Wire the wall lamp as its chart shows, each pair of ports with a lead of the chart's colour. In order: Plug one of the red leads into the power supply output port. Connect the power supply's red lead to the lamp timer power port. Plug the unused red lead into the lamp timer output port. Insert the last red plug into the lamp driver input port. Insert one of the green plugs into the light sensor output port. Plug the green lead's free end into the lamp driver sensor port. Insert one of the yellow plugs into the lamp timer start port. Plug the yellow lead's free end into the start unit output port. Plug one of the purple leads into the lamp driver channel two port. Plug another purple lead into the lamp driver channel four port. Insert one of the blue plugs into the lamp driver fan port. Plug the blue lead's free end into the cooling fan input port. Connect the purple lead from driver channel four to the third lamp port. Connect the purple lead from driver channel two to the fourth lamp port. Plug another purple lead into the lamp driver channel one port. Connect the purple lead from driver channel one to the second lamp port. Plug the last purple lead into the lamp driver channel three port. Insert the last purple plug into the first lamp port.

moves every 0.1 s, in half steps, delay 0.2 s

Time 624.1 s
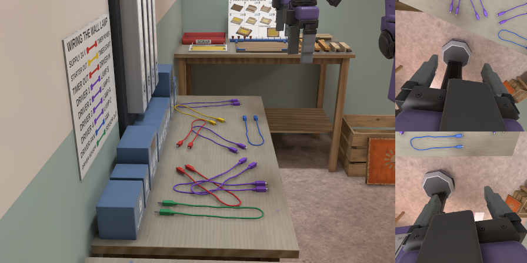C523 R576572648500600500487500599094e645502601 L566567536499600500488500599094e640510495

hold
B504500500
B513500500
B527500500
B540500500
B551500500
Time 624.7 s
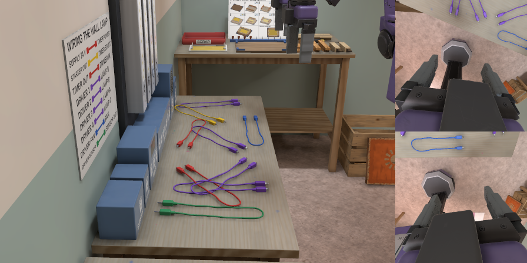C523 R575571648500600500487500599094e643502600 L564566536499600500488500599094e638510495

B559500500
B565500500
B566500500
B565500500
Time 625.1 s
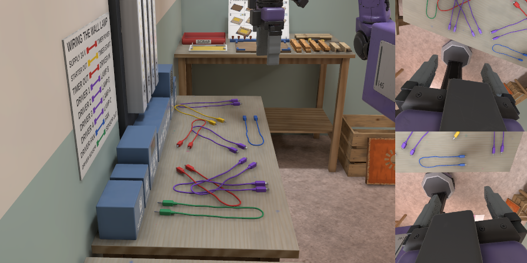C523 R552572645500600500487500599094e624502598 L542567533499600500488500599094e619510493

B560500500
B553500500
B542500500
B530500500
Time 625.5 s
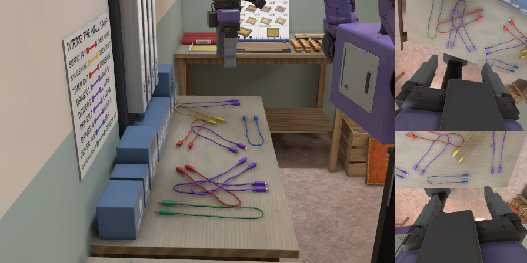C523 R526572641500600500487500599094e597502594 L516567529500600500488500599094e593510489

B516500500
hold
hold
hold
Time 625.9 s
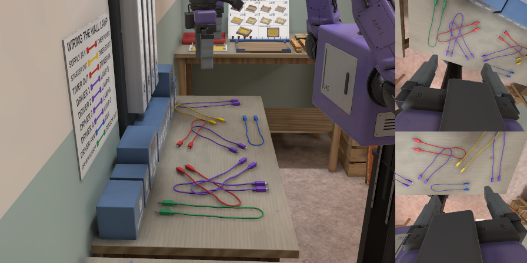C523 R515572640501600500487500599094e584502593 L505568528500600500488500599094e580510488

hold
hold
L495504497500500506500
L497504497499502515496
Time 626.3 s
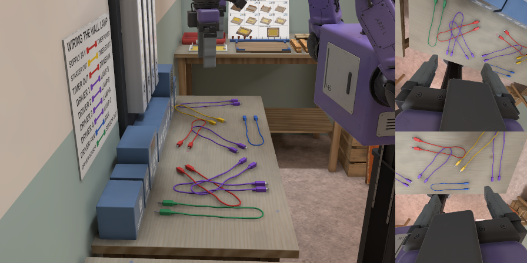C523 R516572640500600500487500599094e584502593 L506567528499600500488500599094e580510488

L497504497498504526500
L496506495498504532497
L494506494497504537500e550474486
L491508492497504537500e545478477
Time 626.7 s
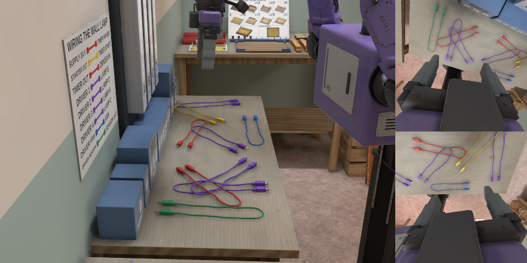C523 R516572640500600500487500599094e584502593 L505568528489599499489500599087e583508487

L492506494496504539500e541482472
L492508494496504539495e540484474
L494506496496504539500e539486477
L496506493498504539497e538488481
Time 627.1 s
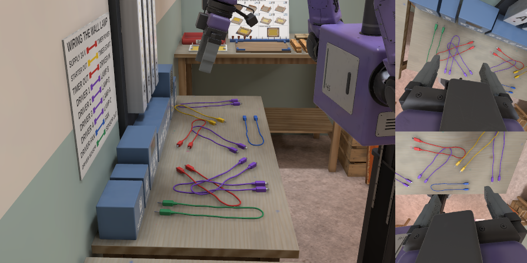C523 R516572640500600500487500599094e584502593 L503569526466594498492500600082e591504484

L494506494498504539500e533490479
L494506494498504539500e523494474
L494504496497504537500e512496473
L495504497498504532496e507500475
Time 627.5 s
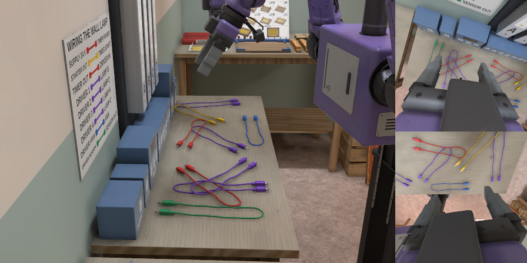C523 R516572640500600500487500599094e584502593 L502571525444583497494500600079e598502480

L496502499498502526500e503500482
L497502499498502520500e502502487
L498500501498502513500
hold
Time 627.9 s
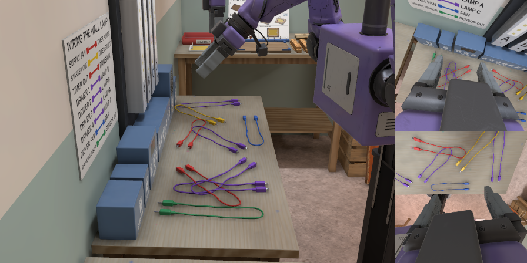C523 R516572640500600500487500599094e584502593 L501571525429571497496500600075e600501476

hold
hold
L497518505499506496497e475508483
L493538511498514494490e452516467
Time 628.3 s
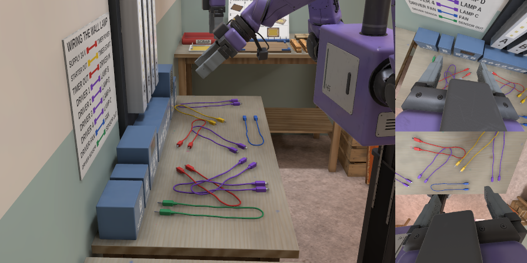C523 R516572640500600500487500599094e584502593 L501571525426568497497501600075e600501475

L487562517497524490494e426530453
L481574519494530489497e421538456
L481586521494534487500
L481590521494534487490e427542475
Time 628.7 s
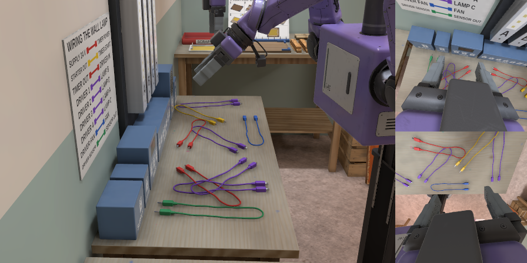C523 R516572640500600500487500599094e584502593 L499578527429571503507502600068e593504471

L482590523494536487500
L481588525494536487494
L481588525494538487500
L481586525494538487495e432564484
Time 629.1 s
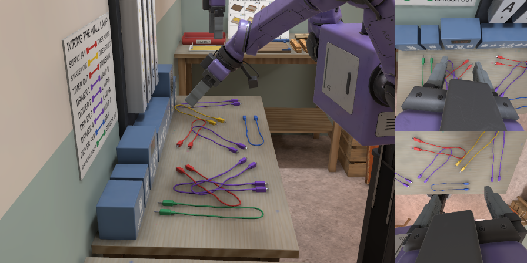C523 R516572640500600500487500599094e584502593 L496595531437577514528505596050e579512466

L483586525494538487500
L483586525496536487494
L484590522496536487500e437582487
L484592522494536487494
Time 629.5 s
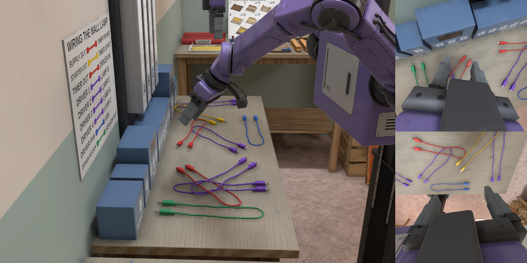C523 R516572640500600500487500599094e584502593 L493611536449582525550506586039e567523463

L483592520494536487500
L483590518494536487496e451600497
L484584516494534489500
L487576511495530491500
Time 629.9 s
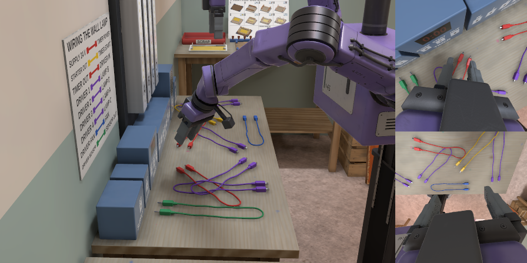C523 R516572640500600500487500599094e584502593 L490627540462587531569504572029e556538462

L490558509498524492500
L494542506498518494500
L497522505499510496500
L501510502499504498503
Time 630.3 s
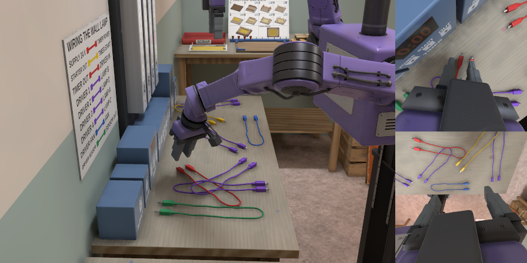C523 R516572640500600500487500599094e584502593 L487640542474590535581501559029e549554463

hold
L500500500500500500494
hold
hold
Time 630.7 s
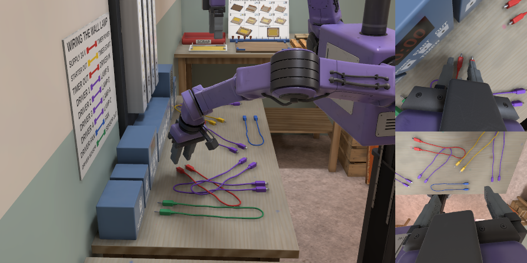C523 R516572640500600500487500599094e584502593 L487642542476591535583500556031e548557464

hold
L502502499500502500500
L502506499498504501500
L502512499497506499503
L501514497497506499500
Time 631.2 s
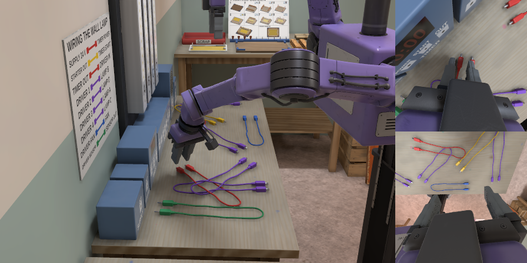C523 R516572640500600500487500599094e584502593 L487642542476591535583500556026e548557464

L501514497497506499495
L501514497497504499500
L501514497497506499500
L502514499
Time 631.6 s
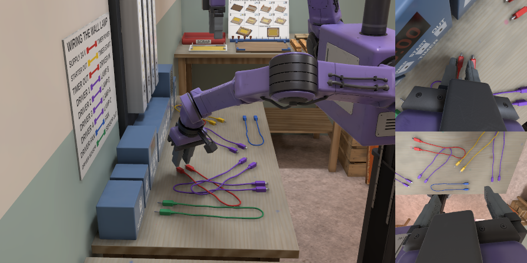C523 R516572640500600500487500599094e584502593 L487645542478591534585501552024e548559464

L502514499
L502514499
L502514499
L500512500e499512498
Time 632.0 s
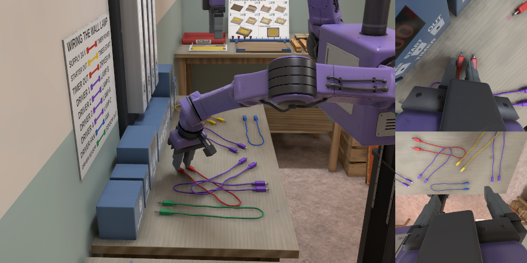C523 R516572640500600500487500599094e584502593 L488648542479592534586501550024e547561464

L500512500
L499512498
hold
L502504499
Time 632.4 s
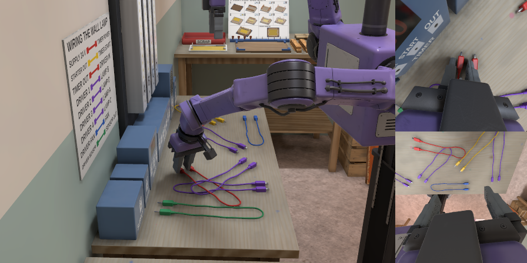C523 R516572640500600500487500599094e584502593 L488650542479592534586501551024e547563465

L502502499
L502504499
hold
L500504500
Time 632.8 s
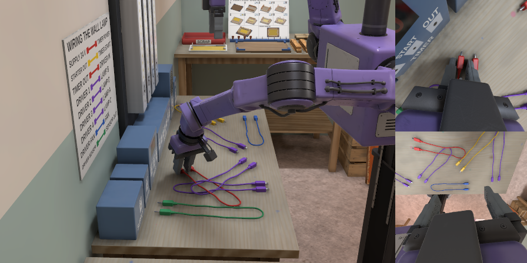C523 R516572640500600500487500599094e584502593 L488651542479592534586501551024e547563465

L500504500
hold
L500504500
L500504500
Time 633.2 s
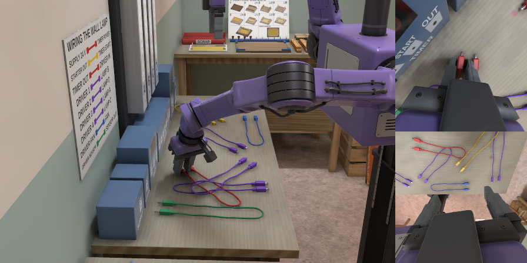C523 R516572640500600500487500599094e584502593 L488652542479592534586501551024e547563465

L500504500
L500504500
hold
L500500500
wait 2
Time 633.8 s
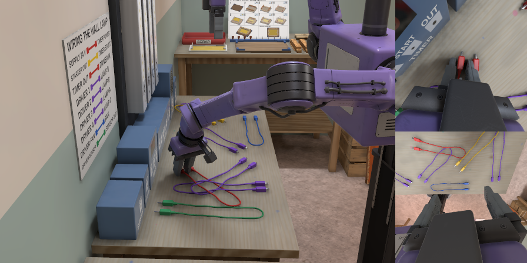C523 R516572640500600500487500599094e584502593 L488652542479592534586501551024e547564465

hold
hold
hold
L498500501500500500495
L496500501500500500476
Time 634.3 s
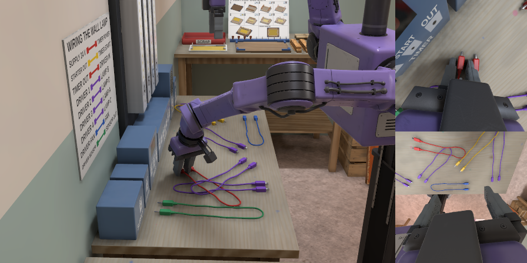C523 R516572640500600500487500599094e584502593 L488652542479592534586501551024e547564465

hold
hold
hold
hold
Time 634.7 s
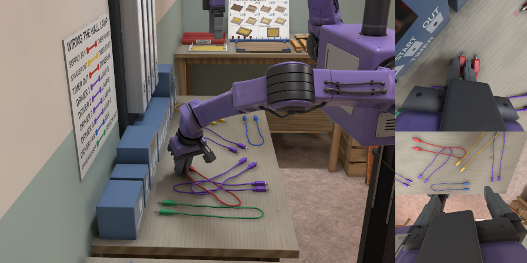C523 R516572640500600500487500599094e584502593 L487652542479592534586501551012e547564465

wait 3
L503476501
L504454501
L504438494500496500500
L505442484500490500500
L503454465500478500500
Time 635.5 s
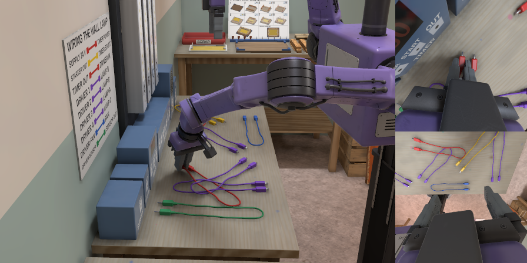C523 R516572640500600500487500599094e584502593 L488647542479592534586501551012e547562465

L502466447500466500500e520454470
L499474427500460500500
L499480412499458498500
L496482396499458498500
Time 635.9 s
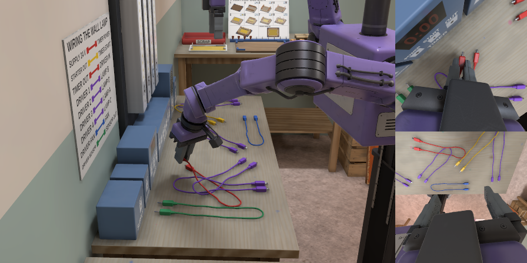C523 R516572640500600500487500599094e584502593 L488639535474592531578501563012e550553461

L495486388499458498500e536464450
L493492389500458500500
L493498395500458500500
L491502402500458500500
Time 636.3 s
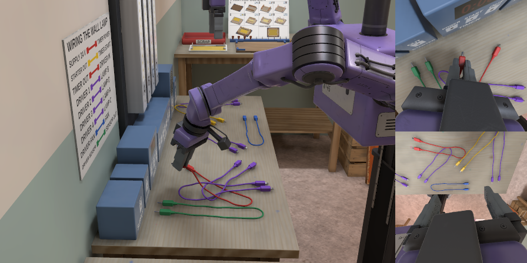C523 R516572640500600500487500599094e584502593 L487636517467592523558500581012e556545453

L487506408499460498500e519484479
L477512409497460499500
L465518411498460501500
L458524417498462501500e494514500
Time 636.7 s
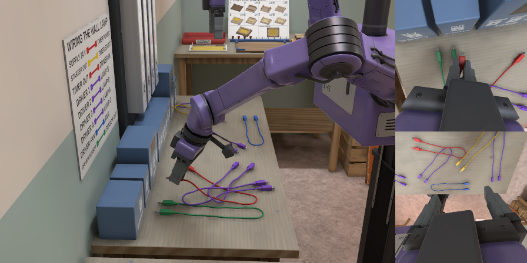C523 R516572640500600500487500599094e584502593 L485637499463592514536500593012e561541447

L460526427500466500500
L466522440500472500500
L474516454500478500500
L485508473
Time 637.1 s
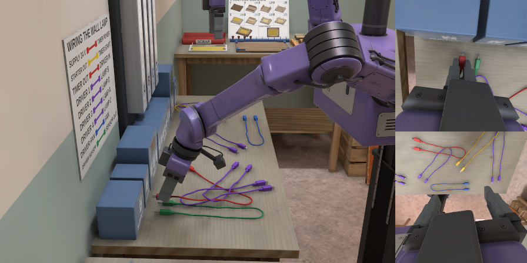C523 R516572640500600500487500599094e584502593 L478641484461592505513500599012e560543446

hold
hold
L500500500
hold
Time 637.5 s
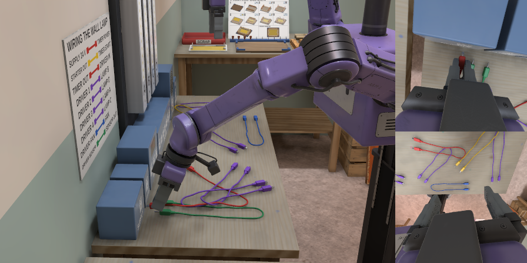C523 R516572640500600500487500599094e584502593 L476642479460592502506500600012e559544447

hold
L497500499
L495500497
L492500496
L493498498
L493498498
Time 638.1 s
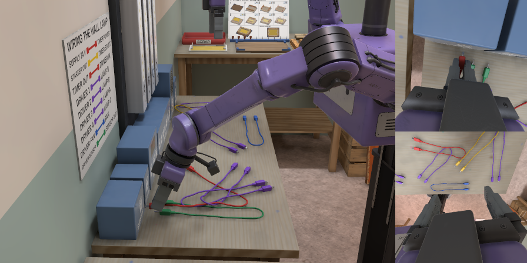C523 R516572640500600500487500599094e584502593 L475643479460592502506500600012e559545447

L494496500
L494498500
hold
L496500501
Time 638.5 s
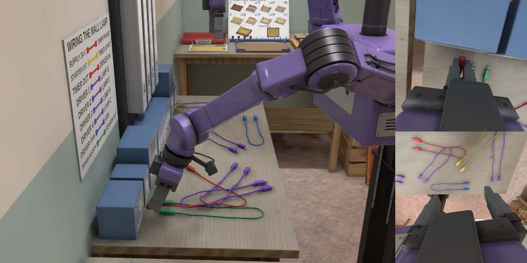C523 R516572640500600500487500599094e584502593 L474642479461592502506500600012e559545447

L496498501
L494498500
hold
L496500499
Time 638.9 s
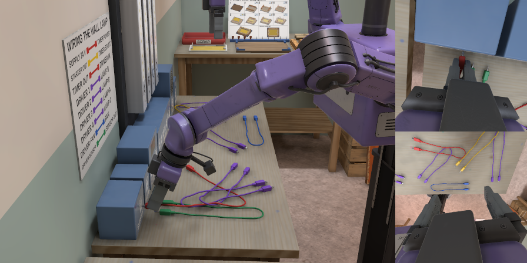C523 R516572640500600500487500599094e584502593 L473642479460592502506500600012e558546447

hold
hold
L495498497
hold
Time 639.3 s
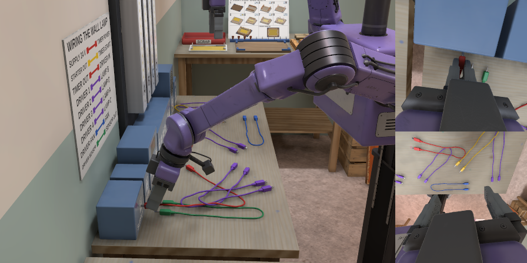C523 R516572640500600500487500599094e584502593 L472642479461592502506500600012e558546447

L495498497499498503500
L495498497
L492498496
hold
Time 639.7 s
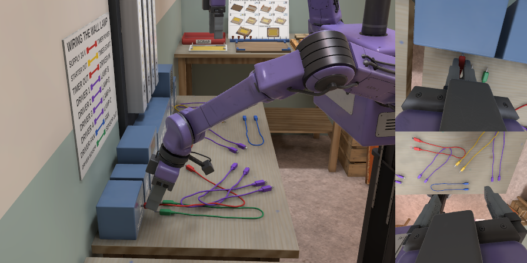C523 R516572640500600500487500599094e584502593 L472642479461592502506500600012e558547447

L492498496
L491498499
hold
L491500499
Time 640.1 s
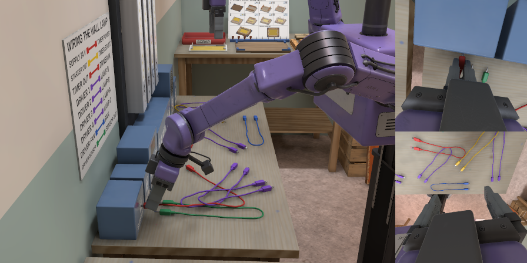C523 R516572640500600500487500599094e584502593 L472642479461592502506500600012e558547448

L491498499
L489500497
hold
L489500497
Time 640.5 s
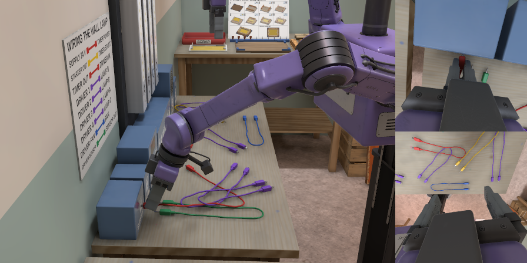C523 R516572640500600500487500599094e584502593 L472642479461592502506501600012e557547448

L487500498
hold
L487498498
hold
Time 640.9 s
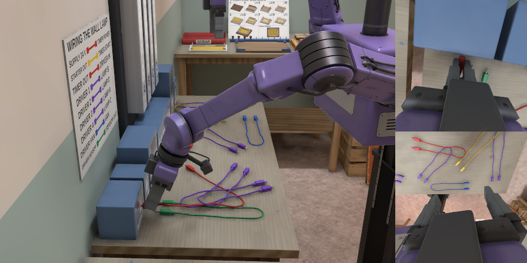C523 R516572640500600500487500599094e584502593 L471642479461592502506501600012e557547448

L485498499
L497502499500500500500
L497500499501500502500
hold
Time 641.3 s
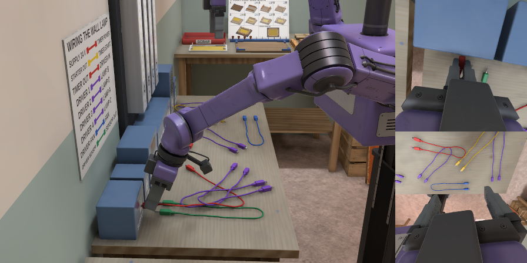C523 R516572640500600500487500599094e584502593 L471642479462592502506501600012e557547448

hold
hold
hold
hold
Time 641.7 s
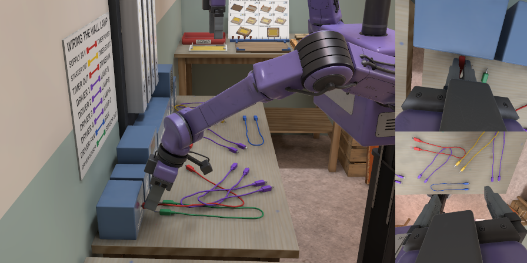C523 R516572640500600500487500599094e584502593 L471642479461592502506500600012e557547448

hold
L494498500499500503500
L492496501
L489496499
L487496500
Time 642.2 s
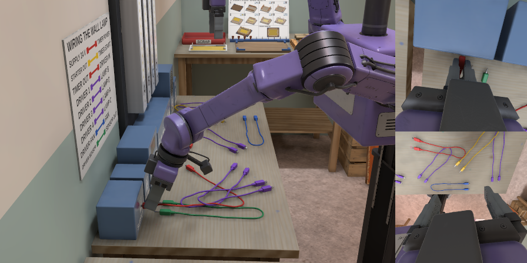C523 R516572640500600500487500599094e584502593 L471642479461592502506500600012e557547448

hold
L485498501
hold
L485498499
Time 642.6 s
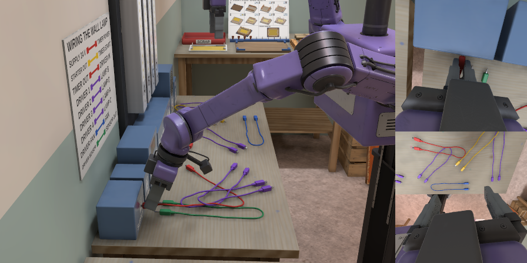C523 R516572640500600500487500599094e584502593 L471642479462592501506501600012e557547449

hold
L483498499
hold
hold
hold
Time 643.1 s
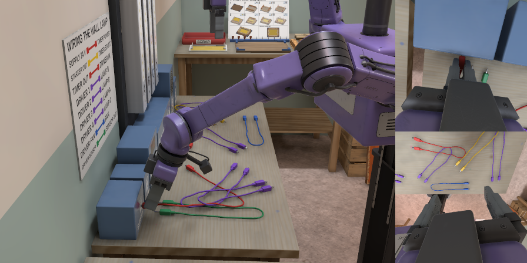C523 R516572640500600500487500599094e584502593 L471642479462592501506501600012e557548449

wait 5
L490496501
hold
L492496501
L494496500
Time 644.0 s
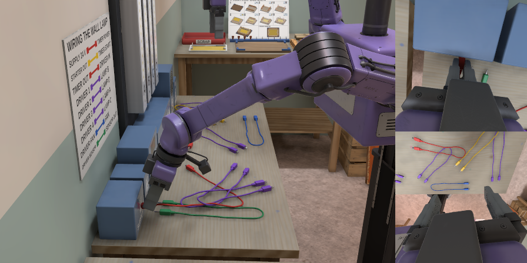C523 R516572640500600500487500599094e584502593 L471642479461592501506501600012e557548449

hold
hold
L496496499
hold
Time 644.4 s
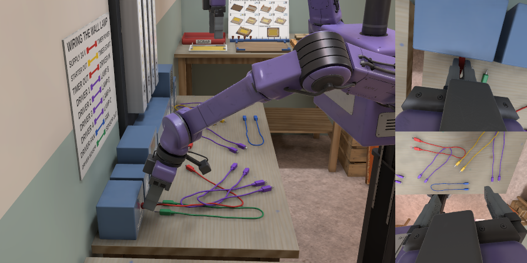C523 R516572640500600500487500599094e584502593 L471642479461592501506501600012e557547449

L496496501
hold
hold
hold
L498496501
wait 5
L500496500
L502496499
hold
L504494501
L506494500
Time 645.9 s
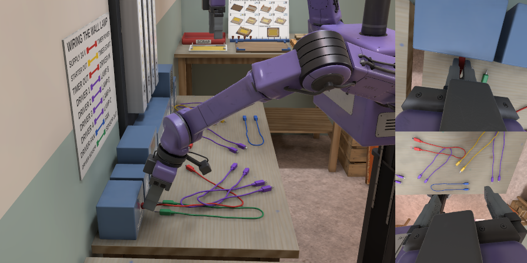C523 R516572640500600500487500599094e584502593 L471642479461592501506501600012e557547449

L502498499
L502496499
hold
hold
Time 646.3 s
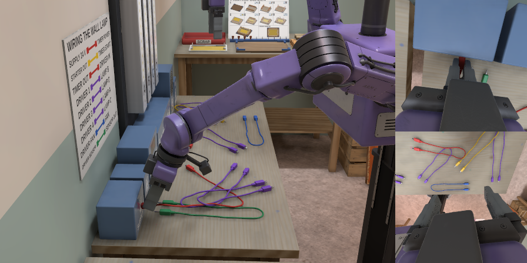C523 R515572640500600500487500599094e584502593 L471642479460592502506501600012e557546449

hold
hold
hold
L502498499
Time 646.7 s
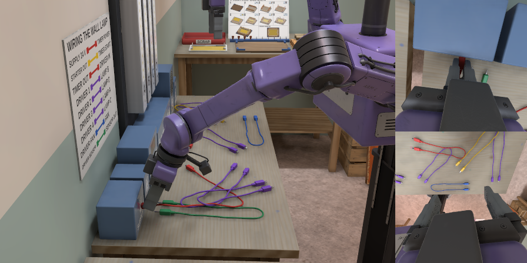C523 R516572640500600500487500599094e584502593 L471642479460592502506501600012e557546449

hold
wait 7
L500500500500500500515
L500500500500500500510
hold
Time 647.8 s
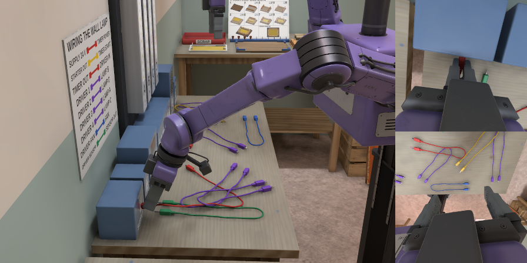C523 R516572640500600500487500599094e584502593 L471642479460592502506501600012e557546449

hold
L504492499
L516470497
L526454496500502500503
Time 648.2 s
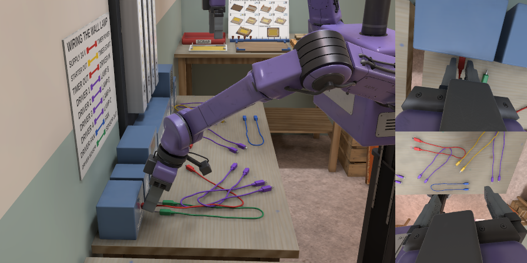C523 R516572640500600500487500599094e584502593 L471642479460592502506501600022e557547449

L539452502500506500500
L543464517500512500500
L541476543500520500500
L535486571499526498500e507488502
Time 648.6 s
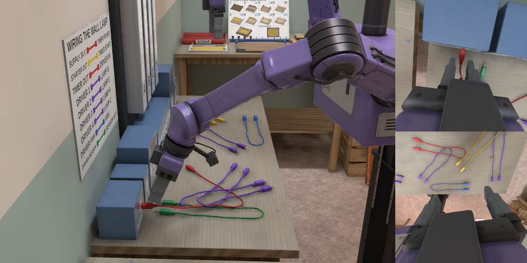C523 R516572640500600500487500599094e584502593 L476635479460592502508501600025e561541446

L528490600499530498500
L526492618499532498500
L527498628502532499500e476498543
L528502625502532499500
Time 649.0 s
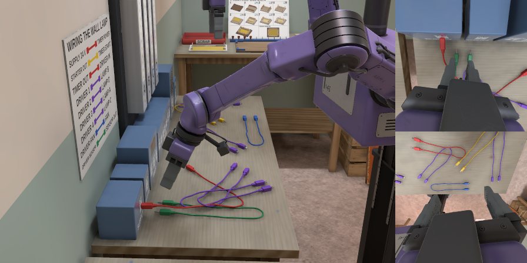C523 R516572640500600500487500599094e584502593 L482632493461592509524501597025e563538447

L529502615502532499500
L528504605500534500500e479510534
L528508600500536500500
L529518596500538500500
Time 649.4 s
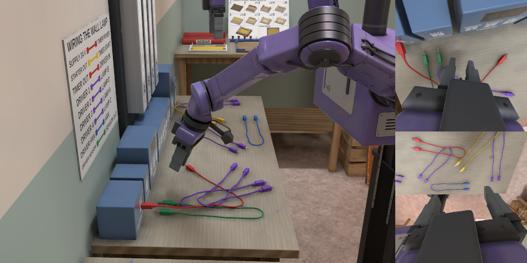C523 R516572640500600500487500599094e584502593 L487632515464592516543501590025e559537455

L526526593502538499500
L523532585502536499500e474538530
L520532580502534499500
L516530568501528502500
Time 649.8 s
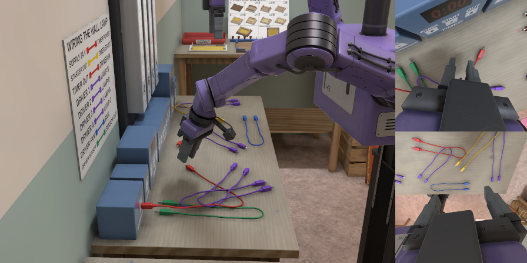C523 R516572640500600500487500599094e584502593 L492636532469592524563501578025e554541461

L511526553501522502500
L508518537501516502500
hold
L502504506
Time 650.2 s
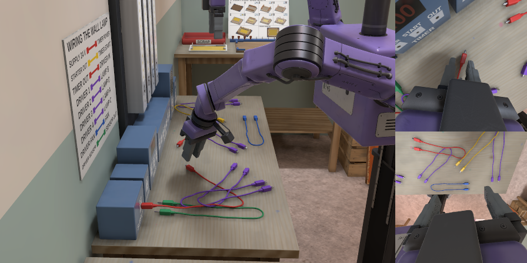C523 R516572640500600500487500599094e584502593 L495641544473592529575501566025e550547467

hold
hold
hold
L500510500500504500500e496516495
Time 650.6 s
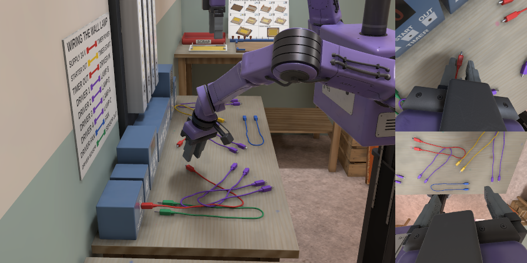C523 R516572640500600500487500599094e584502593 L495642545474592530577501564025e550549468

L498522501500506500500
L498532501499508498500
L498532501500508500500
L500530500
L499526498
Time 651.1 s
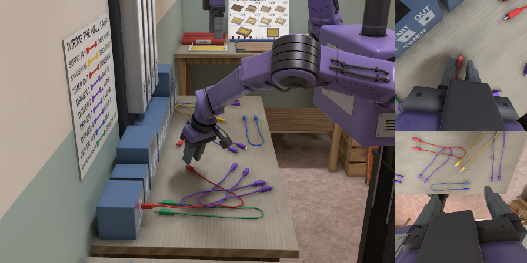C523 R516572640500600500487500599094e584502593 L495645545475592531579501562025e549552468

L499520498
L499516498
L500510500
L500506500
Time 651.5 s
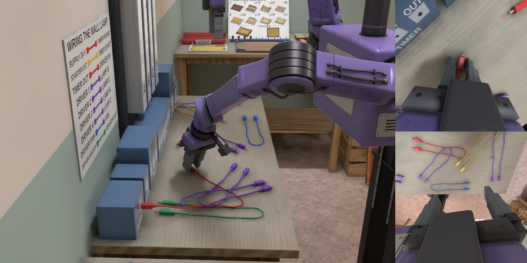C523 R516572640500600500487500599094e584502593 L495650545476592531580501560025e548555469

L500502500
hold
L500500500500500500475
hold
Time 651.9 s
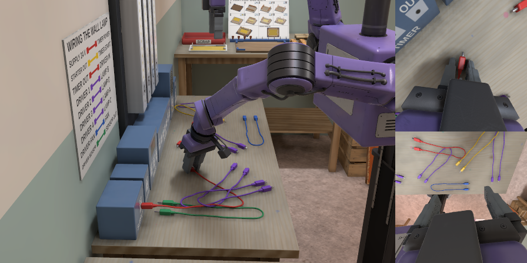C523 R516572640500600500487500599094e584502593 L495652545476592531580501560025e548556469

hold
hold
hold
hold
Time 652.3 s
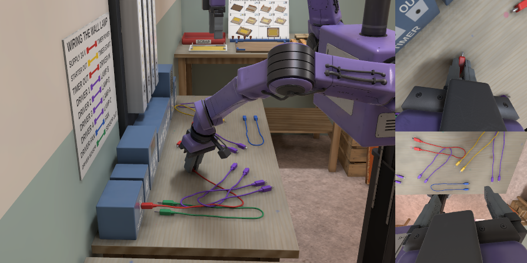C523 R516572640500600500487500599094e584502593 L495652545476592531580501560012e548556469

L503478497
L504456494e508478480
L505444490502496499500
L505452488501490497500
L496468482499476498500
L489480478500466500500
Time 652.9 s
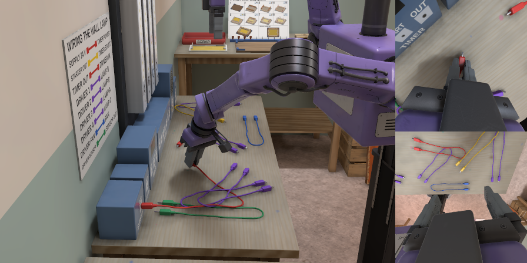C523 R516572640500600500487500599094e584502593 L495646544475592531580501560012e549553467

L485490473500460500500
L483494468500458500500
L479496463498458501500e508474518
L474498460498458501500
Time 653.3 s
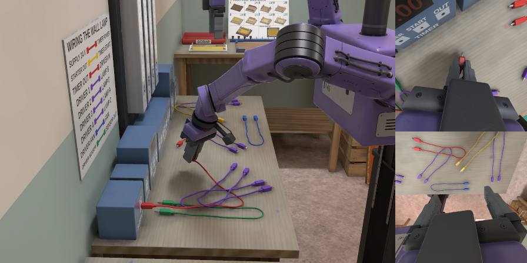C523 R516572640500600500487500599094e584502593 L494641541470592527567500574012e551546468

L473498461500458500500
L469498464500458500500
L467500462500458500500
L464502461500458500500
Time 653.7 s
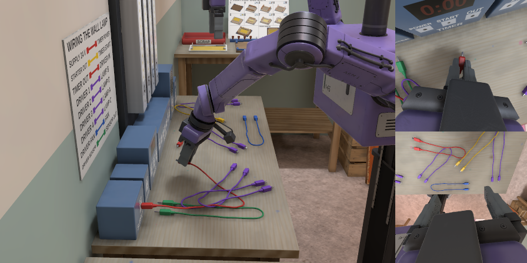C523 R516572640500600500487500599094e584502593 L489641534465592518546500589012e552541471

L460502462500460500500
L462506468500464500500
L467508475498472501500
L474506483498480501500
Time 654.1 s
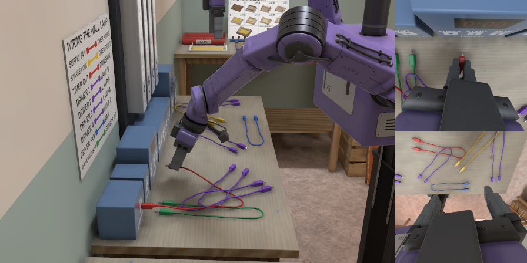C523 R516572640500600500487500599094e584502593 L483641527461592508521500598012e552540475

L484504488500488500500
hold
hold
hold
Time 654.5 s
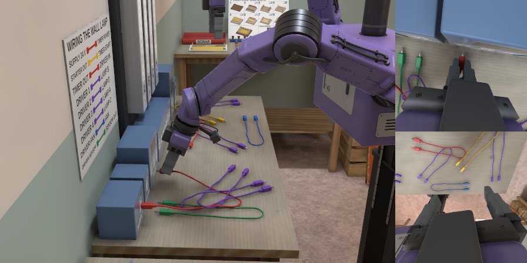C523 R516572640500600500487500599094e584502593 L478642523461592502506500600012e551542478

hold
hold
L498498501
L494498500
L492496501498500501500
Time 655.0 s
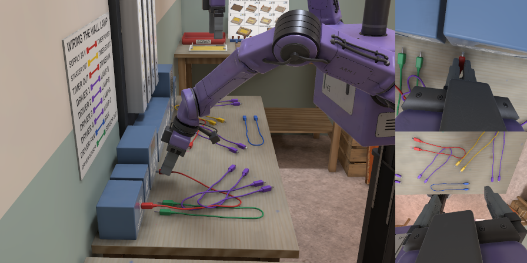C523 R516572640500600500487500599094e584502593 L477642523461592502506500600012e551542478

hold
L494498502e497504499
hold
L496500499
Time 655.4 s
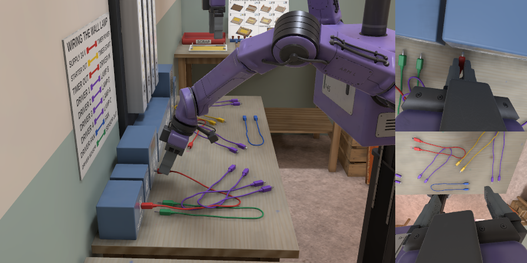C523 R516572640500600500487500599094e584502593 L476642523460592502506501600012e551543478

L496500499
hold
L496498501
L496498501
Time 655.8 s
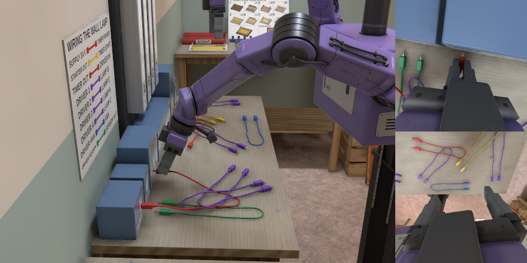C523 R516572640500600500487500599094e584502593 L475642523460592501506501600012e551543478

L496498501
L496500499
hold
L496500501
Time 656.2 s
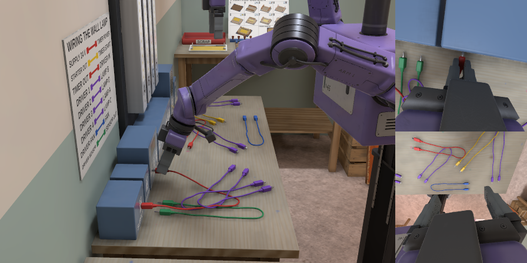C523 R516572640500600500487500599094e584502593 L475642523460592501506501600012e550544478

L496498501
L494496500
L494496500501500502500
hold
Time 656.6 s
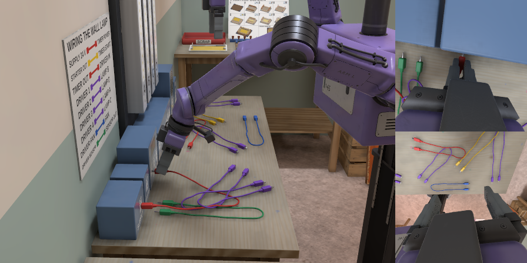C523 R516572640500600500487500599094e584502593 L474642524461592501506501600012e550545478

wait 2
L494496500
L490496501
L487496500
L487496500
L487498500
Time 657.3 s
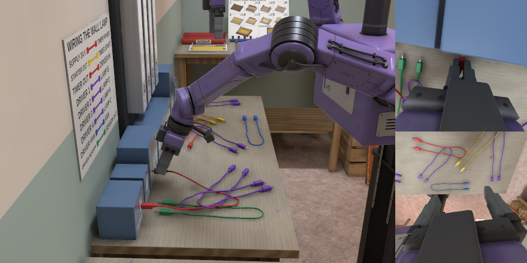C523 R516572640500600500487500599094e584502593 L474642524461592502506501600012e550545478

L485498501
hold
L485498501
hold
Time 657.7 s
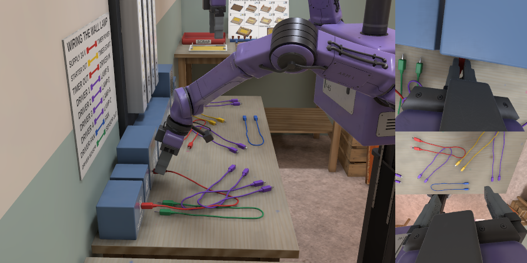C523 R516572640500600500487500599094e584502593 L473642524462592502506501600012e550546478

hold
hold
hold
hold
L496496499
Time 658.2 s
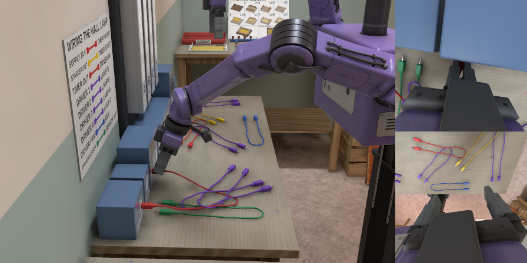C523 R516572640500600500487500599094e584502593 L473642524461592502506501600012e549546478

L497496499
hold
L500496500
hold
L502496499
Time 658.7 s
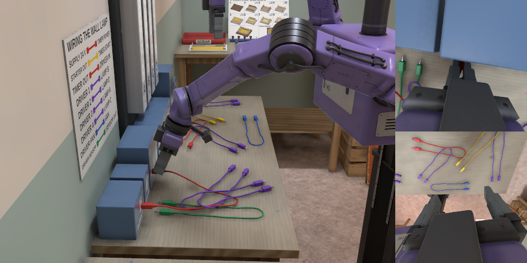C523 R516572640500600500487500599094e584502593 L473642524461592502506501600012e550546478

L504496499
hold
hold
L502498499
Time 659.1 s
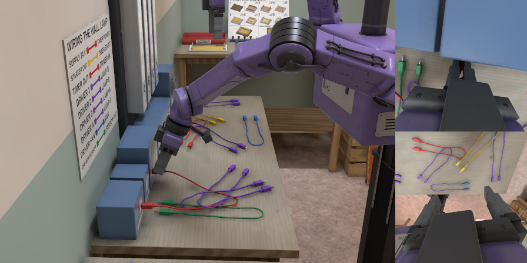C523 R516572640500600500487500599094e584502593 L473642524460592502506501600012e550545478

hold
hold
hold
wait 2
L502496499500500500514
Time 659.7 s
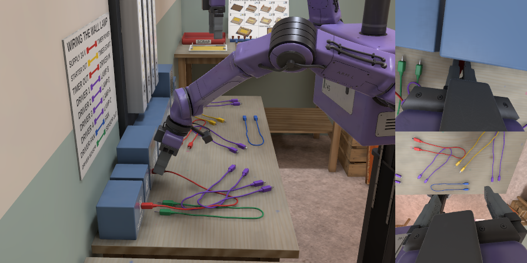C523 R516572640500600500487500599094e584502593 L473642524460592502506501600012e550545478

L502496499500500500510
hold
hold
hold
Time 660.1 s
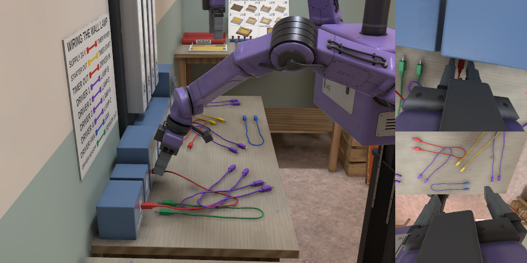C523 R516572640500600500487500599094e584502593 L473642523460592502506501600026e550545478

L500500500500500500506
hold
hold
L506492500
L519474500
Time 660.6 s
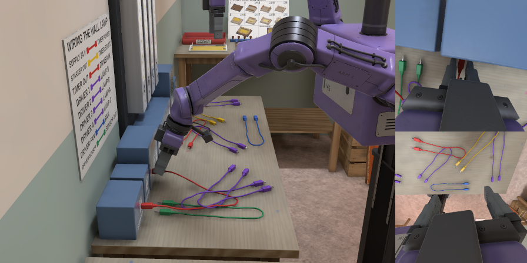C523 R516572640500600500487500599094e584502593 L473642524460592502506501600022e550545478

L531454498500500500503
L542440493500504500500
L546434481500506500500
L548432459500512500500
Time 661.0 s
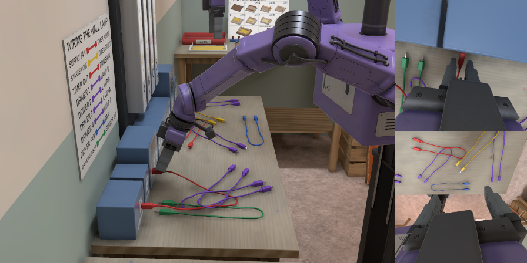C523 R516572640500600500487500599094e584502593 L475638524460592502506501600025e552541478

R498504492499496503496 L548434440500514500500e549450417
R491514478497490503500 L549436423499516498500
R485526459496482508493e501502485 L550440414499516498500
R478540444495474510500 L551444406499516498500
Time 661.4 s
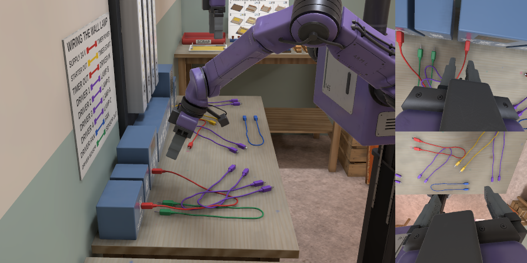C523 R516572640500600500486500599090e584502593 L484626518459591504512501599025e559530469

R473552435494466513492e497502484 L553452403499516498504
R470560432492464513500 L553456405499518498500
R470564432490462514492 L551458412499522498500e579516393
R470568432488462514500 L550460414499526498500
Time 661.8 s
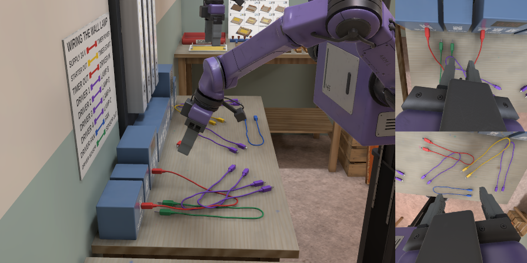C523 R512579631495600496472502596075e584502591 L493616502460591508522501598029e571524450

R471570431490460514492 L550462414499530498506
R472572433490462514500 L549462411499532498500
R472576433490462514493e473506526 L550464408499532498504
R474580433488462516500 L553466409499532498500
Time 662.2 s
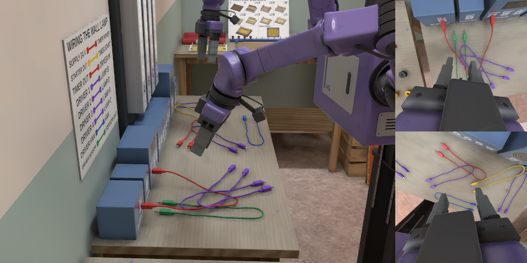C523 R506591619489599488449505586059e583502593 L502608486462591514536501593035e586528431

R477584434490462516492 L555468411499532498504e585578432
R475584437490462516500 L553468409499532498500e577598439
R477582442490462514492 L551470406499532498504e567614447
R478582444488460514500 L549474404499532498500
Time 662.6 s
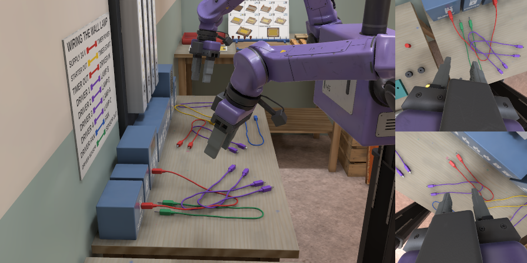C523 R502605606484596479430504571044e577504598 L511601470466591522554501584043e602540417

R480584450490460514494 L548476402497532499504e551592475
R483588453493460511500 L551480404497532499500
R485590459494462508496 L551482406497530499504
R487590460497464503500e425558522 L551484410499528498500
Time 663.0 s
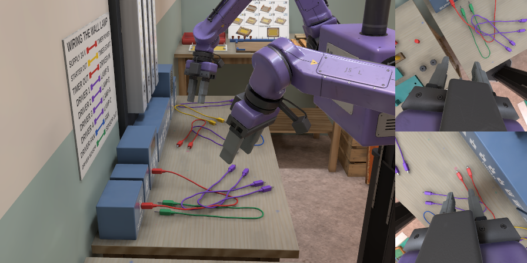C523 R498620596483593469414502551030e566509608 L520596453470591528570501571051e614559409

R489582466499468503500 L546488422499524498500
R492566475500474500500 L537492438499520496500
R495546485501482502500 L524496458499514496500
L514498479
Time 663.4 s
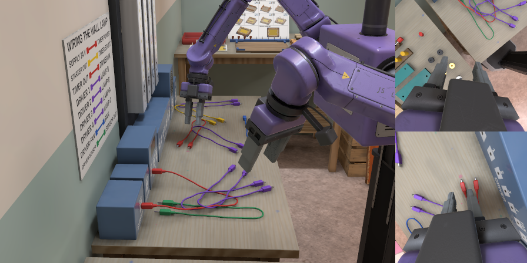C523 R495636588489592463405501530026e553519613 L529593437475591533581501558055e621571408

R499508498498498501503 L506500492499502498505
hold
R500500500500500500500 L499500498500500500496
R500500500500500500496
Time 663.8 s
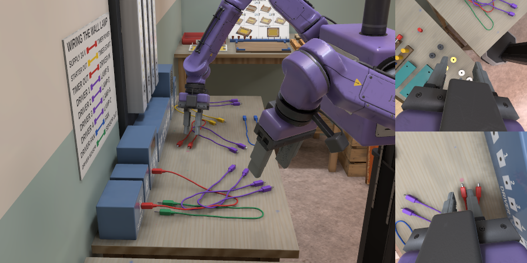C523 R495642586491592462403500522026e549523613 L533592432479592534585500553060e622573408

L500500500
R501500502500500500500
hold
hold
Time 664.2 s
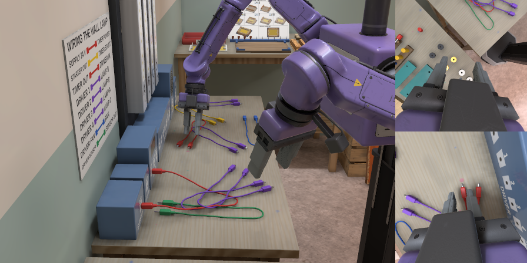C523 R495642586491592462403500523025e549523614 L532592432479592534585500553056e622573408

hold
R497510499
R497522499
R496532501500498500500
R495534504
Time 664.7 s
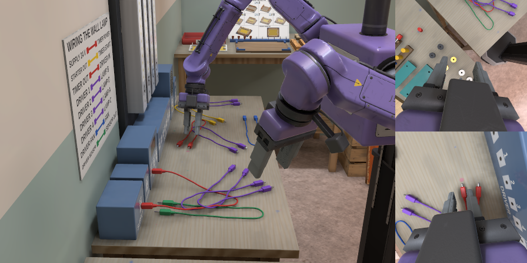C523 R495642586491592462403500523025e549524614 L533592432478592534585500553056e622573408

R497532503
R500528500
R500522500
R498514501
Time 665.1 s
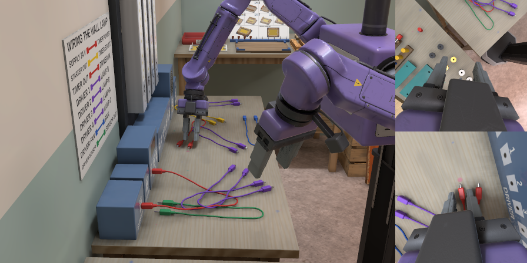C523 R494648587492592462402500522025e545528615 L533592432479592534585500553056e622573408

R499510503
hold
hold
hold
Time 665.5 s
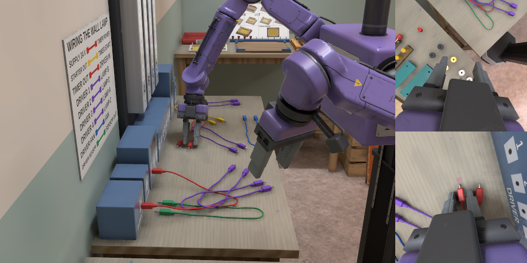C523 R494652587492592462402500522025e544530616 L533592432478592534585500553056e622573408

R502500499500500500475
hold
hold
R500500500
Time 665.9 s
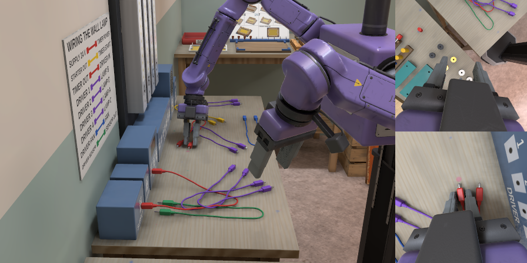C523 R494652587492592462402500522012e544530616 L533592432479592534585500553056e622573408

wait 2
Re501502510
Re504506532
Re506512551
Re509516560
Re509520560
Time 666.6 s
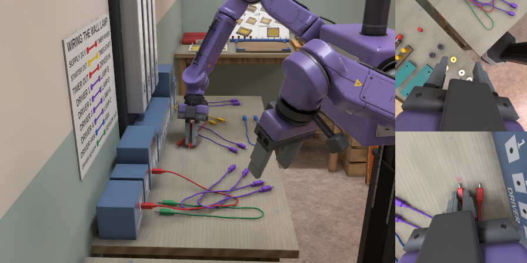C523 R494652587492592462402500522012e544531620 L533592432479592534585500553056e622573408

Re510522558
Re510524556
Re512528555
Re512532555
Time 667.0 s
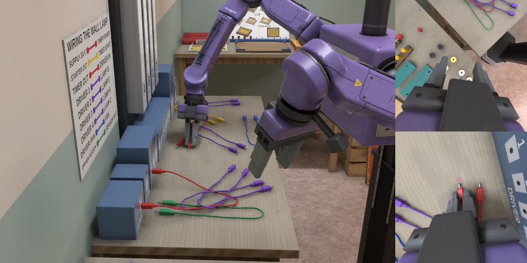C523 R494652587492592462402500522012e546535631 L533592432478592534585500553056e622573408

Re512536555
R500500500e514540556
Re516546556
Re518552557
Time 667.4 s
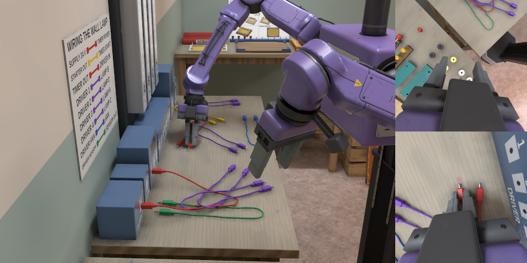C523 R494652587492592462402500522012e547539638 L533592432478592534585500553056e622573408

Re520558556
R500500500e520564555
R500496500e522564550
R501476504
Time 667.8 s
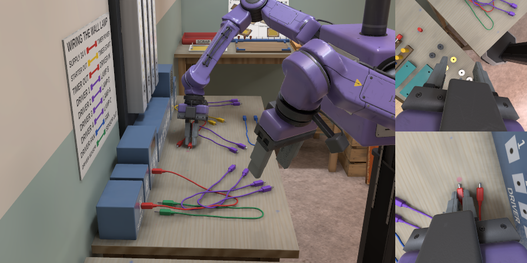C523 R494652587492592462402500522012e550548648 L533592432478592534585500553056e622573408

R502454506
R501440504501504502500e527486519
R501446502500510500500
R500464494500522500500
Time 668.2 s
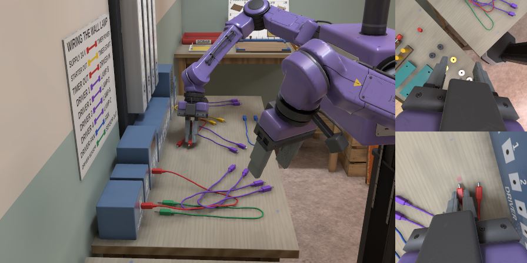C523 R494648587491592462402500522012e555555655 L532592432479592534585500553056e622573408

R496482487500532500500
R496492474500540500500
R495494464500542500500
R494494456500542500500
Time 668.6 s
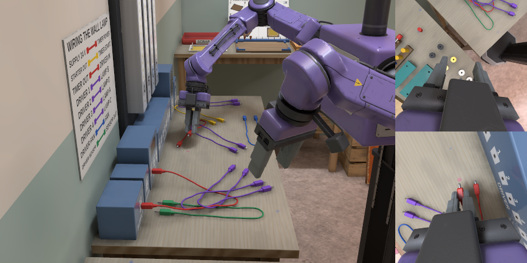C523 R494641587487592464406500533012e558552657 L533592432478592534585500553056e622573408

R493494447500542500500
R492496444500542500500e465444425
R493498439500542500500
R493498439498542501500
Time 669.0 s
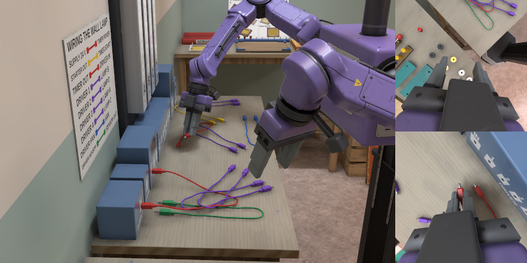C523 R492640579478592468418500557012e553543648 L533592432479592534585500553056e622573408

R496498442498542501500
R495498445498542501500
R493500446500542500500e486460387
R487498447500542500500
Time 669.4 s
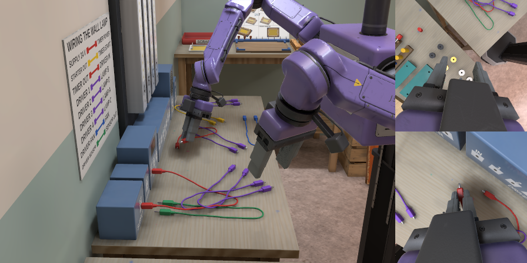C523 R491640569470592475435500576012e548533631 L533592432479592534585500553056e622573408

R486500452500542500500
R480500458500542500500
R478502463500542500500e497498419
R474504464500542500500
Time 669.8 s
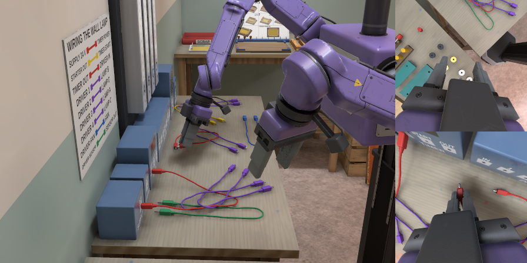C523 R489640559465592484457500590012e546526611 L533592432479592534585500553056e622573408

R469506464501542502500
R466510465501540502500e489522439
R467512469500536500500
R472510478500528500500
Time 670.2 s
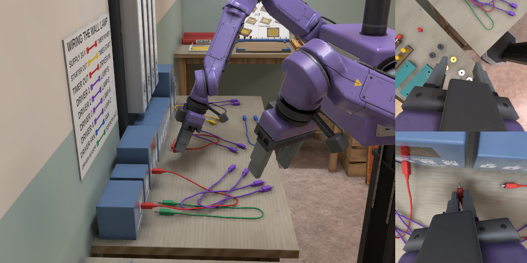C523 R484640553462592494483500598012e545527597 L533592432479592534585500553056e622573408

R478508484498520501500
R487504492498512501500
hold
hold
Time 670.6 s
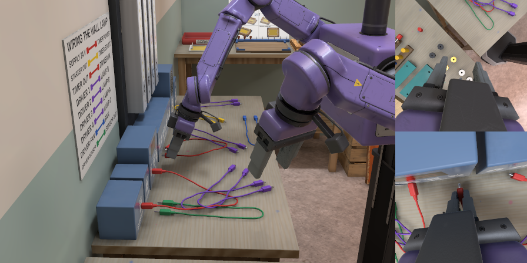C523 R479642548461592501502499600012e542532589 L532592432479592534585500553056e622573408

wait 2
R496498501
R494496500
R491496499501500502500
R493498498
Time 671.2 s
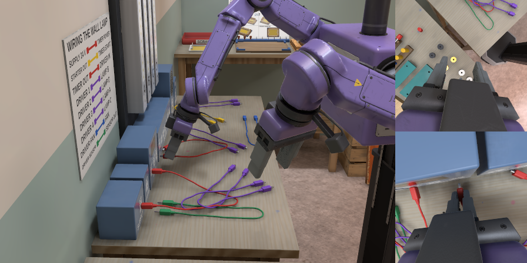C523 R478643548461592502504500600012e542532589 L533592432479592534585500553056e622573408

R494498500
R496498499
R496498499
R496500499
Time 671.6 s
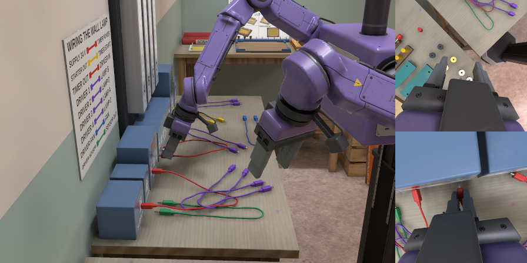C523 R477642547461592502504500600012e542533589 L533592432479592534585500553056e622573408

R494500500
hold
R496500501
R494498500
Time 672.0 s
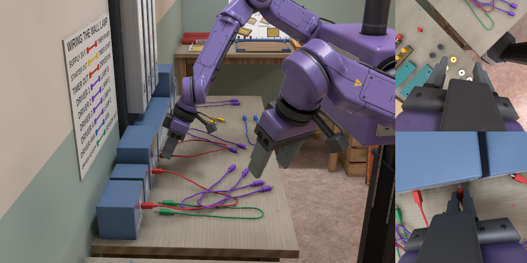C523 R476642547461592502504499600012e541534589 L533592432478592534585500553056e622573408

R494496500
R494496500
R494496502
R492496501
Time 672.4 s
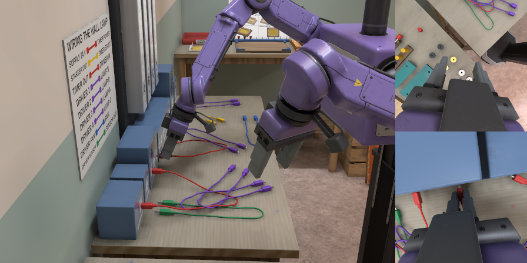C523 R475642548461592502504500600012e541534589 L533592432478592534585500553056e622573408

R490496501501500502500
hold
hold
hold
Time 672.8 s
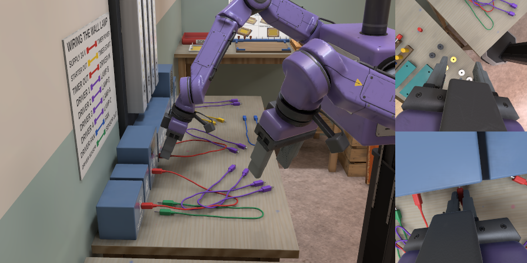C523 R475642548462592502504499600012e541534590 L533592432478592534585500553056e622573408

R490496501
R487496500
R485496501
R484496501
hold
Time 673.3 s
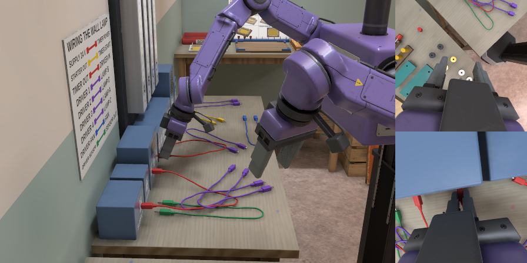C523 R475642548462593502504499600012e540535590 L533592432478592534585500553056e622573408

R484496501
R485496501
R485496501
hold
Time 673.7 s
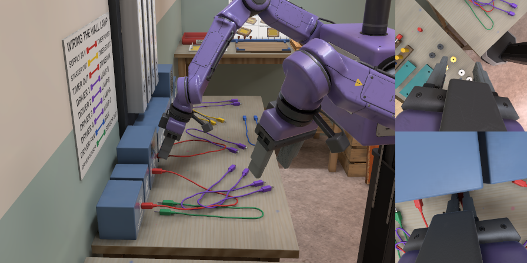C523 R474642548462593502504499600012e540535590 L533592432478592534585500553056e622573408

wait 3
R490498501
R492498501
R494496500
R496496501
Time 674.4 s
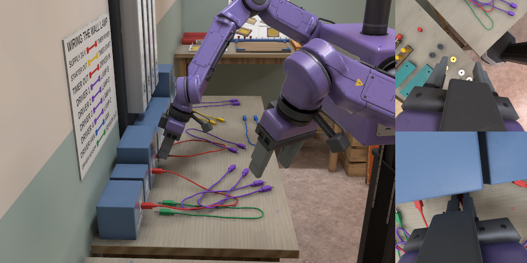C523 R473642548462593502504499600012e540536590 L533592432478592534585500553056e622573408

R498496501
R499496503
R501496502
hold
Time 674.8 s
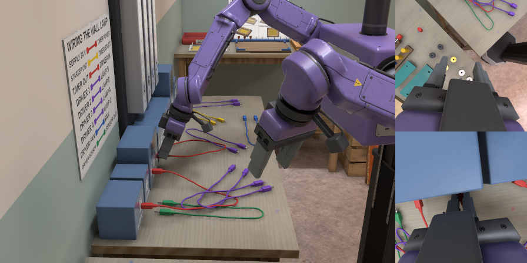C523 R473642548462592502504499600012e540535590 L533592432479592534585500553056e622573408

hold
R502496499
R501498502500500500500
hold
hold
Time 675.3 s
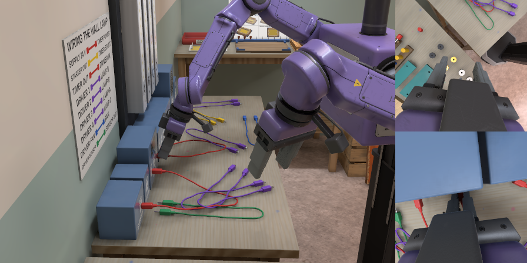C523 R473642548461592502504499600012e540535589 L532592432479592534585500553056e622573408

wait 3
R501498502501500502515
R501496502501500502510
hold
hold
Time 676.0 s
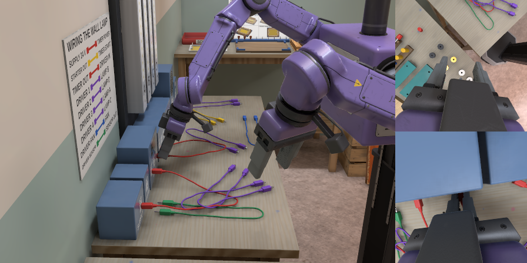C523 R473642548461592502504500600014e540535590 L533592432479592534585500553056e622573408

hold
R510492497
R522474495500500500504
R530464496
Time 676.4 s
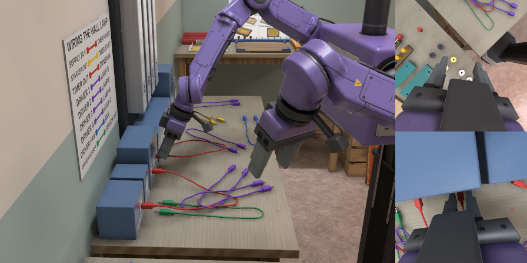C523 R473642548461592502504499600022e541534589 L533592432479592534585500553056e622573408

R532464502500498500500
R530476520500492500503
R524490543500488500506
R516500568500484500500e509478560
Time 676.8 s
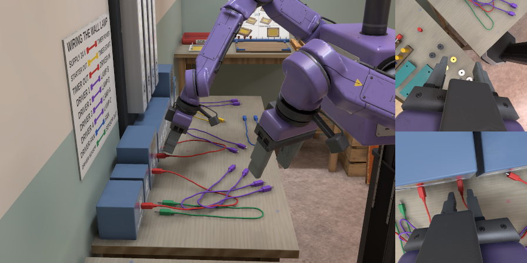C523 R479636548460592502503499600029e544529590 L533592432478592534585500553056e622573408

R511504585499484498503
R507504592499482498500
R504504591499482498504
R500510584500480500500
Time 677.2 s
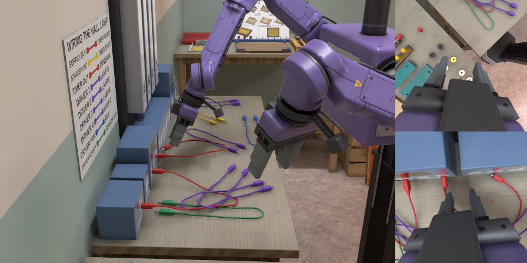C523 R481636560460592498494500600035e546525599 L533592432479592534585500553056e622573408

R494516578500480500504
R491522570500480500500e497522577
R489524564500480500500
R491524556500484500500
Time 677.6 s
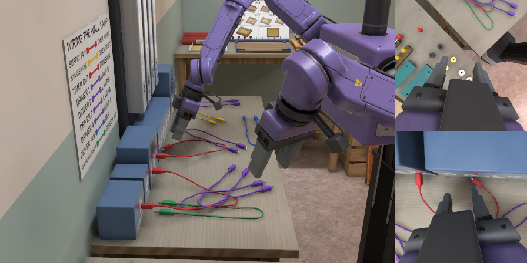C523 R481637574461592492481500598043e547524613 L533592432478592534585500553056e622573408

R491520543500488500500
R493512525500492500500
R495506512500496500504
hold
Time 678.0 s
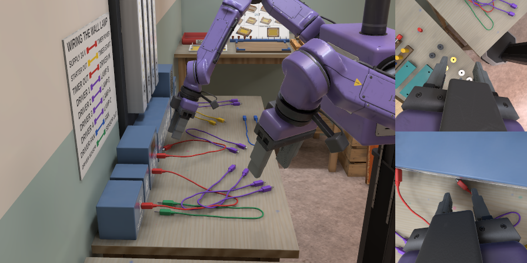C523 R480642584462592488471500596043e547529624 L533592432478592534585500553056e622573408

R500500500500500500497
hold
hold
hold
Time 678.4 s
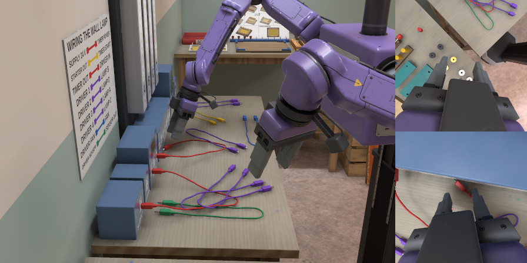C523 R479642585462592488470500595044e547531627 L533592432479592534585500553056e622573408

R496510499502500499500
R491524499
R489534499e480520483
R494536500
R498532501
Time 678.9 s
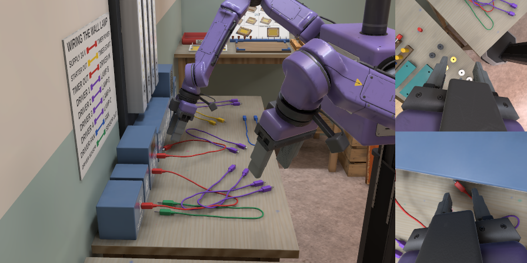C523 R478645585463592489470500595044e546532625 L533592432478592534585500553056e622573408

R501528502e486512483
R500520500
R500514500500500500495
R501508497
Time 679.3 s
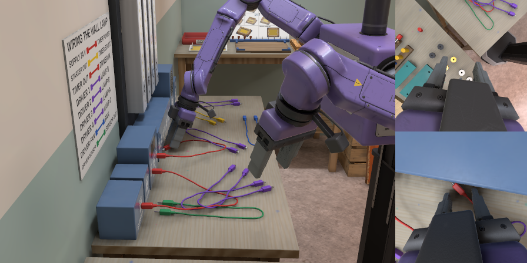C523 R478651585463592489470500595044e542535622 L533592432478592534585500553056e622573408

R503504495500500500495
R504500492
R504498492501500502495
R502498493e500498494
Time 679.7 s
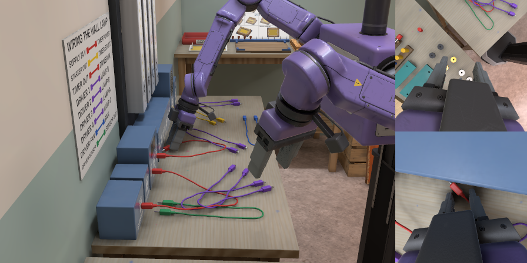C523 R478652584463592489470500595034e542535621 L533592432479592534585500553056e622573408

R502500493500500500495
R502500493
R500500494500500500495
R501500491
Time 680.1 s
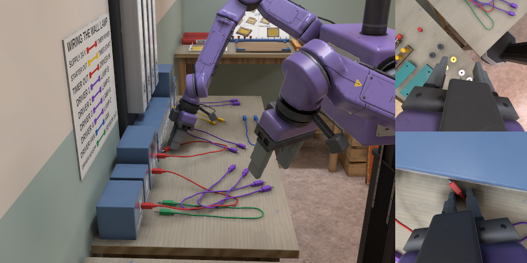C523 R479652583462592489470499595024e541535619 L533592432479592534585500553056e622573408

R499500492
R500500494
hold
hold
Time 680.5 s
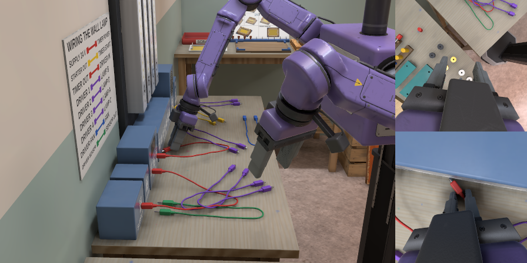C523 R479652581462592489470499595019e541534618 L533592432478592534585500553056e622573408

hold
R500500500500500500493
R503502501500500500487
R505502503
R502506506
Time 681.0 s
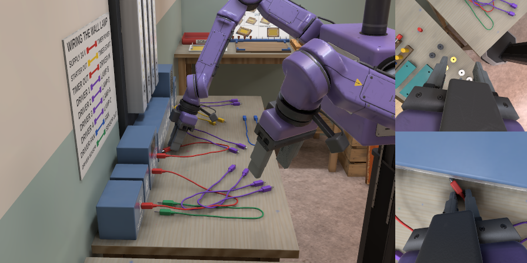C523 R479652581462592489470499595014e541534618 L533592432478592534585500553056e622573408

R506514504
R516512505501498497500
R530512507501492497500
R540512512501486496500
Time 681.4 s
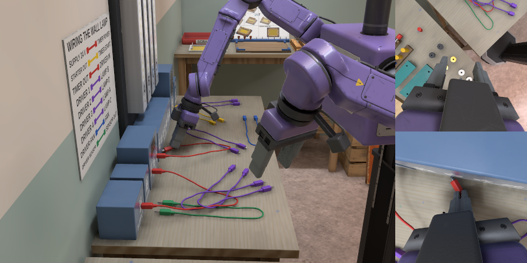C523 R480650582461591488470499595004e542533617 L533592432478592534585500553056e622573408

R542510514499482498500
R543506517499480498500e513494534
R540504514499482498500
R500504500500500500500
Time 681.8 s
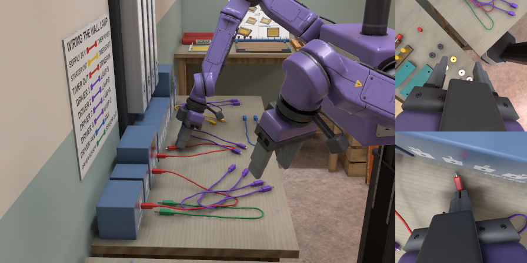C523 R485651583463592486463499593004e544531619 L533592432479592534585500553056e622573408

hold
hold
hold
hold
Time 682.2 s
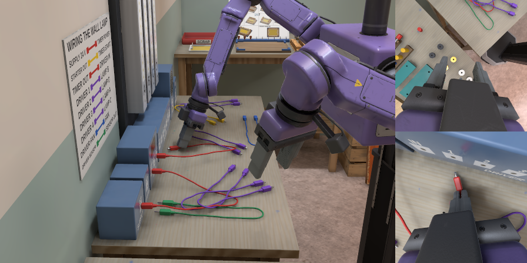C523 R486651583462591485462499593004e544531620 L533592432479592534585500553056e622573408

hold
R500500500500500500515
R499500498
hold
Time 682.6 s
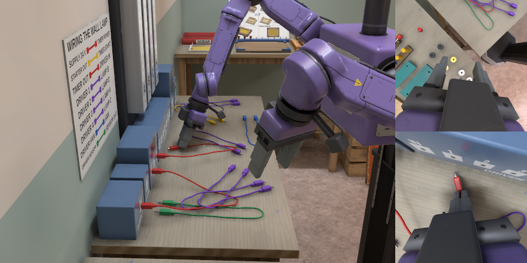C523 R486651583462592485462499593004e544531619 L533592432478592534585500553056e622573408

hold
R500498500500500500510
R502496499
R502490499
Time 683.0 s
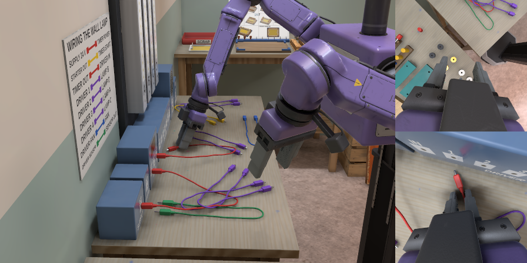C523 R486651583462592485462499593019e544531619 L533592432479592534585500553056e622573408

R503484501
R503476501
R503470501
R500466500
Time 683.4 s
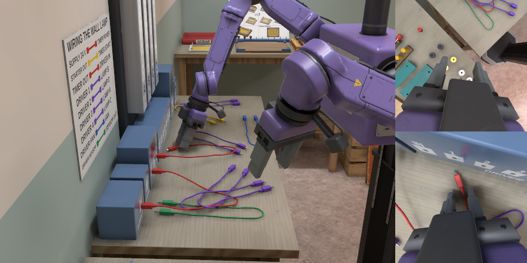C523 R486650583462592485462499593029e545530619 L533592432479592534585500553056e622573408

R501470497
R501476497
hold
hold
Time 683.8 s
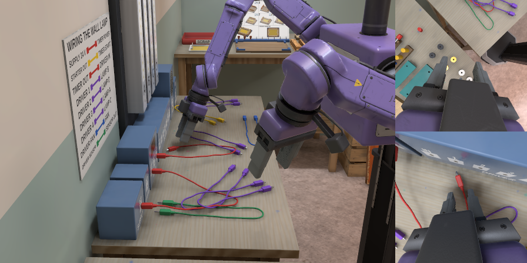C523 R486644583462592485462499593029e548526622 L533592432479592534585500553056e622573408

hold
hold
Re498518532
Re498538566
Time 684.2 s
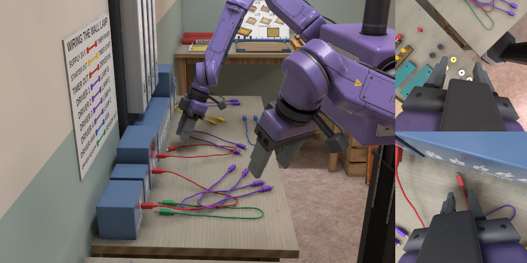C523 R486643583462592485462499593029e549526622 L533592432479592534585500553056e622573408

Re499556589
Re504566589
R498500501e504574585
Re506580578
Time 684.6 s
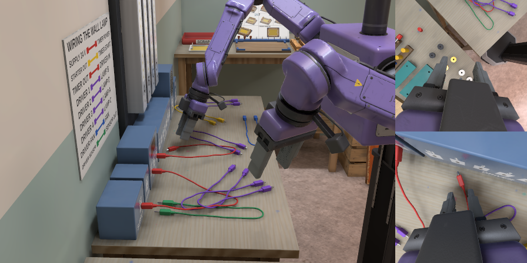C523 R486643583463592486462499593029e549531631 L533592432478592534585500553056e622573408

Re510580568
R500500500500500500500e511580560
Re512580551
R499498503e510564537
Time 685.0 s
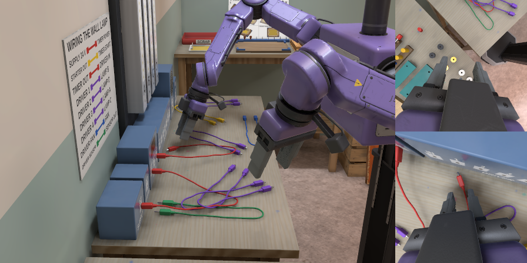C523 R486643583463592486462499593029e550545646 L533592432479592534585500553056e622573408

R499500503
hold
hold
hold
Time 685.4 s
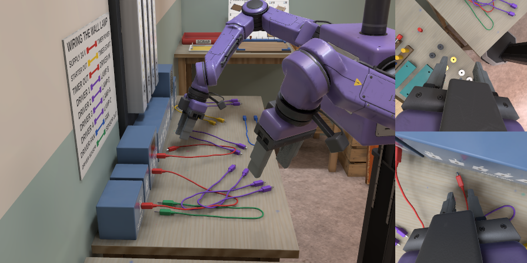C523 R486643583463592486462499593029e552556653 L533592432478592534585500553056e622573408

hold
R493506498500496500494
R486510496499490498500
R482514495499486498500
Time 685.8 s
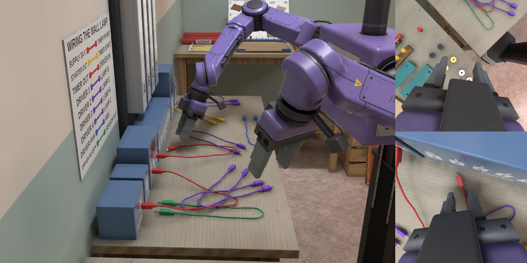C523 R486643583463592485462499592026e552556653 L533592432479592534585500553056e622573408

R482514495499486498500
R482514495500486500500
R481514494500486500500
R481514494500486500500
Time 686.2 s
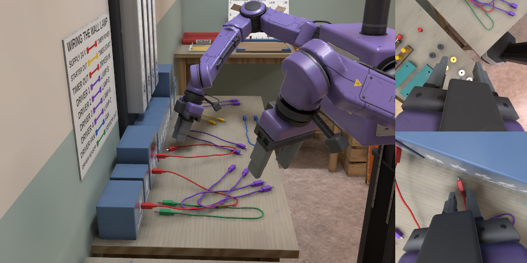C523 R483645582465592483455500589023e550557651 L533592432479592534585500553056e622573408

R481516494500488500500
R488522495500492500500
R493524498
R498522501
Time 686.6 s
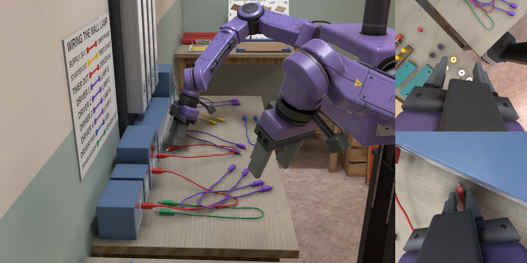C523 R479649581467592480447500585023e547559649 L533592432478592534585500553056e622573408

R500516500
R500508500
R500506500
hold
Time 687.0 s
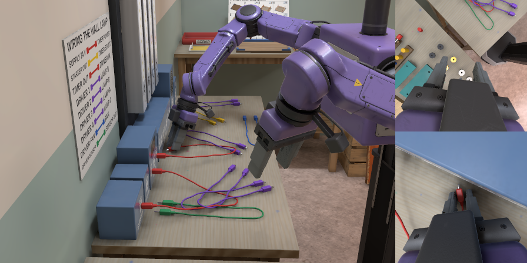C523 R479652581467592479447500585023e546560648 L533592432478592534585500553056e622573408

R500502500500500500477
hold
hold
hold
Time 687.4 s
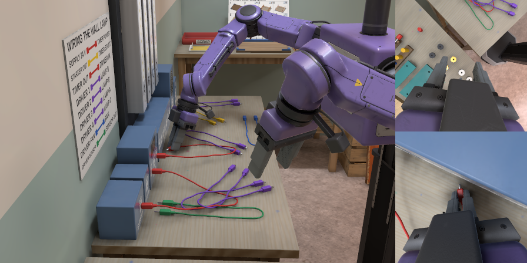C523 R479652581467592479447500585012e546560648 L533592432478592534585500553056e622573408

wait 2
R503484503
R504468505e513494513
R505454503500502500500
R506456500499508498500
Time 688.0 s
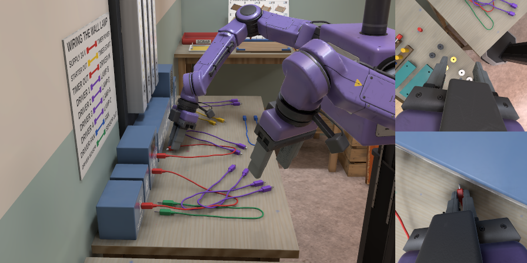C523 R479651581467592480447500585012e546560648 L532592432479592534585500553056e622573408

R508464491499520498500
R511474482500532500500
R513482468500540500500
R512488460500544500500e474476460
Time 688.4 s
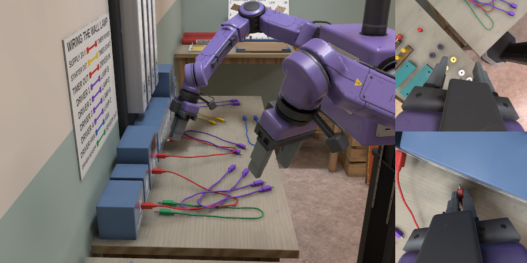C523 R480643581466592482453500588012e548557650 L533592432478592534585500553056e622573408

R507492456500544500500
R502496455500544500500
R493500458500540500500
R487502460500536500500
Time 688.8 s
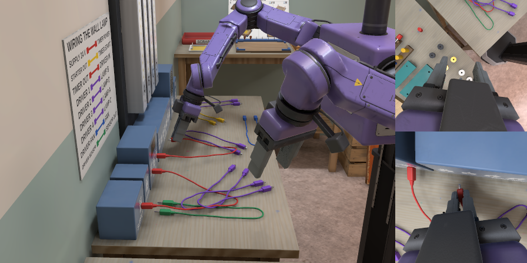C523 R482641574462592492479500598012e544553643 L533592432478592534585500553056e622573408

R487506466500528500500
R490504476500522500500
R494502487
R498500494498506501500
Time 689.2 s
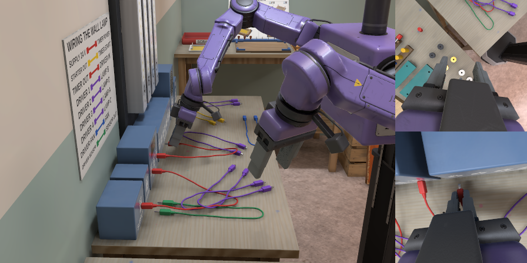C523 R480642567461592500500500600012e539550631 L533592432479592534585500553056e622573408

hold
hold
hold
hold
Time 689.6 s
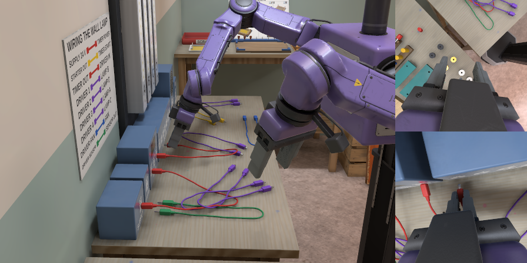C523 R480642566461592501504501600012e537550628 L533592432479592534585500553056e622573408

R497500503502500499500
R493500504
R490502503
R490502503
R492502501
R494500502
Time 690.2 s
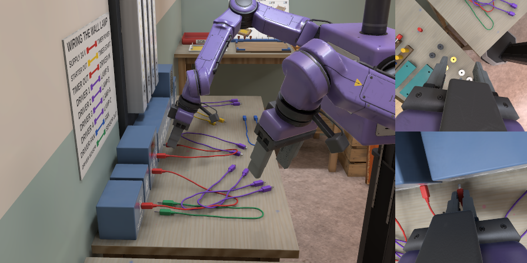C523 R479642566461592502504500600012e537550628 L533592432479592534585500553056e622573408

R496500499
R496500501e498506501
R496500499
R496500499
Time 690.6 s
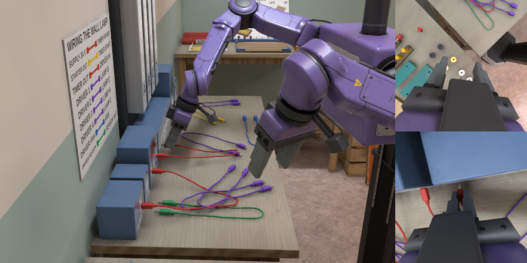C523 R477642567461592502504500600012e537550628 L533592432479592534585500553056e622573408

R496500499
hold
R496500501
R496500501
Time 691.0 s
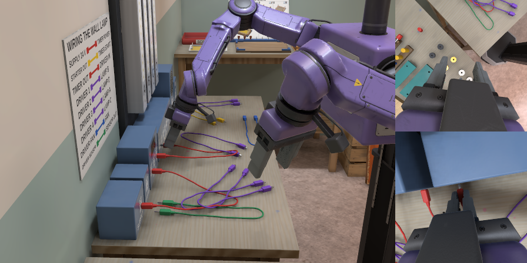C523 R477643566461592502504500600012e537551628 L533592432479592534585500553056e622573408

R494500502
R492502502
R492502502
R492502502
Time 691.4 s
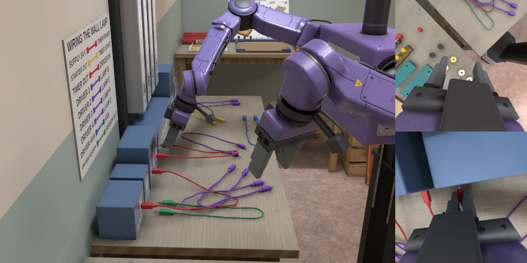C523 R476642566461592502504500600012e537551628 L533592432478592534585500553056e622573408

hold
hold
R494502502
hold
hold
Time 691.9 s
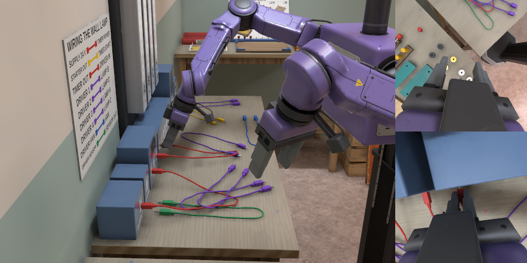C523 R476642566462592502504500600012e536551627 L533592432478592534585500553056e622573408

hold
R492502502
R488502502
R486502502
hold
R486502502
R484502503
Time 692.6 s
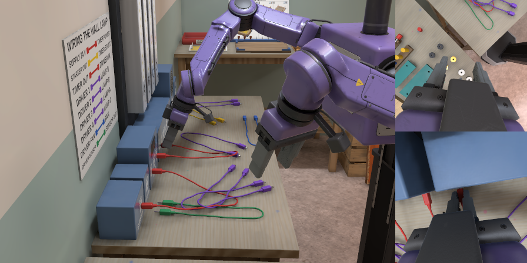C523 R475642566462593502504500600012e536551627 L533592432478592534585500553056e622573408

hold
R486502502
hold
hold
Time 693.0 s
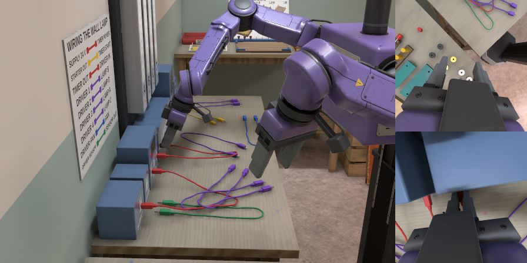C523 R474642566462593502504500600012e536552627 L533592432478592534585500553056e622573408

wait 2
R492502502
R494502502
R496502501
R501502502
hold
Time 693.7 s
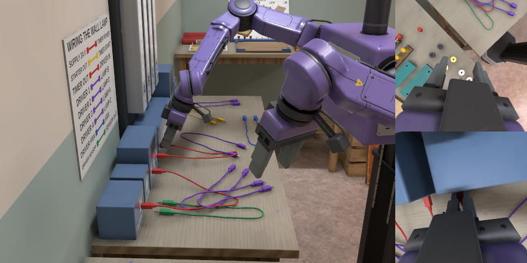C523 R474642566462592502504500600012e536552627 L533592432478592534585500553056e622573408

hold
hold
R503502501
hold
R504500501
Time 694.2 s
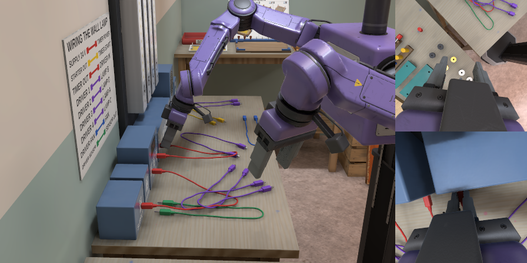C523 R474642566461592502504500600012e536551627 L533592432478592534585500553056e622573408

hold
R506500500
hold
R503500501500500500500
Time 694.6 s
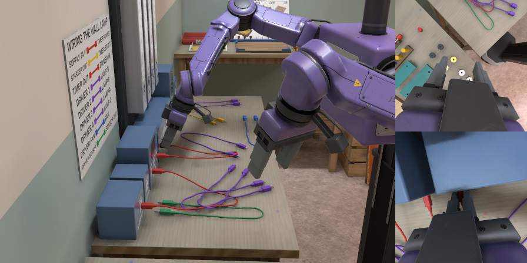C523 R474642566461592502504500600012e536551627 L532592432479592534585500553056e622573408

hold
hold
hold
hold
hold
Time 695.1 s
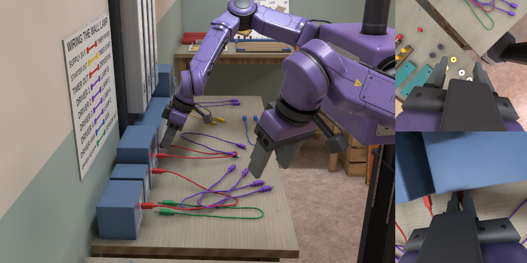C523 R474643566461592502504500600012e536551627 L532592432479592534585500553056e622573408

R503500501501500497514
R503500501501502497510
hold
hold
R502496499
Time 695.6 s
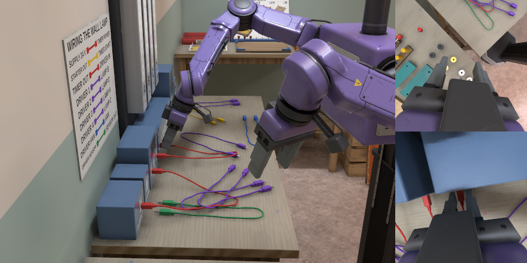C523 R474643566462592502505500600022e536551627 L533592432479592534585500553056e622573408

R513478502
R525462500500498500503
R530454495
R528460483500500500500
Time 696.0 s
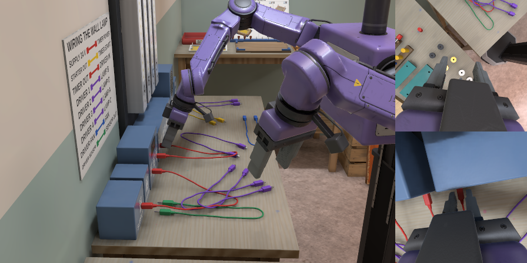C523 R475641566462592502505499600022e537550627 L532592432479592534585500553056e622573408

R524470458e499480477
R524478431
R524484404e482490426
R524486385
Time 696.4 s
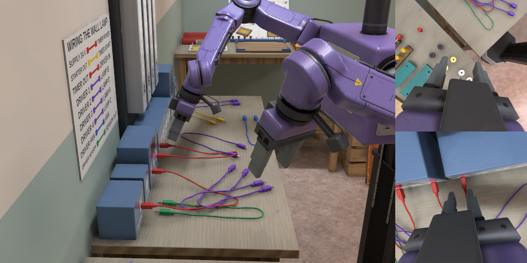C523 R481634562461592502505500600025e539545627 L533592432478592534585500553056e622573408

R523492375e481500397
R521492376500502500500
R517498385e489514401
R510504396500502500500
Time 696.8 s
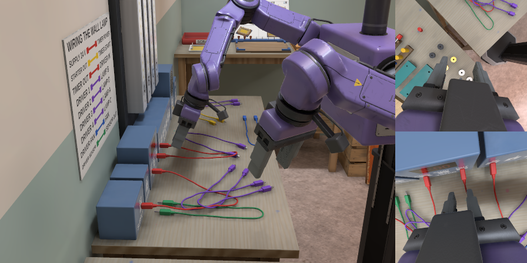C523 R485631539462592503505499600025e535543607 L533592432478592534585500553056e622573408

R503514400
R496522403500502500500e500540410
R490528404498502501500
R484530406498502501500
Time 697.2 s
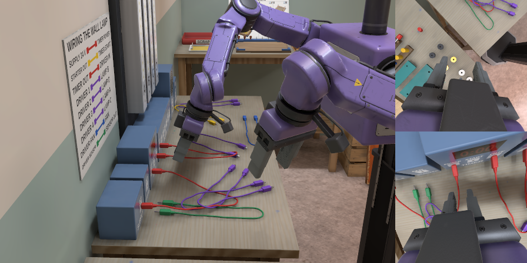C523 R486633522462592504506498600025e534546594 L533592432479592534585500553056e622573408

R480532414498502501500
R480532420
R482528438499502503500
R485522454
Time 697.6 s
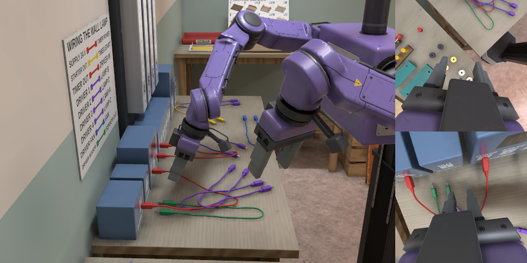C523 R483639504463593504508499600025e536559573 L533592432479592534585500553056e622573408

R490512476
R495506491
Re497508503
hold
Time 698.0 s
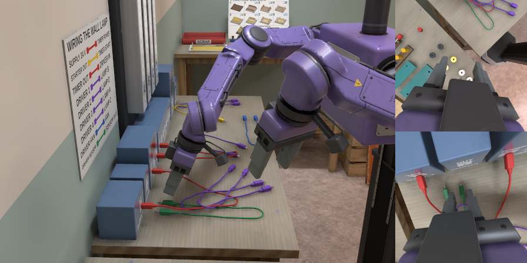C523 R481642498462592504509499600025e539564566 L533592432479592534585500553056e622573408

hold
hold
hold
R501502502
R501510502
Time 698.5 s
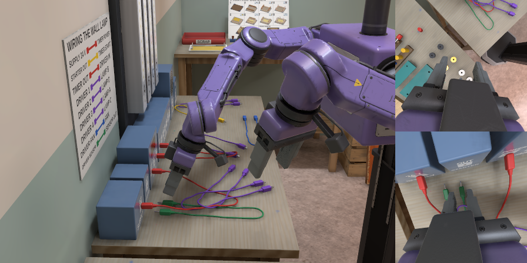C523 R481642498462592504509499600025e539565567 L533592432479592534585500553056e622573408

R498522501
R498530501
R499534503
R501532502
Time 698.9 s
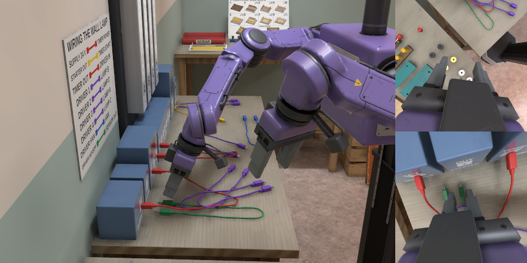C523 R481644498462592504509499600025e539566566 L533592432478592534585500553056e622573408

R501528502
R501522502
R503520501
R500512500
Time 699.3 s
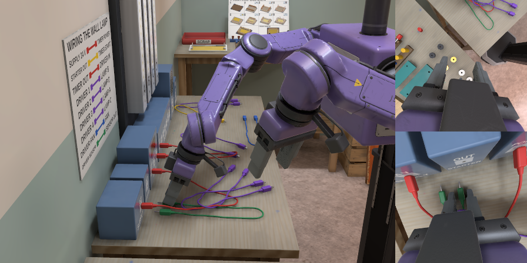C523 R481650498462592504509499600025e539569565 L533592432479592534585500553056e622573408

R500508500
hold
hold
hold
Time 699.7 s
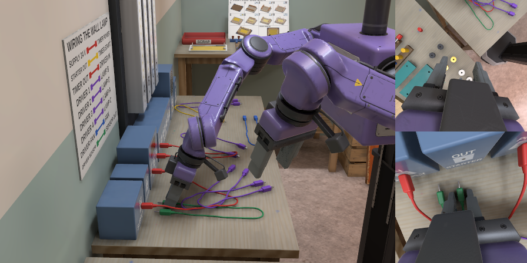C523 R481652498462592504509499600025e539571565 L533592432478592534585500553056e622573408

R500504500500500500475
hold
hold
hold
hold
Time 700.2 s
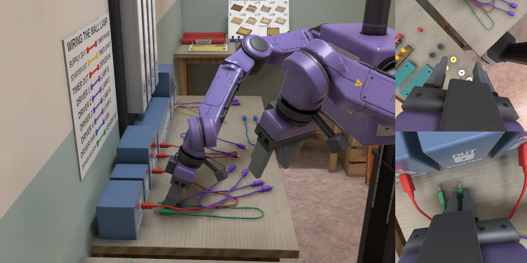C523 R481652498461592504509500600012e539571565 L533592432478592534585500553056e622573408

hold
R499488503
R497470503
R495446504
R497434505500502500500e493464517
R499426511500504500500
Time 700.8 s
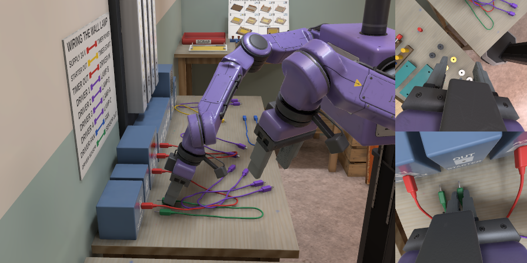C523 R481649498462592504509499600012e539569565 L532592432479592534585500553056e622573408

R500426521500506500500
R502428537500506500500
R502432552500508500500
R504438566500508500500e487440565
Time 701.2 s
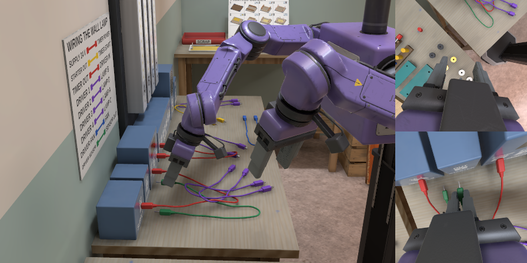C523 R481636501461592505511500599012e538561569 L533592432479592534585500553056e622573408

R505446574500508500500
R509454579502508499500
R511462580501508497500
R516474577501508497500e501460569
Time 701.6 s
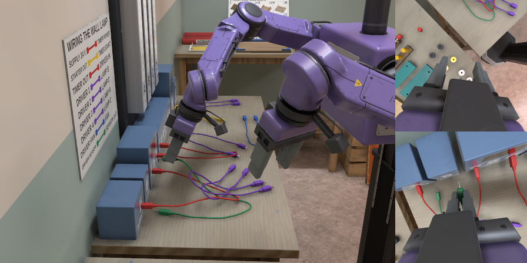C523 R482624514461592506516501599012e536547583 L533592432479592534585500553056e622573408

R520484575499508498500
R523492577502508499500
R521494579502508499500e507472567
R524496581502506499500
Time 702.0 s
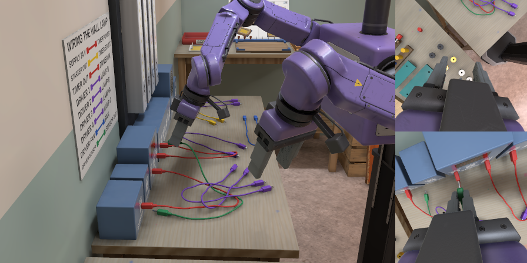C523 R485620526461592507520501598012e536542593 L533592432479592534585500553056e622573408

R526498580499506498500
R526498582499506498500
R526496582502508499500e520482569
R526494586502508499500
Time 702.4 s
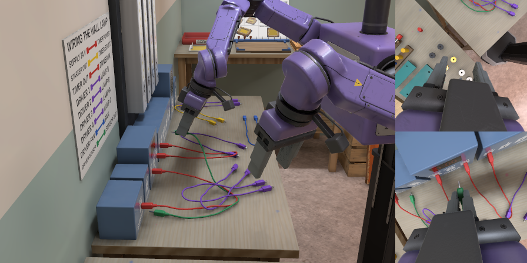C523 R489620540462592509524501597012e538536605 L533592432479592534585500553056e622573408

R528496588502508499500
R528498586501508497500
R528500581e527494569
R528502579502504499500
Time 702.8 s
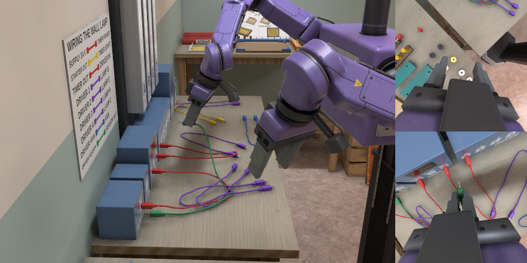C523 R494618555462592510528501596012e542533618 L533592432479592534585500553056e622573408

R528502579
R529502577500502500500e534506573
R530502574
R532502572
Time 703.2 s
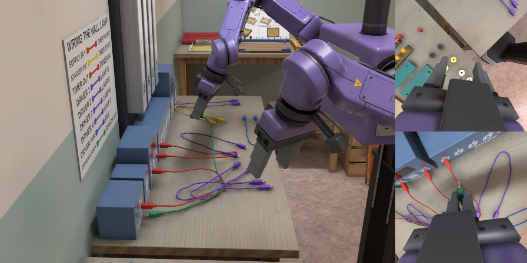C523 R500619571462592511530500595012e549532634 L533592432479592534585500553056e622573408

R530502574e546520571
R530502574
R530502579
R532504578e560544575
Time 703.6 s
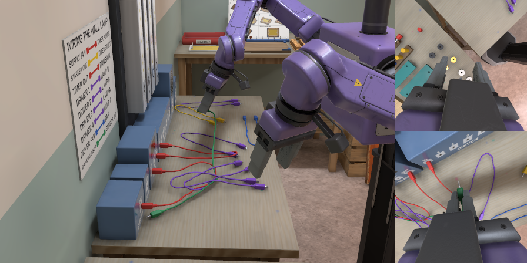C523 R505619584463592511530501595012e558536648 L533592432479592534585500553056e622573408

R532504580
R533508577
R530508574e571586570
R529508569e570610561
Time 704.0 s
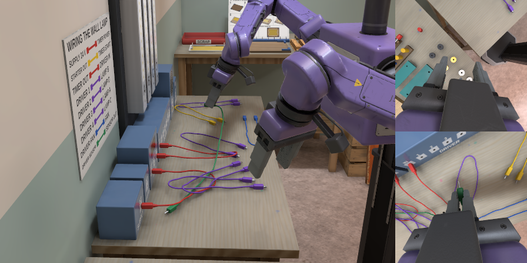C523 R510620596463592511530501595012e567542659 L533592432479592534585500553056e622573408

R525508563
R521508552
R517508541
R510504524
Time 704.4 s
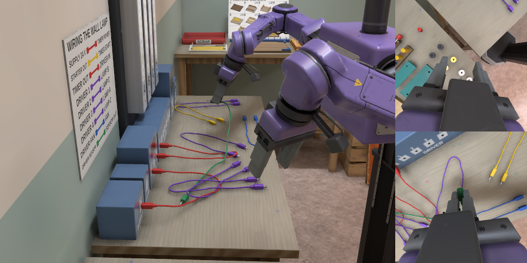C523 R515621608463592511530501595012e580562671 L533592432479592534585500553056e622573408

R504502511
hold
hold
hold
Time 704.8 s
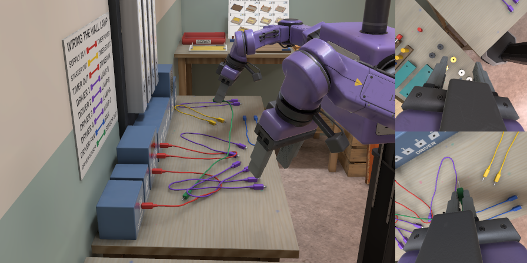C523 R517622612463592512530500595012e587575674 L533592432479592534585500553056e622573408

hold
hold
hold
hold
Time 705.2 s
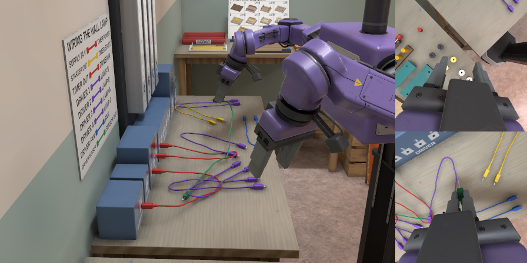C523 R517622612463592512531500595012e587575673 L533592432479592534585500553056e622573408

hold
R499502511
R497504524
R495506537
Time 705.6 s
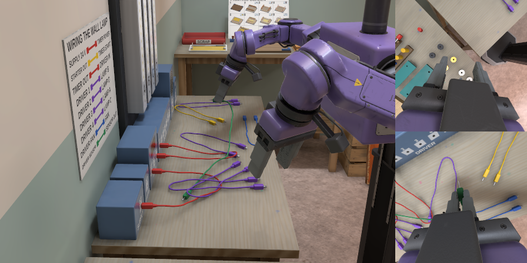C523 R517622612463592512531500595012e587575674 L533592432479592534585500553056e622573408

R494508546
R492508553502500499500
R491508557
R491508557
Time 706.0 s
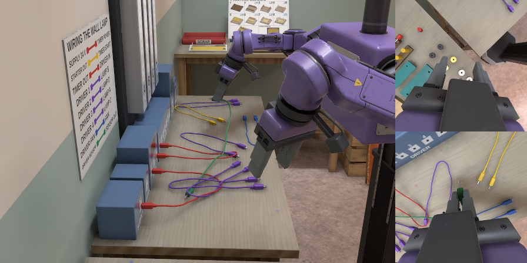C523 R516623620463592511530501595012e594587673 L533592432479592534585500553056e622573408

R491508557
R491508556
R489506558
R491506557
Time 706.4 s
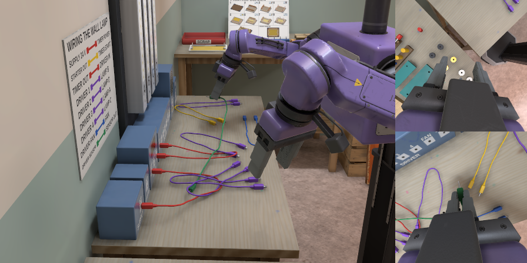C523 R515624629463592512530500595012e600594671 L533592432479592534585500553056e622573408

R492506559
R491508557
R489506558e513524489
R491504557
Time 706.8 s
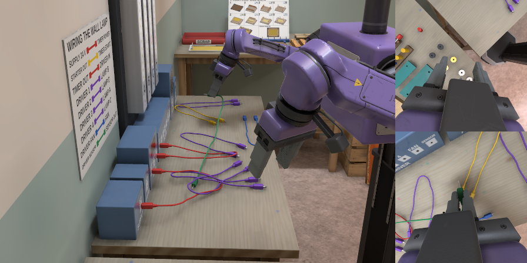C523 R513626640463592512530500595012e605600669 L533592432479592534585500553056e622573408

R493504555
R493506555
R491506556e504514492
R492506553
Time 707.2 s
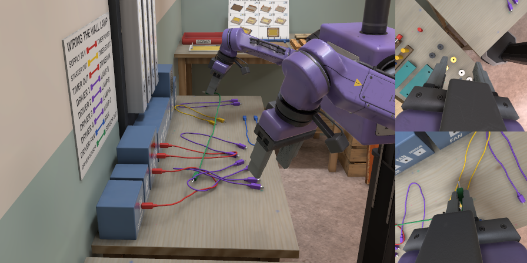C523 R511627650463592512530500595012e607604667 L533592432479592534585500553056e622573408

R492504547
R493502538
R494502527
R497502516
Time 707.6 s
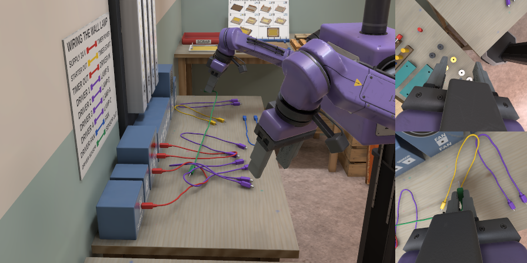C523 R510628659463592512530500595012e608606666 L533592432479592534585500553056e622573408

hold
hold
hold
hold
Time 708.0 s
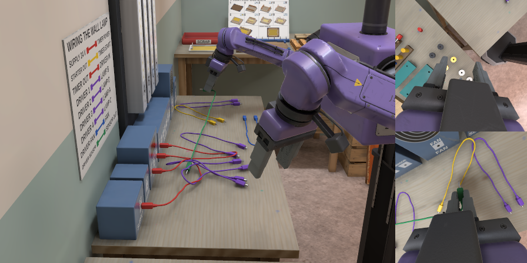C523 R509628662463592512531500595012e608606666 L533592432479592534585500553056e622573408

hold
hold
hold
hold
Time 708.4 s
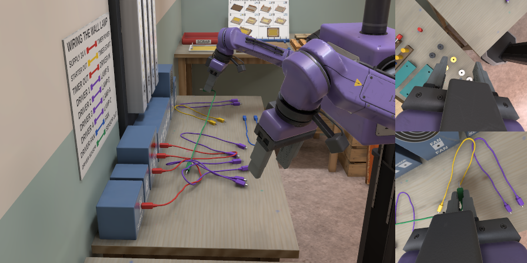C523 R509628662463592512531500595012e608606666 L533592432479592534585500553056e622573408

hold
hold
hold
hold
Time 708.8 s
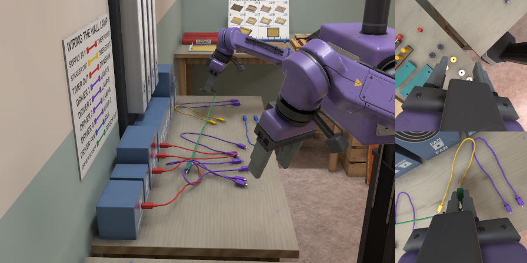C523 R509628662463592512531500595012e608606666 L533592432479592534585500553056e622573408

R501498502
hold
hold
hold
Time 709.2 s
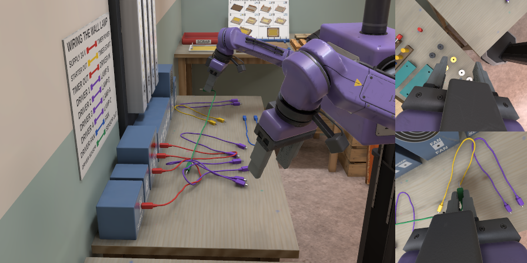C523 R509628662463592512531500595012e608606666 L533592432479592534585500553056e622573408

hold
hold
hold
R499496504
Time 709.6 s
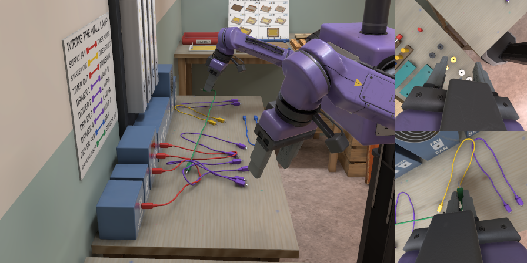C523 R509628662463592512531500595012e608606666 L533592432479592534585500553056e622573408

R498492507e496504499
R499490511
R501490510
R501490510
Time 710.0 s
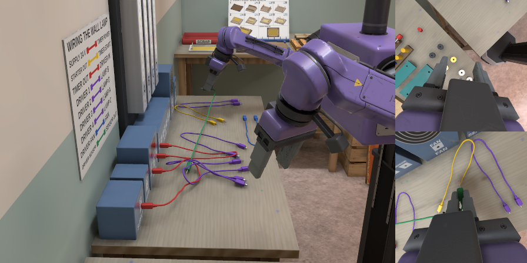C523 R509627662463592512530500595012e608606666 L533592432479592534585500553056e622573408

R499488511
R499490511
R499490509
R498490507
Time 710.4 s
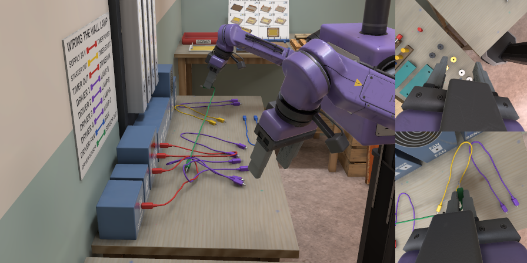C523 R509625664463592512531500595012e607606666 L533592432478592534585500553056e622573408

R499488509
R499488509
R499488511
R501488510
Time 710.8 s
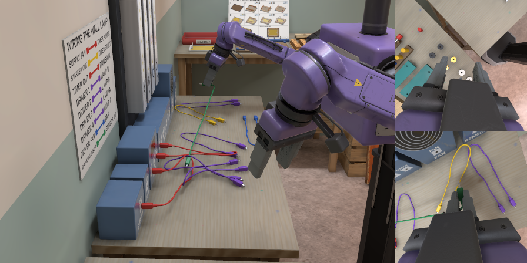C523 R509623666463592512531500595012e607604667 L533592432479592534585500553056e622573408

R501488510
R499488511502500499500
R499486511
R499488511
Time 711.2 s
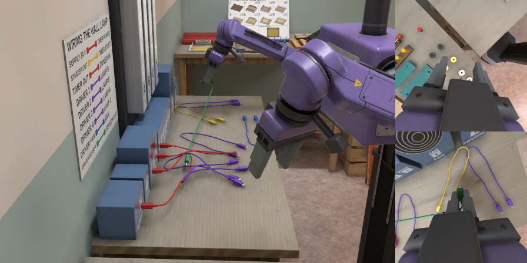C523 R509621667463592512531500595012e606604667 L533592432479592534585500553056e622573408

R501490510
R501490510
R499490511
R499490511
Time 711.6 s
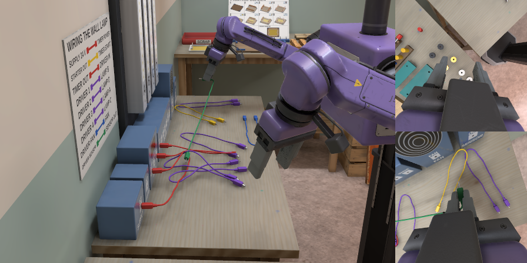C523 R509619669463592512531499595012e606602668 L533592432479592534585500553056e622573408

R499490511
R499490511
R499490511e494502500
R499490511
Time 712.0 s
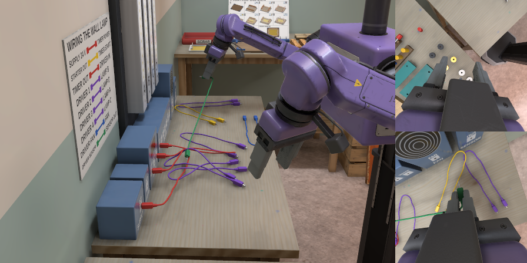C523 R508617670463592512531500595012e605601669 L533592432479592534585500553056e622573408

R501490510
R502490512
R502490512e504484505
R502490512
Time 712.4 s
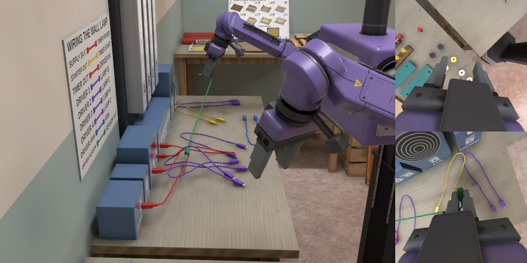C523 R508615671463592512531500595012e604601669 L532592432479592534585500553056e622573408

R502504499e499504498
hold
hold
hold
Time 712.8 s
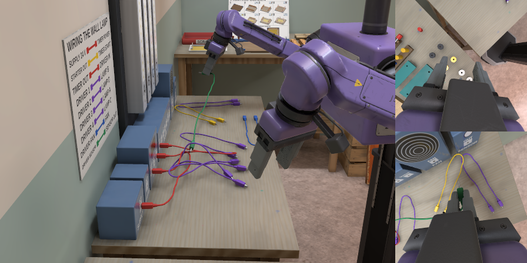C523 R508615672463592513531499595012e605600669 L533592432479592534585500553056e622573408

hold
hold
R495502510498498501500
R487504519498494501500e497488505
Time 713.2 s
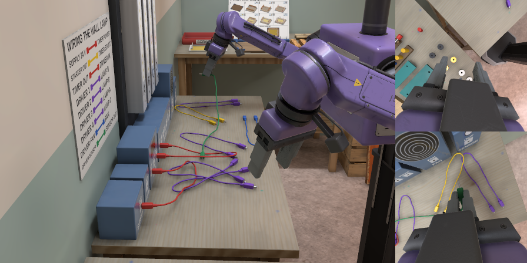C523 R508615672463592513531499595012e604601669 L533592432479592534585500553056e622573408

R478508528500492500500
R475510533500490500500e492478509
R474512536500488500500
R475512540501488502500e492482507
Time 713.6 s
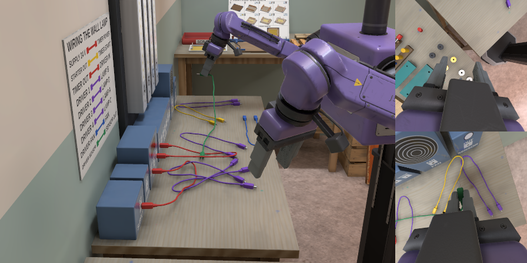C523 R506616675463592511527500596012e604600669 L533592432478592534585500553056e622573408

R475516540501488502500e492478509
R477518539501488502500
R479520538500488500500
R479520538500488500500
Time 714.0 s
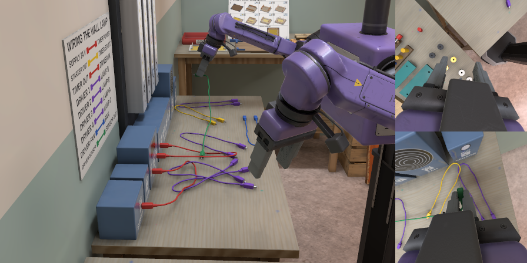C523 R501619682462592508520500598012e602596671 L533592432479592534585500553056e622573408

R481522540500490500500
R485524538501490502500e494480506
R486526536501490502500
R488528535501490502500
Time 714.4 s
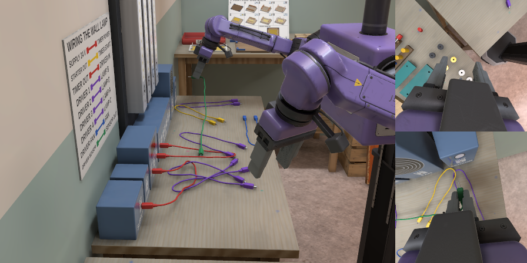C523 R497623689462592504513500599012e599593672 L533592432478592534585500553056e622573408

R487528532500492500500
R488528529500494500500
R491524524500494500500
R495518518
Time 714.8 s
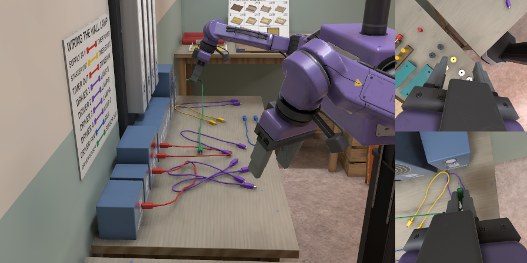C523 R495629696462592502506501600012e597589673 L533592432478592534585500553056e622573408

hold
hold
R500500500
hold
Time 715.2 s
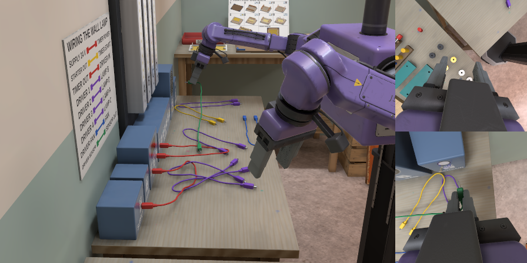C523 R494631698461592501505501600012e596588673 L533592432478592534585500553056e622573408

hold
hold
R500500500
R497502499
R494510494
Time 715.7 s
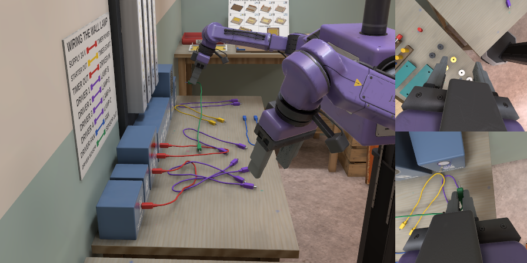C523 R494631698461592501505501600012e596588673 L533592432479592534585500553056e622573408

R489520487
R485534480
R479542475
R476546472
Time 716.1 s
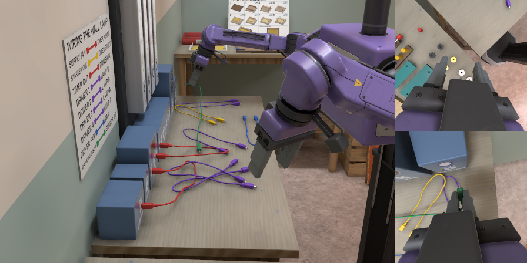C523 R492634696462592501505500600012e595587673 L533592432478592534585500553056e622573408

R477542474503498501500e482472504
R483530480
R489518487
hold
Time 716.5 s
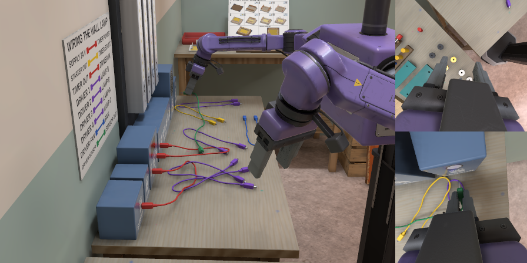C523 R489642692461592502504500600012e593584673 L533592432479592534585500553056e622573408

hold
R500500500
hold
hold
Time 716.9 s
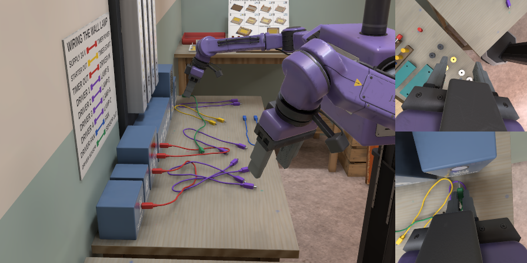C523 R488643691461592502504499600012e592582674 L533592432478592534585500553056e622573408

hold
hold
hold
hold
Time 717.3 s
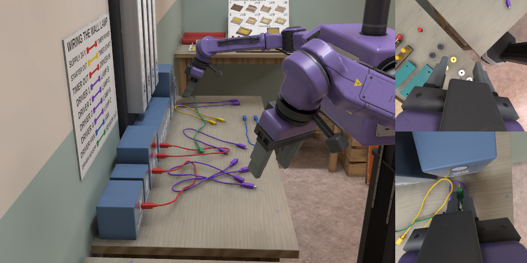C523 R488643691461592502504499600012e592582674 L533592432479592534585500553056e622573408

R497498503
R494494508498502501500
R493494511
R492494509
R492496507
R493496504
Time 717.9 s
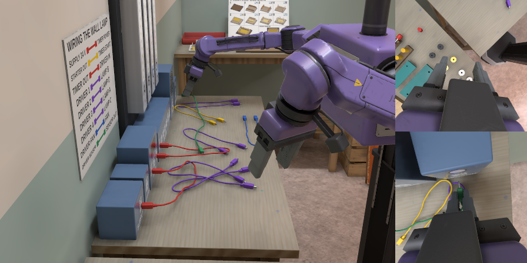C523 R487643692461592502505500600012e591581674 L533592432479592534585500553056e622573408

R494498502
R496498501
R496500501
R496500501
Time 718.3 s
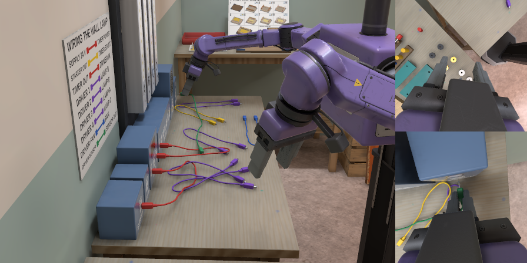C523 R486642693461592502505500600012e589579674 L533592432479592534585500553056e622573408

R496500499
R496500499
R494498500
hold
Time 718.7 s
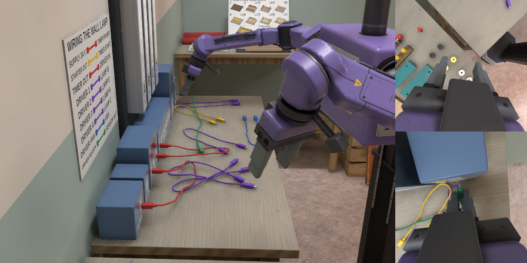C523 R485642693461592502505500600012e588577674 L533592432478592534585500553056e622573408

R496500501
R496500501
R494500500
R494498500
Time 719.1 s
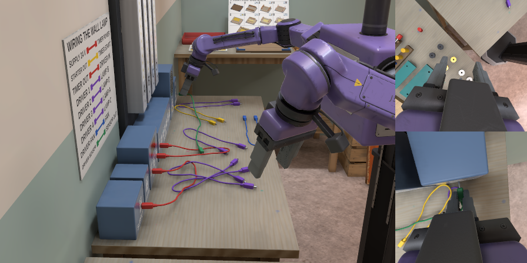C523 R484642693461592502505500600012e586575673 L533592432478592534585500553056e622573408

R491498499
hold
R494496500
R494498500
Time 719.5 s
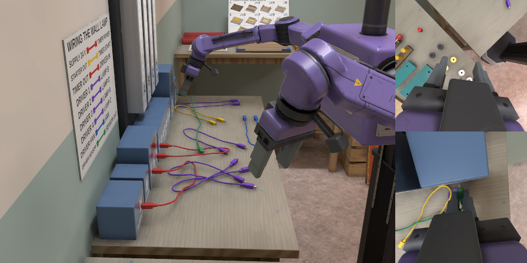C523 R483642693462592502505500600012e585573673 L533592432479592534585500553056e622573408

hold
R492498501
hold
hold
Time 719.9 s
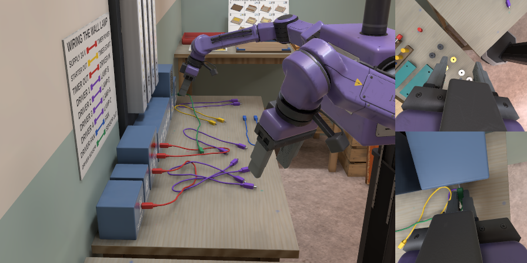C523 R483642693462592502505500600012e584572673 L533592432478592534585500553056e622573408

hold
R494498500
R492498501
R490498501
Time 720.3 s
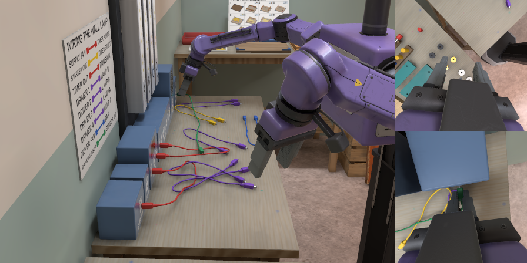C523 R482642693462592502505500600012e583571673 L533592432478592534585500553056e622573408

R488498502
R488498502
R488498502
R488498502
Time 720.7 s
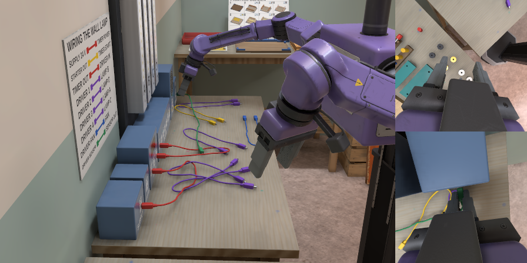C523 R482642693462593501504500600012e582569672 L533592432478592534585500553056e622573408

R485498501
hold
hold
hold
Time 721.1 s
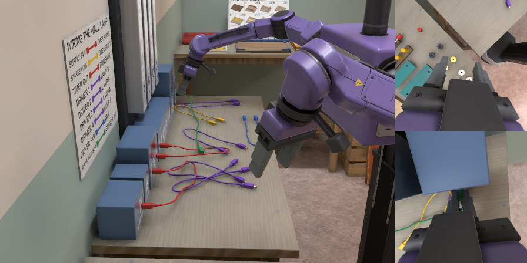C523 R481642693462593501504500600012e581568672 L533592432478592534585500553056e622573408

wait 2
R494498500
R496498501
R498498501
hold
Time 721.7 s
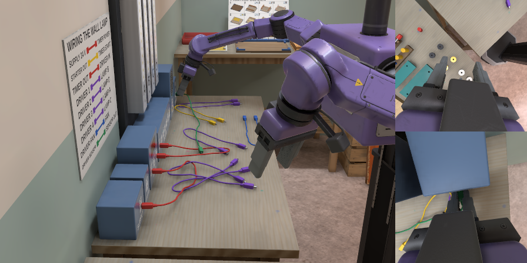C523 R481642693462592502505500600012e580568672 L533592432478592534585500553056e622573408

R500498500
hold
R502498499
hold
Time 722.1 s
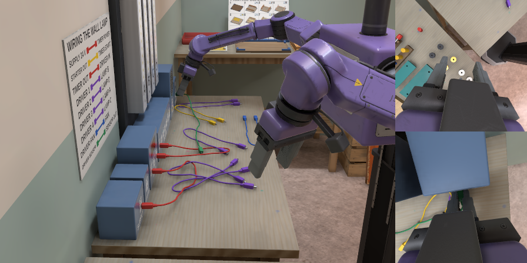C523 R481642693461592502505500600012e581569672 L533592432478592534585500553056e622573408

hold
R504498499
R504496499
R506496498
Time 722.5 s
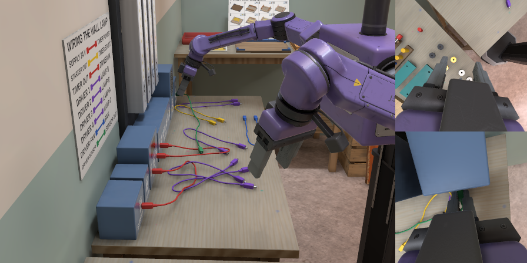C523 R481642693461592502505500600012e582569672 L532592432479592534585500553056e622573408

hold
R502498499
hold
hold
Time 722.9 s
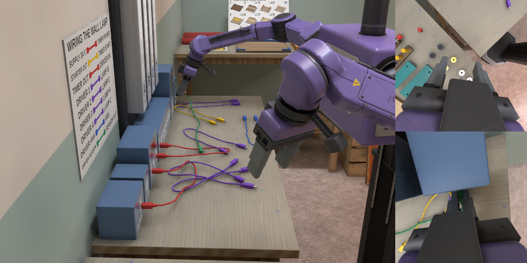C523 R481642693461592502505500600012e583570673 L532592432479592534585500553056e622573408

hold
hold
hold
R504498501500500500514
R504498501500500500510
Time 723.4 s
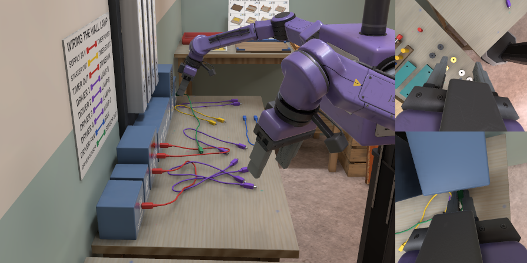C523 R481642693461592502505500600012e582569672 L532592432479592534585500553056e622573408

hold
hold
R504494501
R516478499
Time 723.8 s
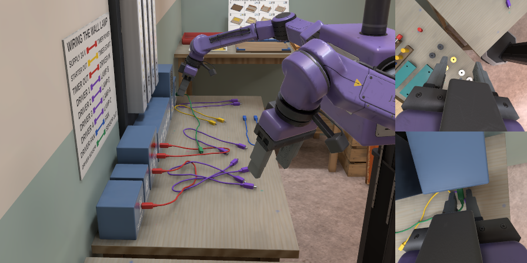C523 R482642693461592502505500600022e583570673 L533592432478592534585500553056e622573408

R528458495500498500503
R534448487500490500500
R534446474500482500500
R532452450501472497500
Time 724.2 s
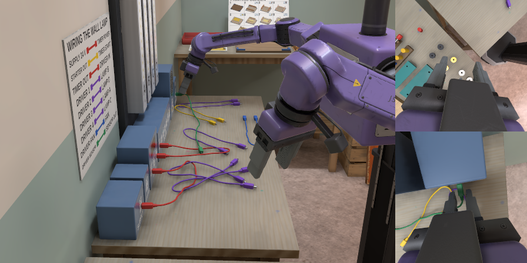C523 R484639693461592501504500600022e587576674 L532592432479592534585500553056e622573408

R533456426501464497500
R534458403501460497500
R534462390500458500500
R531470381499458498500e516520497
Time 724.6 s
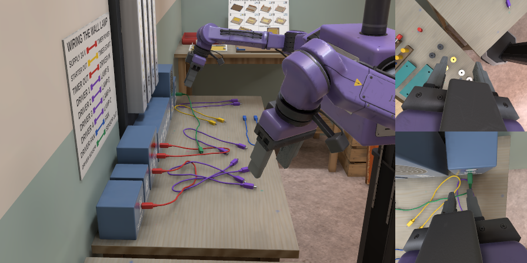C523 R490630685461592496489500599025e594586673 L533592432479592534585500553056e622573408

R526480378499458498500
R519490383499458498500
R515498392499458498500
R514502399497458499500
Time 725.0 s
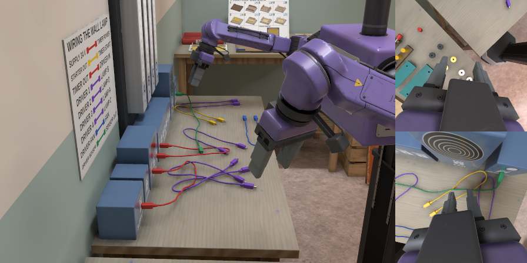C523 R495624665463592487465499594025e598591673 L533592432479592534585500553056e622573408

R513504403497458499500e487490500
R512506408497460499500
R511506410500460500500
R510506415500460500500
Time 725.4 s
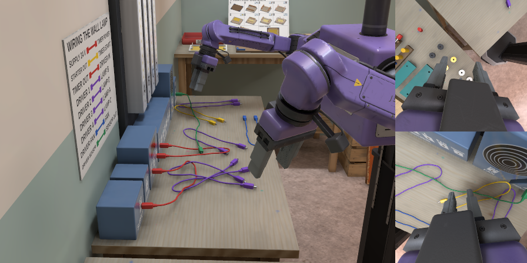C523 R497624646468592478442499582025e597589673 L533592432478592534585500553056e622573408

R508504415500458500500
R509506417497458499500
R506508416497460499500
R506510414498460501500
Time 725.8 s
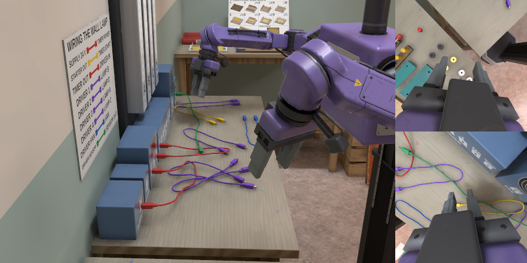C523 R499625630475592471424499565025e592584673 L533592432479592534585500553056e622573408

R504512415500460500500e446418490
R503512413500460500500
R505514410498460501500
R505512410498460501500
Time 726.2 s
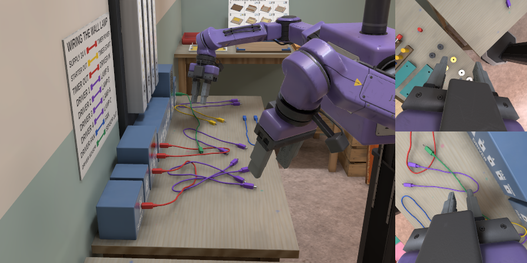C523 R500626615483592466410499543025e584570673 L533592432479592534585500553056e622573408

R506520410498458501500
R505534406498458501500
R505548404498460501500
R505554406498464501500
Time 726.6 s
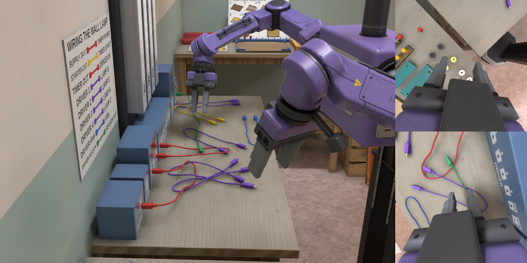C523 R501629599492593463402500519025e572557667 L533592432478592534585500553056e621573408

R505552417498468501500
R506544433498474501500
R504532453498482501500
R502516474498490501500
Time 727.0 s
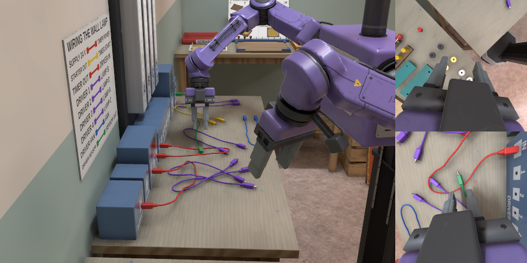C523 R502638582502592462400500496025e557552656 L532592432479592534585500553056e622573408

R499506490
hold
hold
R502506487500496500496
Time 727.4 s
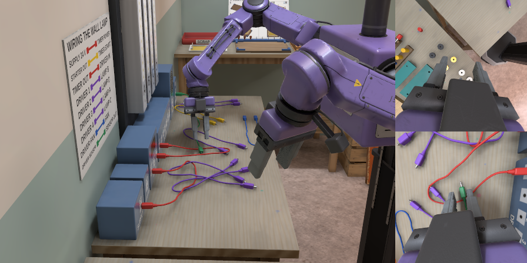C523 R503642576505592462401500487025e552552651 L533592432479592534585500553056e622573408

R503514476500494500500
R503520472500492500500
R503522476500494500500
R501522485
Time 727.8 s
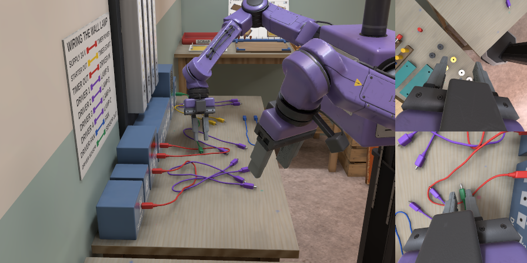C523 R503643574506592462401500486021e550553650 L533592432478592534585500553056e622573408

R500524494
R500522500
R501520502
R501514502
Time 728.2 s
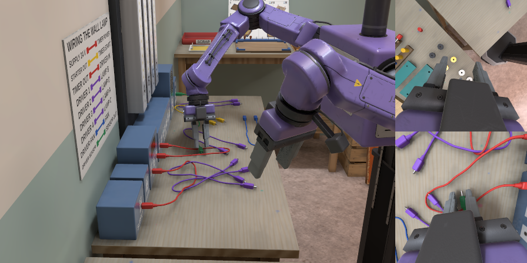C523 R503647571507592462401500483021e547554647 L533592432479592534585500553056e622573408

R500510500
R500506500e499510503
R500506500
hold
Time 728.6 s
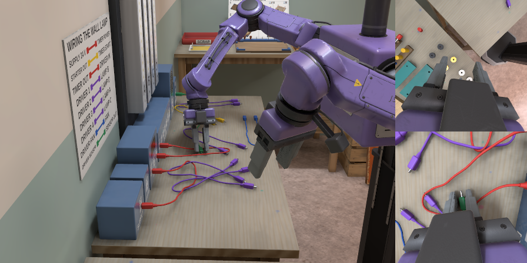C523 R503650571507592462401500483021e547555647 L533592432479592534585500553056e622573408

R500502500
hold
hold
R501500502
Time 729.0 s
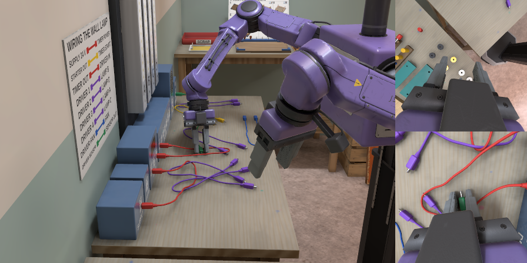C523 R503651571507592462401500483021e546556647 L533592432479592534585500553056e622573408

R499500504
R500500506
R498500507
R498498507
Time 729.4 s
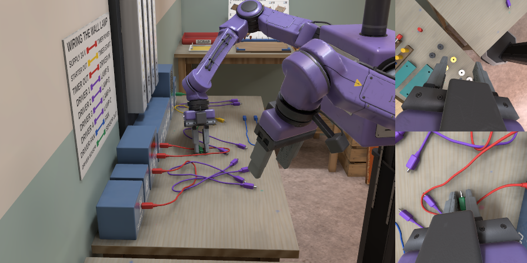C523 R503651572507592462401500483021e547556647 L533592432479592534585500553056e622573408

R498498507
R498498507
R499500509
R499500509
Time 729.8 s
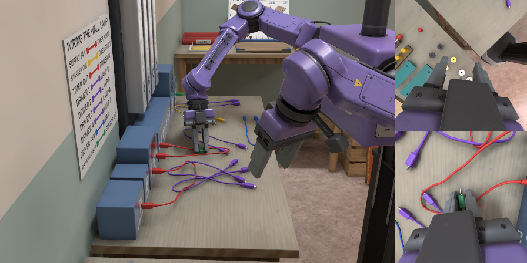C523 R503651573507592462401500483021e547556648 L533592432479592534585500553056e622573408

R501502508
R500502506
R498502507
R496500508
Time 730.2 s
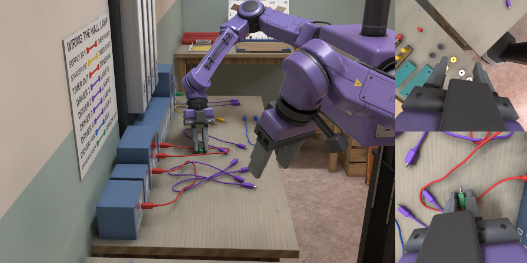C523 R503651574507592462401500483021e548557649 L533592432479592534585500553056e622573408

R496500506
R497500505
R499500503
hold
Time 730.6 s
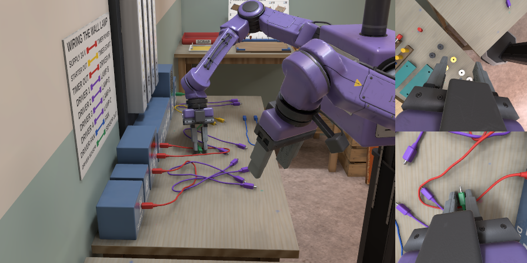C523 R502651575507592462401500483021e548557649 L533592432479592534585500553056e622573408

hold
R498500501500500500487
R498498501
R498496501
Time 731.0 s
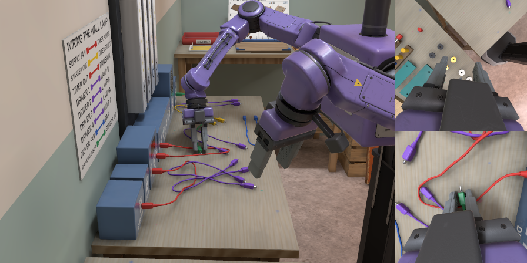C523 R502651575507592462401500483021e548557649 L533592432479592534585500553056e622573408

R501492497
R502490493
R504488486500500500495
R504492480
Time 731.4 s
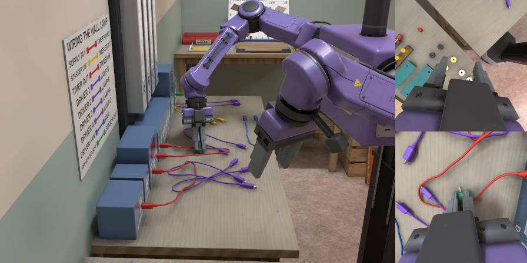C523 R502650575507592462401500483012e548557649 L533592432479592534585500553056e622573408

R505496475
R505502477
R504508480
R502510487
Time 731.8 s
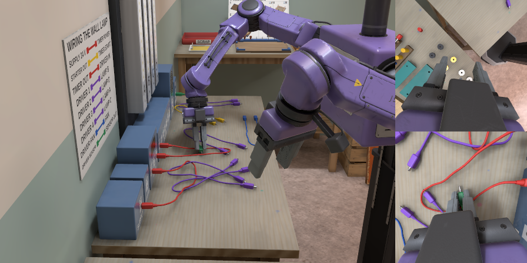C523 R502649571507592462401500483012e547555647 L533592432479592534585500553056e622573408

R502508493
R501504497
hold
hold
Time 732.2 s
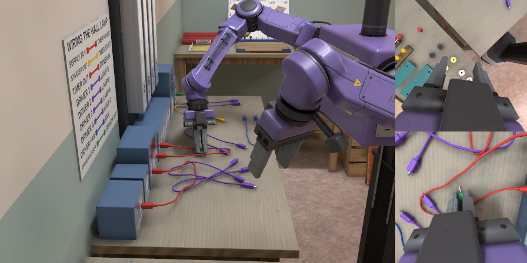C523 R503651570507592462401500483012e546555645 L532592432479592534585500553056e622573408

R499502498500500500515
R499502498500500500510
hold
hold
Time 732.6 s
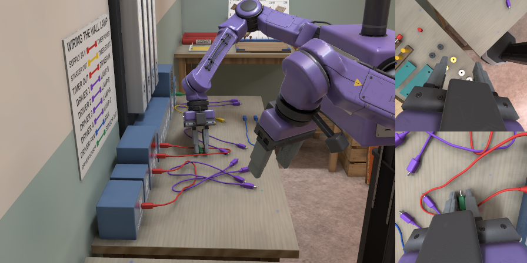C523 R503651569507592462401500483027e546556645 L533592432479592534585500553056e622573408

R501498502
hold
hold
hold
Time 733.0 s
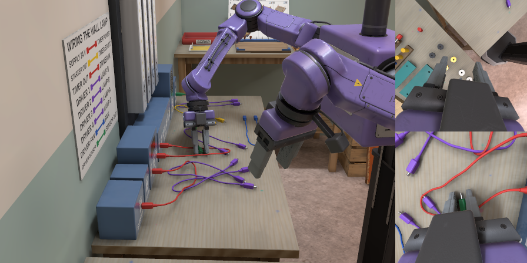C523 R503651569507592462401500483022e545556645 L533592432479592534585500553056e622573408

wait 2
R499502503
R500504506
R499504509
R499504509
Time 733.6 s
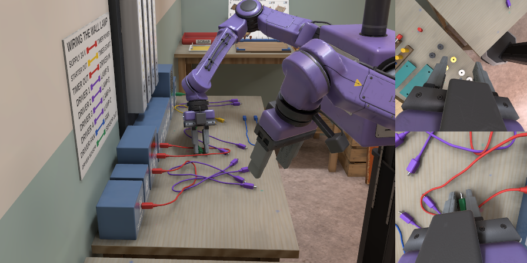C523 R503651570507592462401500483022e546556645 L533592432479592534585500553056e622573408

R498502507
R500500506
R500500506
R501498508
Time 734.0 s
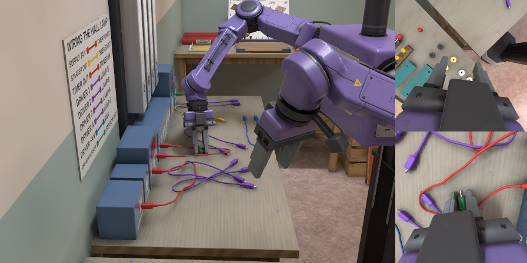C523 R502652571507592462401500483022e546556646 L533592432479592534585500553056e622573408

R499500509
R499500509
R498500507
R500500506
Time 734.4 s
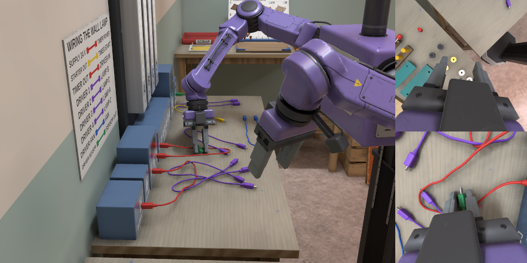C523 R502652572507592462401500483022e547556647 L533592432479592534585500553056e622573408

R498498507
R499500509
R498498507
R498500507
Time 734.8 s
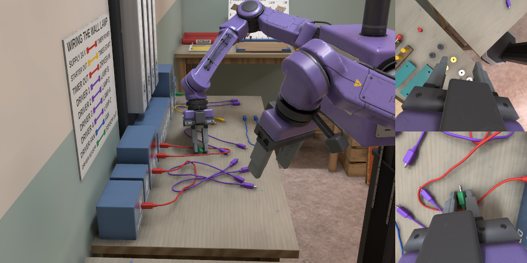C523 R502652574507592462401500483022e547556648 L533592432479592534585500553056e622573408

hold
hold
hold
hold
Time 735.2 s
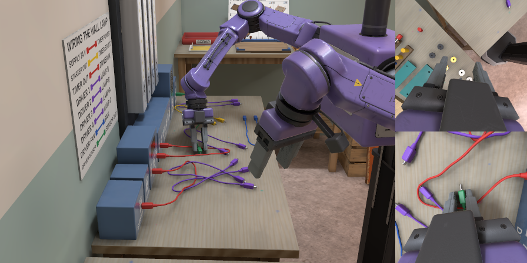C523 R502652575507592462401500483022e548557648 L533592432479592534585500553056e622573408

R499500503500500500503
R499500503500500500497
R497500505
hold
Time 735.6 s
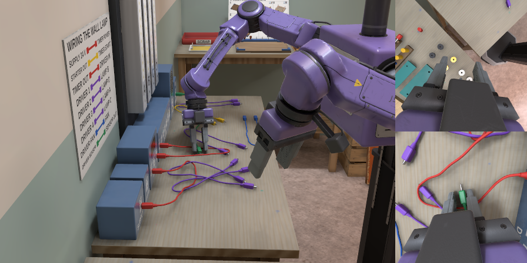C523 R502652575507592462401500483023e548557648 L533592432479592534585500553056e622573408

hold
hold
R500500500500498500481
hold
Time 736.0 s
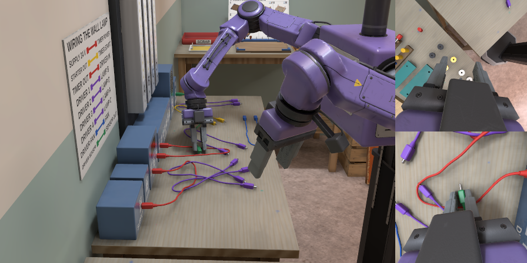C523 R501652576507592462401500483019e548557649 L533592432479592534585500553056e622573408

hold
hold
hold
hold
R499482503
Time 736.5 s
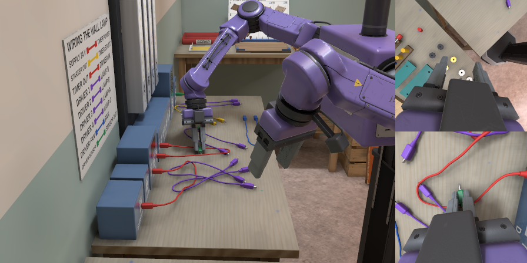C523 R502652576507592462402500482012e548557649 L533592432479592534585500553056e622573408

R499462504
R498440507e521482519
R501434508500502500500
R499438511500512500500
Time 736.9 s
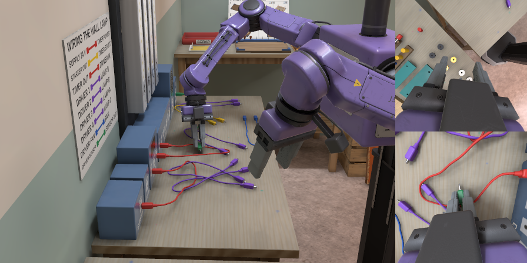C523 R501648576507592462402500482012e549556649 L532592432479592534585500553056e622573408

R496448514500522500500
R495458518500532500500
R495464525500536500500
R496468533500540500500
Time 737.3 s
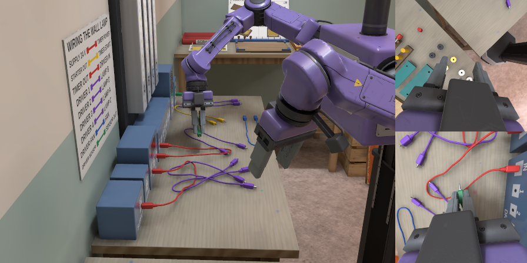C523 R501636579502592461400499493012e555551654 L533592432479592534585500553056e622573408

R496470539500540500500
R497476543500542500500
R497482543499542498500e541504531
R495490544499540498500
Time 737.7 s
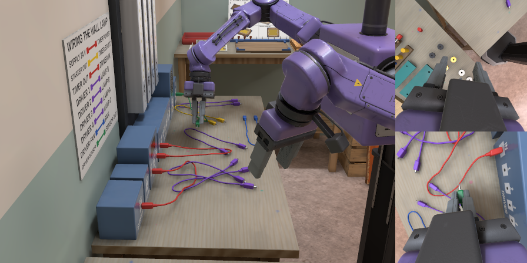C523 R500631584493592462401499516012e561549658 L533592432479592534585500553056e622573408

R493494544502540499500
R495498548502540499500
R496500552502542499500
R494506554500540500500
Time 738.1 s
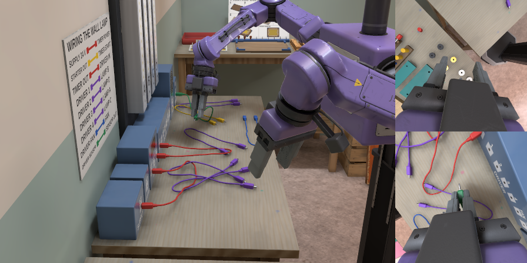C523 R499629592484592465409499540012e568550663 L533592432479592534585500553056e622573408

R491508556500540500500e535526522
R491510557500540500500
R490508560502542499500e535548524
R490508560502542499500e538564526
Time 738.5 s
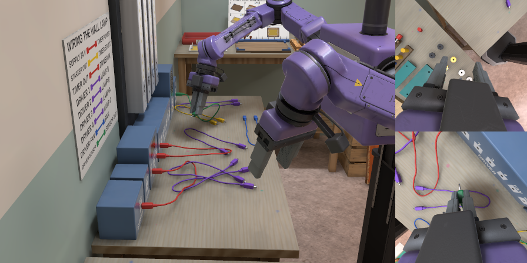C523 R498630602476592469422500562012e575553667 L533592432479592534585500553056e622573408

R492508559502540499500
R492510559500540500500
R493512557500540500500e533580512
R493514555500542500500e528568508
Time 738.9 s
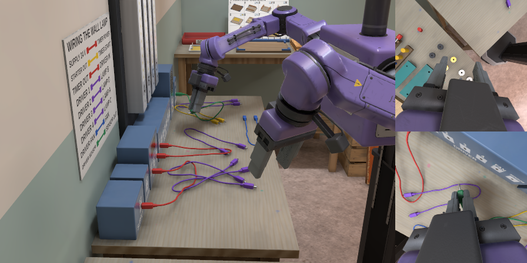C523 R496631613469592477440500580012e581564672 L533592432478592534585500553056e622573408

R493516551503542501500
R489518550503542501500
R483520543503540501500
R471522541502540499500e478454497
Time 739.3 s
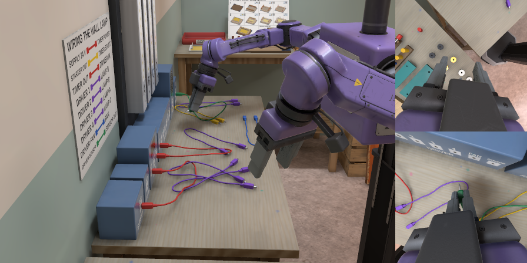C523 R495634623464592486463500593012e587576673 L533592432479592534585500553056e622573408

R466526536500540500500e462434493
R462524531500538500500e453432486
R464524526500534500500
R471520520500528500500
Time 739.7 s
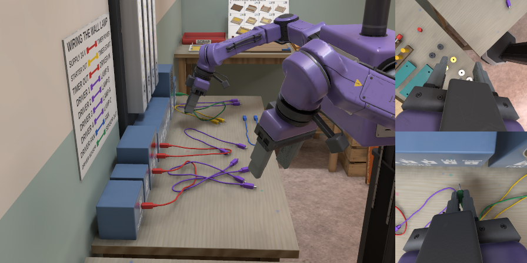C523 R490638630462592496488499599012e584571673 L533592432478592534585500553056e622573408

R478516516500520500500
R489508510500512500500
hold
hold
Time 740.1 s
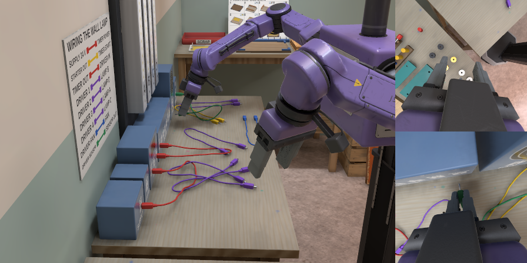C523 R485642634462592502504499600012e576561670 L533592432478592534585500553056e622573408

hold
R499500498501500502500
R494500500501498508500
R488500502500498513500
R484500503498498513500
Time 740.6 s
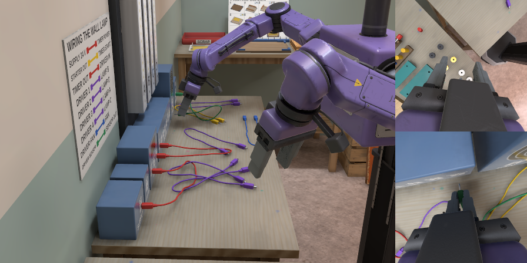C523 R484642634461592503505499600012e575561669 L533592432478592534585500553056e622573408

R485500501499498511500
R487500500
hold
R494500502
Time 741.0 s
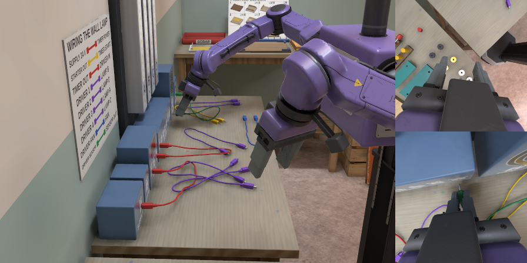C523 R482642635455589502504500600012e577563670 L533592432478592534585500553056e622573408

R496500501
R496500501
R496500501
R496500501
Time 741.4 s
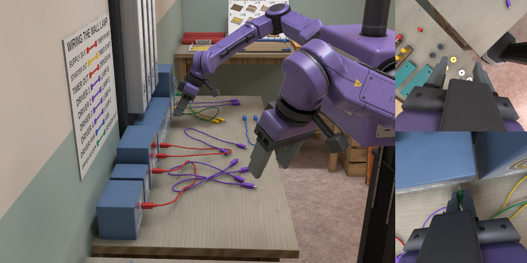C523 R481642635454589502504500600012e576562669 L533592432479592534585500553056e622573408

R496500501
R496500499
R496500499
R496500499
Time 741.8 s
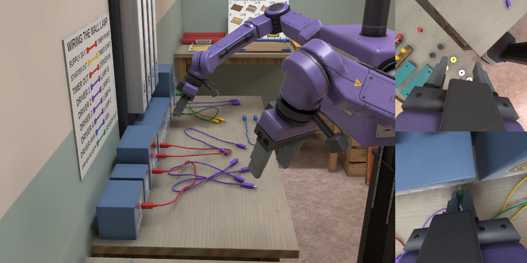C523 R480642635454589502504500600012e575561669 L533592432479592534585500553056e622573408

R494500500
R494500500
R494500500
hold
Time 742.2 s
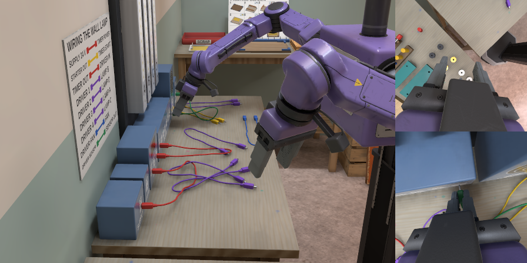C523 R479642635454589502504500600012e574560668 L533592432478592534585500553056e622573408

R494502500
R492502501
R492502501
R492502502
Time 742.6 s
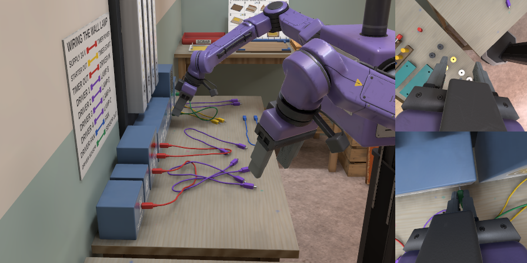C523 R479642635454589502504500600012e573560668 L533592432478592534585500553056e622573408

R492502502
hold
hold
hold
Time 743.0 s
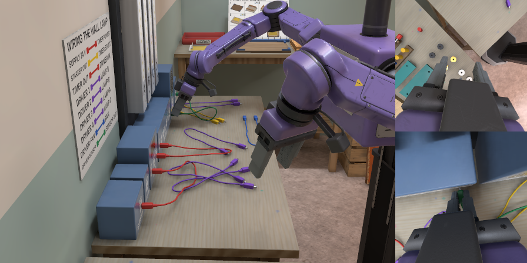C523 R478642635454589502504500600012e573559668 L533592432478592534585500553056e622573408

R492502502
R490502501
R488502502
R486504502
hold
R486504502
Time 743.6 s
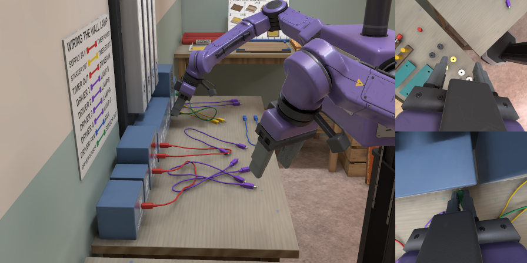C523 R478642635455589502504500600012e572559667 L533592432478592534585500553056e622573408

hold
R488502502
R488502502
hold
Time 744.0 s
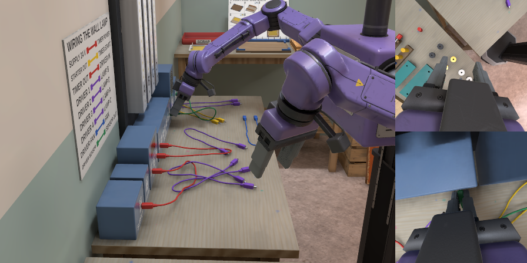C523 R477642635454589502504500600012e571558667 L533592432478592534585500553056e622573408

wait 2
R490502503
R492502502
R494502502
R499502503
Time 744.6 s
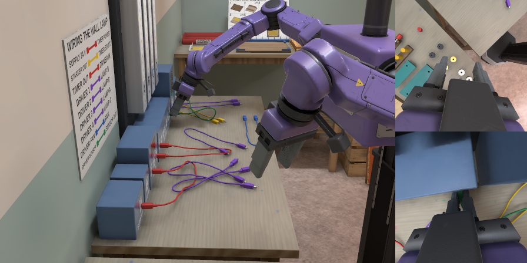C523 R477642635455589502504500600012e571558666 L533592432478592534585500553056e622573408

hold
R501502502
R503504501
hold
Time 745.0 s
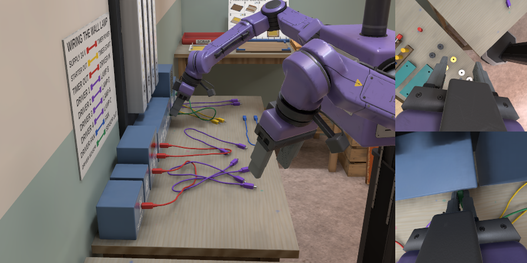C523 R477642635454589502504500600012e571559667 L533592432478592534585500553056e622573408

R504504499500500500500
hold
hold
R506504500
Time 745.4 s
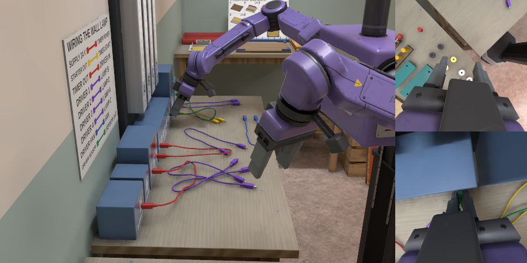C523 R477642635453588502504500600012e572559667 L533592432478592534585500553056e622573408

hold
R500500500500500500500
R500502500
hold
hold
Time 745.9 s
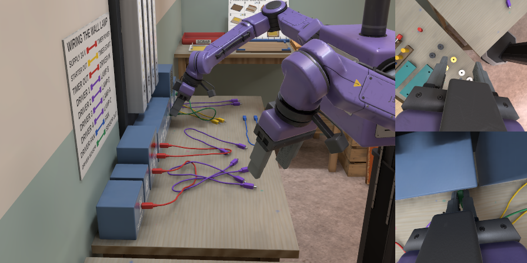C523 R477642635453588502504500600012e572559667 L533592432479592534585500553056e622573408

hold
hold
R503502501499500498515
R503502501499500498510
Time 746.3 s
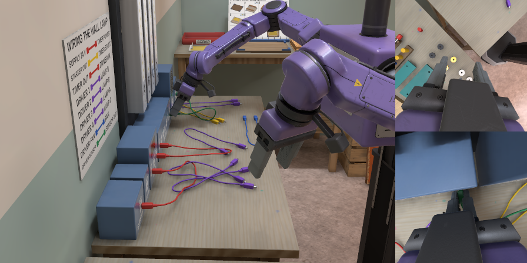C523 R477642635453588502504500600012e572559667 L533592432479592534585500553056e622573408

R503498501499500498496
R513478502
R528456503
R540446502500492500500
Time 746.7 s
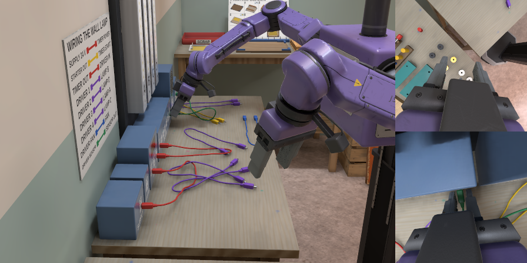C523 R477642635453588502504500600022e572559667 L533592432479592534585500553056e622573408

R544450498501482497500
R541462497501470496504e561602520
R537468498503462495500e552592511
R534472502503458495497
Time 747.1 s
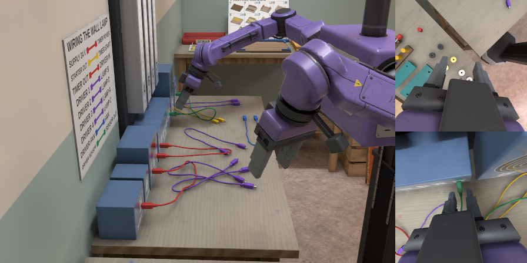C523 R483634636454589500499500600023e583568672 L533592432479592534585500553056e622573408

R532474502503458495500
R530474501503458495500
R528478502503458495500
R526482502502458493500
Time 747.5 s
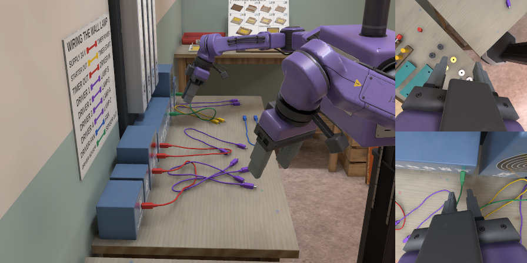C523 R489629635457590490475499597024e591583674 L533592432479592534585500553056e622573408

R525486500502458493500
R525490500502458493500
R525492500503458495500
R526496502501458496500
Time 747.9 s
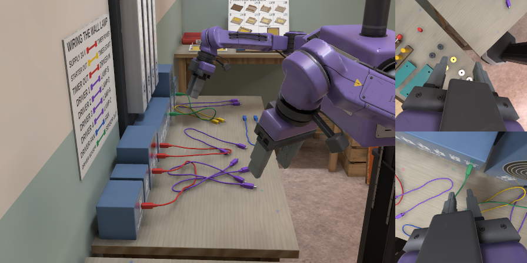C523 R494625635464591481451499587024e593586673 L533592432479592534585500553056e622573408

R526500502501458497500
R525502505499458498500
R523504505500458500500e507494502
R521504508500458500500
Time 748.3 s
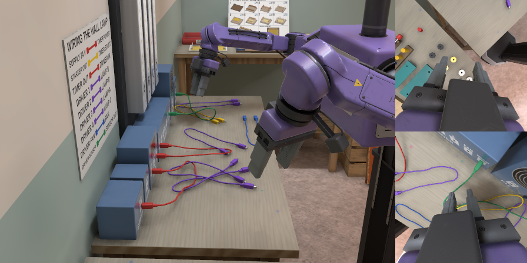C523 R499624635473592473430500571024e594588673 L533592432479592534585500553056e622573408

R521506508500458500500
R521504508500458500500
R521506508500458500500
R520508510500458500500
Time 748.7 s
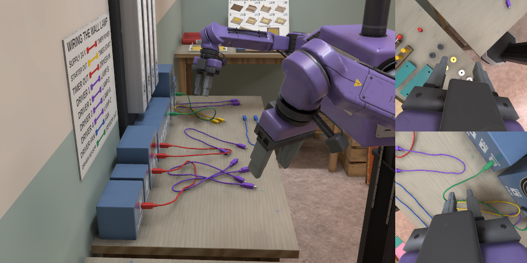C523 R503625636481592467413500550024e595587673 L533592432478592534585500553056e622573408

R520508510499458498500
R518508511501458497500
R516508512502458499500
R516510512500458500500
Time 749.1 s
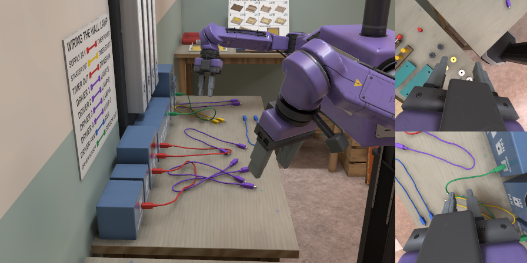C523 R507626638490592463403500525024e595587673 L533592432479592534585500553056e622573408

R518510511500458500500
R520510510500458500500
R521510508500458500500
R521514506500458500500
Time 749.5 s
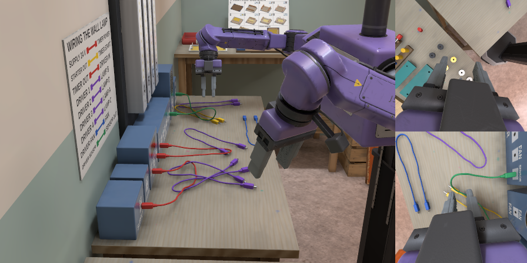C523 R510628640501592462400500499024e593585674 L533592432478592534585500553056e622573408

R521516506500458500500
R520520504500458500500
R523524505500458500500
R523530505500458500500e491496499
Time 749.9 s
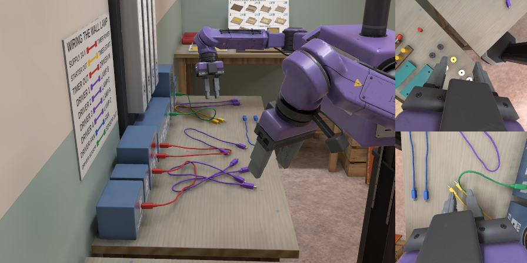C523 R514630641510592463404500473024e592583674 L533592432478592534585500553056e622573408

R521534508500458500500
R519536506500462500500
R516536505502466499500
R512528505502472499500
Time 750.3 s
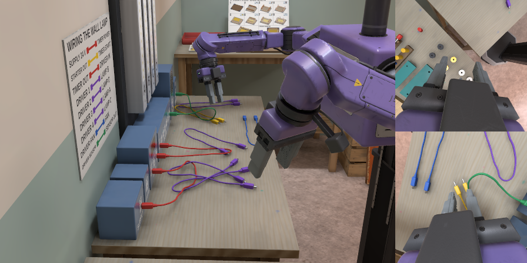C523 R518635642520592467414500448024e590582674 L533592432478592534585500553056e622573408

R509520503500478500500
R507512502
hold
hold
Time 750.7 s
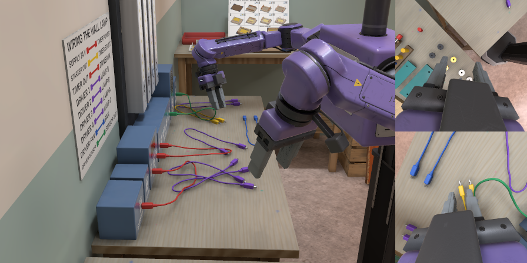C523 R521641643526592472426500433024e588579674 L533592432479592534585500553056e622573408

hold
R499512498500500500495
R499524496
R499532496
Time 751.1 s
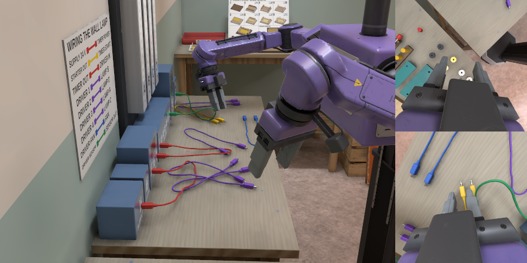C523 R521642643526592472427500432024e589579674 L533592432478592534585500553056e622573408

R497530497
R497528499
R498526501
R500524500
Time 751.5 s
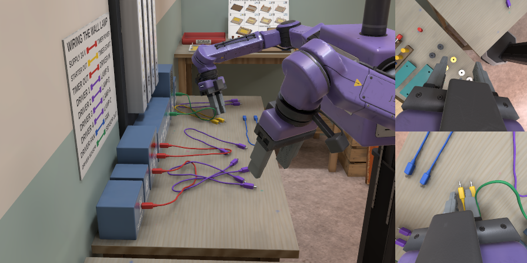C523 R521647643527592472427500431019e587576673 L533592432479592534585500553056e622573408

R497518499e491490497
R499512498
R498506501
R500502500
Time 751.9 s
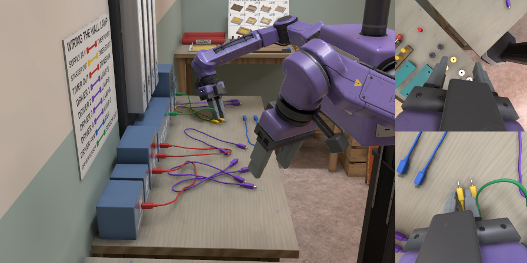C523 R521651642527592472427500431019e584573673 L533592432479592534585500553056e622573408

R500502500500498500500
hold
R500500500500500500481
hold
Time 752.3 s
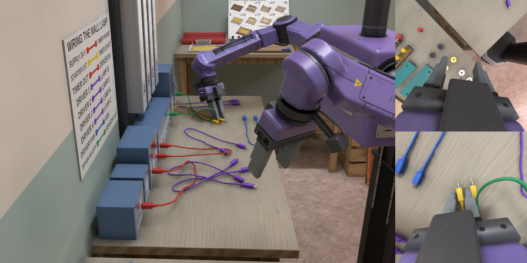C523 R521652642527592472428500431019e584572673 L533592432478592534585500553056e621573408

hold
hold
hold
hold
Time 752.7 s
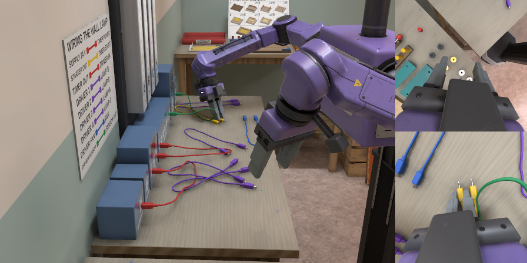C523 R521652642526592472427500431012e584573673 L533592432478592534585500553056e621574408

R505482503
R510464505e533546506
R516446503
R520438502
R519432494499508498500
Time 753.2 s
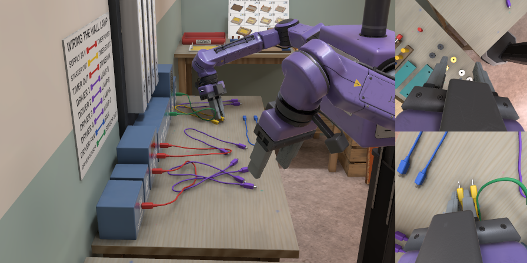C523 R521649643526592472427500431012e587577673 L532592432479592534585500553056e621573408

R518430486499518498500
R519430467499528498500
R520430451499530498500
R518434438499532498500
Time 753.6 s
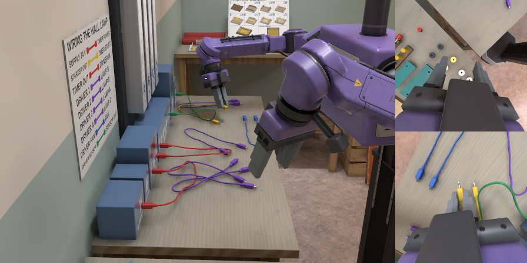C523 R525636641524592470423499437012e595586673 L533592432479592534585500553056e622573408

R516440432499532498500
R513454429497532499500
R509468430497534499500
R502480430497536499500
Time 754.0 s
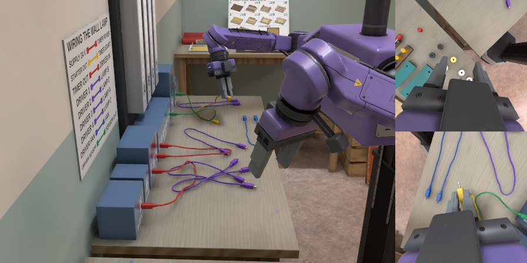C523 R528624631517593466412500453012e598587674 L533592432479592534585500553056e622573408

R496488430499540498500
R490490430500540500500
R484492430498540501500
R479492429498540501500
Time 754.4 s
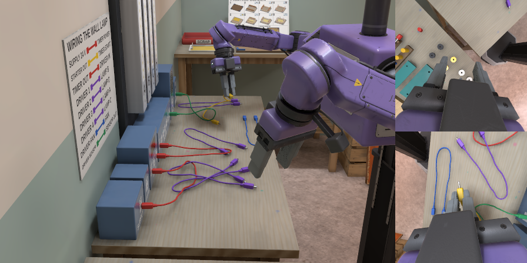C523 R528621619511592463404500472012e597586674 L533592432479592534585500553056e622573408

R475492430498542501500
R473490429499542503500
R471492430499542503500
R473496429499542503500
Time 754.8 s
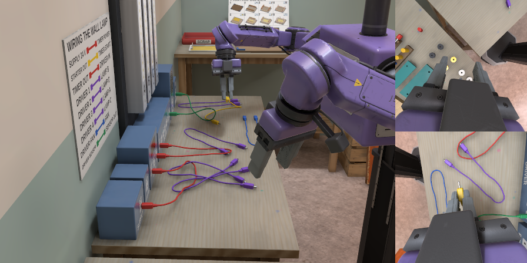C523 R525620607502592461400501497012e593581674 L533592432479592534585500553056e622573408

R477500430498542501500
R479502429498540501500
R477502428498540501500
R472502427500540500500
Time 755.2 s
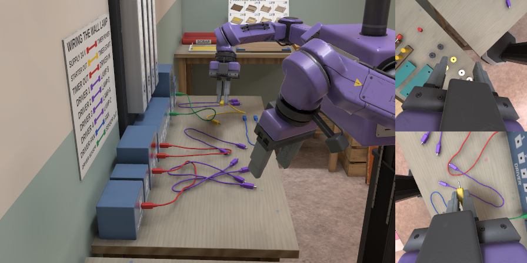C523 R520619594491592462403500523012e586572673 L533592432478592534585500553056e622573408

R470504426500542500500
R467506424501542502500
R467508423499542503500
R468508426499538503500
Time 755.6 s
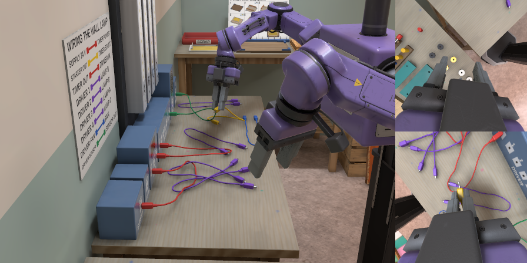C523 R515619581482592466412500547012e574558668 L533592432478592534585500553056e622573408

R468506435498534501500
R473506450498528501500
R478504465498520501500
R488502481499512503500
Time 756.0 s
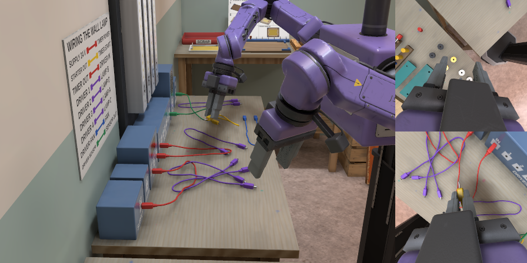C523 R509621568474592472426500567012e560544655 L533592432479592534585500553056e622573408

hold
hold
hold
R487500485502508499500
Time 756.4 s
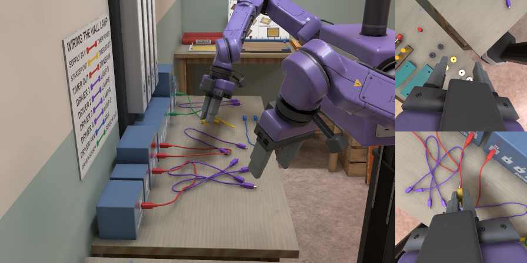C523 R506622563471592473432500574012e556540649 L533592432479592534585500553056e622573408

R474500471502516499500
R459502452500526500500
R454506443500530500500
R451514440500536500500
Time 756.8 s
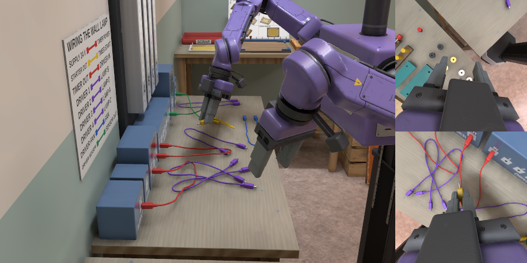C523 R504622561470592475436500577012e554538645 L533592432478592534585500553056e622573408

R451520440500538500500e458488402
R450524443498540501500
R451526446498540501500
R455528452500540500500
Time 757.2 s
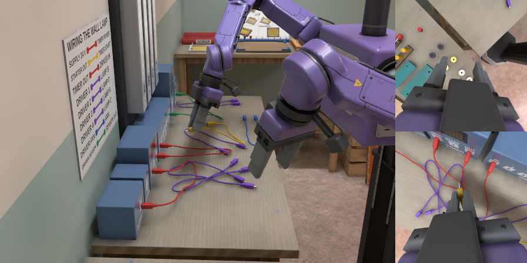C523 R496624551466592483453499588012e546534629 L533592432479592534585500553056e622573408

R459530457500540500500
R460536462500538500500e478520419
R462542468499536503500
R465550476501532502500
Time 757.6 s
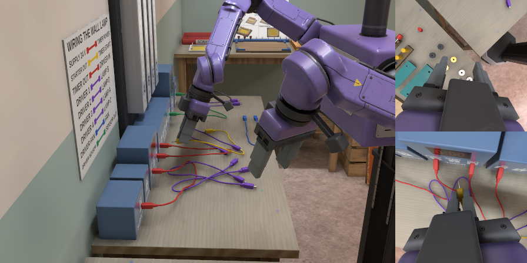C523 R487630541463593493479500598012e539536608 L533592432478592534585500553056e622573408

R469552481501528502500
R477546487500522500500e485536459
R483536493498516501500
R491520499
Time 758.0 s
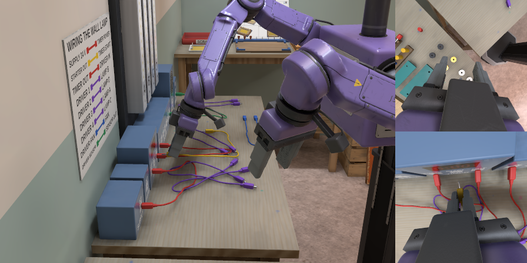C523 R481637537462593500497499600012e537540598 L533592432478592534585500553056e622573408

hold
R500502500
R500500500
hold
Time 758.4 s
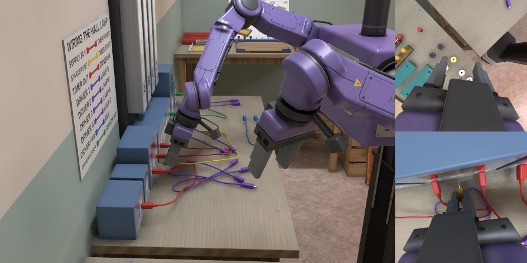C523 R479642536462592502504500600012e535544595 L532592432479592534585500553056e622573408

hold
hold
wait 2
R498500501
R496500499501502502500
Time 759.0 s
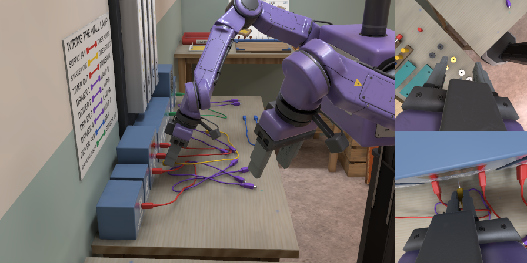C523 R479642536462592502504500600012e535544595 L533592432479592534585500553056e622573408

R496500499
R495502497
R496500499
R496500499
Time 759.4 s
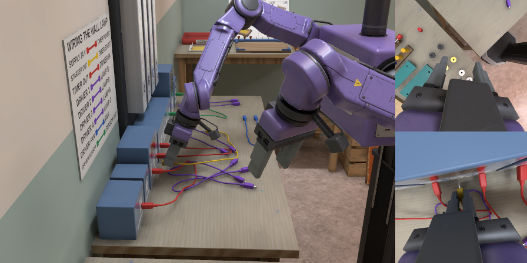C523 R478642536461592502505500600012e535544594 L533592432479592534585500553056e622573408

R494498502
R494500502
R494500502
R494500500
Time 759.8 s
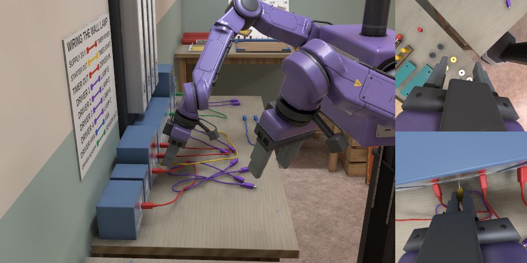C523 R477642536461592502505500600012e535545594 L533592432479592534585500553056e622573408

hold
R496500501
hold
R496500501
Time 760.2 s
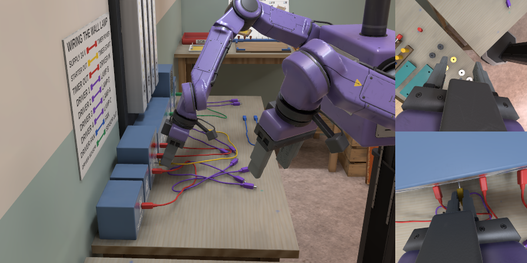C523 R476642536461592502505500600012e535545594 L533592432479592534585500553056e622573408

hold
R496500499
hold
R494500502
R494498502
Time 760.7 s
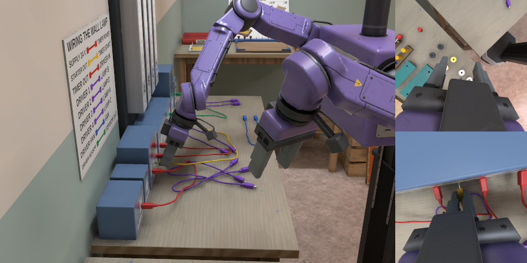C523 R476642536461592502505500600012e535546594 L533592432478592534585500553056e622573408

R492498501
R492498501
R492498501
R492498501501500502500
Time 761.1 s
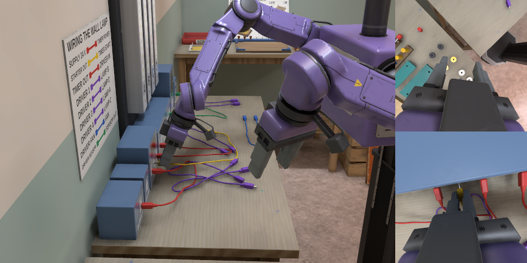C523 R475643536462592502505500600012e534546594 L533592432478592534585500553056e622573408

R494498502
R494498502
hold
hold
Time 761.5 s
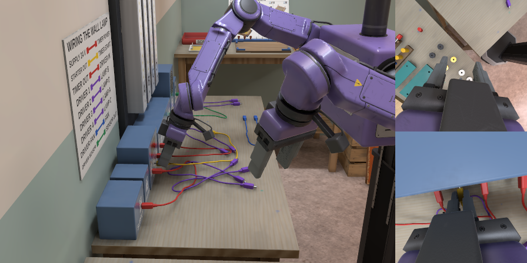C523 R474643536462592502505499600012e534547594 L533592432478592534585500553056e622573408

R492498502
R490498501
R486498502
R486498502
R486498502
R484498503
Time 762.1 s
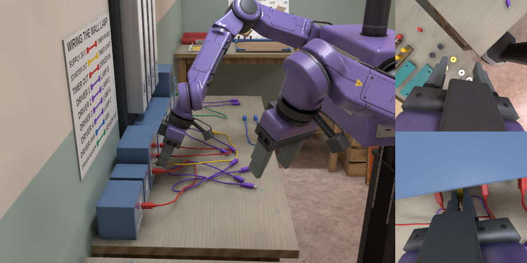C523 R474643536462593502505499600012e534547594 L533592432478592534585500553056e622573408

R484498503
R484498503
R486498502
hold
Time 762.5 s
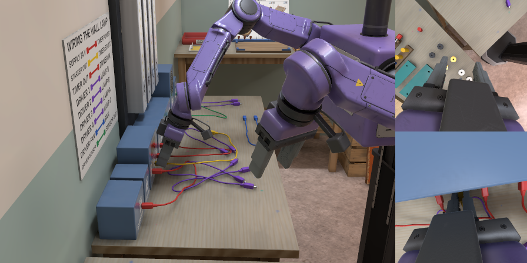C523 R473642536462593502505500600012e534548594 L533592432478592534585500553056e622573408

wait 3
R490498503
R494498502
hold
R497498503
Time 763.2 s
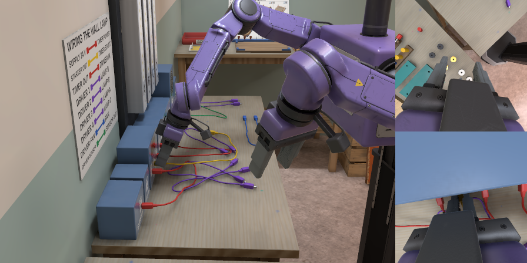C523 R473642536462593502505500600012e534548594 L533592432478592534585500553056e622573408

R499498503
R501498502
hold
R503498501
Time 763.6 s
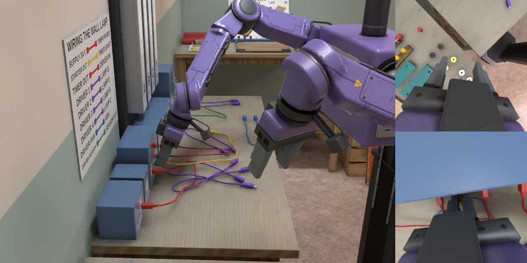C523 R473643536462592502504500600012e534547594 L533592432478592534585500553056e622573408

hold
hold
hold
R504498501
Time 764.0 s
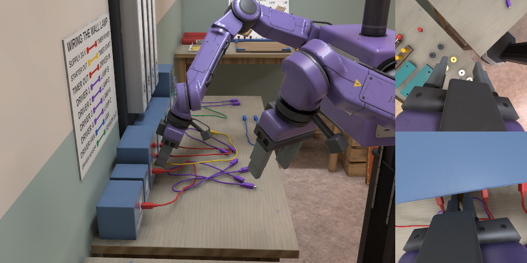C523 R473643536461592502505500600012e534547594 L532592432479592534585500553056e622573408

hold
hold
hold
R503498501
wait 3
R503498501500500500514
R503498501500500500510
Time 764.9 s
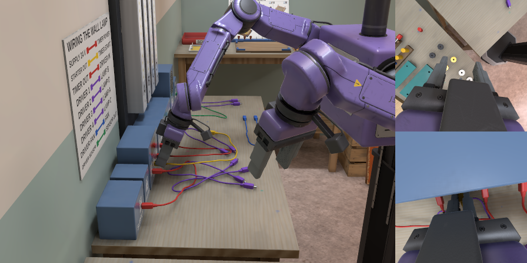C523 R473643536461592502505500600012e534547593 L532592432479592534585500553056e622573408

hold
hold
R504496499
R514480498
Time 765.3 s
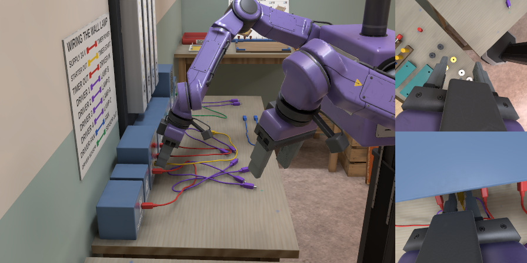C523 R473642536461592502504500600022e534547594 L533592432478592534585500553056e622573408

R528462497500502500503
R543450503
R550450513500504500500
R550456538500504500500e526448540
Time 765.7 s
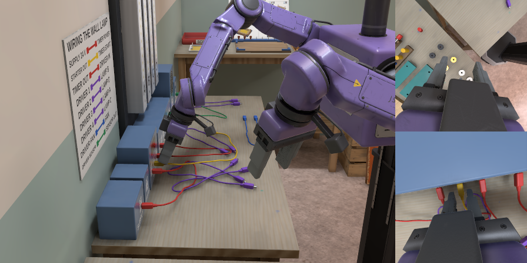C523 R476638535461592502505500600025e535544594 L532592432479592534585500553056e622573408

R546464563500506500500
R543472587499506498500
R542478602501506497500e533458582
R545486614501506497500
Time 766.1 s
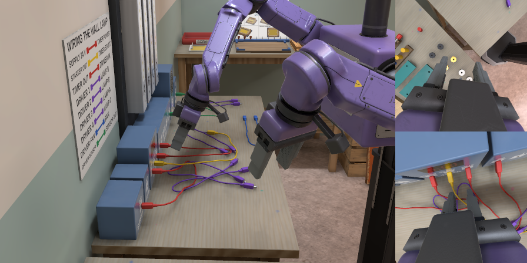C523 R486630545460592503508500600025e542531603 L533592432479592534585500553056e622573408

R546492616502508499500e538470593
R544496616500508500500
R541498613500508500500
R540500609501506497500e549490587
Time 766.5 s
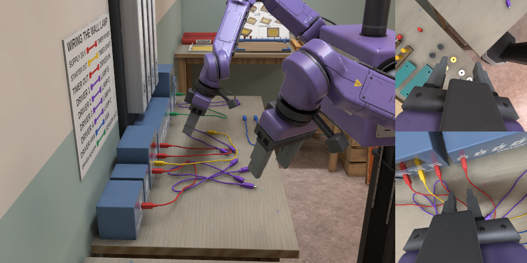C523 R493628562461592505511500599025e547526615 L533592432479592534585500553056e622573408

R540500605501508497500
R541506600502508499500e552504582
R540512598502508499500
R540520596502508499500
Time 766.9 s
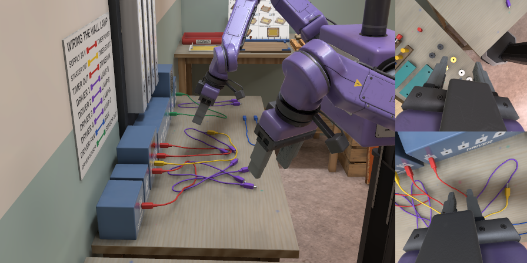C523 R500627582461592506516500599025e556524631 L533592432479592534585500553056e622573408

R535524596502508499500
R533530596502508499500e550526570
R530534593502508499500
R528542586
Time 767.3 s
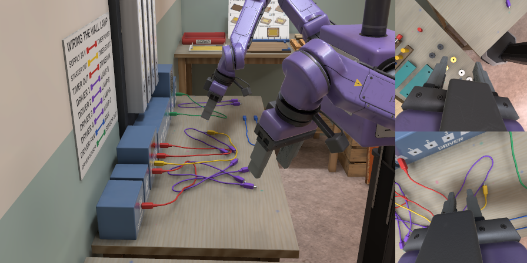C523 R507631599461592508520500598025e566526645 L533592432479592534585500553056e622573408

R522544575502506499500
R515540558502506499500e521528531
R507530542
R501518523
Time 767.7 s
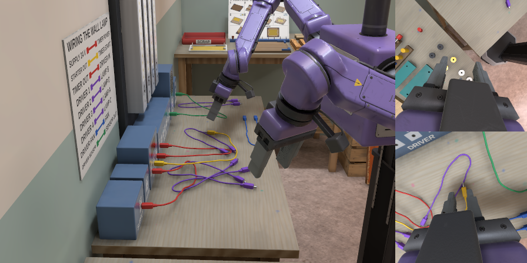C523 R512638613462592509524500597025e574531655 L533592432478592534585500553056e622573408

R499508511500502500500
hold
hold
R502502499500500500496
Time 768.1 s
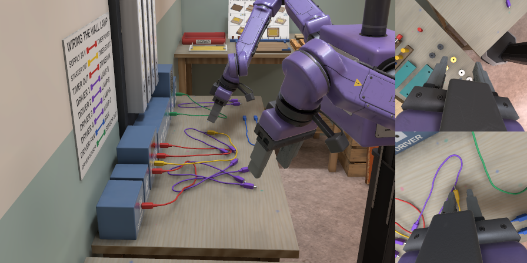C523 R512641617462592510525500597025e575534658 L533592432479592534585500553056e622573408

R501508496
R501516491500498500500
R500522487500496500500
R501524485
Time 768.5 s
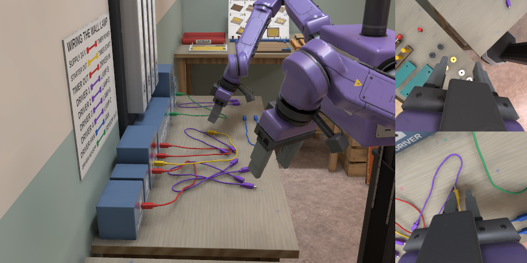C523 R512642617462592510526500597021e575535658 L533592432478592534585500553056e622573408

R501524485500496500500
R501524485
R499526492
R499528496500498500500
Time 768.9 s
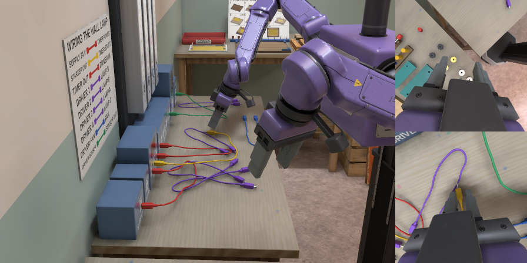C523 R512646614462592509523500597021e571538658 L533592432478592534585500553056e622573408

R498526501
R500520500
R500512500
R499504498500500500500
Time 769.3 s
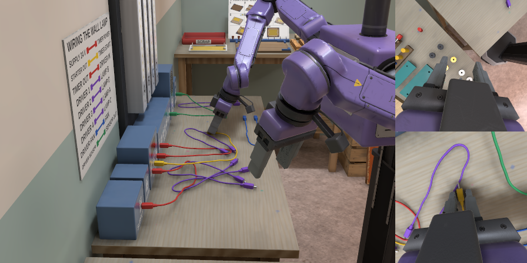C523 R512651614462592509522500597021e567542658 L533592432479592534585500553056e622573408

hold
hold
hold
R501500502500500500479
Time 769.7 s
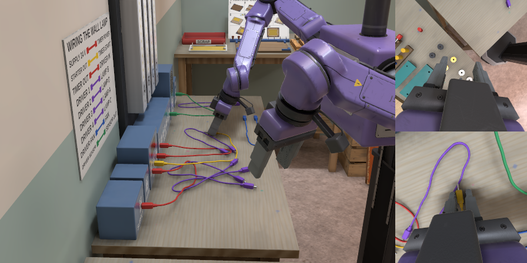C523 R512652613462592509522499597021e566542658 L533592432478592534585500553056e622573408

hold
hold
hold
hold
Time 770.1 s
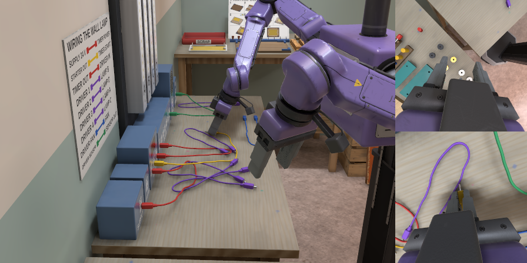C523 R512652614462592509522500597012e566542658 L533592432479592534585500553056e622573408

hold
R502482499
R504462499
R506436498e539458498
R505422496
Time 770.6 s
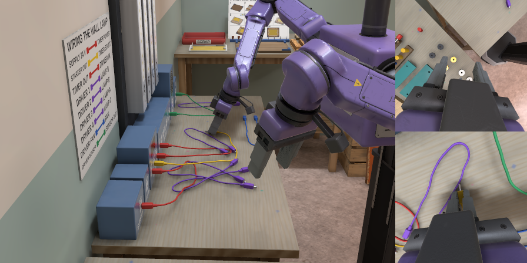C523 R512650614462592509522500597012e567542658 L532592432479592534585500553056e622573408

R502416487500498500500
R495416478500496500500e538448481
R490416461500494500500
R481418449500492500500
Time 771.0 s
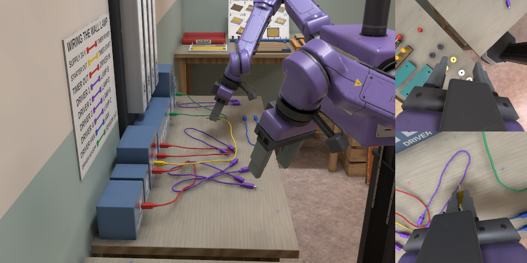C523 R513635612462592508521500598012e576531656 L533592432479592534585500553056e622573408

R480424437499492498500e495464466
R478430427499492498500
R479442423500492500500
R479452421500492500500e472474452
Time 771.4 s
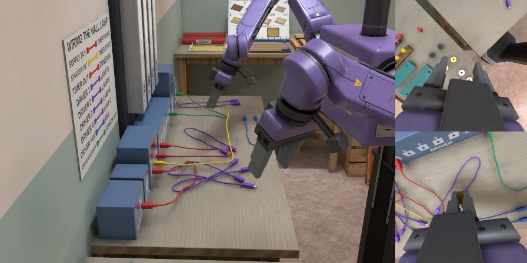C523 R509621601462592507517500599012e577523650 L533592432478592534585500553056e622573408

R480464418498492501500
R482470418498494501500
R483474415498494501500e466480440
R486474410
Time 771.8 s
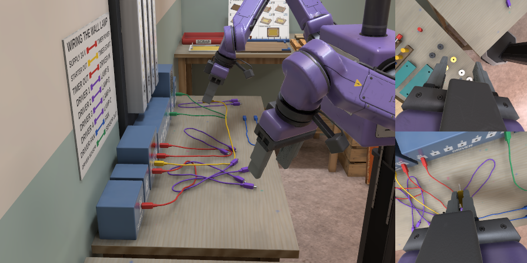C523 R506614588462592506513499599012e573519643 L533592432479592534585500553056e622573408

R488476405500496500500e463486432
R487480401500496500500
R486484397498494501500
R484484398498494501500
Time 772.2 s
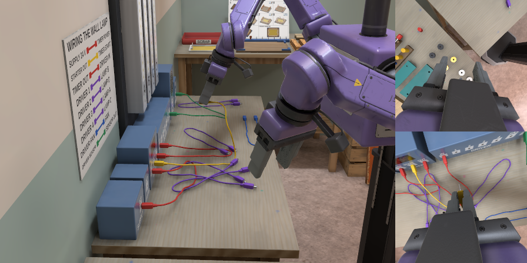C523 R504609572462592505511499599012e566515631 L533592432478592534585500553056e622573408

R483484401498494501500e468502428
R482484405
R481488407498496501500
R479492410498496501500e472514433
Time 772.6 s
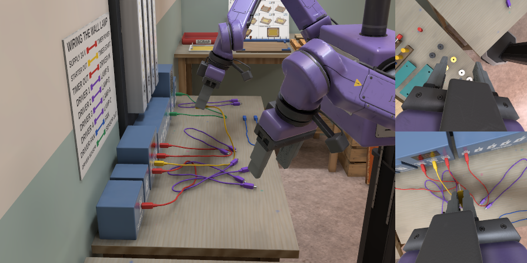C523 R500606552462592503507499600012e559515613 L533592432478592534585500553056e622573408

R479498414
R477504417
R474516414
R475526409e472540419
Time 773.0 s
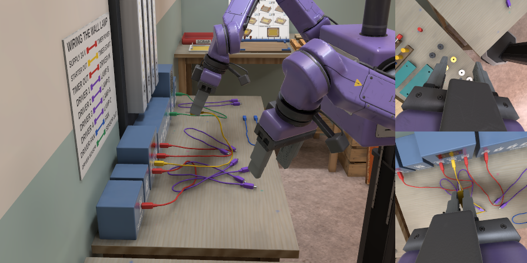C523 R497605537462592503505499600012e555516604 L533592432478592534585500553056e622573408

R474538406
R474546406
R472552414499498503500
R470558428
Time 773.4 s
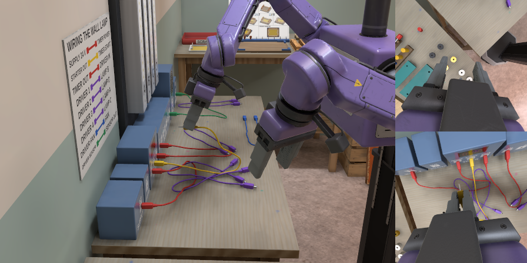C523 R493610521462593503505499600012e550523589 L533592432478592534585500553056e622573408

R467560443e476566445
R465562457
R461566471
R460572479
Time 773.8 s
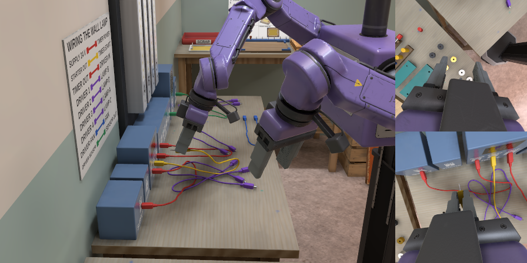C523 R488621508462592502505500600012e546534575 L533592432478592534585500553056e622573408

R459574484e474580479
R460572488
R467562494
R474548498
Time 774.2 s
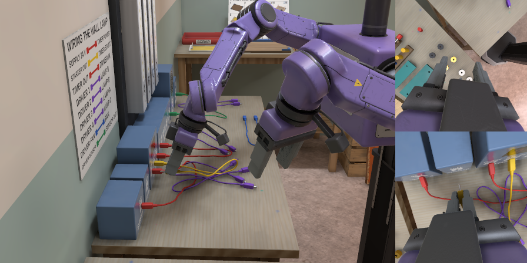C523 R481633503462592502505500600012e542547569 L533592432478592534585500553056e622573408

R485528501
hold
hold
hold
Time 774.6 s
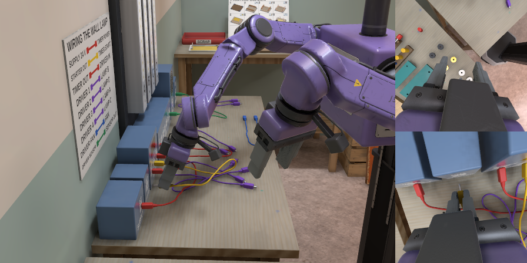C523 R477642502461592502504500600012e541557566 L533592432479592534585500553056e622573408

R497498503
hold
R495500504
R493504504
R489506506
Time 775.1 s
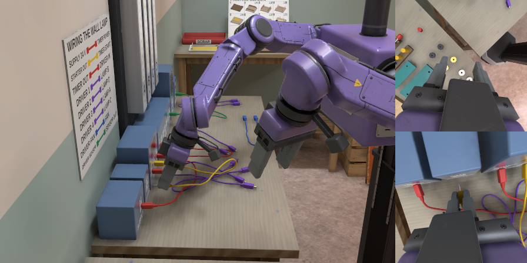C523 R477641502461592502505500600012e540557566 L533592432479592534585500553056e622573408

R489506506
R487504504e493518504
R487502504
R489502504
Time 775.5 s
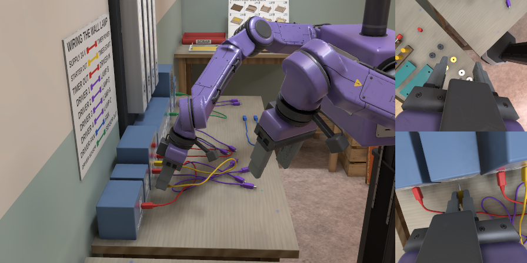C523 R475642503461592502505500600012e540558566 L533592432479592534585500553056e622573408

R492500502
R494500502
hold
R496500499
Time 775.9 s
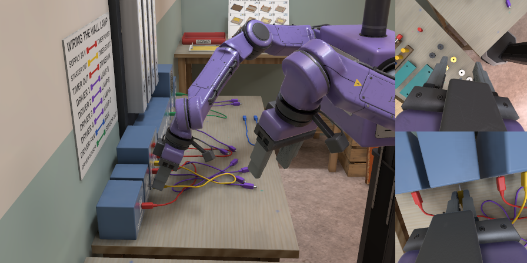C523 R473643504461592502505500600012e539561567 L533592432479592534585500553056e622573408

R494500500
R492500501
hold
R490500501
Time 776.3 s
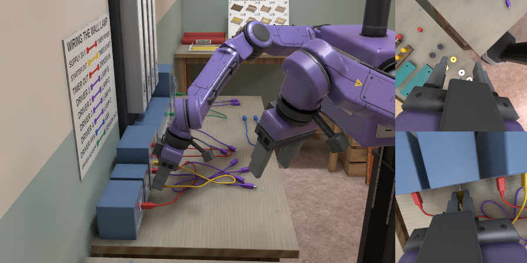C523 R473643504462592502505500600012e539561567 L533592432478592534585500553056e622573408

R488500502501500502500
R498502501500500500500
hold
hold
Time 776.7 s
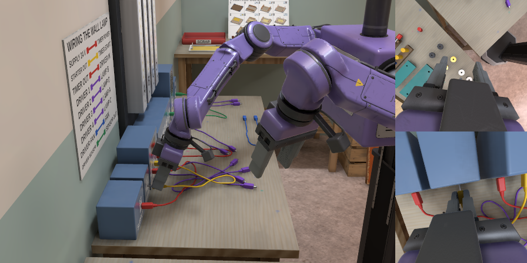C523 R473643504462592502505500600012e539562567 L533592432478592534585500553056e622573408

hold
hold
hold
R496498501501500502500
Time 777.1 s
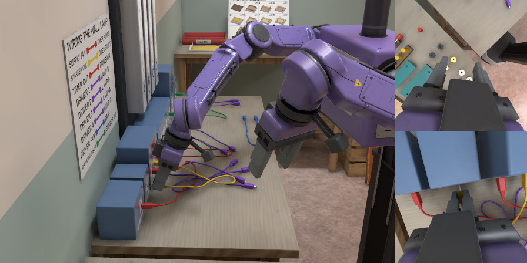C523 R473643504462593502505500600012e539562567 L533592432478592534585500553056e621573408

R499498503
R501498504
R503498501
R501498497
R501498496
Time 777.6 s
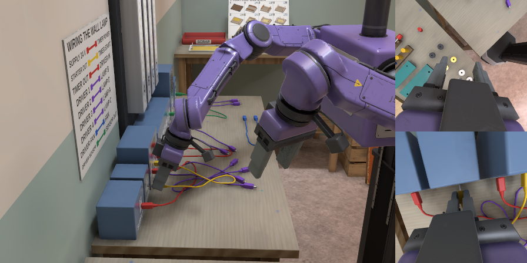C523 R473643504461592502504500600012e539561567 L533592432478592534585500553056e622573408

hold
R499500498
R497500499
hold
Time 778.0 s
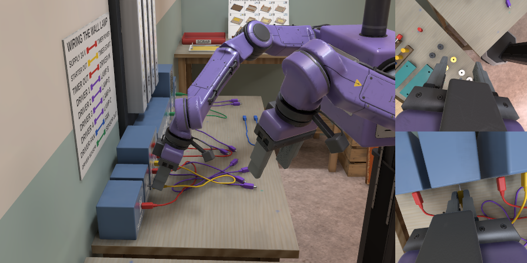C523 R473642503461592502505500600012e539561567 L533592432479592534585500553056e621573408

R496498499
R496498499
R494498500
hold
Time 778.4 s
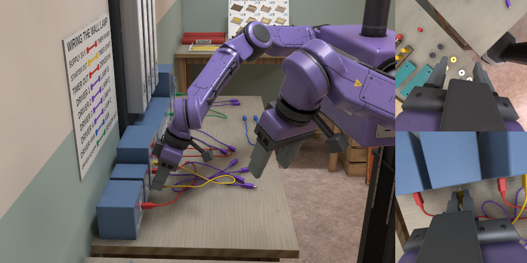C523 R473642503461592502504500600012e540562566 L533592432478592534585500553056e621573408

R494500502
hold
R494500502
R494502502
R492502502
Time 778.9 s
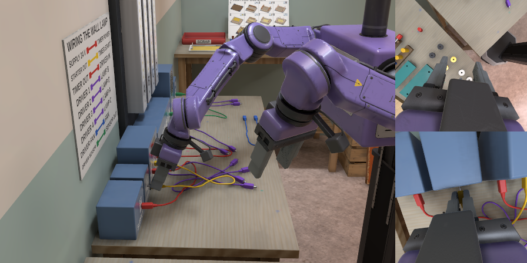C523 R472642503462592502504500600012e540562566 L533592432478592534585500553056e622573408

R492502502
R490502503
R492500502
hold
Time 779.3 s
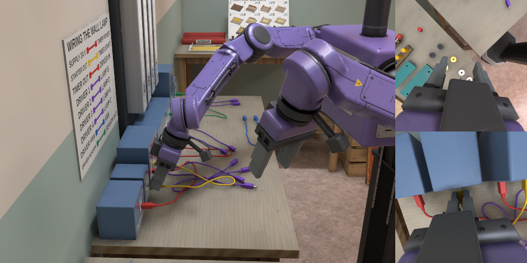C523 R472642503462592502504500600012e540563566 L533592432478592534585500553056e622573408

R492500502
R490500503
hold
hold
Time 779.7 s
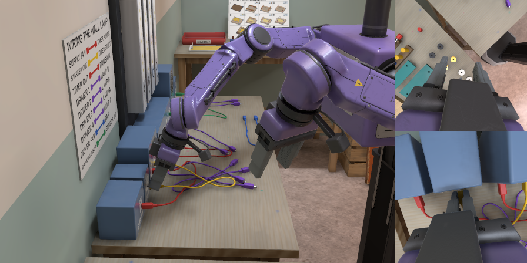C523 R471642503462592502504500600012e540563566 L533592432478592534585500553056e622573408

R494500502
R496500501501502502514
R496500501501500502504
hold
hold
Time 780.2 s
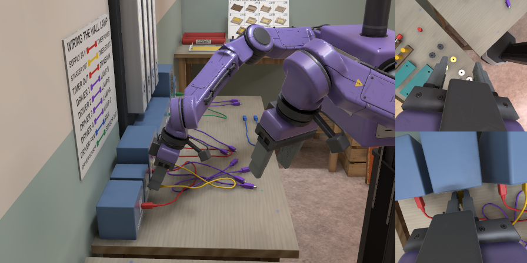C523 R471642503462592502504500600014e540564566 L533592432478592534585500553056e622573408

R503500501
R504500501
R506500500
R506500500
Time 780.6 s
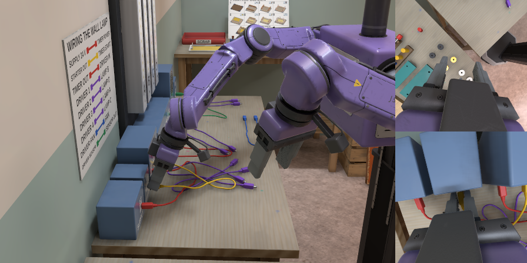C523 R471642503461592502504499600016e540564566 L533592432479592534585500553056e621573408

R508500499
R506500500
hold
hold
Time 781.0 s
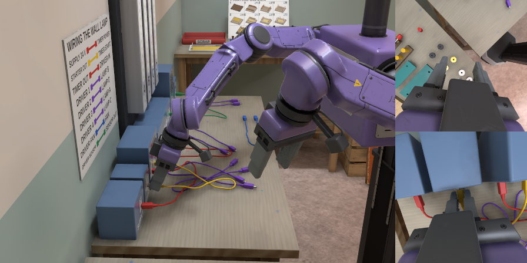C523 R472642503461592502504499600016e540562566 L533592432479592534585500553056e621573408

R500500500500502500484
hold
hold
hold
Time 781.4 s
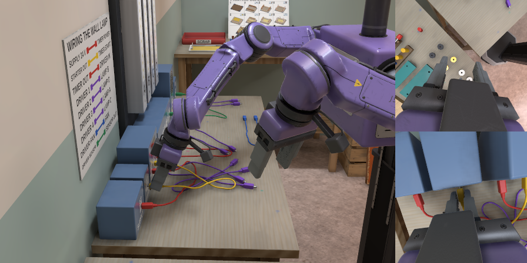C523 R472642503461592502505499600012e540562566 L533592432479592534585500553056e622573408

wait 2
R498500501
R492500501
R486500502
R482500502
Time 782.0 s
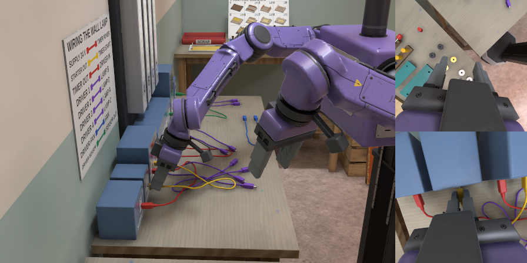C523 R472642503461592503505499600012e540562566 L533592432479592534585500553056e622573408

R482500502
R482500502
R484500501
R485500501
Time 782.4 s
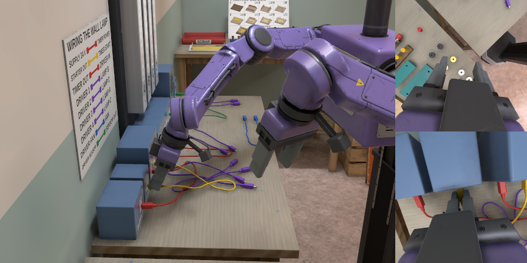C523 R471642503462593503505499600012e540564565 L533592432478592534585500553056e622573408

R484500501
hold
R482500502
hold
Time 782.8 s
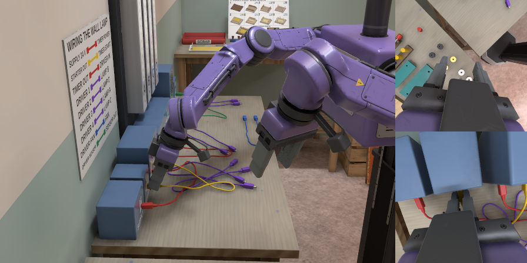C523 R471642503463593503505499600012e540565565 L533592432478592534585501553056e622573408

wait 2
R484500503
R486500502
R488500502
R490500501
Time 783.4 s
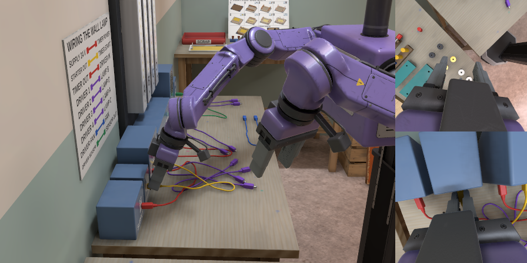C523 R471642503463593503505499600012e540565565 L533592432478592534585500553056e622573408

R492500502
R495500504
R497500503
R499500503
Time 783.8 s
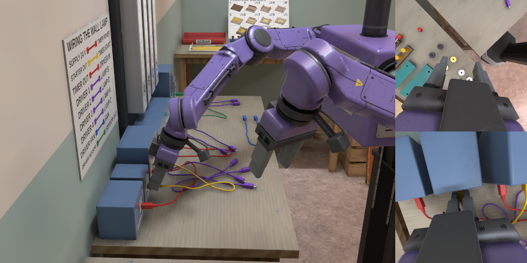C523 R471642503462593503505499600012e540564565 L533592432478592534585500553056e621573408

R501500502
hold
hold
R502498499500500500500
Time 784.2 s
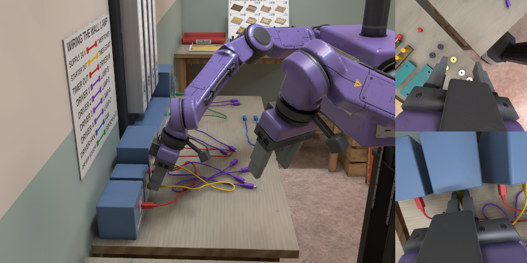C523 R471642503461592502505499600012e540563565 L533592432479592534585500553056e621573408

hold
R504498501
hold
R506498500
hold
R503498501
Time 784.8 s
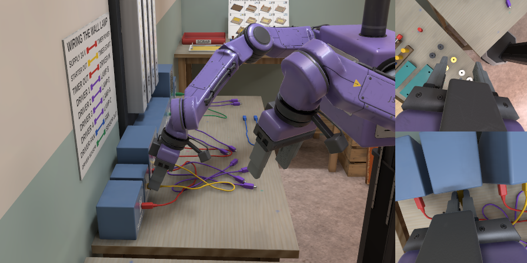C523 R471642503461592502505499600012e540563565 L532592432479592534585500553056e621573408

hold
hold
hold
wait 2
R502498499500500500514
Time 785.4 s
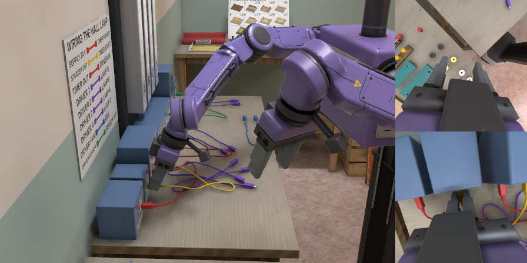C523 R471642503461592502505499600012e540563565 L532592432479592534585500553056e622573408

R502498499500500500510
hold
hold
R503498501
R513484500
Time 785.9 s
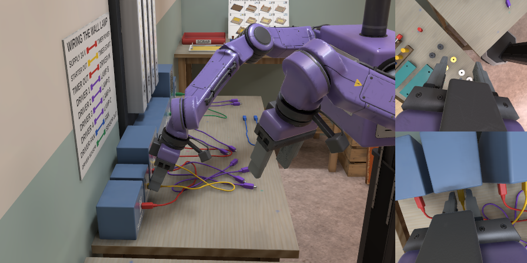C523 R471642503461592502505499600022e540563565 L533592432478592534585500553056e622573408

R525464500500498500503
R540446506500492500500
R548438518500484500500
R557434545500474500500
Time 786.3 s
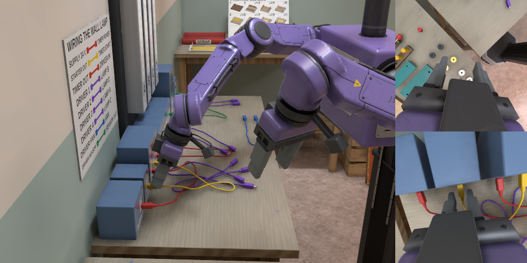C523 R475637503461592502503500600025e540556567 L532592432479592534585500553056e622573408

R562434568499468498500e504394602
R563440585499462498500
R559452590499460498500
R548470583501460497500e506454616
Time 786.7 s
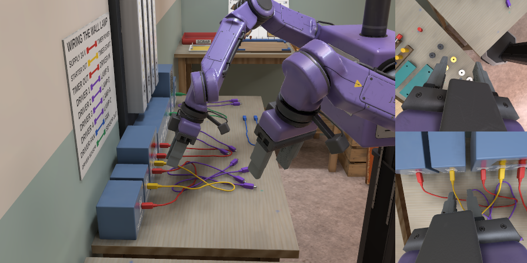C523 R485626513461592494485500599025e541537583 L533592432479592534585500553056e622573408

R539486574501460497500
R530498568501460497500
R525500565502460499500
R527502563502460499500
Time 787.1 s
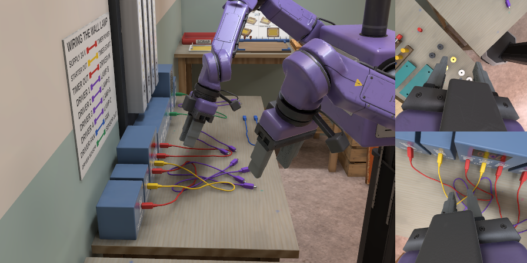C523 R492622525463592486464500593025e542531599 L533592432478592534585500553056e622573408

R528502560500460500500e506518595
R527502557499460498500
R524502555499462498500
R524502555502462499500
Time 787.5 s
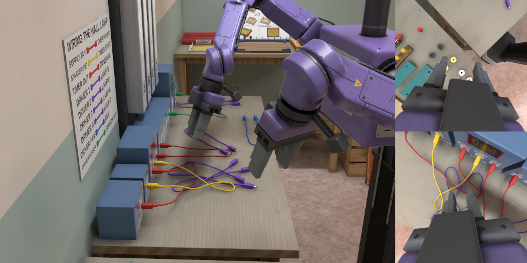C523 R497622536468592477441500581025e544531616 L533592432478592534585500553056e622573408

R524504555502462499500
R521504552500460500500
R519506551499460498500e518546574
R517504547500460500500
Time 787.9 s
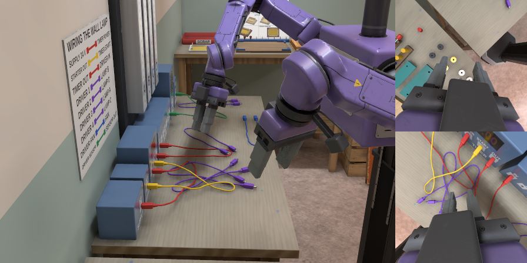C523 R502622546475592470423500564025e546536631 L533592432478592534585500553056e622574408

R517504545502460499500
R518504543502460499500
R518506543502460499500
R519506538500460500500
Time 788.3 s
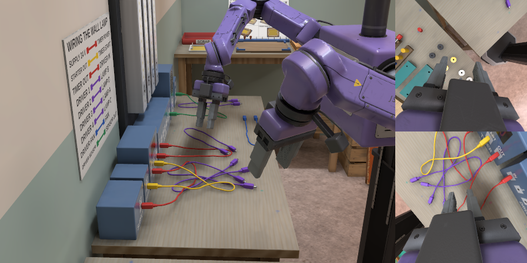C523 R505623555483592465410500543025e550544644 L533592432479592534585500553056e622574408

R520506536500460500500
R519506534500460500500
R519506532500460500500e515532527
R520510529499462498500
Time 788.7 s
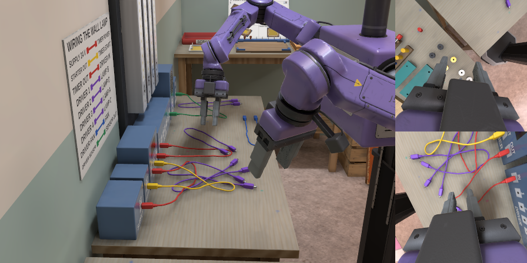C523 R509624561492592462402500519025e554549652 L533592432479592534585500553056e622574408

R521514527499462498500
R523522524502460499500
R522526522502460499500
R521532520500460500500
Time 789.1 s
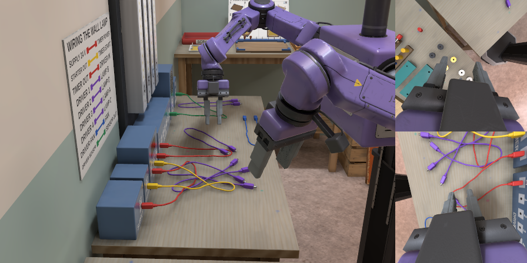C523 R513626567502592461400500495025e557555657 L533592432479592534585500553056e621573408

R519532521500460500500
R519538521500460500500
R519540519500462500500
R518540515500464500500
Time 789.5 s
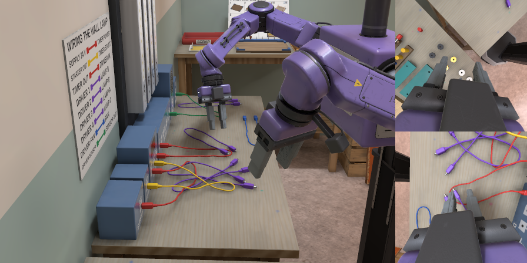C523 R516631570512592463405500469025e557558658 L533592432479592534585500553056e622574408

R515538514500468500500
R512530511500472500500
R511524507500480500500
hold
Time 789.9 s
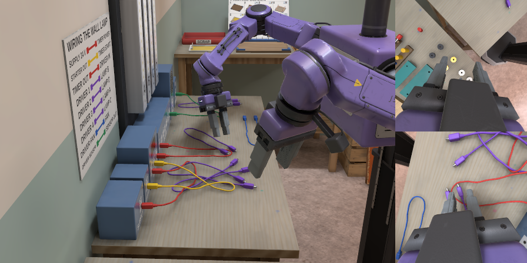C523 R520639573520592466414500449025e556561657 L533592432478592534585500553056e622574408

hold
hold
R499514498502496499493
R499528498502494499500e487514492
R499538496500494500500
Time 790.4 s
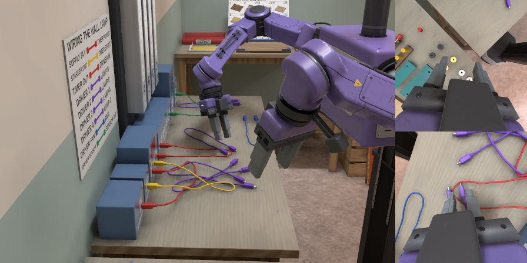C523 R521641574522592468417500444025e555562657 L533592432478592534585500553056e621573408

R499536496500494500500
R499534498
R502530499
R502524499
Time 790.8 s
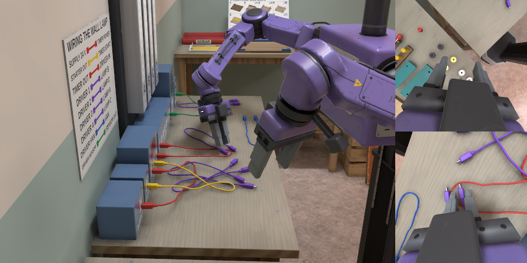C523 R520646573524592469420500441018e552564655 L532592432479592534585500553056e622573408

R501516497
R500510500
R500506500
R500504500
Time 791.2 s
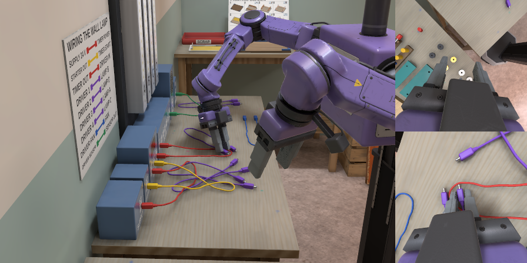C523 R521651573524592469420501440018e551566654 L533592432479592534585500553056e622573408

hold
hold
R500500500501500502482
hold
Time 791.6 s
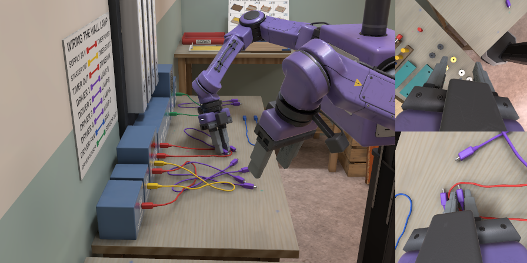C523 R521652573524592469420501440018e550566654 L533592432479592534585500553056e622573408

hold
hold
hold
hold
R498480501
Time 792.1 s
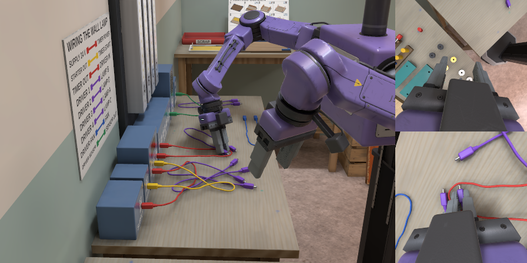C523 R521652573523592470420500440012e550566654 L533592432479592534585500553056e622573408

R499460503
R499438503
R499432504499502498500
R494440506499512498500
R490454509499524498500
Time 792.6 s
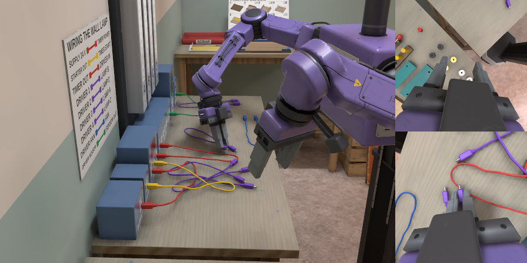C523 R520645573523592469420500440012e553562655 L533592432479592534585500553056e622573408

R487464513499534498500e528498522
R484468516500538500500
R482470516500540500500
R483474518500542500500
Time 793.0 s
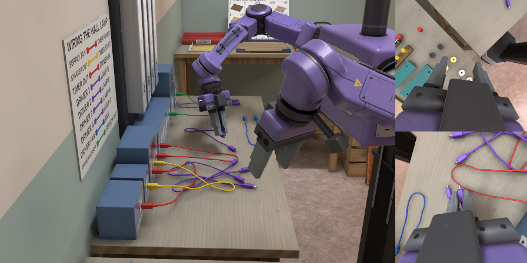C523 R519637575519592467413500450012e556561658 L533592432479592534585500553056e622573408

R479478519500542500500
R477482520500542500500
R475486521500542500500
R475488521500542500500
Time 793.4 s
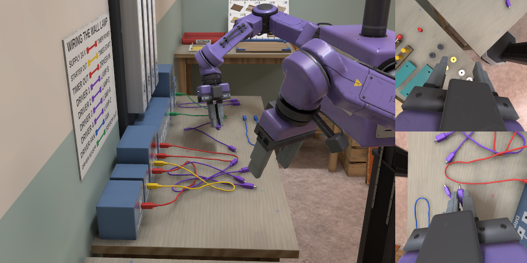C523 R515632578510592463403500474012e562561662 L533592432479592534585500553056e621573408

R475490521500542500500
R475492519500542500500
R476494516500542500500
R477498514500542500500
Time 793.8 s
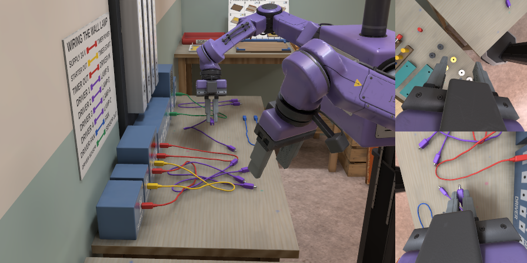C523 R511629582500592461400500501012e566561665 L533592432479592534585500553056e621573408

R476498512500542500500
R476502512500542500500e508508506
R477504514501542502500
R479508513501542502500
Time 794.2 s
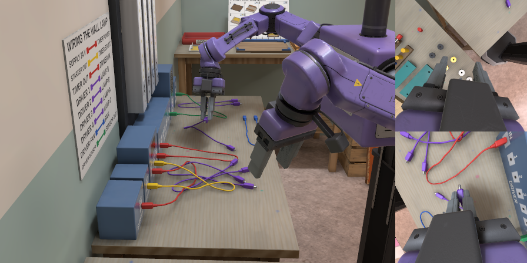C523 R506629585490592462404501527012e568561666 L533592432479592534585500553056e621573408

R479508513501542502500
R478508511500542500500
R478508509500542500500
R476510512500542500500
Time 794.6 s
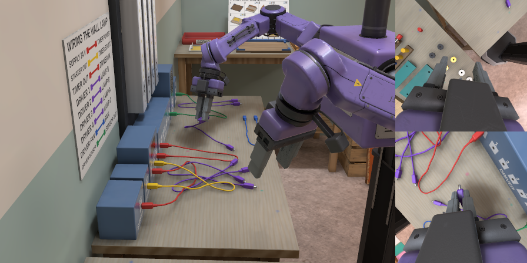C523 R502630587480592467414500551012e569562666 L533592432479592534585500553056e621574408

R476510510500542500500
R476512510500542500500
R475512508500542500500
R475514506501542502500
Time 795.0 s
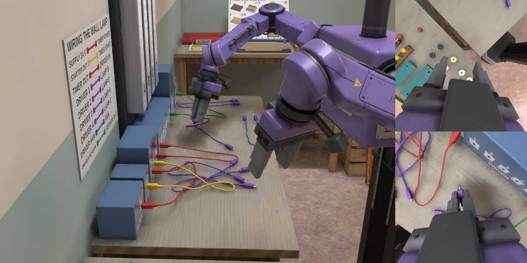C523 R497632589471592474433500574012e567560665 L533592432478592534585500553056e621574408

R474514504501542502500e475490483
R475516502500542500500
R473516500500542500500
R470516497500542500500
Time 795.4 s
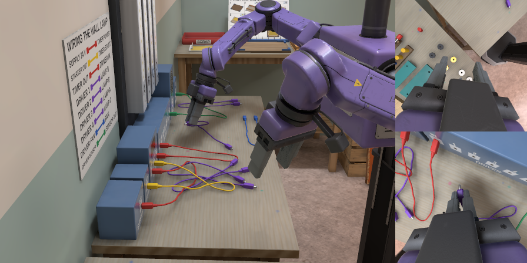C523 R493634590466592481452500588012e564558662 L533592432478592534585500553056e621574408

R467518494500542500500
R464520493500540500500
R465520495501538502500e457492459
R467520494501536502500
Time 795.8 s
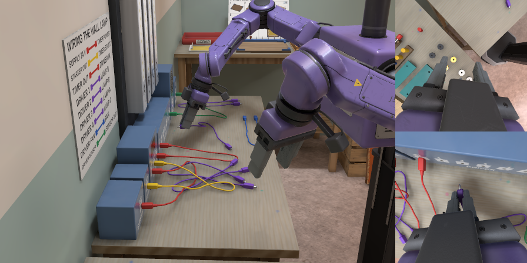C523 R488637590462592491477500597012e557555656 L533592432478592534585500553056e621574408

R475516495499528503500
R484512495498520501500
R492506496500512500500
R497502497500506500500
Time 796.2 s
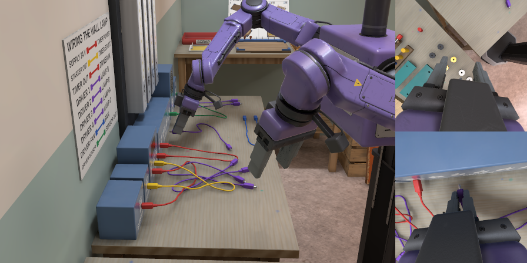C523 R482641589461592500499500600012e549553649 L533592432478592534585500553056e622573408

hold
hold
hold
R496500501
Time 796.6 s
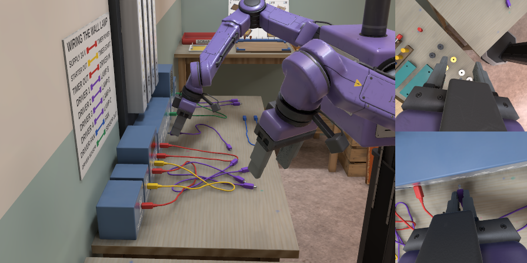C523 R481642589461592502505500600012e548553647 L533592432479592534585500553056e622573408

R492502502
R489502504
R490502503
R492502502499500498500
R494502502
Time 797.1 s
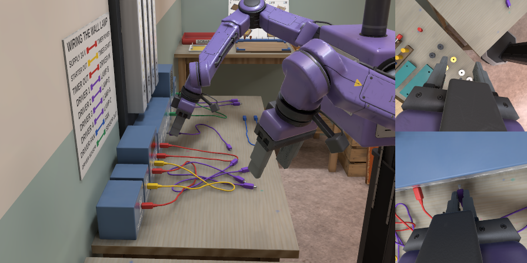C523 R480642589461592502505500600012e548553647 L533592432479592534585500553056e622573408

R494502502
R494500502
hold
R496500499
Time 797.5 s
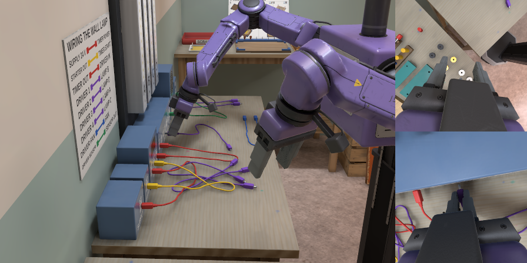C523 R478642589461592501505500600012e547553646 L533592432478592534585500553056e622573408

hold
R496500499
hold
R496500501
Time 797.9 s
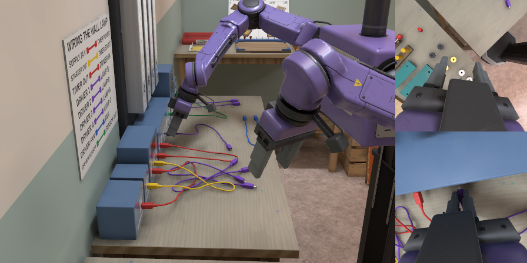C523 R477642589461592501505500600012e547553646 L533592432478592534585500553056e622573408

R494500502
hold
R494498502
R492498502
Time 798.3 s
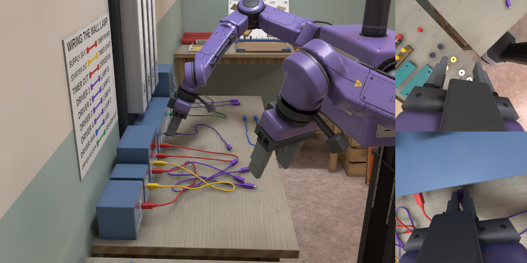C523 R477642589462592501504500600012e547553646 L533592432478592534585500553056e622573408

hold
R492500502
R492500502
hold
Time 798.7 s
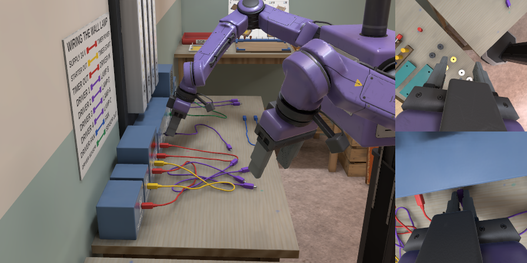C523 R477642589462593501504500600012e546553645 L533592432478592534585500553056e622573408

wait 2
R490500503
R487500504
R486500502
R486500502
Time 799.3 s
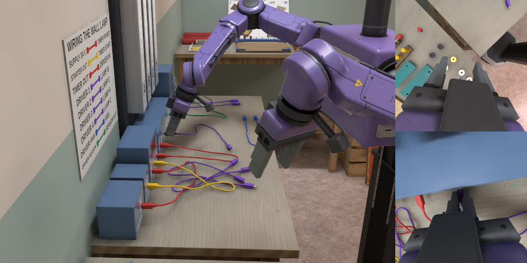C523 R476642589462593501504501600012e546553645 L533592432478592534585500553056e622573408

R486500502
R484500503501500504500
hold
R487500504
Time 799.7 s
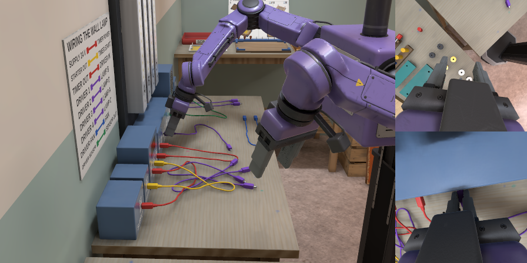C523 R476642589462593501504501600012e546553645 L533592432478592534585500553056e622573408

hold
hold
hold
hold
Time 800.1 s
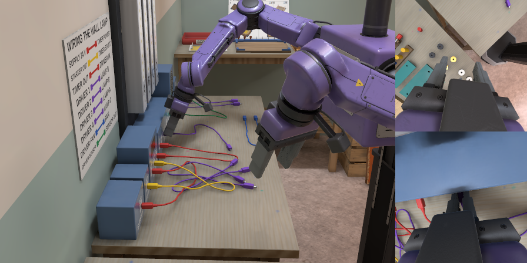C523 R475642589462593501504500600012e546554645 L533592432478592534585500553056e622573408

R490498503
R492498502
R494498502
R497498503
hold
R499498503
R501498502
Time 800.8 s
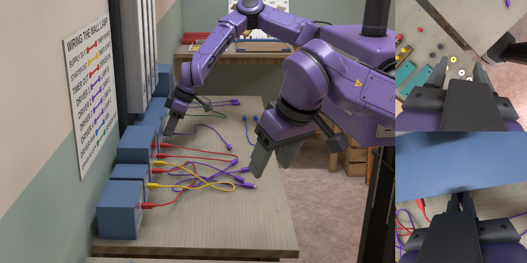C523 R475642589462592501504500600012e546553645 L533592432478592534585500553056e622573408

R503498501
hold
R504498501
hold
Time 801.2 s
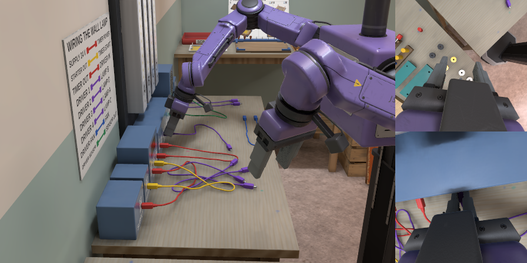C523 R475642589461592501504500600012e546553645 L532592432479592534585500553056e622573408

R504496501
R503498501
hold
hold
hold
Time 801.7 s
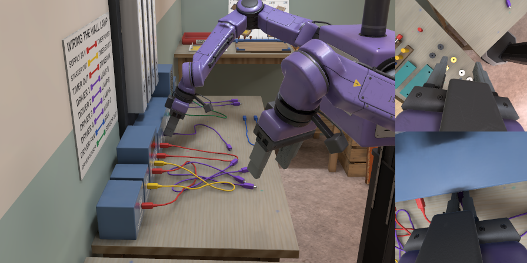C523 R475642589461592501504500600012e546553645 L532592432479592534585500553056e622573408

hold
hold
R503496501500500500515
R503496501500500500510
hold
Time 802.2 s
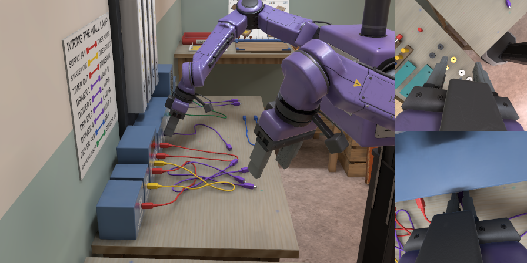C523 R475642589461592501504500600012e546553645 L532592432479592534585500553056e622573408

R501500502
R504494501
R517474501
R530454501500498500503
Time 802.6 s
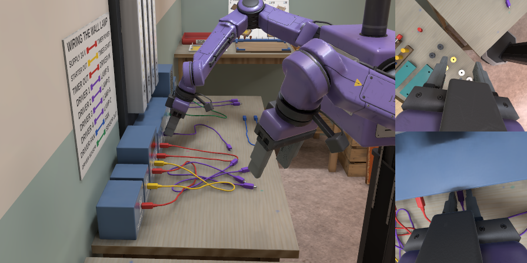C523 R475642590461592501504500600022e546553645 L533592432479592534585500553056e621573408

R537448505500490500500
R539456509502478499500
R536468514502468499500
R532474521500462500500
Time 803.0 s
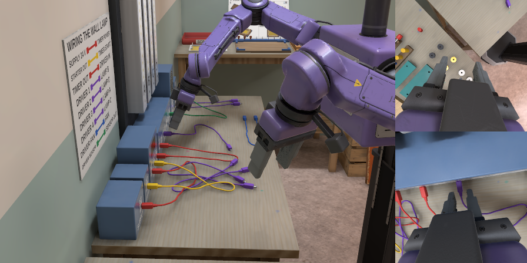C523 R480634590461592500501500600025e550550648 L533592432479592534585500553056e622573408

R529476533499460498500e557532559
R527476539499458498500
R526478546500458500500
R522482550500458500500
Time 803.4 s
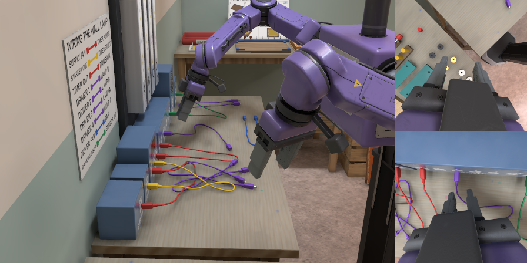C523 R486629594462592491477500597025e559552658 L533592432479592534585500553056e622573408

R520486555502460499500
R518488557502460499500
R520488561502458499500
R520490561500458500500
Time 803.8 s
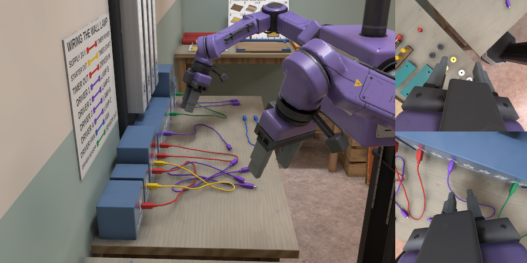C523 R490626603465592482453500588025e571560667 L533592432479592534585500553056e622573408

R522492560500458500500
R522496556500458500500
R524498553502458499500
R525498551502458499500
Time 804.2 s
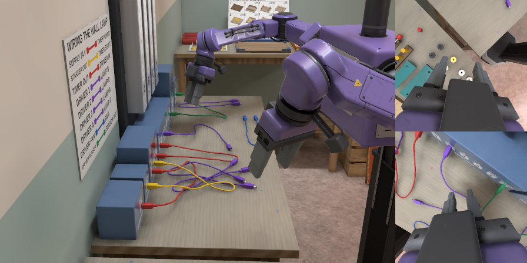C523 R494624614471592473431500573025e581569672 L533592432479592534585500553056e622573408

R526498548502458499500
R528498548499458498500
R526498548499460498500
R525498551500460500500
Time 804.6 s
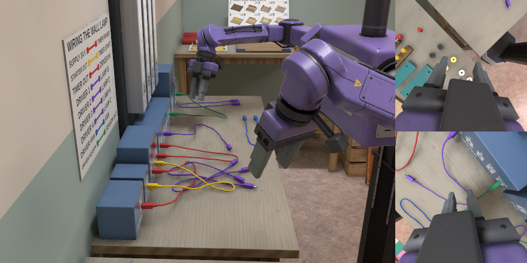C523 R499624623479592467415499552025e588575674 L533592432479592534585500553056e622573408

R525500551502458499500
R527504550502458499500
R527506550502458499500
R527508552500460500500
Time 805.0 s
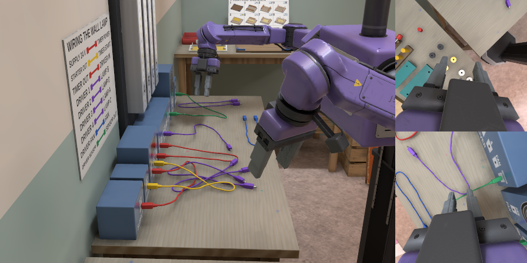C523 R504624632488592463404499528025e592579674 L533592432479592534585500553056e622573408

R525504553500458500500
R525502553502458499500
R525502551502458499500
R524504549502460499500
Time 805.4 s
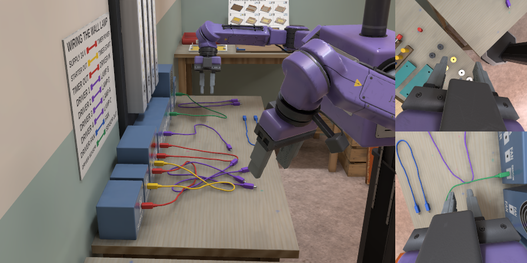C523 R509625641498592461400499503025e593581674 L533592432478592534585500553056e622573408

R524504549501460497500
R526504548501458497500
R526504548500458500500
R527504546500458500500
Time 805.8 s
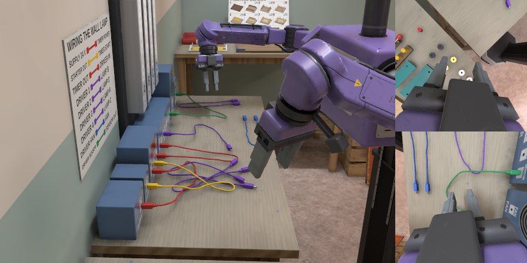C523 R514625650508592462403499477025e593580674 L533592432478592534585500553056e622573408

R528504548500458500500
R531504549502458499500
R528506548502458499500
R526504546502460499500
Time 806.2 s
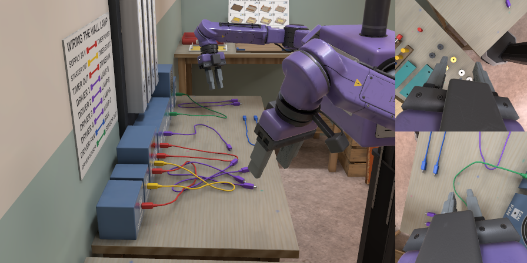C523 R519626659518592465412499452025e593580674 L533592432478592534585500553056e622573408

R525504544500458500500
R525502544500458500500
R527504544500458500500
R526504540502458499500
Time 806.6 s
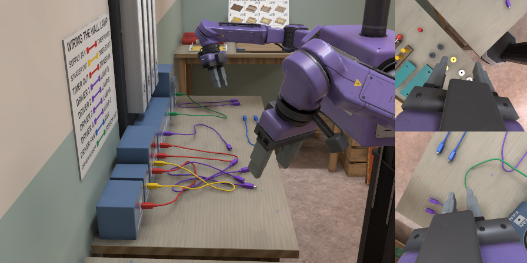C523 R524627667526592471428499431025e593580674 L533592432479592534585500553056e622573408

R527506538502460499500
R526510536502458499500
R528516535499458498500
R528524535499458498500
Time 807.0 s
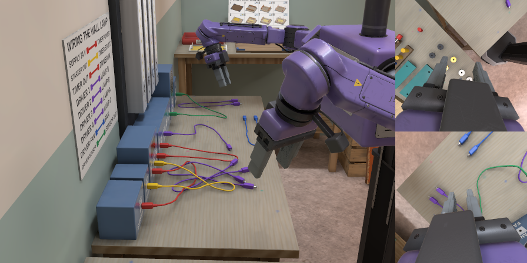C523 R529628674532592479448499415025e593580674 L533592432479592534585500553056e622573408

R526532534500458500500e513510500
R523538532502458499500
R524540530502458499500
R526540529500460500500e520520498
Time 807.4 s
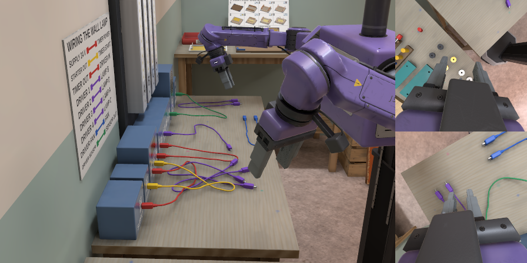C523 R534632681537592488472499404025e595583674 L533592432479592534585500553056e622573408

R526536527500464500500
R523530526500468500500e522516497
R519524519500474500500
R513516513500482500500
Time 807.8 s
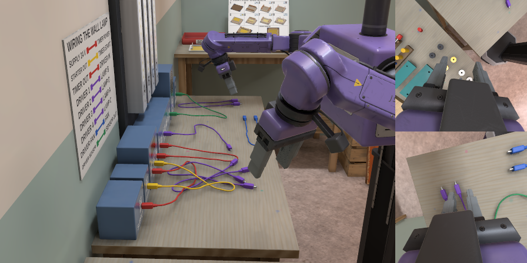C523 R538639686539592498497499400025e599586674 L533592432479592534585500553056e622573408

R506508506500490500500e508502499
hold
R500500500
hold
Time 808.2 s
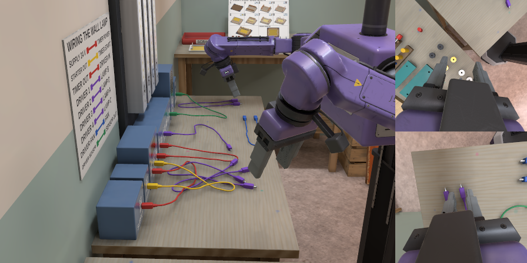C523 R540642688539592502507499400025e601588673 L533592432479592534585500553056e622573408

hold
R500510500
R499522498503498501500
R499532498503496501500
R499534498
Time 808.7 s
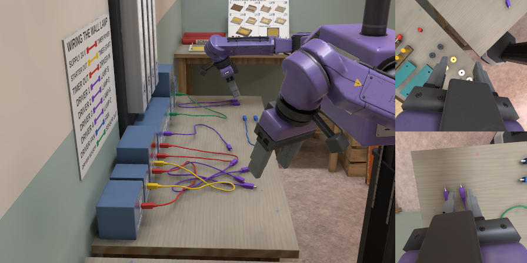C523 R540643688539592502508499400025e601588673 L533592432479592534585500553056e622573408

R500530500
R498528501
R498522501
R498518501
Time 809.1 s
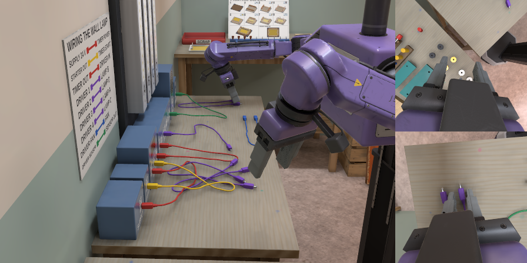C523 R540649688539592504509500400025e601590673 L533592432479592534585500553056e622573408

R500510500
hold
hold
R500500500500500500475
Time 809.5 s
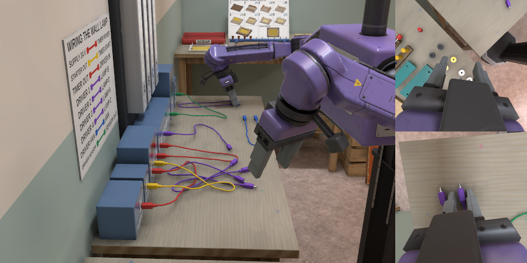C523 R540652688539592504509500400025e600590673 L533592432479592534585500553056e622573408

hold
hold
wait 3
R497480497
R494460496
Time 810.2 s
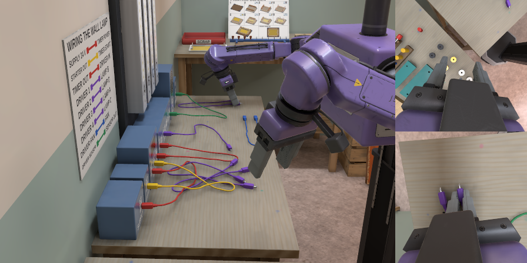C523 R540652688539592504509500400012e600590673 L533592432479592534585500553056e622573408

R492442496
R492440496
R492446494499512498500
R492458488499526498500
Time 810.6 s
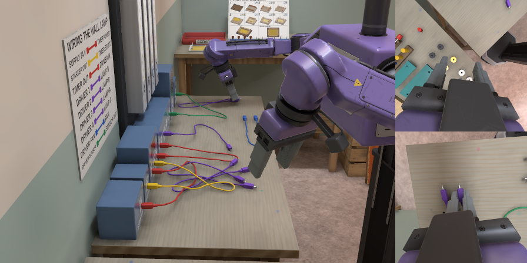C523 R539645688538592504509500400012e600588673 L533592432479592534585500553056e622573408

R493468479499538498500
R498472467500540500500
R499476458500542500500
R501478451500542500500
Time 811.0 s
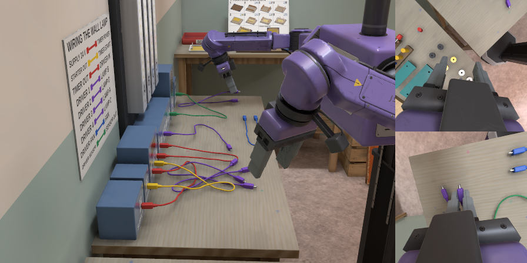C523 R538637685539592498493500400012e599584674 L533592432479592534585500553056e622573408

R500482448499542498500
R499484444497542499500
R498488442498542501500
R496490442498542501500
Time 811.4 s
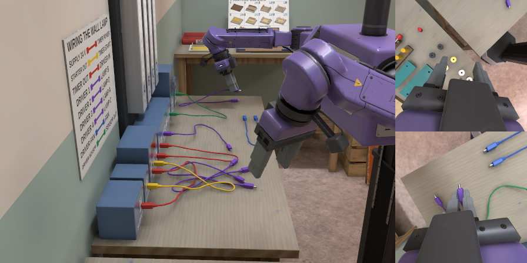C523 R537633676537592488468501405012e600582674 L533592432479592534585500553056e622573408

R493490447500540500500
R490490451498540501500
R486490452500540500500
R482490451498542501500
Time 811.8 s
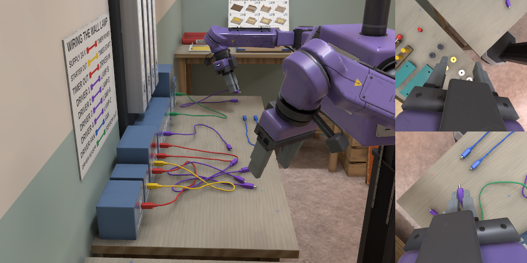C523 R536631666532592479444500417012e602582674 L533592432479592534585500553056e622573408

R479488448500542500500
R478490446498542501500
R480492444500542500500
R480494444498540501500
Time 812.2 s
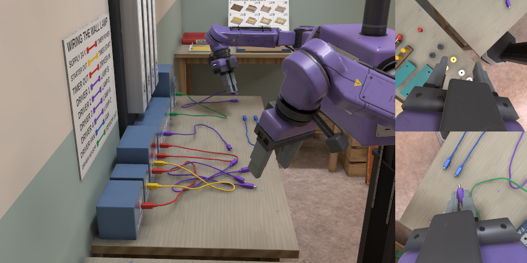C523 R533629657525592471425500434012e603582674 L533592432479592534585500553056e622573408

R478494446500540500500
R477492449498542501500
R473492450500542500500
R469494451498542501500
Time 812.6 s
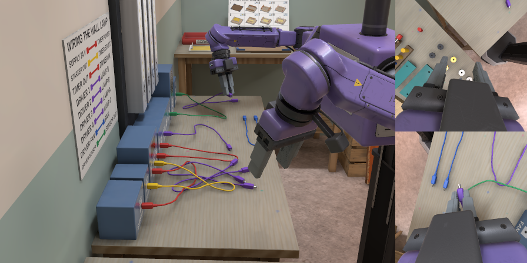C523 R529628647517592465410500455012e603582674 L533592432479592534585500553056e622573408

R469498455500540500500
R471500457498540501500
R473500461500542500500
R475500462501542502500
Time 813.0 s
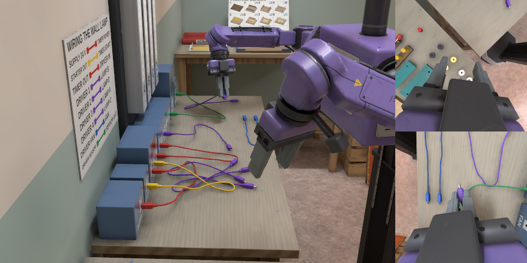C523 R523628638508592462402500480012e602581675 L533592432479592534585500553056e622573408

R473500462501542502500
R473500461499540503500
R471500461498540501500
R473502462500540500500
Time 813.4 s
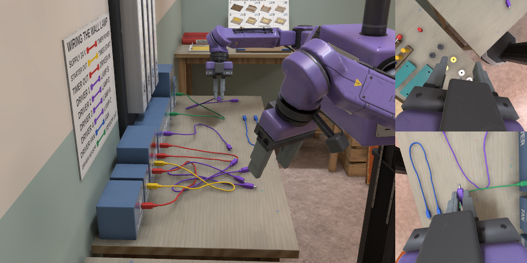C523 R518628631497592461400500507012e601581675 L533592432478592534585500553056e622573408

R472502465500542500500
R472504467500542500500
R471502467498542501500
R471502469500542500500
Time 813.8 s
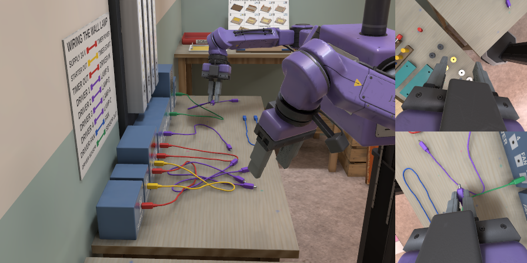C523 R513628625488592463405500532012e599580675 L533592432479592534585500553056e622573408

R470502472501542502500
R468504473501540502500
R467504475501540502500
R468504479500540500500
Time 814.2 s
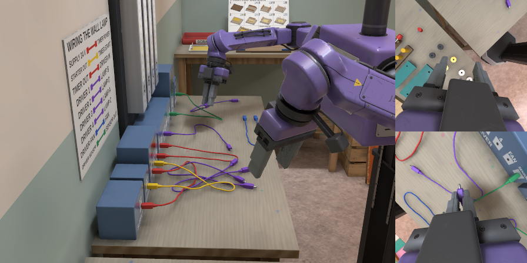C523 R507629619479592468417500555012e595578675 L533592432479592534585500553056e622573408

R469504483500542500500
R468506485498542501500
R467508488498542501500
R465512488500540500500
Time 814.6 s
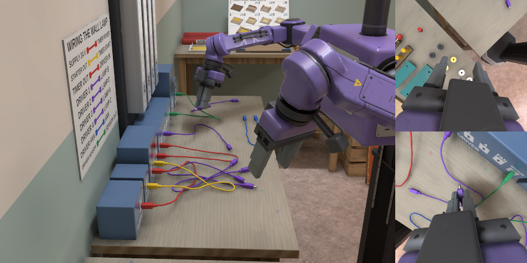C523 R501630616471592474434500575012e590575674 L533592432479592534585500553056e622573408

R465516488501540502500
R465518488501542502500
R465522488501542502500
R463526491500542500500
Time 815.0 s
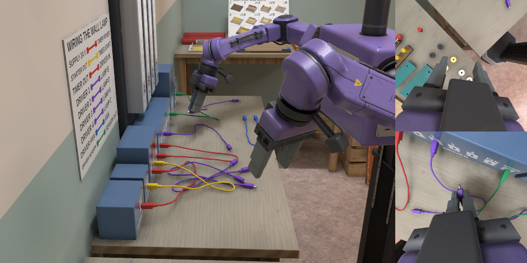C523 R494633613465592484458500591012e581571672 L533592432478592534585500553056e622573408

R463528491500540500500
R464530493500540500500
R467528494500538500500
R470526497500536500500
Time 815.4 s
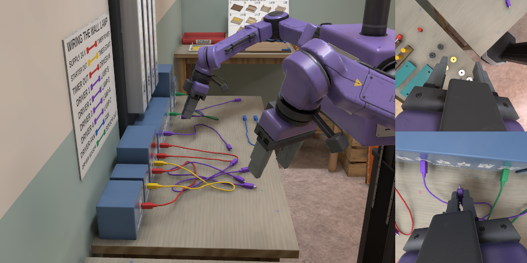C523 R487638612462592493483500598012e571567668 L533592432478592534585500553056e622573408

R474518498501528502500
R483514499501520502500
R491508499500512500500
hold
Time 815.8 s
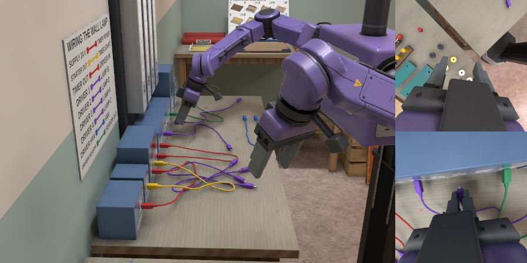C523 R483641611461592500500500600012e565565665 L533592432478592534585500553056e622573408

hold
hold
R498498501
R495498504
R491500505499500503500
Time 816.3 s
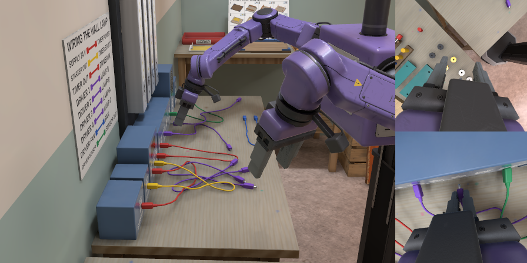C523 R482642611461592502504500600012e563565664 L533592432479592534585500553056e622573408

R489500504
R490500501
hold
R496500499
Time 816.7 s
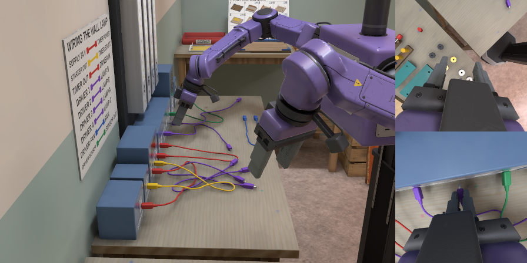C523 R481642612461592501504500600012e563565664 L533592432479592534585500553056e622573408

R496500501
R494500502
R496500499
R496500499
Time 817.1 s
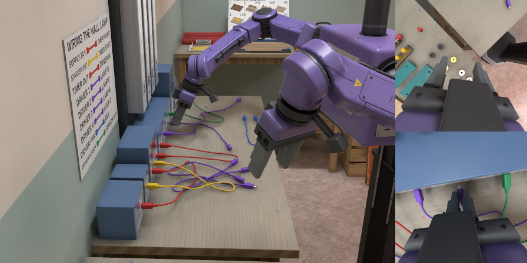C523 R480642612461592501504500600012e562565663 L533592432479592534585500553056e622573408

R496500499
R496500501
R496500499
R494498500
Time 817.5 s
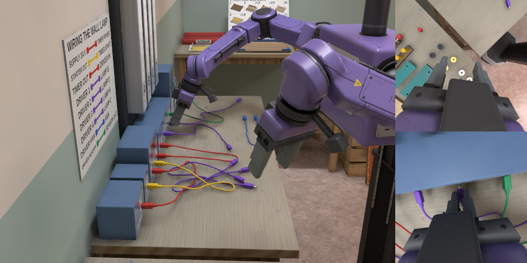C523 R479642612461592501504500600012e562565663 L533592432479592534585500553056e622573408

R494500500
R492500501
hold
R492500501
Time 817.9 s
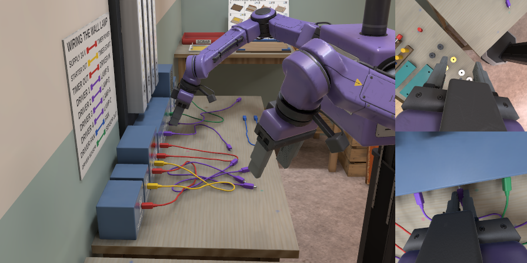C523 R478642612461592501504500600012e561564662 L533592432478592534585500553056e622573408

hold
R492500502
hold
hold
hold
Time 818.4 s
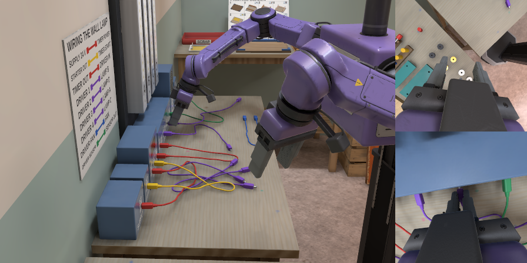C523 R478642612461592501504500600012e561564662 L533592432478592534585500553056e622573408

R490500501
R488500502
R486500502
hold
R486500502
hold
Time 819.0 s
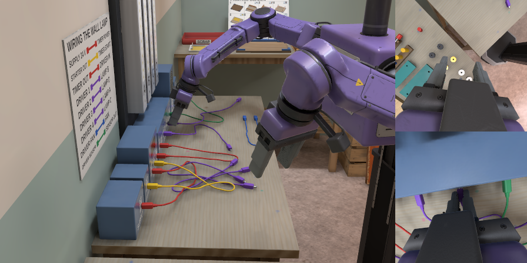C523 R477642612462592501504500600012e560564661 L533592432478592534585500553056e622573408

R488500502
R488500502
hold
hold
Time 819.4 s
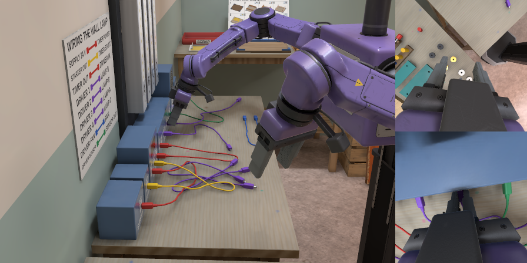C523 R476642612461592501504500600012e560564661 L533592432478592534585500553056e622573408

hold
R492500501
R494498500
R496498499
R498498501
R501498502
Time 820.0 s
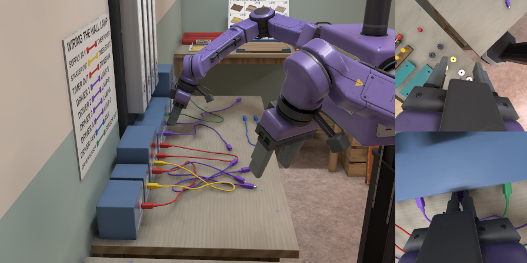C523 R476642612462592501504500600012e560564661 L533592432478592534585500553056e622573408

R503500501
hold
R504500501
hold
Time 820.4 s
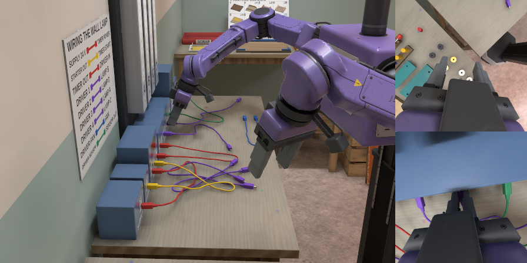C523 R476642612461592501504500600012e560564661 L533592432479592534585500553056e622573408

hold
R506498500
hold
R503498501500500500500
hold
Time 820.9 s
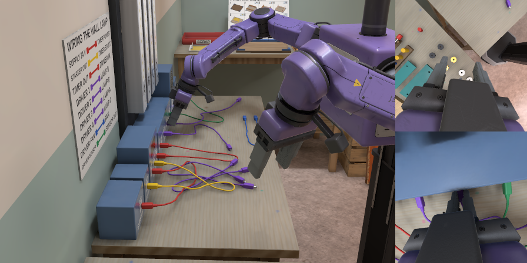C523 R476642612460592501504500600012e560564662 L532592432479592534585500553056e622573408

hold
hold
hold
hold
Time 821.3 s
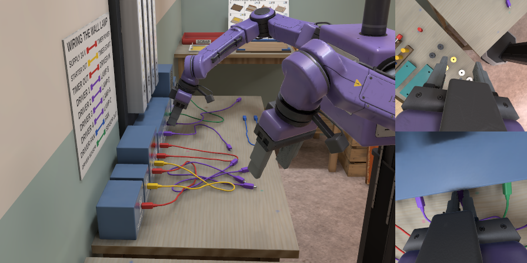C523 R476642612460592501504500600012e560564662 L532592432479592534585500553056e622573408

R502498499500500500500
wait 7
R500500500500500500514
R500500500500500500510
R500500500
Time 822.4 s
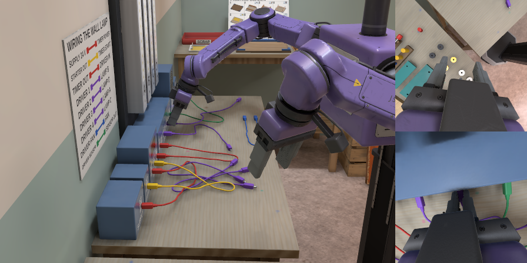C523 R476642612460592501504500600017e560564662 L532592432479592534585500553056e622573408

hold
hold
R509486501
R517468501502502499503
R535446499502506499500
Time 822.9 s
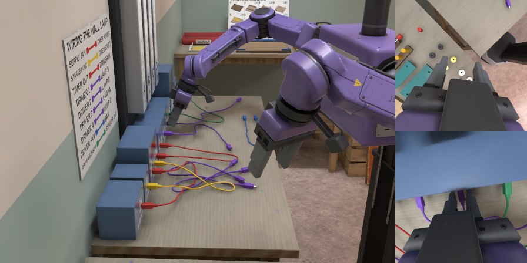C523 R476642612460592501504500600022e560564662 L533592432479592534585500553056e622573408

R552432498501514497500
R566420491499522498500
R571416485499528498500
R563426482501526497500
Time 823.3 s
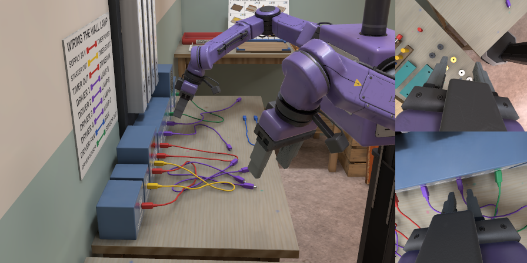C523 R483632612461592504509500600025e565563664 L533592432479592534585500553056e622573408

R548446485501522497500
R529468491501514497500
hold
hold
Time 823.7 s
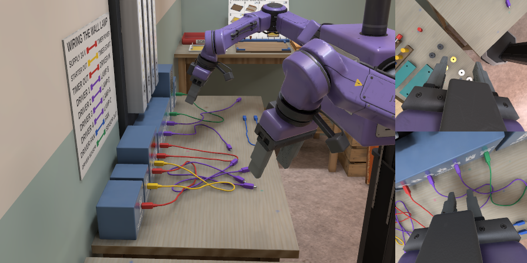C523 R494620609462592509524500597025e570560667 L533592432479592534585500553056e622573408

hold
hold
hold
B500500495
B500500484
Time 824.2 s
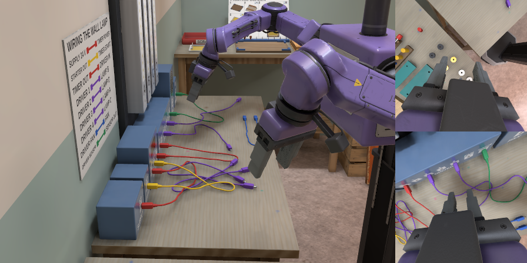C523 R495619609463592510525499597025e570560667 L533592432479592534585500553056e622573408

R500500500 B500500468
R501500504 L499498503 B500500453
L497498505 B500500441
B500500432
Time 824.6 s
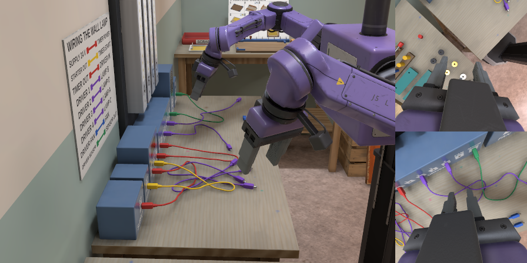C523 R500619619464592513533499594025e579560671 L524592439481592536589500546056e611573408

L499500503 B500500426
R503500501 B500500423
B500500424
L501500502 B500500428
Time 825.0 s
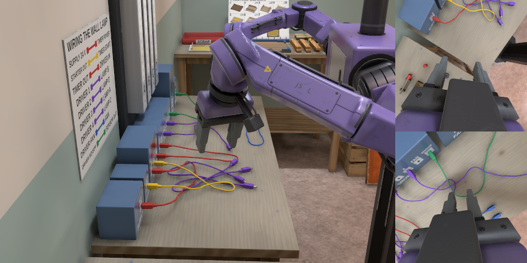C523 R516619640467592519549499587025e599560676 L507592460488592538595500530056e591573412

R500500500 B500500435
B500500445
L501500497 B500500459
L501500496 B500500474
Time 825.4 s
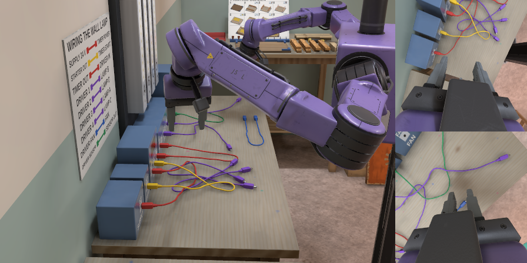C523 R537619661471592525565500576025e628560679 L493592486496592540599500510056e565573423

R497498497 B500500488
L501500496
R497500497
hold
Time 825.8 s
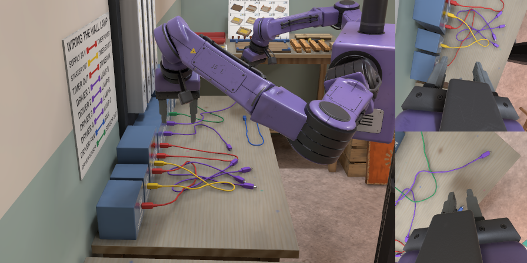C523 R545619666473592527570500571025e639560679 L490592494498592540600500504056e555573428

R500500500
hold
hold
R499508492500508500500
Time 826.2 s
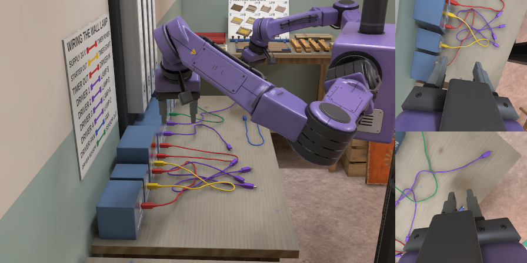C523 R545619666473592527570499571025e639560679 L490592494498592540600500504056e555573428

R499518484500518500500
R498532475500528500500
R500538473500534500500
R501542470500538500500
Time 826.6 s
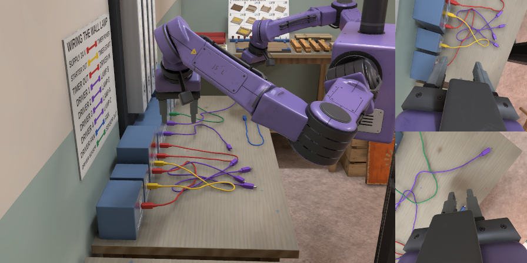C523 R545621664475592529575499566025e637559679 L490592494498592540600500504056e555573428

R502542468500542500500
R502542466501542502500
R501544464501544502500e432484484
R501546464500542500500
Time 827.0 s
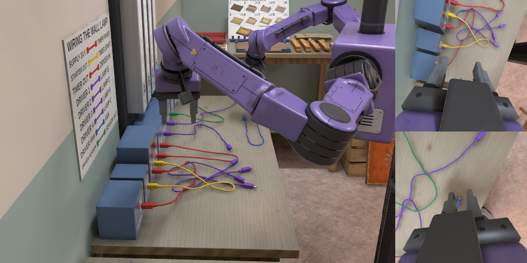C523 R545630658484592535590499543025e624553677 L490592494498592540600500504056e555573428

R498544463500542500500
R498540467500540500500
R498536469498536501500
R499530477498528501500
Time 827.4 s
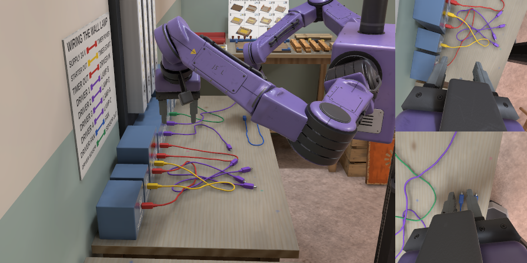C523 R545637652492592538598499521025e614552674 L490592494498592540600500504056e555573428

R501522483499522503500e471506488
R501512491
R501504496
R500500500500500500500
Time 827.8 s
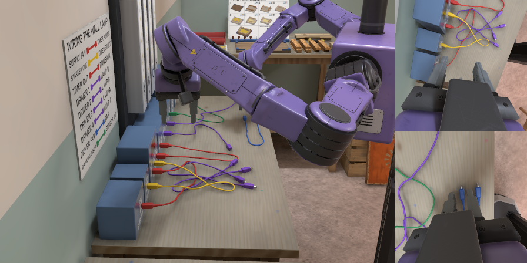C523 R545642648499592539600500503025e605551670 L490592494498592540600500504056e555573428

R500500500
hold
R500502500
R499512498500502500500
R499524496499504498500
R498530494499506498500
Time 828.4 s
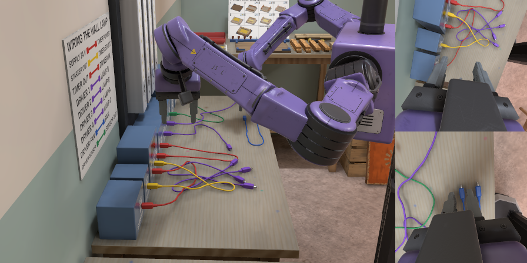C523 R545642648499592539600500503025e604551670 L490592494498592540600500504056e555573428

R498530494
R499528496500504500500
R499526498
R500520500e494516500
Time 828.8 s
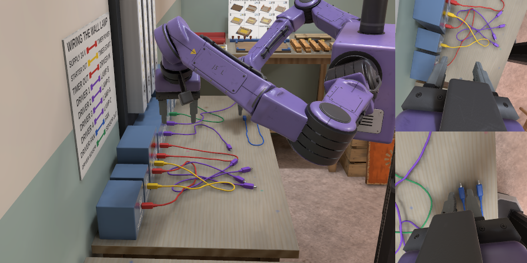C523 R545647647501592539600499500025e601553669 L490592494498592540600500504056e555573428

R500516500
hold
R501504502
hold
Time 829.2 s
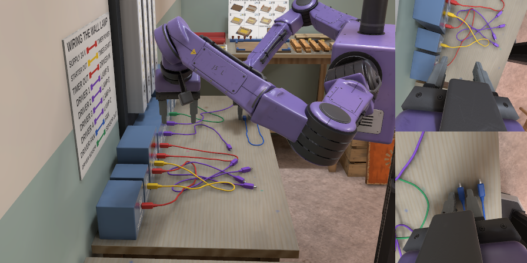C523 R545651647501592539600499499025e599555669 L490592494498592540600500504056e555573428

hold
hold
R500500500500500500475
hold
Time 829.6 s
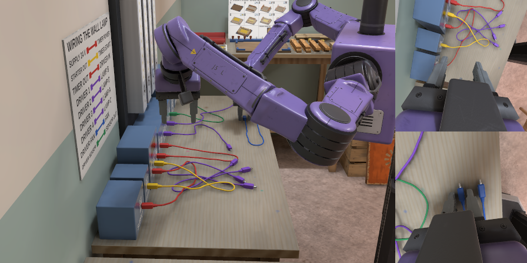C523 R545652647501592539600499499025e600556669 L490592494498592540600500504056e555573428

hold
hold
hold
hold
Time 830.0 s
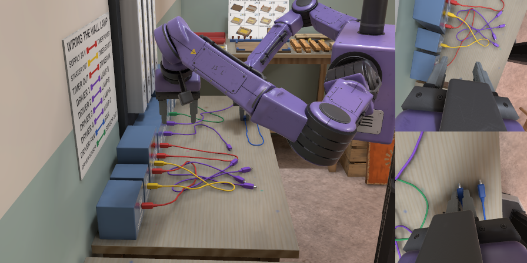C523 R545652647501592539600499499012e600556669 L490592494498592540600500504056e555573428

R499478498
R500458494
R499442492500496500500
R500444487502490499500e515476501
R487454487500480500500
R473466488500470500500
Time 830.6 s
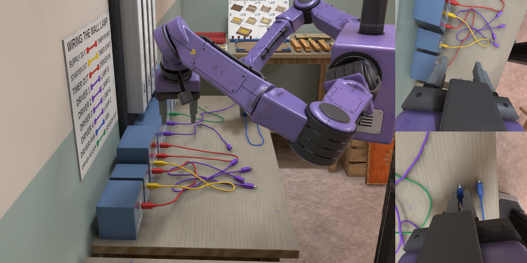C523 R544646646500592539600500499012e601552669 L490592494498592540600500504056e555573428

R456474487500464500500
R444478484500460500500
R436480483500460500500
R432484484501460502500e479512492
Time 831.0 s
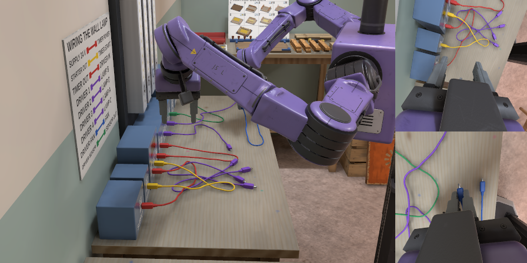C523 R540639644494592539599499516012e602550669 L490592494498592540600500504056e555573428

R431486482501460502500
R433488482501460502500
R437492480501460502500
R443496479498460501500e484518495
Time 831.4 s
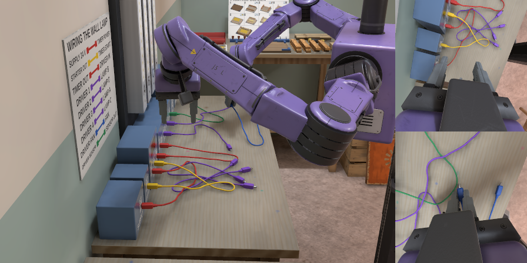C523 R528635641485592536592499540012e598551667 L490592494498592540600500504056e555573428

R448498477498460501500
R455498477498460501500
R457498476501460502500
R458500474501460502500e486520496
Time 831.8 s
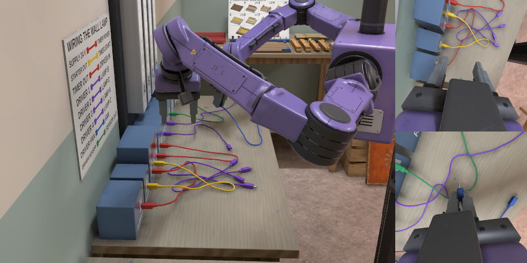C523 R517634637477592531579499561012e594554665 L490592494498592540600500504056e555573428

R457502472501460502500
R459502471498460501500
R460502475500460500500
R459500478500460500500
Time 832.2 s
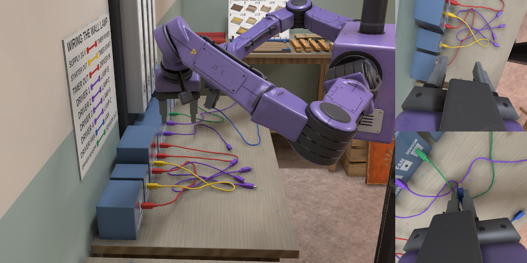C523 R509634632469592524561500579012e592557664 L490592494498592540600500504056e555573428

R455500479501460502500
R451500478498460501500e485524492
R446504482498460501500
R443510485500462500500
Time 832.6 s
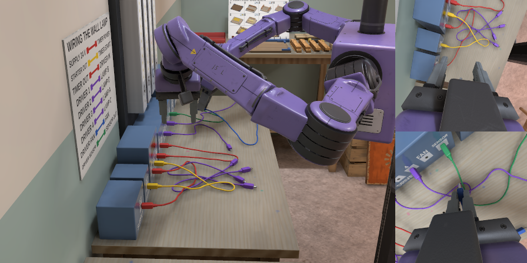C523 R502635628464592516540499592012e589559662 L490592494498592540600500504056e555573428

R439522486501466502500
R441532486501470502500
R448534488501476502500
R458526493501482502500
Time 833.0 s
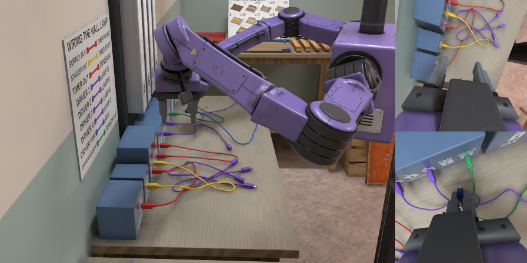C523 R491636625462592507517500599012e584564659 L490592494498592540600500504056e555573428

R475514495
hold
hold
R500500500
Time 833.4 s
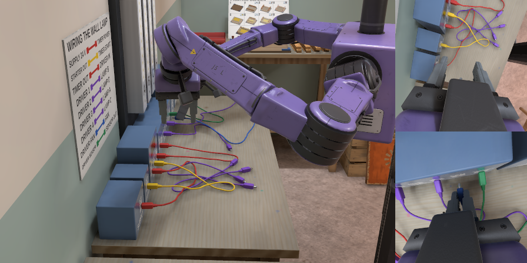C523 R483642623461592502504499600012e579569655 L490592494498592540600500504056e555573428

hold
hold
hold
R497502503e500508500
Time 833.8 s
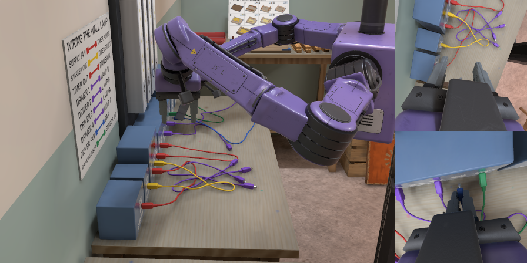C523 R483642623461592502504500600012e579569654 L490592494498592540600500504056e555573428

R493504504
R489506506497500499500
R488504502
R490500501
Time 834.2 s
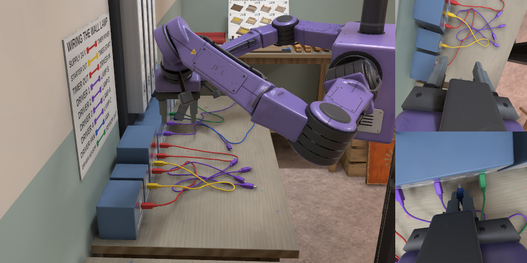C523 R482642623461592502504500600012e579570654 L490592494498592540600500504056e555573428

R492498501
hold
R496498501
R496500501
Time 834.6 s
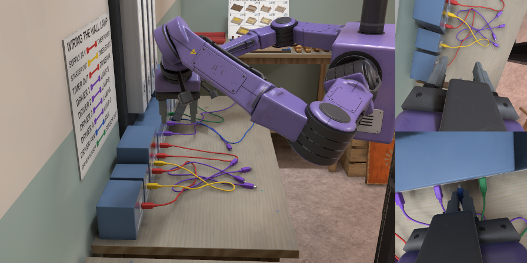C523 R480642624461592501504501600012e578571653 L490592494498592540600500504056e555573428

R496498499
R496500499
hold
R494502502
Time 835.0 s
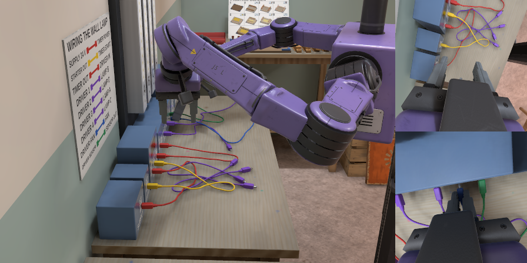C523 R479642624461592501504501600012e577571652 L490592494498592540600500504056e555573428

hold
R492502502
R492502502
R492502502
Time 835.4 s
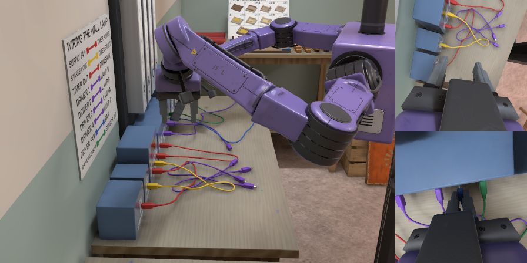C523 R479642623461592501504501600012e577571652 L490592494498592540600500504056e555573428

R492502501
R490502501
hold
R498502501500500500500
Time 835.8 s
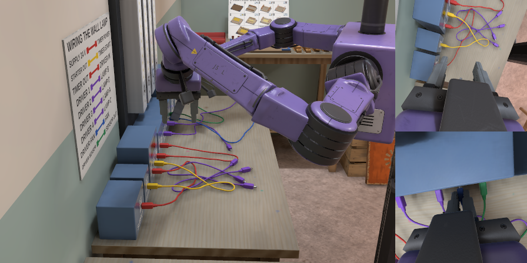C523 R479642623462592501504501600012e577572651 L490592494498592540600500504056e555573428

hold
hold
hold
hold
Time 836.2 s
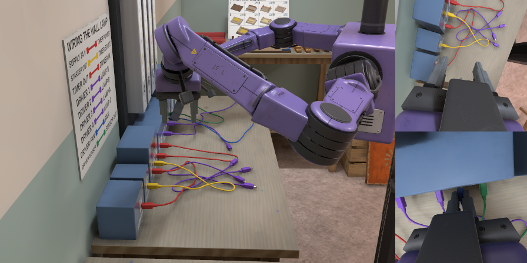C523 R478642623462592501504501600012e576571651 L490592494498592540600500504056e555573428

hold
R498502501501500502500
R494502502
R492502502
R490502501
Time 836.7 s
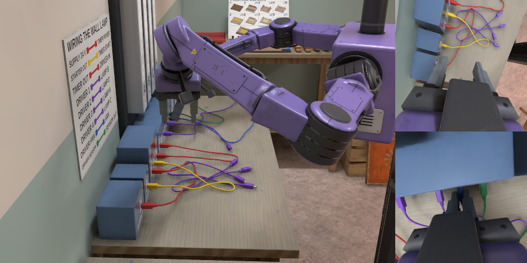C523 R478642623462592501504501600012e576571651 L490592494498592540600500504056e555573428

R488502502
hold
R488502502
hold
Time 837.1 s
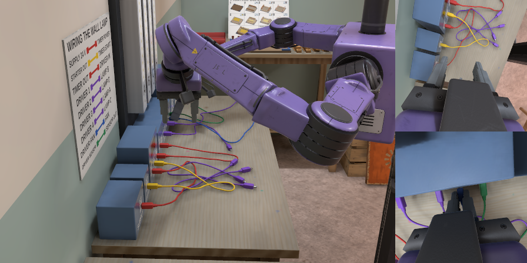C523 R478642623462592501504500600012e576572651 L490592494498592540600500504056e555573428

R490502501
hold
hold
R492502502
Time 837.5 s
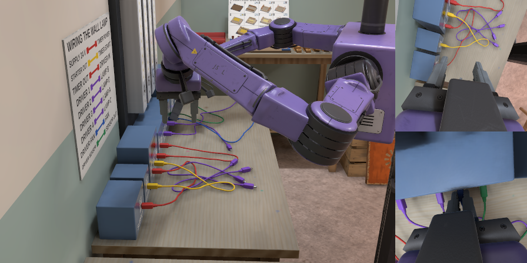C523 R477642624462592501504500600012e576572650 L490592494498592540600500504056e555573428

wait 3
R496502501
R498504501
hold
R501504502
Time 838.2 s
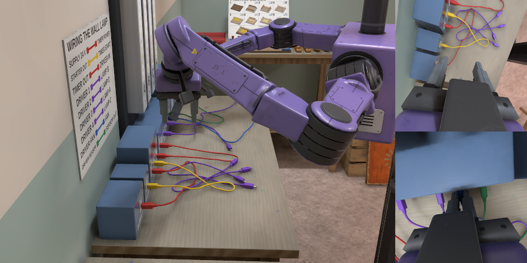C523 R477642624461592501504500600012e576572650 L490592494498592540600500504056e555573428

R503502501
R504502501
R504504501
hold
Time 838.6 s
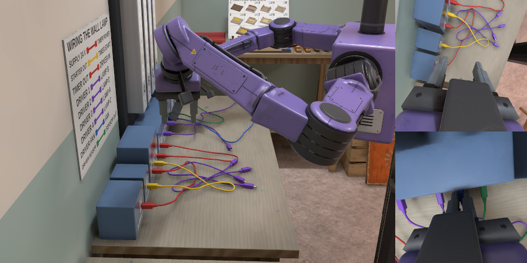C523 R477642624461592501504501600012e576571651 L490592494498592540600500504056e555573428

R502500499500500500500
R503502501
hold
hold
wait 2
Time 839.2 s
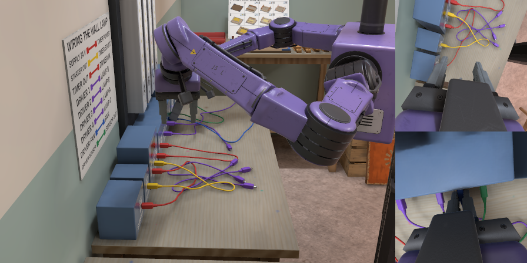C523 R477642624460592501504501600012e576571651 L490592494498592540600500504056e555573428

R500500500500500500500
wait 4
R501500502500500500515
R501500502500500500510
hold
hold
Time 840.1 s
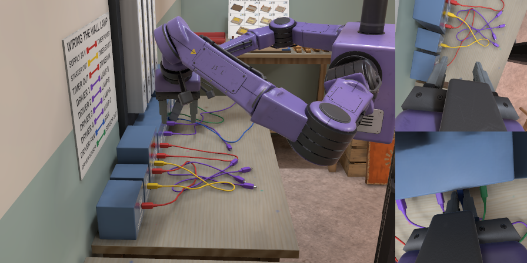C523 R477642624460592501504500600024e576571651 L490592494498592540600500504056e555573428

R508488499499500498500
R518466498501500497500
R532450500501504497503
R544450505499512498500
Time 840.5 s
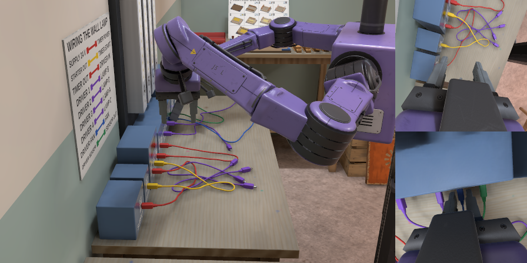C523 R478641624460592501504501600022e577571651 L490592494498592540600500504056e555573428

R550462513499522498500
R552472519499530498500e530468528
R552480523499536498500
R552484525499540498500
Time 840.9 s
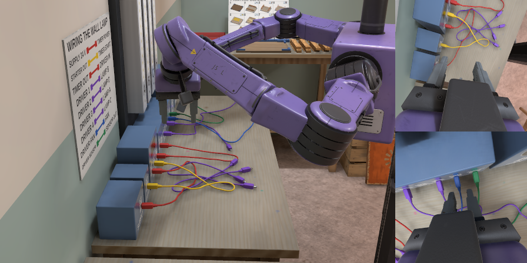C523 R486633625461592505513500599025e581564656 L490592494498592540600500504056e555573428

R553486527499540498500
R553488527501540497500e526476517
R552492530501540497500
R554496529501540497500
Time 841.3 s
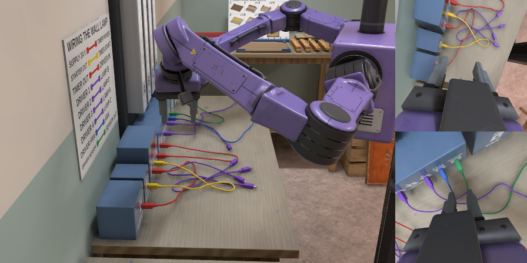C523 R495630629464592513536501593025e586558660 L490592494498592540600500504056e555573428

R555496528499542498500
R559496527500542500500
R561498526500540500500
R562500524499540498500e525484513
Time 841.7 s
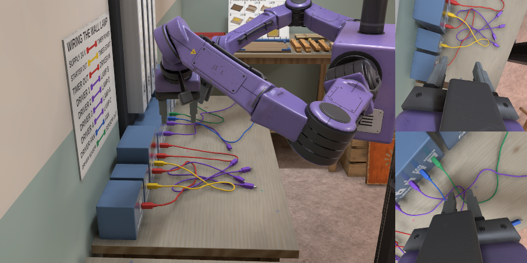C523 R505629635469593522558500582025e591554663 L490592494498592540600500504056e555573428

R564504521499540498500
R566508521501540497500
R568512520501540497500
R567514518500540500500e525490511
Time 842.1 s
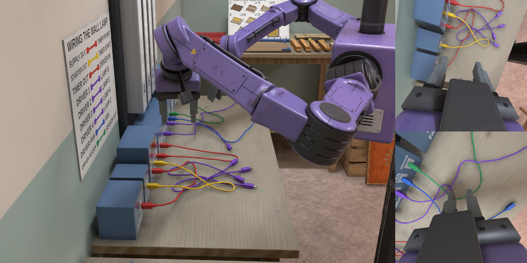C523 R518629639476593529578500562025e597550666 L490592494498592540600500504056e555573428

R568516520500540500500
R569518520500540500500
R570522521499540498500
R569526518499540498500e522498510
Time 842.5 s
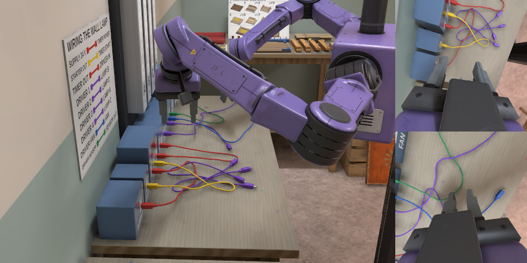C523 R530632643484592534591501541025e602548668 L490592494498592540600500504056e555573428

R569528518499540498500
R570528515501540497500
R570526515502538499500e523502512
R568526514502536499500
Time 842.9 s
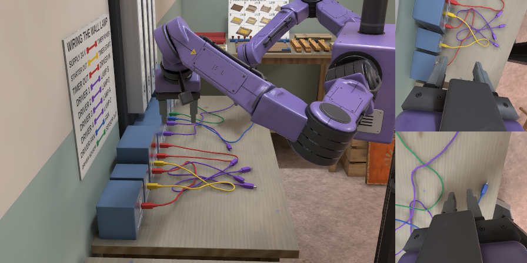C523 R543637646493593537598500517025e606547669 L490592494498592540600500504056e555573428

R560526510500530500500
R547522508499524498500
R530516503499516498500
R515508501
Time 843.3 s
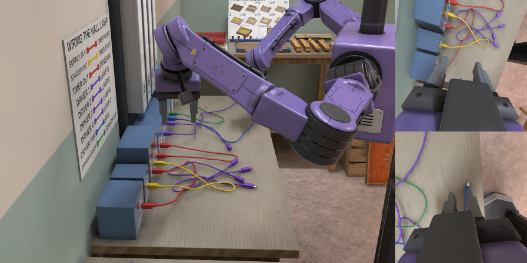C523 R553641648500593538600500499025e609548671 L490592494498592540600500504056e555573428

hold
hold
hold
R497510499500498500500
R495522497503494501500
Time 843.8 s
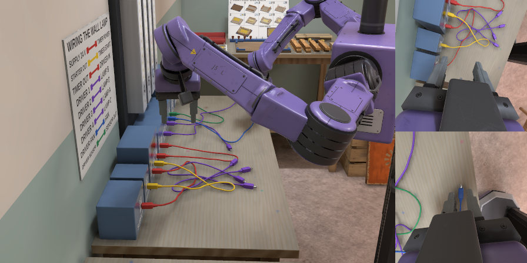C523 R556642648503593538600499494025e610548671 L490592494498592540600500504056e555573428

R493532498503492501500
R495534497e483520499
R496530499500496500500
R499528498
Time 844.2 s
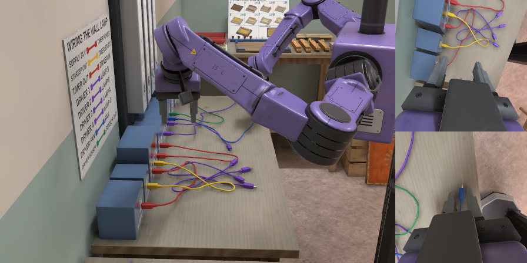C523 R555646648501592539600500497025e608549671 L490592494498592540600500504056e555573428

R500522500
R502516499
R502508499
R504504499
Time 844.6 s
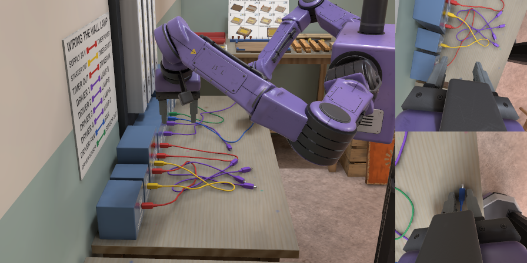C523 R555651648501592539600500498025e606552671 L490592494498592540600500504056e555573428

hold
hold
R500500500
R500500500500500500475
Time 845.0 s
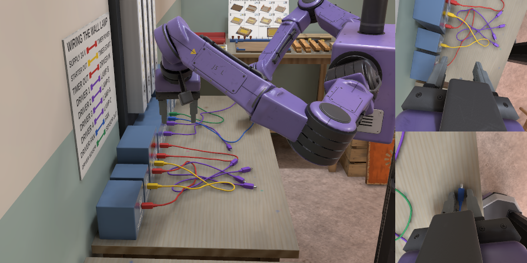C523 R555652647501592539600500498025e606553671 L490592494498592540600500504056e555573428

hold
hold
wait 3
R501480496
R501460491e513482500
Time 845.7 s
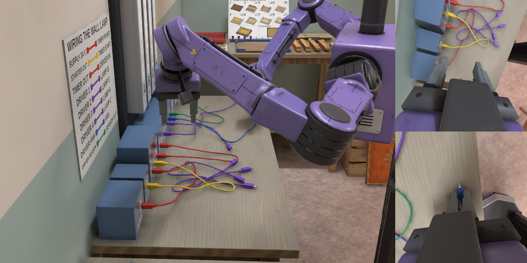C523 R555652647501592539600500498012e606553671 L490592494498592540600500504056e555573428

R499442490500496500500
R494440494502490499500
R482448502502480499500
R468460510500470500500e519496506
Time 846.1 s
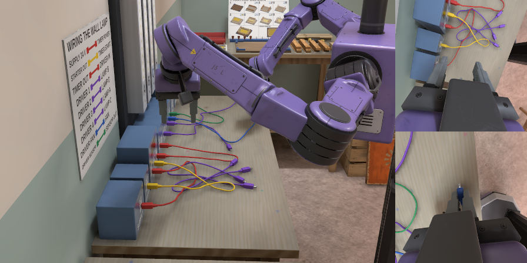C523 R555643646499592539600500501012e609549671 L490592494498592540600500504056e555573428

R447470519500464500500
R430474525500460500500
R420480526500460500500e494514502
R416484525501460502500
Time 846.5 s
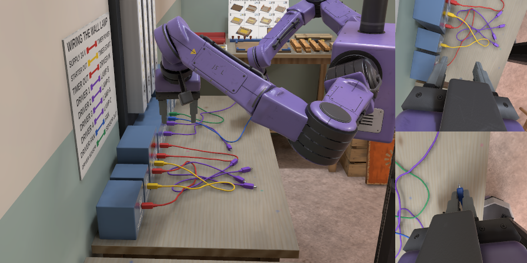C523 R548638648493592538598500518012e611548672 L490592494498592540600500504056e555573428

R416490525501460502500
R419492522501460502500
R426496520501460502500e485520501
R434498517501460502500
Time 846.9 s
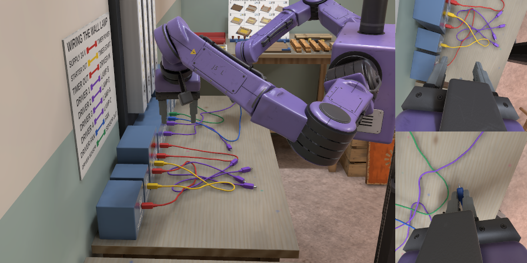C523 R533635653484592536591500542012e609550671 L490592494498592540600500504056e555573428

R442500515499460503500
R445500513498458501500
R449500510498458501500
R449498510501460502500
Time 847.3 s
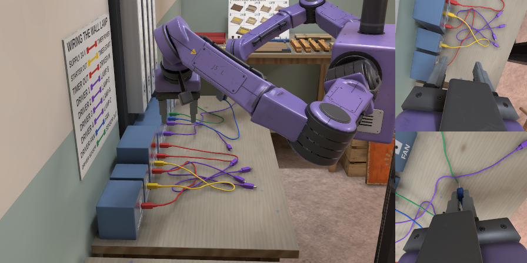C523 R521635656475592530577500563012e606553671 L490592494498592540600500504056e555573428

R451498512501460502500e492522502
R451498512501460502500
R451500512500460500500
R451500510500460500500
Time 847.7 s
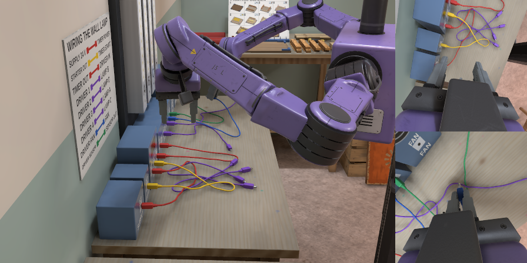C523 R512634658468592523559500581012e604556671 L490592494498592540600500504056e555573428

R449500510500460500500
R446500509501460502500
R442502508499460503500
R439508507499462503500e463532485
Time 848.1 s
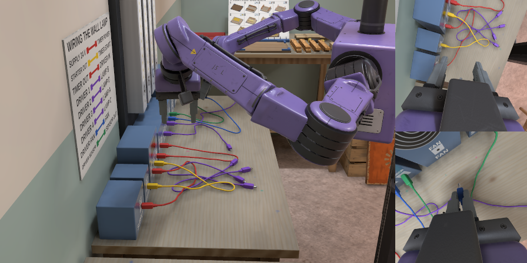C523 R501634660464592513534500594012e600560670 L490592494498592540600500504056e555573428

R437522506500466500500
R438536503500470500500
R448538502500476500500
R460532500501482502500
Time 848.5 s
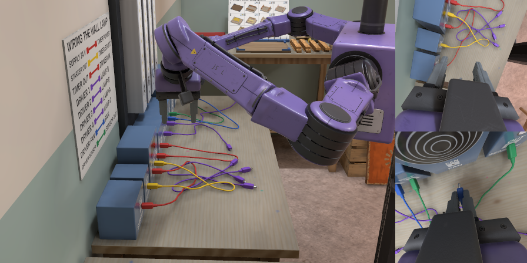C523 R490638661462592504512500599012e592566666 L490592494498592540600500504056e555573428

R477518499
hold
hold
hold
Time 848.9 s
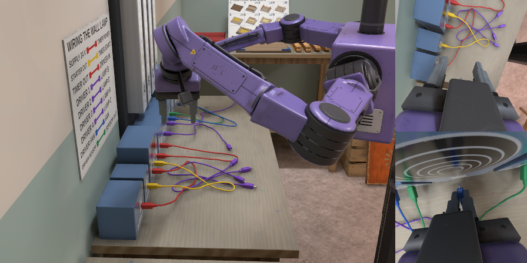C523 R484642661461592501504500600012e588570663 L490592494498592540600500504056e555573428

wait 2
R499500503
R497500505
R496500506
R495502504501500497500
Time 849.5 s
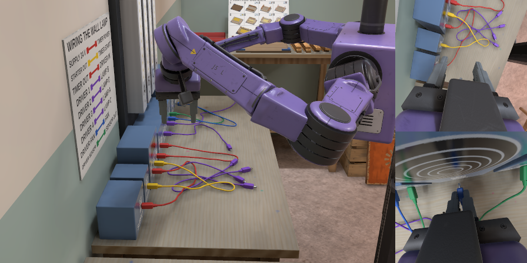C523 R484642661461592502505500600012e588570663 L490592494498592540600500504056e555573428

R494502502
R496502499
R496500499
R496498499
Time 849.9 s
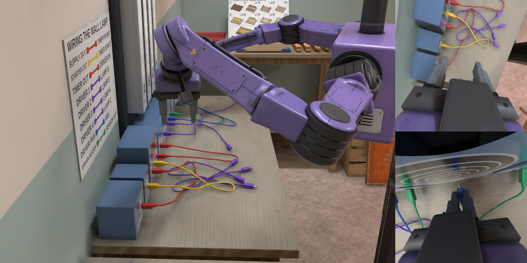C523 R483642662462592502504500600012e587571662 L490592494498592540600500504056e555573428

R496498501
R496500501
R494500502
R494500500
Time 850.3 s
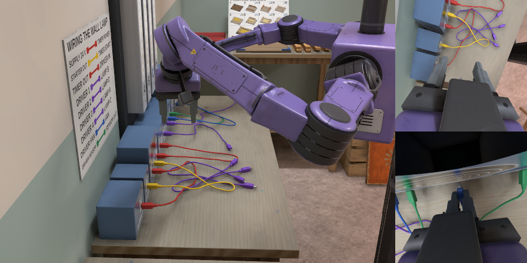C523 R483642662462592502505500600012e586571661 L490592494498592540600500504056e555573428

R494500500
R496500499
R495500504
hold
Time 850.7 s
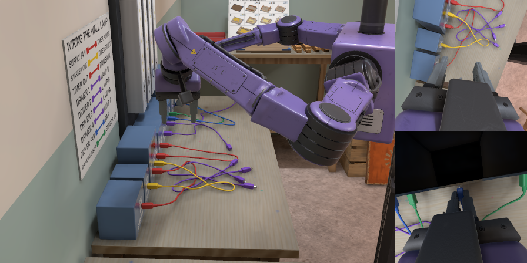C523 R482643662462592502504500600012e585571660 L490592494498592540600500504056e555573428

R495500504501500502500
R494500502
R492500502
R492500502
hold
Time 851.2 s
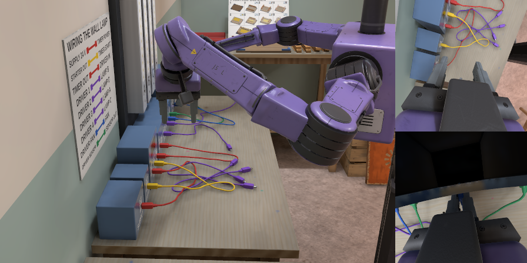C523 R481643662462592502504500600012e584572660 L490592494498592540600500504056e555573428

hold
hold
R492500502
R490500503
R489500504
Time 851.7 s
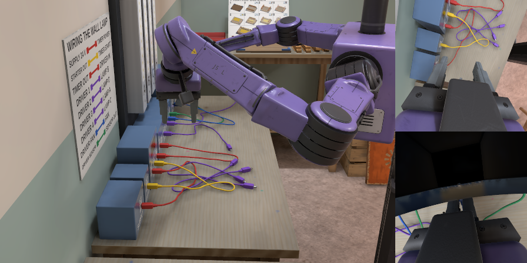C523 R481643662462592502504500600012e584572659 L490592494498592540600500504056e555573428

R489500504
R489500504
R489500504
R489500504
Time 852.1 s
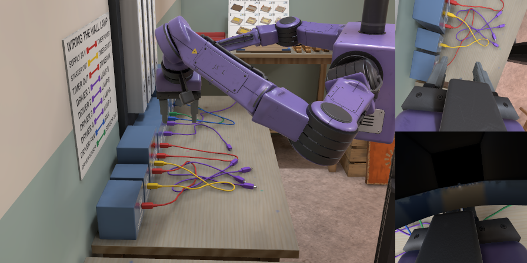C523 R480643662462593502504500600012e583572658 L490592494498592540600500504056e555573428

R490500503
hold
R492500502
hold
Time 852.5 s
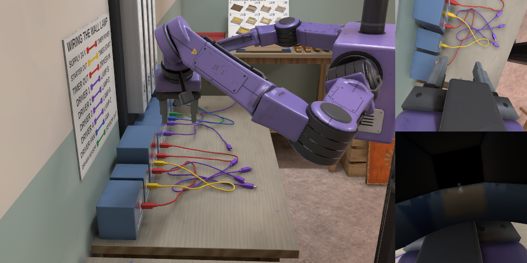C523 R479643662462593502504500600012e582572658 L490592494498592540600500504056e555573428

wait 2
R495500504
R497500503
R499500503
R501500502
R503500501
hold
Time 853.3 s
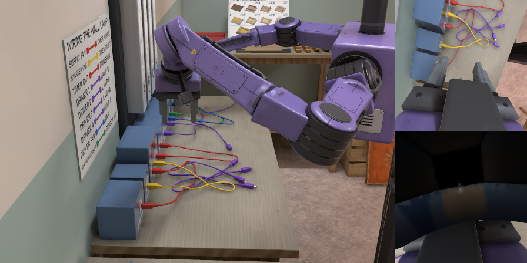C523 R479643662462592502504500600012e582572658 L490592494498592540600500504056e555573428

R504498501
hold
R506498500
hold
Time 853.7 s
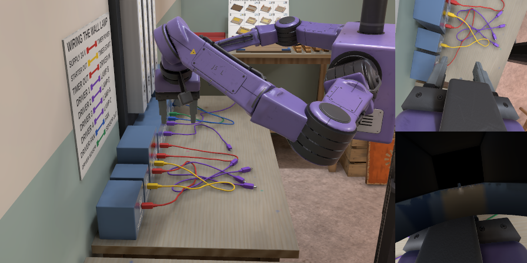C523 R479643662461592502504499600012e583572659 L489592494498592540600500504056e555573428

R502498499
R503498501
hold
hold
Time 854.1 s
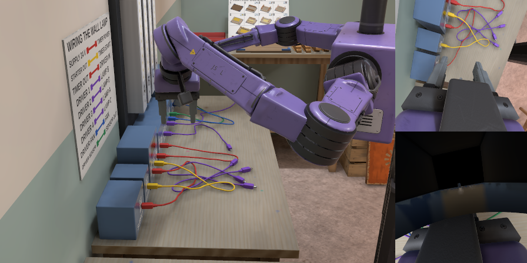C523 R479643662461592502504499600012e583572659 L489592494498592540600500504056e555573428

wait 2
R503498501500500500514
R503498501500500500510
R503498501
hold
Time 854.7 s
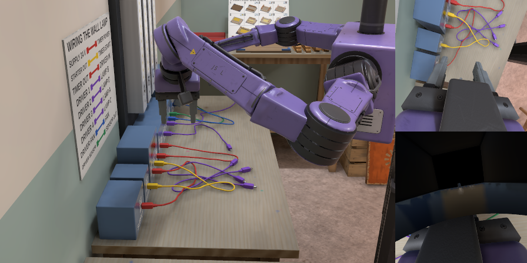C523 R479643662461592502504500600023e583572659 L490592494498592540600500504056e555573428

R502498499
R512480498
R527458498500502500503
R540450500500508500500
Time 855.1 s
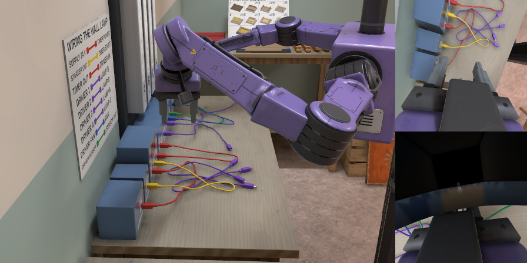C523 R480642662461592502504500600022e583572659 L490592494498592540600500504056e555573428

R547460504499518498500
R551470515499530498500
R548474524499538498500
R546478531498542501500e536474522
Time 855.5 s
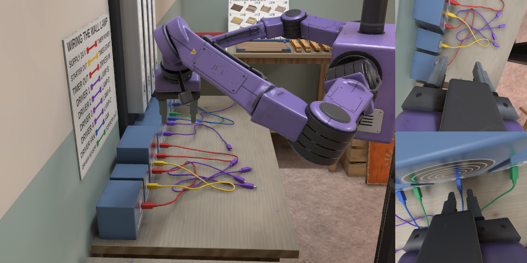C523 R486635662461592504509499600025e589565664 L490592494498592540600500504056e555573428

R542480533498542501500
R537484536500542500500
R534488540499542498500
R534492541499542498500
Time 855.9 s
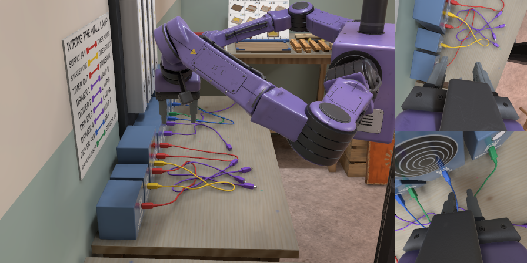C523 R494631667463592513533500594025e596560668 L490592494498592540600500504056e555573428

R536494539499542498500
R539496536500542500500e519490506
R542498533500542500500
R544500532500542500500
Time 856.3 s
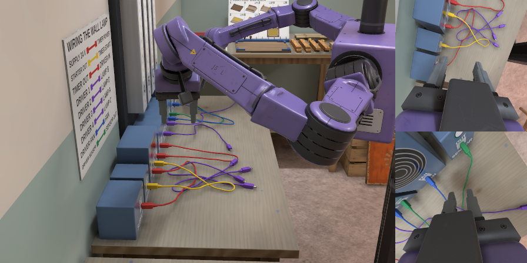C523 R500629674468592522556500583025e599556669 L490592494498592540600500504056e555573428

R543500530499540498500
R544502532499542498500
R545506534499542498500e514494506
R545506534500542500500
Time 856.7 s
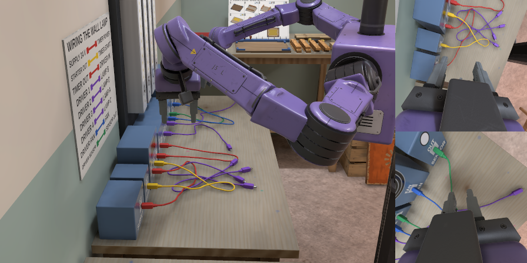C523 R509629681475592530578501563025e603553670 L490592494498592540600500504056e555573428

R548510533502542499500
R550510530502542499500
R549510528500542500500
R545510529500542500500e513500506
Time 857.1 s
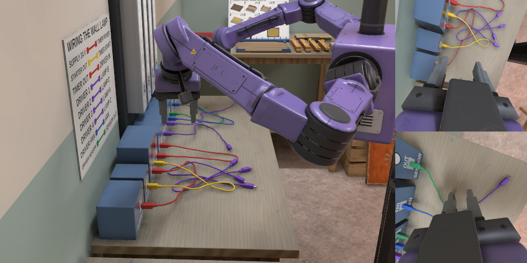C523 R517630686483592535590501543025e606553671 L490592494498592540600500504056e555573428

R544512532499542498500
R544516532499542498500
R543518530500542500500
R541518529500542500500
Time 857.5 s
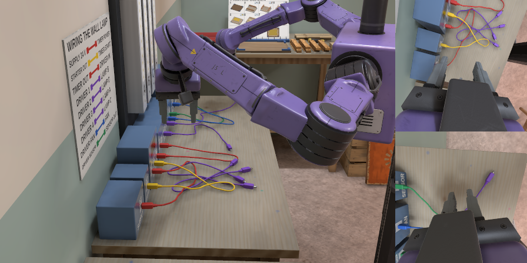C523 R526632692494592538599500515025e608552672 L490592494498592540600500504056e555573428

R543520528500542500500
R545522529500542500500e506508504
R547526529500540500500
R545526528499538498500
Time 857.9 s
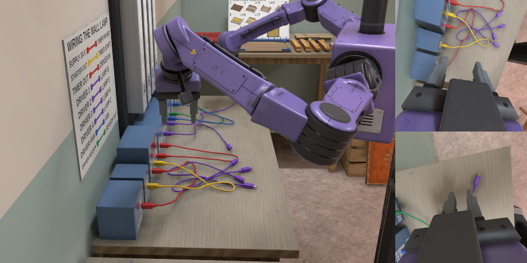C523 R533635697503592538600501491025e609552672 L490592494498592540600500504056e555573428

R539526523499534498500
R530520515502528499500
R520516510502522499500
R510508505
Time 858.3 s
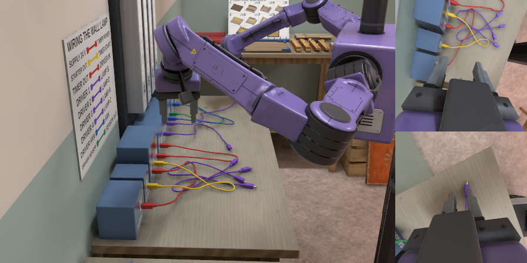C523 R541640702512592536595500467025e610553673 L490592494498592540600500504056e555573428

R505504503
hold
hold
hold
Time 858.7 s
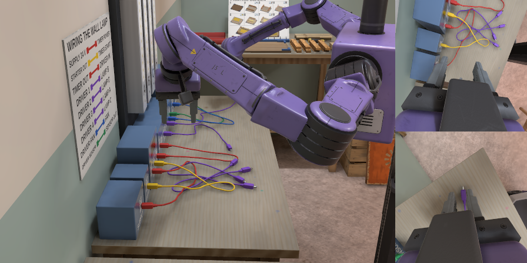C523 R544642703516592536591500458025e609554673 L490592494498592540600500504056e555573428

R499510496500504500500
R497522490498508501500e489512499
R498532488498510501500
R499532490500510500500
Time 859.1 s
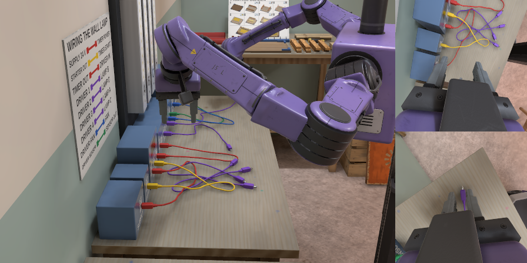C523 R544643703516592535590500457025e609554673 L490592494498592540600500504056e555573428

R500532494
R498528494
R499524496
R499516498
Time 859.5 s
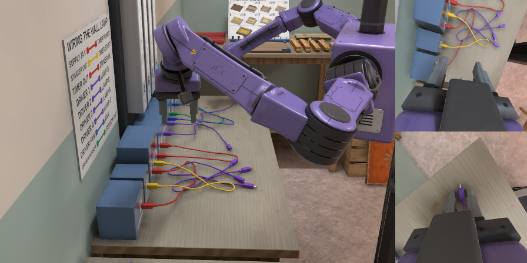C523 R544649701519592534588500453025e606556672 L490592494498592540600500504056e555573428

R502510499
hold
R500502500
hold
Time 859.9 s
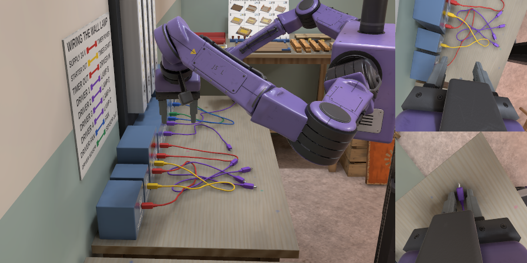C523 R544652700518592534588500453025e605558672 L490592494498592540600500504056e555573428

R500500500500500500475
hold
hold
hold
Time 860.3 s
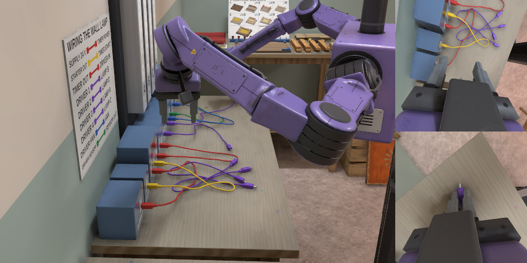C523 R544652700518592534588500453012e604558672 L490592494498592540600500504056e555573428

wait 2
R500480500
R499460498e516486503
R495442497500498500500
R494438494500492500500
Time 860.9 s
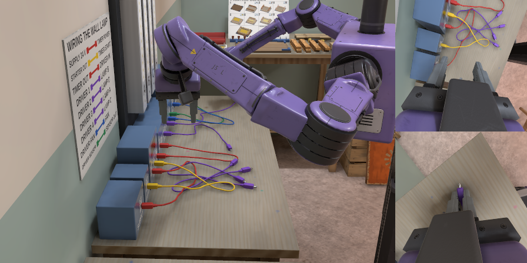C523 R544650700518592534588500453012e605557672 L490592494498592540600500504056e555573428

R489442487500480500500
R489452478499470498500
R484460470499462498500
R482464464500460500500e523490505
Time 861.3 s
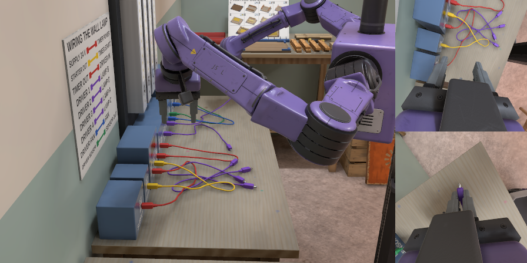C523 R542639698514592536593500462012e609552672 L490592494498592540600500504056e555573428

R478468459500458500500
R476472453500460500500
R475474447500460500500
R475474443500460500500
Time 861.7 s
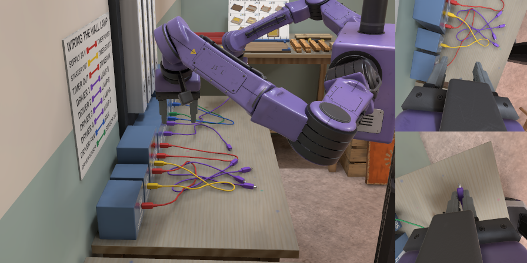C523 R539633692506592538599500484012e612550673 L490592494498592540600500504056e555573428

R473474442500458500500e504494499
R473472442498458501500
R475472441498460501500
R475470443500460500500
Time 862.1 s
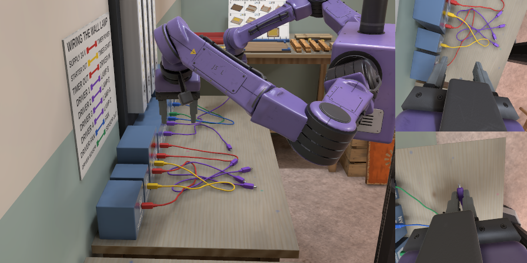C523 R534628682496592539600500510012e613548672 L490592494498592540600500504056e555573428

R476468440500460500500
R475466441499458498500e499494498
R472466440499458498500
R471468438500460500500
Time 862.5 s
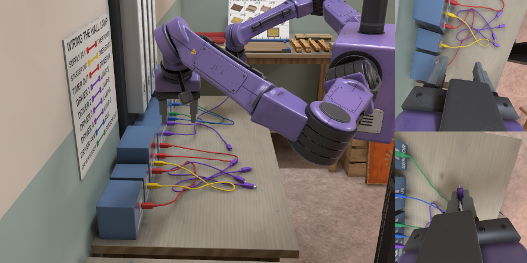C523 R529623672486592537594500535012e613546672 L490592494498592540600500504056e555573428

R471468436500460500500
R471468431498460501500
R470468432498458501500e485496492
R468468433500458500500
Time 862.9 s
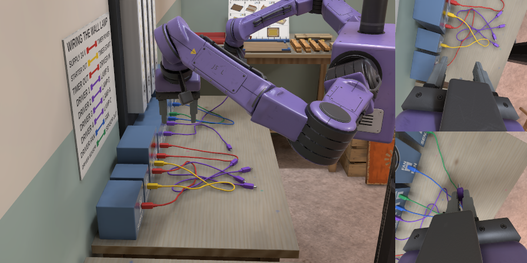C523 R524617660478592532582499557012e612544671 L490592494498592540600500504056e555573428

R464472434500458500500
R459476433500460500500
R458480434498460501500e468502485
R454482435498462501500
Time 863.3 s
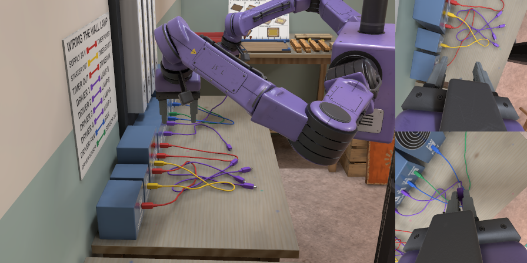C523 R518612648471592525564499577012e609543669 L490592494498592540600500504056e555573428

R447482435498462501500
R441480435501462502500e452506476
R434480433501462502500
R432484432501464502500
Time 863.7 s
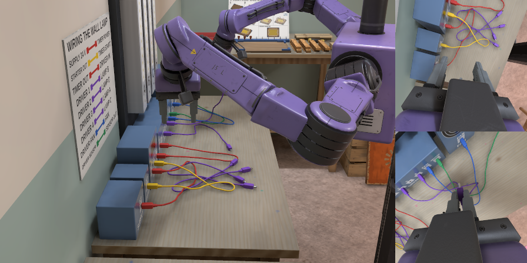C523 R509608636466592517544500590012e602543665 L490592494498592540600500504056e555573428

R433488437498466501500
R440492446498468501500
R451494459498474501500e460518475
R461496471501482502500
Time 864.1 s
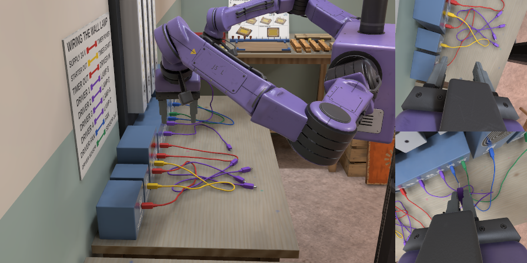C523 R496605624463593509523500597012e592544659 L490592494498592540600500504056e555573428

R478498484501490502500
R489498493
hold
hold
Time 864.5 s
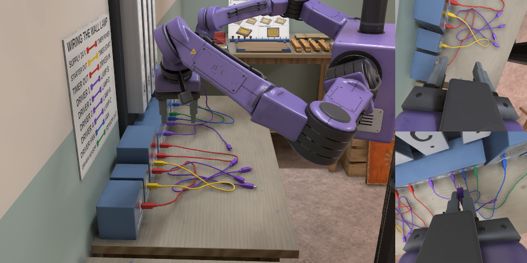C523 R490605619462592505512499599012e586546655 L490592494498592540600500504056e555573428

hold
R490500495500498500500
R477502488
R460504479500494500500
R449508472500494500500
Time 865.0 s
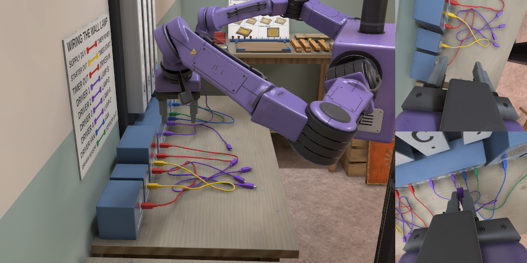C523 R489605619462592505511500599012e585546654 L490592494498592540600500504056e555573428

R442506470499492503500e457526457
R441506473499492503500
R451502480
R464502486501496502500
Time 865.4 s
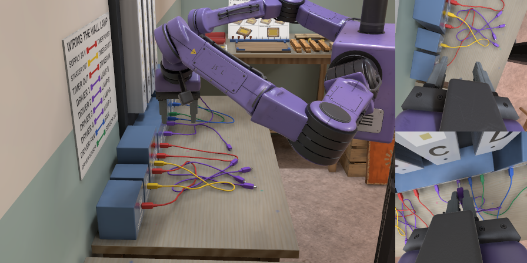C523 R481606614462593503508500600012e579549648 L490592494498592540600500504056e555573428

R480498492
hold
hold
hold
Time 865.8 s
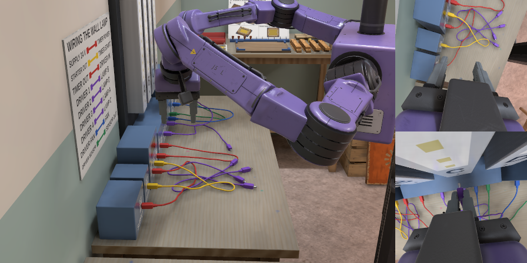C523 R474606611461592502505500600012e574552642 L490592494498592540600500504056e555573428

hold
R496500501
R490500503
R489500504
R489498504
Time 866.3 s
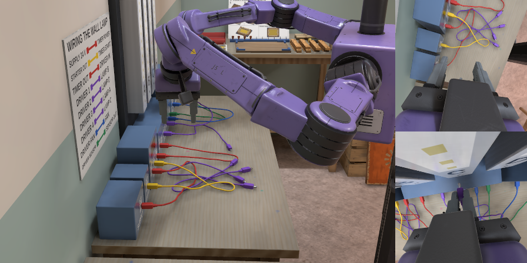C523 R473606611461592502505500600012e573552641 L490592494498592540600500504056e555573428

R490498503
R494500502
R496500499
hold
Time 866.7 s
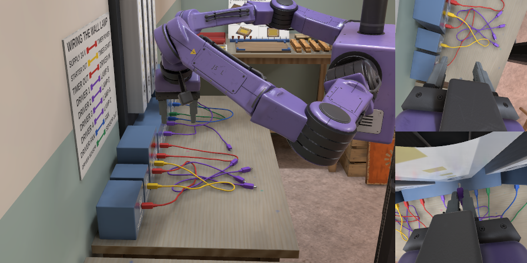C523 R471606612461592502505500600012e572553640 L490592494498592540600500504056e555573428

R496500499
R496500501
R494500502
hold
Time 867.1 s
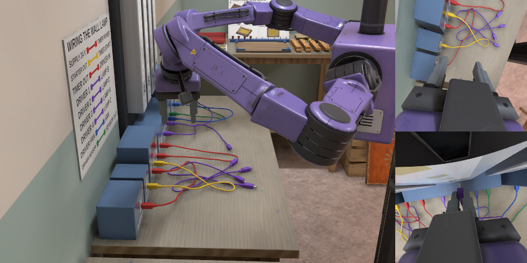C523 R471606612461592502505500600012e572553639 L490592494498592540600500504056e555573428

R496500499
hold
R497502499
R496502501
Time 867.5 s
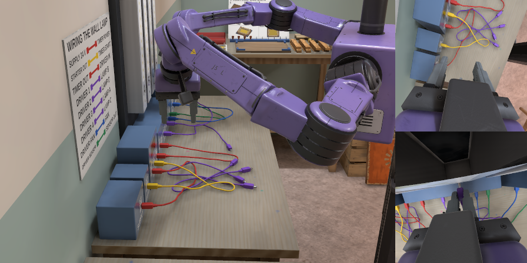C523 R470606612461592502505500600012e571554638 L490592494498592540600500504056e555573428

R494502500
R494502500
R492502501
hold
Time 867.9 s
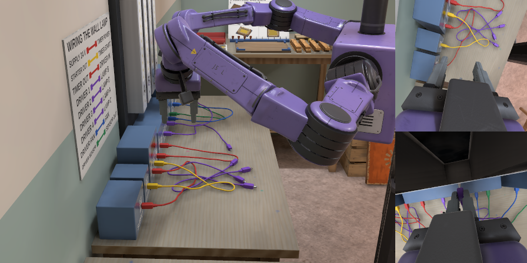C523 R469606612461592502505500600012e571554637 L490592494498592540600500504056e555573428

R492504502
hold
hold
hold
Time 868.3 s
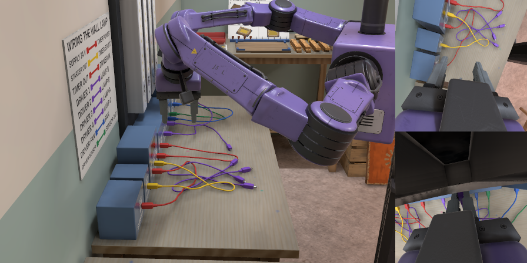C523 R469606612461592502505500600012e570554637 L490592494498592540600500504056e555573428

R492504502
R490504501
hold
R488504502
hold
R488504502
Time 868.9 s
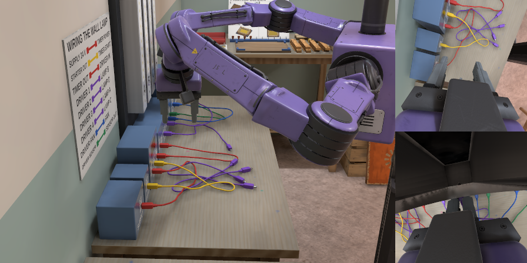C523 R469606612461592502505500600012e570555636 L490592494498592540600500504056e555573428

R488504502
hold
R488504502
hold
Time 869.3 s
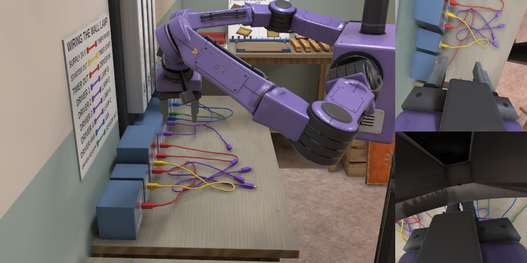C523 R468606612462592502505500600012e570555635 L490592494498592540600501504056e555573428

hold
hold
hold
R496502501
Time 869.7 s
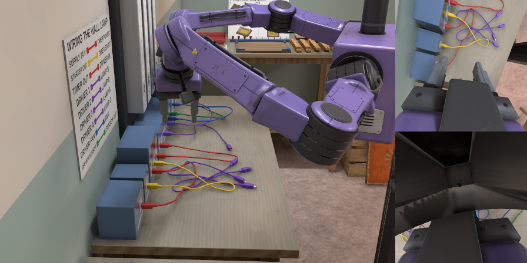C523 R468606612461592502505500600012e569555635 L490592494498592540600500504056e555573428

R498502501
R500502500
R502502499
hold
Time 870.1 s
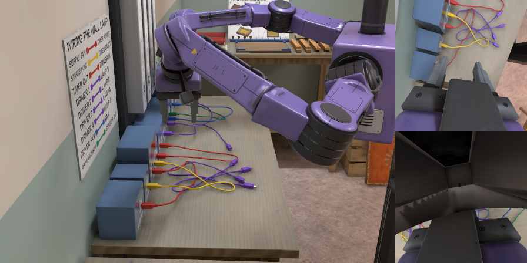C523 R468606612461592502505500600012e570555635 L490592494498592540600500504056e555573428

R504502499
R504502501
R506502500
R500500500
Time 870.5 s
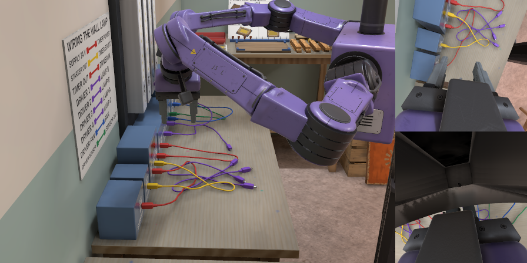C523 R468606612460592502505500600012e570554636 L490592494498592540600500504056e555573428

hold
hold
hold
hold
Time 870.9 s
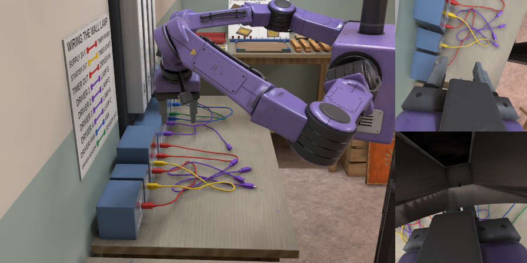C523 R468606612461592502505500600012e570554636 L490592494498592540600500504056e555573428

hold
R503502501500500500514
R503502501500500500510
hold
hold
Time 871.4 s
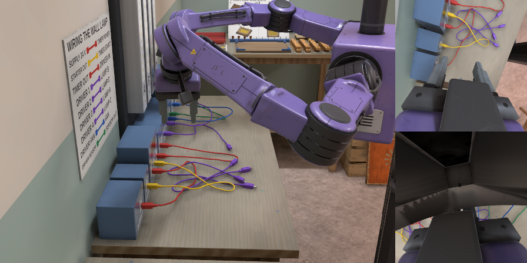C523 R468607612461592502505500600026e570554636 L490592494498592540600500504056e555573428

R506486500
R519466500
R533454498500494500503
R545460496500486500500
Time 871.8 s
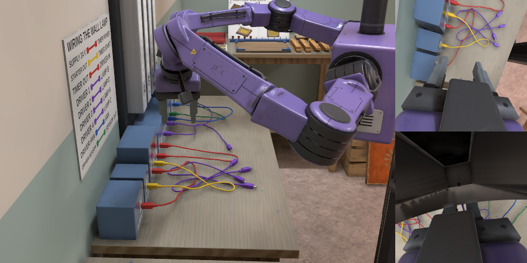C523 R468606612461592502505500600022e570554636 L490592494498592540600500504056e555573428

R551478488500476500500
R553490483500466500500e533496550
R553500475499460498500
R551504471499458498500
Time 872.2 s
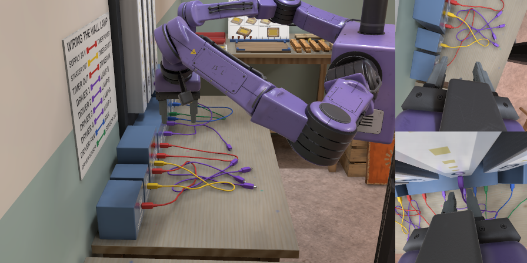C523 R475599611460592499498500600025e575549643 L490592494498592540600500504056e555573428

R550506467499458498500
R550508465500456500500
R550510465499456498500
R550512465499458498500e515522527
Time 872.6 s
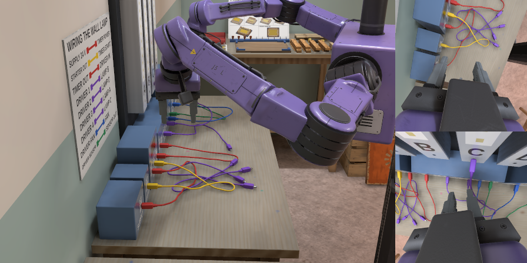C523 R484600606462592490473500596025e581549650 L490592494498592540600500504056e555573428

R548514468499458498500
R548514474500458500500
R547516476500458500500
R545520477499458498500
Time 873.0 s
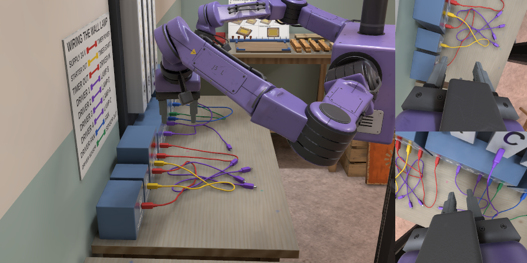C523 R493601600466592480448500586025e584552655 L490592494498592540600500504056e555573428

R543524476499458498500
R541528478499458498500
R539530479500458500500e505532515
R540532481500458500500
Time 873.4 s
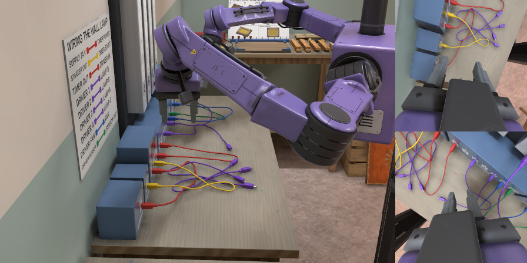C523 R502606595474592471425500566025e586557659 L490592494498592540600500504056e555573428

R539538479500458500500
R539542479499458498500
R539546479499458498500
R540546481499458498500e499538504
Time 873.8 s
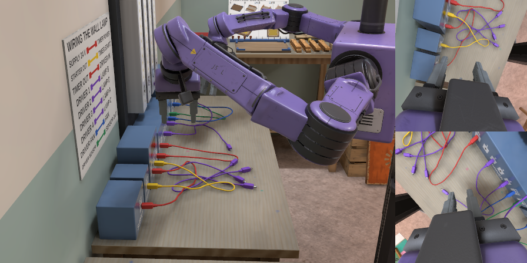C523 R509611591481592466412499547025e587561661 L490592494498592540600500504056e555573428

R541550483500458500500
R537552484500458500500
R534560483500458500500
R536568480500458500500
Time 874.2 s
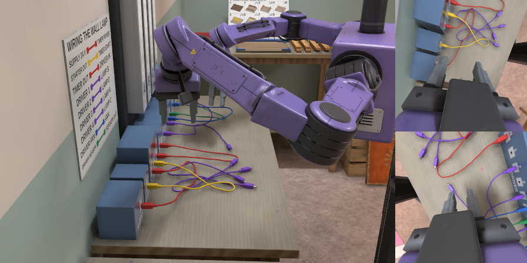C523 R516619588491592462403500523025e587567662 L490592494498592540600500504056e555573428

R534576483500460500500e494548494
R532578488500462500500
R525572492500468500500
R517558494500476500500
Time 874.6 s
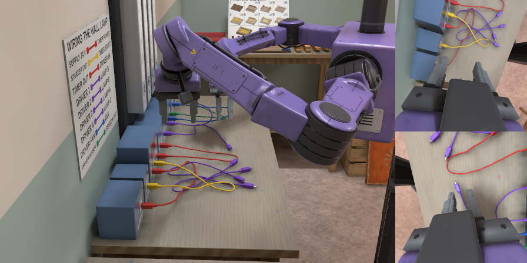C523 R522631584501592461400500496025e585574661 L490592494498592540600500504056e555573428

R511540494500484500500
R505520496
hold
hold
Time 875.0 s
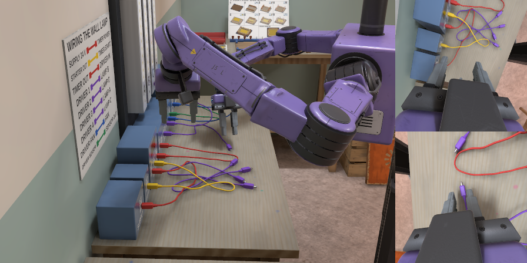C523 R526642583508592462402500480025e584580659 L490592494498592540600500504056e555574428

hold
R497508499
R495518497
R492526496
R492526496e497520490
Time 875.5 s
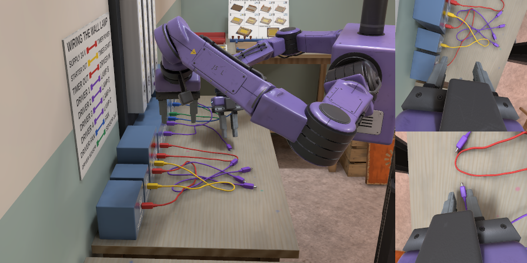C523 R526644582509592462402500478025e584581659 L490592494498592540600500504056e555574428

R495526497
R499524498
R500520500
R500514500
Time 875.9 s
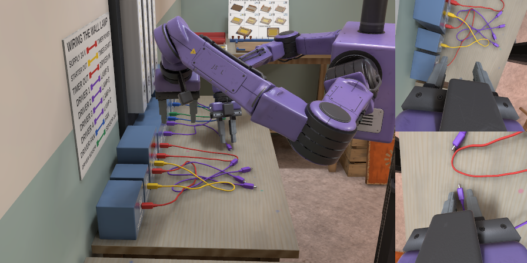C523 R525649582509592462402500478025e583584657 L490592494498592540600500504056e555573428

R500508500
R500506500
hold
hold
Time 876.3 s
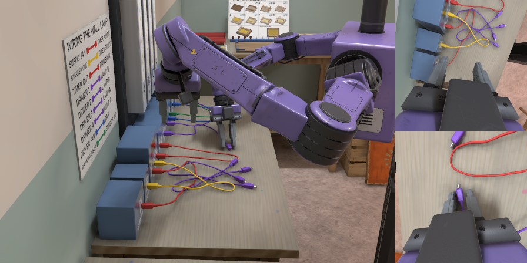C523 R525651582509592462402500478025e583585657 L490592494498592540600500504056e555573428

hold
R501500502500498500475
hold
hold
hold
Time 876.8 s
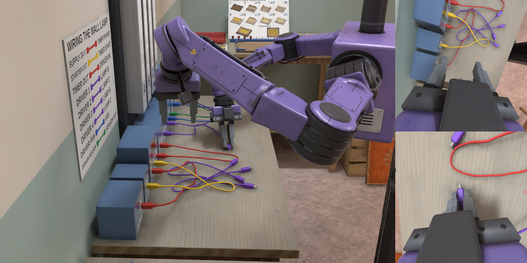C523 R525652582509592462402500478012e583585657 L490592494498592540600500504056e555573428

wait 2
R500480500
R503462501500502500500
R503440501500504500500
R502432499500508500500e504468511
R496426499500518500500
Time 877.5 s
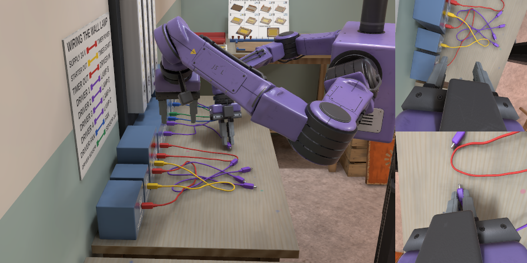C523 R525649582508592462402500478012e583584657 L490592494498592540600500504056e555573428

R491428497500528500500
R488430495500536500500
R487432494500540500500e507462508
R485432492500540500500
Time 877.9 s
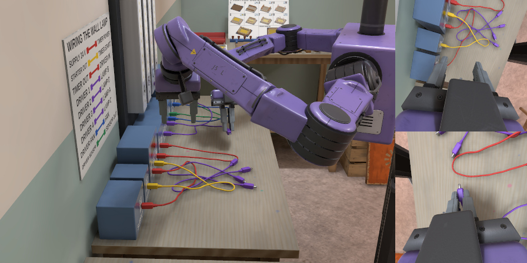C523 R524636582504592461401500488012e584577660 L490592494498592540600500504056e555573428

R482434491500540500500
R481438494500538500500
R482442497500540500500
R483444506500540500500
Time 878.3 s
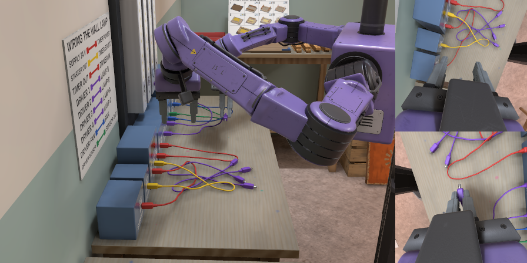C523 R522624581495592462401499513012e585569661 L490592494498592540600500504056e555573428

R480444515498540501500e509466503
R477444526498538501500
R474446536500538500500
R472450543500540500500
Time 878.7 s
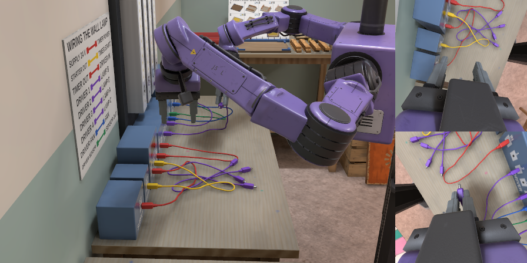C523 R518613581485592464407500537012e586561661 L490592494498592540600500504056e555573428

R469452548500540500500
R470458550500540500500e516476505
R470466552502540499500
R469478552502540499500
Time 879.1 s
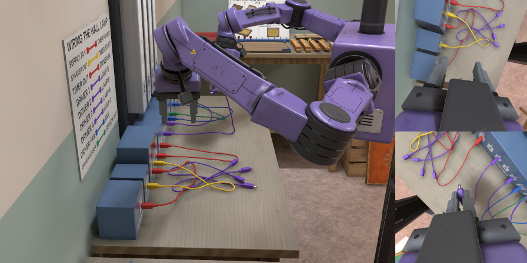C523 R513604588477592468419500559012e589555662 L490592494498592540600500504056e555573428

R467488553500540500500
R464494552500540500500
R462498552501540502500e502494499
R461498555501540502500
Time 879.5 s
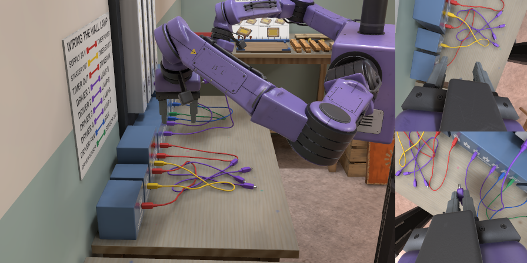C523 R507599598470592476436500577012e591551662 L490592494498592540600500504056e555573428

R460502557500540500500
R459502562500540500500
R457506562502540499500
R456508565503540501500e489500491
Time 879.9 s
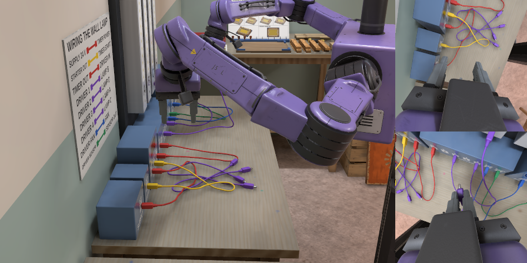C523 R500599608465592484458500591012e592550662 L490592494498592540600500504056e555573428

R456512565501538502500
R458514564501536502500
R459518562500534500500
R466514551500528500500
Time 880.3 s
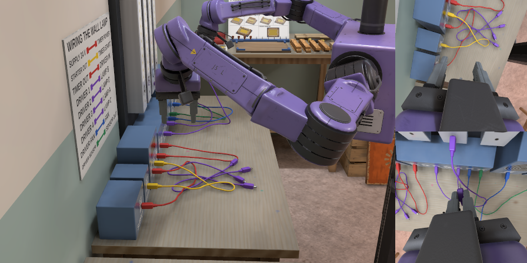C523 R492600620462592493481499598012e590550660 L490592494498592540600500504056e555573428

R474510538500520500500
R486504521
hold
hold
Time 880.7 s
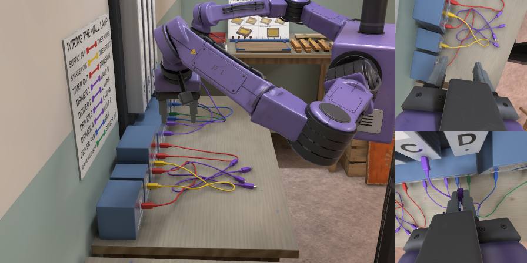C523 R486603629462592500500500600012e587550658 L490592494498592540600500504056e555573428

hold
R489502504500502500500
R477506507500504500500
R461512510500504500500e472518478
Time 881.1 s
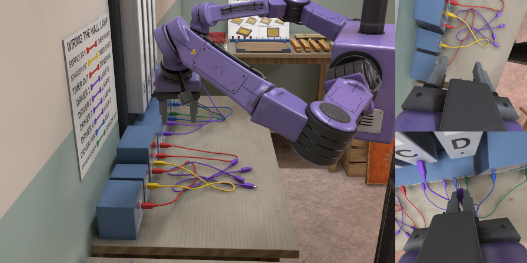C523 R485603631461592501501500600012e586550657 L490592494498592540600500504056e555573428

R456516512501504502500
R458514512501504502500
R467508509
hold
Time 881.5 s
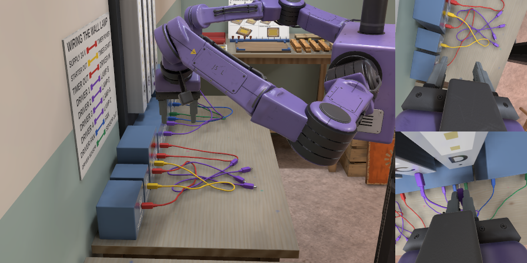C523 R478606632462592502504500600012e582553654 L490592494498592540600500504056e555573428

R494500502
hold
hold
hold
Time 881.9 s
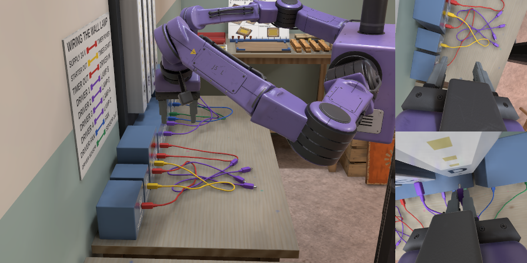C523 R475606633461592502504499600012e579554651 L490592494498592540600500504056e555573428

hold
hold
hold
R498498501
R495498504
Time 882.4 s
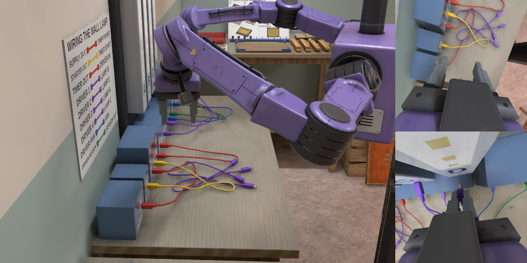C523 R475606633461592502504499600012e579554651 L490592494498592540600500504056e555573428

R491496505
R489496506
R487496506
R487498504
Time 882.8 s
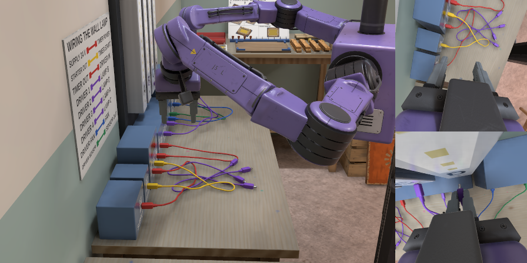C523 R474606634461592502504500600012e579554650 L490592494498592540600500504056e555573428

R487498504500502500500
R490498503
R492498502
hold
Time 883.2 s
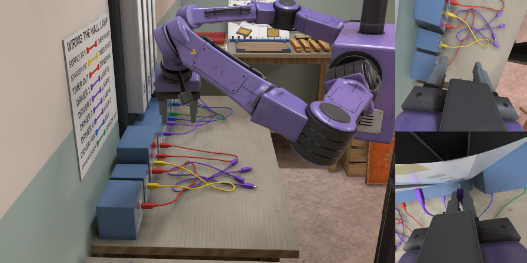C523 R472606635461592502505500600012e577555648 L490592494498592540600500504056e555573428

R496498501
hold
R496498499
R496500499
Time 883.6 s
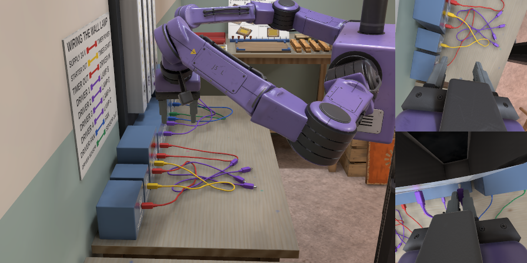C523 R471605635461592502505500600012e576555647 L490592494498592540600500504056e555573428

R494500500
R496500499
R494498500
R494498500
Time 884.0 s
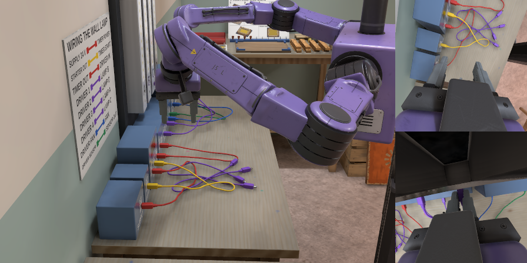C523 R470605635461592502505500600012e575556646 L490592494498592540600500504056e555573428

R492498501
R492496502
R492496502
R492496502
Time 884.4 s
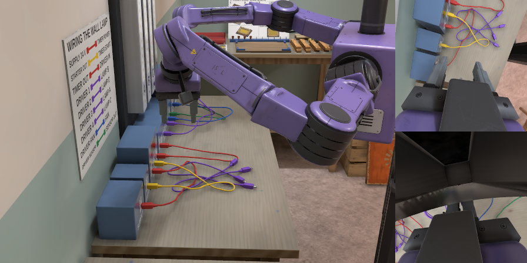C523 R470606635462593502505500600012e574556645 L490592494498592540600500504056e555573428

R490496503
R498500501500500500500
R500498500501500502500
hold
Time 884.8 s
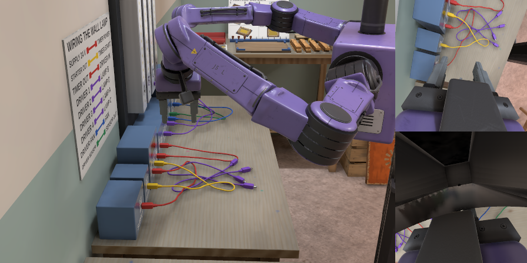C523 R469606635462593502505500600012e574556644 L490592494498592540600500504056e555573428

hold
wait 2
R499498503
R496496501499500503500
R494496502
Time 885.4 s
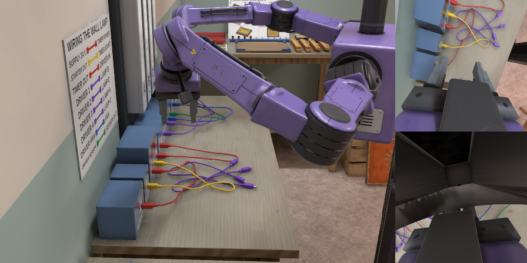C523 R469606635462592502505500600012e574556644 L490592494498592540600500504056e555573428

R490496503
hold
R490496503
R489496504
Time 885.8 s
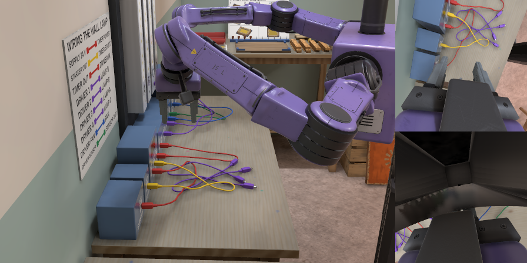C523 R469606635462593501504500600012e574556644 L490592494498592540600500504056e555573428

hold
R488496502
hold
R492496502
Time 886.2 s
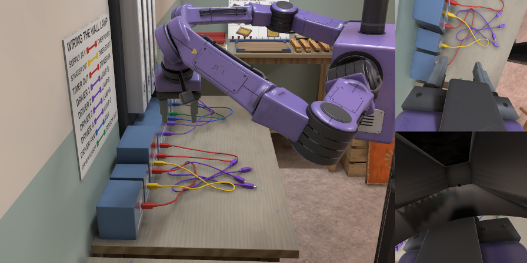C523 R469606635463593501504500600012e573557643 L490592494498592540600500504056e555573428

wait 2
R494496502
R496496501
R498496501
R500496500
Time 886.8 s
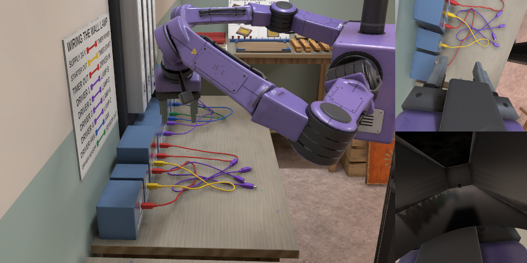C523 R468606635462593502505500600012e573557643 L490592494498592540600500504056e555573428

R502494499
hold
R503494501
R504494501
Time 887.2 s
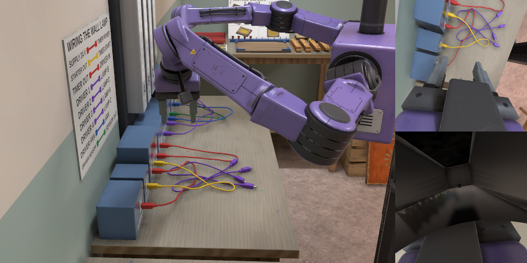C523 R468606635462592502505500600012e574556644 L489592494498592540600500504056e555573428

R502498499
R502496499
hold
hold
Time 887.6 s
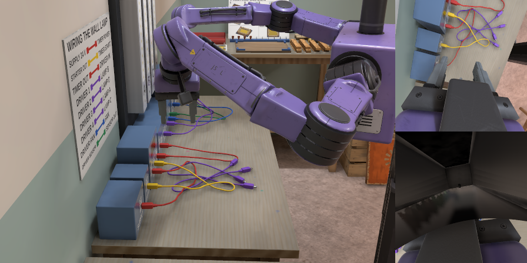C523 R468606635461592502505500600012e574556644 L489592494498592540600500504056e555573428

hold
hold
R502498499
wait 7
R502498499500500500514
R502498499500500500510
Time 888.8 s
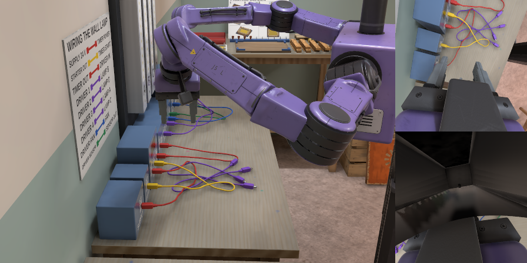C523 R468606635461592502505500600012e574556644 L490592494498592540600500504056e555573428

hold
R500500500
hold
R510484499
R527460498500500500508
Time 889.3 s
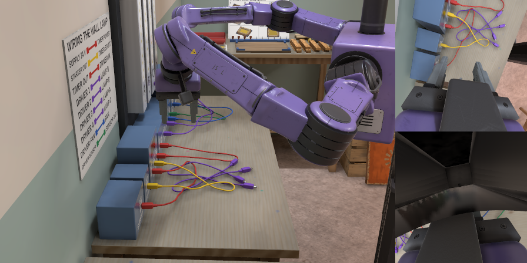C523 R469605635461592502505500600022e574556644 L490592494498592540600500504056e555573428

R546444500500494500500
R562446503500484500510
R574458514500472500500
R579468525500464500509e572494573
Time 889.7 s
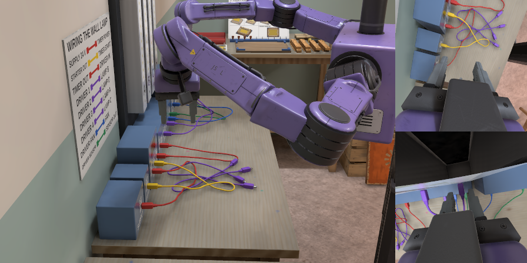C523 R472600634461592502504500600030e577552647 L489592494498592540600500504056e555573428

R584480538500460500500
R586490544499458498508
R585496548499456498500
R582496547499456498507
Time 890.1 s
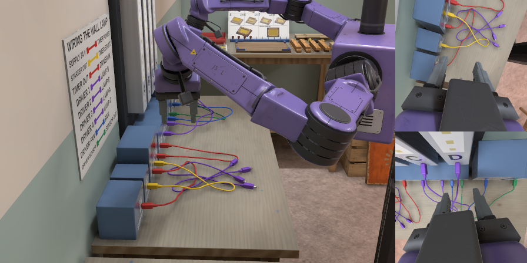C523 R486594638460592494485499599049e590550660 L490592494498592540600500504056e555573428

R577500544499456498500e565528546
R572506540499456498507
R568512541499456498500
R564514540499456498506
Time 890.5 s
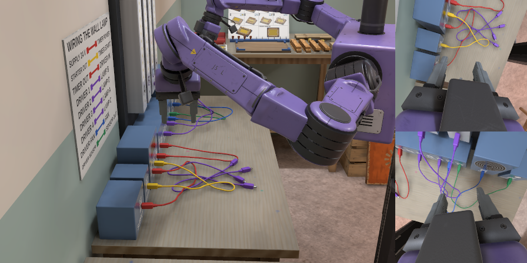C523 R501593646463592484459499591064e603553670 L490592494498592540600500504056e555573428

R559514540500458500500
R552514538500462500503
R544514532500468500500
R533510523499476498500
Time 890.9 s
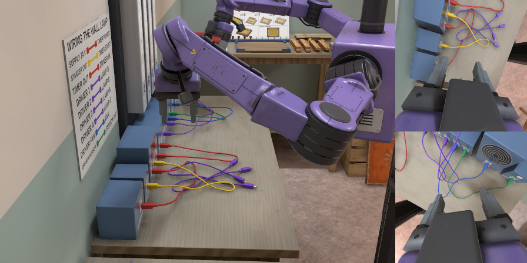C523 R512595653469592475436499577077e612557675 L490592494498592540600500504056e555573428

R519508515499484498500
hold
hold
hold
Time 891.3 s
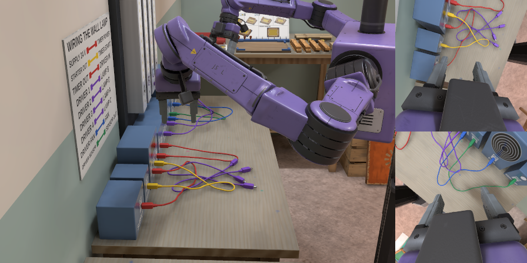C523 R519597657474592470424500565080e617559677 L490592494498592540600500504056e555573428

L511508515500504500503
L523516532500510500494
L534528552500516500500
L539534563500518500494
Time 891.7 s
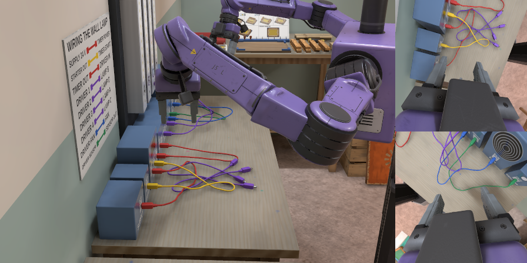C523 R519597658474592470424500565080e617560677 L490592494498592540600500503059e555573428

L544542572500520500500
L547544573500522500495
L547546575500524500500
L547546575500524500495e480474511
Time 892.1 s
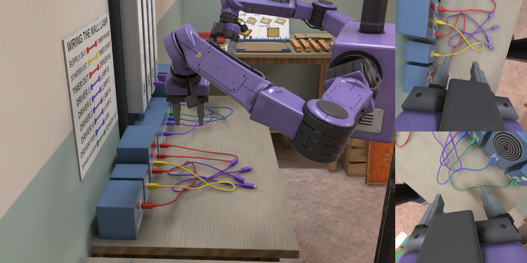C523 R519597658474592470424500565080e617560677 L497598505503592540600500493045e554572429

L547548575502524499500
L546550576502524499496
L541552575502524499500
L540556573501522502496e457460535
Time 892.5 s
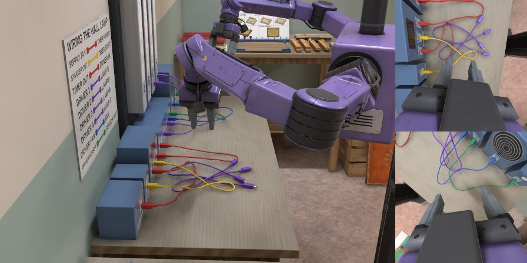C523 R519598658474592470424500565080e616560676 L505607518508592538598500478035e551567431

L544556570501522502500
L547556569502520499500
L546562565502518499500
L541566562502516499497
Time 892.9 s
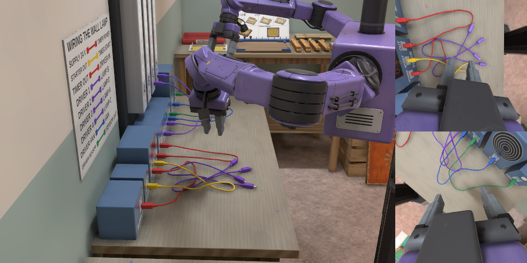C523 R519597658474592470424500565080e617559677 L513617532514592536593500464027e543559437

L536570560503516501500
L534570558503516501500
L530566553503514501500
L526560548500512500497
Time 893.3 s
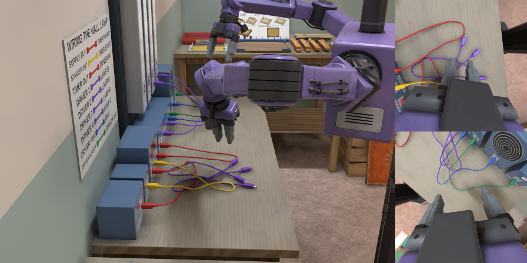C523 R519597658474592470424500565080e617559677 L521629543518592535589500454024e534554447

L521548539500510500500
L518536530
L509520516503504501500
hold
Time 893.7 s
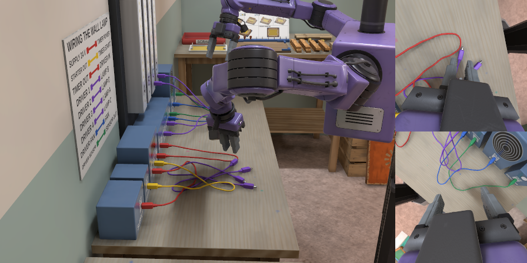C523 R519597658474592470424500565080e617559677 L527641553522592533584500446021e525554460

R501498497 L500502500
hold
hold
L501512502502502499500
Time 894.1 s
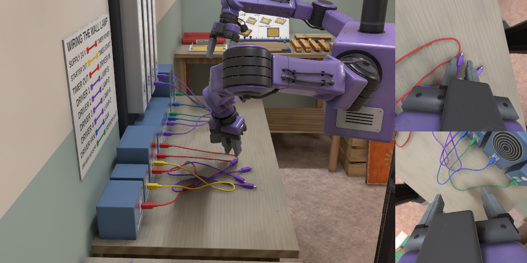C523 R519597657474592470424500565080e617559677 L527642554522592534584501445021e525554461

L503524501503502497500e496522499
L503532501505504496500
L501532502505504496500
L501528502
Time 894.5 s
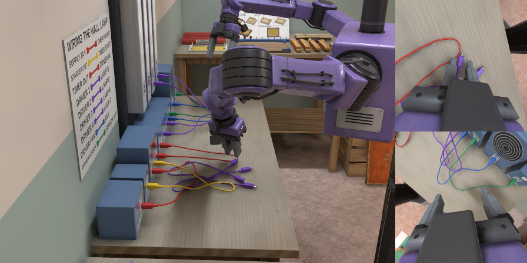C523 R519597657474592470424500565080e617559677 L527644554522591534583501444021e524555461

L503526501
L503520501
L500516500
R500500500 L500510500
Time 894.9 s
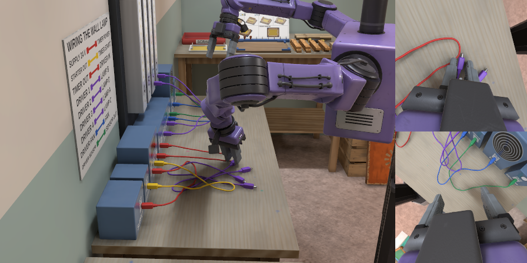C523 R519597657474592470424500565080e617560677 L528650554525590536582500443021e523559462

L500508500
hold
L500502500500500500479
hold
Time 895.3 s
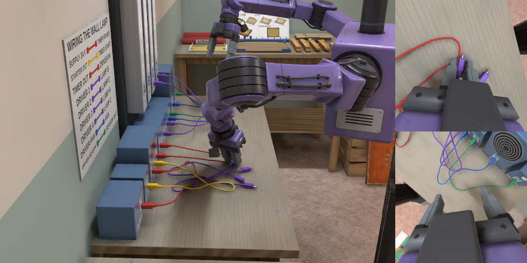C523 R519597657474592470424500565080e617560677 L528652554524590536582500443021e522560463

hold
hold
hold
hold
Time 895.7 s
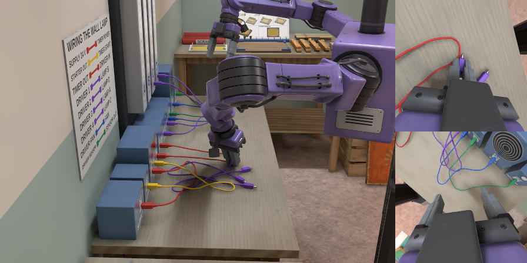C523 R519597657474592470424500565080e617560677 L528652554524590536582500443012e522560463

L499484496
L498466494
L496452493500498500500
L492454496500492500500
L488462502500480500500
L482470510498470501500e508484493
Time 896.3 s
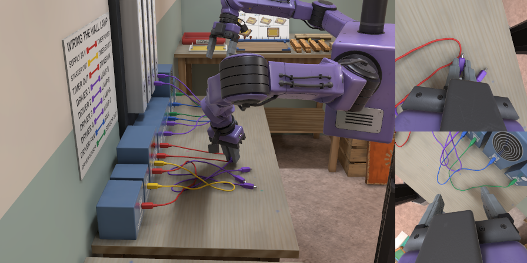C523 R519597657474592470424500565080e617560677 L527646554524590536582501443012e525557460

L478478518497462499500
L476482524498460501500
L473486528498458501500
L472486530498460501500
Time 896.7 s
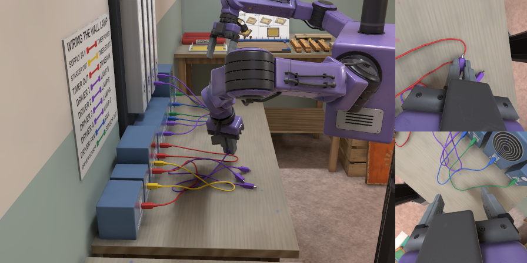C523 R519597657474592470424500565080e617560677 L524641555517590539592500460012e525554460

L471490533498460501500
L471492535498460501500
L469494535499458503500e493468549
L469494533498458501500
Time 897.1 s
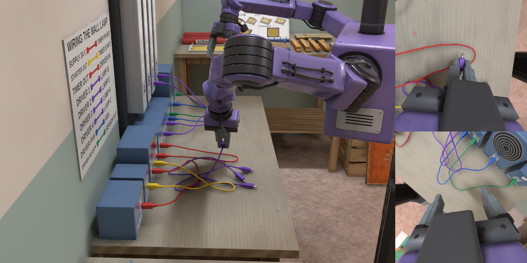C523 R519597657474592470424500565080e617560677 L520639560508591541598500481012e525549464

L469494529498458501500
L471496522498460501500
L473498519501460502500
L474498517501460502500
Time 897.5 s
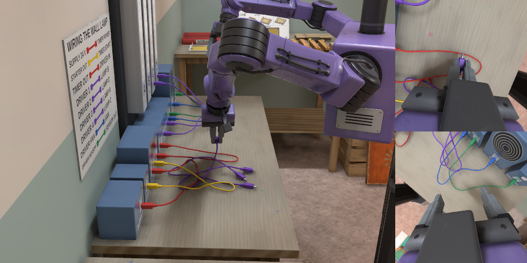C523 R519597657474592470424500565080e617560677 L514638566497592540600500508012e524543473

L476498516500458500500e506472544
L476498516500458500500
L476500516500458500500
L476500516500460500500
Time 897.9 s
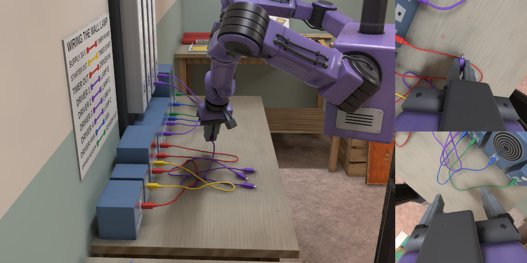C523 R519597657474592470424500565080e617560677 L509638570487592538595500533012e525537482

L475498512500460500500
L476496510500460500500e509484541
L476496510500458500500
L474498511500458500500
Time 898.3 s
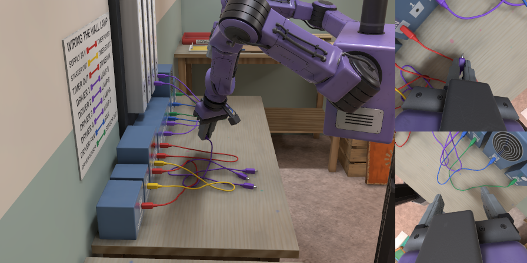C523 R519597657474592470424500565080e617560677 L504638573478592533583500556012e526533491

L472498511500458500500
L471498509501460502500e508494544
L470500510501460502500
L469502508500460500500
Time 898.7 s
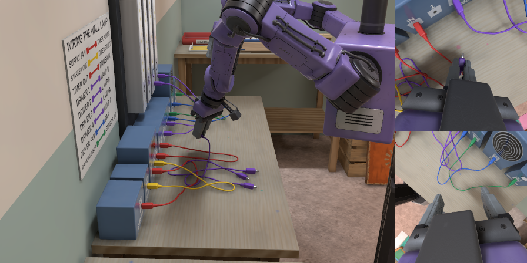C523 R519597657474592470424500565080e617560677 L499637575469592525563500577012e528530500

L465504507500458500500
L463506508500458500500
L460512507500460500500
L459518505500460500500e498522540
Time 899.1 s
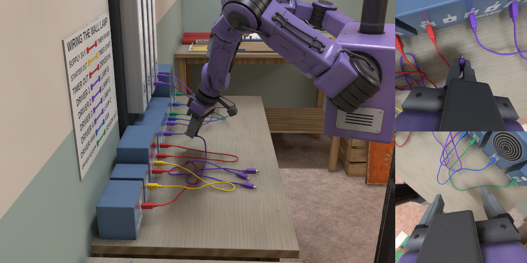C523 R519597657474592470424500565080e617560677 L494638576464592518544500590012e529530506

L460522500500462500500
L462522500500466500500
L466516500501472502500
L473510502501480502500
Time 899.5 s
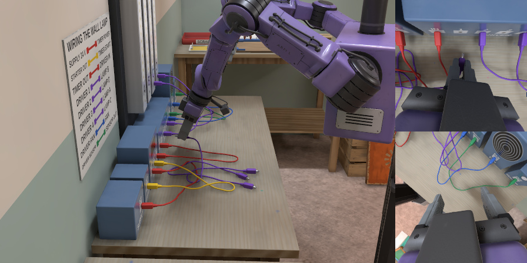C523 R519597658474592470424500565080e617560677 L487641577461592508520500598012e529534514

L484504503
L494502502500496500500
hold
hold
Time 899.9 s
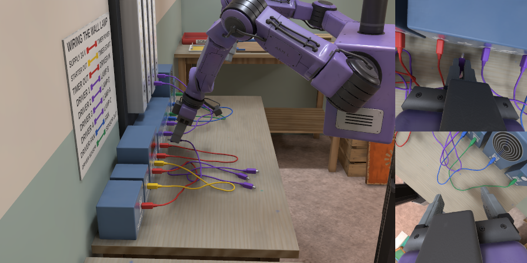C523 R519597658474592470424500565080e617560677 L481643577460592502506500600012e529537518

hold
L498498501499500498500
L494494500499500496500
L489492499500498494500
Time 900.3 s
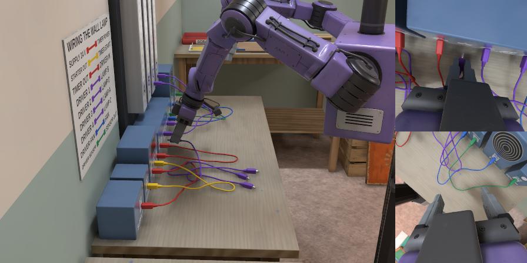C523 R519597657474592470424500565080e617560677 L481643577460592502506500600012e529537518

L487492500500498494500
L488494502500500494500
L490496501
L494498500499500498500
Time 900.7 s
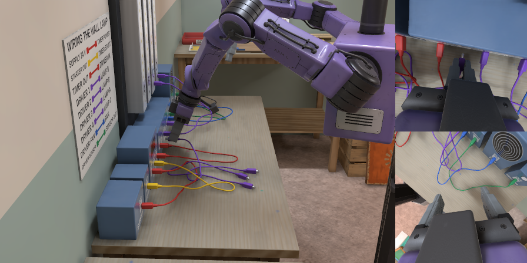C523 R519597657474592470424500565080e617560677 L479642577463593502505500600012e527538517

L496498499
L496500501
L496500501
L496500499
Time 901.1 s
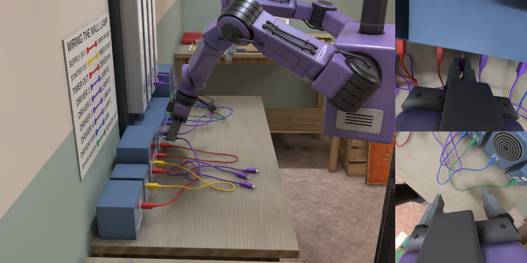C523 R519597657474592470424500565080e617560677 L478642578464593501506501600012e527539516

L496500499
L496500499
L494500502
L494500502
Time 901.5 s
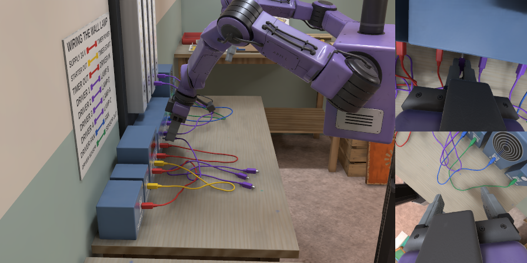C523 R519597657474592470424500565080e617560677 L477642578464593501506501600012e526540516

hold
L496500499
L494498500
L491498499
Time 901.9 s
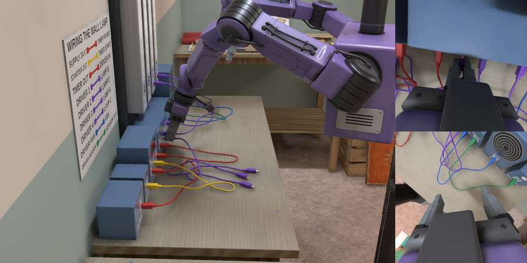C523 R519597657474592470424500565080e617560677 L477642578465594501506501600012e526540516

hold
L489498499
hold
L498500501500500500500
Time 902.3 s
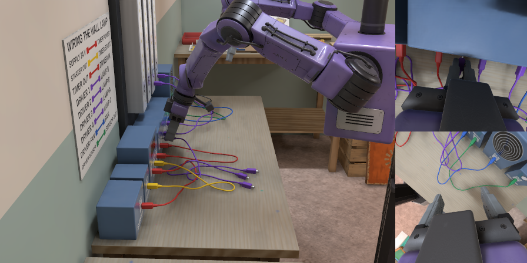C523 R519597657474592470424500565080e617560677 L477642578465594501506501600012e526541516

L497500499501500502500
hold
hold
L498498501
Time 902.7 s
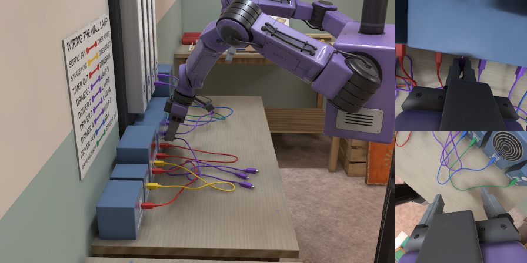C523 R519597657474592470424500565080e617560677 L477642578466594501506501600012e526541516

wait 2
L494496500
L490496501
L487496500
L485496501
L484496501
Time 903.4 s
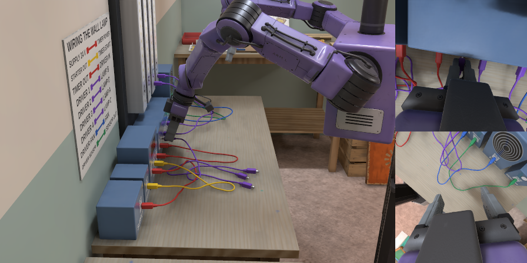C523 R519597657474592470424500565080e617560677 L477642578466594501506501600012e526541516

L484496501
L482496502
hold
L488494502
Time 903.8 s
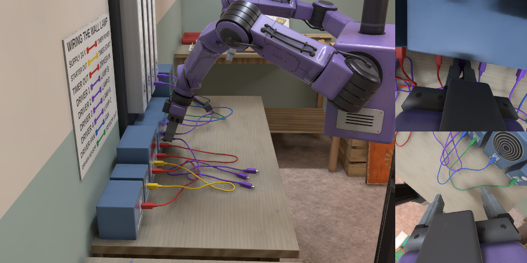C523 R519597657474592470424500565080e617560677 L476642578467594501506501600012e525542516

hold
hold
L486494502
L482494502
L480494502
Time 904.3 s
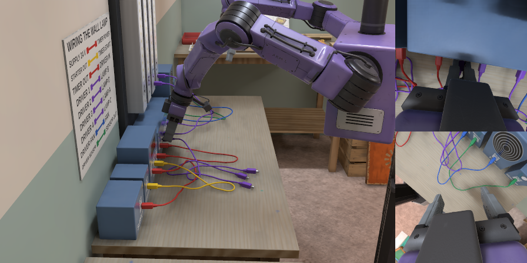C523 R519597657474592470424500565080e617560677 L475642578467594501505501600012e525542516

L482494502
L484494501
L480494502
hold
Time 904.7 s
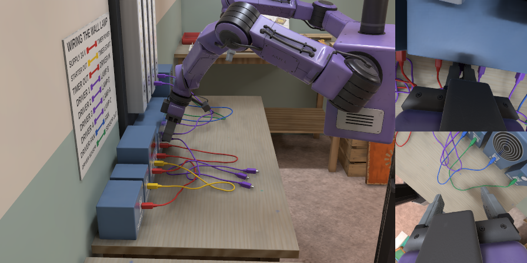C523 R519597657474592470424500565080e617560677 L475642578467594501506501600012e525543516

L477494501
L475494502
hold
hold
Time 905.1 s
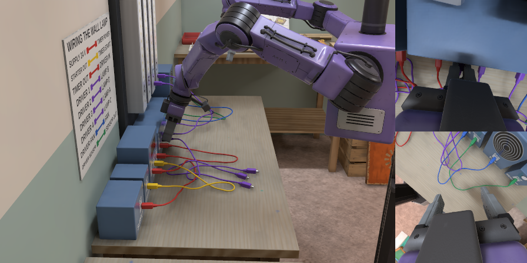C523 R520597657474592470424500565080e617560677 L475642578467594501506501600012e525543516

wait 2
L478494503
L480494502
L482494502
L484494501
L488494502
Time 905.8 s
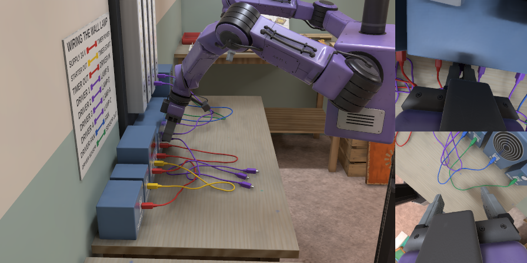C523 R520597657474592470424500565080e617560677 L475642578467595501506501600012e525543516

L490494501
L492494502
L494494502
L497494503
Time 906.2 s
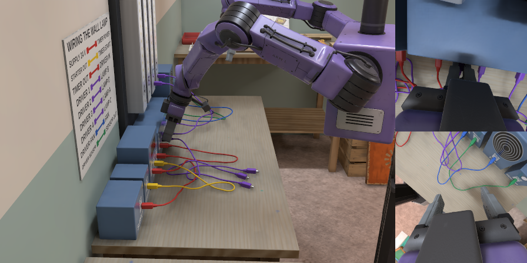C523 R519597657474592470424500565080e617560677 L475642578467594501506501600012e525542516

L499494503
L501494502501500504500
hold
hold
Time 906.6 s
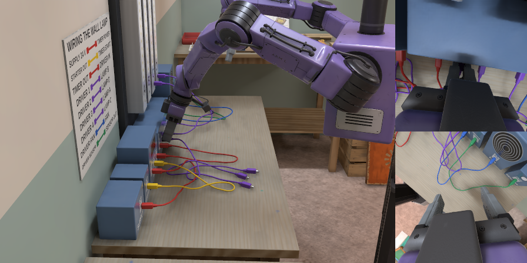C523 R519597657474592470424500565080e616560677 L475642578466594501505501600012e525542516

L500498500500500500500
hold
hold
hold
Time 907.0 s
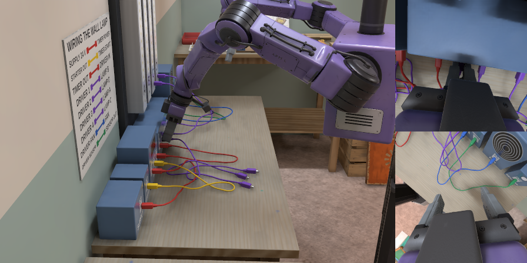C523 R519597657474592470424500565080e617560677 L475642578466594501505501600012e526542516

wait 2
L502500499500500500515
L502500499500500500510
hold
L500500500
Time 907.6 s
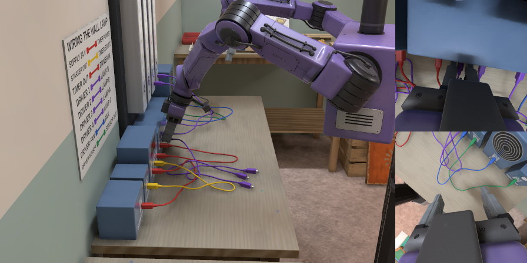C523 R519597657474592470424500565080e617560677 L475642578466594501505501600027e526542516

L506488500
L516468499
L531452498500504500500
L543452497501512502500
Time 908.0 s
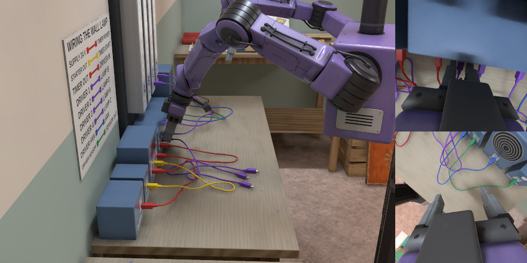C523 R519597657474592470424500565080e617560677 L475641578466594501505501600022e526541516

L549462497501522502506
L549472497501532502500e509468461
L547478497501538502500
L547480497501542502497
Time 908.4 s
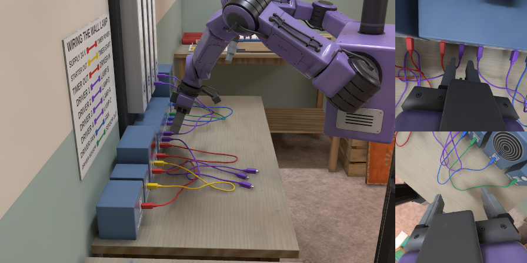C523 R519597658474592470424500565080e617560677 L483633577465593505514500599028e529533513

L545482496501542502496
L545484496501540502500
L541488497501540502500
L537490497503540501500e495500453
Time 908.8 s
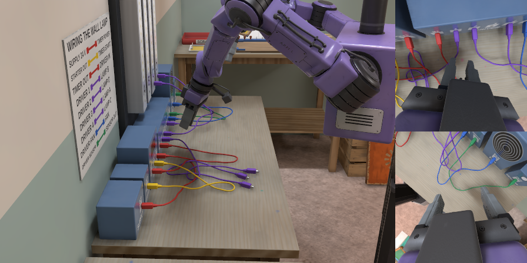C523 R519597657474592470424500565080e617560677 L492629577466593515542500591024e531528504

L534494493503540501500
L531496492503540501500
L533496491501542502500
L533496491501542502500e489514453
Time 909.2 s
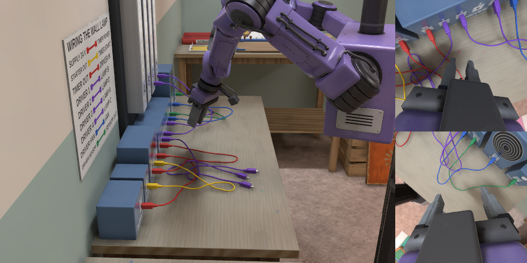C523 R519597658474592470424500565080e617560677 L498628576469592524561500579024e530528497

L532498490500540500500
L530502488500540500500
L529502486500540500500
L529502486500540500500
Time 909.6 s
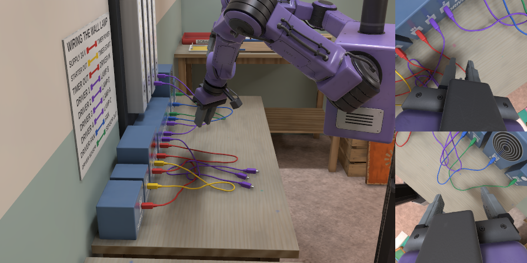C523 R519597658474592470424500565080e617560677 L504627574475592531579501561024e529529489

L529500484500540500500e490530451
L528500483499542498500
L525500481500542500500
L525500481500540500500
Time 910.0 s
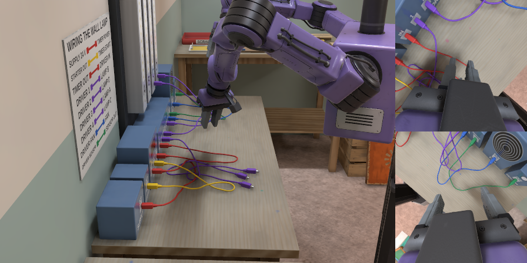C523 R519597658474592470424500565080e617560677 L509628572484592536592501539024e527533481

L527500481500540500500
L525500481499540498500
L525500479499542498500
L523500480500542500500e497536465
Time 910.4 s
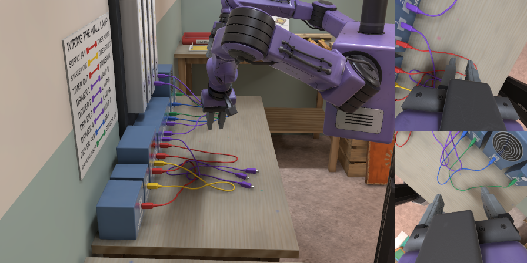C523 R519597657474592470424500565080e617560677 L514628568494592539599501514024e526539473

L520502479500540500500
L521500481500540500500
L521500481500540500500
L524500482500542500500
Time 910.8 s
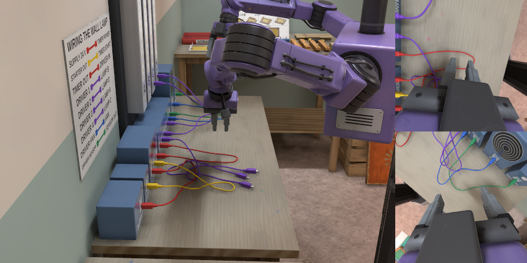C523 R519597657474592470424500565080e617560677 L518628564504592540599501488024e526545466

L523502480500542500500
L521502481500540500500
L521504481500540500500
L521504481499540498500
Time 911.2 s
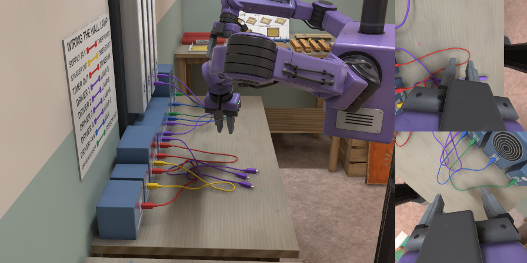C523 R519597657474592470424500565080e617560677 L522628561514592537593501463024e526549462

L520504479499542498500e498520492
L522506478500540500500
L522508478500540500500
L520510479500540500500
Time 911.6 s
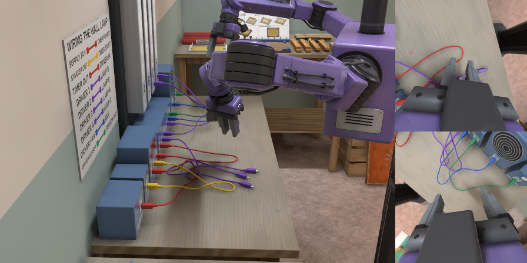C523 R519597657474592470424500565080e617560677 L526629557523592532580500441024e526552461

L519512479498542501500
L519516479498542501500
L520518479500540500500
L519518479500540500500
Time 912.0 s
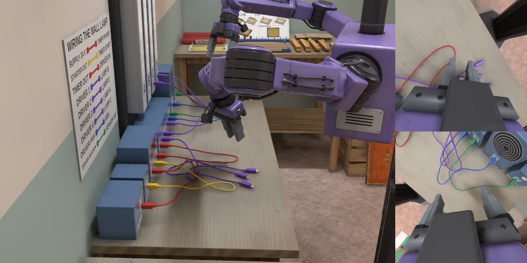C523 R519597657474592470424500565080e617560677 L530631553530592525563501422024e525554460

L519518481500540500500e492516507
L517518482500542500500
L517518482500540500500
L517520480500540500500
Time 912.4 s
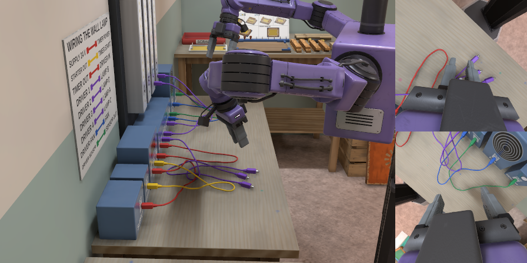C523 R519597657474592470424500565080e617560677 L533634550536592517541501409024e524556461

L519522479498540501500
L516522478498542501500
L515524481500540500500
L513524481500536500500
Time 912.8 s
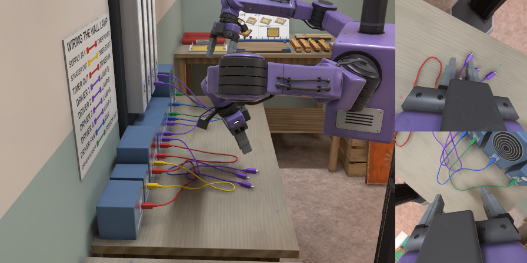C523 R519597657474592470424500565080e617560677 L536638546539592507516501401024e523558463

L512522484500530500500
L510516484500524500500e496514506
L507510489500516500500
hold
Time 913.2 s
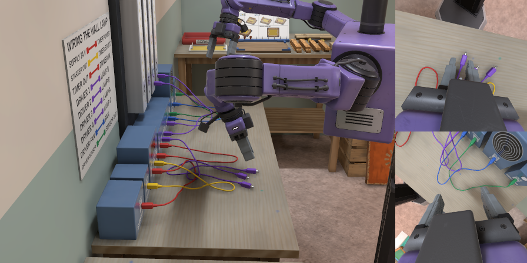C523 R519597657474592470424500565080e617560677 L538642542539592498494501400024e521559465

hold
hold
L500510500500504500500
L499520498499508498500
L499528496499510498500
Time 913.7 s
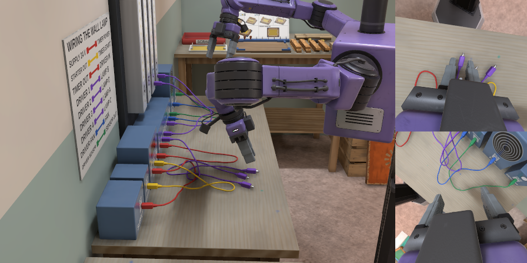C523 R519597657474592470424500565080e617559677 L539643541539592496489501401024e521561466

L498528494499510498500
L499528496500506500500
L499526498
L498522501
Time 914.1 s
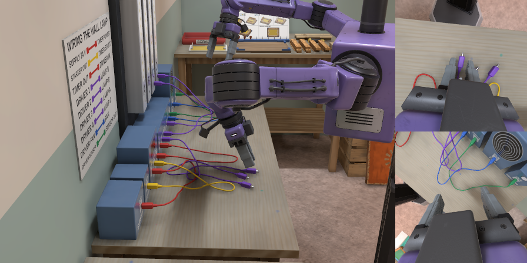C523 R519597657474592470424500565080e617559677 L539647541540591493483500401024e520563468

L499518498
L500512500
L500508500
hold
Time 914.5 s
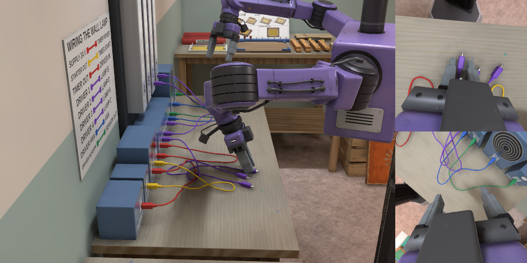C523 R519597657474592470424500565080e617559677 L539651541540592493483500402024e519565469

hold
hold
L502500499500500500476
hold
hold
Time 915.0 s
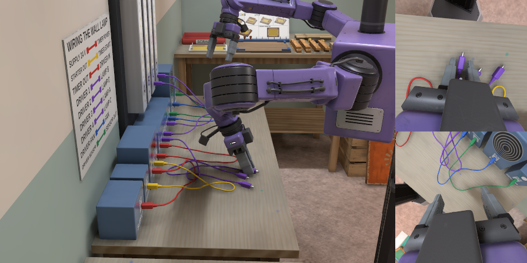C523 R519597657474592470424500565080e617559677 L538652541540592493483500401024e519565469

L500500500
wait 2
L500482500
L498462501
L498448501500496500500e510480484
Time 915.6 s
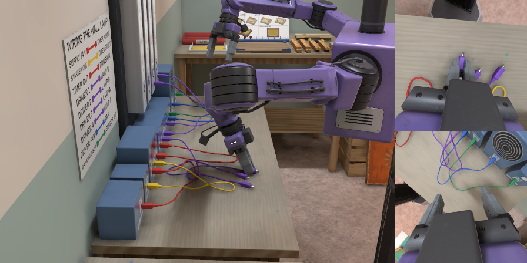C523 R519597657474592470424500565080e617559677 L539652541540592493483500401012e519565469

L497450503500492500500
L498462507500480500500
L497472516500470500500
L497482524500462500500
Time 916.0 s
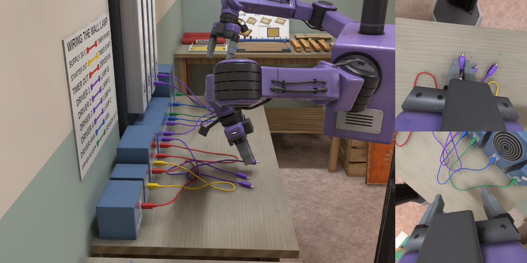C523 R519597657474592470424500565080e617560677 L538644541539592495486501401012e521562466

L497486535500460500500
L495488542500458500500
L493490549500458500500
L489490552500458500500
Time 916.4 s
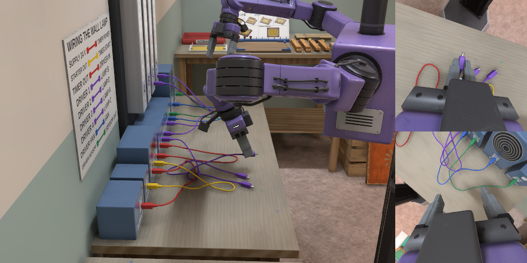C523 R519597657474592470424500565080e617560677 L538640546539592504509500400012e521559465

L488492554500458500500e492496521
L489492556502460499500
L489494558502460499500
L489494558503460501500
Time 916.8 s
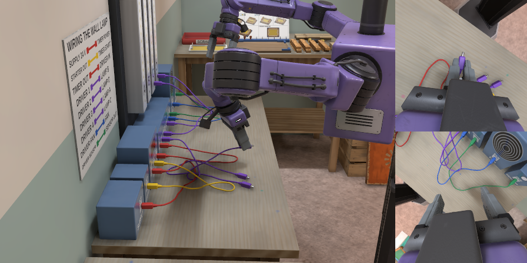C523 R519597657474592470424500565080e617560677 L536639555537592513535500406012e520557469

L490492554501458502500
L493492549501458502500
L493490544500458500500
L492488540500458500500e500484521
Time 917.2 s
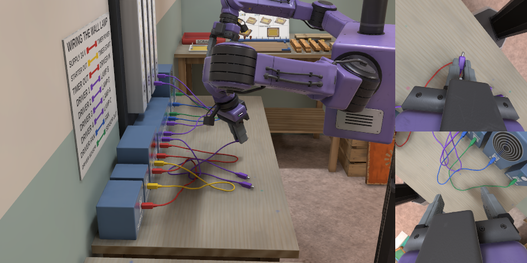C523 R519597658474592470424500565080e617560677 L534637566532592523557500418012e519556475

L488488540500460500500
L485488538502460499500
L481490540502460499500
L481490538500458500500
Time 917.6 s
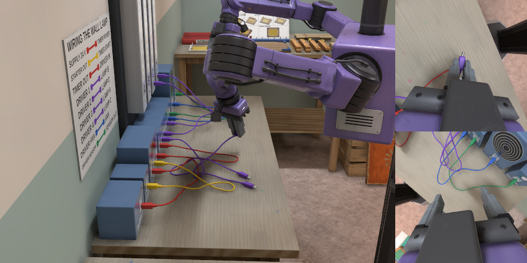C523 R519597657474592470424500565080e617560677 L532635574524592531578500438012e519551480

L478490536501458502500
L478490535501458502500
L475490533501460502500e505474530
L473490532500460500500
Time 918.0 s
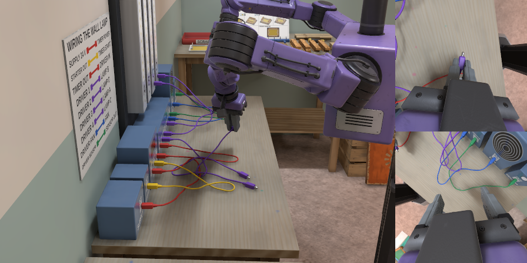C523 R519597657474592470424500565080e616560676 L529634580517592536591500458012e520547484

L470490531500460500500
L467490528500458500500
L467488528500458500500
L467490528500458500500
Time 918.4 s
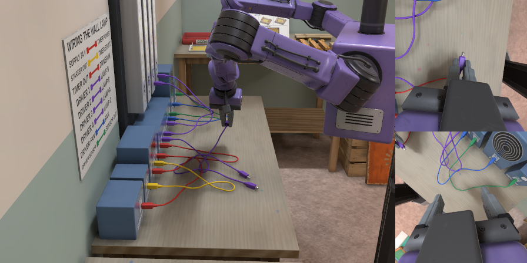C523 R519597657474592470424500565080e617560677 L523632587506592539599500485012e522541492

L467490528501460502500
L468490525501462502500
L471490520500466500500
L476492516500472500500e512486524
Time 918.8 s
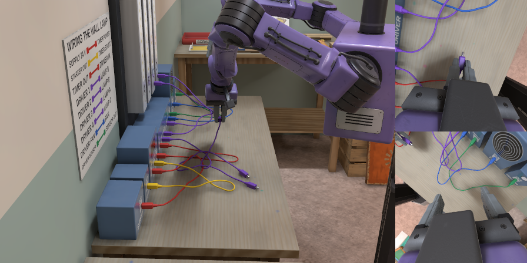C523 R519597657474592470424500565080e617560677 L517630591497592539600500508012e524536497

L481494512500480500500
L488496508501488502500
hold
hold
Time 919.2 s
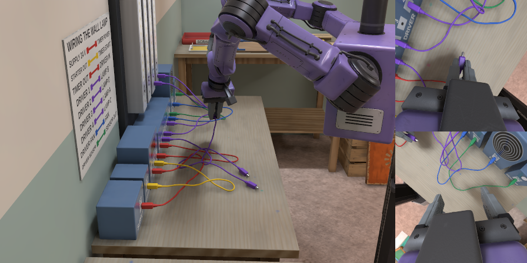C523 R519597657474592470424500565080e617560677 L513629594490592538597500524012e527533502

hold
hold
L494494500502492499500
L487488498502484499500
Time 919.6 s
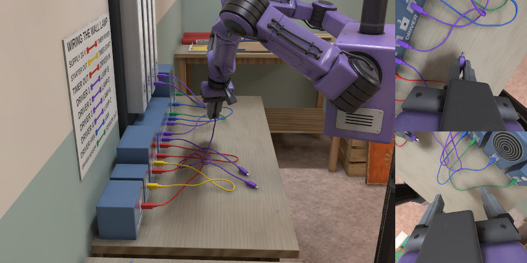C523 R519597657474592470424500565080e617560677 L513629594489592538597501525012e527533503

L479482499500474500500
L475478500500468500500
L469474502500464500500
L467472502500462500500
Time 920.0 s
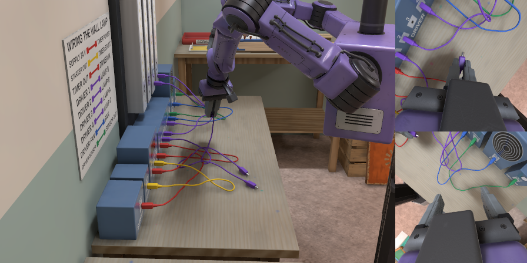C523 R519597657474592470424500565080e617560677 L510627594485592537593500536012e529530504

L465474501500460500500
L466474500500460500500
L468474500500460500500e521482520
L472474497500460500500
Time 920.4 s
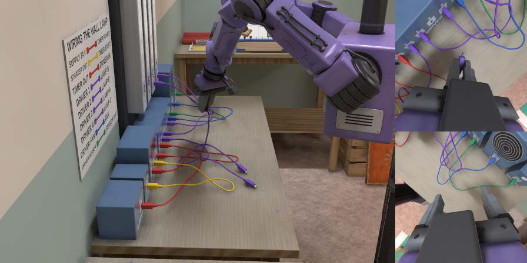C523 R519597657474592470424500565080e617560677 L504622594477592533582500557012e534526508

L469474495500462500500
L468474493500460500500
L468474493500460500500
L468472492500460500500
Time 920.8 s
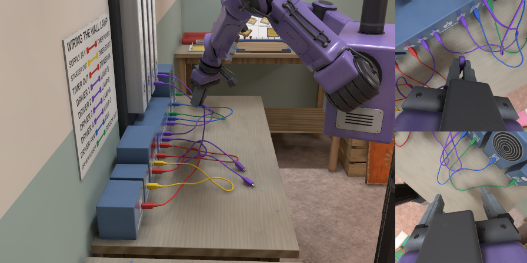C523 R519597657474592470424500565080e617560677 L498618594470592526566500575012e538522512

L470474491500462500500
L470474493500462500500
L473478494500464500500
L475480495500466500500
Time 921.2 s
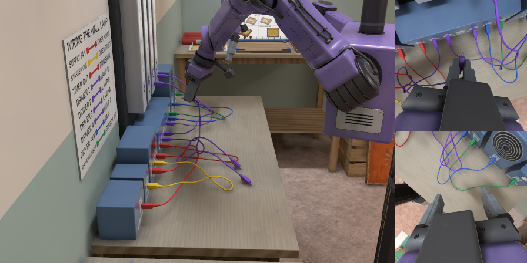C523 R519597657474592470424500565080e617560677 L492613592465592518545500589012e542520515

L480484496501472502500
L485488499501480502500
L491492499500488500500
L496496499
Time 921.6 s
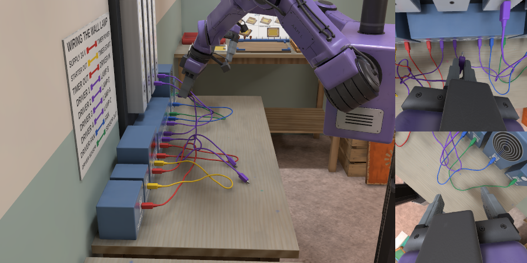C523 R519597657474592470424500565080e617560677 L488610591462592511526500596012e545519519

hold
hold
hold
hold
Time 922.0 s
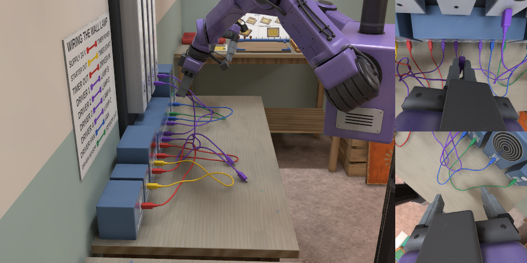C523 R519597657474592470424500565080e617560677 L487609591462592509523500597012e545520521

hold
L496498501500498500500
L492498501
L487498500500496500500e492508501
L485498501500496500500
L485498501500494500500
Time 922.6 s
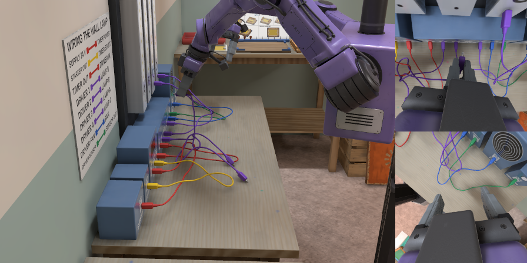C523 R519597657474592470424500565080e617560677 L487609591461592509522500597012e545520521

L487498500
L487496500499494503500
L487496500
L487496500500494500500
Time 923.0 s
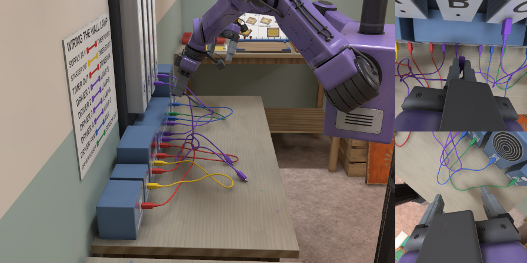C523 R519597657474592470424500565080e617560677 L484609591461592508519500598012e544521521

L487498500
L487498498500494500500
L487498498
L487496500500494500500
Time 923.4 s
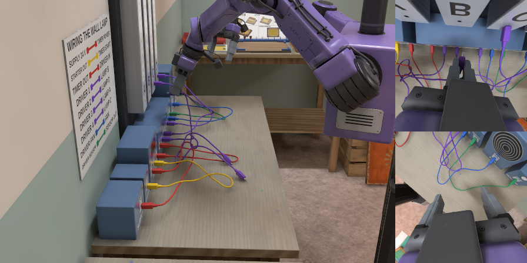C523 R519597657474592470424500565080e617560677 L481608591461592506516500599012e543523522

L487496500500494500500
L487496500
L485496501500496500500
L487496500500496500500
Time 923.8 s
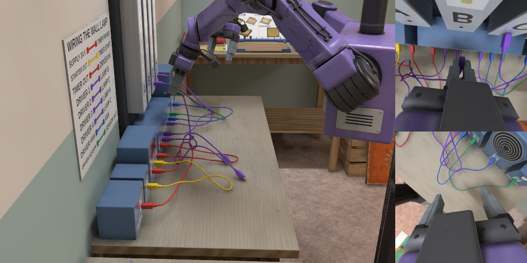C523 R519597657474592470424500565080e617560677 L479608591461592505513500599012e542523523

L485496501500494500500
L485496501
L485498501500496500500
L485498499501496502500
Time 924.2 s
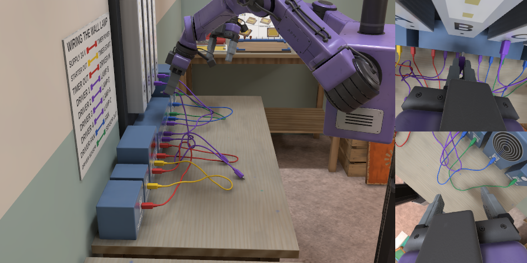C523 R519597657474592470424500565080e617560677 L477607591460592504510501599012e542525524

L487498498501494502500
L487496500500494500500
L492496501500496500500
hold
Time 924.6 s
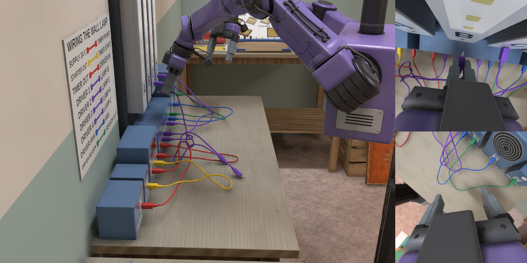C523 R519597657474592470424500565080e617560677 L474607591460592503508501600012e541526525

hold
hold
hold
hold
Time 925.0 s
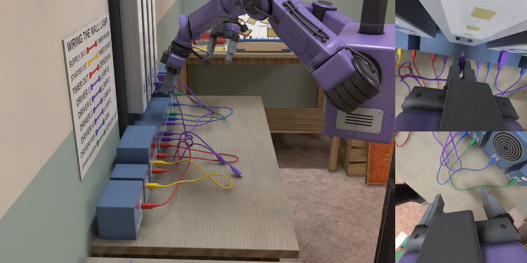C523 R519597657474592470424500565080e617560677 L473607591460592502506501600012e541526525

hold
hold
hold
hold
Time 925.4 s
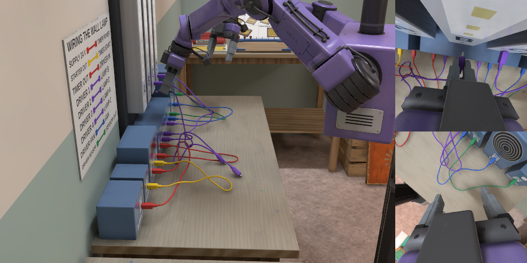C523 R519597657474592470424500565080e617560677 L473607591460592502506501600012e541526525

hold
L497498499
L492498496
L488496495
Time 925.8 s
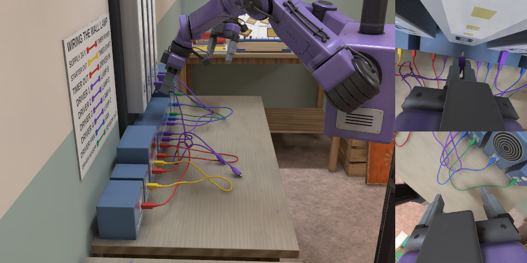C523 R519597657474592470424500565080e617560677 L473606591460592502506501600012e541526525

L486498496
L484498497
L487498498
L490498501
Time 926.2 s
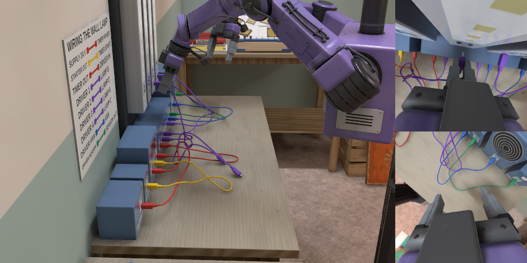C523 R519597657474592470424500565080e617560677 L471606590460592502506501600012e540527525

L494498502
L496500501
hold
L496500499
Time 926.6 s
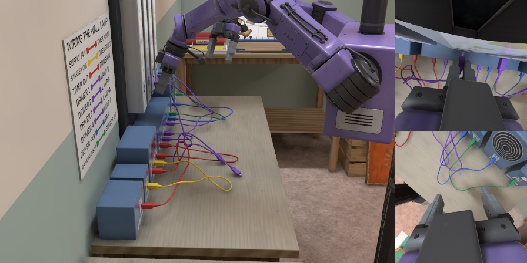C523 R519597657474592470424500565080e617560677 L469606590460592502506501600012e539528525

L496498499
L496498499
L496496499500500500500
L496496499
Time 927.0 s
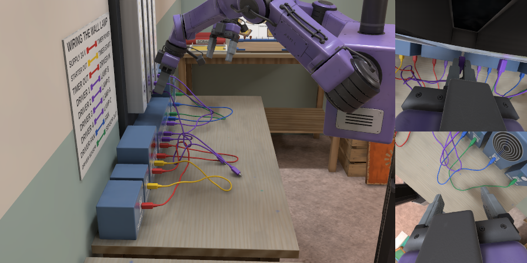C523 R519597657474592470424500565080e617560677 L469606590460592502506501600012e538529525

L494498502
L494498502
L492498502
hold
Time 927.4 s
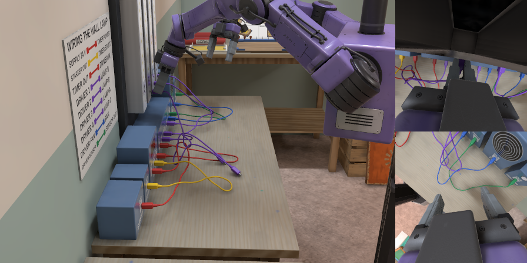C523 R519597658474592470424500565080e617560677 L468606590461592501506501600012e538529525

L492496501
L490498501
hold
hold
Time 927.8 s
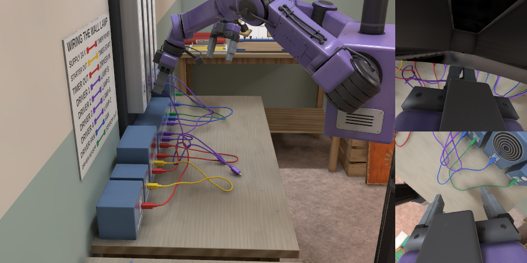C523 R519597657474592470424500565080e617560677 L468606590461592501506501600012e538530525

L498500501501500502500
hold
L498498501
hold
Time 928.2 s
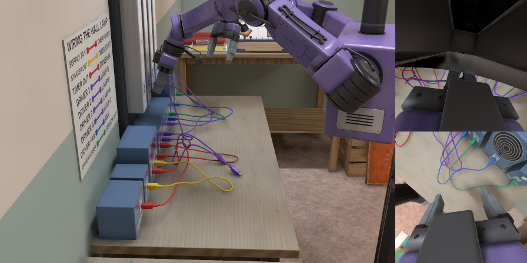C523 R519597657474592470424500565080e617560677 L468606590461592501506501600012e538530525

hold
hold
hold
L496498501
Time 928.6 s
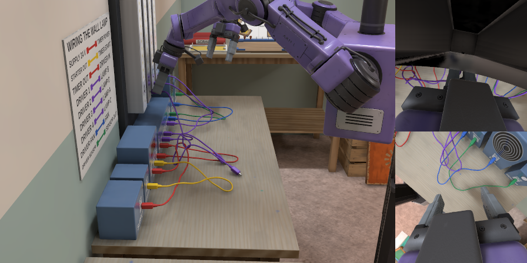C523 R519597657474592470424500565080e617560677 L468606590461592501506501600012e538530525

L492498501
L490498501
L488498502
L486498502
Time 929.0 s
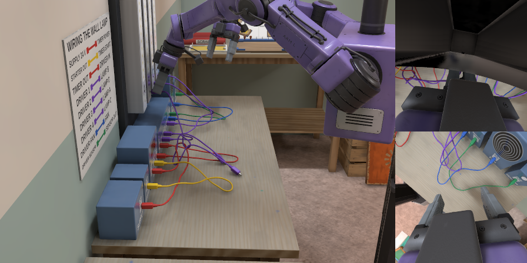C523 R519597657474592470424500565080e617560677 L468606590461592501506501600012e538530525

L485498501
L485498501501500504500
L484498501
hold
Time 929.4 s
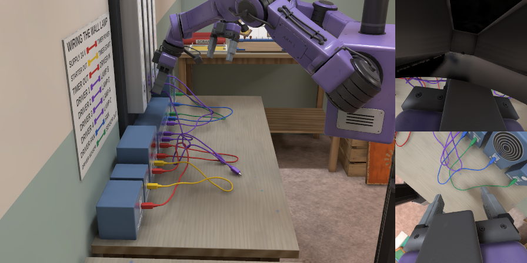C523 R519597657474592470424500565080e617560677 L467606590462592501506501600012e537531526

hold
hold
hold
hold
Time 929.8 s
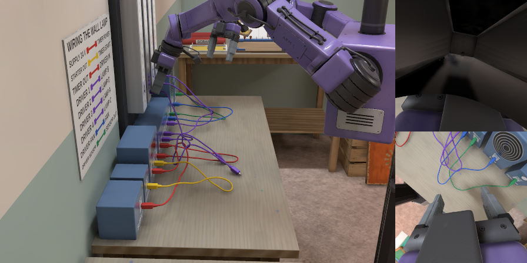C523 R519597657474592470424500565080e617560677 L466606590462592501506501600012e537531526

hold
L494498500
L496498501
L498498501
L501498502
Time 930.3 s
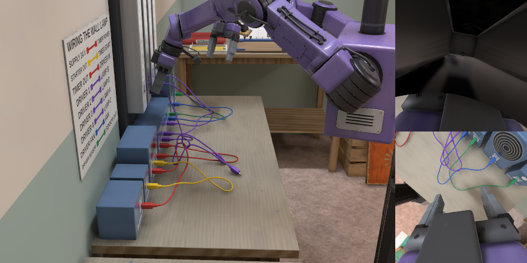C523 R519597657474592470424500565080e617560677 L466606590461592501506501600012e537531526

hold
L503498501
hold
hold
L504496501
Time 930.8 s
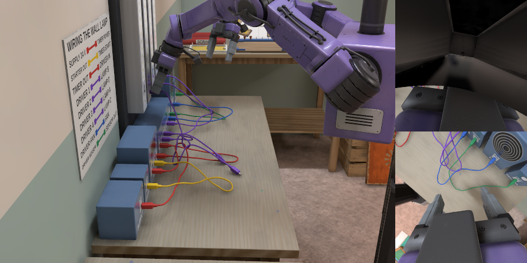C523 R519597657474592470424500565080e616560677 L466606590460592501506501600012e538530526

L506496500
hold
L509496501
L503496501
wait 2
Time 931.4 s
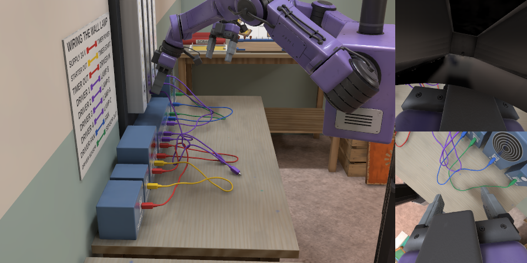C523 R519597657475592470424500565080e617560677 L466606590460592502505501600012e538530526

hold
hold
hold
L503496501500500500514
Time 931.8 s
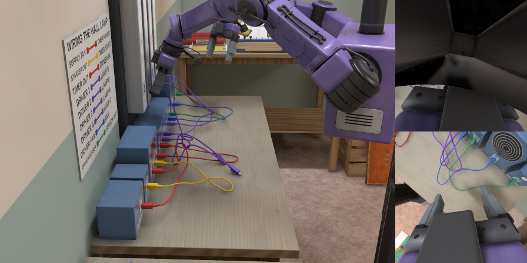C523 R519597657474592470424500565080e617560677 L466606590460592501506501600012e538530526

L503496501500500500510
L503498501
hold
L506490498
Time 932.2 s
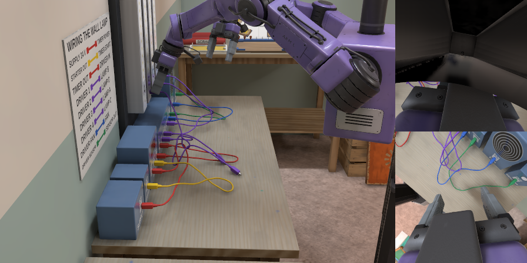C523 R519597657474592470424500565080e617560677 L467606590460592501506501600022e538530526

L518468496
L535452497500504500503
L547458497499512498500
L551474496499522496500
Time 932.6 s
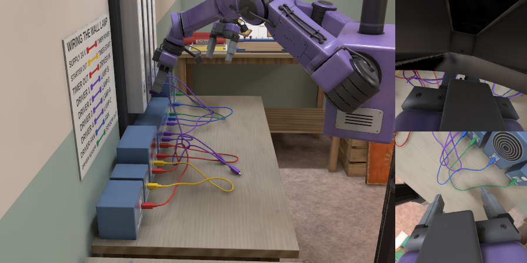C523 R519597658475592470424500565080e617560677 L468604590460592501505501600022e539529525

L551488494499532496500
L549494495498538494500
L549496495498542494500
L549498495498542494500e490488449
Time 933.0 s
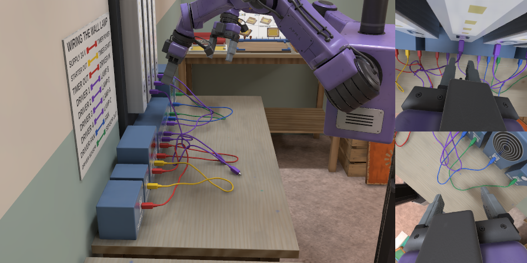C523 R519597658474592470424500565080e617560677 L476598589462592506517501599025e543522520

L546500493498542494500
L544502492498542494500
L541502491498542494500
L541502491498540494500
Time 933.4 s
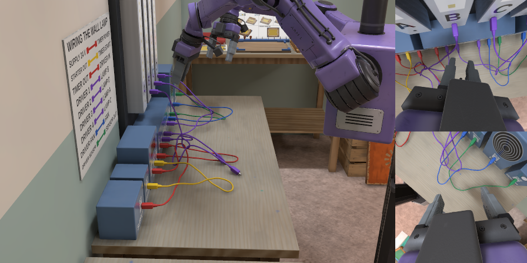C523 R519597658474592470424500565080e617560677 L485597589467593514542501591025e542518511

L539500490496540495500
L537500490496540495500
L536502486494542496500
L536506486492542496500
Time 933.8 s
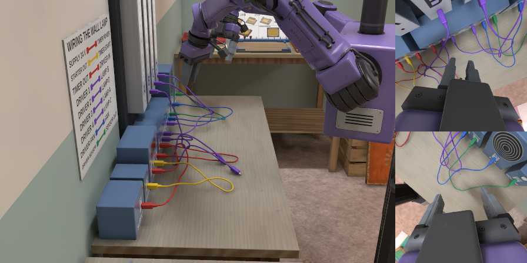C523 R519597657474592470424500565080e617560677 L494598587475595521566501575025e539518502

L536508486491542499500
L536510486491540499500e484514476
L533512485491540499500
L530514484491540497500
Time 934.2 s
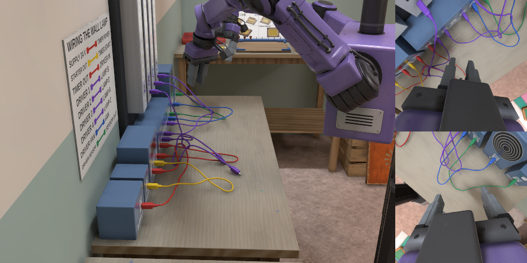C523 R519597657474592470424500565080e617560677 L499599585482596522582502557025e537520498

L530516482491540497500
L530516482491540497500
L530516482491540499500
L530516482491542499500
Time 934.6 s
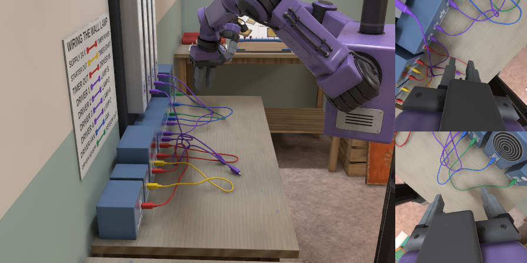C523 R519597657474592470424500565080e617560677 L505601582488597520594504535025e534522494

L528518483491542499500
L528520483491540499500e484520490
L526524483491540499500
L525524481491540499500
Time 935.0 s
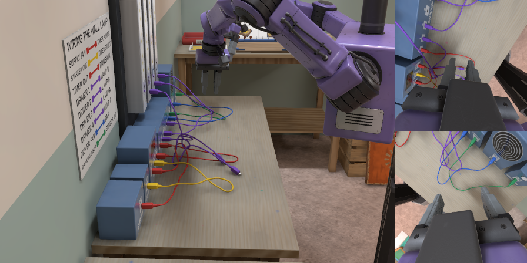C523 R519597657474592470424500565080e617560677 L510604578494598517599504509025e532525491

L525520479491540499500
L524520477491540497500
L522520478491542497500
L519522479491542499500
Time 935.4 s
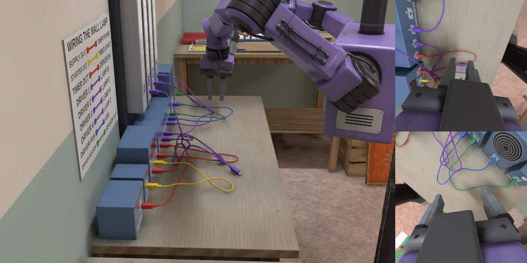C523 R519597657474592470424500565080e617560677 L516608575499599512598503480025e530528489

L515522481492540501500e486520496
L515522481492540502500
L515524476493540504500
L515522474494540506500
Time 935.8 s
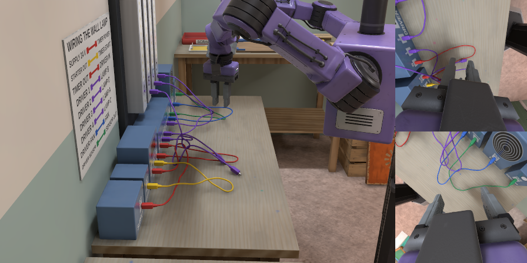C523 R519597657474592470424500565080e617560677 L519612571502600507591501458025e528531488

L514524472492540509500
L515522474492540509500
L512522473495540510500
L510522474494540508500e493516483
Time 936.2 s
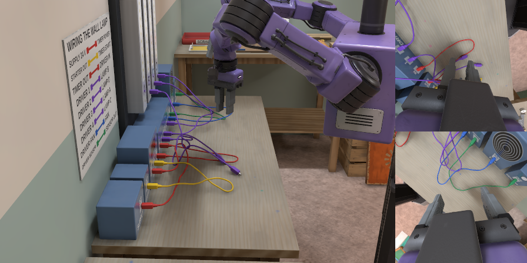C523 R519597657474592470424500565080e617560677 L521616567500600503578502437025e527533486

L508524472494540508500
L508524472494540508500
L508526474495540510500
L509526476495540510500
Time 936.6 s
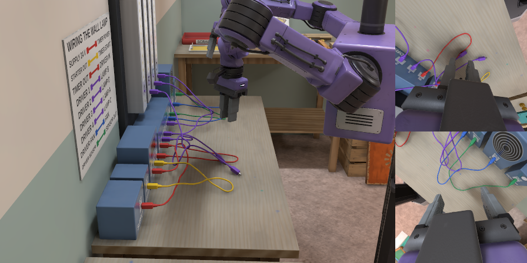C523 R519597657474592470424500565080e617560677 L523620562494600500559503419025e526535484

L508526479493540511500
L506526479492540509500
L505526482494540508500e491520490
L503526484494540508500
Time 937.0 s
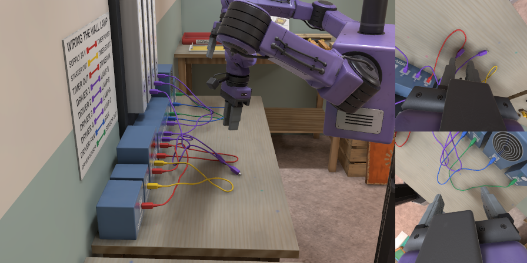C523 R519597657474592470424500565080e617560677 L525625557488599499537503407025e525537481

L505526488495540510500
L502526493497540509500
L499528496499540509500
L493528498501540508500e491530484
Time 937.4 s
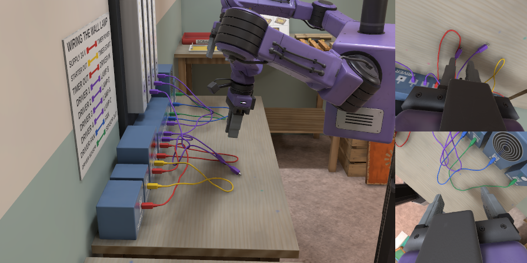C523 R519597657474592470424500565080e617560677 L525630554482598498512501401025e523540480

L491528497501542508500
L487526498501540508500
L487526498501538508500
L487522500502532508500
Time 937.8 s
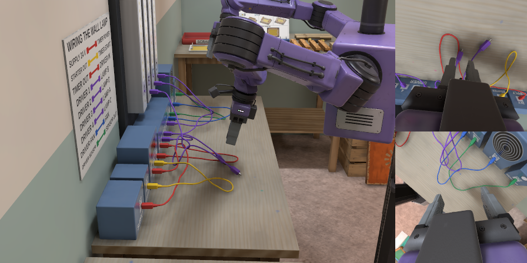C523 R519597658474592470424500565080e617560677 L524635554477597503486500401025e522545478

L491518499502524506500
L493512498501516504500e498520486
hold
hold
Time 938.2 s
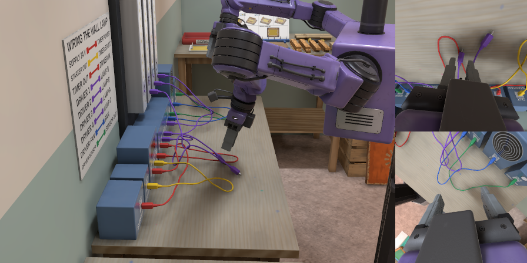C523 R519597658474592470424500565080e617560677 L522639554474596509466500406025e521549475

hold
L499504503493494504500
L497508505488486508500
L496510508483480512500
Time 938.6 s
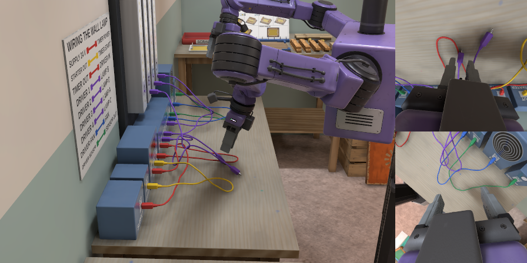C523 R519597657474592470424500565080e617560677 L521640554473596510462499407025e521551474

L497512509481480512500
L498512507481480512500
L497512505481480512500
L497512503481480512500
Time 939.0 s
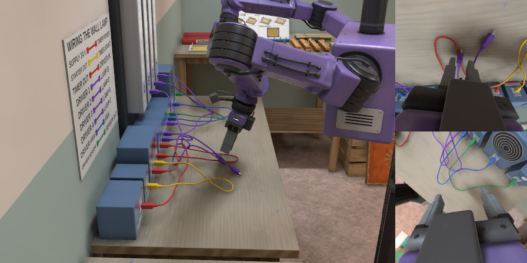C523 R519597658474592470424500565080e617560677 L521642555467595499472489405025e519547486

L495512504481480512500
L497512505481480512500e510500577
L498512507483482512500
L495514504488488508500
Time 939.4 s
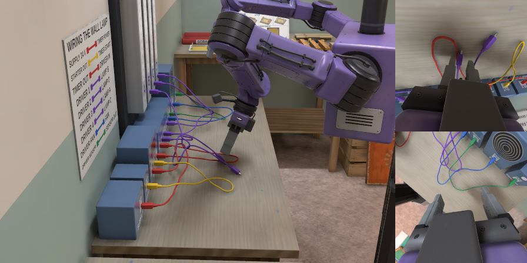C523 R519597657474592470424500565080e617560677 L520644555461591483485476404025e520544501

L489514497
L487514494
L487512494
L489510497500500500500
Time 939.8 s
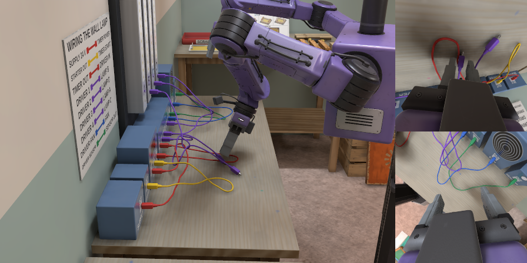C523 R519597658474592470424500565080e617560677 L519646556458586472495467406025e522545510

L491506499
L496504499
hold
hold
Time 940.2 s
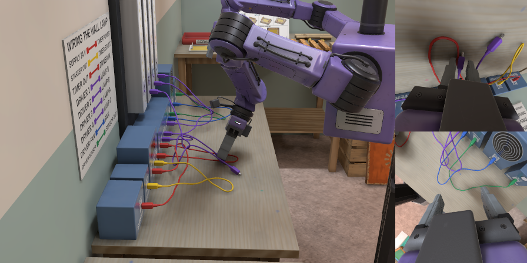C523 R519597657474592470424500565080e617560677 L517648555458586472495467406025e521547510

L500500500500500500475
hold
hold
L500500500
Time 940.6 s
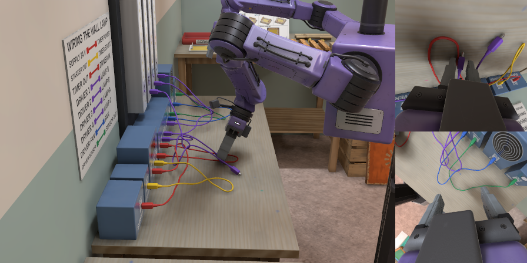C523 R519597657474592470424500565080e617560677 L517649555458586472495467406012e521547510

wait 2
L502482499
L505464503
L507454508503494497500
L510458511504486492500e504482486
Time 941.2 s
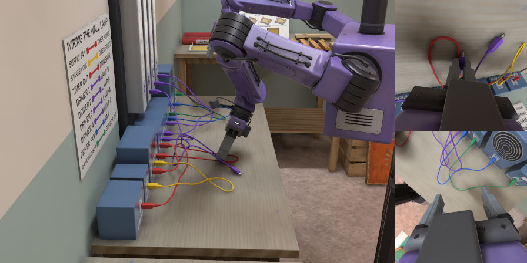C523 R519597657474592470424500565080e617560677 L517648555458586472495467406012e521547509

L511468515508478485500
L512478519508472480500
L511484522510468478500
L511486526510466478500
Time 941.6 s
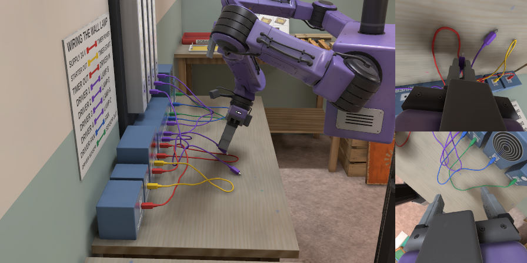C523 R519597657474592470424500565080e617560677 L519640557464589471501470405012e522543507

L509488529512466477500
L510490530512466477500
L508492531512466477500
L506492532512466479500
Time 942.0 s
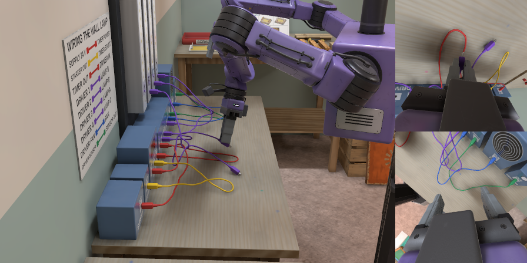C523 R519597657474592470424500565080e617560677 L521638562482594471517474405012e522543506

L504492530513466481500e491518492
L504492530513466483500
L503494528513464487500
L498496528513462494500
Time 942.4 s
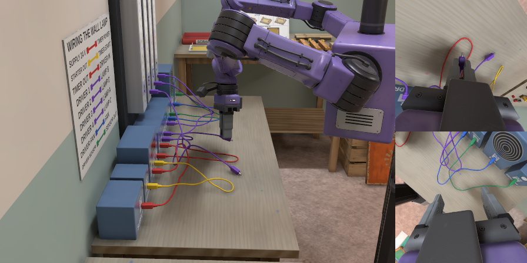C523 R519597657474592470424500565080e617560677 L522636567501597477533478408012e521545505

L497496528514460498500
L495498529514460498500
L493496532514460498500
L492496532514462498500e496508493
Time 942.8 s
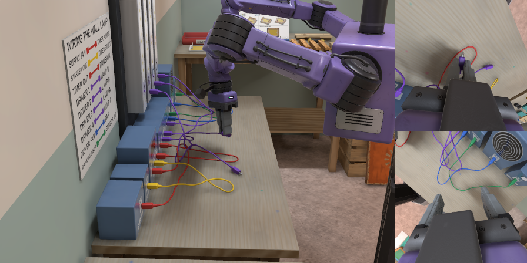C523 R519597657474592470424500565080e617560677 L522635573511598486553483417012e520546504

L489496531514462498500
L490498528514462498500
L490498528514460498500
L490496528514460498500
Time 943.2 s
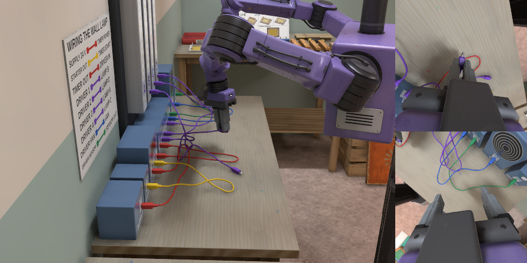C523 R519597657474592470424500565080e617560677 L520635579514599499574489433012e520547503

L486496528514460498500
L486496528513462496500
L484496528514462498500
L486496528514462498500
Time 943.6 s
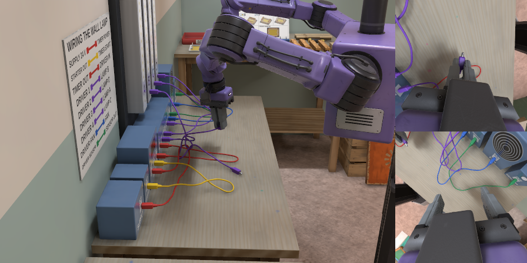C523 R519597657474592470424500565080e617560677 L519634584515598510586492450012e520547502

L485496524514460498500e501500489
L485496519514460498500
L483498518510460499500
L482500516505460503500
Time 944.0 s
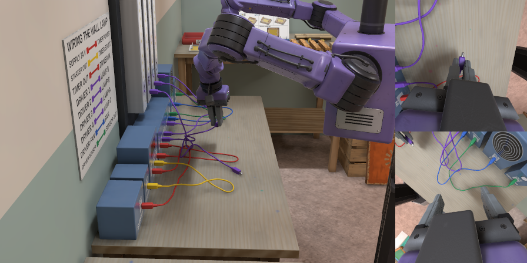C523 R519597658474592470424500565080e617560677 L516634589513597523597493475012e520546501

L483500518503458503500
L482498516502458506500
L482498516501458504500
L481498512501460504500e514476525
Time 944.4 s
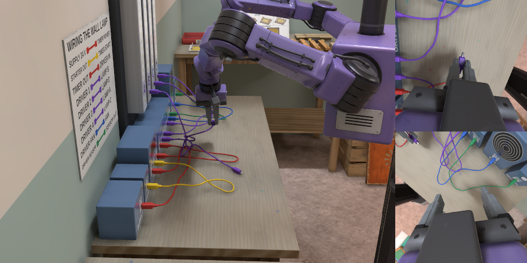C523 R519597657474592470424500565080e617560677 L513634592506596528600495497012e521543502

L479500513501460504500
L479500513503458503500
L479500513501458504500
L480498511501458504500
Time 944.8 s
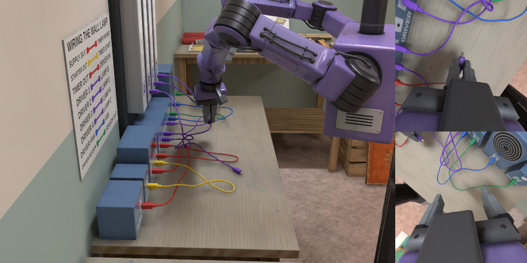C523 R519597657474592470424500565080e617560677 L509633595496596529597497523012e524539507

L480498509501460504500
L477500507501460504500
L475500508502460506500e526484536
L475502508502458506500
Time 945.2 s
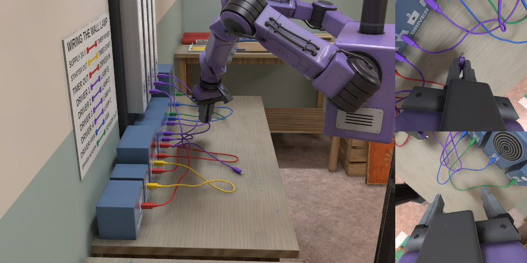C523 R519597658474592470424500565080e617560677 L505633597487595528588498547012e529534514

L475502508501458504500
L475502506501458504500
L477500505501462504500
L478500503501466504500
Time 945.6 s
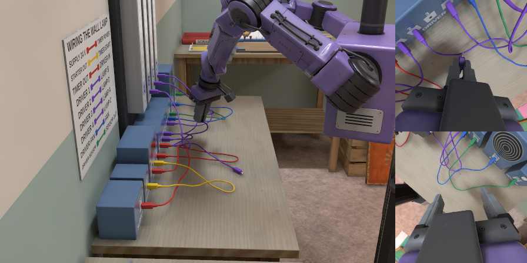C523 R519597657474592470424500565080e617560677 L501634598477594524573500568012e534532521

L482500502501472502500
L487500500501480502500
L492500501501488502500
hold
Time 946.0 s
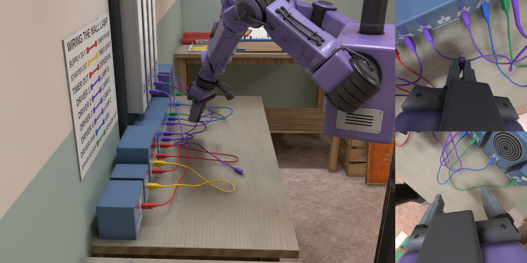C523 R519597658474592470424500565080e617560677 L497634599471594519556501583012e538531527

hold
hold
L494500500500494500500
L488500502502486499500
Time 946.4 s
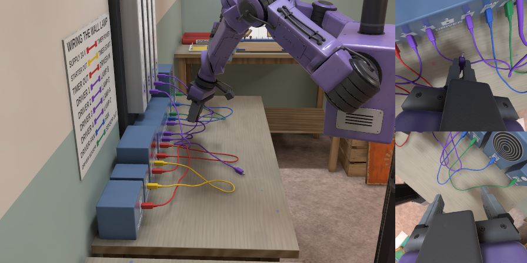C523 R519597657474592470424500565080e617560677 L495634600469593518551501586012e539531529

L480504502501476497500
L476508504499470498500
L472514503499468498500
L470514505500466500500
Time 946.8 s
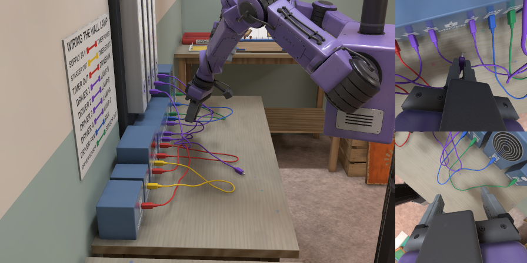C523 R519597657474592470424500565080e617560677 L493634600468594515543500590012e539532530

L470518505500466500500
L470518505500468500500e493536523
L471522501500472500500
L473522500500476500500e481538506
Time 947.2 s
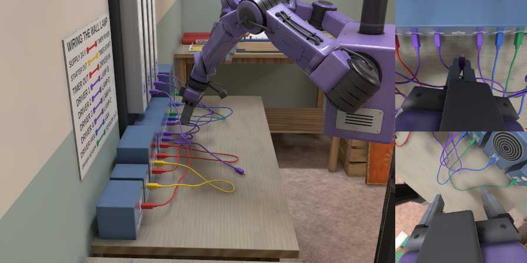C523 R519597657474592470424500565080e617560677 L488637601467594508523500597012e540537535

L479520500500480500500
L485516501500486500500
L492508501501492502500
L498504501
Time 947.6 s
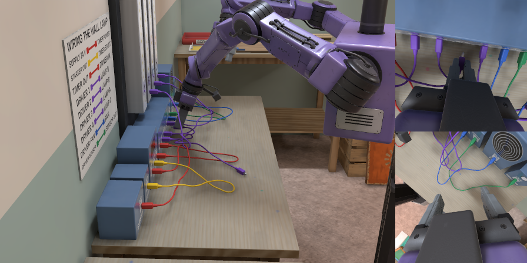C523 R519597657474592470424500565080e617560677 L483641601466594503508500600012e537544537

hold
hold
hold
hold
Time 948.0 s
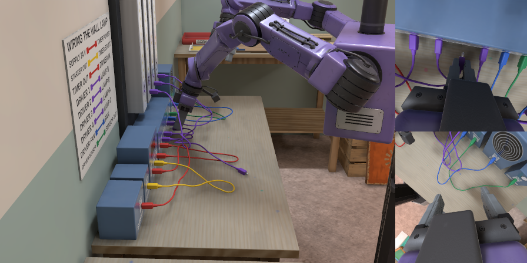C523 R519597658474592470424500565080e617560677 L483642601466594502506500600012e537545538

hold
hold
hold
hold
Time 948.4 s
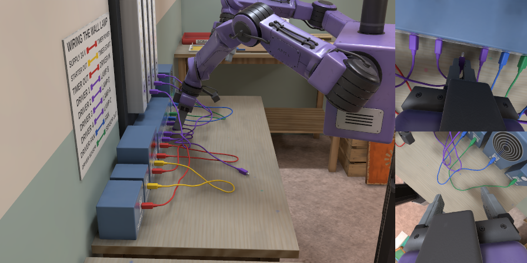C523 R519597657474592470424500565080e617560677 L482642601466594502506500600012e537545538

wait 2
L497498499
L492498496499500498500
L487498494
L486498494
L487500498
L492500501
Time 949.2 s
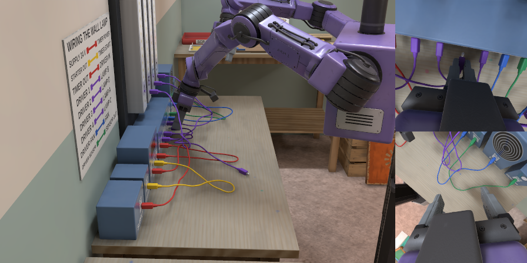C523 R519597657474592470424500565080e617560677 L481642600466594502506500600012e536546538

L494500502
hold
hold
L497500499
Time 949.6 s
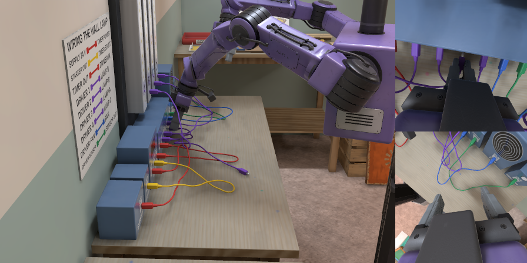C523 R519597658474592470424500565080e617560677 L479642600466594502506500600012e535547538

L496500499
L494500500
hold
L496498501
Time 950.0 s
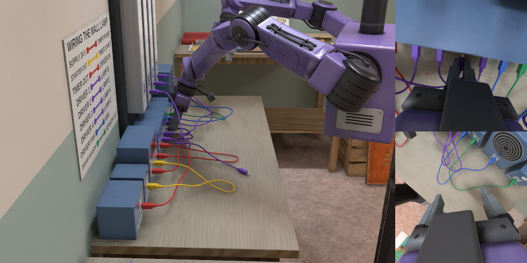C523 R519597657474592470424500565080e617560677 L479642600466594502506500600012e535547537

L500500500
hold
hold
hold
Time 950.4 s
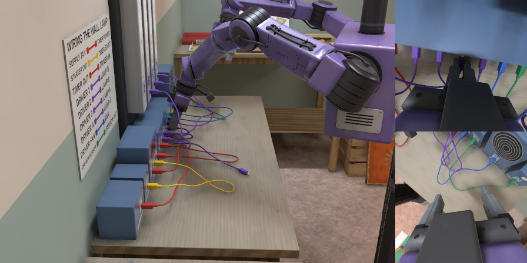C523 R519597657474592470424500565080e617560677 L478642600467594502506500600012e535548538

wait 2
L498500501
L494500500
L487500500
L484500501
L482500502
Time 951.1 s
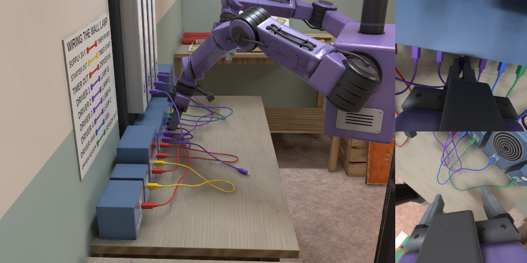C523 R519597657474592470424500565080e617560677 L478642600467594501506500600012e535548537

L484500501
L484500501
L482500502
L479500500
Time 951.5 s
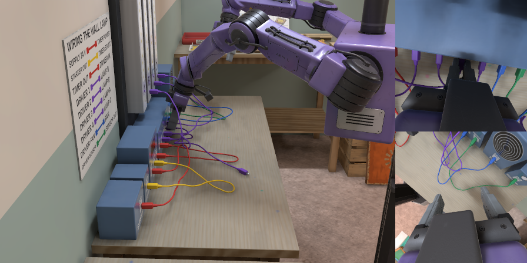C523 R520597657474592470424500565080e617560677 L477642600468595501506501600012e534549537

hold
L485500501
hold
hold
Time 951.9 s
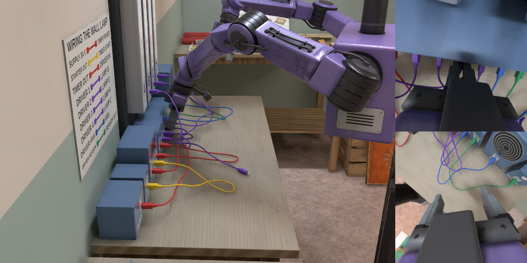C523 R520597657474592470424500565080e617560677 L476642601468595501506501600012e534550537

hold
L487500500
L490500501
L492500501
hold
L494500502
L496500501
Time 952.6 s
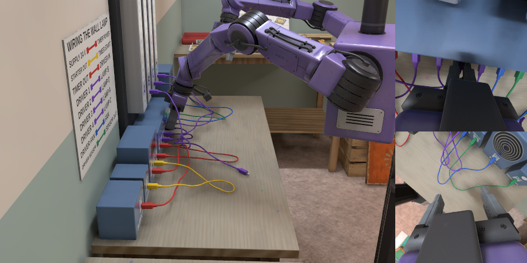C523 R519597657474592470424500565080e617560677 L476642601467595501506501600012e534550537

hold
L498500501
hold
L500500500
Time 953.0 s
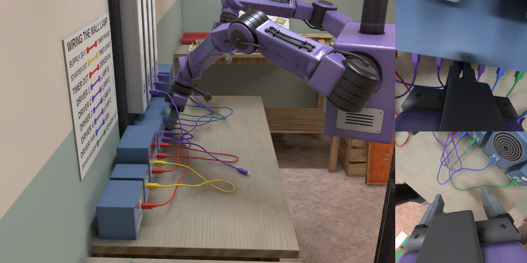C523 R519597657474592470424500565080e616560677 L476642601467594501506500600012e534549538

hold
L500502500
L503500501
hold
hold
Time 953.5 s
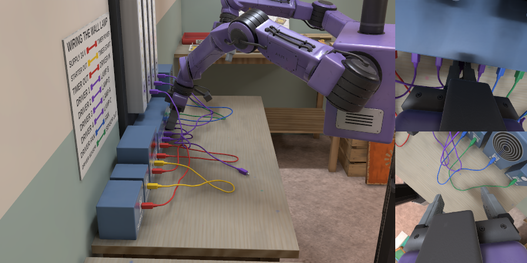C523 R519597657474592470424500565080e617560677 L476642601466594502506500600012e534549538

hold
hold
L503500501500500500515
L503500501500500500510
hold
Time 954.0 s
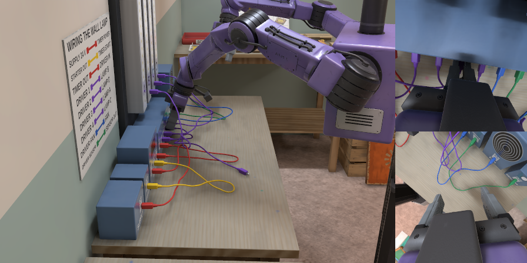C523 R519597657474592470424500565080e617560677 L476642601466594501506500600012e535549538

hold
L506494498
L520482498
L535468499500502500503
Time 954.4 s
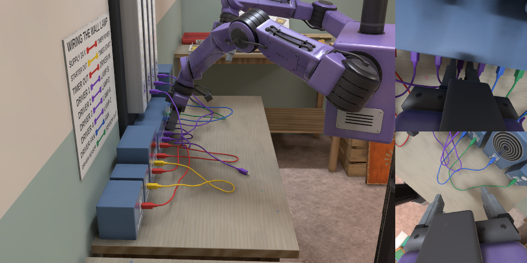C523 R519597658474592470424500565080e617560677 L477642601466594501506501600022e535549538

L544464498500506500500
L545466496500514500500
L542472495500524500500
L542476493501534502500
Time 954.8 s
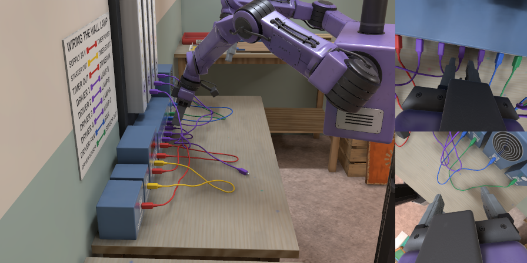C523 R519597658474592470424500565080e617560677 L484636601466594503509500600025e538540536

L544480492501538502500
L543482490501538502500e501462464
L536486488500536500500
L525490488500532500500
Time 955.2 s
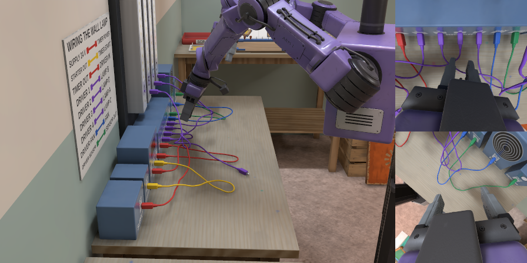C523 R519597657474592470424500565080e617560677 L490632599466593510528500596025e540534533

L515496489500524500500
L510498492501516502500
hold
hold
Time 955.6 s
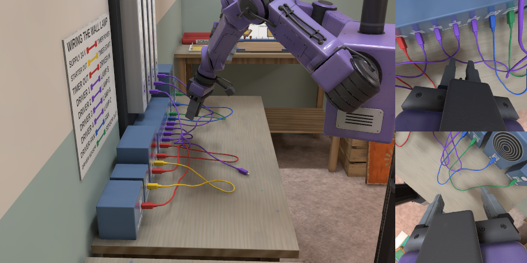C523 R519597657474592470424500565080e617560677 L495631597468593516545500589025e539529527

hold
hold
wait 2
L507498496500508500500
L516496491500518500500
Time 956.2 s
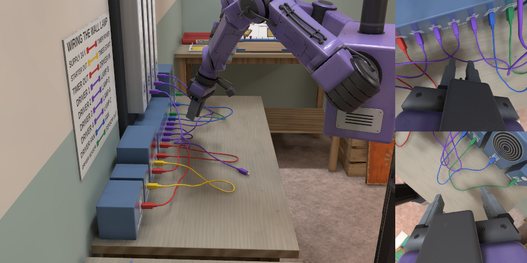C523 R519597657474592470424500565080e617560677 L495631597468593517547500588025e539528526

L524492484500528500500
L530492482500534500500
L531492479500538500500
L534494481502540499500
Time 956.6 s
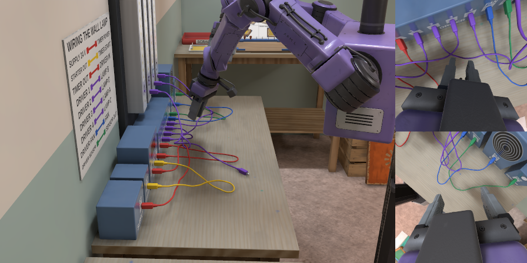C523 R519597658474592470424500565080e617560677 L498630596469593520555501583025e539527523

L533494479502540499500e477498442
L533492479502542499500
L532492477500542500500
L532494475500542500500
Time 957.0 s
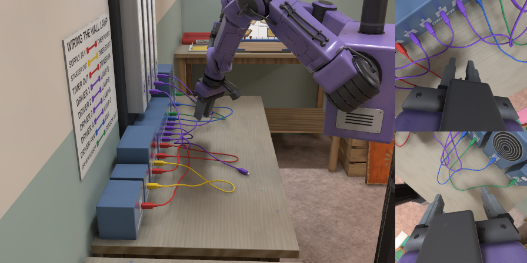C523 R519597658474592470424500565080e617560677 L504629592475593527574500568025e536525514

L532496477500542500500
L531496477500542500500
L531496479500542500500
L531498477502542499500
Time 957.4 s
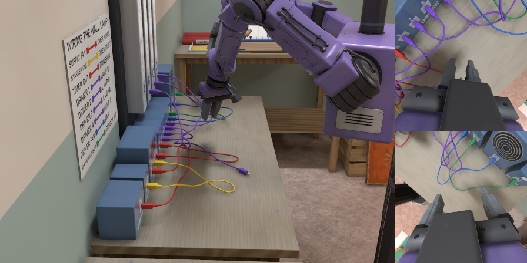C523 R519597657474592470424500565080e617560677 L510628588483593533589500546025e532526504

L531498477502542499500e475532443
L529498478502540499500
L529500478500542500500
L527502479500542500500
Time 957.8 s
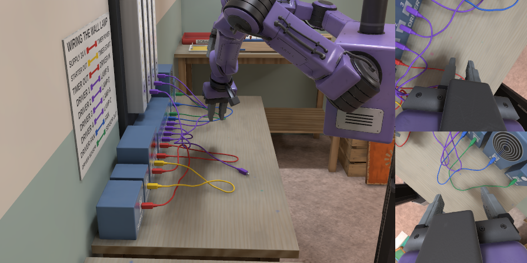C523 R519597657474592470424500565080e617560677 L515627584492592538598500521025e528530493

L527500479500542500500
L524500477500540500500
L522500476500542500500e487540460
L521502474502542499500
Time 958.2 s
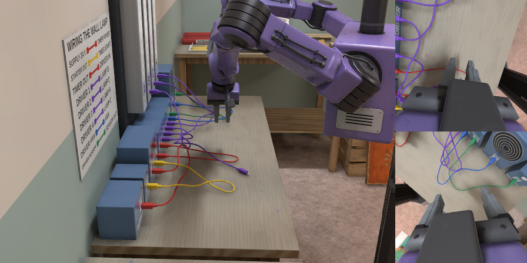C523 R519597657474592470424500565080e617560677 L520627580502592539600500495025e525536485

L519502473502542499500
L517500474502542499500
L515498474500542500500
L513496477500542500500
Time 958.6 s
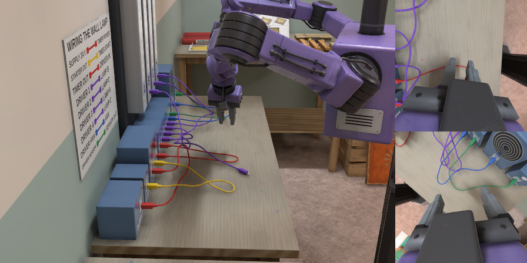C523 R519597657474592470424500565080e617560677 L524627576512592538595501469025e523542478

L509498476500542500500
L509500476499542498500
L509502476499542498500
L511504475500542500500
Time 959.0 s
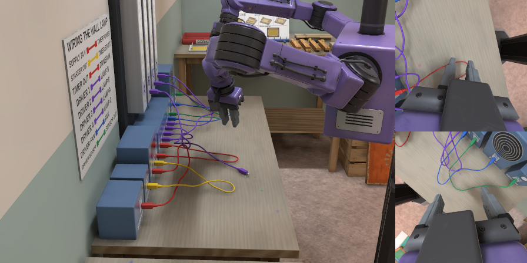C523 R519597657474592470424500565080e617560677 L527626571521592534583501445025e522547474

L511506475500540500500
L510506474498540501500e494520494
L508506474498542501500
L508506472500542500500
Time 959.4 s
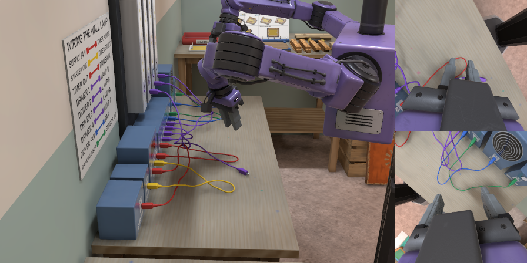C523 R519597657474592470424500565080e617560677 L528627566529592527566501425025e521550472

L507508475500542500500
L507510475500542500500
L505510477500542500500
L505510475500542500500
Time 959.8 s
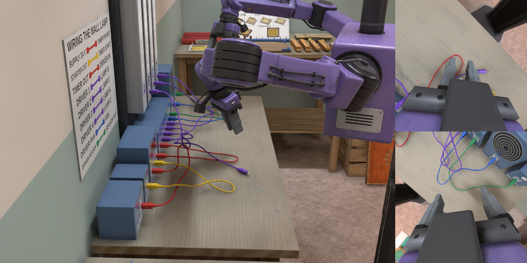C523 R519597657474592470424500565080e617560677 L530628561535592518545501410025e520553472

L505512475500542500500
L507512475498542501500
L507512475498542501500
L506512473500542500500e496514506
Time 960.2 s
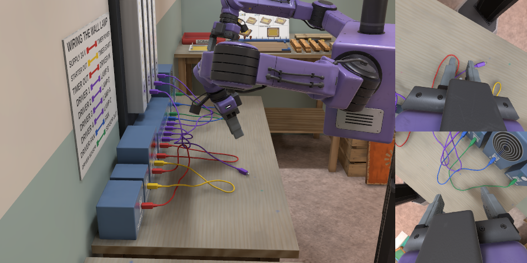C523 R519597657474592470424500565080e617560677 L531630557539592509519501402025e520555473

L506514473500542500500
L503516472500540500500
L504516473500540500500
L503516476500542500500
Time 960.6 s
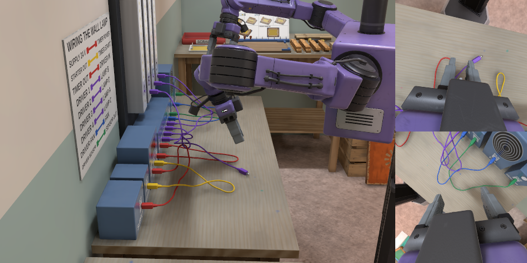C523 R519597658474592470424500565080e617560677 L532633552539592498493501400025e519557474

L503514478500542500500
L503516476498542501500
L504516473498542501500e496514506
L505518475500542500500
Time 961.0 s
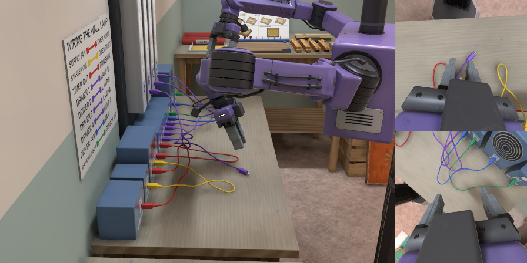C523 R519597657474592470424500565080e617560677 L532635548538592488467501405025e518558475

L503518476500542500500
L501518479500540500500
L501518479500538500500
L500518481500536500500
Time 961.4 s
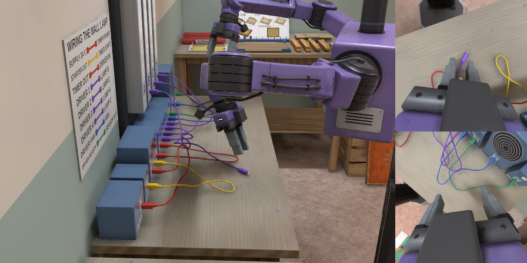C523 R519597657474592470424500565080e617559677 L533639543533592478444501417025e518560476

L501514483500528500500
L500510487500522500500
hold
hold
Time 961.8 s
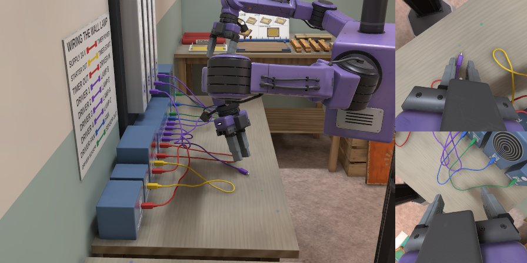C523 R519597657474592470424500565080e617559677 L533642540527592471427501432025e517562477

hold
L501512502
L501524504
L500532506498500501500
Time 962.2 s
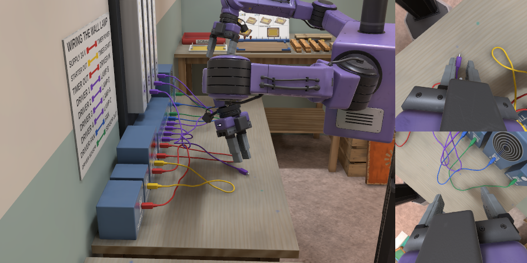C523 R519597657474592470424500565080e617559677 L533642539526592470423501436025e517562477

L500532506
L499530504e497522509
L501526502
L500520500
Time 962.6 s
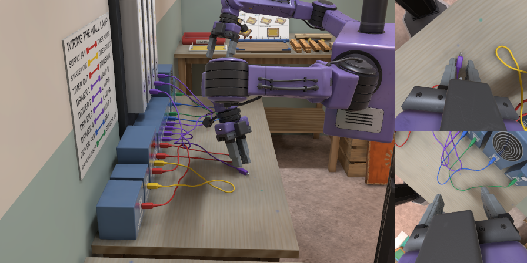C523 R519597657474592470424500565080e617559677 L533647540526592469423500436025e516564479

L502514499
L502512499
hold
L500504500
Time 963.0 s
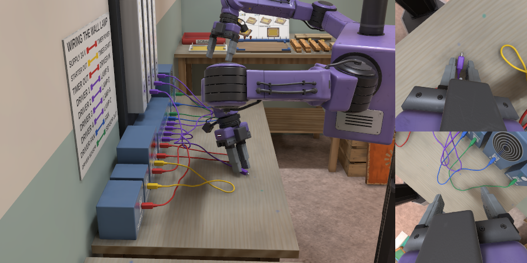C523 R519597657474592470424500565080e616560676 L533651540526592469423500436025e516567480

hold
L500502500500498500475
hold
hold
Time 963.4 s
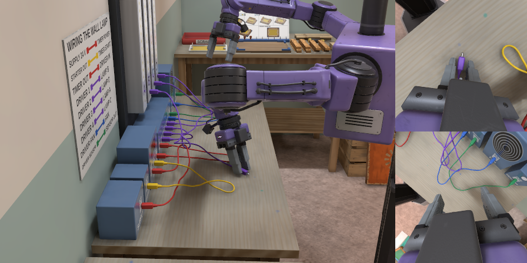C523 R519597657474592470424500565080e616560676 L533652540526592470423500436023e516568480

hold
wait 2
L499488498500492500500
L498474501500484500500
L499456503500474500500
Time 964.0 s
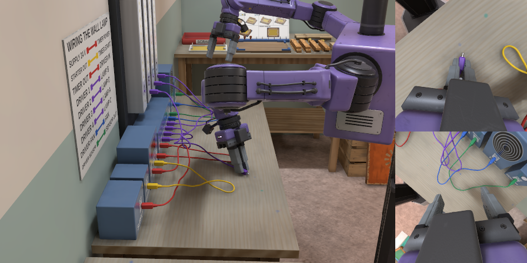C523 R519597657474592470424500565080e616560676 L533652540526592470424500435012e516568480

L501450504500468500500
L504452507500462500500
L503460510500460500500e508482479
L503468516500460500500
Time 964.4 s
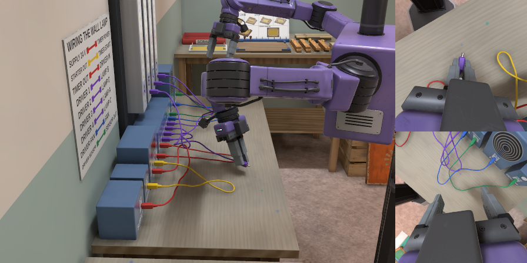C523 R519597657474592470424500565080e616560676 L533644541531592476438500421012e518562476

L502472520500460500500
L504476524500460500500
L503478528500458500500
L502480531500458500500
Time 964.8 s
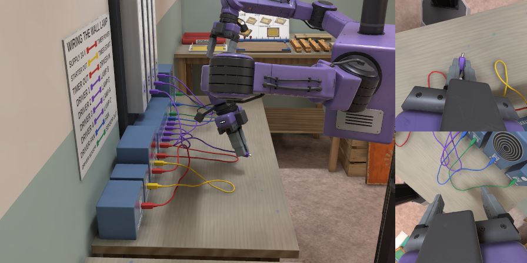C523 R519597657474592470424500565080e617560677 L533639543536592483457500410012e518561474

L502482533500458500500
L503482535500460500500e500494500
L503482537500460500500
L501482535500460500500
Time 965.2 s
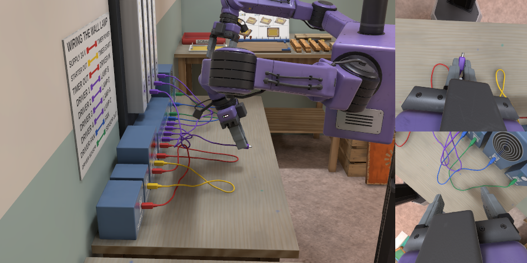C523 R519597657474592470424500565080e617560677 L534635549539592493482500402012e519558474

L500482534502458499500
L500480532502458499500
L499480530502458499500
L495478529500460500500
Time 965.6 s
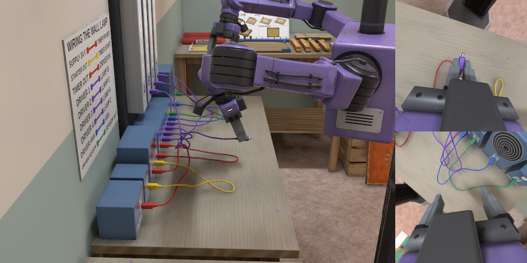C523 R519597658474592470424500565080e617560677 L534632556539592503508500400012e519556474

L490480526500460500500
L488480527500460500500
L488482527500458500500e505492496
L488480527500458500500
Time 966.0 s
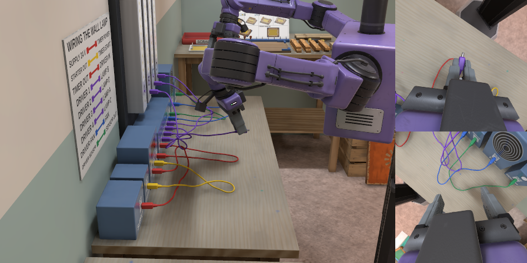C523 R519597657474592470424500565080e617560677 L533628561537592513533500405012e520553474

L486480528500460500500
L482480529502460499500
L480482528503460501500
L479484526500458500500
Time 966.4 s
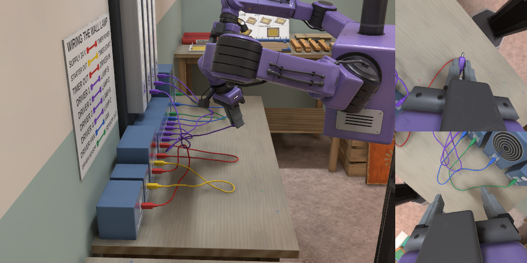C523 R519597657474592470424500565080e617560677 L531625566533592522556500417012e521551474

L478482524500458500500
L478482522500460500500
L477482520501460502500
L476482516500460500500e505482503
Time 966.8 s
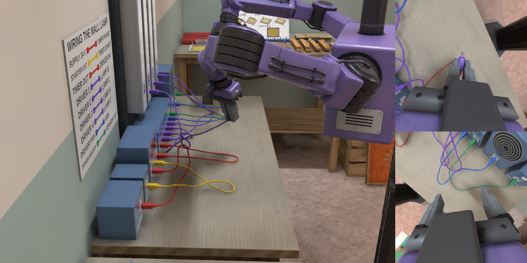C523 R519597657474592470424500565080e617560676 L526621571525592531577500437012e522546475

L476482516500458500500
L475482514500458500500
L476484512500460500500
L477482507500460500500
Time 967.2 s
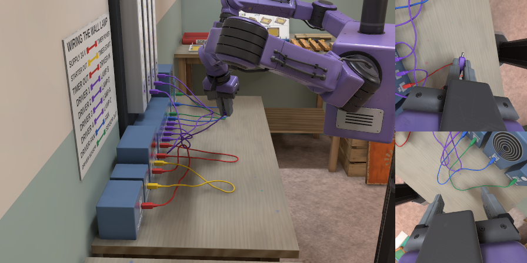C523 R519597657474592470424500565080e617560677 L522618574518592535590500456012e523544475

L476482504501460502500
L475482502501458502500
L477484499500458500500e515474501
L475484500500460500500
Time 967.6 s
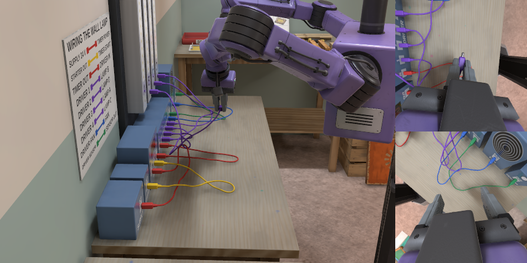C523 R519597658474592470424500565080e617560677 L518615576508592539598500480012e525538476

L474486498500460500500
L470484499500460500500
L470484499500458500500
L471482501498458501500
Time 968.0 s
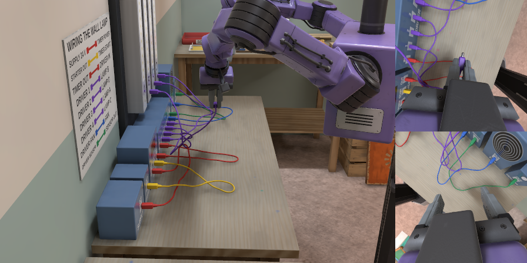C523 R519597657474592470424500565080e617560677 L513613575498592540600500506012e528533476

L471482501498460501500
L468482500500460500500e519472519
L468482498500460500500
L467482494501458502500
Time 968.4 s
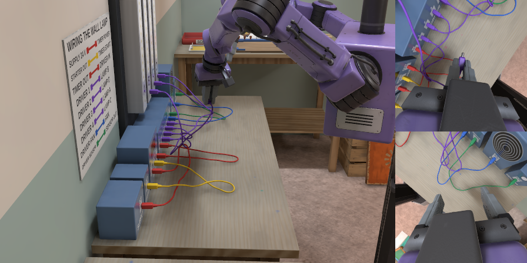C523 R519597658474592470424500565080e617560677 L507609576487592537594500534012e533525480

L467482494501458502500
L467484494500458500500
L467484494500460500500
L468486493500462500500e516482524
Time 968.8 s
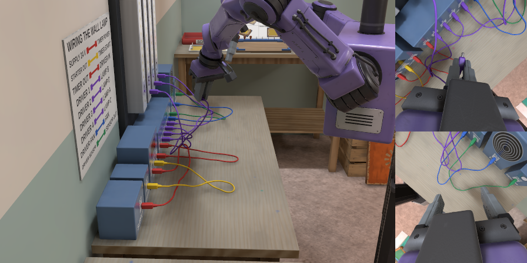C523 R519597657474592470424500565080e617560677 L501606575477592533582500557012e537520484

L470490493500466500500
L475492493500472500500
L480492496500480500500
L489496497
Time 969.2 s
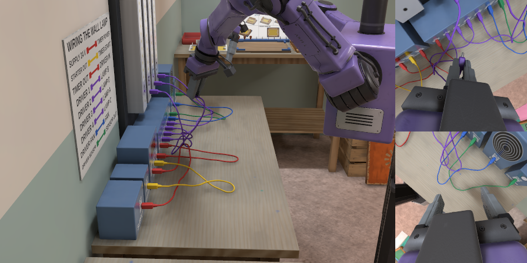C523 R519597657474592470424500565080e617560677 L496604574472592527569500572012e539518488

hold
L499500498500498500500
hold
hold
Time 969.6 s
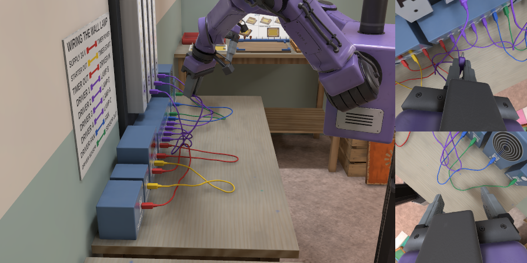C523 R519597658474592470424500565080e617560677 L494604573470592525564500577012e541517490

L496500499498494501500
L491500497498486501500
L481500494500476500500
L475500489500468500500
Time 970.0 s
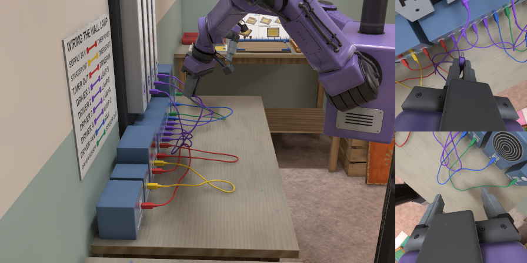C523 R519597657474592470424500565080e617560677 L493604573469592524562500578012e541516490

L468500487500464500500
L462500487499464503500
L458502488501462502500
L456504489499462503500e499504536
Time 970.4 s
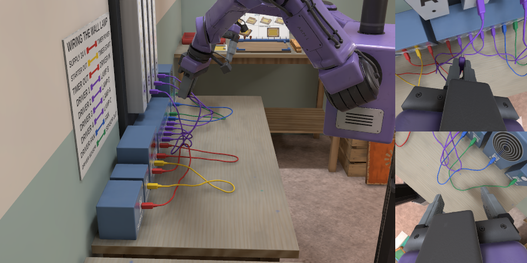C523 R519597657474592470424500565080e617560677 L489604571465592518545500589012e543514495

L459506490500464500500
L457506491500466500500
L458508493500470500500
L458508495500474500500
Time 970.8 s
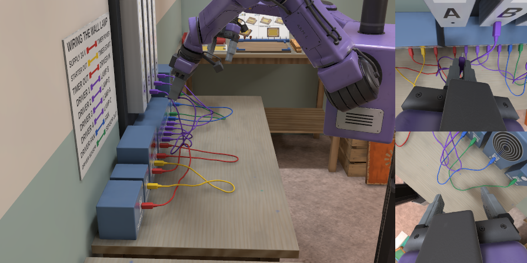C523 R519597658474592470424500565080e617560677 L481605569461592509524501597012e543515501

L465508495500480500500
L472504497501486502500
L482502497501492502500
hold
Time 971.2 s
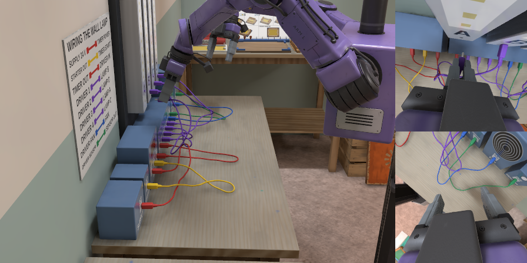C523 R519597658474592470424500565080e617560677 L474606568461592503508501600012e541517507

hold
hold
hold
L497500497
L492498494
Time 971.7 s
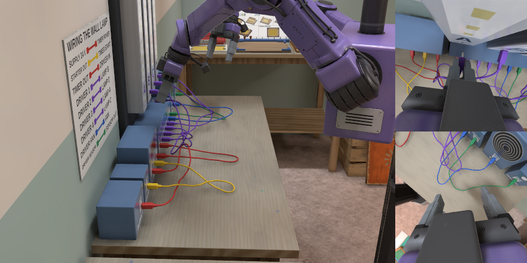C523 R519597657474592470424500565080e617560677 L472606568460592502506500600012e541518508

L487498494
L486498496
L486498496
L489498499500498500500
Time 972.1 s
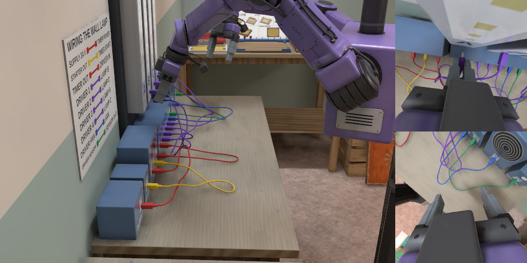C523 R519597657474592470424500565080e617560677 L471606567460592502506500600012e540518508

L494500500
L496502501
L496500499
L496500499
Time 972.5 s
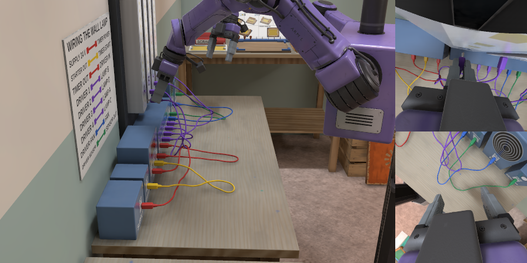C523 R519597657474592470424500565080e617560677 L469606567460592502505501600012e540519508

L496500499
L496500499
L494498502
L494498502
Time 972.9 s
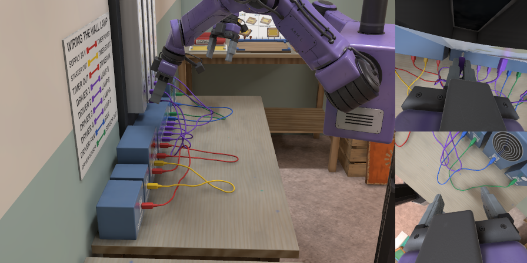C523 R519597657474592470424500565080e617560677 L468606567460592502505500600012e539520508

L494498500
hold
L496498499
L494498500
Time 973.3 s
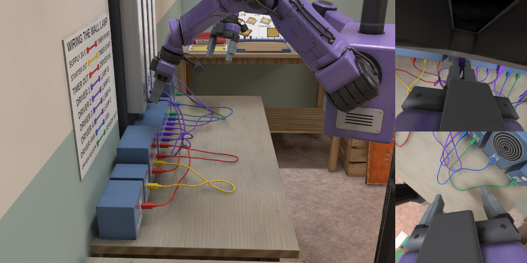C523 R519597657474592470424500565080e617560677 L467606567460592502505501600012e538520508

L492498501
hold
L492496501
hold
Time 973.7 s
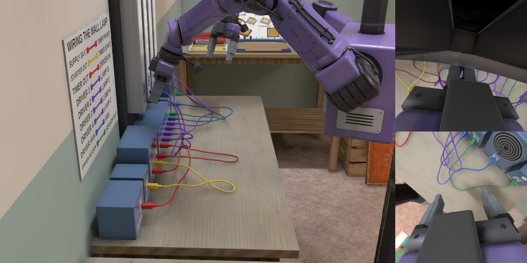C523 R519597657474592470424500565080e617560677 L467606567461592501505501600012e538521508

hold
L492496501
L490496501
L488496502
L487496500
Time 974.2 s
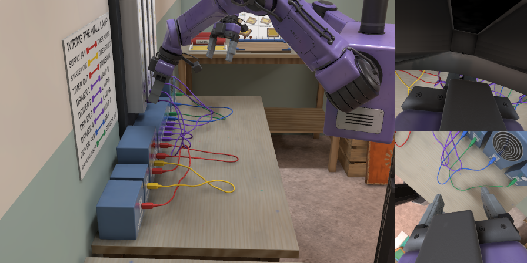C523 R519597657474592470424500565080e617560677 L466606567461592501505501600012e538521508

L485496501
hold
L485496501
L485496501
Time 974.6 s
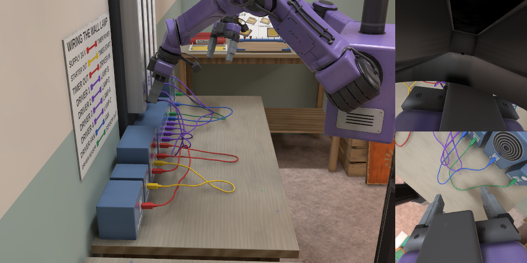C523 R519597657474592470424500565080e617560677 L466606567462592501505501600012e537522508

hold
L490496501
hold
hold
hold
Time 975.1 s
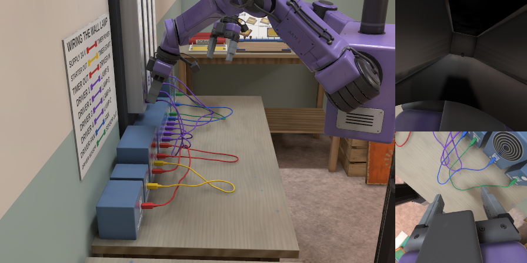C523 R519597657474592470424500565080e617560677 L465606567462592501505501600012e537522508

L494498500
hold
L496496501
L498496501
L500496500
L502496499
hold
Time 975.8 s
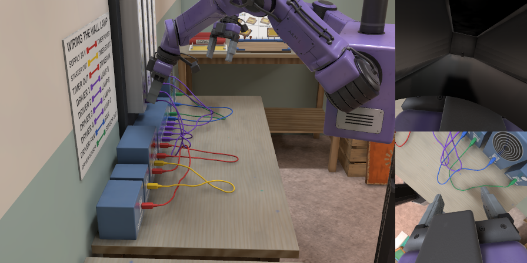C523 R519597657474592470424500565080e617560677 L465606567461592501505501600012e537522509

L504496499
hold
L506496500
hold
L502498499
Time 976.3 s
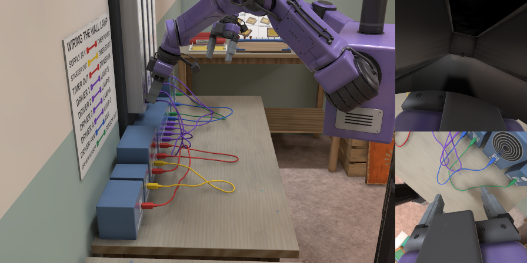C523 R519597658475592470424500565080e617560677 L465606567460592502505500600012e538521508

hold
hold
hold
hold
hold
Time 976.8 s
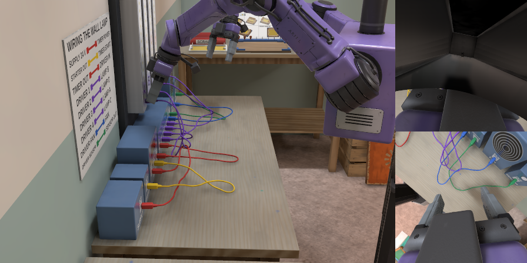C523 R519597658474592470424500565080e617560677 L465606567460592502505501600012e538521509

L502496499500500500515
L502496499500500500510
hold
hold
L502496499
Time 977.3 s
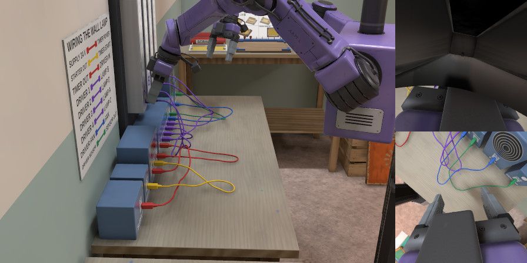C523 R519597657474592470424500565080e617560677 L465606567460592502505500600022e538521508

L516480499
L533460498500500500510
L553448489500504500500
L568448476500506500522
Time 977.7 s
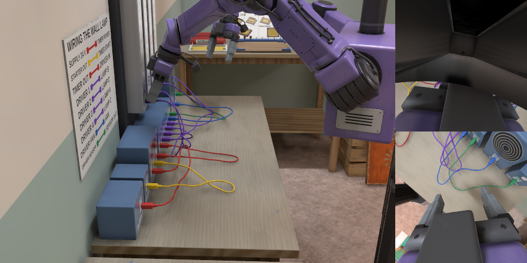C523 R519597658474592470424500565080e617560677 L466605567460592502505500600022e539520508

L578456449499510498500e553452430
L581464425499510498511
L575474406499512498500
L568482398499512498509e555476390
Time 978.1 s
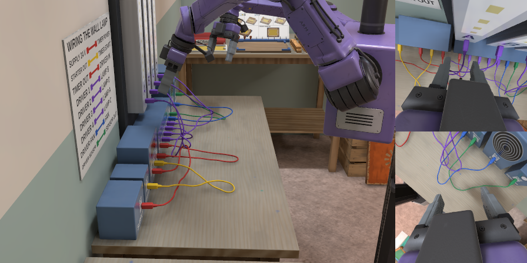C523 R519597658474592470424500565080e617560677 L479595562460592504510500600055e550510496

L560488399499512498500e547492384
L555492402497512497510e516530354
L548496402497514497500e479584320
L543498400497514499507e457640297
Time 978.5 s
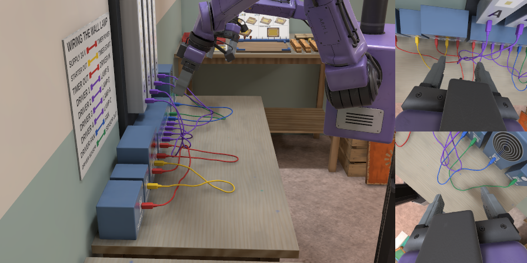C523 R519597657474592470424500565080e617560677 L489592546460592507516500599064e557507481

L534500397500512500500
L528502398500510500504
L522502413498508501500
L515502430498506501500
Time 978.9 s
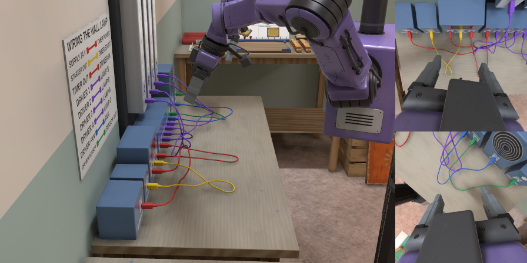C523 R519597657474592470424500565080e617560677 L498591529462592510525500597081e553527448

L508502453497504499500
L503502476497502499500
hold
hold
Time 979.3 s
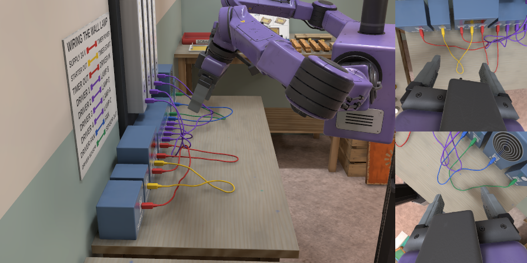C523 R519597657474592470424500565080e617560677 L501591515462592512530500595085e552556432

hold
hold
hold
hold
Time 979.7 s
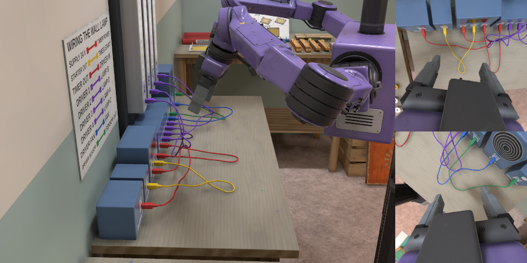C523 R519597658474592470424500565080e617560677 L501591514462592511530501595085e552557431

hold
hold
hold
hold
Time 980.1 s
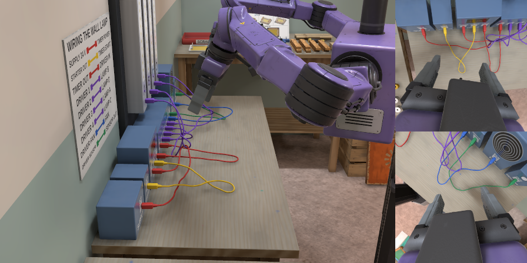C523 R519597657474592470424500565080e617560677 L501591514462592511530501595085e552557432

hold
hold
hold
hold
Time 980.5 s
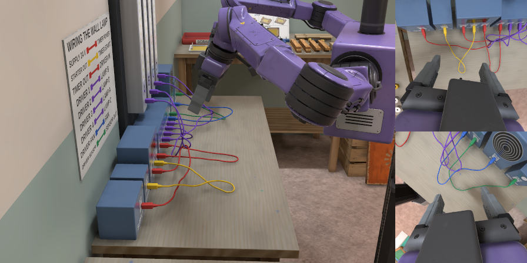C523 R519597657474592470424500565080e617560677 L501591514462592511530501595085e552557432

done
